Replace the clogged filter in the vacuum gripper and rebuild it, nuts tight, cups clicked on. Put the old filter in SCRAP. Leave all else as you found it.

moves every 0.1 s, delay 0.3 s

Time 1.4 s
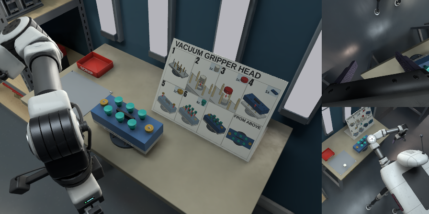C547 R465636307500600500442500582110e422590385

hold
B502498504
B508491513
B517482527
B526474540
B533468550
B537464556
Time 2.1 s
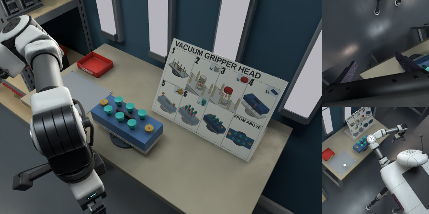C547 R467636309501600500440500580110e423590386

B538462559
B536463557
B533467551
B527473542
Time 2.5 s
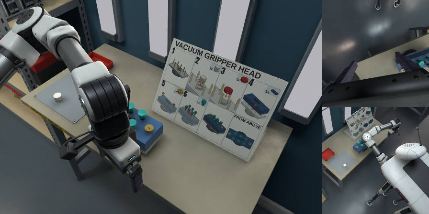C547 R481636328501600500430500571110e426590397

B519481531
B510490517
hold
hold
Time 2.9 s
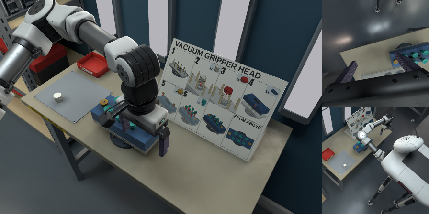C547 R492637348500600500421500561110e428590409

hold
hold
hold
R490505515500500500460
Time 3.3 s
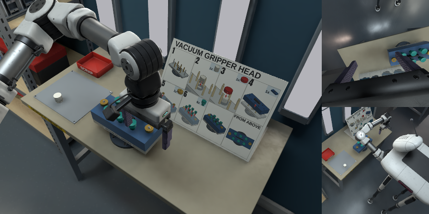C547 R493636351500600500420500560110e428590412

R479511532499500500460
R469516548499499500460
R465518554
R463519557500500501460
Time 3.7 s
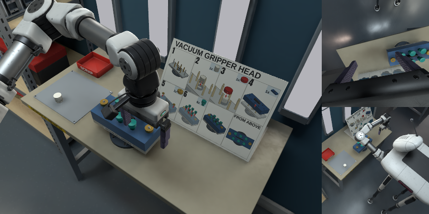C547 R490638354500600500420500560110e427590413

R463519558500500501460
R462519558500500501472
R462519557501499500500
R464519554
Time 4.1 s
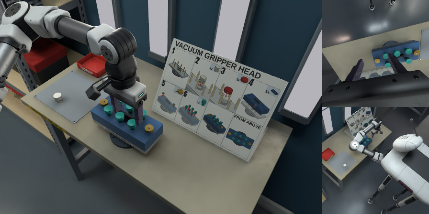C547 R476645375500600499419501559070e404598422

R468520549
R476525537
R485529523
R494521510
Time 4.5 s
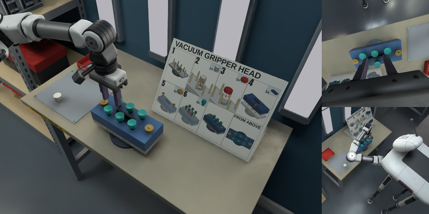C547 R461652397501600500419501558042e379608424

hold
R500500500
hold
hold
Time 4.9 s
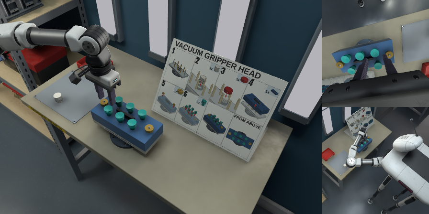C547 R456661405500600500419501558042e369615423

hold
R499513498
R498526495500500501500
R498534496
R500530498
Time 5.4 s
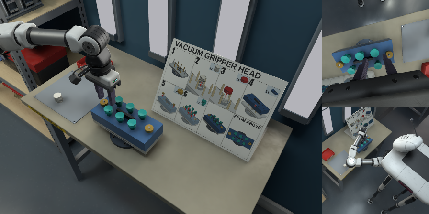C547 R456661405500600500419500558042e369615423

R500520500
R500510500
hold
hold
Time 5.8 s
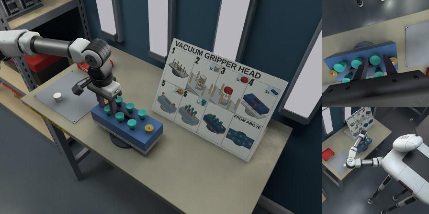C547 R455672404500600500419500558042e368620423

hold
R500500500500500500460
R500500500500500500460
R500500500500500500460
hold
R500500500500500500469
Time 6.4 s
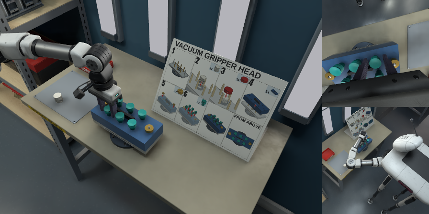C547 R455675404500600500419500558042e368621423

hold
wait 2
R500493500
R499486501
R494480504
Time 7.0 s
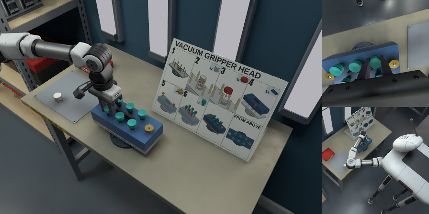C547 R455675404500600500419500558027e368621423

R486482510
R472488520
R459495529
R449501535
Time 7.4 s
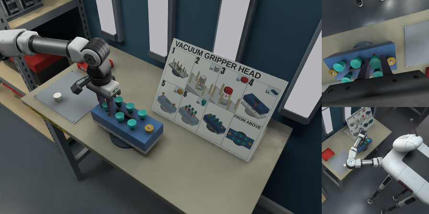C547 R454669405500600500419500558027e367619423

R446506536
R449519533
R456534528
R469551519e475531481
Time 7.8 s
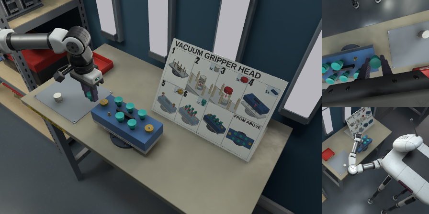C547 R437668416500600500419500558028e351618417

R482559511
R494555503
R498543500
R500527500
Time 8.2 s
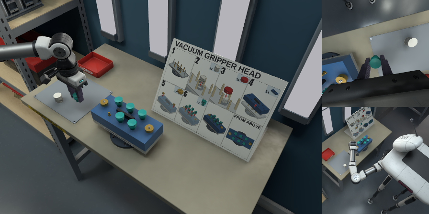C547 R421683426500600500419500558028e335626407

R500514500
R500505500
hold
hold
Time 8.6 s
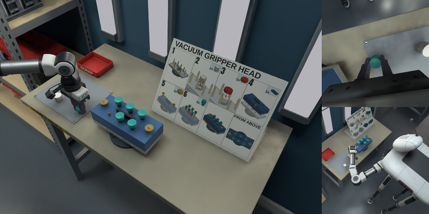C547 R421698427500600500419500558027e334635405

R500500500
hold
hold
hold
R500501500500500500514
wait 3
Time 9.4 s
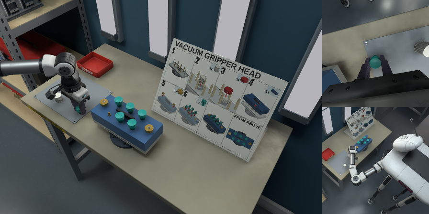C547 R421698427500600500419500558027e334635405

hold
R500499500
R500495500
R500483500
R501466500
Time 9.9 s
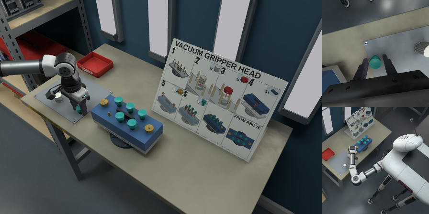C547 R421698426500600500419500558041e334635405

R502446500
R509434498e506471508
R524434494e520470517
R542447488499500500500
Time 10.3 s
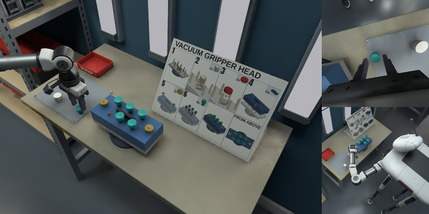C547 R421689426500600500419500558041e334632405

R558467483
R568484480
R570495479500500500500
R563503481
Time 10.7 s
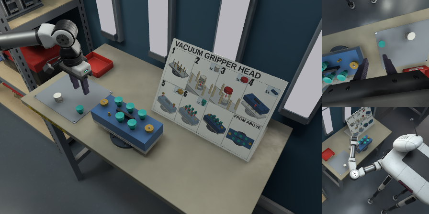C547 R432666423500600500419500558041e341620411

R547513486
R530522492
R513527496
R504525499
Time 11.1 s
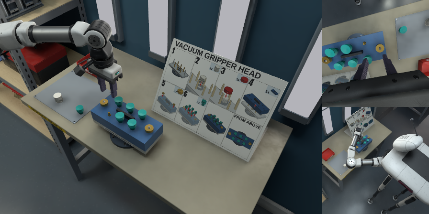C547 R458664416499600500419499558041e367615423

R500517500
R499508500500500500460
R500502500500500500460
R500500500500500500460
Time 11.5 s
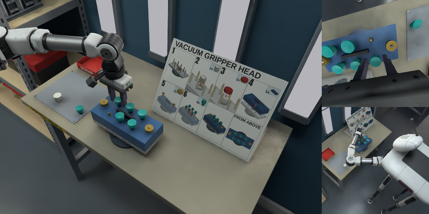C547 R463674415500600500419500558041e375619425

hold
hold
R500500500500500500490
R500500500500500500490
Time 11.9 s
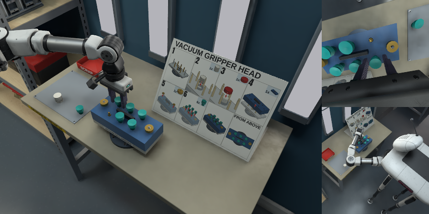C547 R463675415500600499419500558033e375620425

R500500500500500500490
R500500500500500500490
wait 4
R500493500
R499486501500498500500
R495480504501489500500
R487482509500478500500
R473488517500470500500
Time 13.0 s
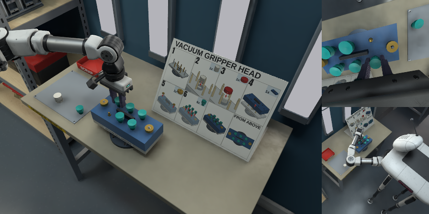C547 R463674415500600499419500558027e375620425

R460495523500466500500
R451499524500458500500
R446500521500450500500e448500480
R441500520500445501500e445499475
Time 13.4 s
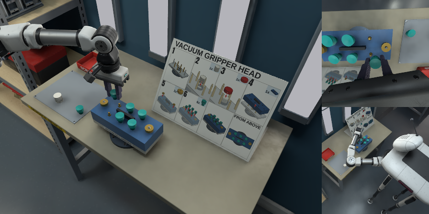C547 R458668418500600500407500536027e369616423

R437500520500445501500e445499470
R435499521500445501500e449497467
R435500521500446501500e451498464
R435500521500446501500
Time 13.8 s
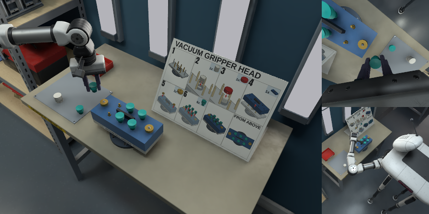C547 R437667427500600500404500471027e348615415

R436501521500445501500
R442503519500443501500
R450508516501442501500
R457519514501444501500
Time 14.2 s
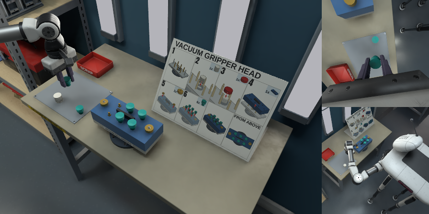C547 R411667435500600500450500413027e328615401

R461532512501445501500e484513480
R472548509500446501500
R483558505500449501500
R493555502501467501500
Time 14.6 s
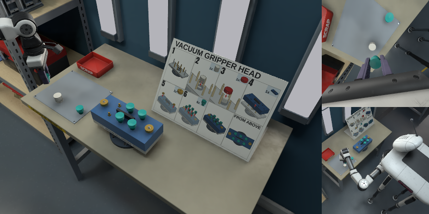C547 R390671441500600500527500404027e318614388

R497543500501486500500
R500526499
R500514499
Re500507499
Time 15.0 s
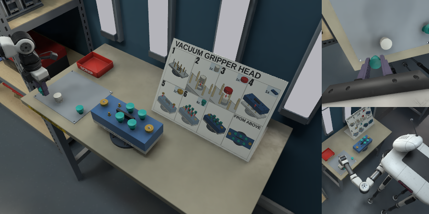C547 R381691444499600499580500440027e315624385

hold
hold
hold
R500500500
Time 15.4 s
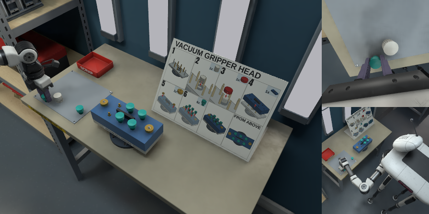C547 R381698443500600500581500442027e315628385

hold
hold
hold
R500500500500500500515
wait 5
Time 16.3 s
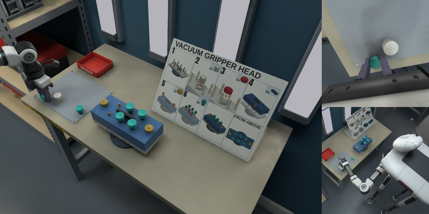C547 R381698443500600500581500442028e315628385

R500495500
R500484500
R501468500500506500500
R501450500500523500500
R505440498500538500500
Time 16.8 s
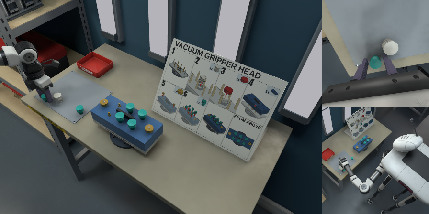C547 R381698443500600500581500442042e315628385

R515438493500545499500
R526447487499548499500e508478509
R533463482499551500500e511488514
R540479477499553500500e514497519
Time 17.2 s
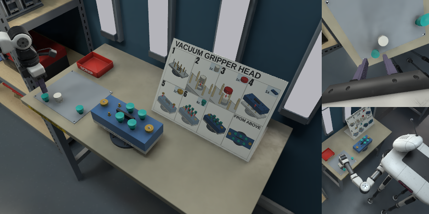C547 R382680443500600500562501422042e314618384

R549491472499553500500
R555497468499551500500
R558499466500548500500
R559500466500546499500
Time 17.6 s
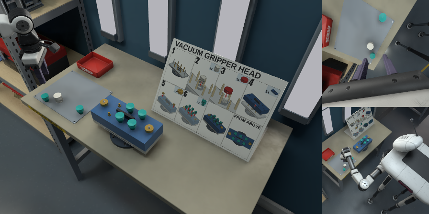C547 R394664437500600500498500400042e318612389

R559500466499546499500
R559501466499547499500
R558500466499546500500
R558500466499546500500
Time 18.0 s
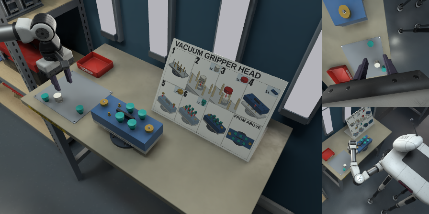C547 R417663424499600501435500424042e330612402

R558500466500546499500
R557501467500546499500
R553501469500544499500
R545504474499540500500
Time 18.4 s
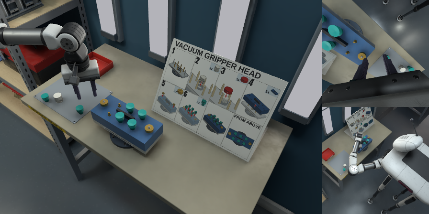C547 R440663411499600500402499479042e352612417

R532512481499533500500
R518520489500524499500
R508526495500513499500
R502525499e501517501
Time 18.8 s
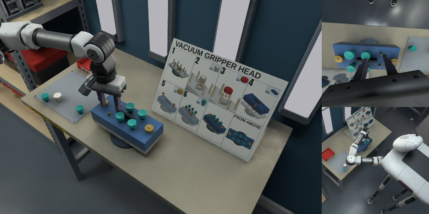C547 R461664399499600500408499539042e376613425

R500517500
R499507500500499500460
R499502500500500500460
R500500501500500500460
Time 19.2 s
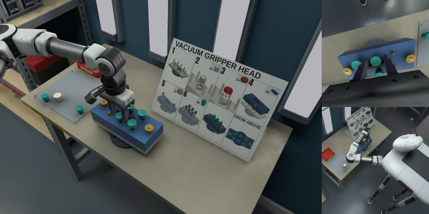C547 R466673396499600500419500559042e382618426

hold
hold
R500500499500500500467
hold
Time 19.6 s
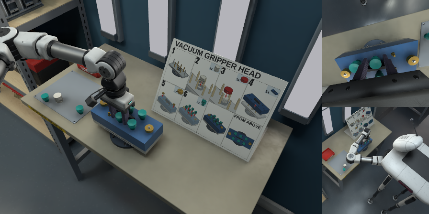C547 R466675396500600500419500559042e382620426

hold
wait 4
R500493500
R499486500
R494480504
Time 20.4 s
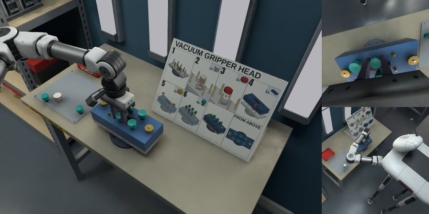C547 R466675396500600500419500558027e382620426

R486482511
R473488522
R462495532
R454499540
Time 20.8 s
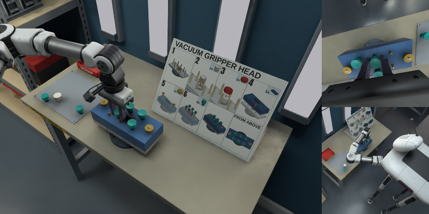C547 R465669397500600500419500558027e381617426

R452500544
R451500546e446507480
R451501546500500500500e452510479
R451502547
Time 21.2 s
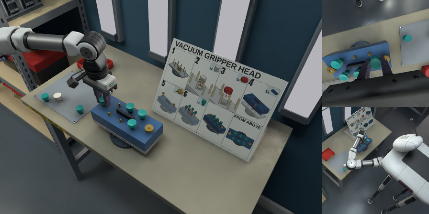C547 R449667410500600500419500558027e364617422

R452506546
R455521542
R462534536
R474550524
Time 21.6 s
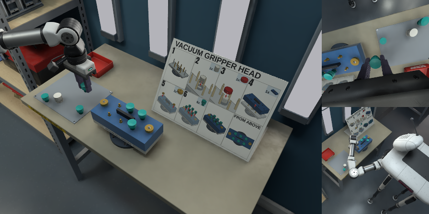C547 R430668428500600499419501558027e344620413

R486558513
R495555504e499528496
R499543501e500524497
R500526500
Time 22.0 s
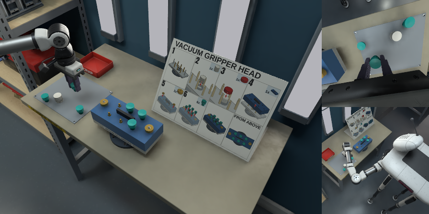C547 R416683440500600499419501558027e334626406

R500513499
R500505499
hold
hold
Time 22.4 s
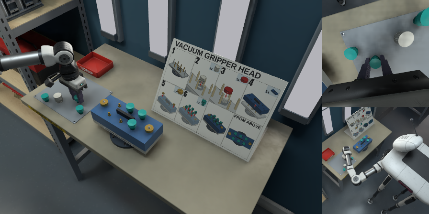C547 R415698441500600500419500558027e334636405

R500500500500500500500
hold
hold
hold
R500500500500500500514
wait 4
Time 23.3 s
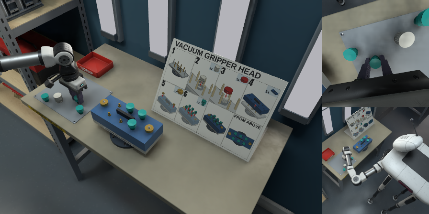C547 R415698441500600500419500558027e334636404

hold
R501496500
R501484500
R501468500
R501449500
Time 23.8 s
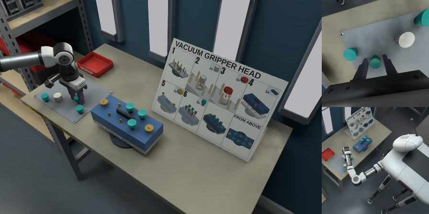C547 R415698441500600500419500558041e334636404

R506437496e504471506
R518435490
R532446481
R546465473
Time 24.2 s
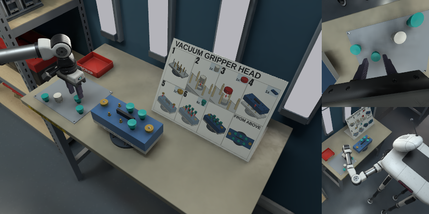C547 R415687441500600500419500558041e333629405

R556482467
R561493464
R561498463
R561500462
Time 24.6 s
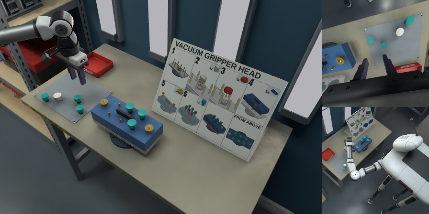C547 R426665435500600501419499558041e341619411

R560500463
R558500465
R551504470
R538512477
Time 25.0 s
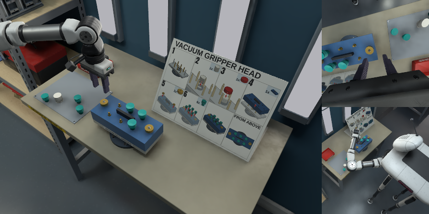C547 R451663421499600500419499558041e362615421

R523521486
R510527493
R503525498
R500516500
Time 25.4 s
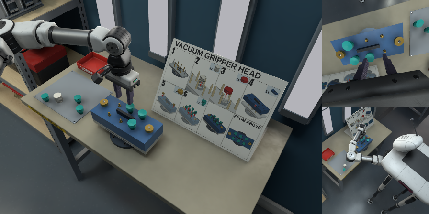C547 R471665409499600500419499558041e384614426

R500508500500500500460
R500502500500500500460
R500500500500500500460
R500500501500500500461
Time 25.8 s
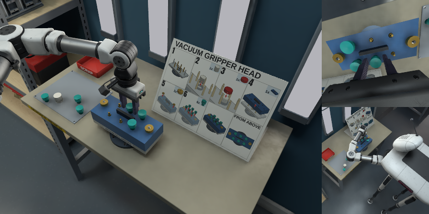C547 R474674407500600500419500558041e387618426

R500500500
hold
hold
hold
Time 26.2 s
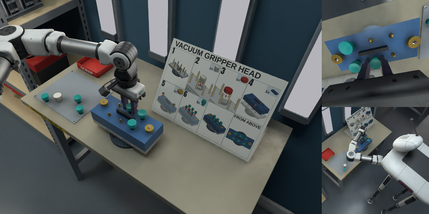C547 R474675407500600500419500558027e387619426

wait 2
R500493500
R499486501
R494480505
R486482510
R471488519e468498497
R456495525e453503494
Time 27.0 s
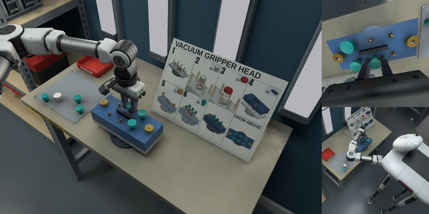C547 R474672407500600500419500558027e387617426

R444499528e439505489
R439499527e435504484
R436500525e436506479
R436500525
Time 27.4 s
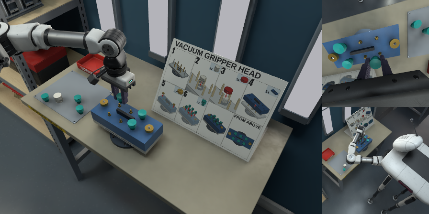C547 R463668414500600500419500558027e375616425

R436503524
R437506524
R441518522
R449534519
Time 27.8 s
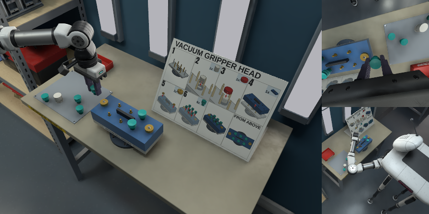C547 R438667423500600500419500558027e350618416

R466551513
R481559507
R493554502e496529493
R498543501
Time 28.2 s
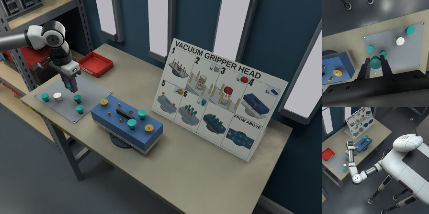C547 R415674432500600500419500558027e330623403

R500526500
R500513500
R500504500
R500502500
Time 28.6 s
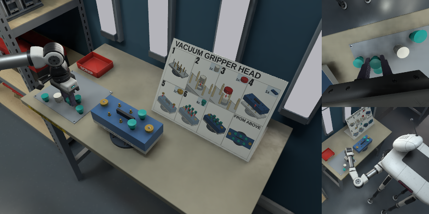C547 R410695434500600500419500558027e328634399

hold
hold
R500500500
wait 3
R500500500500500500514
hold
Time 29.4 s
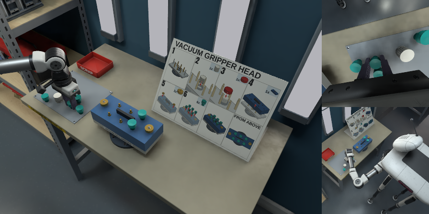C547 R410698434500600500419500558027e328635399

hold
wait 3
R500495500
R500484500
R500467500
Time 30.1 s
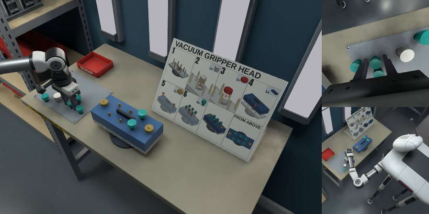C547 R410698434500600500419500558041e328635399

R502449500
R506437497e503471506
R517436490
R530446480
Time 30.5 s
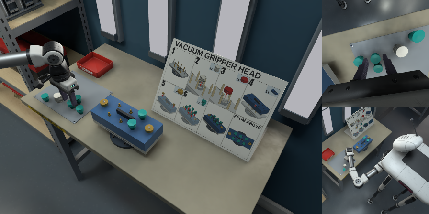C547 R410690434500600500419500558041e327632400

R544464470
R553481463
R557493460
R558498459
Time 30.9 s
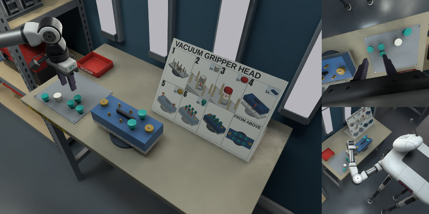C547 R418666428499600501419499558041e331620404

R559500459
R559500459
R558500459
R557501460
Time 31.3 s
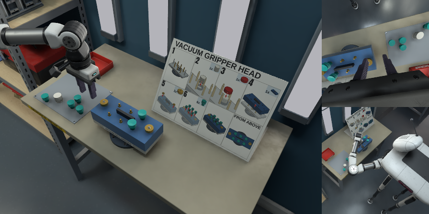C547 R441663413499600500419499558041e349614416

R555501461
R548504466
R535512475
R522521485
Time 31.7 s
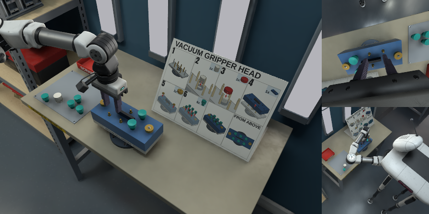C547 R464664397499600500419499558041e376611424

R510526493
R502525498
R499517500
R500507501500500499460
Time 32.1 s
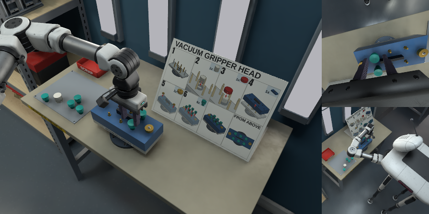C547 R477669388499600500419499558041e395611426

R500502500500500500460
R500500500500500500460
hold
R500499500500500500464
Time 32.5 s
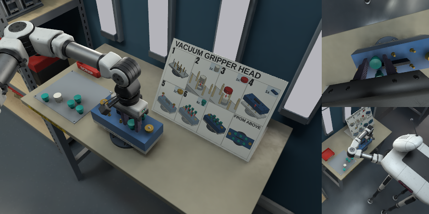C547 R477675388500600500419500558041e396615426

R500500500
hold
hold
hold
hold
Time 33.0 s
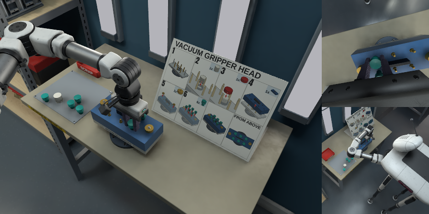C547 R477675388500600500419500558027e396615426

R500493500
R499486501
R494480505
R486482511
R473488521
R462495532
R454499540e438507496
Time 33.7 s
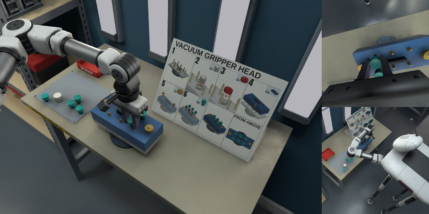C547 R476670389500600500419500558027e395613426

R451500544e438508491
R450500546500500500500
R450501547
R450501547
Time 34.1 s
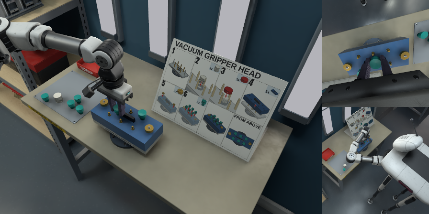C547 R463667400500600500419500558027e377613425

R451506546
R455519542
R461535536
R474551524
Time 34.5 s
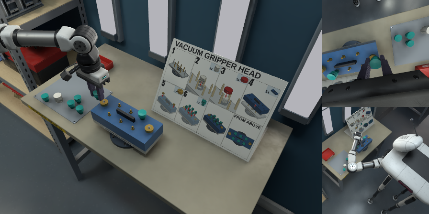C547 R442668418500600500419500558027e353615418

R485559513
R495554504e498528497
R498543501e501524498
R500526500e501514499
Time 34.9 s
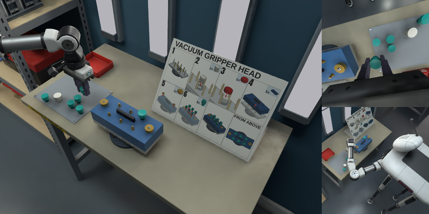C547 R427680432500600499419500558027e340622411

R500513500e502506500
R501505500e500503500
hold
hold
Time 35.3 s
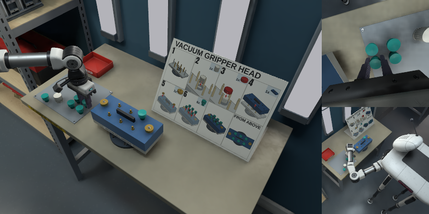C547 R425697434500600500419500558027e340631410

hold
R500500500
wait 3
R500501500500500500515
hold
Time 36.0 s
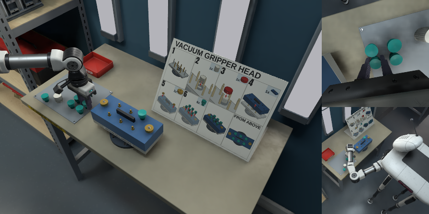C547 R425698434500600500419500558027e339632410

hold
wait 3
R501495500
R501483500
R501466500
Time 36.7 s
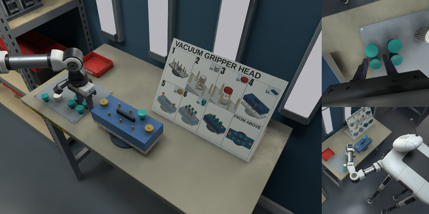C547 R425698434500600500419500558042e339632410

R502448499
R507437497
R518436490e514470509
R532446481
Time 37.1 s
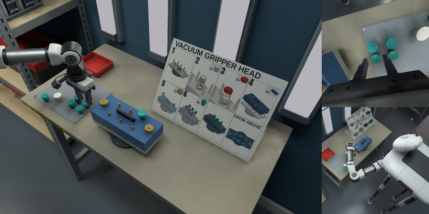C547 R426689433500600500419500558042e339628410

R547464472
R557482466
R561494463
R562498463
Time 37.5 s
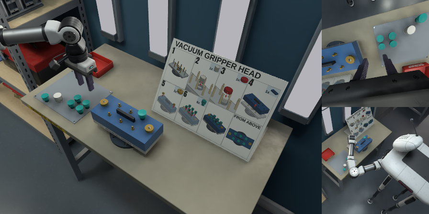C547 R434666429500600500419500558042e344616413

R562500463
R561501464
R558501465
R551503469
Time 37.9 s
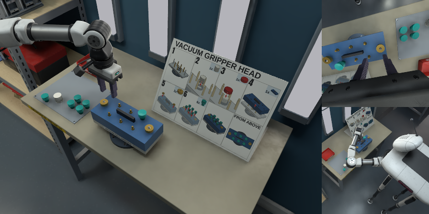C547 R459663415499600500419500558042e367611422

R538512476
R524521485
R511527494
R503525499
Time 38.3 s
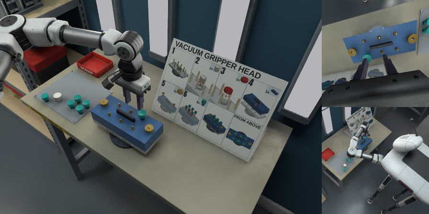C547 R481664402499600500419500558042e393610425

R499517500
R499507500501500500460
R500502500501500500460
R500500500500500500460
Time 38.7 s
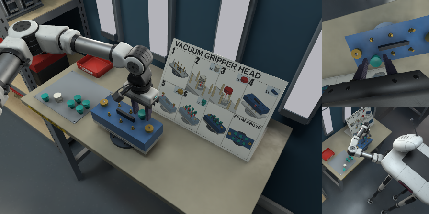C547 R485674399500600499419500558042e400614425

hold
hold
hold
R500500500500500500467
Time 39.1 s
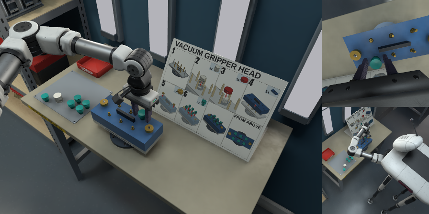C547 R485675399500600500419500558042e400615425

hold
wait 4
R500493500
R499486501
R493480506
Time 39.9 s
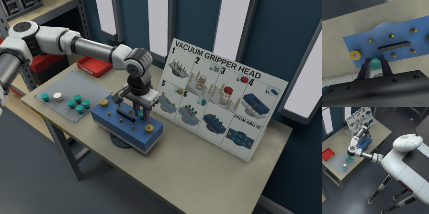C547 R485675399500600500419500558027e400615426

R483482513
R467489524
R452495533
R441499538e434505496
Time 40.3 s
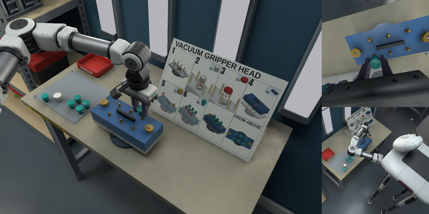C547 R483669401500600500419500558027e398612425

R437500539e431507491
R436500540
R436500540
R436500540
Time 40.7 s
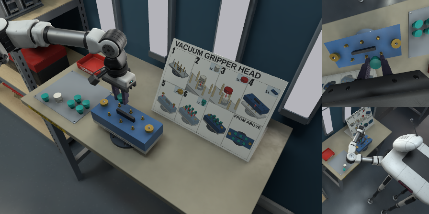C547 R464667413500600500419500558027e378612425

R436500540
R435501540
R436504539
R440516537
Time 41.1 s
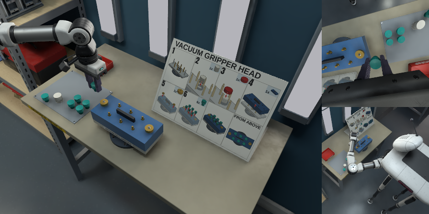C547 R438667429500600500419500558027e352614417

R447531533
R462550523
R478562512500500500500e491535491
R492559504
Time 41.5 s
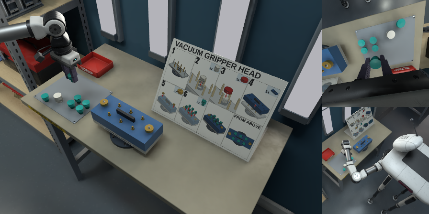C547 R413671443500600500419500558027e334616406

R498545501
R500526500
R501513499
R501505500
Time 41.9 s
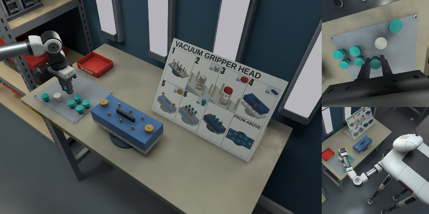C547 R405693448500600499419500558027e329628401

hold
hold
R500500500
hold
hold
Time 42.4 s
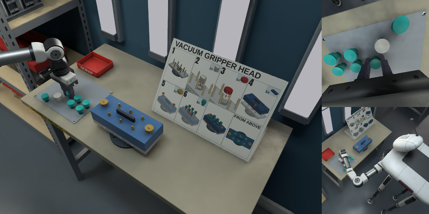C547 R405698448500600500419500558027e329631401

hold
R500500500500500500514
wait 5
R500496500
R501484500
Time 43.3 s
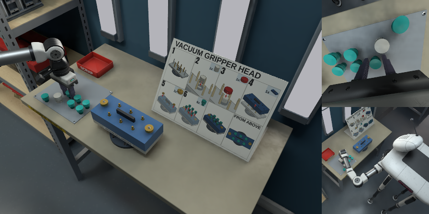C547 R405698448500600500419500558041e329631401

R502468499500501500500
R504450498500505500500
R510442494500508500500
R522444485500511500500
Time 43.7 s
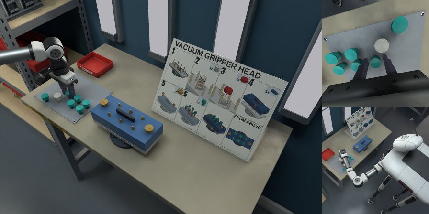C547 R405696448500600500419500558041e329630401

R536456475500512500500e517480514
R547473467499512500500e526488520
R553488462499511500500e531494523
R555497460499510500500e538496525
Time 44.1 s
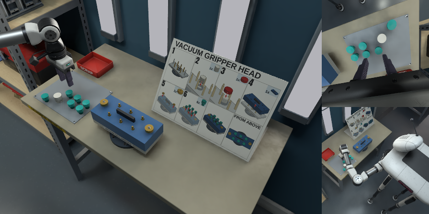C547 R409675445500600500425500566041e330619403

R554499461500509500500e540497524
R551500462500509500500e544499523
R545503467500508500500e540500519
R534511475500507499500
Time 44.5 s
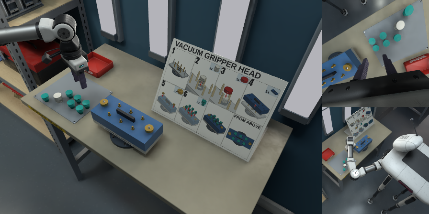C547 R429668431500600500436500577041e342615412

R521519485500505499500
R509522493
R502520498499501500500
R500513500
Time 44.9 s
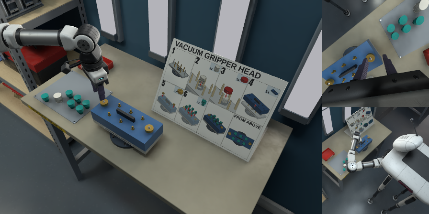C547 R447670419499600500445499583041e358615420

R500506500500500500460
R500502500500500500460
R500501500500500500460
hold
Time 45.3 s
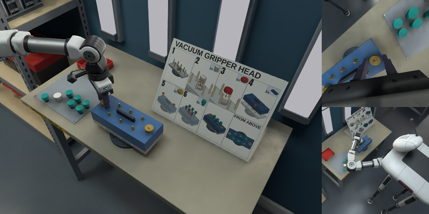C547 R449677417500600499447500585041e360619421

R500500500500500500467
hold
hold
hold
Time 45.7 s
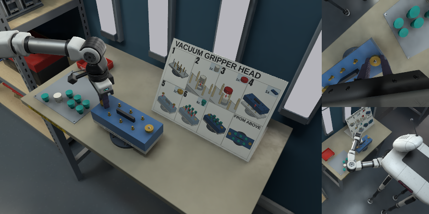C547 R449678417500600500447500585027e360619421

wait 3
R499500501501476500500
R499500501501452500500
R499500501501439501500
R500500501501438501500e500498500
R500500500501437501500
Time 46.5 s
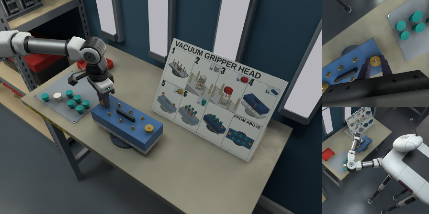C547 R449678417500600499431500573027e360619421

R500499500501437501500e501499501
R500500500501437501500
R500500501501438501500
R500500501500438501500
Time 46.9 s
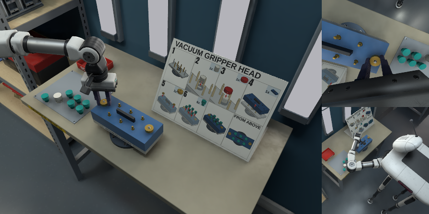C547 R449678417501600499400501496027e360618421

R500500501500438501500
R501500501500437501500
R501499501500437502500
R501499501500438501500e504498501
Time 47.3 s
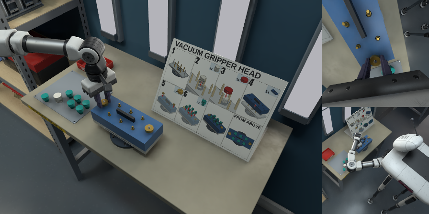C547 R449677417501600500438500422027e359617421

R501499501500438501500
R501499501501437500500
R501499502501437501500
R501499502501438501500
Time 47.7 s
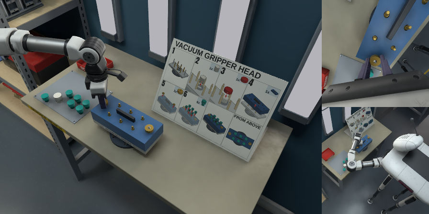C547 R449677417500600500519500402027e360616421

R501499502501438501500
R501499502501437501500
R501499502501437501500
R500499503501438501500
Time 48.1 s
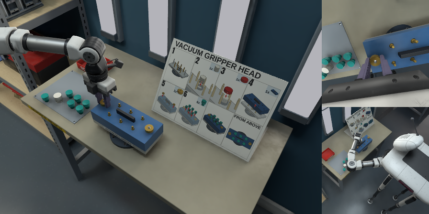C547 R449677416500600499587499451027e360615421

R500499503501438502500
R500499503501437502500
R500499502501439502500
R500499502501450502500
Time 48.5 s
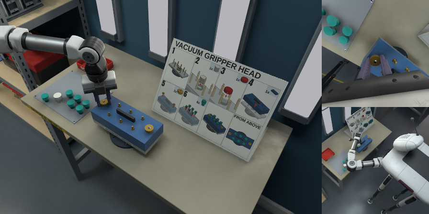C547 R449677416501600499594499534027e360613420

R499499502501464502515
R499499502500481501510
R499499502500493501500
hold
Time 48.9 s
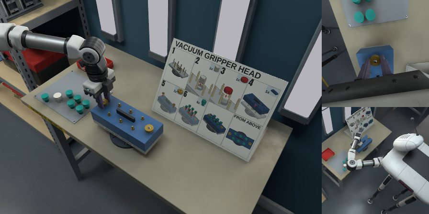C547 R450677416501600500545500589027e360610420

hold
hold
R500500500500504500500
R500500500500524500500e501507500
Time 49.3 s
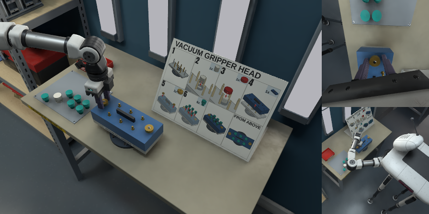C547 R449677417500600500535500594037e360609420

R500500500500547500500
R500500499499561500500
R500500500499564500500
R500501499499564499500
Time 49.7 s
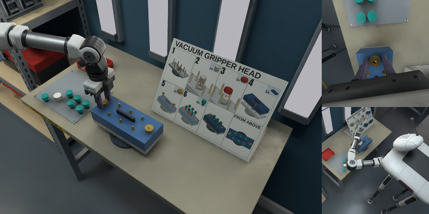C547 R449677417500600500553500585037e360610420

R500501500500564499500
R500500500500564499500
R500500500500564500500e501508501
R500500500500564500500
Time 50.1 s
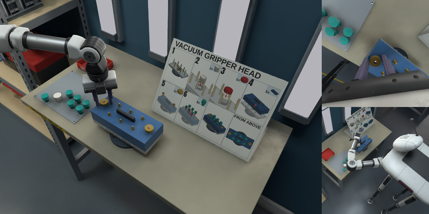C547 R449677417500600499599500513037e360612421

R500500500499564500500
R500500500499563500500
R500500500499563500500
R500500499500564499500e499505499
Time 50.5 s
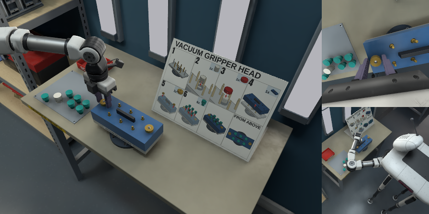C547 R449677417500600500573500431037e360615421

R500500499500564499500
R500500500499564500500
R500498501499564500500
R500500500499564500500
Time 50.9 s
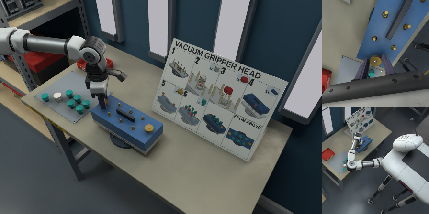C547 R449678417500600500493500400037e360615421

R500501499500564500500
R500501499500564500500
R500500500499564500500
R500500500499563500500
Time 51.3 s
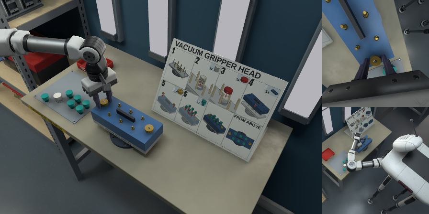C547 R449677417500600500419500442037e360617421

R500500500499563499500
R500500500500564499500
R500500500500562500500
R500500500500551500500
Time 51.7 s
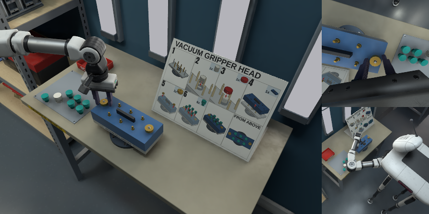C547 R449677417500600500403500526037e360618421

R500500500499536500463
R500500500500519500500
R500500500500507500500
hold
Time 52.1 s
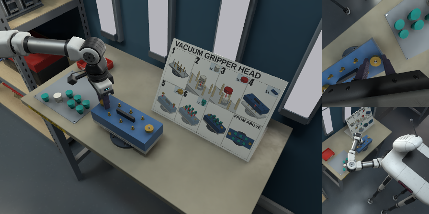C547 R449677417500600500449500586037e360619421

hold
hold
hold
hold
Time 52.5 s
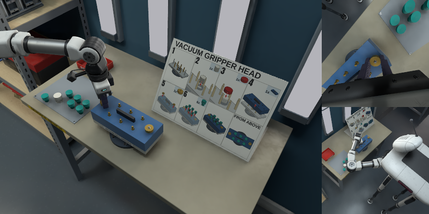C547 R449677417500600500458500591027e360619421

R500500500500476500500
R500500500500451500500
R500500500501437501500
R500500500501436501500
R500500500501436501500
R500500500501436501500
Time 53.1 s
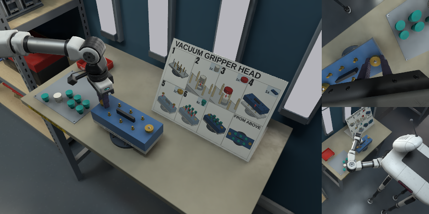C547 R449677417500600500432500574027e360618421

R500500500501437501500e500496500
R500500500501437501500
R500500500500436501500
R500500500500436501500
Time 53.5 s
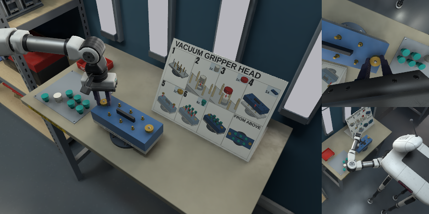C547 R449677417500600500400500495027e360616420

R500500500500436501500e501494500
R500500500500436501500
R500500500500436501500
R500500500500436501500e503494500
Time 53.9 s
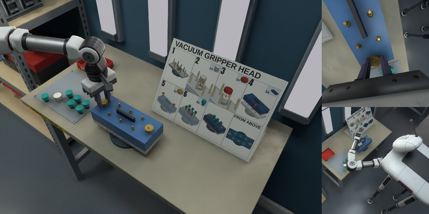C547 R449677417501600500440500420027e360614420

R500500500500436501500
R500499500500436501500
R500499500500436501500
R500499500500436501500
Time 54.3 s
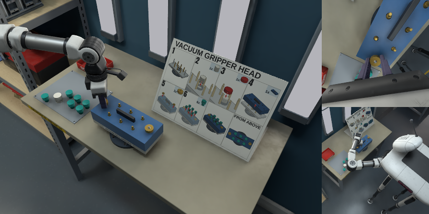C547 R449677417501600500524500403027e360612420

R500499501500436501500e504494500
R500499501500436501500
R500499501500436501500
R500499501500436501500
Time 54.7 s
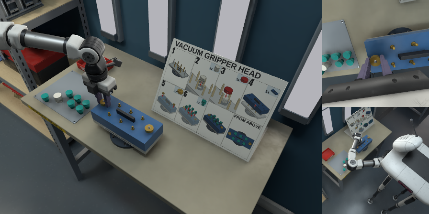C547 R449677417501600500590499457027e360608420

R500499501500436501500
R500499501500438501500
R500499501500450501500
R500499501500464501514
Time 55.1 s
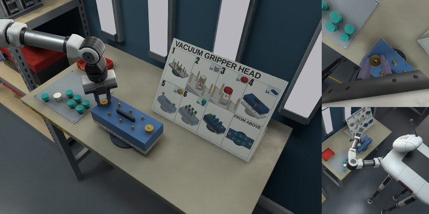C547 R449677416501600500590499543027e360605419

R500499501500480501510
hold
hold
hold
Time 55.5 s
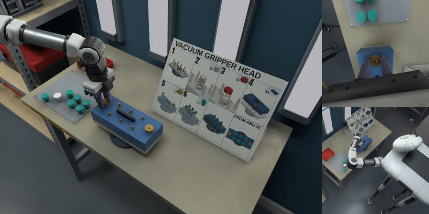C547 R449677416501600500542500591027e361601419

hold
R500500500500504500500
R500500500500525500500e498507501
R500500500499548500500
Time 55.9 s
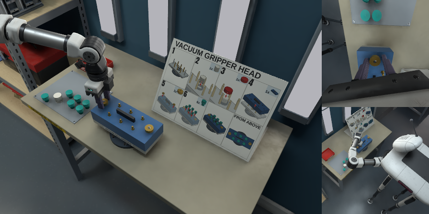C547 R449677417500600500535500594037e362601419

R500501499499561500500
R500500500500563500500
R500500499500564500500
R500500500500564500500e498512502
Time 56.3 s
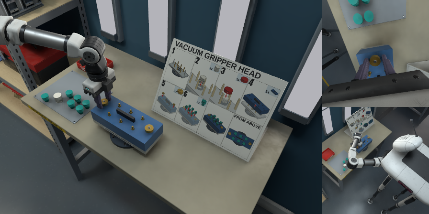C547 R449677417500600500563500578037e361603419

R500501500499564500500
R500501500499564500500
R500500500500564500500
R500500500500564499500
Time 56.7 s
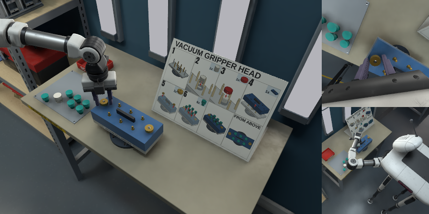C547 R449677417500600500600500501037e361607420

R500500500499563500500
R499500500499563500500
R500500500499564500500e499509501
R500500500499564499500
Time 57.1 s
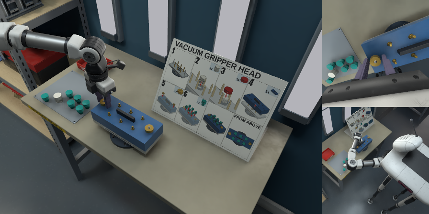C547 R449677417500600500564500424037e360610420

R501500500500564500500
R500500500500564500500
R500500499500564500500
R500500500499564500500
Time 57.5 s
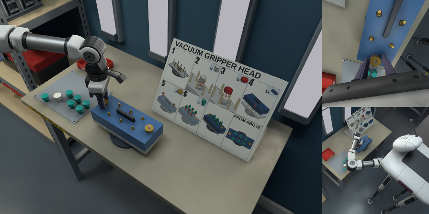C547 R449677417500600499482499402037e360613420

R500500500499564500500
R500500500499564500500
R500500500499563500500e499509501
R500500500499563500500
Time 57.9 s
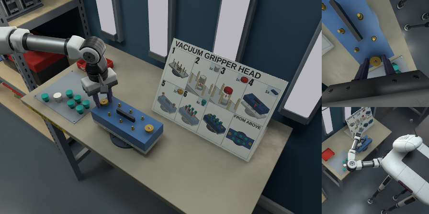C547 R449677417500600500413500451037e360615421

R500500500500564499500
R500501500500562499500
R500500500500551500500
R500500500500536500463
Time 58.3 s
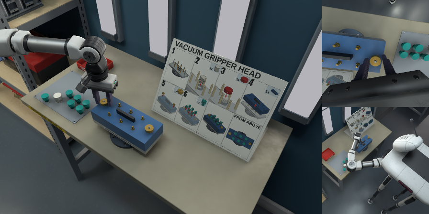C547 R449677417500600500407500536037e360618421

R500500500500519500500
R500500500500507500500
hold
hold
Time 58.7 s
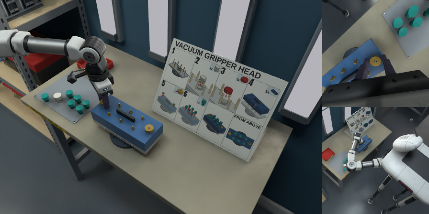C547 R449677417500600500453500588037e360618421

hold
hold
hold
R500500500500476500500
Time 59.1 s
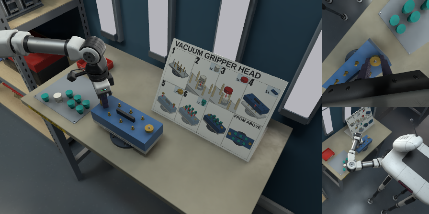C547 R449677417500600500459500591027e360618421

R500500500500451500500
R500500500500437500500e501500500
R500500500500436500500
R500500500501436501500
R500500500501436501500
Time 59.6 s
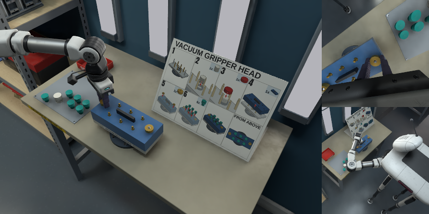C547 R449677417500600500433500574027e360618421

R500500500501436501500
R500499500501436501500
R500499500501436501500
R500500500500436501500
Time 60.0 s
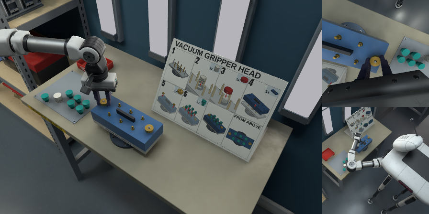C547 R449677417500600500400500495027e360617421

R500499500500436501500
R500499500501436501500
R500499500501437501500
R500499500500437501500
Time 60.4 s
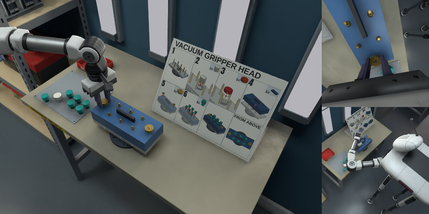C547 R449677417500600500441500420027e360615421

R500499500500436501500
R500499500501436501500
R500499501501436501500
R500499501501436501500
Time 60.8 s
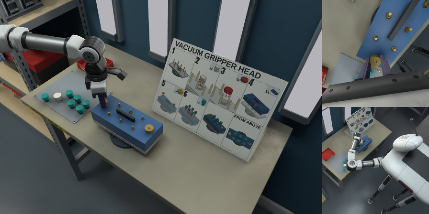C547 R449677417500600500524500403027e360612420

R500499501501436501500
R500499501501436501500
R500499501501436501500
R500499501500436501500
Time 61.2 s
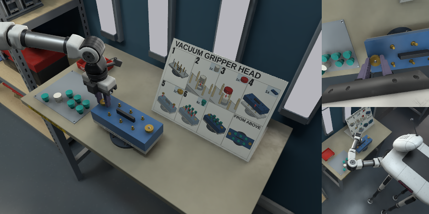C547 R449677416500600500590499457027e360609420

R500499501500436501500
R500499501500438501500
R500499501500449501500
R500499501500464501514
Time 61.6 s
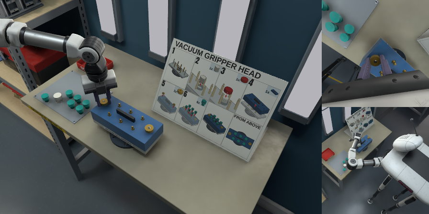C547 R449677416501600500591499542027e360605419

R500499501500481501510
hold
R500499501500499501500
hold
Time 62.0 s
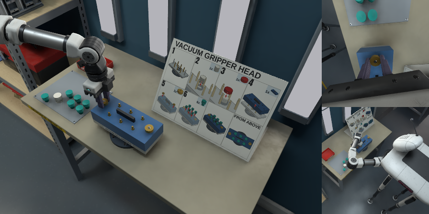C547 R449677416501600500541500591027e361601419

hold
R499500500500504501500
R499500500500524501500e499508500
R500500500499547500500
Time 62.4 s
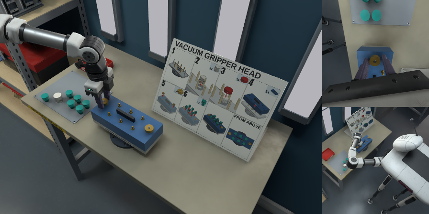C547 R449677417500600500535500594037e361601419

R500501500499561500500
R500499500499564500500
R500501499500564500500
R500500500500564500500
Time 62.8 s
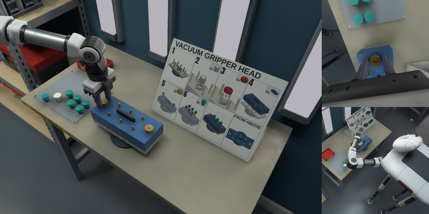C547 R449677417500600500562500578037e361603419

R500500500499564499500
R500500500499564500500
R500501500499564500500e499512502
R500500500500564500500
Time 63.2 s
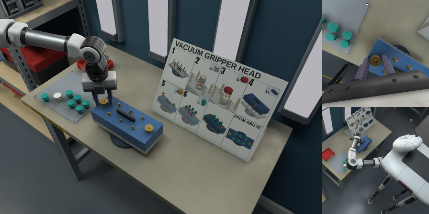C547 R449677417499600500600501502037e361606420

R500500500499564499500
R500500499500564499500
R500500500499563500500
R500500500500563500500
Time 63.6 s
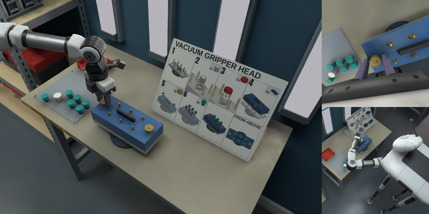C547 R449677417499600500565500424037e360610420

R500500500499564500500
R500500499499564500500e499509501
R500500500499564500500
R501501500500564499500
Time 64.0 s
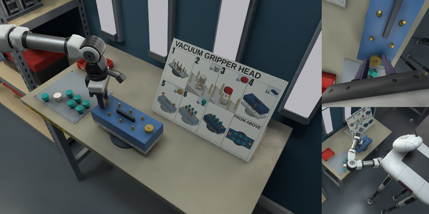C547 R449677417500600500483500402037e360613420

R500500500500564499500
R500500500500564500500
R500500500499564500500
R500500500499564500500
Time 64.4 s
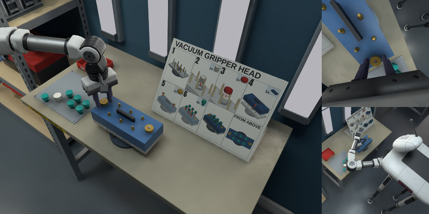C547 R449677417500600500413500451037e360616421

R500500500499563500500e501507501
R500500500500561500500
R500500500500550500500
R500501500500537500463
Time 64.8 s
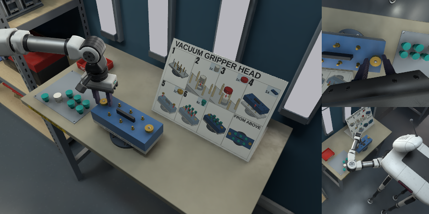C547 R449677417500600499407500537037e360617421

R500500500500520500500
hold
hold
hold
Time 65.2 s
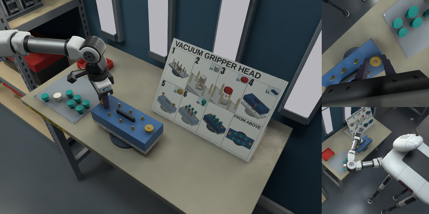C547 R449677417500600500453500588037e360618421

hold
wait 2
R500500500500475500500
R500500500500451500500
R500500500501437500500
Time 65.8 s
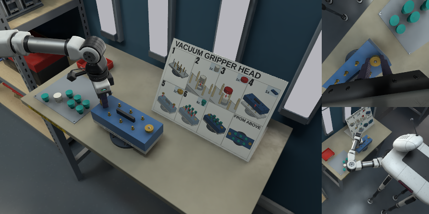C547 R449677417499600500459500591027e360618421

R500500500501437500500
R500500500501436500500
R500500500501436501500e500498500
R500500500501436501500
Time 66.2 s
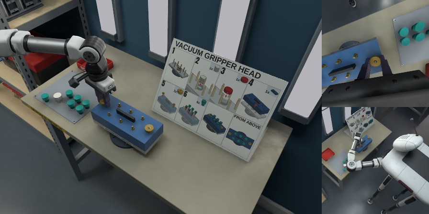C547 R449677417500600500418500558027e360617421

R500499500501436501500
R500500500501436501500e502496501
R500500500501436501500
R500500500501436501500
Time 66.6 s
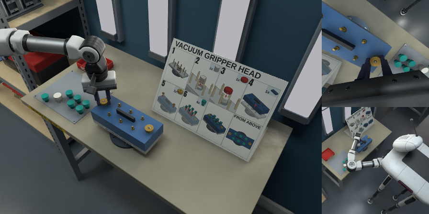C547 R449677417500600499404500473027e360617421

R500500500500436501500
R500499500500437501500
R500499500500436501500
R500499500500436501500
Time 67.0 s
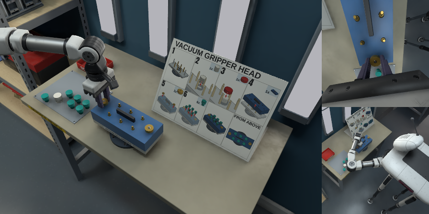C547 R449677417501600500460500409027e360615421

R500499500500436501500
R500499500500436501500
R500499500500436501500
R500499500500436501500e503497500
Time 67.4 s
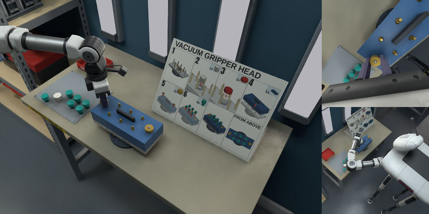C547 R449677417501600500545500411027e360613420

R500499500500436501500
R500499500500436501500
R500499500500436501500
R500499500500436501500
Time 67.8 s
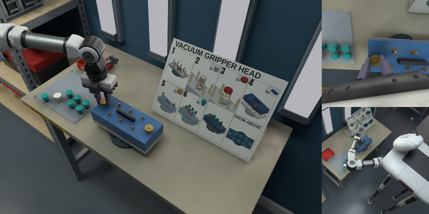C547 R449677417501600500598499478027e360611420

R500499500500438501500
R500499500500450501500
R500499500500464501514
R500499500499480501510
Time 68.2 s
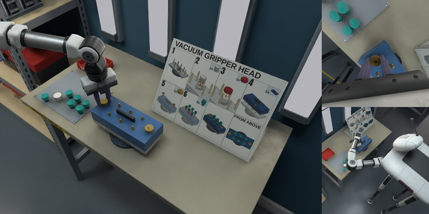C547 R449677417501600500579499561027e360608420

hold
hold
hold
hold
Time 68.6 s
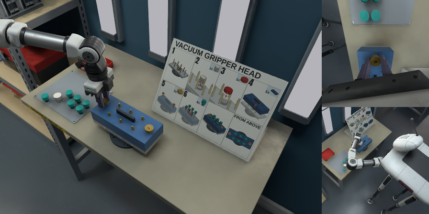C547 R449677417500600500536500593027e360606420

R500500500500504500500
R500501500500523500500e501507501
R500500500500544500500
R500500500500556500500
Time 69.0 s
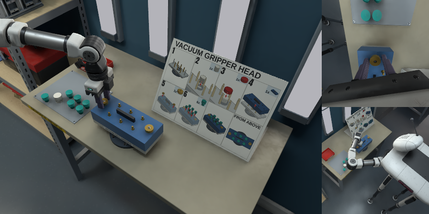C547 R449676417500600500535500594037e361606420

R500500500500559500500
R500500500499560500500
R500500500499560500500
R500500500500559500500e498510501
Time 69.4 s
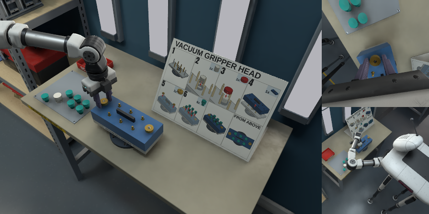C547 R449676417500600500575500566037e361608420

R499501500500559499500
R500501500499559500500
R500500500499559500500
R500500500500559500500
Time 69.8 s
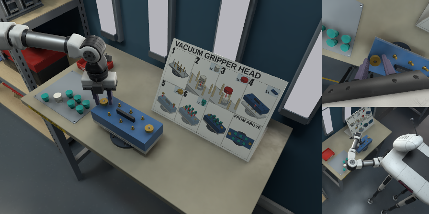C547 R449676417500600500599500489037e361610420

R500500500500559499500
R500500500499559500500
R500500500499560500500e500506500
R500500500499560500500
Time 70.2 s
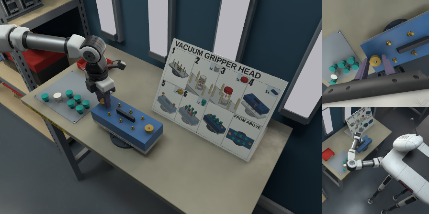C547 R449676417500600500560500420037e360613421

R500500500500559499500
R500499500500559499500
R500500500499559500500
R500500500499559500500
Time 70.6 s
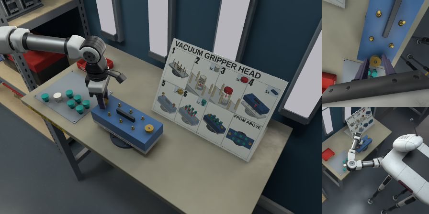C547 R449677417500600500482500402037e360615421

R500500500500559500500
R500500500500559500500
R500500500500558500500
R500500500499548500500
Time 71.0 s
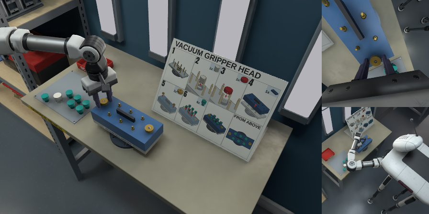C547 R449676417500600500416500445037e360615421

R500500500499535500463
R500500500500519500500
hold
hold
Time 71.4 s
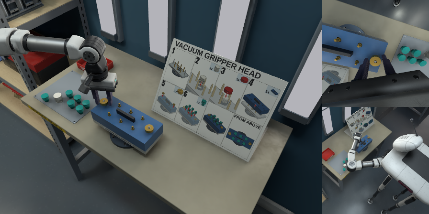C547 R449676417500600500402500519037e360616421

hold
hold
hold
hold
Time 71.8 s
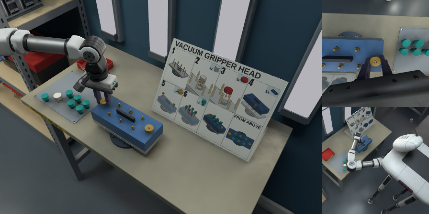C547 R449676417500600500406500535027e360616421

R500500500500478500500e499502500
R500500500500455500500
R500500500500443500500
R500500500501442500500e500498500
R500500500501442500500
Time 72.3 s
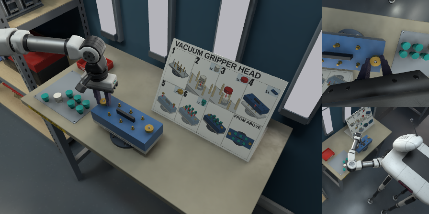C547 R449676417500600500402500517027e360617421

R500500500501442500500
R500500500500442501500
R500500500501442501500
R500500500501442501500
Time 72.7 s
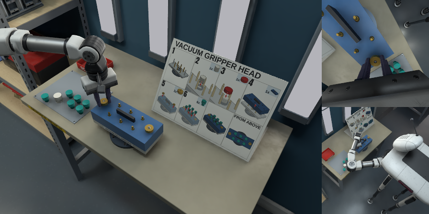C547 R449676417500600500419500441027e360616421

R500500500500442501500e500497500
R500500500500441501500
R500500500501441501500
R500500500501442501500
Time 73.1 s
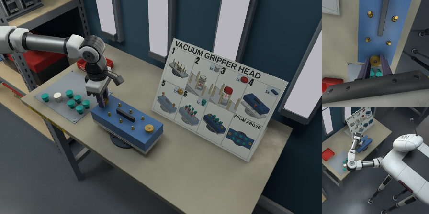C547 R449676417500600500486500401027e360614421

R500500500500442501500e500496500
R500500500501442501500
R500500500501442501500
R500500500500442501500e501495500
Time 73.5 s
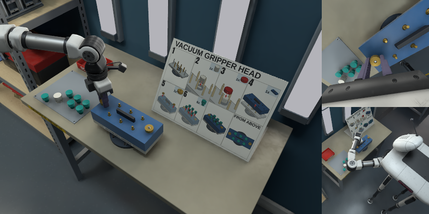C547 R449676417500600500562500421027e360612420

R500500500500442501500
R500500500501442501500
R500500500501444501500e501494500
R500500501500453500500
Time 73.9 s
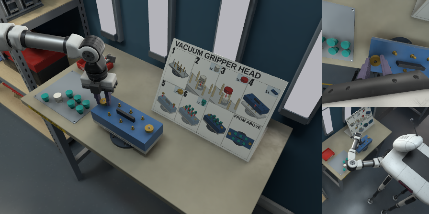C547 R449676417501600500599499490027e360611420

R500499501500465500500
R500498501500480500500
R500498500
R500498500
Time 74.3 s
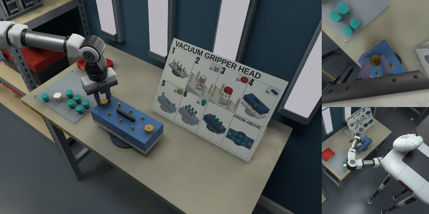C547 R449676417500600500582500557027e360609420

hold
hold
hold
R500492500
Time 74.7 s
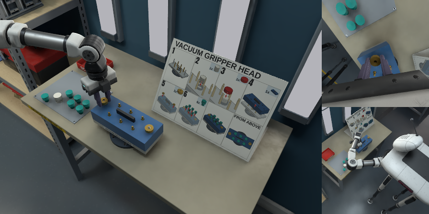C547 R449676417500600500575500566027e360608420

R499484500500501500500
R492480502500508500500
R481482505500517500500
R462489510499526500500e463502484
R446495514499532500500e448510476
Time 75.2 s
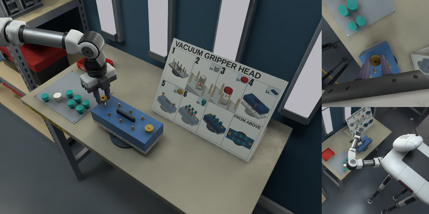C547 R449672417500600500576500565027e360606420

R434500517499537500500
R431505518500541500500
R435519517500546500500
R444535513500550500500
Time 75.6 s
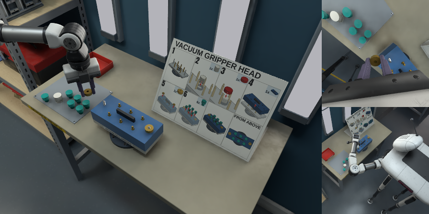C547 R432668421500600500594500533027e346606413

R462553509500549500500
R479562505500543500500
R492558502500527501500
R497544500e501524500
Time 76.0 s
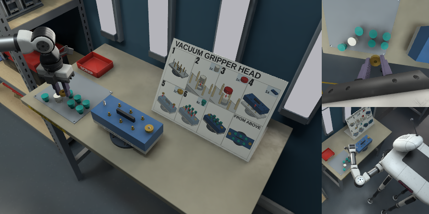C547 R408677426500600500595500470027e325614398

R500526499e501517500
R500513500e499508499
hold
R500501500
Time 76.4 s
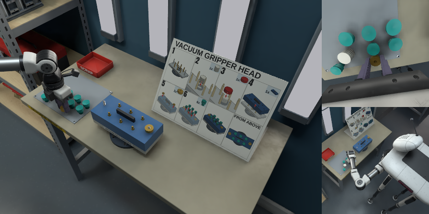C547 R405698427499600499581500442027e323625395

R500501500500500500500
hold
hold
R500501500500500500515
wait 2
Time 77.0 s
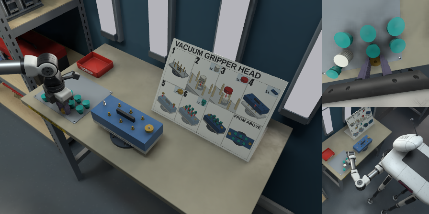C547 R405700427500600500581500442027e323627395

hold
hold
hold
R500491500
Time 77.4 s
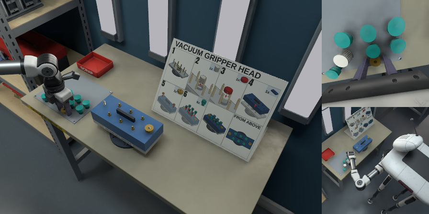C547 R405700427500600500581500442042e322628395

R501476500
R502459500500512500500
R503449499500534500500
R510445496499551500500e503471504
R521447491499558499500e512478511
R529458487499559499500e518486517
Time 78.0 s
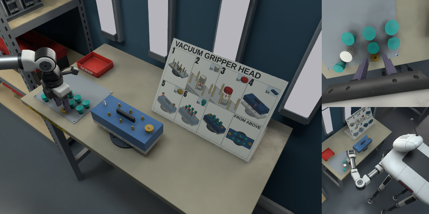C547 R405692427500600500578500438042e322623395

R529475486499559500500
R530488485500559500500
R536494483499559499500
R543497479499560499500
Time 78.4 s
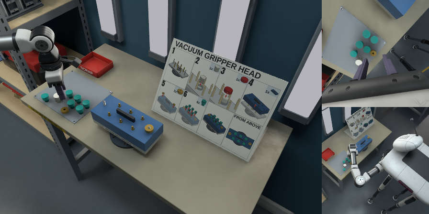C547 R412671424500600500515500401042e326613398

R549499476500560500500
R552500474500559500500
R554500474500559500500
R554501474499559499500
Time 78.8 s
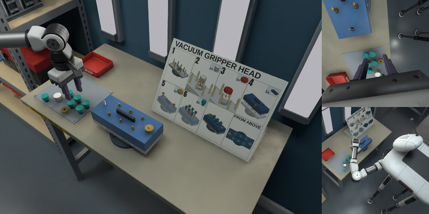C547 R426668418500600500438500422042e337613408

R553501474499559499500
R553500474499559499500e560509517
R553500473500559499500
R553501473500559500500
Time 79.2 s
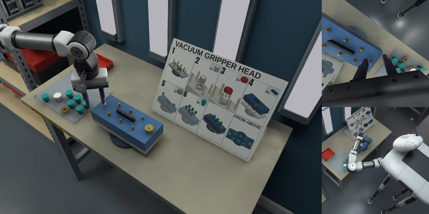C547 R447668408499600500400499493042e359614420

R553501474500560500500
R552500475499559499500
R549500476499558499500
R539505480500552499500
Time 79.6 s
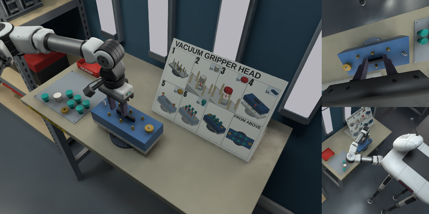C547 R468668398499600500427500568042e384616426

R527513486500543499500
R514520493500528499500
R506522498500513500500
R501518500500504500500e500514500
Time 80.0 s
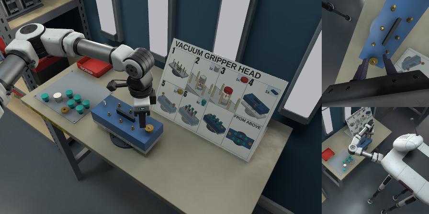C547 R488668388499600500497500600042e407617425

R500512500e499511500
R499505500500500499460e499503500
R500501500500499500460e500499500
R500500500500499500460
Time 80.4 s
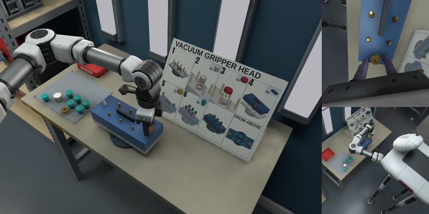C547 R492676387499600500523500597042e411621424

hold
R500500500500500500460
hold
hold
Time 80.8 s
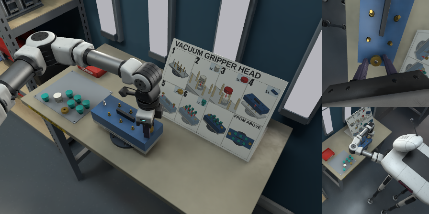C547 R492677387500600500522500597039e411622424

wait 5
R499500499500477500500
R499500499500453500500
R499500499501439500500
R499500499501438500500e500501500
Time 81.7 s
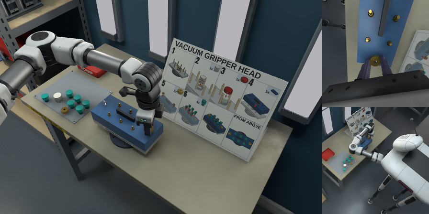C547 R492677387500600500522500597027e410622424

R499500499501437500500
R499500499501437501500
R499500498501438501500
R499500498501438501500
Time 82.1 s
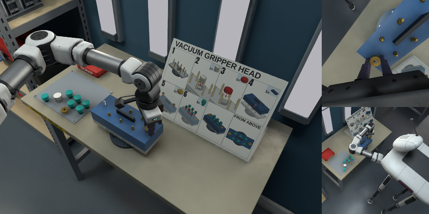C547 R492677387500600500453500588027e410622424

R499500498501438501500
R499500498501437501500
R500500498500437501500
R500500498500437501500
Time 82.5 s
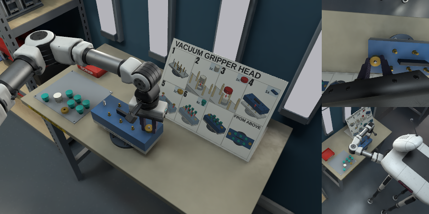C547 R492677387501600500402501522027e410622424

R500500498500438501500
R500500498500438501500
R500500498500438501500
R500500498501437501500
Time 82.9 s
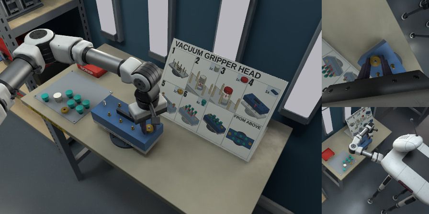C547 R492677387500600500420500440027e410620424

R500500499501437501500
R500500499501437501500
R500500499501438500500
R500500499501438500500
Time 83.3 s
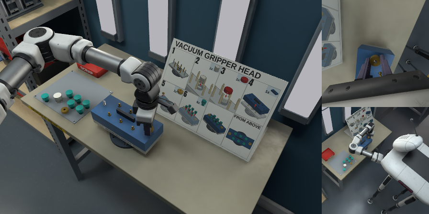C547 R492677387500600500492500400027e410619424

R500500499501438501500
R500500499501438501500
R500500499501438501500
R500500499501438501500
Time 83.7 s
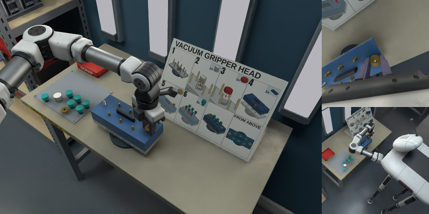C547 R492677387500600499570499429027e410617424

R500500499501438501500
R500500499501440501500
R499500499501451501500
R499500499500465501514
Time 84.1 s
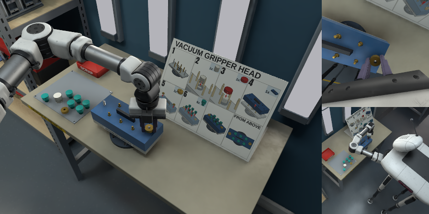C547 R492677387501600499600499507027e410615424

R499500499500481501510
hold
R500500500500499501500
hold
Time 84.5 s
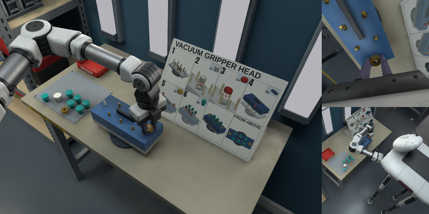C547 R492677387501600500573500568027e410613424

hold
R500500500500504500500
R500500500500524500500
R500500500500547500500
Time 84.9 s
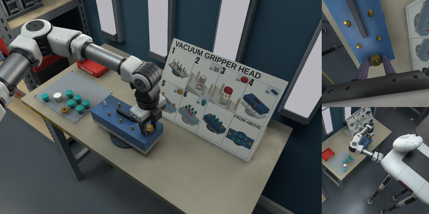C547 R492677387500600500568501573037e410612424

R500500500499561500500
R500500500499564500500
R500500500499564500500
R500500500500564500500
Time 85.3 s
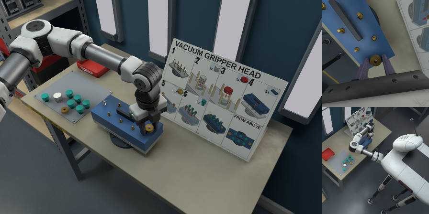C547 R492677387500600500587500549037e411613424

R500500500499564500500
R500500500499564500500
R500500500499563499500
R500500500499564499500
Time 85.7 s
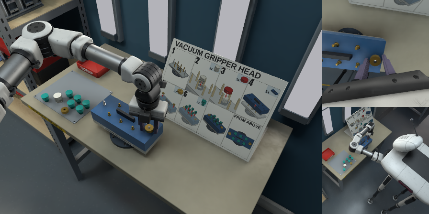C547 R492677387499600500593501463037e411614424

R500500500499564500500
R500500500500564500500
R500500500500564500500
R500500501499564500500
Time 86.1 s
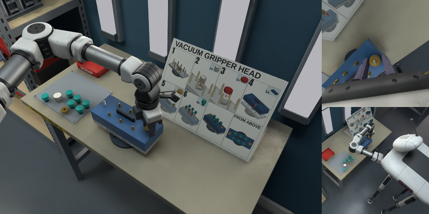C547 R492677387500600500531500405037e410615424

R500500501499563500500
R500500500499563500500
R500500500499564500500
R500500500499564500500
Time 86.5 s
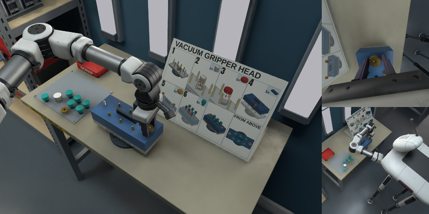C547 R492677387500600500446500416037e411616424

R500500500499564500500
R500500500500564500500
R501500500500564500500
R500500500499564500500
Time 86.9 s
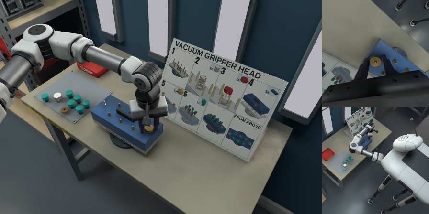C547 R492677387500600500401500488037e410617424

R500500500499564500500
R500500500499561500500
R500500500500550500500
R500500500500536500463
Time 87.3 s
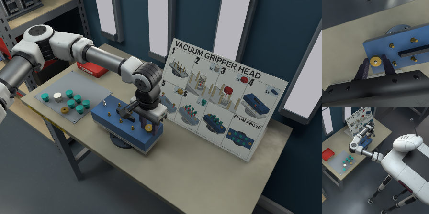C547 R492677387500600500428500569037e411617424

R500500500500520500500
hold
hold
hold
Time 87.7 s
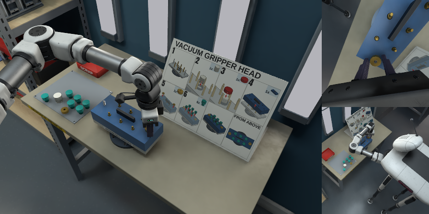C547 R492677387500600500490500599037e411618424

hold
hold
hold
R500500500500477500500
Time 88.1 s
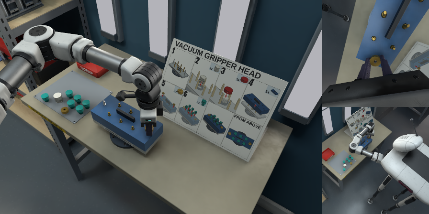C547 R492677387500600500497500600027e411618424

R500500500500454500500
R500500499501442500500
R500500499501442500500
R500500499501441500500
R500500499501441500500
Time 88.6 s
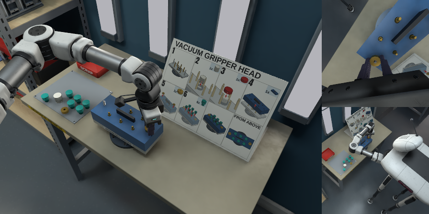C547 R492677387500600500458500591027e410617424

R500500499501441500500
R500500499501441501500
R500500499501441501500
R500500499501441501500
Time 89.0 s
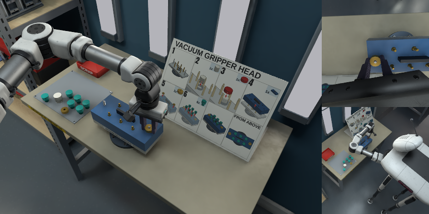C547 R492677387500600500405500532027e410615424

R500500499501441501500
R500500499501441500500
R500500499501441500500
R501500499501441500500
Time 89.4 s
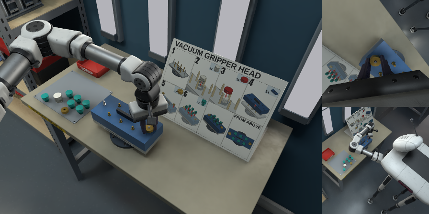C547 R492677387500600500412500453027e410613424

R501500499501441500500
R501500499501441500500
R501500500501441500500
R501500500501441501500
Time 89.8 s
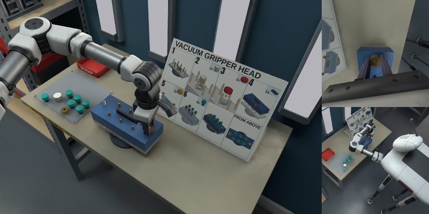C547 R492677387500600499474499403027e410611423

R501500500501441501500
R501500500501441501500e501550504
R501500500501441501500
R501500500501441500500
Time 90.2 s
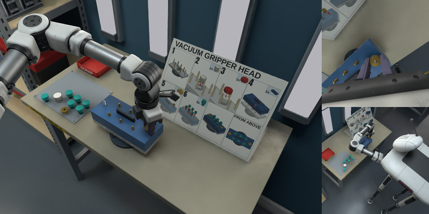C547 R492677387500600499553499415027e410608423

R501500500501441500500
R501500500501441501500
R500500500501441501500
R500500500501443501500
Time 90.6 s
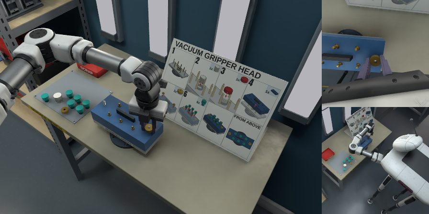C547 R492677387500600499598500479027e410620424

R500500500501452501500
R500500500501465501515
R500500500501481501510
hold
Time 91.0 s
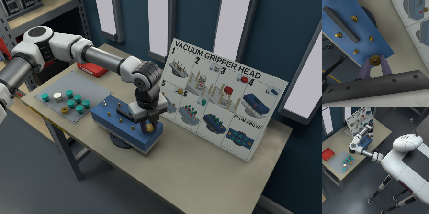C547 R492677387500600499583500556027e410618424

hold
hold
hold
R500500500500504500500
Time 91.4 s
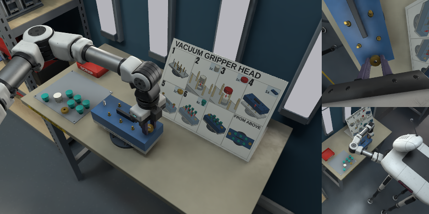C547 R492677387500600500568500574035e410618424

R500500500500524500500
R500500500499547500500
R500500500499561500500
R500500500499563500500
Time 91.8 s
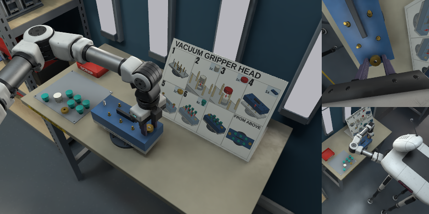C547 R492677387500600500571500571037e410617424

R500500500500564500500
R500500500500564500500
R500500500499564500500
R500500500499563500500
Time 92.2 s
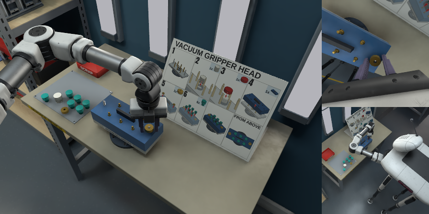C547 R492677387499600500600501497037e411618424

R500500500499564500500
R500500500499564499500
R500500500499564500500
R500500500499563500500
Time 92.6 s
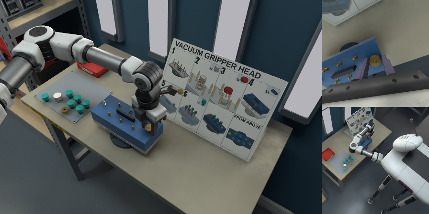C547 R492677387499600500561500421037e411618424

R500500500499564500500
R500500500499564500500
R500500500499564500500
R500500500499564500500
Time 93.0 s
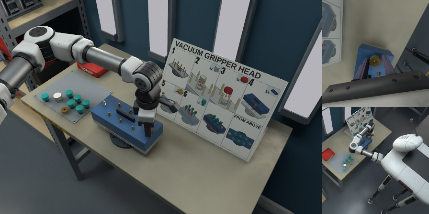C547 R492677387499600500478500403037e411618424

R500500500499564499500
R500500500499564499500
R500500500500563500500
R500500500500563500500
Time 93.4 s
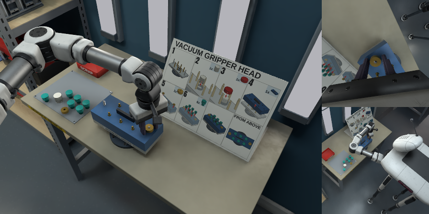C547 R492677387499600500410499456037e411619424

R500500500500564500500
R500500500499564500500
R500500500499564500500
R500500500499562500500
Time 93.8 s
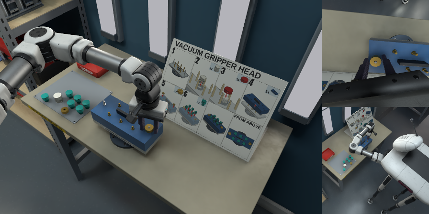C547 R492677387500600500409500541037e411619424

R500500500500550500500
R500500500500536500463
R500500500500520500500
hold
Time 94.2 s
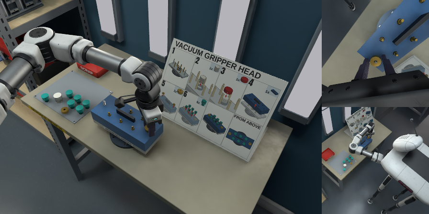C547 R492677387500600499472500596037e410619424

hold
hold
hold
R500500500500475500500
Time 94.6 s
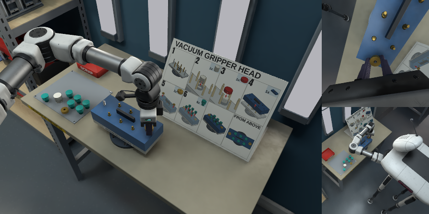C547 R492677387500600500496500600027e410619424

R500500500500451500500
R500500500501437500500
R500500499501436500500
R500500499501436500500
R500500500501436501500
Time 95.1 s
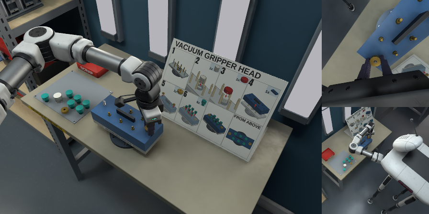C547 R492677387500600500455500589027e410618424

R500500500501436501500
R500500500501436501500
R500500500501436501500
R500500499501436501500
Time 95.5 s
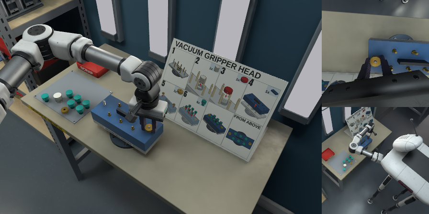C547 R492677387500600499402500522027e410617424

R500500499501436501500
R500500499501437501500
R500500500501437501500
R500500500501436501500
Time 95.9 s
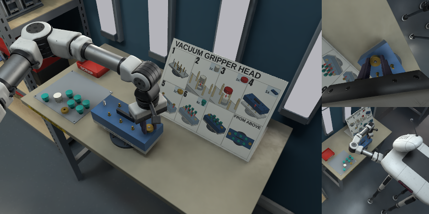C547 R492677387500600500421500438027e410615424

R500500500501436501500
R500500499501436501500
R500500499501436501500
R500500500501436501500
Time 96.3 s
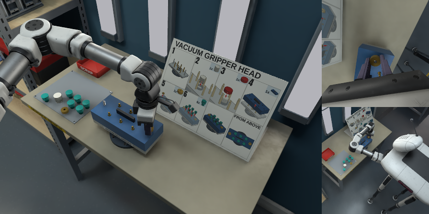C547 R492677387500600500497500400027e410612424

R500500500501436501500
R500500500501436501500
R500500500501436501500e501549504
R500500500501436501500
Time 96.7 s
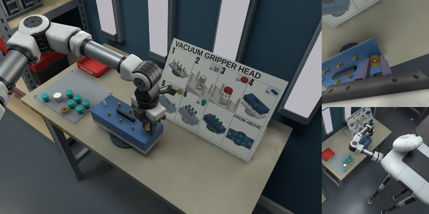C547 R492677387500600499576499435027e410609423

R500500500500435501500
R500500499501438501500
R500500499501449501500
R500500499500464501515
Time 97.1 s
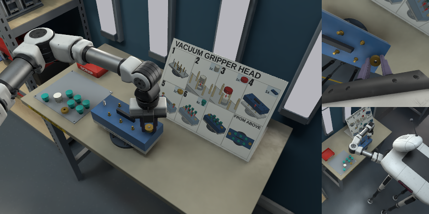C547 R492677387500600500599500517027e410620424

R500500500500481500510
R500500500500493500500
hold
R500500500500500501500
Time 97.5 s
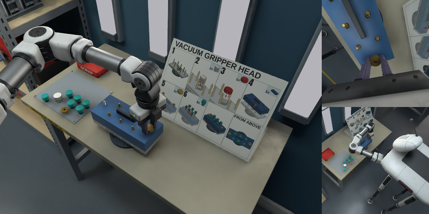C547 R492677387500600500569500572027e410618424

hold
R500500500500504500500
R500500500500524500500
R500500500499547500500
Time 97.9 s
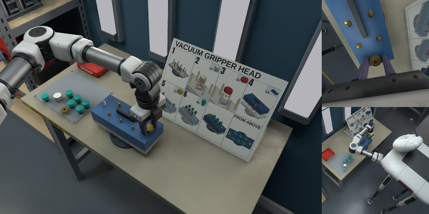C547 R492677387500600500567500574037e410618424

R500500500499561500500
R500500500499564500500
R500500500500564500500
R500500500499564499500e501514501
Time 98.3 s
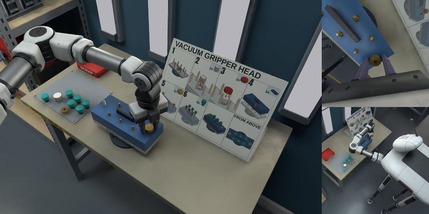C547 R492677387499600500592501540037e411618424

R500500500499564499500
R500501500499563500500
R500500500500564500500
R500500500500564500500
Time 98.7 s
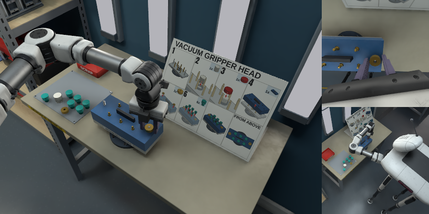C547 R492677387500600499589500454037e411620424

R500500500499564500500e499502500
R500500500499563500500
R500500500499564500500
R500500500499564500500
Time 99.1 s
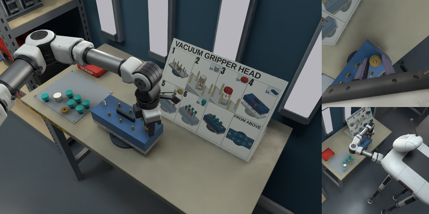C547 R492677387500600500521500402037e411621424

R500500500499564500500
R500500500499564500500e500503500
R500500500499564500500
R500500500499563500500
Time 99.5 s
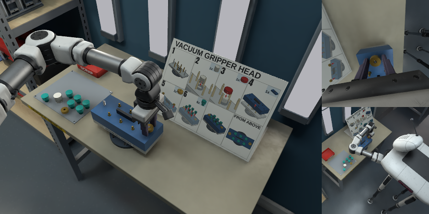C547 R492677387499600500438499421037e411621424

R500500500500563499500
R500500500500564499500
R500500500499564500500
R500500500499564501500
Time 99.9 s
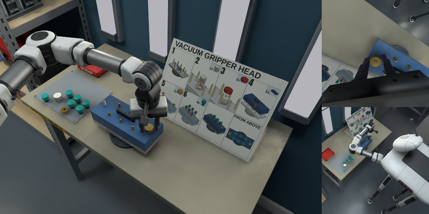C547 R492677387499600500400499498037e411622424

R500500500499564500500e502503499
R500500500500562500500
R500500500500550500500
R500500500500536500463
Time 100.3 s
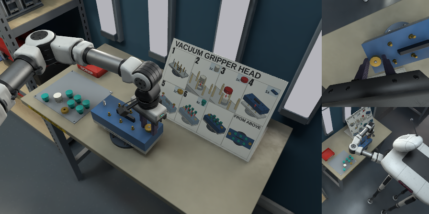C547 R492677387500600500435500576037e410621424

R500500500500519500500
R500500500500507500500
R500500500500501500500
hold
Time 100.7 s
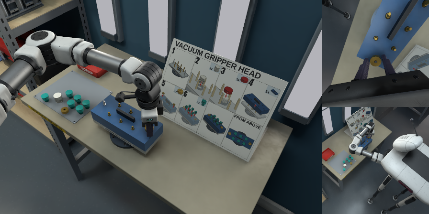C547 R492677387500600500493500600037e411622424

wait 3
R500500499500476500500
R500500499500451500500
R500500499500437500500
R500500500501436500500
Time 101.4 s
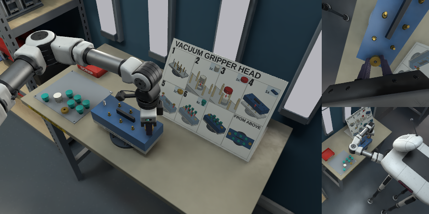C547 R492677387500600500495500600027e411622424

R500500500501436500500
R500500500501436500500
R500500500501436500500
R500500499501436501500
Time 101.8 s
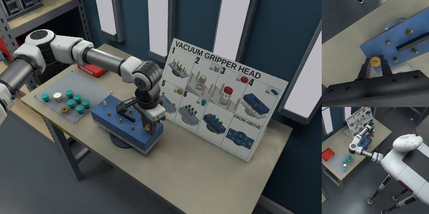C547 R492677387500600500428500570027e410621424

R500500499501436501500
R500500499501437501500
R500500500501437501500
R500500500501436501500
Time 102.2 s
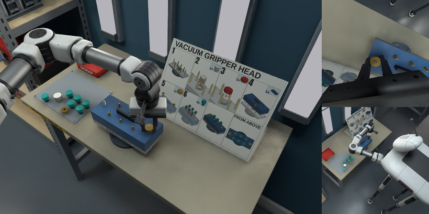C547 R492677387500600499401500489027e410620424

R500500500501436501500
R500500499501436501500
R500500499501436501500
R500500499501436501500
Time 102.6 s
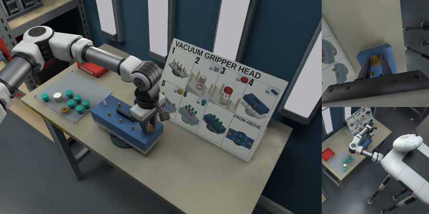C547 R492677387500600499445500416027e410618424

R500500500501436501500
R500500500501436501500
R500500500501436501500
R500500500501437501500
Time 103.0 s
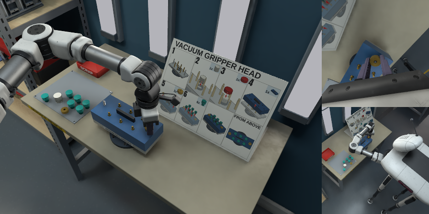C547 R492677387500600499530499405027e410616424

R500500500501437501500
R500500500501436501500
R500500500501436502500
R500500499501438502500
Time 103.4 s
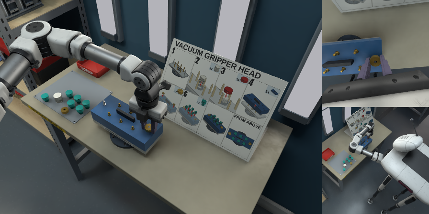C547 R492677387501600499593499462027e410614424

R500500499501450501500
R500500500500464501514
R500500500500480501510
hold
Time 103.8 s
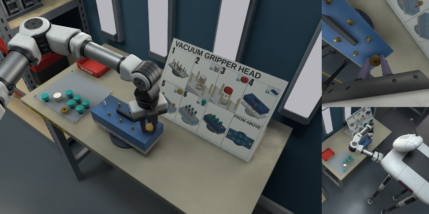C547 R492677387500600500588500547027e410610423

hold
R500500500500504500500
R500500500500523500500e500551504
R500500500499545500500
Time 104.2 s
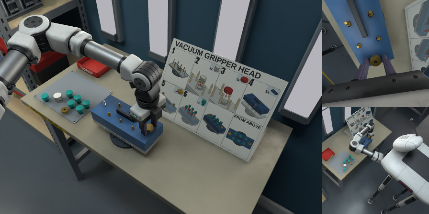C547 R492677387500600500568500574041e411609423

R500502501499557500500
R500499501500560500500
R500499499500560500500
R500500500499560500500
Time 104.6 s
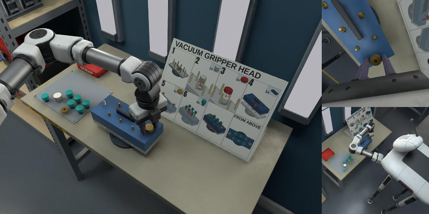C547 R492677387500600499586501551037e410622424

R500501500499560500500
R500500500499559500500
R500500500500560500500
R500500500500560500500
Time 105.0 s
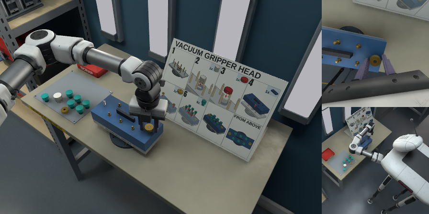C547 R492676387500600500596500471037e411621424

R500500500499560500500
R500500500499559500500
R500500500499560500500
R500500500499560500500
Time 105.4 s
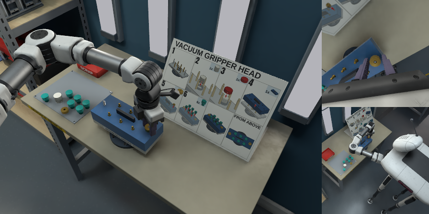C547 R492677387499600500543501410037e411621424

R500500500499560500500
R500500500499560500500
R500500500499560500500
R500500500499558500500
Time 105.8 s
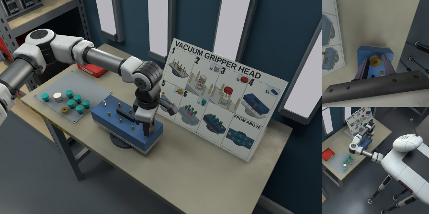C547 R492676387499600500463500407037e411620424

R500500500500548499500
R500500500500535499463
R500500500500519500500
hold
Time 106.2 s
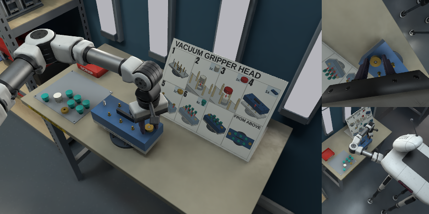C547 R492676387499600500407499464037e411620424

hold
hold
hold
hold
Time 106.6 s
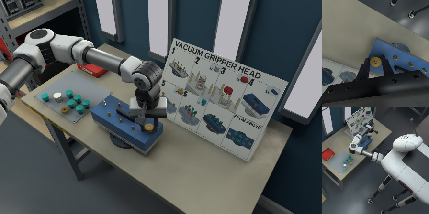C547 R492676387500600500400500496027e411620424

hold
R500500501500478500500
R500500501500455500500
R500500500501442500500
R500500500501442500500
R500500500501442500500
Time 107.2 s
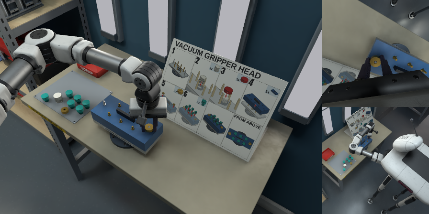C547 R492676387500600500401500487027e411620424

R500500500501442500500
R500500500501442500500
R499500500501442501500
R499500500501442501500
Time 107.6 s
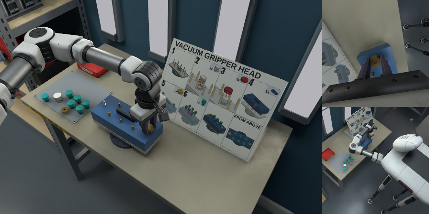C547 R492676387500600499440500420027e410619424

R499500500501442501500
R499500499501442501500
R499500499501442501500
R499500499501442501500
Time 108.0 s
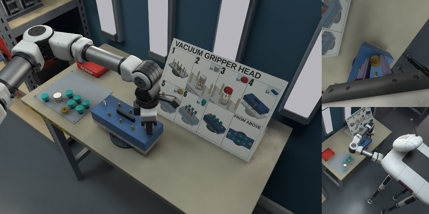C547 R492676387500600499516499401027e410617424

R499500499501442502500
R500500499501441502500e503525501
R500500499501442502500
R500500499500442501500
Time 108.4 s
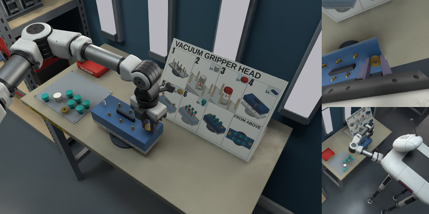C547 R492676387501600499582499443027e410615424

R500500499501444501500e502500500
R500500499500453500500
R501500499500465500500
R501499499500481500500
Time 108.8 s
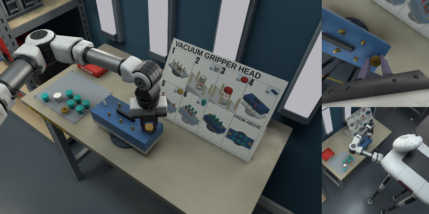C547 R492676387500600500598500520027e410621424

R501498499500493500500
hold
R501498499
hold
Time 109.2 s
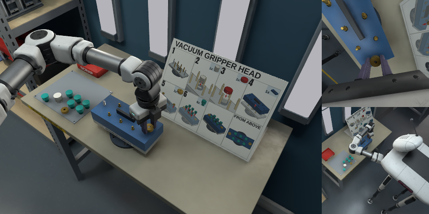C547 R492676387499600500576501565027e411621424

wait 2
R501501499
R501502499500500499515
R501502499500500499510
hold
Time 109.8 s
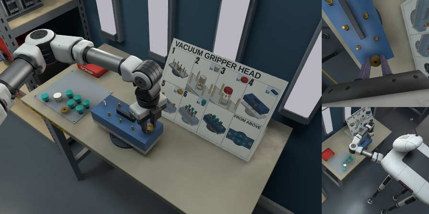C547 R492676387499600500575501566027e411621424

hold
R500500500500505500500
R500500500500525500500
R500500500499547500500
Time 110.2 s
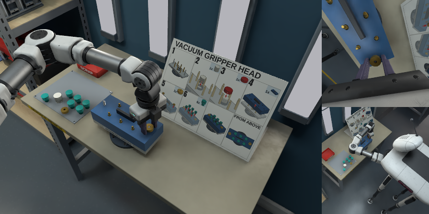C547 R492676387500600500575500567041e411621424

R500500500499561500500
R500500501499564500500e500503500
R500500500500564500500
R500500500500564500500
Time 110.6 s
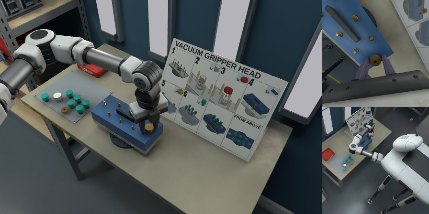C547 R492676387500600500592500540037e411621424

R500499500499564500500
R500500500499564500500
R500500500499563500500
R500500500499564499500
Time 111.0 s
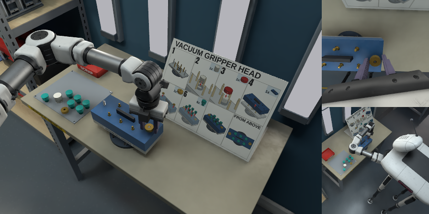C547 R492676387500600500589500454037e411621424

R500500500499564500500
R500500500499564500500
R500500500500563500500
R500500500499564499500
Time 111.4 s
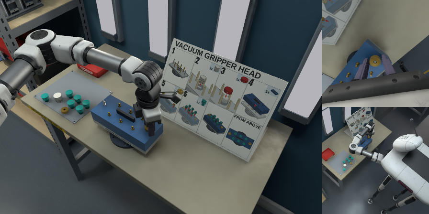C547 R492676387500600500521500402037e411621424

R500500500499564500500
R500500500499564500500
R500500500500564500500
R500500500500564500500
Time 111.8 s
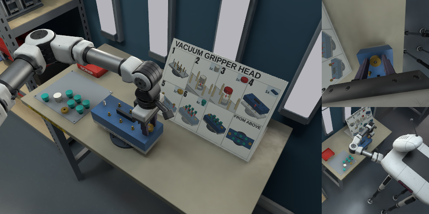C547 R492676387500600500438500422037e411621424

R500500500499563500500
R500500500499563500500
R500500501499564500500
R500500500500564500500
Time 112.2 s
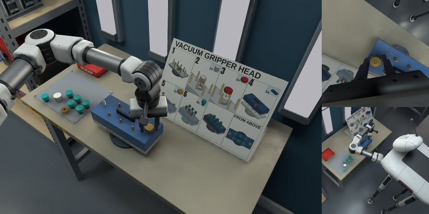C547 R492676387500600500400500498037e411620424

R500500500500564500500
R500500500499562500500
R500500500499550500500
R500500500500536500463
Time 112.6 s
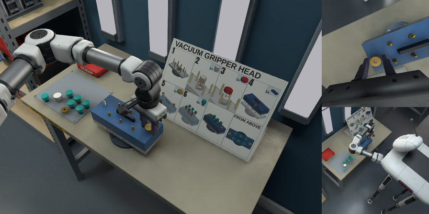C547 R492676387500600500435500576037e411620424

R500500500500519500500
R500500500500508500500
hold
hold
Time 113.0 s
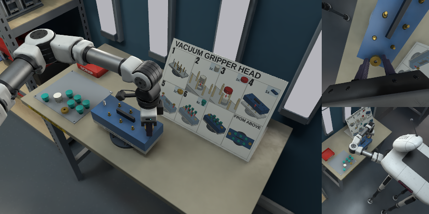C547 R492676387500600500500500600037e411620424

hold
R500500500500496500500
R500500500500476500500
R500500500500455500500
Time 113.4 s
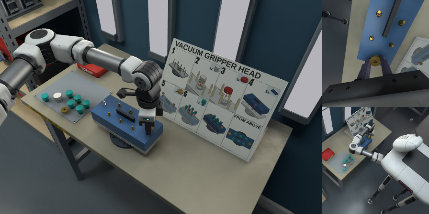C547 R492676387500600500507500600027e411620424

R500500500501443500500
R500500500501441500500
R500500500501440500500
R500500499500440500500
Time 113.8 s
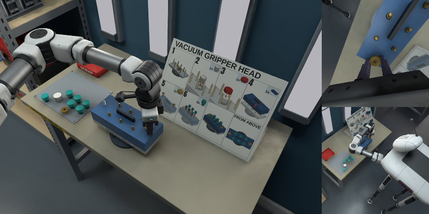C547 R492676387500600500477500597027e410620424

R500500499500440500500
R500500499500440500500
R500500499500440500500
R500500499500440500500
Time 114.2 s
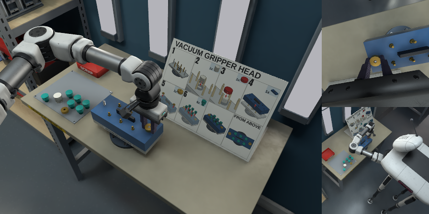C547 R492676387500600500413499549027e411618424

R500500499501440500500
R500500499501440500500
R501500499501440500500
R501500499500440500500
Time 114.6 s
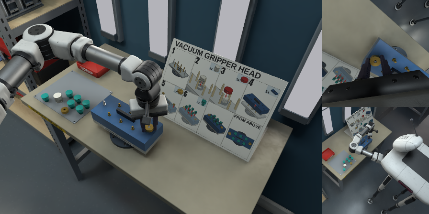C547 R492676387499600500405499469027e410616424

R501500499500440500500
R501500500500440499500
R501500500501440499500
R501500500501440500500e501535502
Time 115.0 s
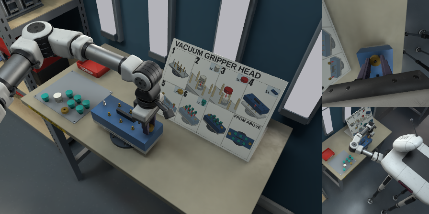C547 R492676387499600500459500409027e411614424

R501500500501440500500
R501501500500439500500
R500499500501440500500e499500501
R501499500501440500500
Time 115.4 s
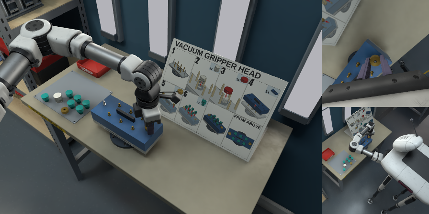C547 R492676387499600500540500408027e411616424

R500500500501440500500
R500500500501440500500
R500500500501440500500e499501501
R500500500501442500500
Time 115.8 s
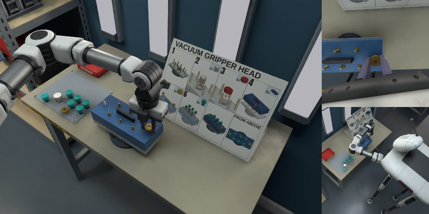C547 R492676387500600500595500468027e411621424

R500500500500452500500
R500499500500465500500
R500498500500480500500
R500498500
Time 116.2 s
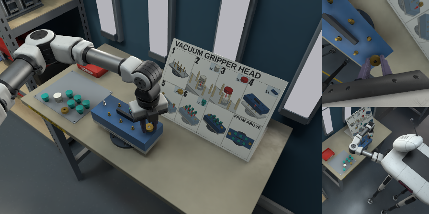C547 R492676387500600500588500548027e411621424

R500498500
hold
hold
hold
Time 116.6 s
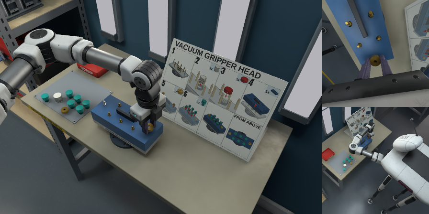C547 R492676387500600500567500574027e410620424

R500492500
R499485500500501500500
R493480503500506500500
R484483507500511500500
R468489515500517500500e466500506
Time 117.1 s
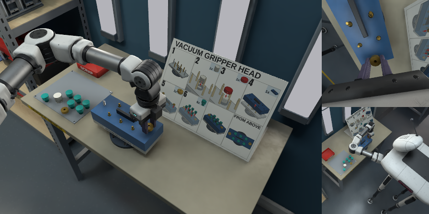C547 R492675387500600500568500574027e410620424

R453495521499521500500e448507507
R443499526499524500500
R439500528499525500500
R437500529500526501500
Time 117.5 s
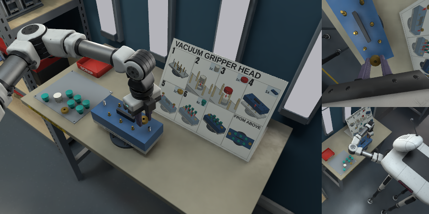C547 R485668390500600500577500564027e404617425

R436500529500526501500e428507488
R437499528500526500500e429509482
R437500528499526500500e429500475
R437501529500529500500e430491469
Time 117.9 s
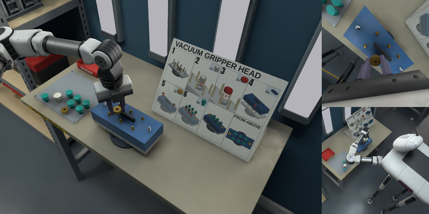C547 R461668400500600500594500534027e376620425

R438506529500531500500
R443521525500533500500
R452537521500533501500
R468552514500531501500
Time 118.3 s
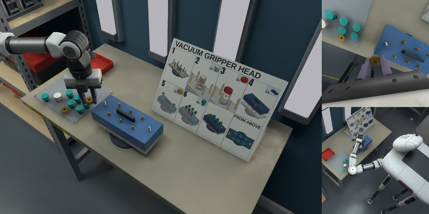C547 R436668411500600500600500497027e347620415

R482559507500527500500
R493555502500517500500e495526492
R498543501e500523496
R500526500
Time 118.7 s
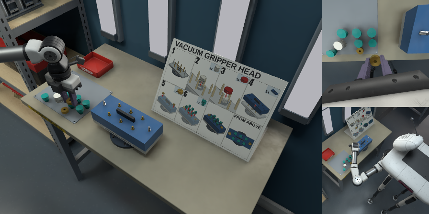C547 R417681419500600500589500455027e329627402

R500513500
R500505500
hold
hold
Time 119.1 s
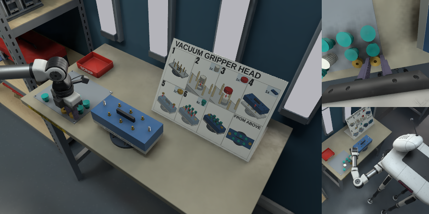C547 R415699420500600499581500442027e328636399

R500500500
hold
hold
hold
R500500500500500500515
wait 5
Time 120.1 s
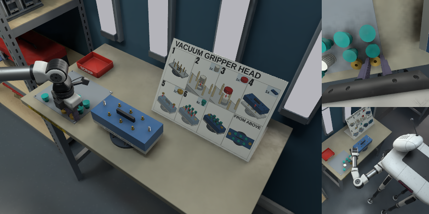C547 R415700420500600500581500442027e328636399

R500494500
R500480500
R502461500500506500500
R505444499500520500500
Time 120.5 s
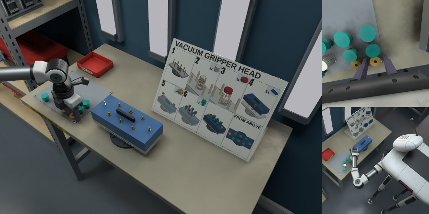C547 R415700420500600500581500442042e328636399

R514437496500534500477e511467514
R530443491499543500500e525472524
R546458485499547500500
R559476480499547500500
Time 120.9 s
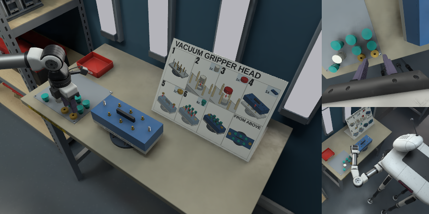C547 R416683419500600500570500429042e328629401

R566490477500544499500
R569498476499541499500
R568500476500538499500e575501526
R565501477500535500500
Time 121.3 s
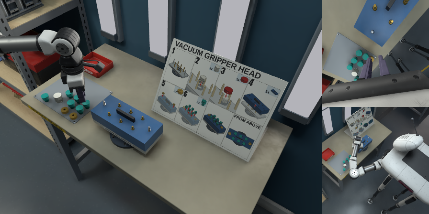C547 R435668413499600500515500401019e343619413

R556504480500532500500
R541510487500528499500
R524518492500521499500
R510522497500511499500
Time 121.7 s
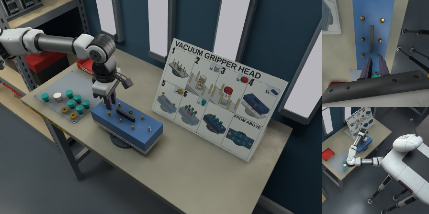C547 R462668405499600500464500407019e372619424

R503520499
R500513500
R499506500500500500481
hold
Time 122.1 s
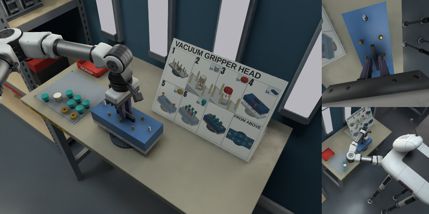C547 R471675402500600500442500419019e385621426

hold
hold
hold
hold
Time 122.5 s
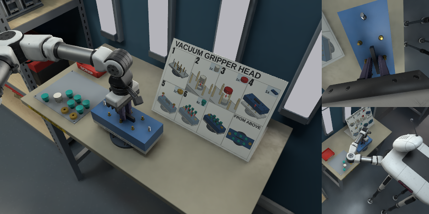C547 R470677402500600500442500419019e385623426

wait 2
R500489500
R500476500
R501456500
R500444501
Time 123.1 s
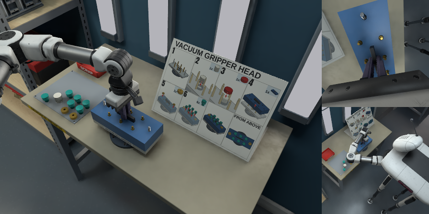C547 R470677402500600500442500419010e385623426

R495452507
R487470515e484479497
R476487528e468485496
R468494539e458492494
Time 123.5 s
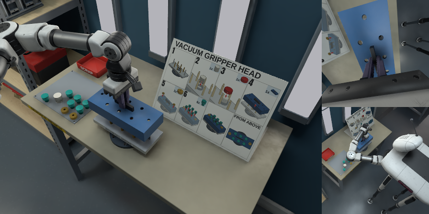C547 R470661402500600500442500419010e385616426

R462498545e454500492
R460499547e456503490
R460497547
R459497547
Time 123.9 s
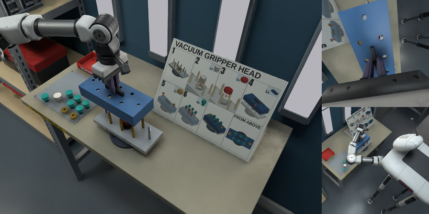C547 R460656414500600500441500419010e374610424

R460497546
R460498547500499500500
R460498546
R459499546
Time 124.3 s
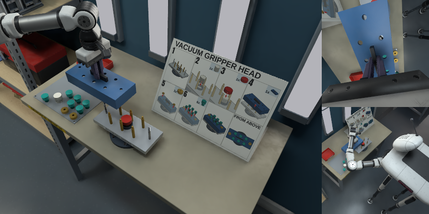C547 R444656432500600500441500419010e358611420

R460502546500500500500
R462508545
R468523537
R475537527
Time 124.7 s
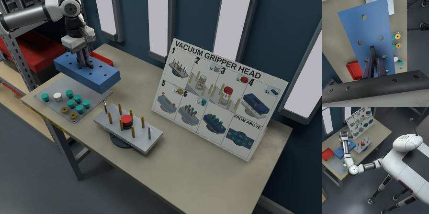C547 R427656451500600500442500419010e348613415

R486549515
R494553507
R499549501e500528499
R500540499
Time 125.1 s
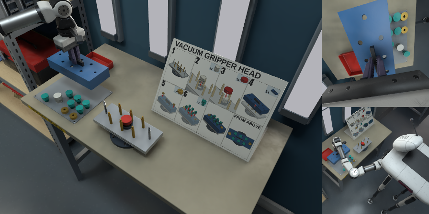C547 R415668465500600500442500419010e343618413

R501524499
R501511499
R501502499
hold
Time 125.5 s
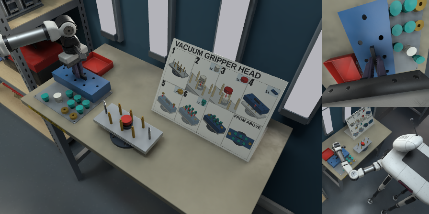C547 R414687466500600500442500419010e343628412

hold
R500498500500500500500
hold
hold
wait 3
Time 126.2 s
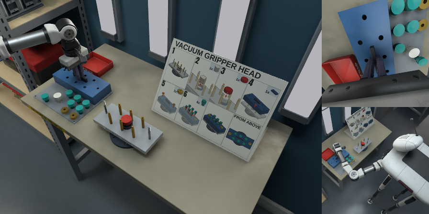C547 R414688466500600501442501419010e342630412

hold
hold
R500497500500500500515
R500500500500500500514
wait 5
R500494499
R500485499499500501500
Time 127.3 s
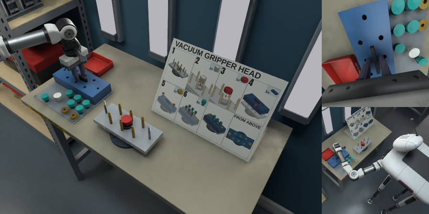C547 R414688466500600501442501419024e343630412

R505468494499507500500
R513451486499519500528
R525451473500531500500
R536469459500540500500
R545488448499541500500
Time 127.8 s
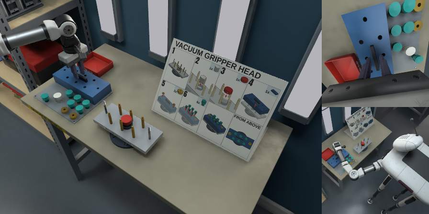C547 R415682465500600500440500420024e343626412

R549497443499538500500e523501512
R550499442499535500500e528504514
R550500442499533499500
R550500442499533499500
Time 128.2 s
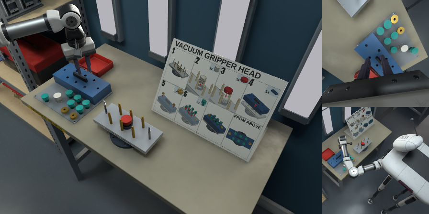C547 R428669450500600500409500458036e347619415

R550501442499533500500
R549500443500533500500
R547500445500531500500
R538504454499528499500
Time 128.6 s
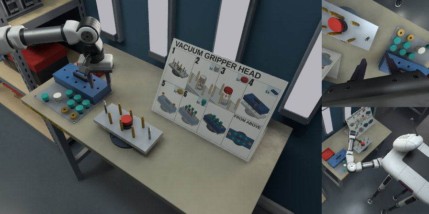C547 R448668427500600500400500505052e360620421

R527512468499523499500
R514525483500515499500
R505539493500507500500e506524500
R501537498e502523499
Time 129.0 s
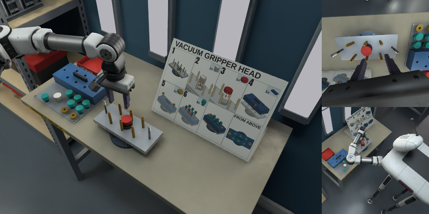C547 R467669406499600500411499547052e380619426

R500522500500500500460
R500506501500500500460
R500501500500500500460
R500500500500500500460
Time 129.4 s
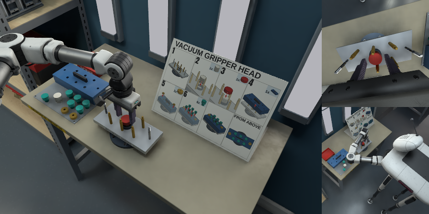C547 R470681402499600500419500558052e385626426

R500500500500500500490
R500500500500500500490
R500500501500499500490
hold
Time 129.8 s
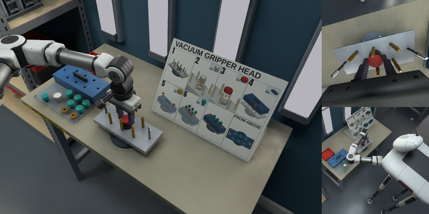C547 R470683402499600500419500559038e385627426

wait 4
R500491500
R500481500
R500474499
R499475500500499500500
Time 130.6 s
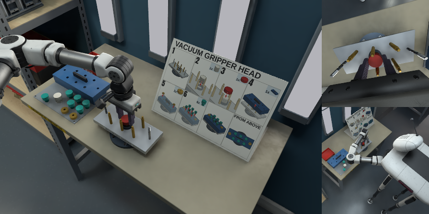C547 R470683402499600500418500558038e385627426

R495477504500490500500
R487481510500478500500
R471488522500465500500
R455496533500456500500
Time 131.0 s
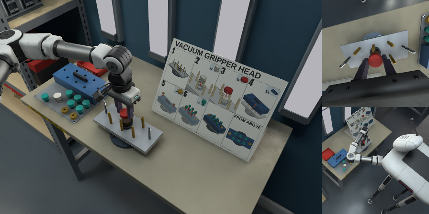C547 R470673402500600500418500557038e385622426

R446500540500450500500
R443500542500448500500e439504482
R443500542500448501500
R443500542500448501500
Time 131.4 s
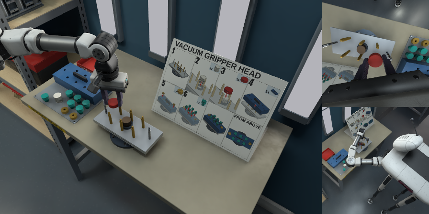C547 R457669411500600500400500509038e372619424

R443500542501448501500
R442500542501448501500
R442500542501448501500
R444500541500447501500
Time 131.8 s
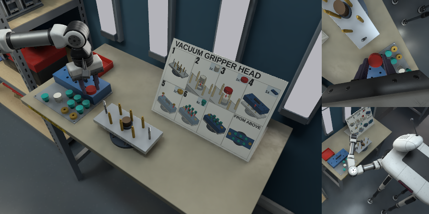C547 R434669428500600499419500441038e348620416

R448502538500445501500e475503480
R453507534501443501500
R459518530501444501500
R464531526501446501500
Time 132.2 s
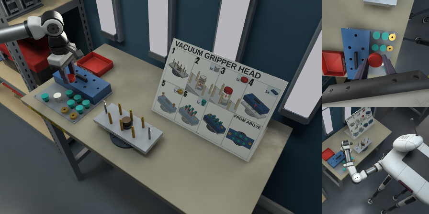C547 R411669444500600499480499402038e333619405

R474548518501448501500
R484558511501451501500
R494556504501468500500
R498544501501487500500
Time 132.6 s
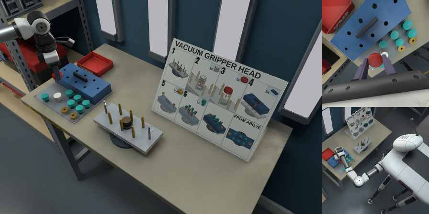C547 R395678455500600499554500416038e326622399

R500527500e501517498
R500513500
R500505500500500500500
hold
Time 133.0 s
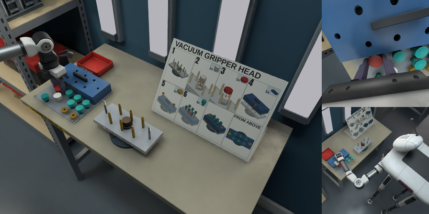C547 R392698457500600500581500442038e326633398

hold
R500500500
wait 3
R500500500500500500515
R500500500500500500513
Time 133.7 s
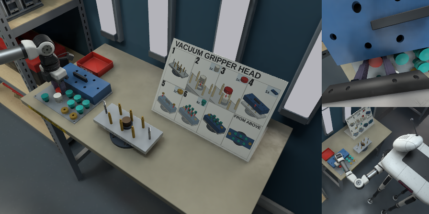C547 R392700457500600500582500442038e326635397

hold
hold
R500494500
R501480500
R502462499500508500500
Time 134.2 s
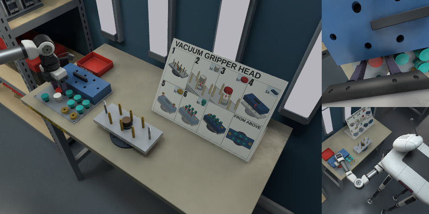C547 R392700457500600500582500442051e326635397

R504445498500527500500
R511439493499543499492
R522445484499551499500e505473507
R533459477499553500500
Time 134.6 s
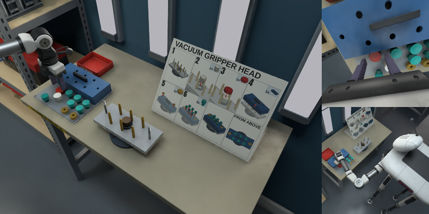C547 R393690457500600500577500436051e326631398

R540476472500556500500
R545489468499558500500
R551497463499557499500e524504520
R556499460499554499500
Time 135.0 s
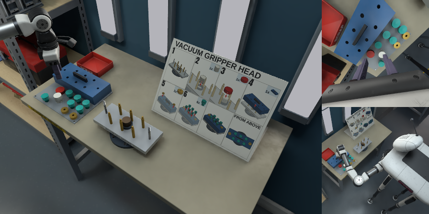C547 R402670450500600500517500401043e327620400

R558500458499552499500
R558501457499552500500
R558500457500552500500
R558500457500552499500
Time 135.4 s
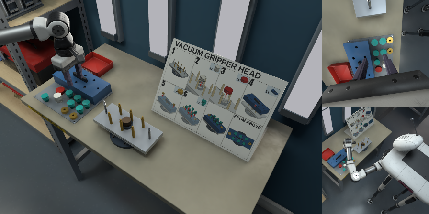C547 R423668436500600500443500418043e336619408

R557500458499552499500
R557500458499552500500e561505520
R556501459499551500500e563504515
R549503464499546499500e556505510
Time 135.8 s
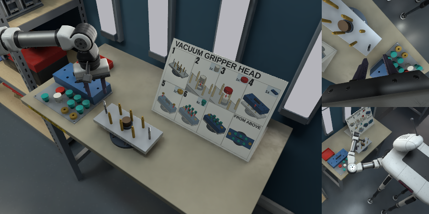C547 R446668419500600500403500477043e355619419

R534510475500538499500
R519522486500527499500
R507543494500514500500
R501550499
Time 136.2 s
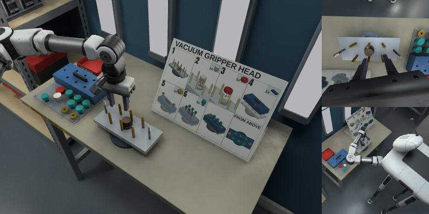C547 R467669404499600500410500543043e379620425

R500535500
R500513500500499499460
R500501500500500499460
R499500500500500500460
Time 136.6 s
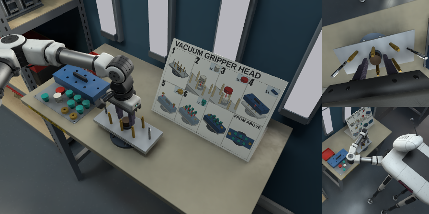C547 R470685402499600500419500558043e385626426

R500500500500500500460
R500500500
hold
hold
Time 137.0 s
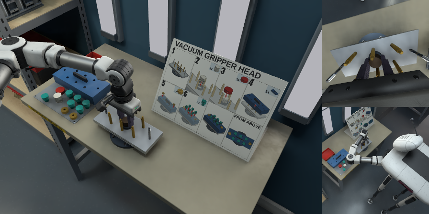C547 R470686402500600500419500558030e384628426

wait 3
R500486500
R500471500
R500460500
R500460501
R496466510500498500500
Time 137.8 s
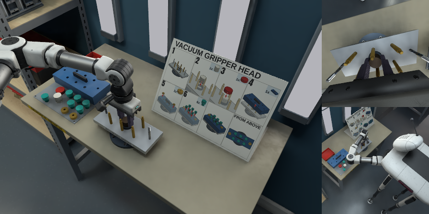C547 R470685402500600500419500558030e384627426

R490476522500496500500e486493499
R481488540500494500500
R474496554500493500500
R469501564500492501500
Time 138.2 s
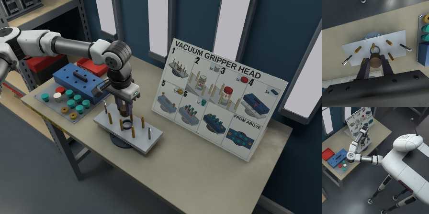C547 R470669403500600500418500558030e384619426

R467501567500492500500
R467500568500491500500
R467500568501491500500
R467500568501492501500e486502496
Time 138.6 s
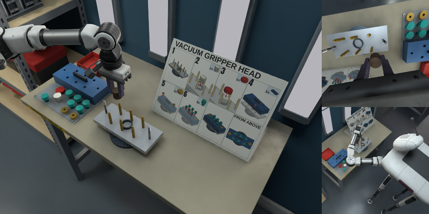C547 R460666422500600500413500550030e372619424

R467501567501492501500
R467501567501492500500
R467500568501492500500
R467500568501492500500
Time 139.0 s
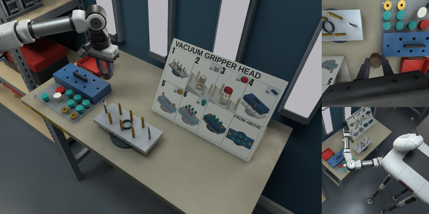C547 R447666449500600499408500539030e363619422

R469503567501491500500
R471516563501490500500
R474530555501490501500
R482543538501491501500
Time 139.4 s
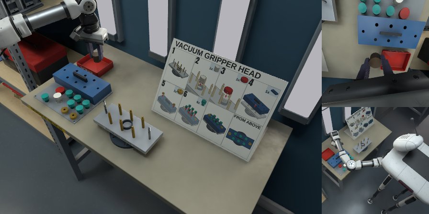C547 R433666476500600499404500529030e363618422

R491547520502493501500
R498533507
hold
hold
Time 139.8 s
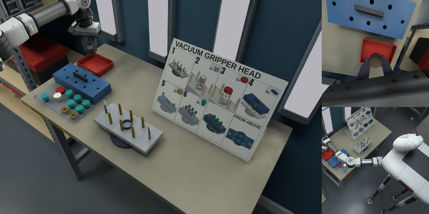C547 R422677498500600498401500516030e372622424

hold
hold
R500522500
R500541500
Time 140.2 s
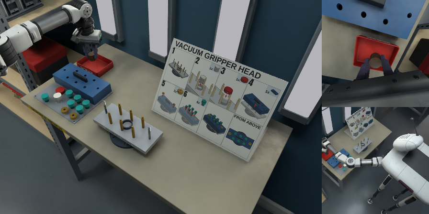C547 R421685499500600500401500512030e372626424

R500539499
R501519500
hold
hold
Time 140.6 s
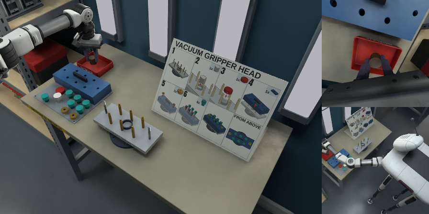C547 R421693499500600500401500512030e373629424

R500502500500500500514
R500502500500500500511
hold
hold
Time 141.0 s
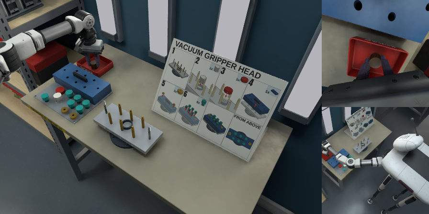C547 R421697499500600500401500512030e374632424

hold
hold
R500497500
R500488500
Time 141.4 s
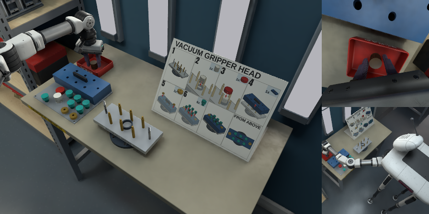C547 R421698499500600500401500512041e374632424

R499475499500496500500
R496461492500480500500
R492455484500461500506
R486466475500448500500
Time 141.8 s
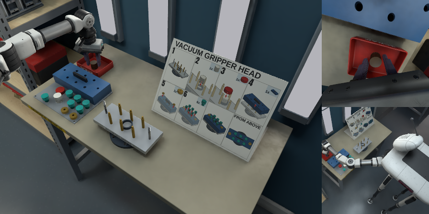C547 R421695499500600500401500512041e373631424

R483482468500443500500
R477495457500440500500e450506481
R472498447500440500496e446510476
R469500441499440500500
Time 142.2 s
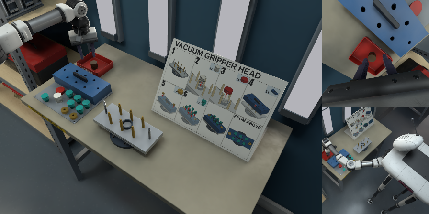C547 R418680492500600500409500459044e364624422

R469500440499440500500
R470501441499439500507
R470502443500440500500
R475506451500442500500e466515467
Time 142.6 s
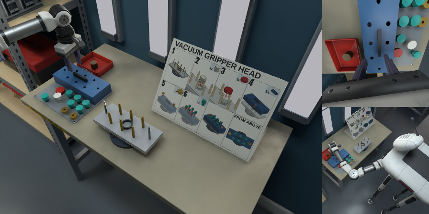C547 R407679471500600500468500405047e344627413

R480512462499445500500
R488524474499452500500
R492531484499461501500
R497525492499476500500
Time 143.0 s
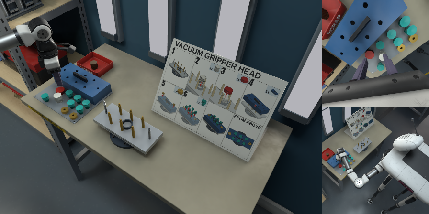C547 R397680450500600501547501412044e326631398

hold
hold
hold
hold
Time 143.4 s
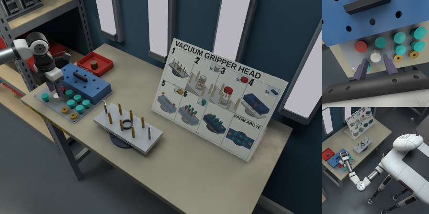C547 R394690444500600500581500442044e322638392

R499512499
R499523498
R499521498500500501500
R500510500
hold
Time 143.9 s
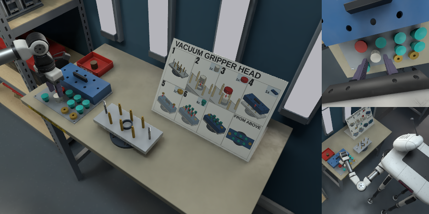C547 R394691444500600500581500442044e322639391

R500501500
hold
R500500499500500500460
R500500500500500500460
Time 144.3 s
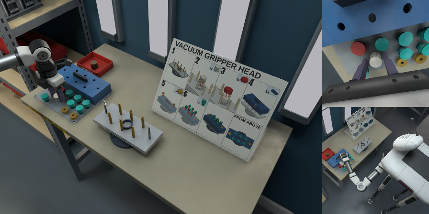C547 R394697444499600500581500442044e322641391

R500500500500500500460
hold
R500500500500500500465
hold
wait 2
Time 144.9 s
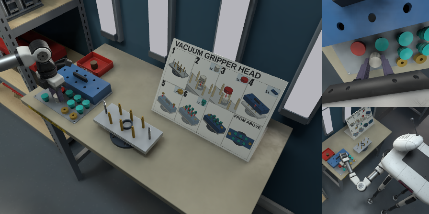C547 R394697444499600500581500442030e322641391

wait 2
R500483500
R501465500500503500500e498486503
R504447499500521499500e500476507
R509442496500540499500e501459510
R520446490500550499500e504451513
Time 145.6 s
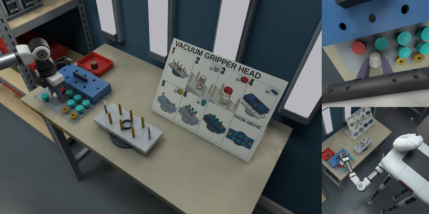C547 R394693444499600500581500442030e322640391

R530458484500552500500
R536474480499554500500
R538486479499556500500
R545495475499556499500
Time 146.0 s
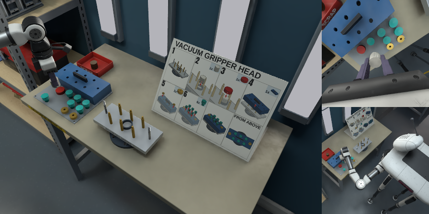C547 R399672441500600501540501409030e322626394

R553498470499554499500
R558500467499553500500e542503532
R558500467500553500500
R558500467500553499500
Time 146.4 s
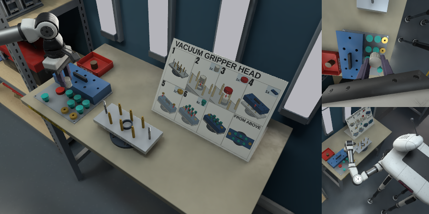C547 R416666432500600500465500406030e330620403

R557500467499553499500
R558500467499553499500
R558501467499553500500
R556500468500552499500
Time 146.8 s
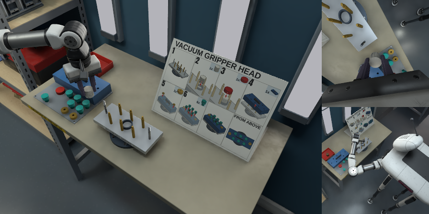C547 R439666419500600500411500454030e348620416

R551501470500549499500
R538507478500540499500
R522515487500530500500
R509526495500517500500e510518500
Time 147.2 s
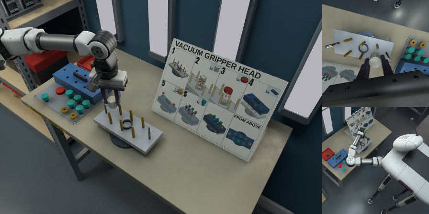C547 R462666407499600500403500525030e373620424

R502533499e502522499
R500533500e497519499
R499527500
R499515500
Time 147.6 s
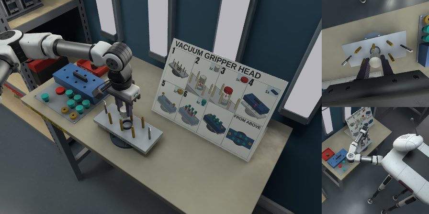C547 R470674402499600500419499558030e385623426

hold
hold
hold
R500500500
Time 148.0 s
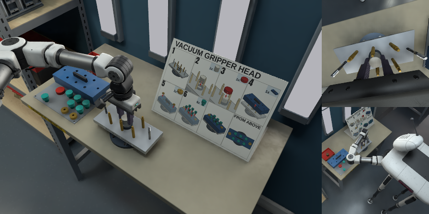C547 R470683402500600500419500558030e384629426

R501501500
R501503500
R500505500
R500505500
R500505500
R500507500
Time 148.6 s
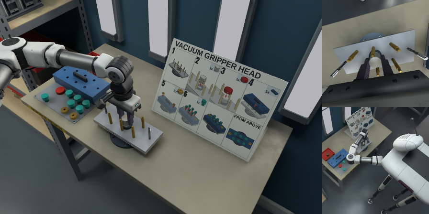C547 R471683402500600500419500558030e385629426

R499506500
R499504500
hold
hold
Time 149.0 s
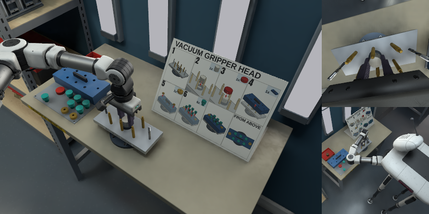C547 R471685402500600500419500558030e385630425

R500500500500500500500
hold
hold
hold
R500500500500500500514
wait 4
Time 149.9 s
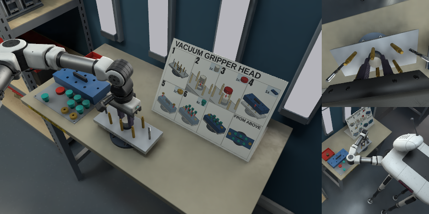C547 R471686402500600501419500558030e384630425

hold
R500491500
R500468500499500500500
R498453502499496500508
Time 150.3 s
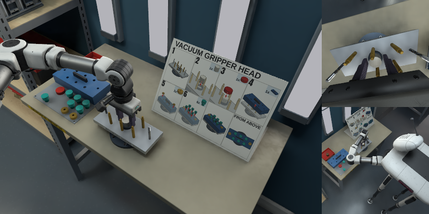C547 R471686402500600500419500558044e384630425

R492460506500486501500
R481477514500474501500
R464491526500460500500e459499494
R450497537500451500500
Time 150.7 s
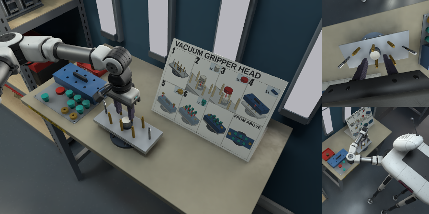C547 R470673402500600500416500555044e384625426

R443500542500447500500
R442502542500446501500
R442500542500446501500
R441500543500446501500
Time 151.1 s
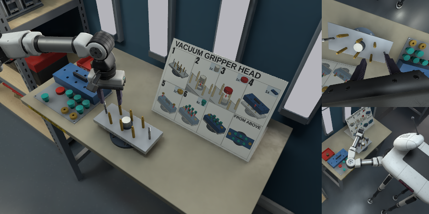C547 R454670413500600500400500501052e369622424

R441500543501446501500e452503474
R441500543501446501500
R442500542500446501500
R444500540500445501500
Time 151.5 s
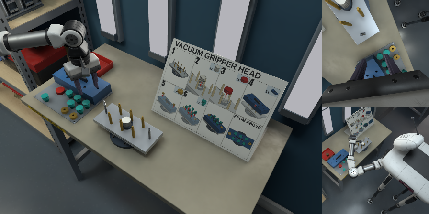C547 R431670430500600499426500433052e346622414

R451504535501442501500
R458512530501441501500e484508485
R462526528501443501500
R467539523501448501500
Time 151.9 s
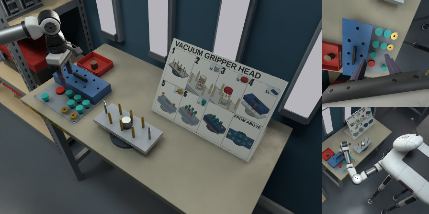C547 R408670446500600499494499400052e332623404

R478547515501454501500
R490543507501465501500
R497526502500481500500
hold
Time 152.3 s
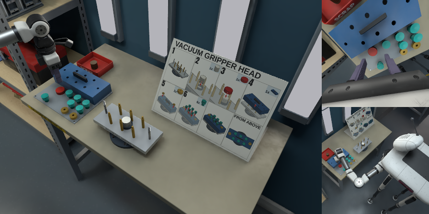C547 R393681456500600500565500424052e326628398

R500500500501499500500
hold
hold
R500517500
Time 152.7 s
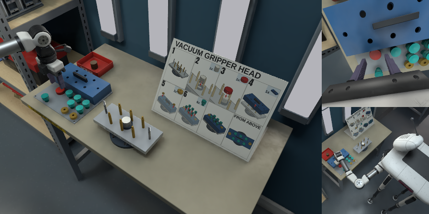C547 R392690457500600499581499442052e326634397

R500531500
R500529500
R501513501
R501503500
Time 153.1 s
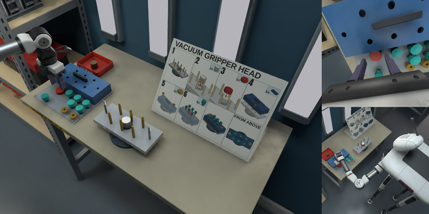C547 R392694457500600500582500442052e326634397

R500501500
hold
R500500500500500500460
R500500500500500500460
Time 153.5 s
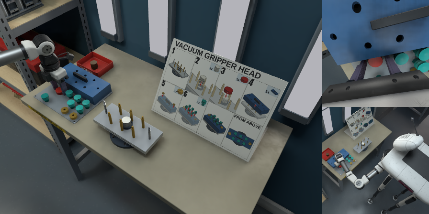C547 R392700457500600500582500442052e326638397

R500500500500500500460
hold
R500500500500500500461
hold
hold
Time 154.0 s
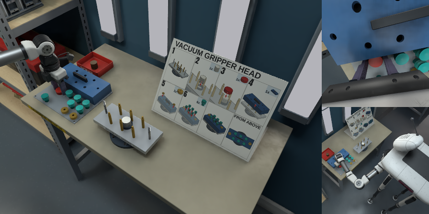C547 R392700457500600500582500442039e326638397

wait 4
R500483500
R501465500500504500500e499486503
R504445498499521500500
R510438494499540499500
R520443486499551499500
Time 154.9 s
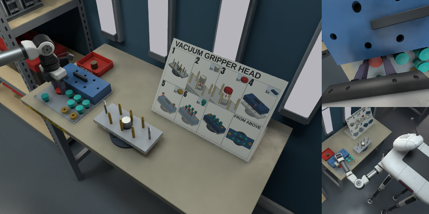C547 R392698457500600500582500442038e326637397

R531457478500553499500
R540475471499555500500e514489514
R545488468499558500500e519497517
R551496463499557500500
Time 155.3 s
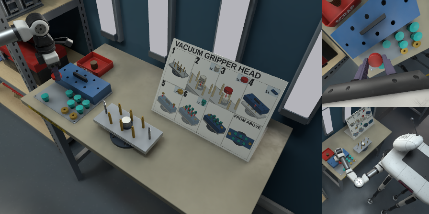C547 R396676455500600500548500412038e326625399

R555499460499555499500
R558500457499553499500
R558500457500553499500
R558500457500553499500
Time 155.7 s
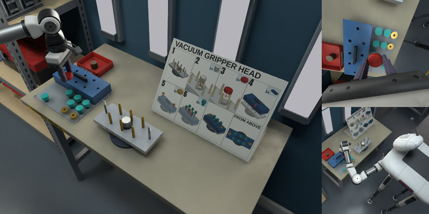C547 R413669442499600500472500404038e333622405

R558500457499553500500e552501526
R558500457499552500500e558503523
R558500458499552499500
R555499460500551499500
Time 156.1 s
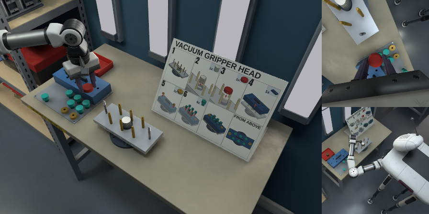C547 R437669426500600500414500448038e348621416

R549504463500549499500
R536508473500540499500
R522514484499528500500
R509511493499515500500
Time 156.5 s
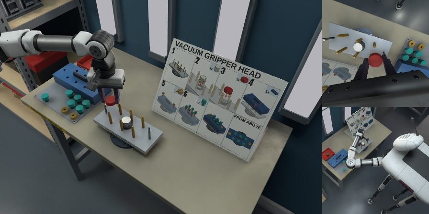C547 R460669409500600500402500518038e373622424

R503505498
hold
hold
R499501501
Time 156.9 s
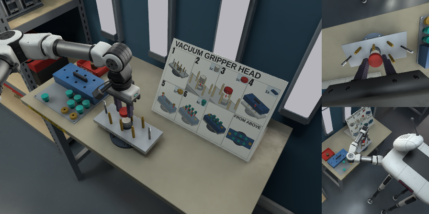C547 R470673402499600499418500558038e385623426

hold
R499503501
R500504500
R500505500
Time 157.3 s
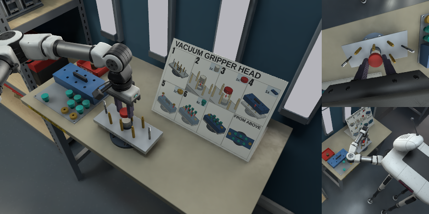C547 R470673402500600499419500558038e385623426

R500505500
R500506500
R500506500
R500506500
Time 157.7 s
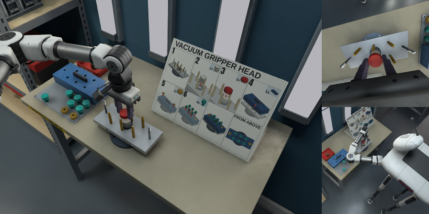C547 R470675402500600499419500558038e385624426

R500505500
R500505500
R500505500
R500506500
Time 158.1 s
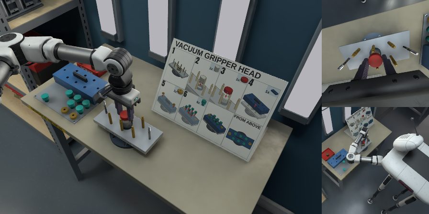C547 R470677402500600499419500558038e384625426

R500506500
R500506500501500500500
R499505500
R500505500e499506500
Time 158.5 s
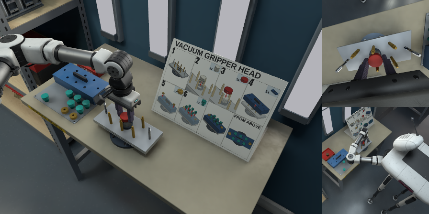C547 R470679402500600499419500558038e384626426

R500505500
R500506500
R500506500
R500505500
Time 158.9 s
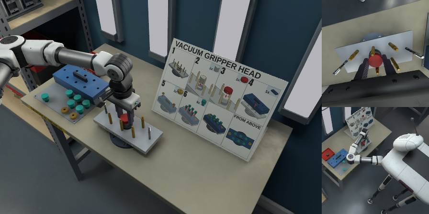C547 R470681402500600500418500558038e384627426

hold
hold
R500502500500500500514
hold
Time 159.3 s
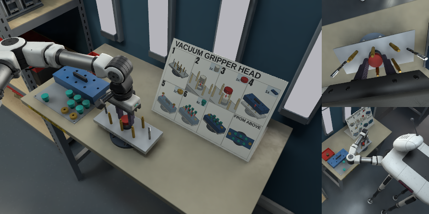C547 R470683402500600500419500558038e384629426

hold
hold
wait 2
R499489500
R500470500
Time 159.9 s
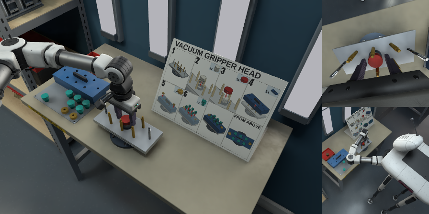C547 R470684402500600500419500558052e384629426

R497461503500497500471
R493468509500490500500
R483483520499483500500
R472493534499477500500
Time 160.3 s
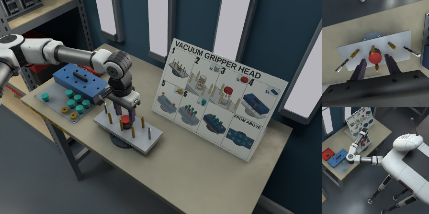C547 R470676402500600500418500558052e384626426

R462498545500473500500e454504492
R457500551500470500500
R456501552500469500500
R455502552500469501500
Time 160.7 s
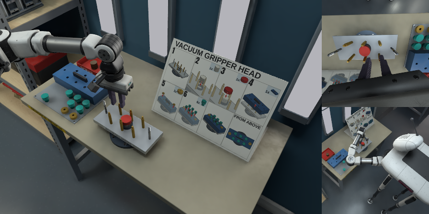C547 R462670411500600500407500536023e376622425

R455500553501469501500
R455500553501469501500
R455500553500469500500e472501487
R455500553500469500500e478501489
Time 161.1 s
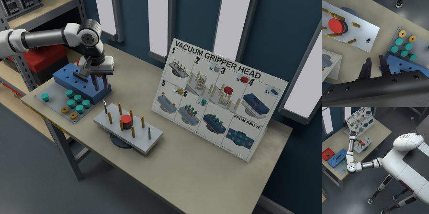C547 R444670432500600499400500493023e358623420

R457503550501468501500e485503492
R461507546501466501500
R469519535501468501500
R480531523501474500500
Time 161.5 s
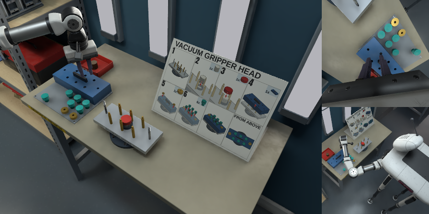C547 R426670453501600499412500452023e346623415

R491530511501483500500
R497518504500492500500
hold
hold
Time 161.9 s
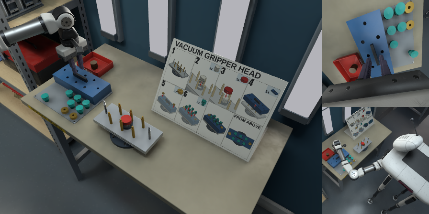C547 R414679465500600500439500421023e343626412

hold
hold
R501504499
R502508499
R502514499
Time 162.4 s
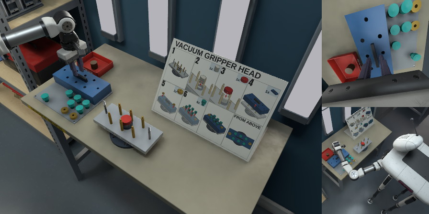C547 R414681466500600500442500419023e343628412

R500517500
R499514500
R500507500
R500502500
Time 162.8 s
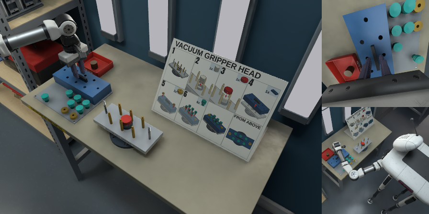C547 R415685466500600500442500419023e343629412

hold
R500500500500500500476
hold
hold
hold
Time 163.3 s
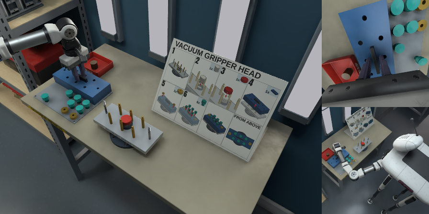C547 R414688466500600500442500419023e343631412

hold
hold
hold
hold
R500483500
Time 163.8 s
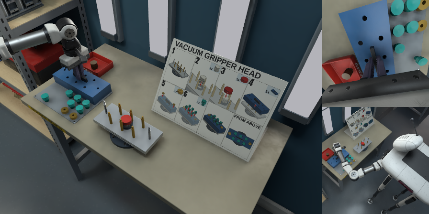C547 R415688466500600500442500419010e343631412

R500465500
R502447500
R504439497
R511440488
R520448478e505464502
R530465466e508470503
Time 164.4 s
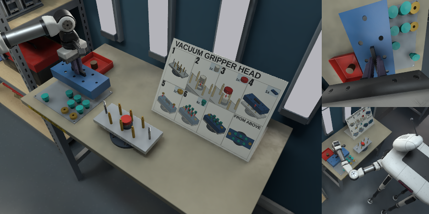C547 R415677465500600499442500419010e343626412

R536480458e512479505
R539492454500500500500
R540496453
R541497453
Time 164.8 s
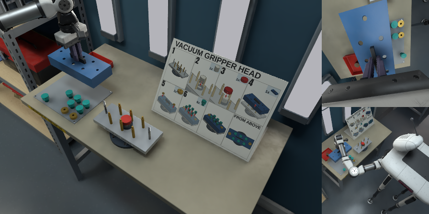C547 R422657458500600500442500419010e345613414

R541497452
R540497453
R540498453
R540498452
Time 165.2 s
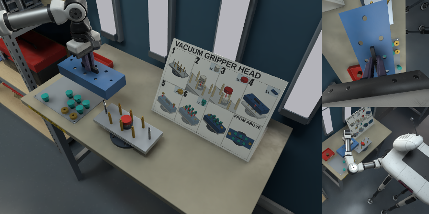C547 R438656439500600500442500418010e352610417

R540498453
R539497454
R536498457
R528504467e534503505
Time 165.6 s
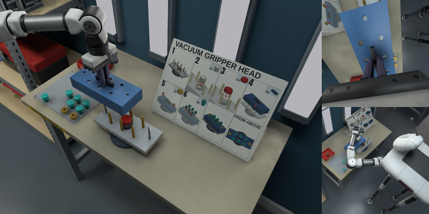C547 R454656421500600500442500418010e365607422

R518512478e525508503
R508528490e510515503
R502537497
R499528499
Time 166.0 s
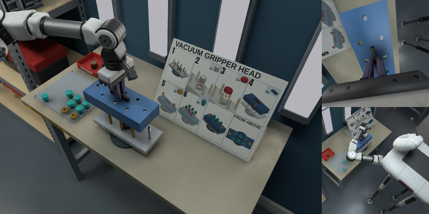C547 R469657404500600500442500419010e382606425

R499510500
hold
hold
hold
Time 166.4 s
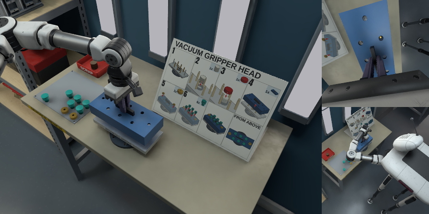C547 R471669402500600499442500419010e384612426

R500498500
R500499500
R500500500501500500500
R500501500
R500502500
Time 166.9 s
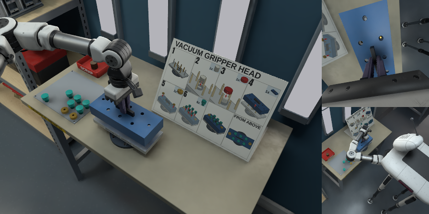C547 R471670402500600499442500419010e384612426

R500503500
R500504500
R500504500
R499504499
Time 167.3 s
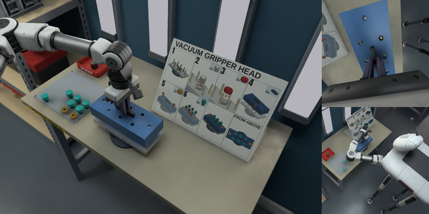C547 R471671402500600500442500419010e385612426

R499503499
R500503500
R500503500
R500504500
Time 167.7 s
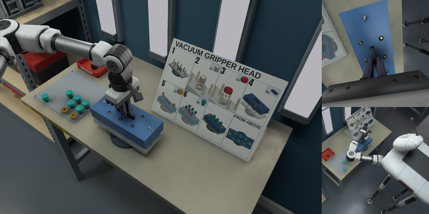C547 R471674402500600500442500419010e385614426

R499504499
R500503500
R500501500
hold
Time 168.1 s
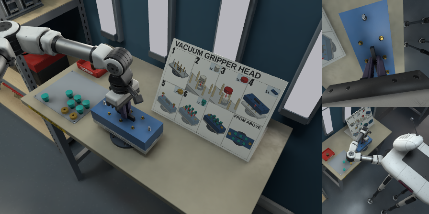C547 R471676402500600500442500419010e385615426

hold
R500498500500500500500
hold
hold
hold
R500500500500500500515
R500500500500500500509
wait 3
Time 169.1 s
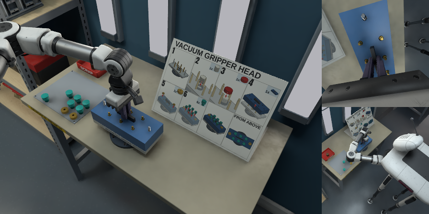C547 R471677402501600500442500419010e384615426

hold
R500496500
R500488500
R497481501500498501523
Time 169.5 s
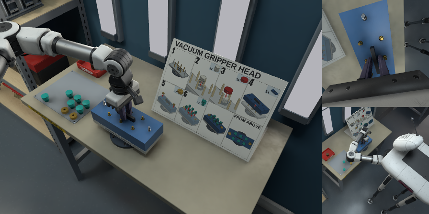C547 R471677402501600500442500419019e384615426

R489482503500491501500
R476487508500481500500
R457493515500472500500
R442497521500465500500
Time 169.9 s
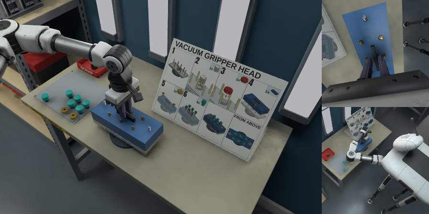C547 R470673402500600500442500418019e384613426

R434500524500461500500
R431501524500458500500e426502472
R431503524500455500500
R434511522500452501500
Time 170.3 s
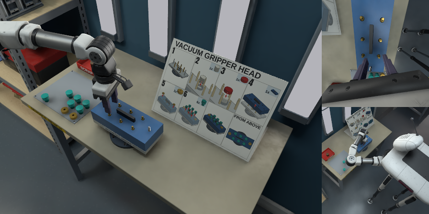C547 R455669407500600500474500403042e367610423

R442526520500451501500
R455540515500454501500
R472548509500461501500
R487543504500472501500
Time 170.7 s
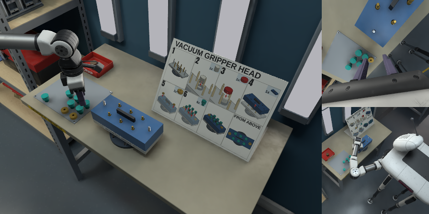C547 R428671416500600500535500406042e338611409

R496525502500485500500
R499508501
R500500500
hold
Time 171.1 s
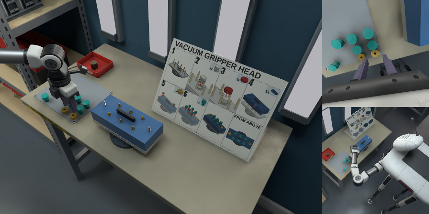C547 R415688420500600500579500438042e328618401

hold
hold
R500517499
R501532499
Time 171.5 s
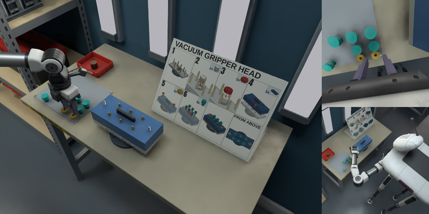C547 R415690420500600500581500442042e328619401

R501530499e504519502
R500514500
hold
hold
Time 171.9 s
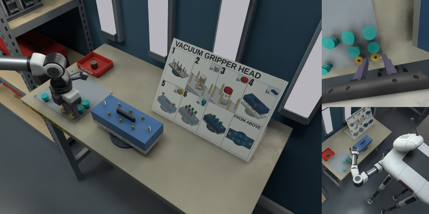C547 R415696420500600500581500442042e329622402

hold
R501500500500500501460
R500500500500500501460
R500500500500500500460
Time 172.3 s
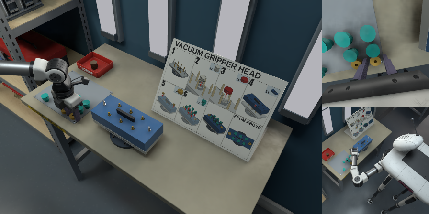C547 R415700420500600500581500442042e329625402

hold
hold
R500500500500500500472
hold
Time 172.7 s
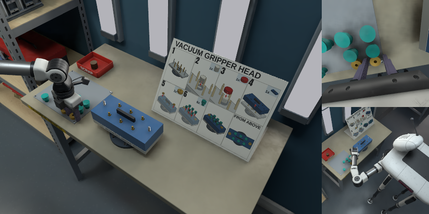C547 R415700420500600500581500442035e329625402

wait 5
R500483500
R501465500500498500500
R504446499501490500500
R510439496500481500500
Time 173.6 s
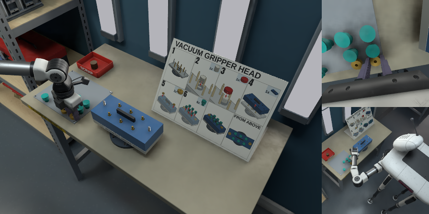C547 R415700420500600500581500442027e329625402

R524442490500473500500
R539452483500470500500
R553471477500469500500
R561486473500469500500
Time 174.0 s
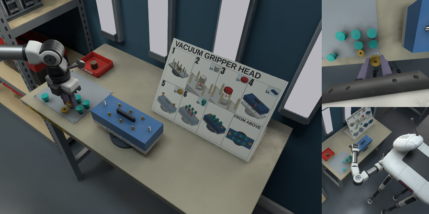C547 R418678419500600501590500457027e329615402

R564496472499471500500
R564499471500473500500e570494529
R563500471500474500500e573494522
R563500471501474499500e574494515
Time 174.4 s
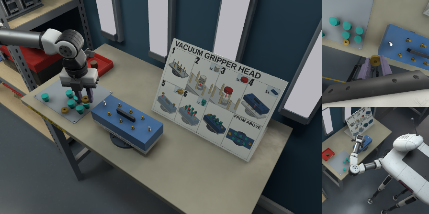C547 R439668410499600500600501498027e346606413

R564500472501475499500
R563500471500475499500
R560500473500476499500
R553501476500478499500
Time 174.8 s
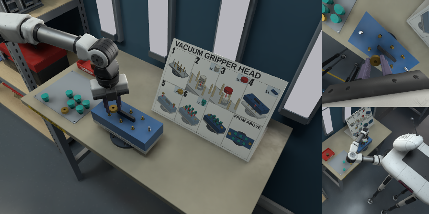C547 R464668399499600501594501534027e375602423

R539507482500482500500
R525512489500486500500
R511511496501491499500
hold
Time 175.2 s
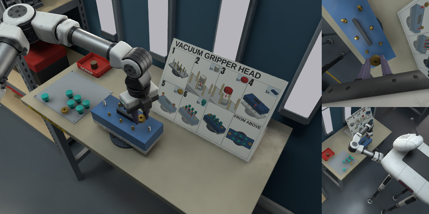C547 R487668389500600500579500561027e403601423

R500500500
hold
hold
R500501501
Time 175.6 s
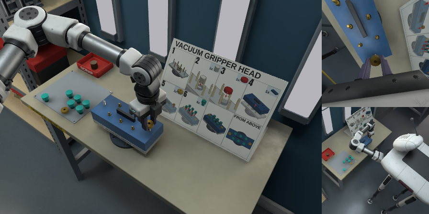C547 R492671387500600501572500569027e410602422

hold
R500503501
R500504500
R500505500
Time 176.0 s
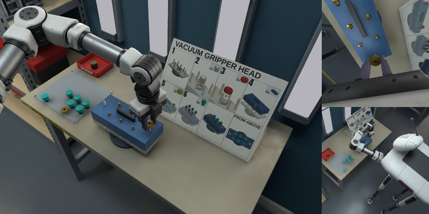C547 R492672387500600501572500569027e410602422

R500506500
R500508500
R500500500
hold
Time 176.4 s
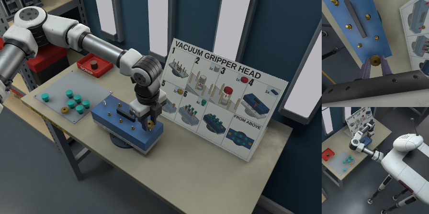C547 R492672387500600501572499569027e411602422

hold
hold
hold
hold
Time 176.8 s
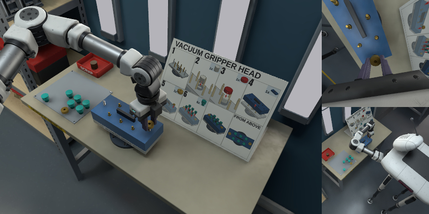C547 R492672387500600501572500569027e410602422

R500498500499500500500
R500495500
hold
hold
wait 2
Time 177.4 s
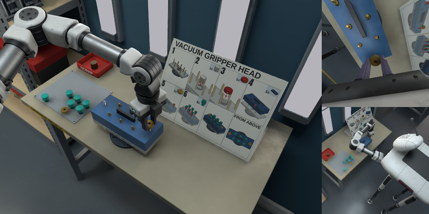C547 R492672387500600500572500569027e410602422

R500501500
R500502500
R500503500
hold
R500502499
R500502499
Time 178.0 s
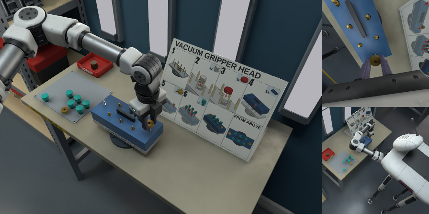C547 R492672387500600500572500569027e410602422

R500503500
R500503501
hold
hold
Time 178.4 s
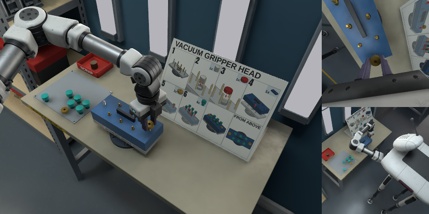C547 R492672387500600500572500569027e410602422

R501500500500500500500
hold
R501501500
R501502501
R501503501
hold
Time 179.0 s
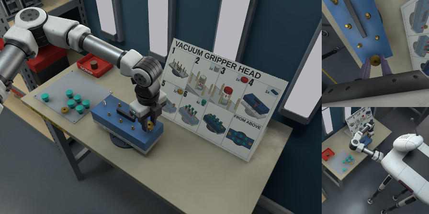C547 R492673387500600499572501569027e411603422

hold
hold
R501501500
R501502500
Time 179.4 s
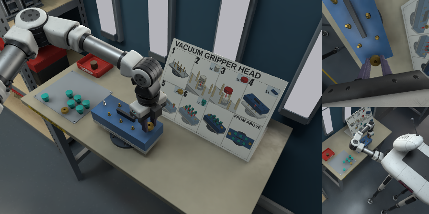C547 R492674387499600499572501569027e411603422

hold
hold
R501501501
R501502501
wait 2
R501501500
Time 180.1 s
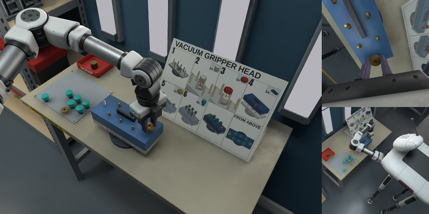C547 R492675387500600499572501569027e411603422

R501502500
hold
hold
R501501501
R501502501
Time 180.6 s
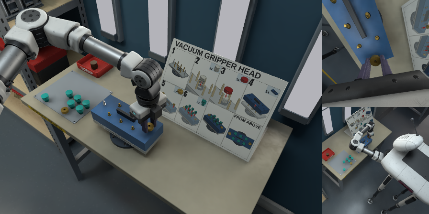C547 R492675387500600499572501569027e411603422

hold
R501502500
hold
R501502500
hold
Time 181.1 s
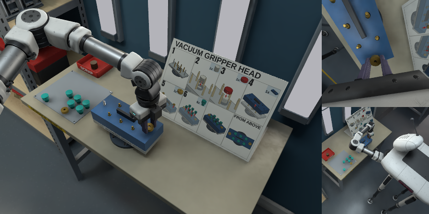C547 R492676387500600499572501569027e411604422

R501501501
R501502501
hold
hold
R501503501
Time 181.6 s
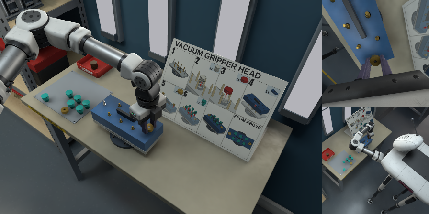C547 R492676387500600499572501569027e411604422

hold
R500503500
R500502500
hold
hold
R500503500
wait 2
R500502499
R499502500
R499503501
hold
R500502501
R501502501
R501503501
hold
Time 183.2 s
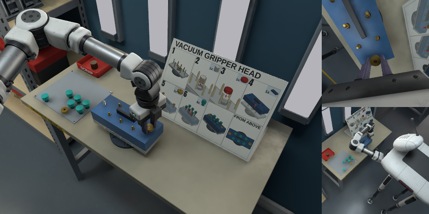C547 R492676387500600499572501569027e411604422

R502503501
R502502500
R501502499
R501503499
hold
R501502498
R500502498
R499502498
R499503499
R498502499
hold
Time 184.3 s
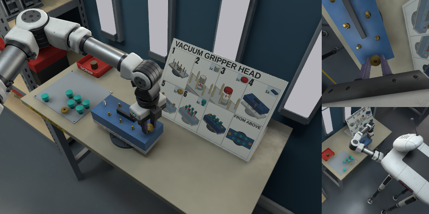C547 R492676387500600499572501569027e411604422

R498503499
R497503500
R497502501
R498503502
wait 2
R499503503
R500503504
hold
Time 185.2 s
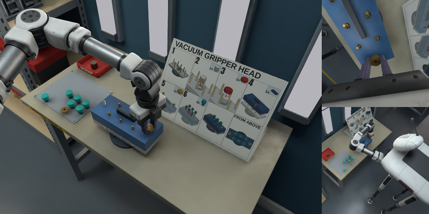C547 R492676387500600499572500569027e410604422

R501503503
R501503502
R501502501
R500503500
R500503499
R499502498
hold
R498503498
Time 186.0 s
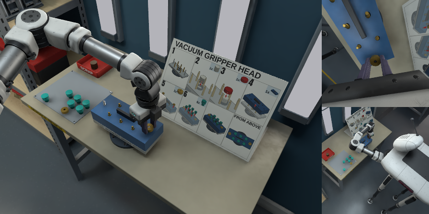C547 R492676387500600499572500569027e411604423

hold
R499502498
hold
R499503496
hold
R499502495
hold
R500503497
R500503498499501501500
R500502499
R500501500
R500499501
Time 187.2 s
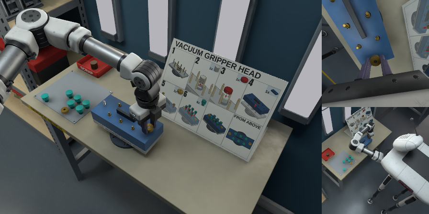C547 R492676387500600500572500569027e411604422

hold
R499500501
R499501501
R499502501500499500500
R499504502
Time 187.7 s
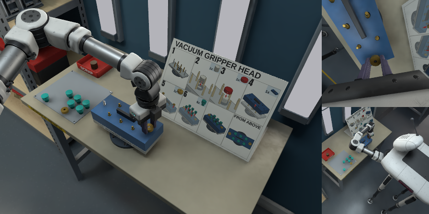C547 R492676387500600500573500569027e411604422

hold
R499504501
R499503501
hold
R498503501
R497503500
R496502499
hold
R495503499
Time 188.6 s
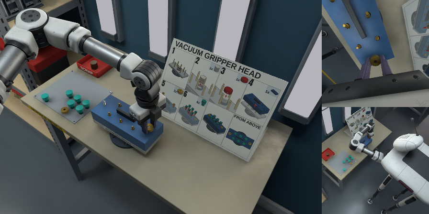C547 R492676387500600500572500569027e411604422

R496503500
R498503500
R499503500499500502500
R500502500
R501501500
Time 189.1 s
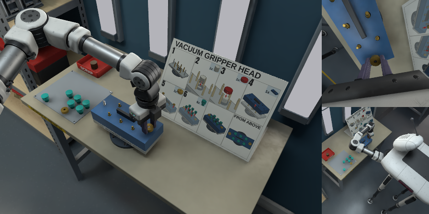C547 R492676387501600500572500569027e410604423

R501500500500500501500
hold
R501501500
hold
R501502499
R500503499
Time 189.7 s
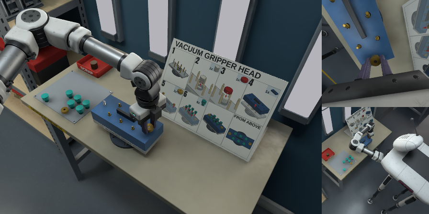C547 R492676387500600499572501569027e411604422

R500503500
hold
R499502500
hold
R498502501
R497503502
R497502503
R496503503
R496503504
hold
R497503504
R498503502
R500503501500499501500
R501503500
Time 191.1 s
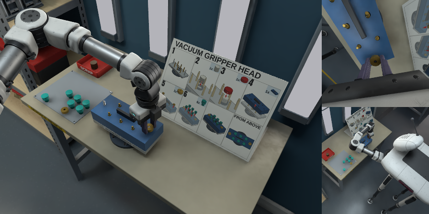C547 R492676387500600499572500569027e410604422

R501503499
R502503499
R501503498
hold
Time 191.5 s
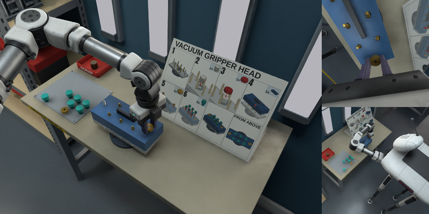C547 R492676387500600499572501570027e411604422

R500502498
R500502498500501501500
R500502499
R501502499
R502502500
hold
R502503501
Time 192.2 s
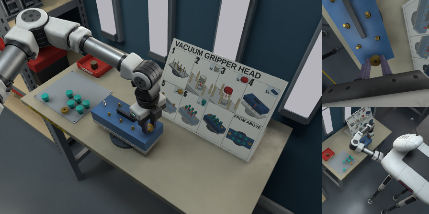C547 R492676387500600500572501569027e411603422

R503503502
R504502502
R503501502
R502499502
R500499501
R498500500
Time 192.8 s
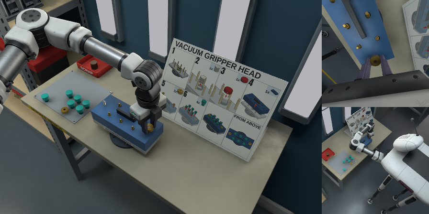C547 R492676387499600499572501569027e411603422

R498501500
R498502500
R498503500
hold
R499503500
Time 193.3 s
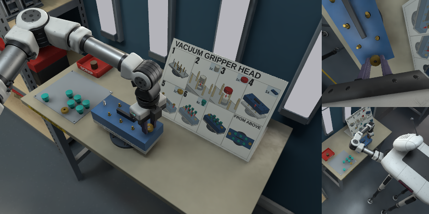C547 R492676387499600499572501569027e411603422

hold
R500503500
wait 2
R501503500
hold
R502502501
R503502500
R504503499
R505503499
R504502499
R502502500
R500502500
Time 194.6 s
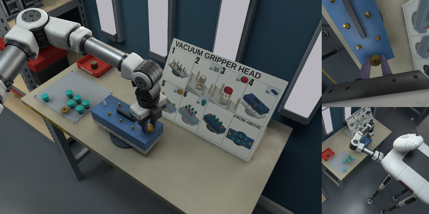C547 R492676387499600499572501569027e411603422

R498502500
R497502499
R496502499
hold
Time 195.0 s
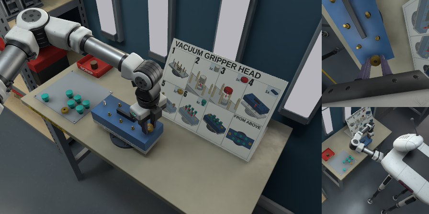C547 R492676387499600500572501569027e411603422

R497502500
R498503500
R499503500
R501503501
R501503501
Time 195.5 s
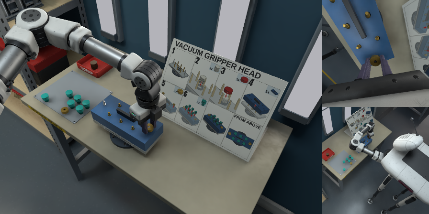C547 R492676387499600499572501569027e411603422

R502503501500499500500
R502502500
hold
R501503500
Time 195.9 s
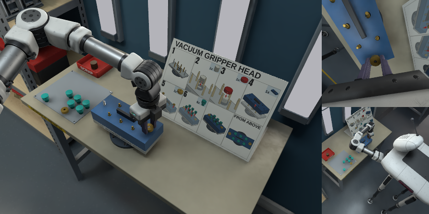C547 R492676387499600499572501569027e411603422

hold
R503502499
hold
R503502498
R502502498
R501502498
R499502498
R498502498499501500500
R497502499
hold
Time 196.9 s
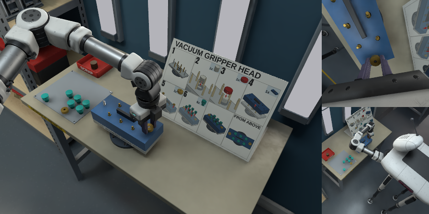C547 R492676387499600500572501570027e411603422

R498502500
R498503500
R499503501
R499503500
R498502499
R498503498
hold
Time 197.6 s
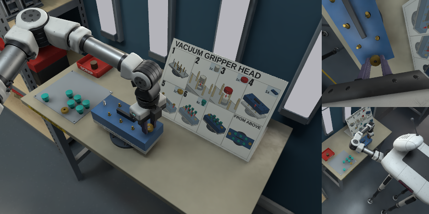C547 R492676387499600499572501569027e411603422

hold
R499503498500523500500
R499503499500547499500
R499503498499561499500
R499503498499562500500
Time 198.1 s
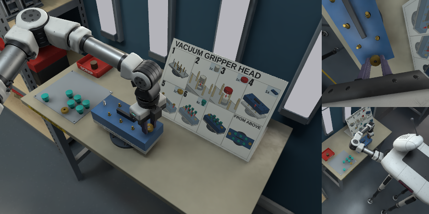C547 R492676387499600499572501569027e411603422

R499503498499563500500
R499503498499563500500
R498503498499563500500
R498503498499563500500e498512502
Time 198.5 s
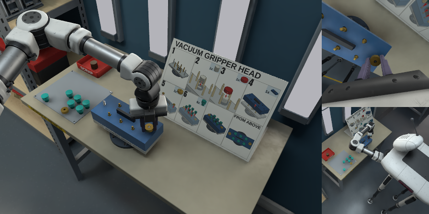C547 R492676387500600500600500505027e411605423

R499503498499563501500
R499503498499562501500
R499503498498562501500
R498503498499563501500
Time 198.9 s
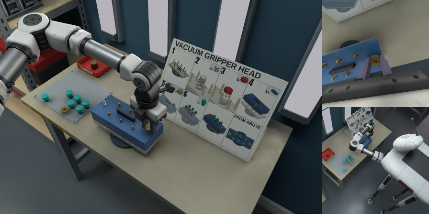C547 R492676387500600501569500427027e410608423

R498503498499563501500
R498503498499563501500
R499503498499563501500
R499503498499563501500
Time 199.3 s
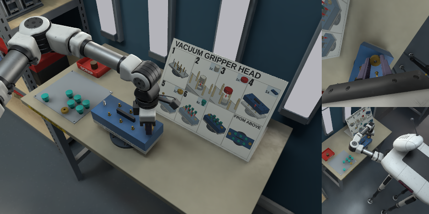C547 R492676387501600501491501400027e410610423

R498503498499562501500
R498503498499562501500
R498503498499563501500e502510500
R498503498499563501500
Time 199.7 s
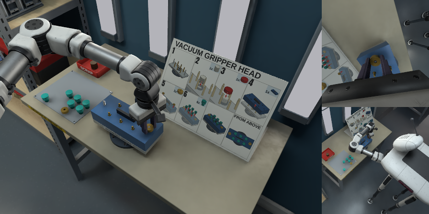C547 R492676387501600500419501442027e410612424

R498503498499563501500
R498503498500563501500
R498503498500563501500
R498503498500563501500
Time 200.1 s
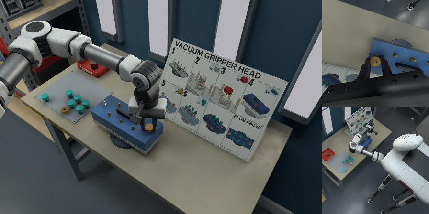C547 R492676387501600500403501523027e410614424

R498503498500563501500
R498503498500560501500
R498503498500550501500
R498503498500537501515
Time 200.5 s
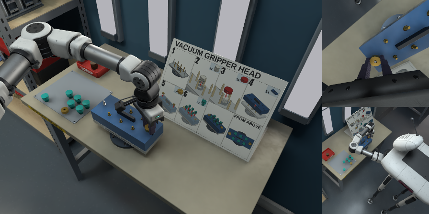C547 R492676387501600500454501589027e410615424

R498503498500520501510
R498503498500508501500
hold
hold
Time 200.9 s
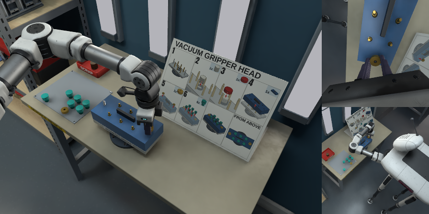C547 R492676387501600500521500598027e410615424

hold
R500500500500496500500
R500500500500476500500e500502500
R500500500500453500500
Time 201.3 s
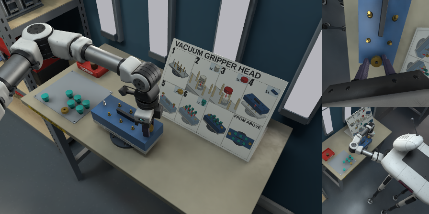C547 R491677386500600500527500596037e410616424

R500500500501439500500
R500500500501436501500
R500500500500436500500
R500501500500436500500e500501500
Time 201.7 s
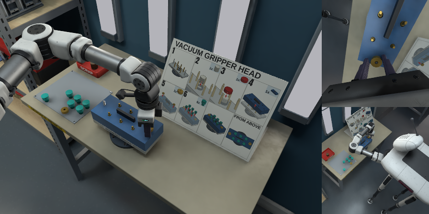C547 R491677386500600499497501600037e410616424

R500501500500436500500
R501500499500437500500
R500500500501437500500
R500500500501436500500
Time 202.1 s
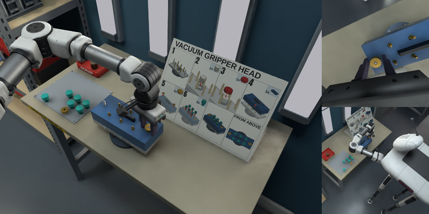C547 R491677387500600500421500561037e410615424

R500500500500436500500
R500500500500436500500
R500500501500436500500
R500500500500436500500
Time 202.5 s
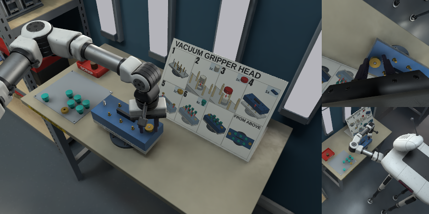C547 R491677386500600500403500478037e410613424

R500500500500436500500e499498500
R500500500501436501500
R500499500501436501500
R500499500501437500500
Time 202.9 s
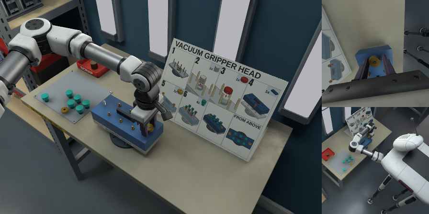C547 R491677386500600499456500410037e410611424

R500500501501436500500
R500500501500436500500e499497500
R501500500500436500500
R500500500501436500500
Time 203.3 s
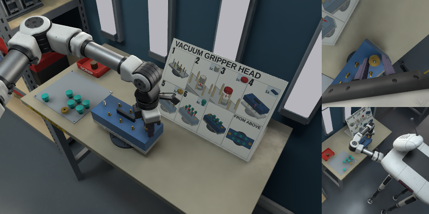C547 R491677386500600500541500409037e411609423

R500500500501436500500
R500500500501439500500
R500500500500450500500
R500500500500464500463
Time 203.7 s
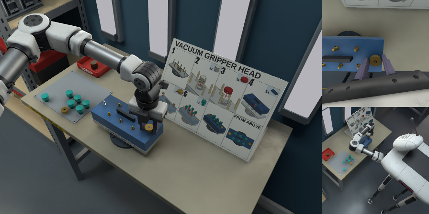C547 R491677387500600500597500474037e411607423

R500500500500480500500
R500500500
hold
hold
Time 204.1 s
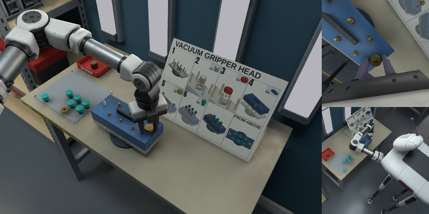C547 R491677386500600500590500543037e411604423

hold
hold
hold
R499500499500523500500e500507501
R499500499500546500500
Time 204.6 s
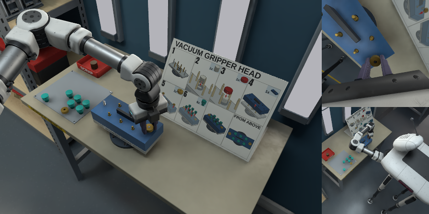C547 R492677387500600500587500549027e411604422

R499500499499559500500
R499500499499560500500
R499500499499560500500
R499500499499560500500
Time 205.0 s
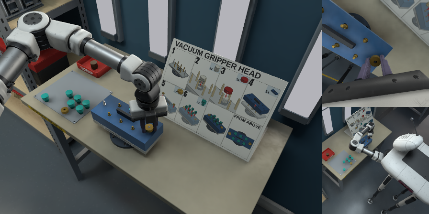C547 R492677387500600500599500512027e411606423

R499500499499560500500
R500500499499560500500
R500500499499560500500
R500500499499560501500e501510501
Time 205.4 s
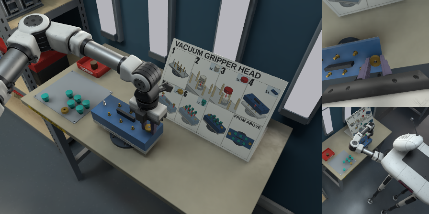C547 R491677387500600500577500436027e411608423

R500500499499560501500
R500500498499559501500
R500500498499559500500
R500500498498559501500
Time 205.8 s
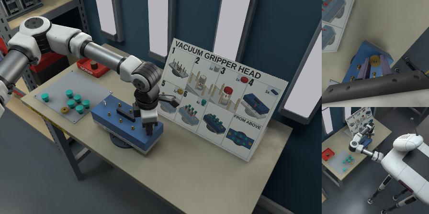C547 R491677387500600501505501400027e410610424

R500500498499560501500
R500500498499560501500
R500500497499560501500
R499500497499559501500
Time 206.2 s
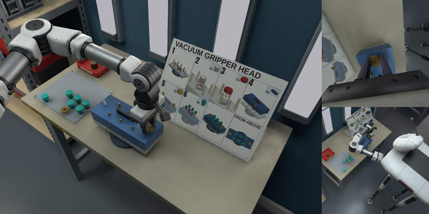C547 R491677387500600501431501427027e410612424

R499500497499560501500
R499500497499560501500e501506500
R499500497499560501500
R499500497499559501500
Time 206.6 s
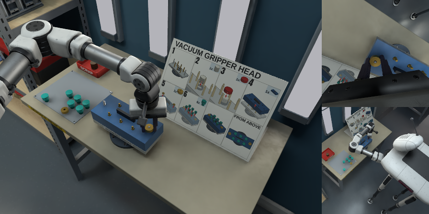C547 R492677387501600501400501500027e410613424

R498500497499559501500
R498500497499560501500
R498500497499560502500
R498500497499558501500
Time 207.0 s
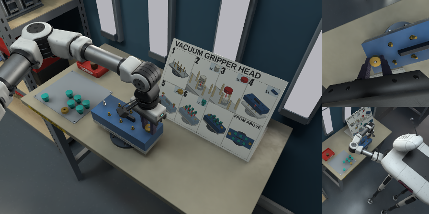C547 R492677387501600500432501573027e410615424

R498500498500548501500
R498500498500535501514
R498500498500520501510
hold
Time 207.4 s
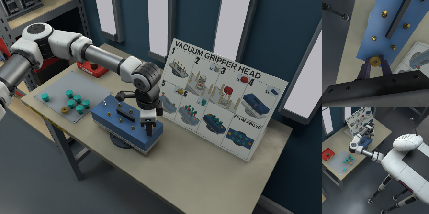C547 R492677387501600500505500600027e410616424

hold
hold
hold
R500500500500496500500
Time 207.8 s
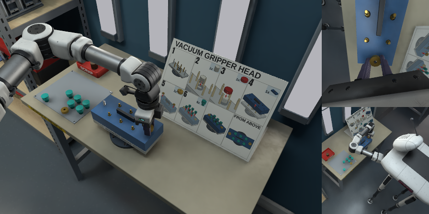C547 R492677387500600500529500596034e410616424

R500500500500475500500e500502500
R500500500500452500500
R500500500500439501500
R500500501500437501500
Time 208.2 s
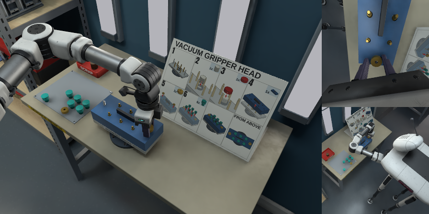C547 R491677386500600500525500597037e410616424

R500500500500436500500e500500500
R500500500501436500500
R500500500501436500500
R500501500501436500500
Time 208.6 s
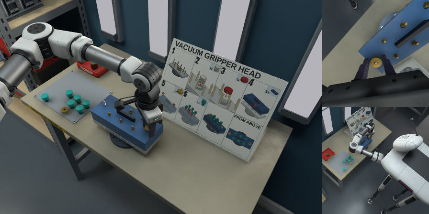C547 R491677386499600499446500584037e410615424

R500500500500436500500
R500500500500437500500
R500500500500437500500
R500500500501436500500
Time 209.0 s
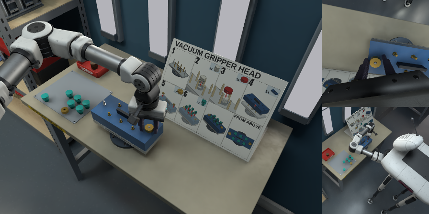C547 R491678386500600500401500512037e410614424

R500500500501436500500e500499500
R500500500500436500500
R500500500500436500500
R500499501501436500500
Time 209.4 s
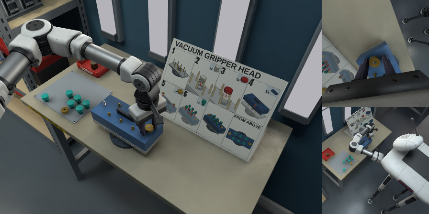C547 R491677386500600500428500431037e410612424

R501499500501436500500
R500500500500436500500
R500500500500436500500
R500500500500437500500
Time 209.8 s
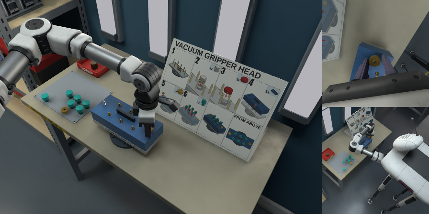C547 R491677387500600500508500400037e410611424

R500500500501437500500
R500500500501436500500e501496499
R500500500500436500500
R500500500500438500500
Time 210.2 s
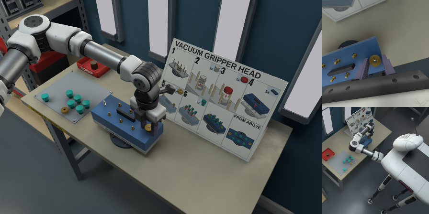C547 R491677386500600499582499442037e410609423

R500500501500450501500
R500500500500464501463
R500500500500481500500
hold
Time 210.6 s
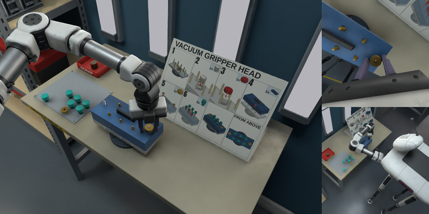C547 R491677387500600500597500525037e410607423

R500500500500499500500
hold
hold
hold
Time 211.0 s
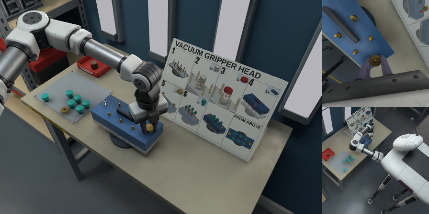C547 R492677387500600499588500547027e411605423

hold
R499500500500525500500
R499500500500549500500
R499500500500563500500
R499500499500564500500
R499500499500564500500e501511501
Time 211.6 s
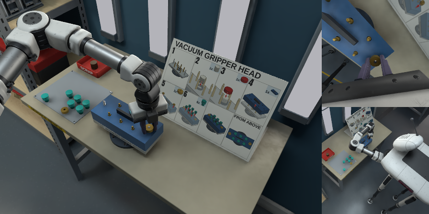C547 R492677387500600500596500528027e411606423

R499500499499564500500
R500500499499564500500
R500500499499564500500
R500500499499564500500
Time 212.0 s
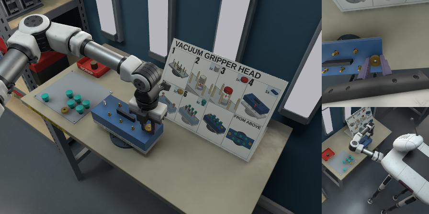C547 R491677387500600500583500444027e410608423

R500500499499564500500
R500500499499564500500
R500500498499564500500
R500500498499564501500
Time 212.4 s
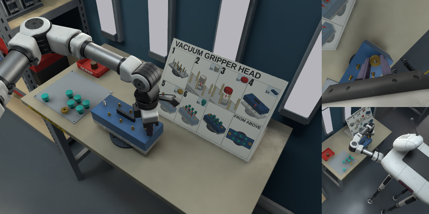C547 R491677387500600500510500400027e410611424

R500500498499564501500
R500500498499564501500
R500500497499564501500e502507500
R499500497499564501500
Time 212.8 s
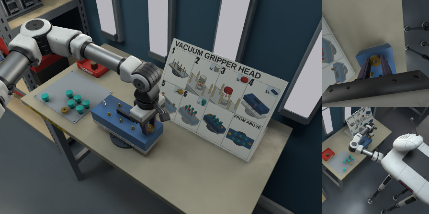C547 R491678387500600500429501429027e410612424

R499500497499564501500
R499500497499564501500
R499500497499564501500
R499500497499565501500
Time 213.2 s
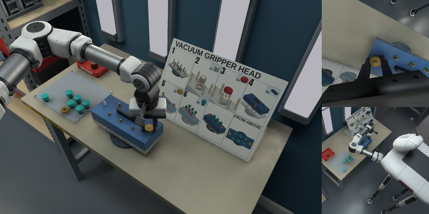C547 R492678387501600501400501509027e410614424

R498500497499565501500
R498500497499564501500
R498500497499562501500e501505500
R498500498500551501500
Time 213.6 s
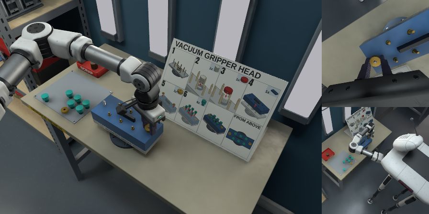C547 R492678387501600500445501583027e410615424

R498500498500536501514
R498500498500519502510
hold
R498500498500502501500
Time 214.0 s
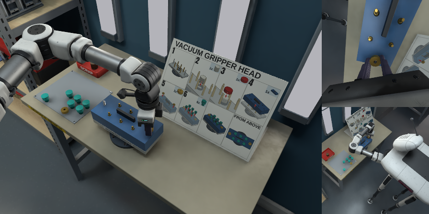C547 R492678387501600500518500598027e410616424

hold
hold
R500500500500495501500
R500500500500475500500
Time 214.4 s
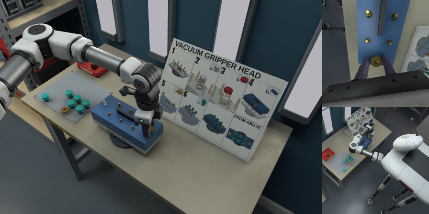C547 R491678386500600500530500596037e410616424

R500500500500452500500
R500500501500439500500e500501500
R500500500500437500500
R500500500501436500500
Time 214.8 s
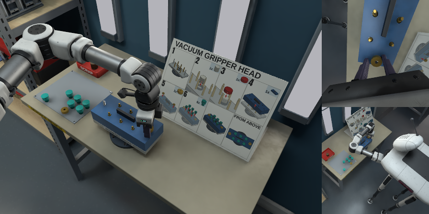C547 R491678386500600500509500600037e410616424

R500501500501436501500
R500500500500436501500
R500500500500436500500
R500500501501436500500
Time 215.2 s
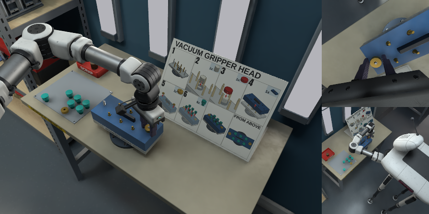C547 R491678386500600500429500570037e410616424

R500500500501436500500
R500500500500436500500
R500500500500436500500
R500500500500437500500
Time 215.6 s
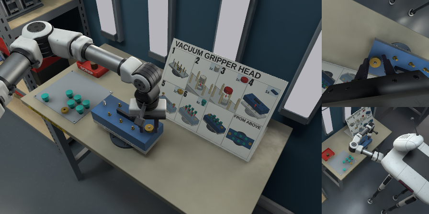C547 R491678387500600500401500490037e410614424

R500500500501437500500e499498500
R500500500501436500500
R500499500501436500500
R501499500500436500500
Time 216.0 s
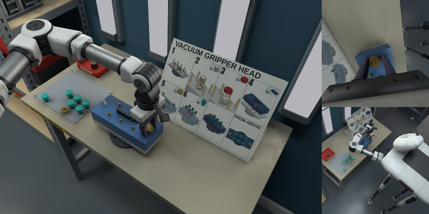C547 R491678386500600499445499417037e410612424

R500500500500436500500
R500500500500436500500
R500500500501436500500e499496500
R500500500501436500500
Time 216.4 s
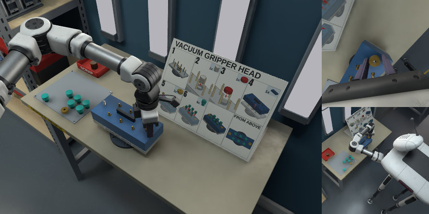C547 R492678386500600499529499404037e410611424

R500500500500437501500
R500500500500437500500
R500500500501438500500
R500500500501449500500
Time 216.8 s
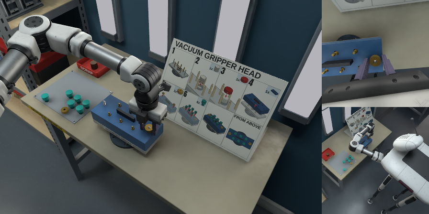C547 R491678386500600500593500462037e410609423

R500500500500464500463
R500500500500481500500
hold
R500500500500499500500
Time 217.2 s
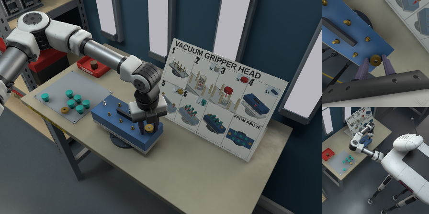C547 R492678386500600500593500537037e411606423

hold
hold
hold
hold
R499500499499523501500e498507502
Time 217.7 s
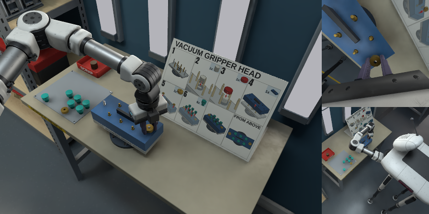C547 R492678387500600500588500548027e411605423

R499500499499546501500
R499500499499559501500
R499500499499559501500
R499500500499559501500
R499500500499559501500
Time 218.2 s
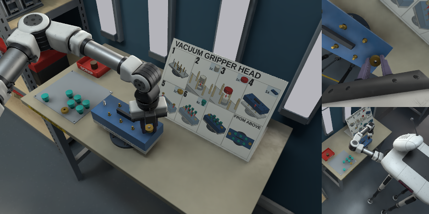C547 R492678387500600500599500510027e411607423

R499500499499559501500
R500500499499559500500
R500500499499559500500
R500500499499559500500e502508500
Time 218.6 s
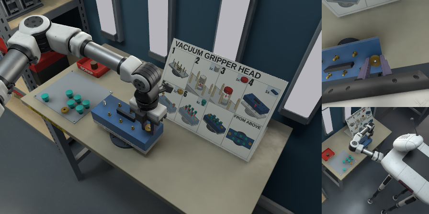C547 R491678387500600500576500435027e410609423

R500500499499559501500
R500500499499559501500
R500500498499559500500
R500500498499559500500
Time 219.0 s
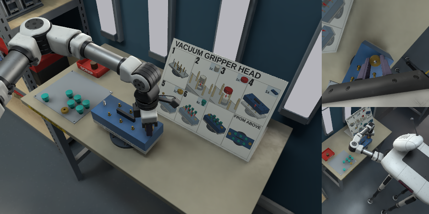C547 R491678387500600500504500400027e410611424

R500500498499560500500
R500500498499560501500
R500500497499559501500
R499500497499559501500e501506500
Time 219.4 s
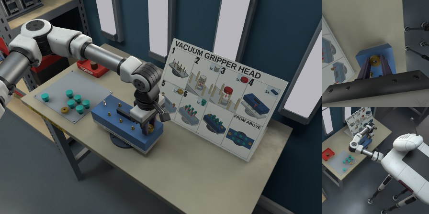C547 R491678387500600500430501428027e410612424

R499500497499559501500
R499500497499560501500
R499500497499559501500
R499500497499559501500
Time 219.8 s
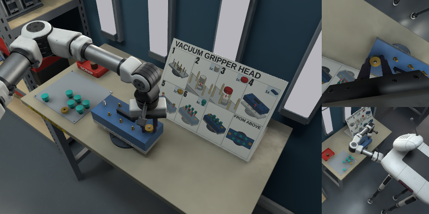C547 R492678387501600501400501502027e410614424

R498500497499559501500
R498500497499560501500
R498500497499560501500
R498500497499557501500
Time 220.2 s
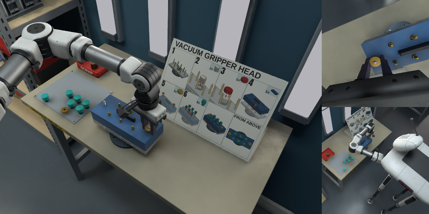C547 R492678387501600500433501574027e410615424

R498500498500547501500
R498500498500535501514
R498500498500520502510
hold
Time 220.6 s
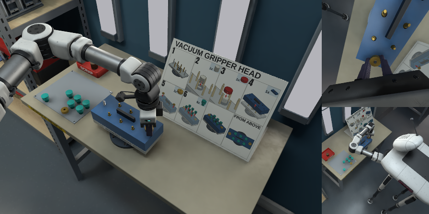C547 R492678387501600500506500600027e410616424

R499500499500501501500
R500500500500496500500e500503500
R500500500500477500500e498504501
R500500500500456500500
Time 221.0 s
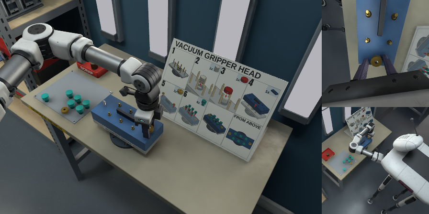C547 R491678386500600500530500595039e410616424

R500500501501443500500
R500501501501440500500
R500500500500440500500
R500500500500440500500
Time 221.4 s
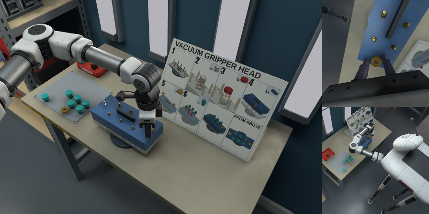C547 R491678386500600499491501600037e410617424

R500500500500440500500
R500500500500440500500
R500500500500440500500e500501500
R500500500500440501500
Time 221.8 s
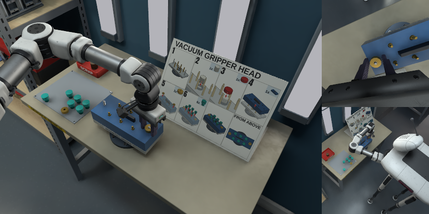C547 R491678387500600500420500560037e410615424

R500500500500440501500
R500500500501440500500
R500500500501440500500
R500500500501441500500
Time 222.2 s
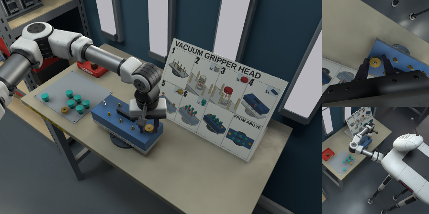C547 R491678387500600499402500482037e410615424

R500500500500441500500
R500500500500440500500
R500500500500440500500
R500500500501442500500e500499500
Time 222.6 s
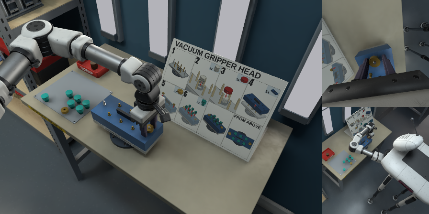C547 R491678387500600500446500416037e411613424

R500500500501452500500
R500500500500465500463
R500500500500481500500
hold
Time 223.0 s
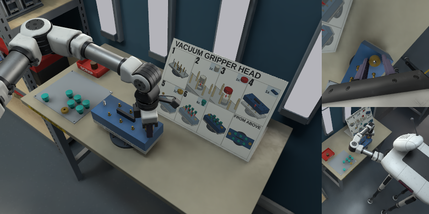C547 R491678386500600500524500403037e410611424

hold
R500500500500500500500
hold
hold
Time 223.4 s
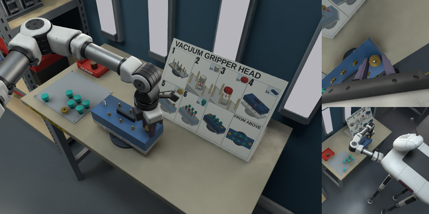C547 R491678386500600500547500411030e410611424

hold
R500500499500523500500
R500500499499546500500
R500500499499559500500
R500500499499560500500
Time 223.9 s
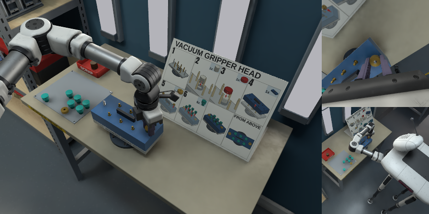C547 R491678387500600500546500411027e410611424

R500500498499560500500
R500500498499560500500
R500500498499561500500
R500500497499561500500e501507500
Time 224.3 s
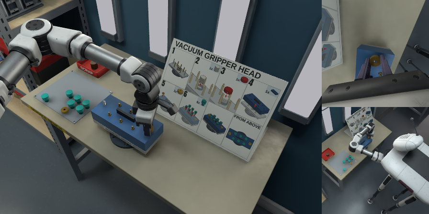C547 R491678387500600500470500405027e410612424

R500500497498561501500
R500500497499560501500
R499500497499560501500
R499500497499560501500
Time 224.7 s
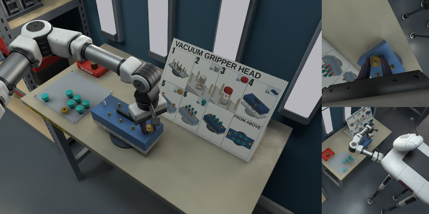C547 R492678387501600501410501457027e410613424

R499500497499558501500
R499500497499553501500
R498500497499544501500
R498500497499536501500
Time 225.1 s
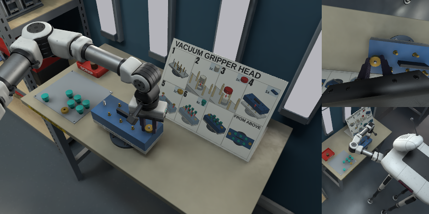C547 R492678387501600500407501536027e410615424

R498500497499531501500
R498500497499529501500e501506500
R498500497499525501500
R498500497499519501500
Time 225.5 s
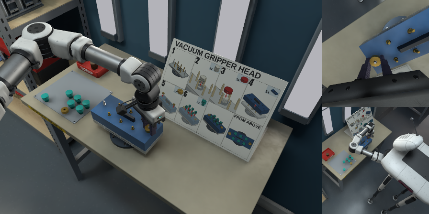C547 R492678387501600500441500581027e410615424

R498500497499511501500
hold
R498500498500503501500
hold
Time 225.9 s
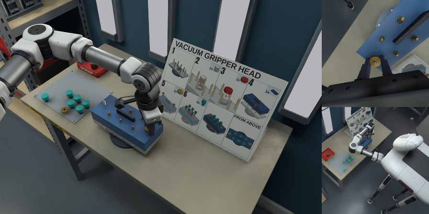C547 R492678387501600500466500594027e410616424

hold
R500500500500500500500
hold
hold
hold
R500500500500500500515
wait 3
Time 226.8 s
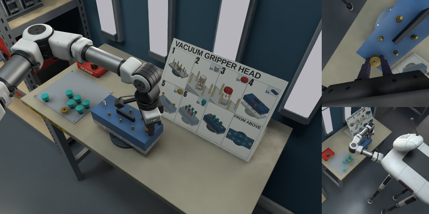C547 R492678387501600500467500594027e410616424

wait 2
R499495499
R498485498499502501500
R496478499499498501500
R492479503500488501500
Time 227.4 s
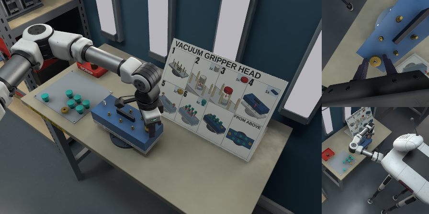C547 R492678387501600500467500594042e410616424

R482486509500474500500
R465493518500459500500
R450498525500447500500
R442500528500442501500
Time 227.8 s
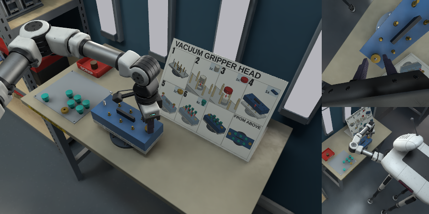C547 R490671387500600500462500593042e409613424

R441500529500440501500
R441500529500440501500
R440500529500439501500e430496486
R440500529500439501500
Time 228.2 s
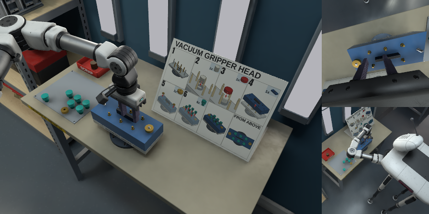C547 R473670395501600500413501550042e388610426

R441500529500440501500
R441500529500440501500
R441500528500440501500
R443500528500439501500
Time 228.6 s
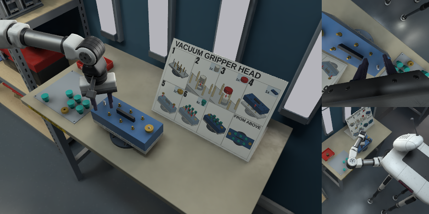C547 R449670406500600500405500468042e360608420

R450502525500440501500
R460505520501440501500e470497474
R467514516501441501500
R467529516500442501500
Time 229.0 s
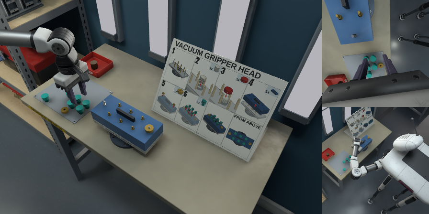C547 R425670417500600499460499408042e336605407

R469541515500445501500
R478546509500451501500
R490539504501462501500
R497522501501479500500
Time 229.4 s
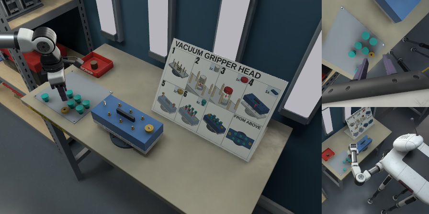C547 R410675424500600499540499408042e326605397

hold
R500500499
hold
hold
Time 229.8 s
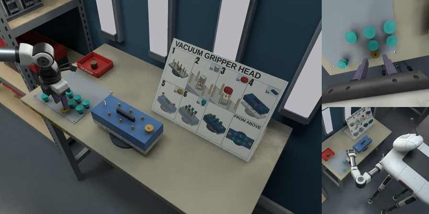C547 R405690427500600499581500442042e323611395

hold
R501517501
R501532501500500501500
R501529501
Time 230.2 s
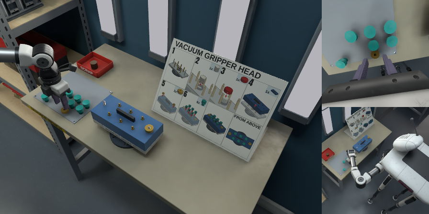C547 R404690427500600500582500442042e323611395

R500513500
hold
hold
hold
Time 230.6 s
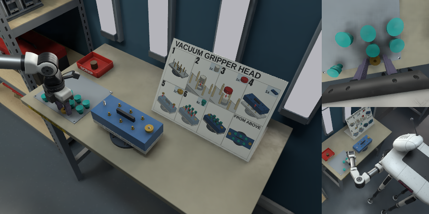C547 R405699427499600500582500442042e325615397

R500500500500500500460
R500500500500500500460
R500500500500500500460
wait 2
R500500500500500500472
hold
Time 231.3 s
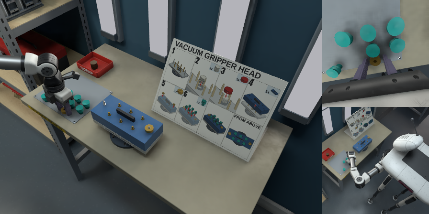C547 R405700427499600500582500442042e325616397

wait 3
R501484500
R501465501500497500500e496485495
R503448500500482500500e497476494
R508442498500465500500
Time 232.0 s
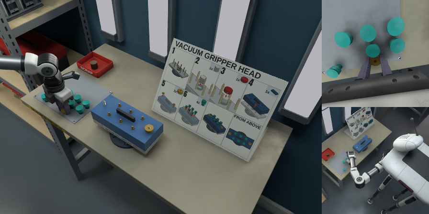C547 R405700427500600500582500442027e325616397

R520445496500453500500
R532454493500449500500
R544469489500447500500
R551482487500447500500
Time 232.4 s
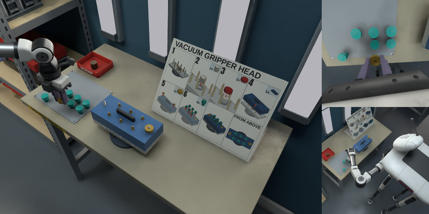C547 R406682427500600500593500463027e324607395

R558493486500449500500
R560498485500453500500
R557500485500457500500
R549501487501462500500
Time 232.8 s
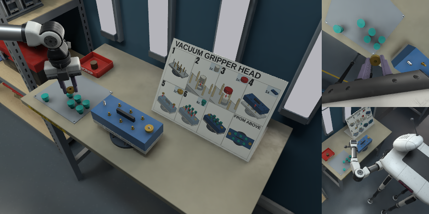C547 R422668423500600500594500533027e336596403

R534507491501469500500
R520512495500477500500e522504510
R509510498500487499500e509505505
R503504499500495499500e502503502
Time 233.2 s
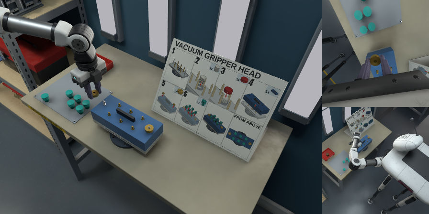C547 R444668418499600500559501581027e357590414

hold
hold
hold
R500501501
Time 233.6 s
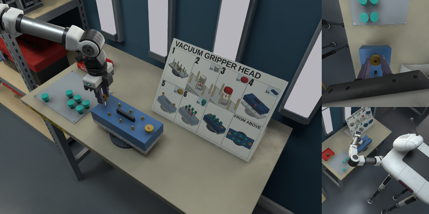C547 R450672416500600500541500591027e363591417

R500501501
R500503501
R500504501
R500505500
R500506500
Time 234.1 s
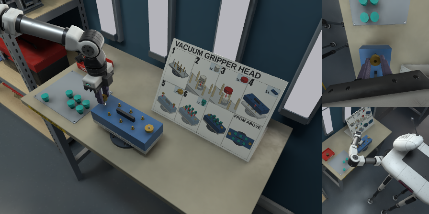C547 R449672417500600500541500591027e363591417

R500508500
R500500500
hold
hold
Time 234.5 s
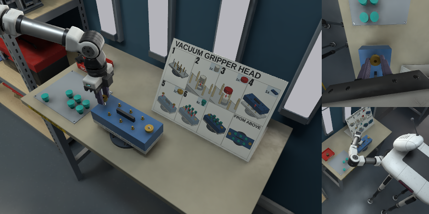C547 R449672417500600500541500591027e363592417

hold
hold
hold
R500498500
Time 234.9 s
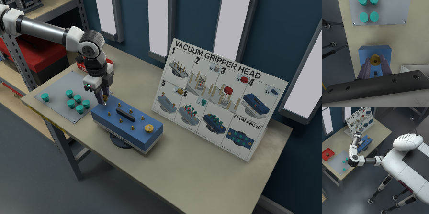C547 R450672417500600500541500591027e363592417

R500495500
hold
hold
hold
hold
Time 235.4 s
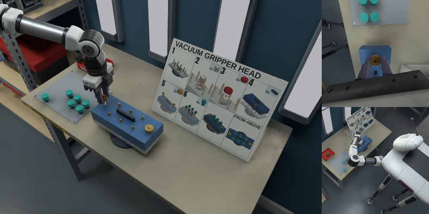C547 R449671417500600500541500591027e363591417

R500501500
R500502500
R500502500
R500502500
R500502500
R500502500
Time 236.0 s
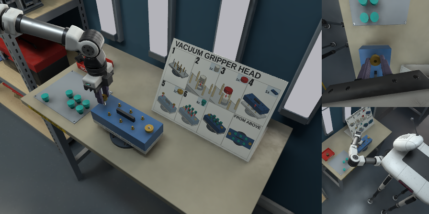C547 R449672417500600500541500591027e363591417

R500502500
R500503500
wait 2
R500502500
hold
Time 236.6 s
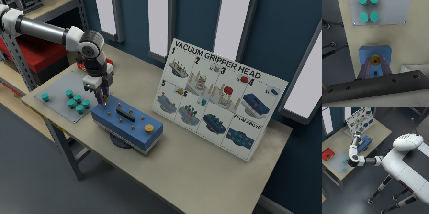C547 R449672417500600500541500591027e363591417

hold
R501502500
R500502499
R499502499
hold
R499502501
hold
R500501501
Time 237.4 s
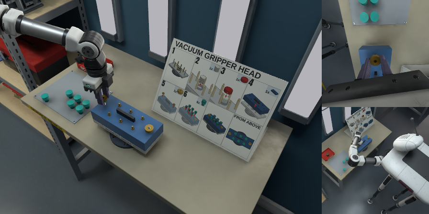C547 R449673416500600500541500591027e363591417

R500502501
R500502501
R500502501
R500502500
R500502500
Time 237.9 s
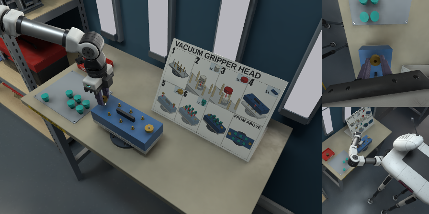C547 R449673416500600499541500591027e363592417

R500502500
R500502500
R500502500499500500500
R500502500
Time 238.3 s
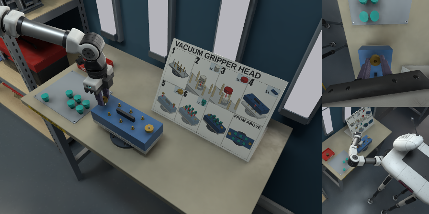C547 R449674416500600500541500591027e363592417

R500502500
R500503500
hold
R500502500
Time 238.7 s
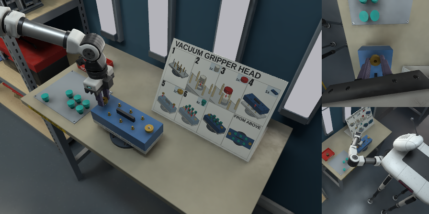C547 R449675416500600499541501591027e363593418

R500502500
R500503500
R500502500
R500503500
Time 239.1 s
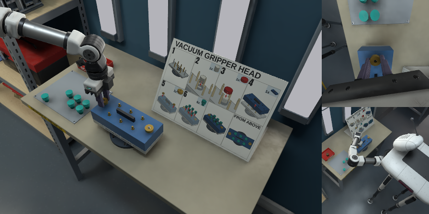C547 R449676416500600499541501591027e363593418

R500504500
hold
R500503500
R500502500
hold
R500500500
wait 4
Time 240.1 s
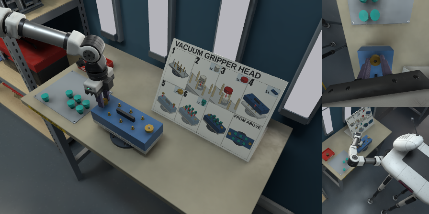C547 R449676416500600499541501591027e363593418

R500500500500504500500
R500500500501524500500
R500500500501546500500
R500500500501558500500
R500500500501561500500
R500500501501562499500
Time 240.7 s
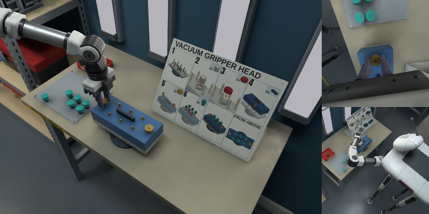C547 R449676416500600499558501581027e363594418

R500501501500562499500
R501501500500561499500e497513502
R501501500500561499500
R501501500500562499500
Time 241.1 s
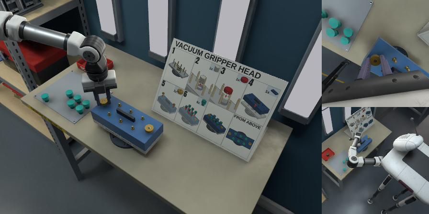C547 R449676416500600500599500510027e362597419

R501501500499562499500
R501501500499562499500
R501501500499562499500
R501501500499562500500
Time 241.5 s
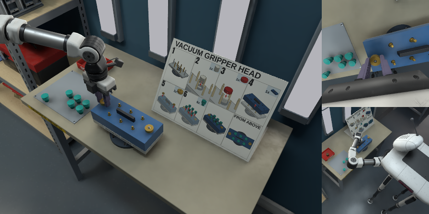C547 R449676416500600501573501432027e362601419

R501501500499561500500
R501501499499561500500
R501501499499562500500e499510501
R501501499498562500500
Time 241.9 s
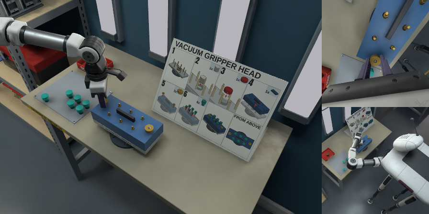C547 R449676417500600501497501400027e361604420

R501501499498562500500
R501501499499562501500
R501501499499562501500
R501501498499562501500
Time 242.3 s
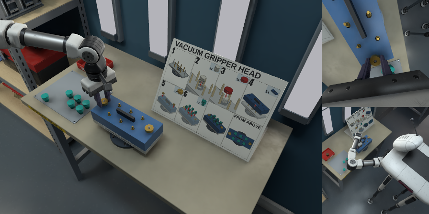C547 R449676417500600501423501436027e360607420

R501501498499561501500
R501501498499562501500
R500501498499562501500
R500501499499562501500
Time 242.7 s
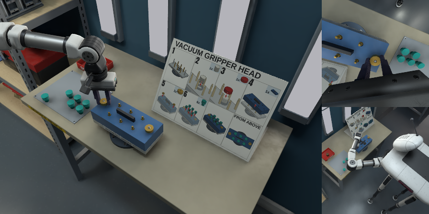C547 R449676417501600501401501516027e360610420

R500501499499559501500
R500501499500549501500
R500501499500536501515
R500501499499520501510
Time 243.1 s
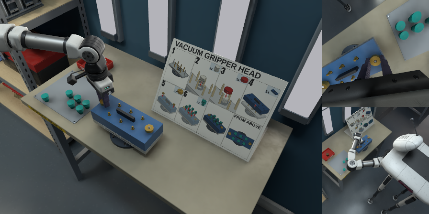C547 R449676417501600500447500585027e360611420

hold
R500501499
R500501500500500500500
R500500500
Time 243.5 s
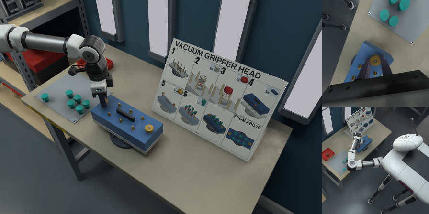C547 R449676417500600500488500599028e360612420

R500500500500496500500
R500500500500475500500e499500500
R500500500500452500500
R500500500500439500500
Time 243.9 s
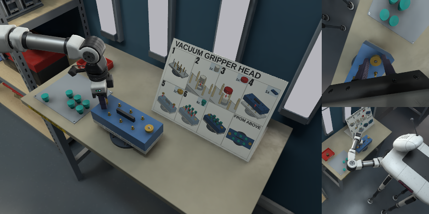C547 R449677416500600500488500599037e360612421

R500500500500437501500
R500500501500436501500e500496500
R500500501501436500500
R499500500501436500500
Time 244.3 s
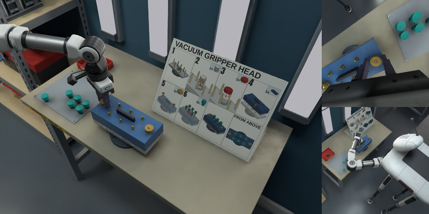C547 R449677416500600500431500572037e360612420

R499499500500436500500
R500499500500436500500e501498500
R500500500500436500500
R500500500500437500500
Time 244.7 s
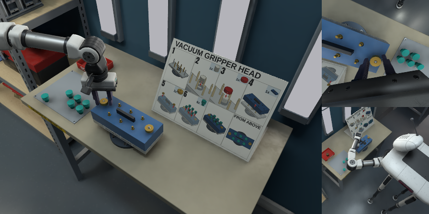C547 R449677416500600500400500492037e360609420

R500500500500436500500
R500500500500436500500
R500500500500436500500
R500500501500436500500
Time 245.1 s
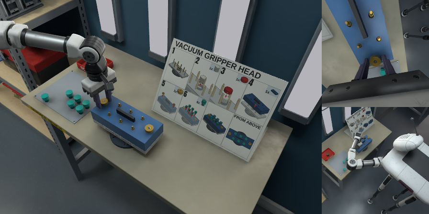C547 R449676417500600500442500418037e360608420

R500500500501436500500
R500500500501436501500
R500500500500437500500
R500500501500437500500
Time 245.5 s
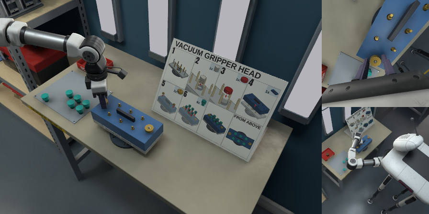C547 R449677417500600500527500404037e361605420

R499500501500436500500e500495499
R500499500500436500500
R500500500500436500500
R500500500501436500500
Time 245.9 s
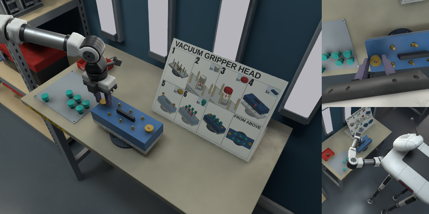C547 R449677417500600500591500459037e361601419

R500500500501438500500
R500500500500450500500
R500500500500464500463
R500500500500481500500
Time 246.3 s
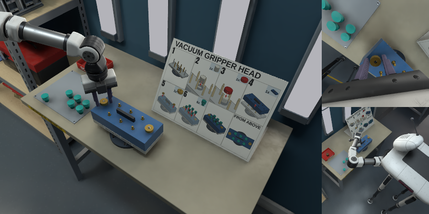C547 R449677417500600500589500545037e362598419

R500500500500493500500
hold
hold
R501500501500500500500
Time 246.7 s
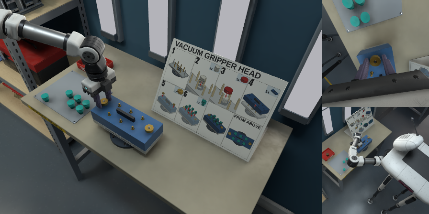C547 R449677417500600500562500579037e363595418

hold
hold
R500500500500523500500
R500500500500545500500
R500500500500558500500
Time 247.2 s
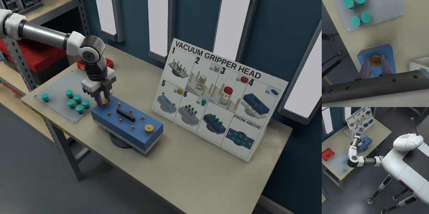C547 R449677417500600500562500579027e363595418

R500500500500559500500e497513502
R500500500500559500500
R500500500499559500500
R500500500499559500500
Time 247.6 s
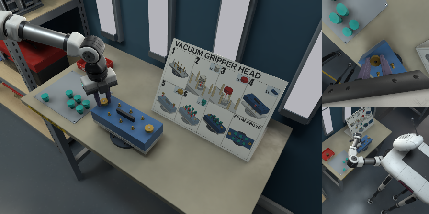C547 R449677417500600500591500540027e362597419

R500500500500559500500
R499500500499559500500
R499500500499559500500
R499500500500559500500
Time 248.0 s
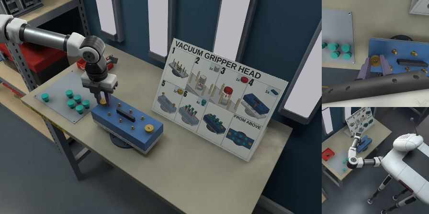C547 R449677417500600500592500461027e361601419

R499500500500559500500
R499500500499559500500
R499500500499559500500e499510501
R499500500500559500500
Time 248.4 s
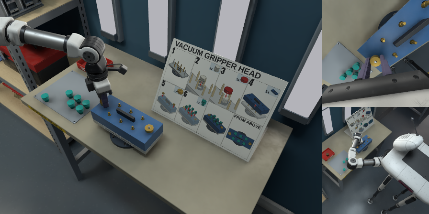C547 R450677417500600500534500406027e361604420

R499500501500559500500
R499500501499559501500
R499500501500559501500
R499500501500559500500
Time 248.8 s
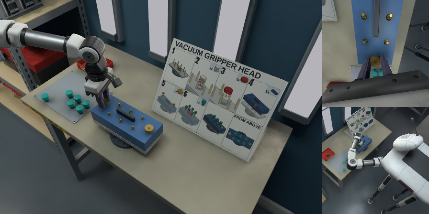C547 R450677416501600500455501411027e360607420

R499500501500559500500
R499500501500559500500
R500500501500559500500
R500500501500559500500e502508501
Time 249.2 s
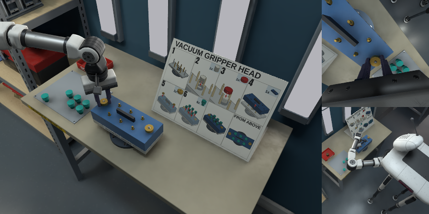C547 R449677416501600500404501472027e360609420

R500500501500559500500
R500500501500559500500
R500500501500557500500
R500500501500548500500
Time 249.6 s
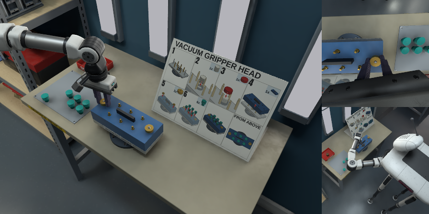C547 R449677416500600500414500550027e360611420

R501500501500535500514
R501500500500519500510
hold
hold
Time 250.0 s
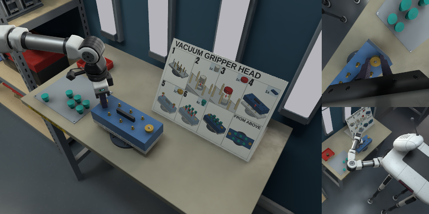C547 R449677417500600500472500596027e360613420

R500500500500496501500
R500500500500476501500
R500500500500453500500
R500500500500439500500
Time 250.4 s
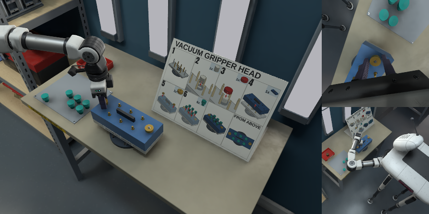C547 R449677417501600500489500599037e360613421

R499500500500436500500e498498499
R500500500500436500500
R500500500500436500500
R500500500500436500500
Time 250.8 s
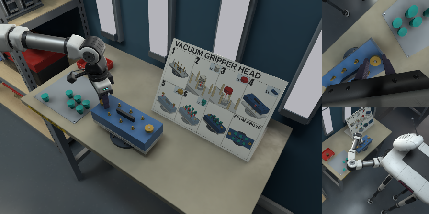C547 R449677417500600500440500580037e360611421

R500500500500436500500e501498500
R500500500500436500500
R500500500500437500500
R500501500501437501500
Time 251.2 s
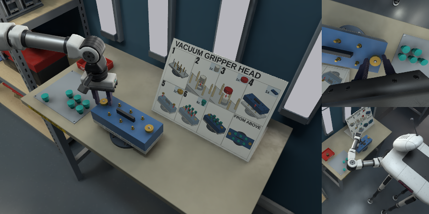C547 R449677417500600500400500504037e360610420

R500500500501436500500
R500500500500436500500
R499499500500436500500
R500499500500436500500
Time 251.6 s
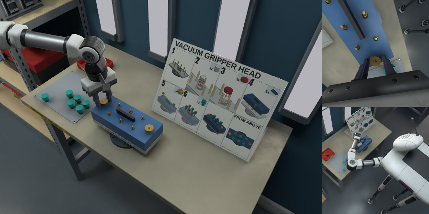C547 R449677417500600500433500426037e360608420

R501500500501436500500
R500500501500436500500e501495499
R500500500500436500500
R500500500500436500500
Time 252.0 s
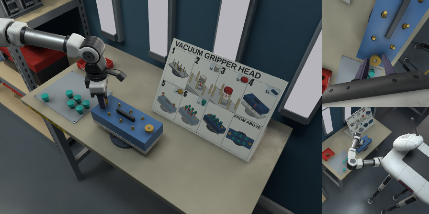C547 R449677417500600500515500401037e361605420

R500500500501437500500
R500500501501437500500
R500500500500436500500e501493499
R500500500500436500500
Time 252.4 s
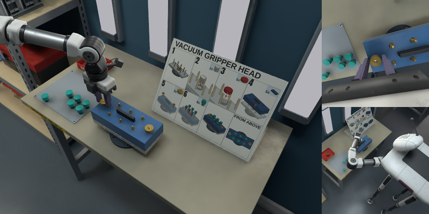C547 R449677417500600500586500449037e361602419

R500500500500438500500
R500500500500450500500
R500499500500464500463
R500500500500481500500
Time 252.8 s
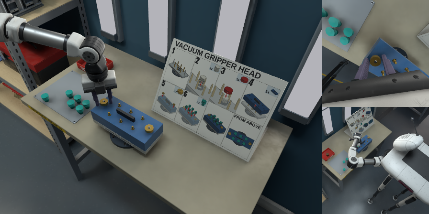C547 R449677417500600500594500534037e362599419

R500500500500492500500
hold
hold
hold
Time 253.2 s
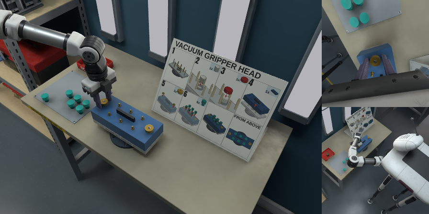C547 R449677417500600500563500577037e362596418

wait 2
R500500500500523500500
R500500500500546500500
R500500500500558500500e497512502
R500500500500559500500
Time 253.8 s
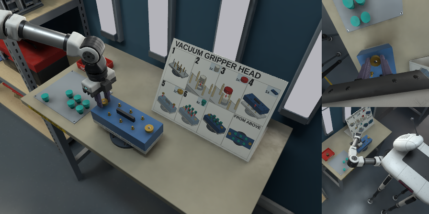C547 R449677417500600500562500578027e362596418

R500500500500559500500
R500500500500559500500
R500500500499559500500
R500500500499559500500
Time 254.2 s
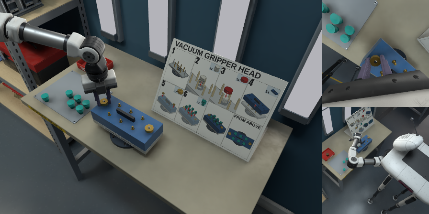C547 R449677417500600500598500520027e362599419

R499500500500559500500
R499500500500559500500
R499500500499559500500e498510501
R499500500499559500500
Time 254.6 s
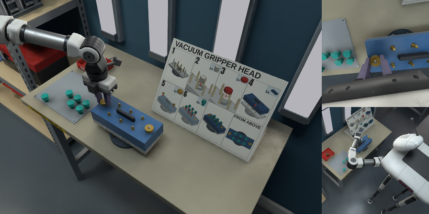C547 R449677417500600500582500442027e361602419

R499500500499559500500
R499500500499559500500
R499500500499559500500
R499500501499559500500
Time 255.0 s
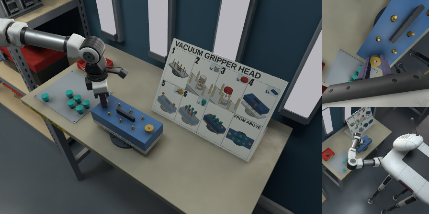C547 R450677417500600500514500401027e361606420

R499500501499559501500
R499500501500559501500
R499500501500559500500
R499500501500559501500
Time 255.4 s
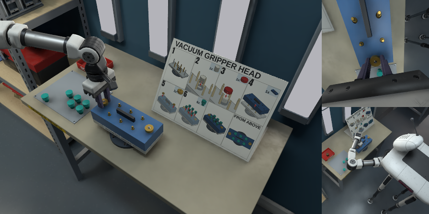C547 R449677416501600500437501422027e360608420

R499500501500559501500
R500500501500559500500e501508501
R500500501500559500500
R500500501500559500500
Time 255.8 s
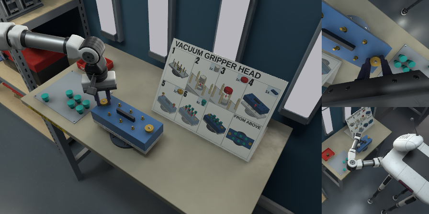C547 R449677416500600500400501493027e360610420

R500500501500559500500
R500500501500557500500
R500500501500547500500
R500500501500535500514
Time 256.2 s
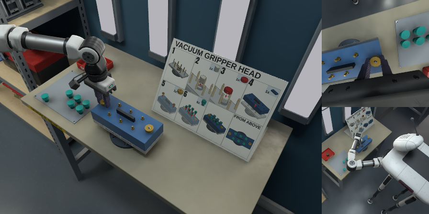C547 R449677416500600500426500568027e360612420

R500500500500519500510
hold
R501500500500501500500
hold
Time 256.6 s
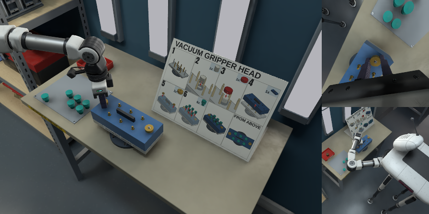C547 R449677417500600500483500599027e360613420

hold
R500500500500496500500
R499500500500475500500
R500500500500453500500
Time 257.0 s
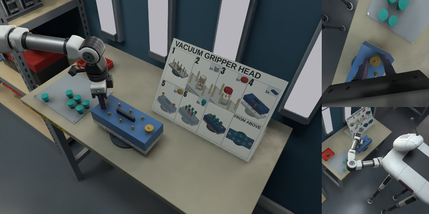C547 R449677417500600500490500599037e360613421

R500500500500439500500e500500500
R500500500500437500500
R500501500500436500500
R500500500500436500500
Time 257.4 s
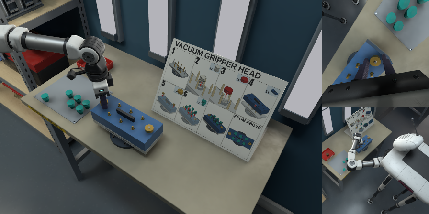C547 R449677417500600500459500591037e360612420

R500500500500436500500
R500500500500436500500
R500500500500436500500
R500500500500436500500
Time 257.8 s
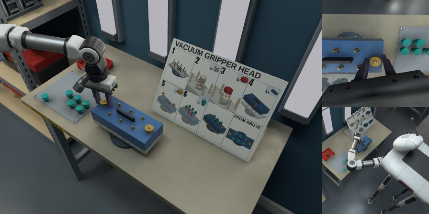C547 R449677417500600500404500527037e360611420

R500500500500437500500
R500500500500437500500
R500499500500436500500e501495499
R500500500500436500500
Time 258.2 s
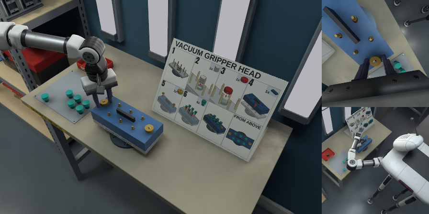C547 R449677417500600500418500443037e360609420

R500500500500436500500
R500500500500436500500
R500500500500436501500e501495500
R500500500500436501500
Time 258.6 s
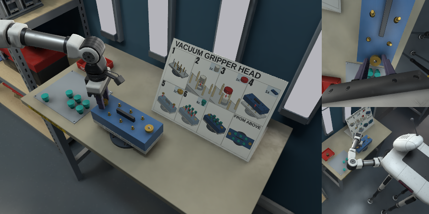C547 R449677417500600500492500400037e360606420

R500500500501436500500
R500499501501436500500
R500499500500437500500
R500500501500437500500
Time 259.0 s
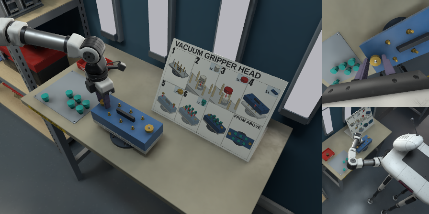C547 R449677417500600499572500431037e361604420

R500501500500436500500e502493499
R500500500500438500500
R500500500500449500500
R500500500500464500463
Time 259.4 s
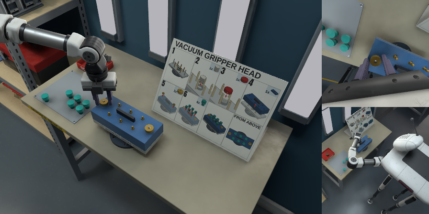C547 R449677417500600500599500511037e362600419

R500500500500481501500
hold
R500500500500499500500
hold
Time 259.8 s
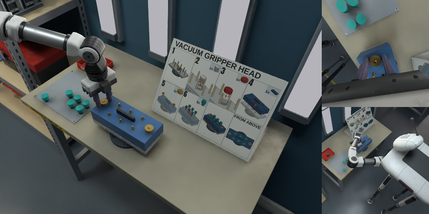C547 R449677417500600500568500573037e362597419

hold
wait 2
R500500501500525500500
R500500500500549500500
R500500500500563499500
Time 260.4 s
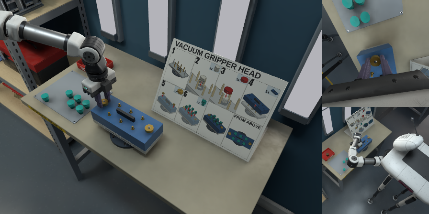C547 R449677417500600499563501578027e362597419

R500500500500563499500e496514502
R500500500500564499500
R500500500499564499500
R500500500499564500500
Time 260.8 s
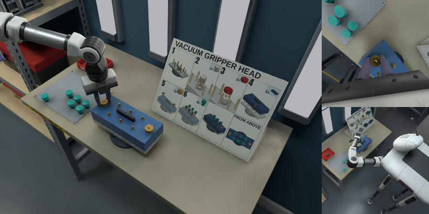C547 R449677417500600500594500535027e362599419

R500500500499563500500
R499500500499564500500
R499500500499564500500
R499500500499564500500
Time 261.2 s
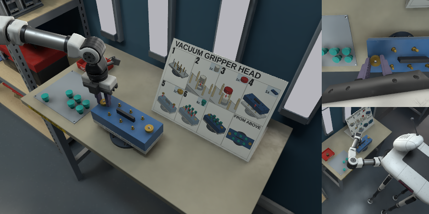C547 R449677417500600500586500450027e361603420

R499500500499564500500e499511501
R499500500499564500500
R499500500499563500500
R499500501499563501500
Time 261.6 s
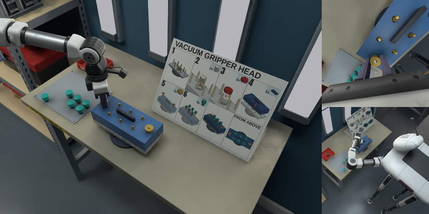C547 R449677417500600501516501401027e361605420

R499500501499564501500
R499500501499564501500
R499500501499564501500
R499500501499564501500e501508501
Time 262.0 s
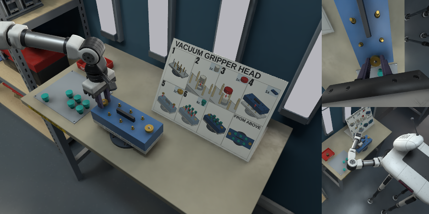C547 R449677416501600501434501425027e360608420

R499500501500564501500
R500500501500564500500
R500500501500564500500
R500500501500563500500
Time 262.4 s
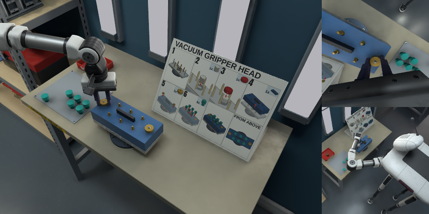C547 R449677416501600500400501503027e360611420

R500500501500561500500
R500500501500550500500
R500500501500537500514
R500500500500520500510
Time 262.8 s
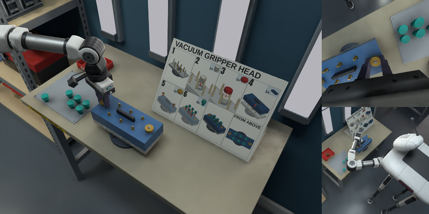C547 R449677416500600500439500579027e360612420

hold
hold
hold
hold
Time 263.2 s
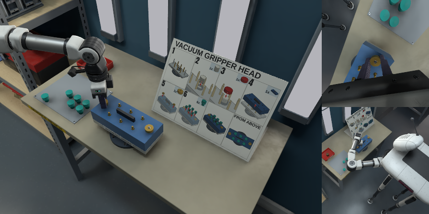C547 R449677417500600500489500599027e360613420

R500500500500496500500
R500500500500477500500
R500500500500456500500e501501500
R500500500500444500500
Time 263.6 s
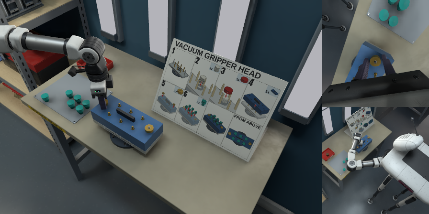C547 R449677417500600500489500599037e360613420

R501500500500441500500
R500500500500441500500
R500500500500441500500
R500500500500441500500
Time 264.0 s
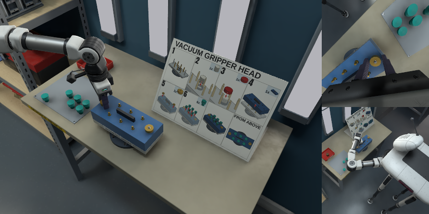C547 R449677417500600500443500582037e360613420

R500500500500441501500
R500500500500441501500
R500500501500440500500
R500500500501440500500e500499500
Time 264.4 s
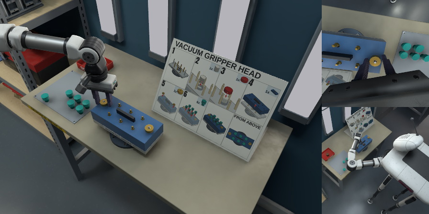C547 R449677417500600500401500515037e360611420

R500500500501441500500
R501500500500441500500
R500500500500441500500
R500500500500441500500
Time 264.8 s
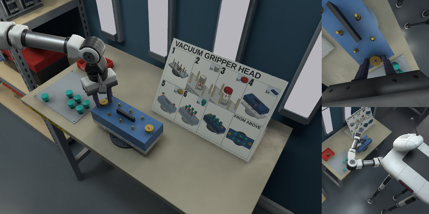C547 R449677417500600500422500437037e360609420

R500500500501441500500
R500500500501440500500
R500500500500441500500
R500500500500441500500
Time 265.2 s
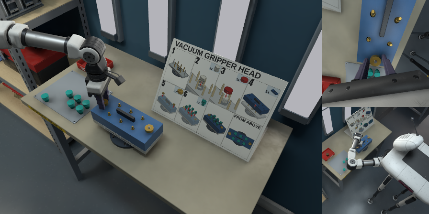C547 R449677417500600500492500400037e361607420

R500500501500441500500
R500500500500441500500
R500500500500442500500
R499500500500452500500
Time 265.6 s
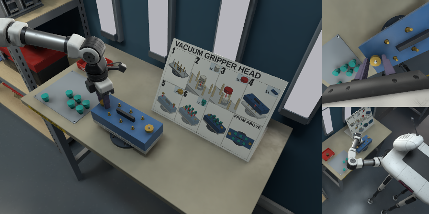C547 R449677417500600500567500426037e361604420

R500499500501465500463e500497499
R500499500500481500500
hold
R500500500500499500500
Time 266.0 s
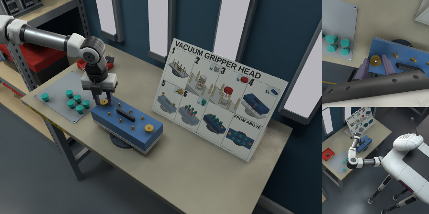C547 R449677417500600500600500494037e361601419

R500501500
hold
hold
hold
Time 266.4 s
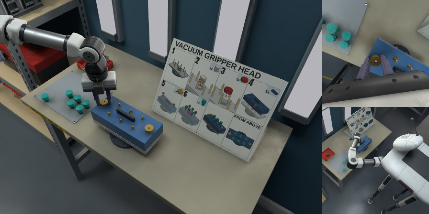C547 R449677417500600500599500511027e361601419

R500501500500523500500
R500501500500546500500
R500501500500559500500
R500501500500560500500
R499501500500561500500
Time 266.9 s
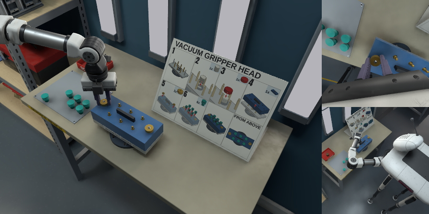C547 R449677417500600500600500492027e361602419

R499501500500561500500
R499501500500560500500
R499501500500560500500
R499501500500560500500e498510501
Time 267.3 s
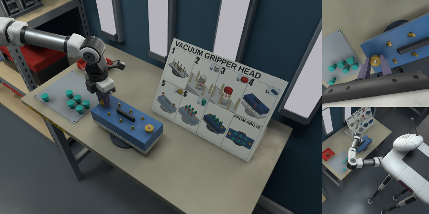C547 R449677417500600500562500421027e361604420

R499501500499561500500
R499501500499561500500
R499501501499560500500
R499501501499556500500
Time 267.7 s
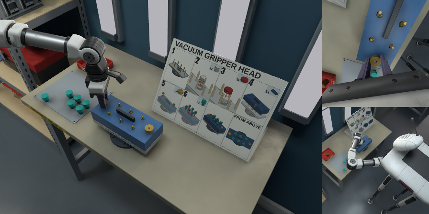C547 R450677417500600500484500401027e361607420

R499501501499552500500
R499501501500543500500
R499501501500535500500
R499501501500530500500
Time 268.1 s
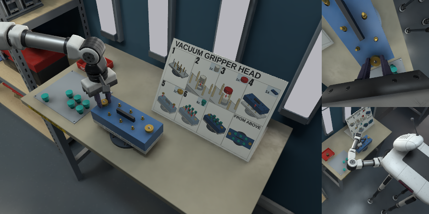C547 R449677416500600500418500442027e360609420

R499501501500529500500
R500501501500524500500
R500501501500518500500
R500501501500510500500
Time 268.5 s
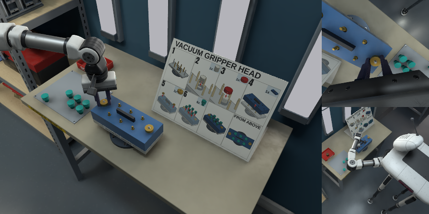C547 R449677416500600500401500487027e360610420

R500501501500505500500
hold
hold
R500501501500502500515
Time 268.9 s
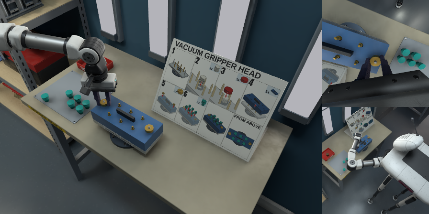C547 R449677416500600500400500506027e360610420

hold
hold
hold
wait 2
R500498500500500500500
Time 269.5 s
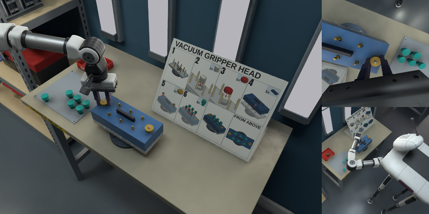C547 R449677416500600500400500507027e360610420

R500489500
R499480501
R492479506500504500500
R484485513500509500500e482498493
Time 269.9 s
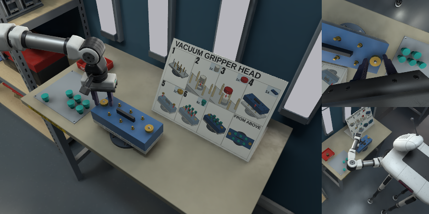C547 R449677417500600500400500508042e360610420

R469495524499515500500e470505488
R457505533499520500500e461510483
R453523535500524500500e459517481
R458538530500526500500
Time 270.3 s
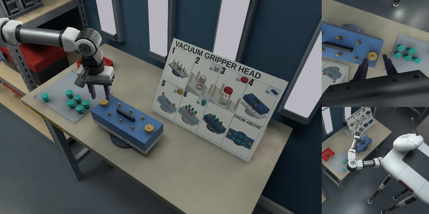C547 R446670419500600500401500514042e357607419

R473547520500523501500
R486546510501518501500
R496531503501511500500
hold
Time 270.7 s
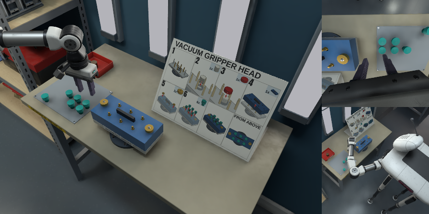C547 R429678431501600500410501543042e342614412

hold
R500499500
hold
hold
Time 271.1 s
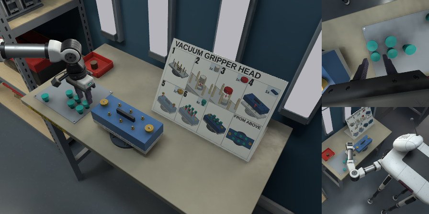C547 R426690434500600500419500558042e340620411

R500514500
R499526499
R500524499
R500512500
R500503500
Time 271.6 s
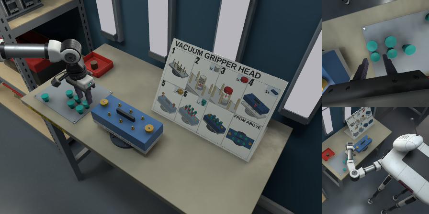C547 R426692434500600500419500558042e340620411

hold
hold
R500500500500500501460
R500500500500500501460
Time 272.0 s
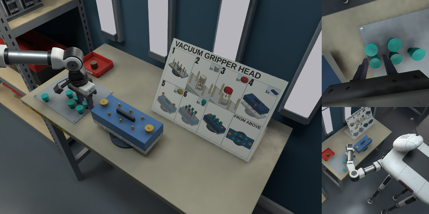C547 R426698434500600500419500558042e340624411

R500500500500500500460
hold
hold
hold
hold
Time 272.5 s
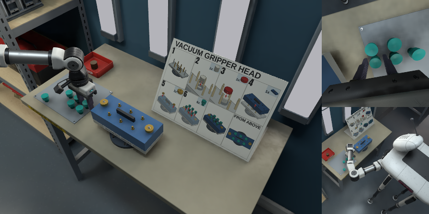C547 R426698434500600500419500558042e341623411

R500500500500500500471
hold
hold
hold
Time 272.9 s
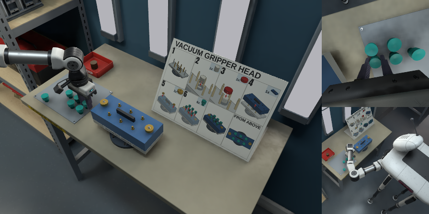C547 R426698434500600500419500558028e341623411

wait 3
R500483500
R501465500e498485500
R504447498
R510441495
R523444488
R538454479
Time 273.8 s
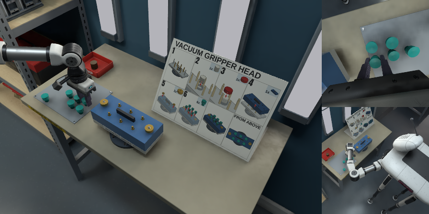C547 R426692434500600500419500558027e340620411

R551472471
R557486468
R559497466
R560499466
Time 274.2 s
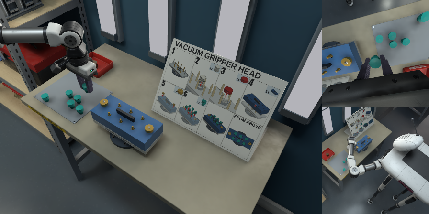C547 R434670429500600500419500558028e346609414

R560500466
R559500466
R555501466
R548502469
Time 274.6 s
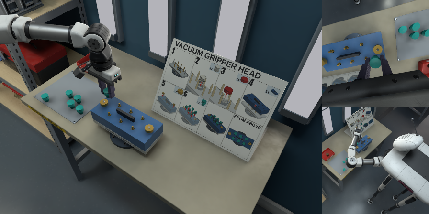C547 R457667417499600500419499558027e368606422

R535509476
R522516485
R510514493
R504506497
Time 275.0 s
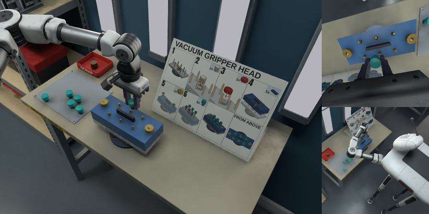C547 R479667404499600500419499558027e393606425

hold
hold
hold
R499500501
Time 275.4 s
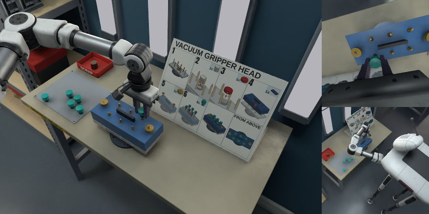C547 R485672400500600500419500558027e400608425

R499501501
R499503500
R500504500
R500505500
R500505500
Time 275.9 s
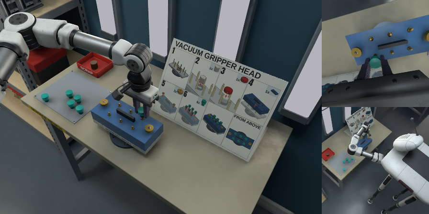C547 R485672400500600500419500558027e400608425

R500506500
R500505500
R500505500
R500505500
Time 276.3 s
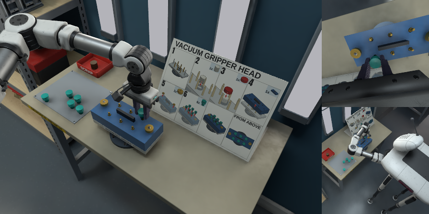C547 R485673400500600500419500558027e400609425

R500505501
hold
hold
R500502501
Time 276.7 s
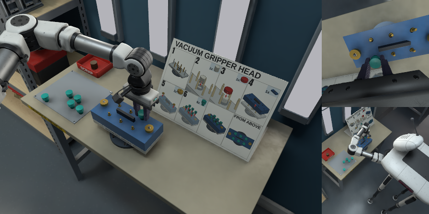C547 R485675400500600500419500558027e400609425

R500500501
R500499501
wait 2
R500499501500500500515
hold
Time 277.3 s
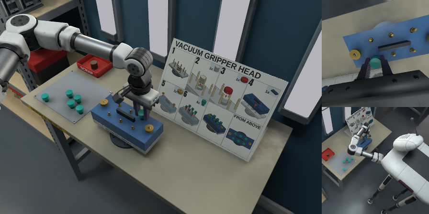C547 R485675400500600500419500558027e400609425

hold
hold
hold
hold
R500493500
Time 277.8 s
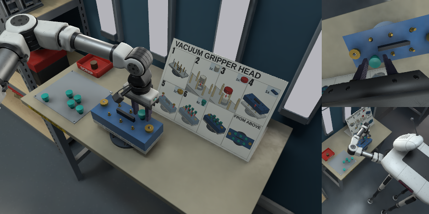C547 R485674400499600500419500558042e400609425

R500482500
R495475502
R486477506
R470485513
R453493521
R439498527
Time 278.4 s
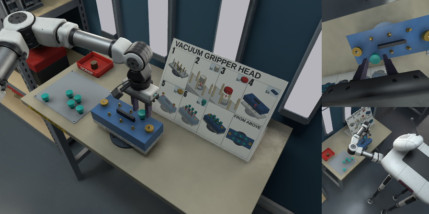C547 R485669400500600500419500558042e399606425

R434500529
R432500530
R432500530500500500500e427507479
R432504530e430511474
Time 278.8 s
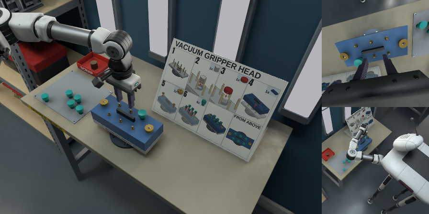C547 R468665407500600500419500558042e380604424

R433510529
R441526525
R455545519
R472556512
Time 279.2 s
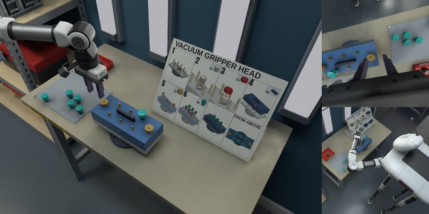C547 R441665418500600500419500558042e351607416

R486553506
R496538501
R500518500
R500504500
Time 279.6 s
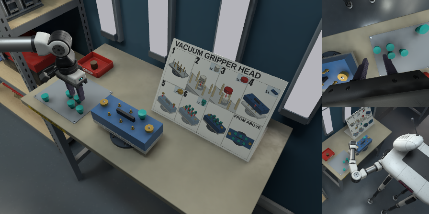C547 R422680426500600500419500558042e334616406

hold
hold
hold
R500515499
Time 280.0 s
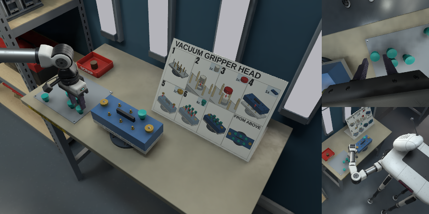C547 R421690427500600500419500558042e334620406

R500527499
R500525499
R501511500
R500503500
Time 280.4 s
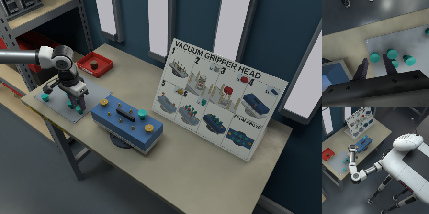C547 R420693426500600500419500558042e334621406

R500501500
hold
R500500500500500500460
R500500500500500500460
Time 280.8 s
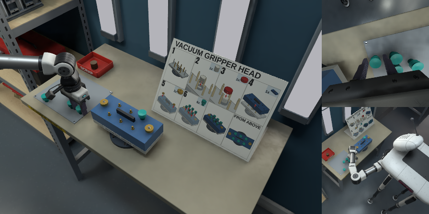C547 R421698426500600500419500558042e335624407

R500500500500500500460
hold
R500500500500500500471
hold
hold
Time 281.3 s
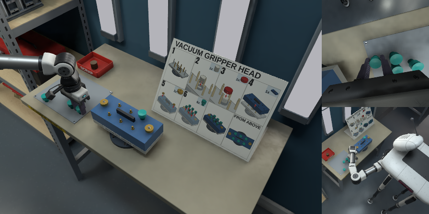C547 R421698426500600500419500558028e335624407

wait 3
R500483500e499496499
R501465500
R504446498
R509440494
R522443486499500500500
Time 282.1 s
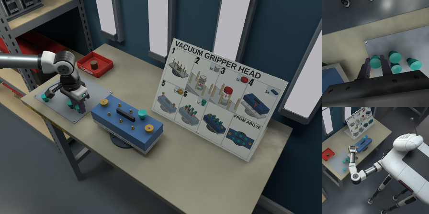C547 R421694426500600501419500558027e334624406

R536454477
R548472468
R554487463
R556496461
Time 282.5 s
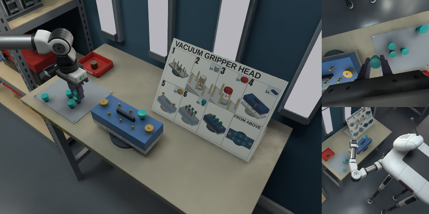C547 R426672423500600500419500558027e336612408

R557499461
R557500462
R556501462
R553500464
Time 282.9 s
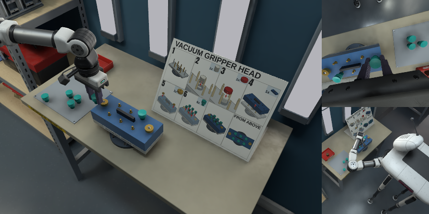C547 R447667409500600500419500558027e356607418

R547502467
R534509475
R521517484
R510514493500500500500
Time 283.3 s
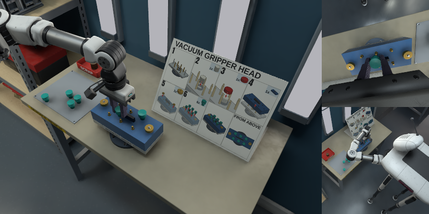C547 R470667394500600500419500558027e383605425

R503506498
hold
hold
R500500500
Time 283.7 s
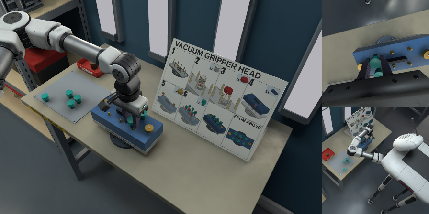C547 R478672389500600500419500558027e396607425

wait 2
R500501500
R501503500
R501504500
R500504500
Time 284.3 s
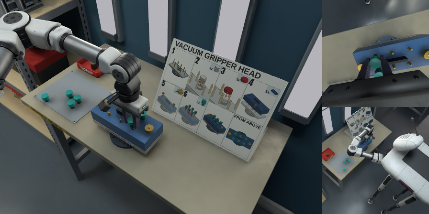C547 R477672389500600500419500558027e396607425

R499504500
R500505500
R500505500
R500505500
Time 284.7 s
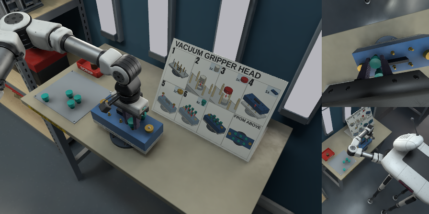C547 R477673389500600500419500558027e396608425

R500505500
R500505500
hold
hold
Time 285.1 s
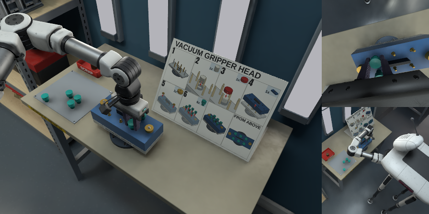C547 R477675389500600500419500558027e396608425

R500502501
R500499500
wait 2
R501499500500500500514
hold
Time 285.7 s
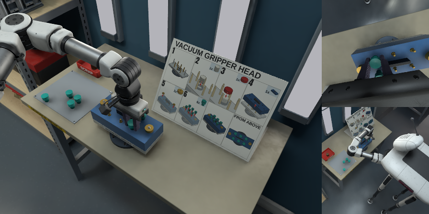C547 R477675388500600500419500558027e396608425

hold
hold
hold
hold
R499498501
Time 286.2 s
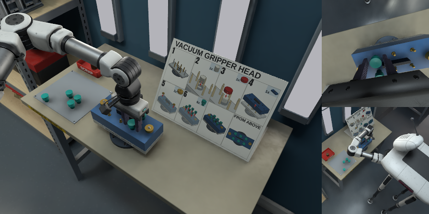C547 R478675388500600500419500558041e396608425

R500487500
R499476501
R493474506
R484481515
R469490527
R457496538
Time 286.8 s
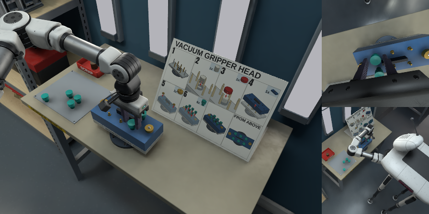C547 R478670389500600500419500558041e396606425

R449499545
R446500547500500500500
R445501547
R445501548e439509480
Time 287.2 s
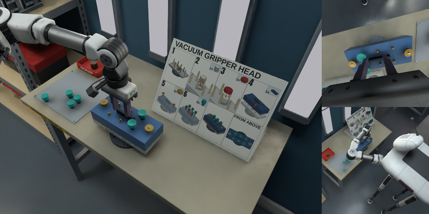C547 R466665398500600500419500558041e381604424

R446500548e445510478
R446501548
R447508547
R449518544
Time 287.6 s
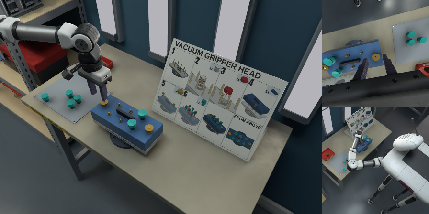C547 R444665417500600500419500558041e355607418

R460537535
R472552524
R485555512
R494546504
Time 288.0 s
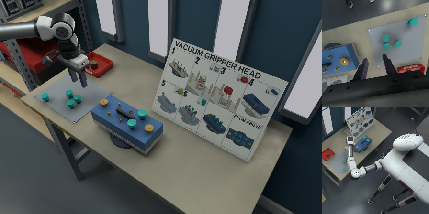C547 R423668435500600500419500558041e338611408

R499527501
hold
hold
hold
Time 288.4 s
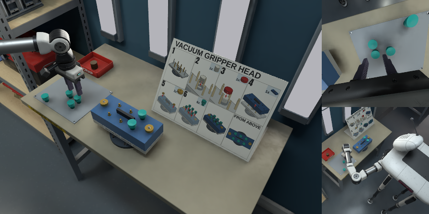C547 R415687441500600500419500558041e333621406

hold
R501515499
R501527499
R500525499
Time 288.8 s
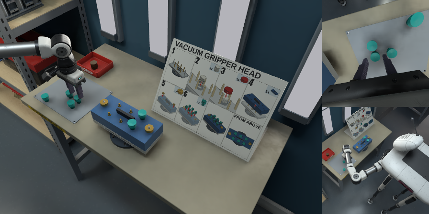C547 R415690441500600500419500558041e334622406

R500512500
hold
hold
hold
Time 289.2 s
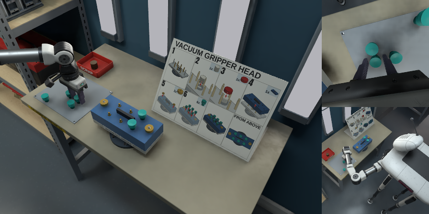C547 R415698441500600500419500558041e334626406

R500500500500500500460
R500500500500500500460
R500500500500500500460
hold
R500500500500500500462
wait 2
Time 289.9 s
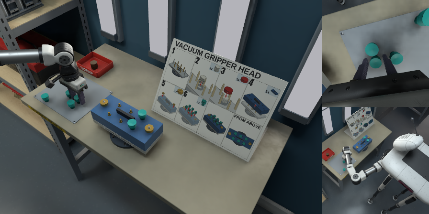C547 R416698441500600500419500558037e334626406

hold
R500483500e498494499
R501465500e497484499
R504446498e499476501
R509440495
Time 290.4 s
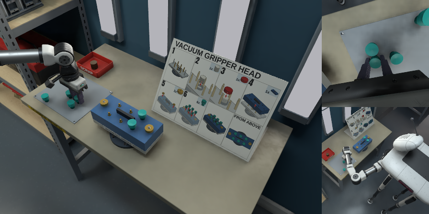C547 R416698441500600500419500558027e334626406

R523443488
R537455480
R550472472
R556487468
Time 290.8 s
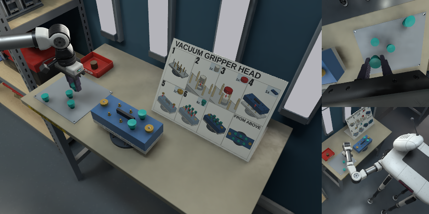C547 R418677440500600501419500558027e334618406

R559496466
R559499466
R559500466
R559501466
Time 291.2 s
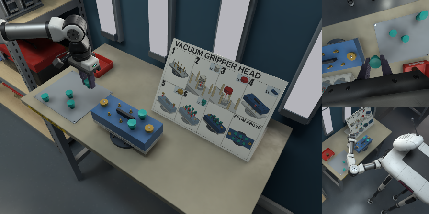C547 R438667429499600500419499558027e347610414

R555501467
R548502469
R534509476
R522516485
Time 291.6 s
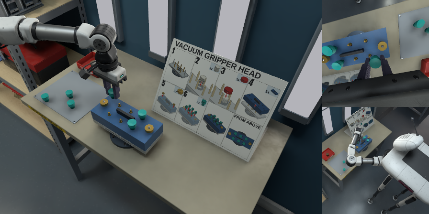C547 R461667416499600500419500558027e369608423

R510514493
hold
hold
hold
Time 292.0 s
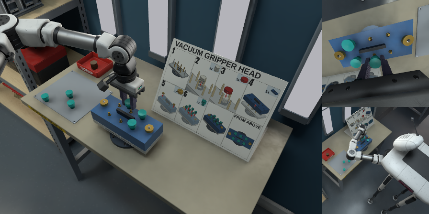C547 R474671408500600500419500558027e386609425

hold
R500501500
hold
R500503500
R500504500
R500505500
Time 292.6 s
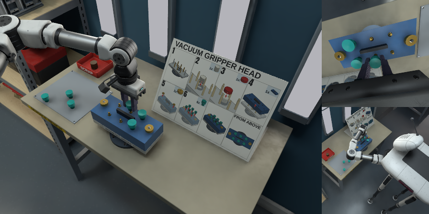C547 R474672407500600500419500558027e387610426

R500505500
R500505500
R500504500
R500504500
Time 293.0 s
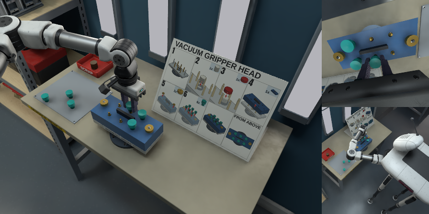C547 R474673407500600500419500558027e387611426

R500505500
R500505500
hold
hold
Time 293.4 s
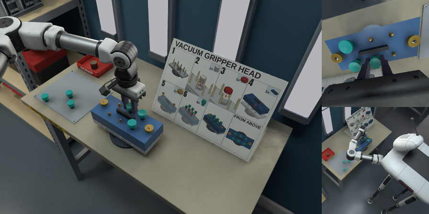C547 R474675407500600500419500558027e387612426

R500502500
R500500500
R500499500
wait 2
R500499500500500500515
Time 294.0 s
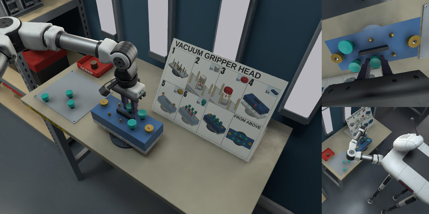C547 R474675407500600500419500558027e387612426

hold
hold
hold
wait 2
R500493500
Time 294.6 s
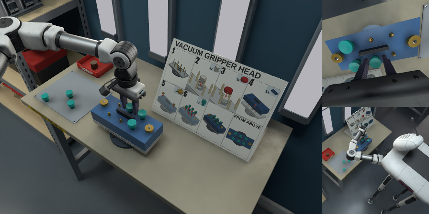C547 R474675407500600500419500558042e387612426

R500481500
R495474503
R486477507
R471485513
R454493520
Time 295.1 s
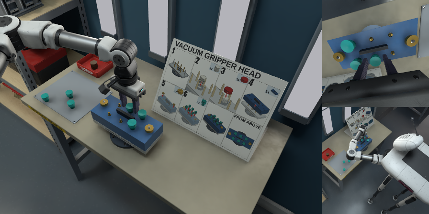C547 R474671407500600500419500558042e387610426

R440498527
R433500529
R432500530
R432500529e436509472
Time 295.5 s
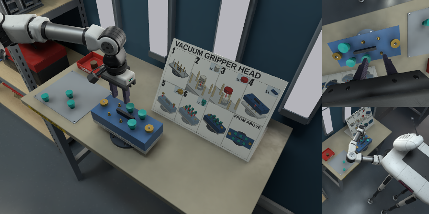C547 R464665412500600500419500558042e375607424

R433504529e441511469
R434511529
R442526525
R455546519
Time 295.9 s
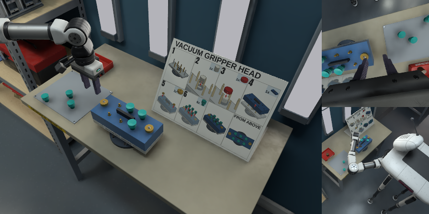C547 R437665423500600500419500558042e347609414

R472556512
R487553506
R496537501
R500518499
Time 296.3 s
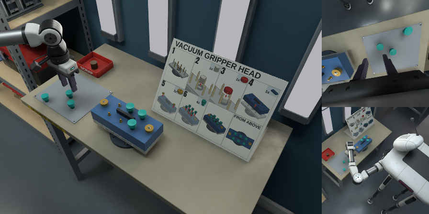C547 R414674433500600500419500558042e329616402

hold
R501500500
hold
hold
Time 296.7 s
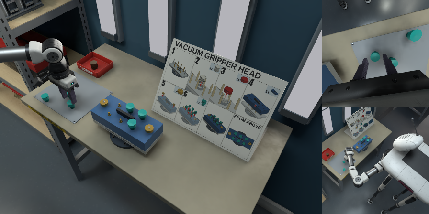C547 R410690434500600500419500558042e328623400

R500514500
R500526499
R500525499
R500512500
hold
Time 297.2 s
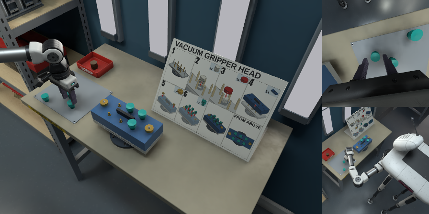C547 R410691434500600500419500558042e328624401

hold
R500500500500500500460
R500500500500500500460
R500500500500500500460
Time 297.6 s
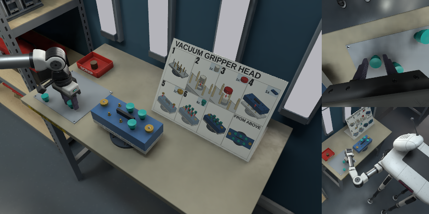C547 R410698434500600500419500558042e328627401

hold
R500500500500500500460
hold
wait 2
R500483500e500495500
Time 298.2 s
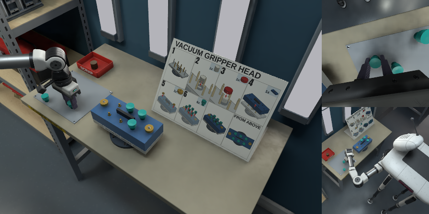C547 R410698434500600500419500558028e328627401

R501465500e499487500
R503447499
R508441495
R521444486
R535454477
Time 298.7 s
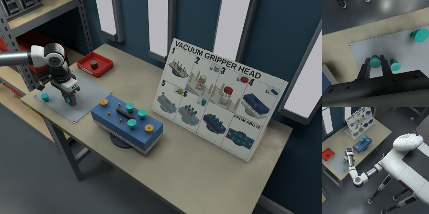C547 R411692434500600500419500558027e328625401

R547471468
R554486464
R557496462
R557499462
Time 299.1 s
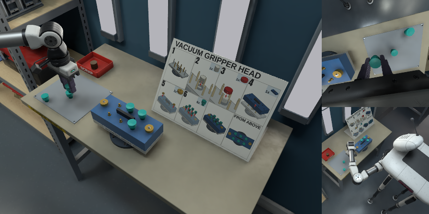C547 R418670429500600501419499558027e332613404

R556500461
R555500461
R552500464
R546502467
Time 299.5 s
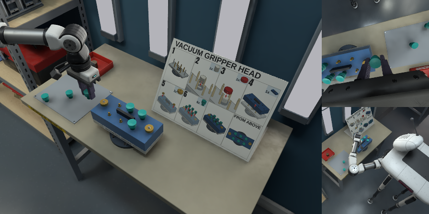C547 R440667415499600500419499558027e351609416

R534509475
R521516484
R509514493
R503506498
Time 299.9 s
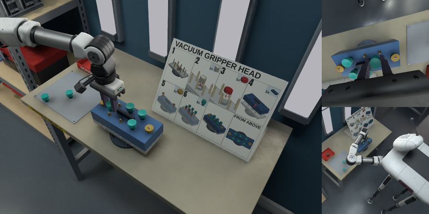C547 R461667401499600500419500558027e375607424

hold
hold
hold
R500501500
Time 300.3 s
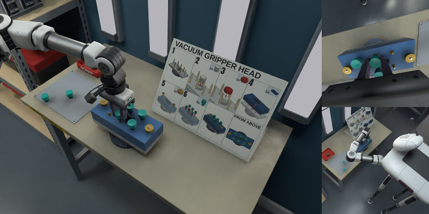C547 R466672396500600500419500558027e382609425

R500503500
R501504500
R501504500
R500504500
R500505500
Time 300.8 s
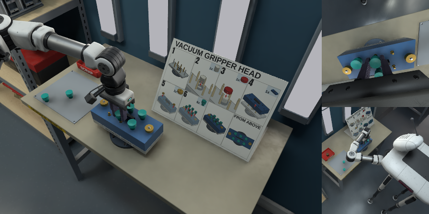C547 R466672396500600500419500558027e382609425

R500505501
R500505501
R500505500
R500504500
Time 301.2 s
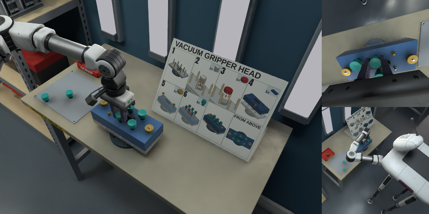C547 R467674396500600500419500558027e382610425

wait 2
R500501500
R500499500
hold
R500498500
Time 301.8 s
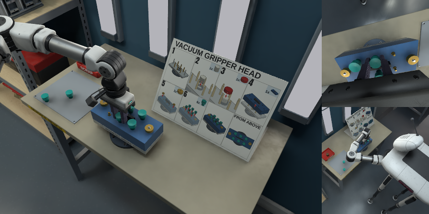C547 R466675396500600500419500558027e382611425

hold
hold
R500500500500500500500
hold
hold
hold
R500500500500500500514
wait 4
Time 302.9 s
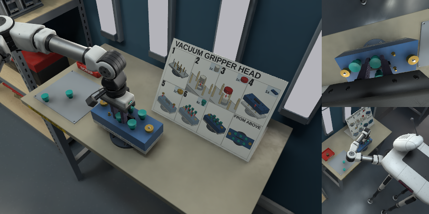C547 R466675396500600500419500558027e382610425

hold
R500495500
R500483500
R498474503
R491475509
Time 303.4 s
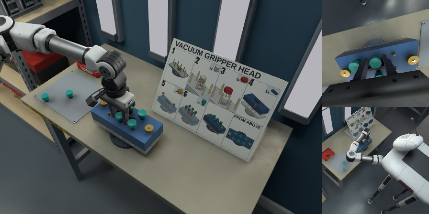C547 R466675396500600500419500558041e382610425

R480483518
R465492530
R455497540
R448500546
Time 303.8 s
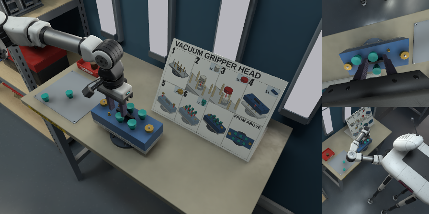C547 R464666398500600500419500558041e380607425

R446500547500500500500
R446500547
R446500548500500500500
R446501548
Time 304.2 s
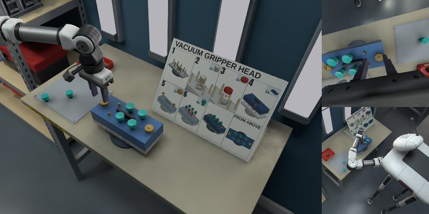C547 R446665414500600500419500558041e360607420

R446504547
R448511545
R453524541
R463543532
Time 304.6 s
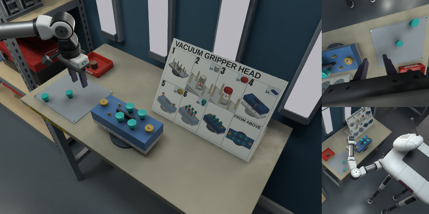C547 R424665433500600500419500558041e340610410

R476554521e491530494
R489553509
R497540503
R501521500
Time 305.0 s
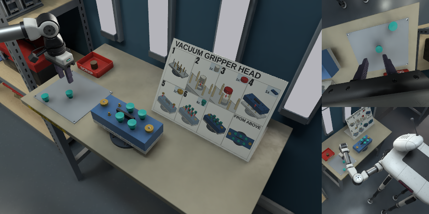C547 R407677447500600500419500558041e330615402

hold
hold
hold
hold
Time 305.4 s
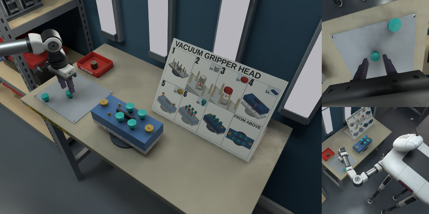C547 R405690449500600500419500558041e329624402

R499514499
R499527498
R500525498
R500512500
hold
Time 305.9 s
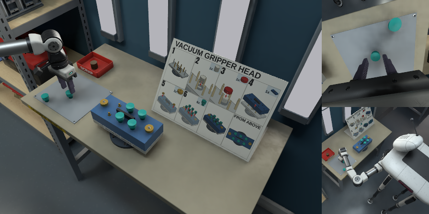C547 R405691449500600500419500558041e329625402

hold
hold
R500500500500500500460
R500500500500500500460
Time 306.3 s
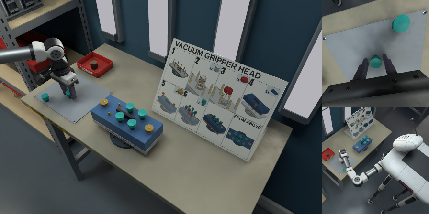C547 R405698448500600500419500558041e329628402

R500500500500500500460
hold
R500500500500500500470
hold
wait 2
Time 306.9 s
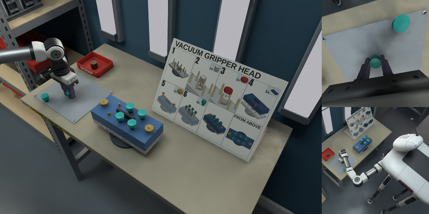C547 R405698448500600500419500558028e329628402

R500483500
R501465500
R504447499
R509441495
R522443488e511477509
R536454480e519482515
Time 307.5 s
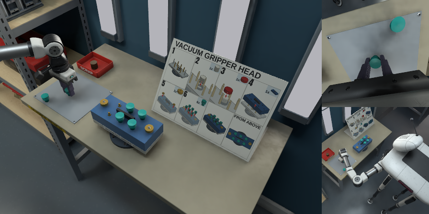C547 R405692449500600500419500558027e329624402

R549472473e528486521
R556487469
R559496467
R559498467
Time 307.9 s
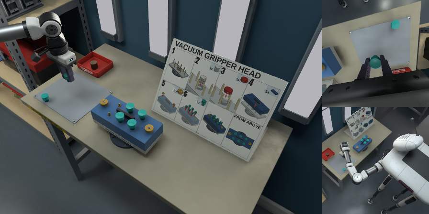C547 R413670444500600501419500558027e332615405

R559500466
R558500466
R554500467
R547502469
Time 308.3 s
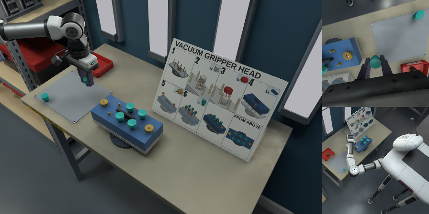C547 R436667432500600500419499558027e348611415

R534509476
R521516484
R510513493
R503506497
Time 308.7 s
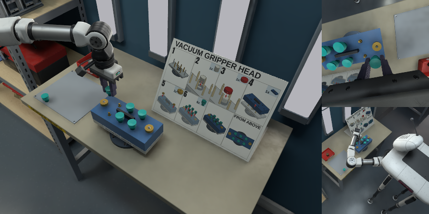C547 R457667419500600500419500558027e368610423

hold
hold
hold
hold
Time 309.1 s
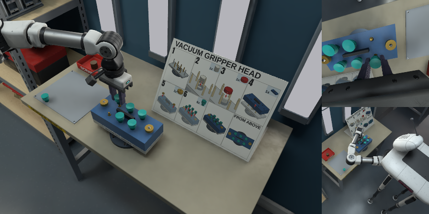C547 R463671415500600500419500558027e374611424

R501501500
R501503501
R501504501
R500505500
R500505500
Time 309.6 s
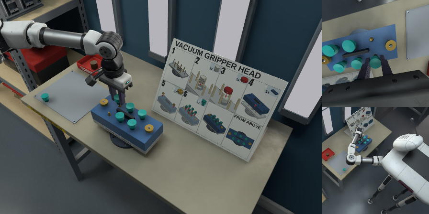C547 R463672415500600500419500558027e374612424

R500505500
R500505500
R500505500
R500505500
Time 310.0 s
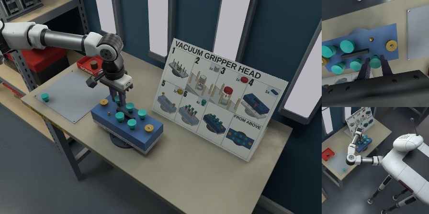C547 R463674415500600500419500558027e374612424

R500504500
R500504500
hold
hold
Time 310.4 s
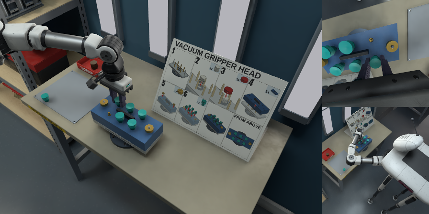C547 R463675415500600500419500558027e374613424

R500501500
R500499500
hold
hold
R500499500500500500514
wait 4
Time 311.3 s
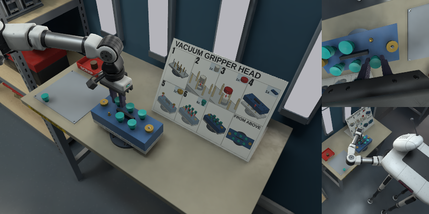C547 R463675415500600500419500558027e374613424

hold
R500493500
R500481500
R497474502500494500500
R490477504500484500500
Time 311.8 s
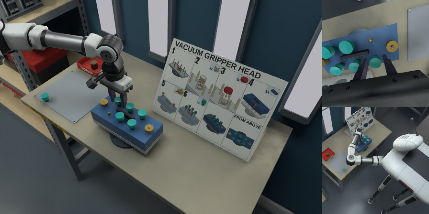C547 R463674415500600500419500558041e374613424

R475485510500471500500
R455493516500458500500
R440498522500449500500
R434500524500446500500e437498474
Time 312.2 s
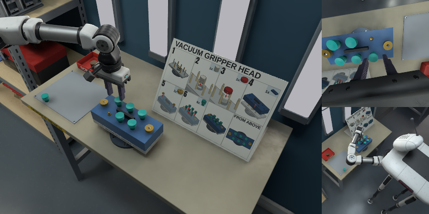C547 R461666416500600500411500546041e372608424

R434500525500445501500
R434500525500445501500
R433500524500445500500
R433500524500445500500
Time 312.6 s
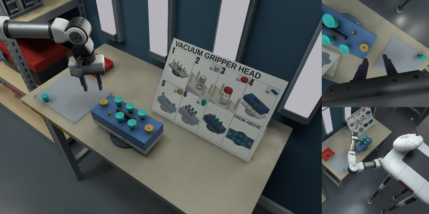C547 R437665424500600500402501479041e351606416

R434501524500444500500
R436502523500443501500
R442506521500442501500
R452512518500442501500
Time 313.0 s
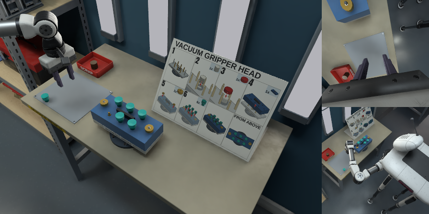C547 R410665433500600500445500417041e330604401

R461527514500443501500
R468545511500443501500
R477554507500449500500e492525495
R489550504501458500500
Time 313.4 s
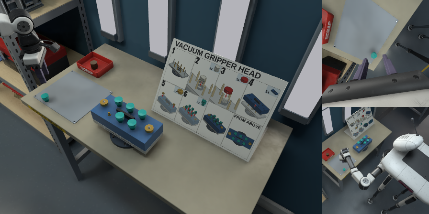C547 R389668441500600500522500402041e319603387

R497535501501472501500
R500517500501486501500
hold
hold
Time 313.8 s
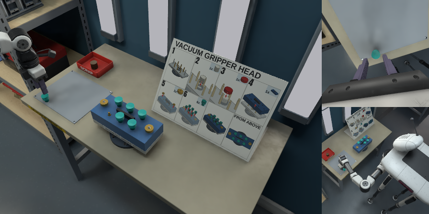C547 R381688443500600500577500436041e315610385

hold
hold
R501514499
R501527499
R501525499
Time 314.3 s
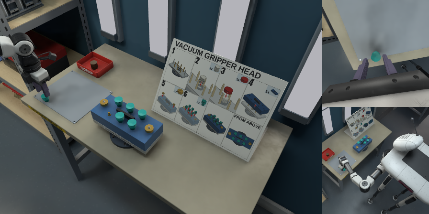C547 R381690443500600500581500442041e316612386

R500512500
hold
hold
hold
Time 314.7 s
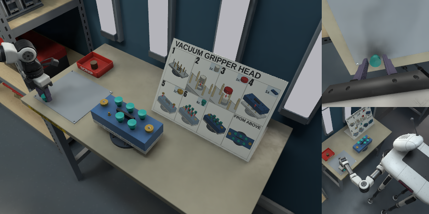C547 R381697443500600500581500442041e316616387

R500500500500500500460
R500500500500500500460
R500500500500500500460
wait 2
R500500500500500500471
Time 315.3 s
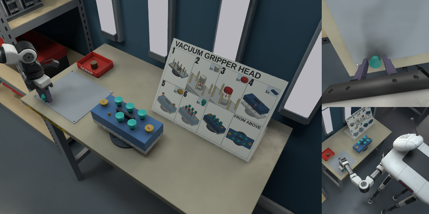C547 R381698443500600500581500442041e316616387

hold
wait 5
R500483500
R500465500500504500500
R503447499499521500500
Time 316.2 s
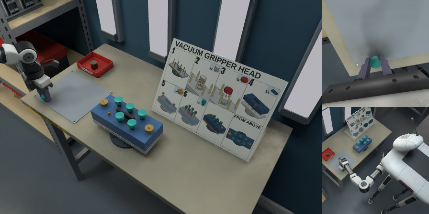C547 R381698443500600500581500442027e316616387

R509441496499541499500e501475496
R520445490499553499500
R530456485500555500500
R538472481500557500500
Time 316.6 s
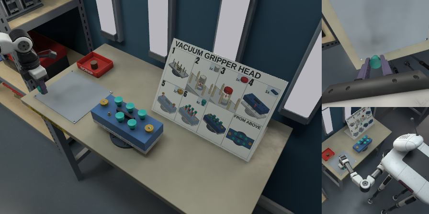C547 R382683443500600500569500428027e316610385

R542485479499558500500
R548495475499557500500
R555498472499555500500
R560500470499555499500
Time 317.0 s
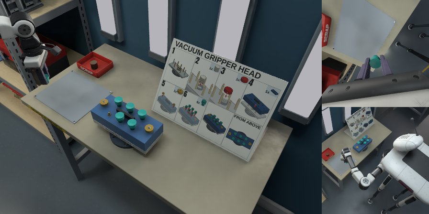C547 R394668437500600501499501400027e318603387

R561500469499555499500
R560501469500554499500
R559500469500554500500
R556500470500555500500
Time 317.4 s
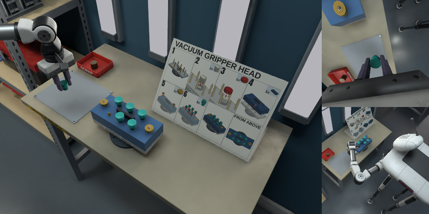C547 R416667426500600500429500429027e328604399

R552500472499554499500
R547501472499546499500
R542502472500538499500
R531509478500533500500
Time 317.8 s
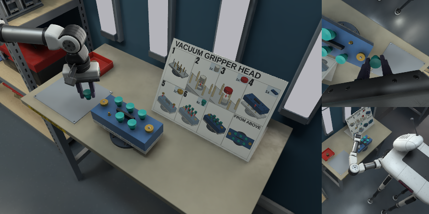C547 R439667414499600500400499498027e348606414

R519515486500529500500
R508513494500518500500
R502505498500507499500
hold
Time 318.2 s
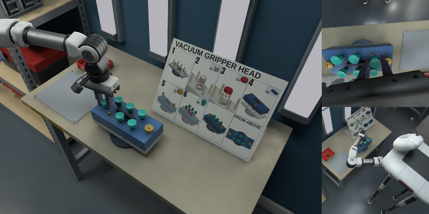C547 R454669405499600500413499549027e366608422

hold
hold
R500501500
R500502500
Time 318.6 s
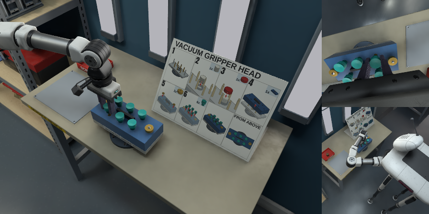C547 R455671404500600500419500558027e368610423

R500503500
R500504501
R500505500
R500505500
R500505500
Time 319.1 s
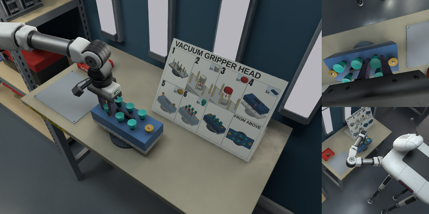C547 R455672404500600500419500558027e368610423

R500505500
R500505500
R500505500
R500505500
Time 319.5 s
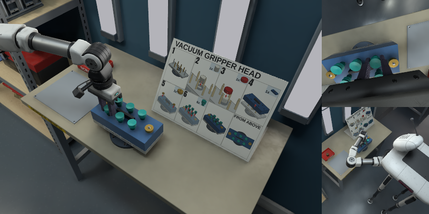C547 R455674404500600500419500558027e368611423

hold
hold
R500502501
R500500501
R500499501
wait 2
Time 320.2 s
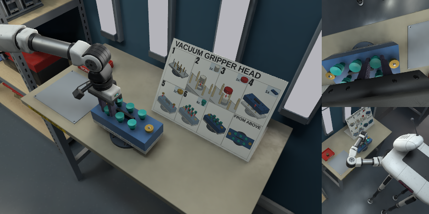C547 R455675404500600500419500558027e368612423

R500499501500500501514
hold
hold
hold
hold
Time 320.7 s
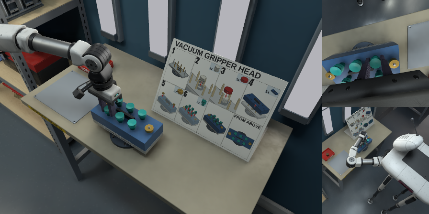C547 R455675404500600500419500558027e368612423

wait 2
R500500500
R500493500
R500480500
R497465497500500499540e496487497
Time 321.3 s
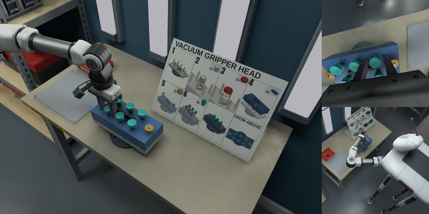C547 R455674404500600500419500558041e368612423

R492456492500500500540
R481458482500500500540
R469467470500500500540
R463478465
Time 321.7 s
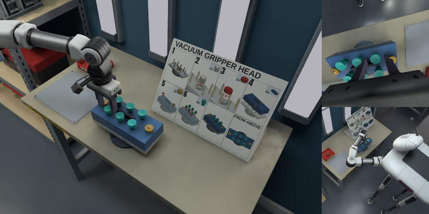C547 R455667404500600500419500558055e368608422

R467484468
R477490478
R489496489
hold
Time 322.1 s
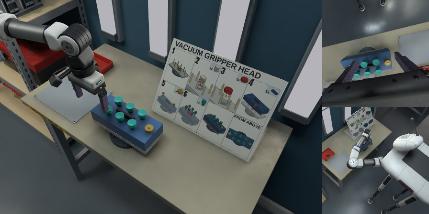C547 R445654393500600501419500558110e359602418

hold
R500500500
hold
hold
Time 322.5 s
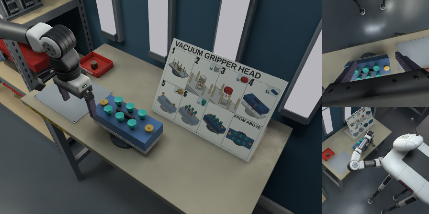C547 R439651388500600501419500558110e354601416

hold
hold
hold
hold
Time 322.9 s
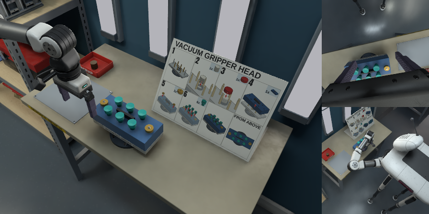C547 R439651388500600500419500558110e354601416

hold
hold
hold
hold
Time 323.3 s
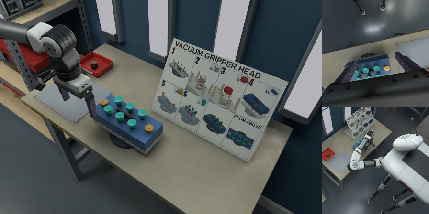C547 R439651388500600500419500558110e354601416

done
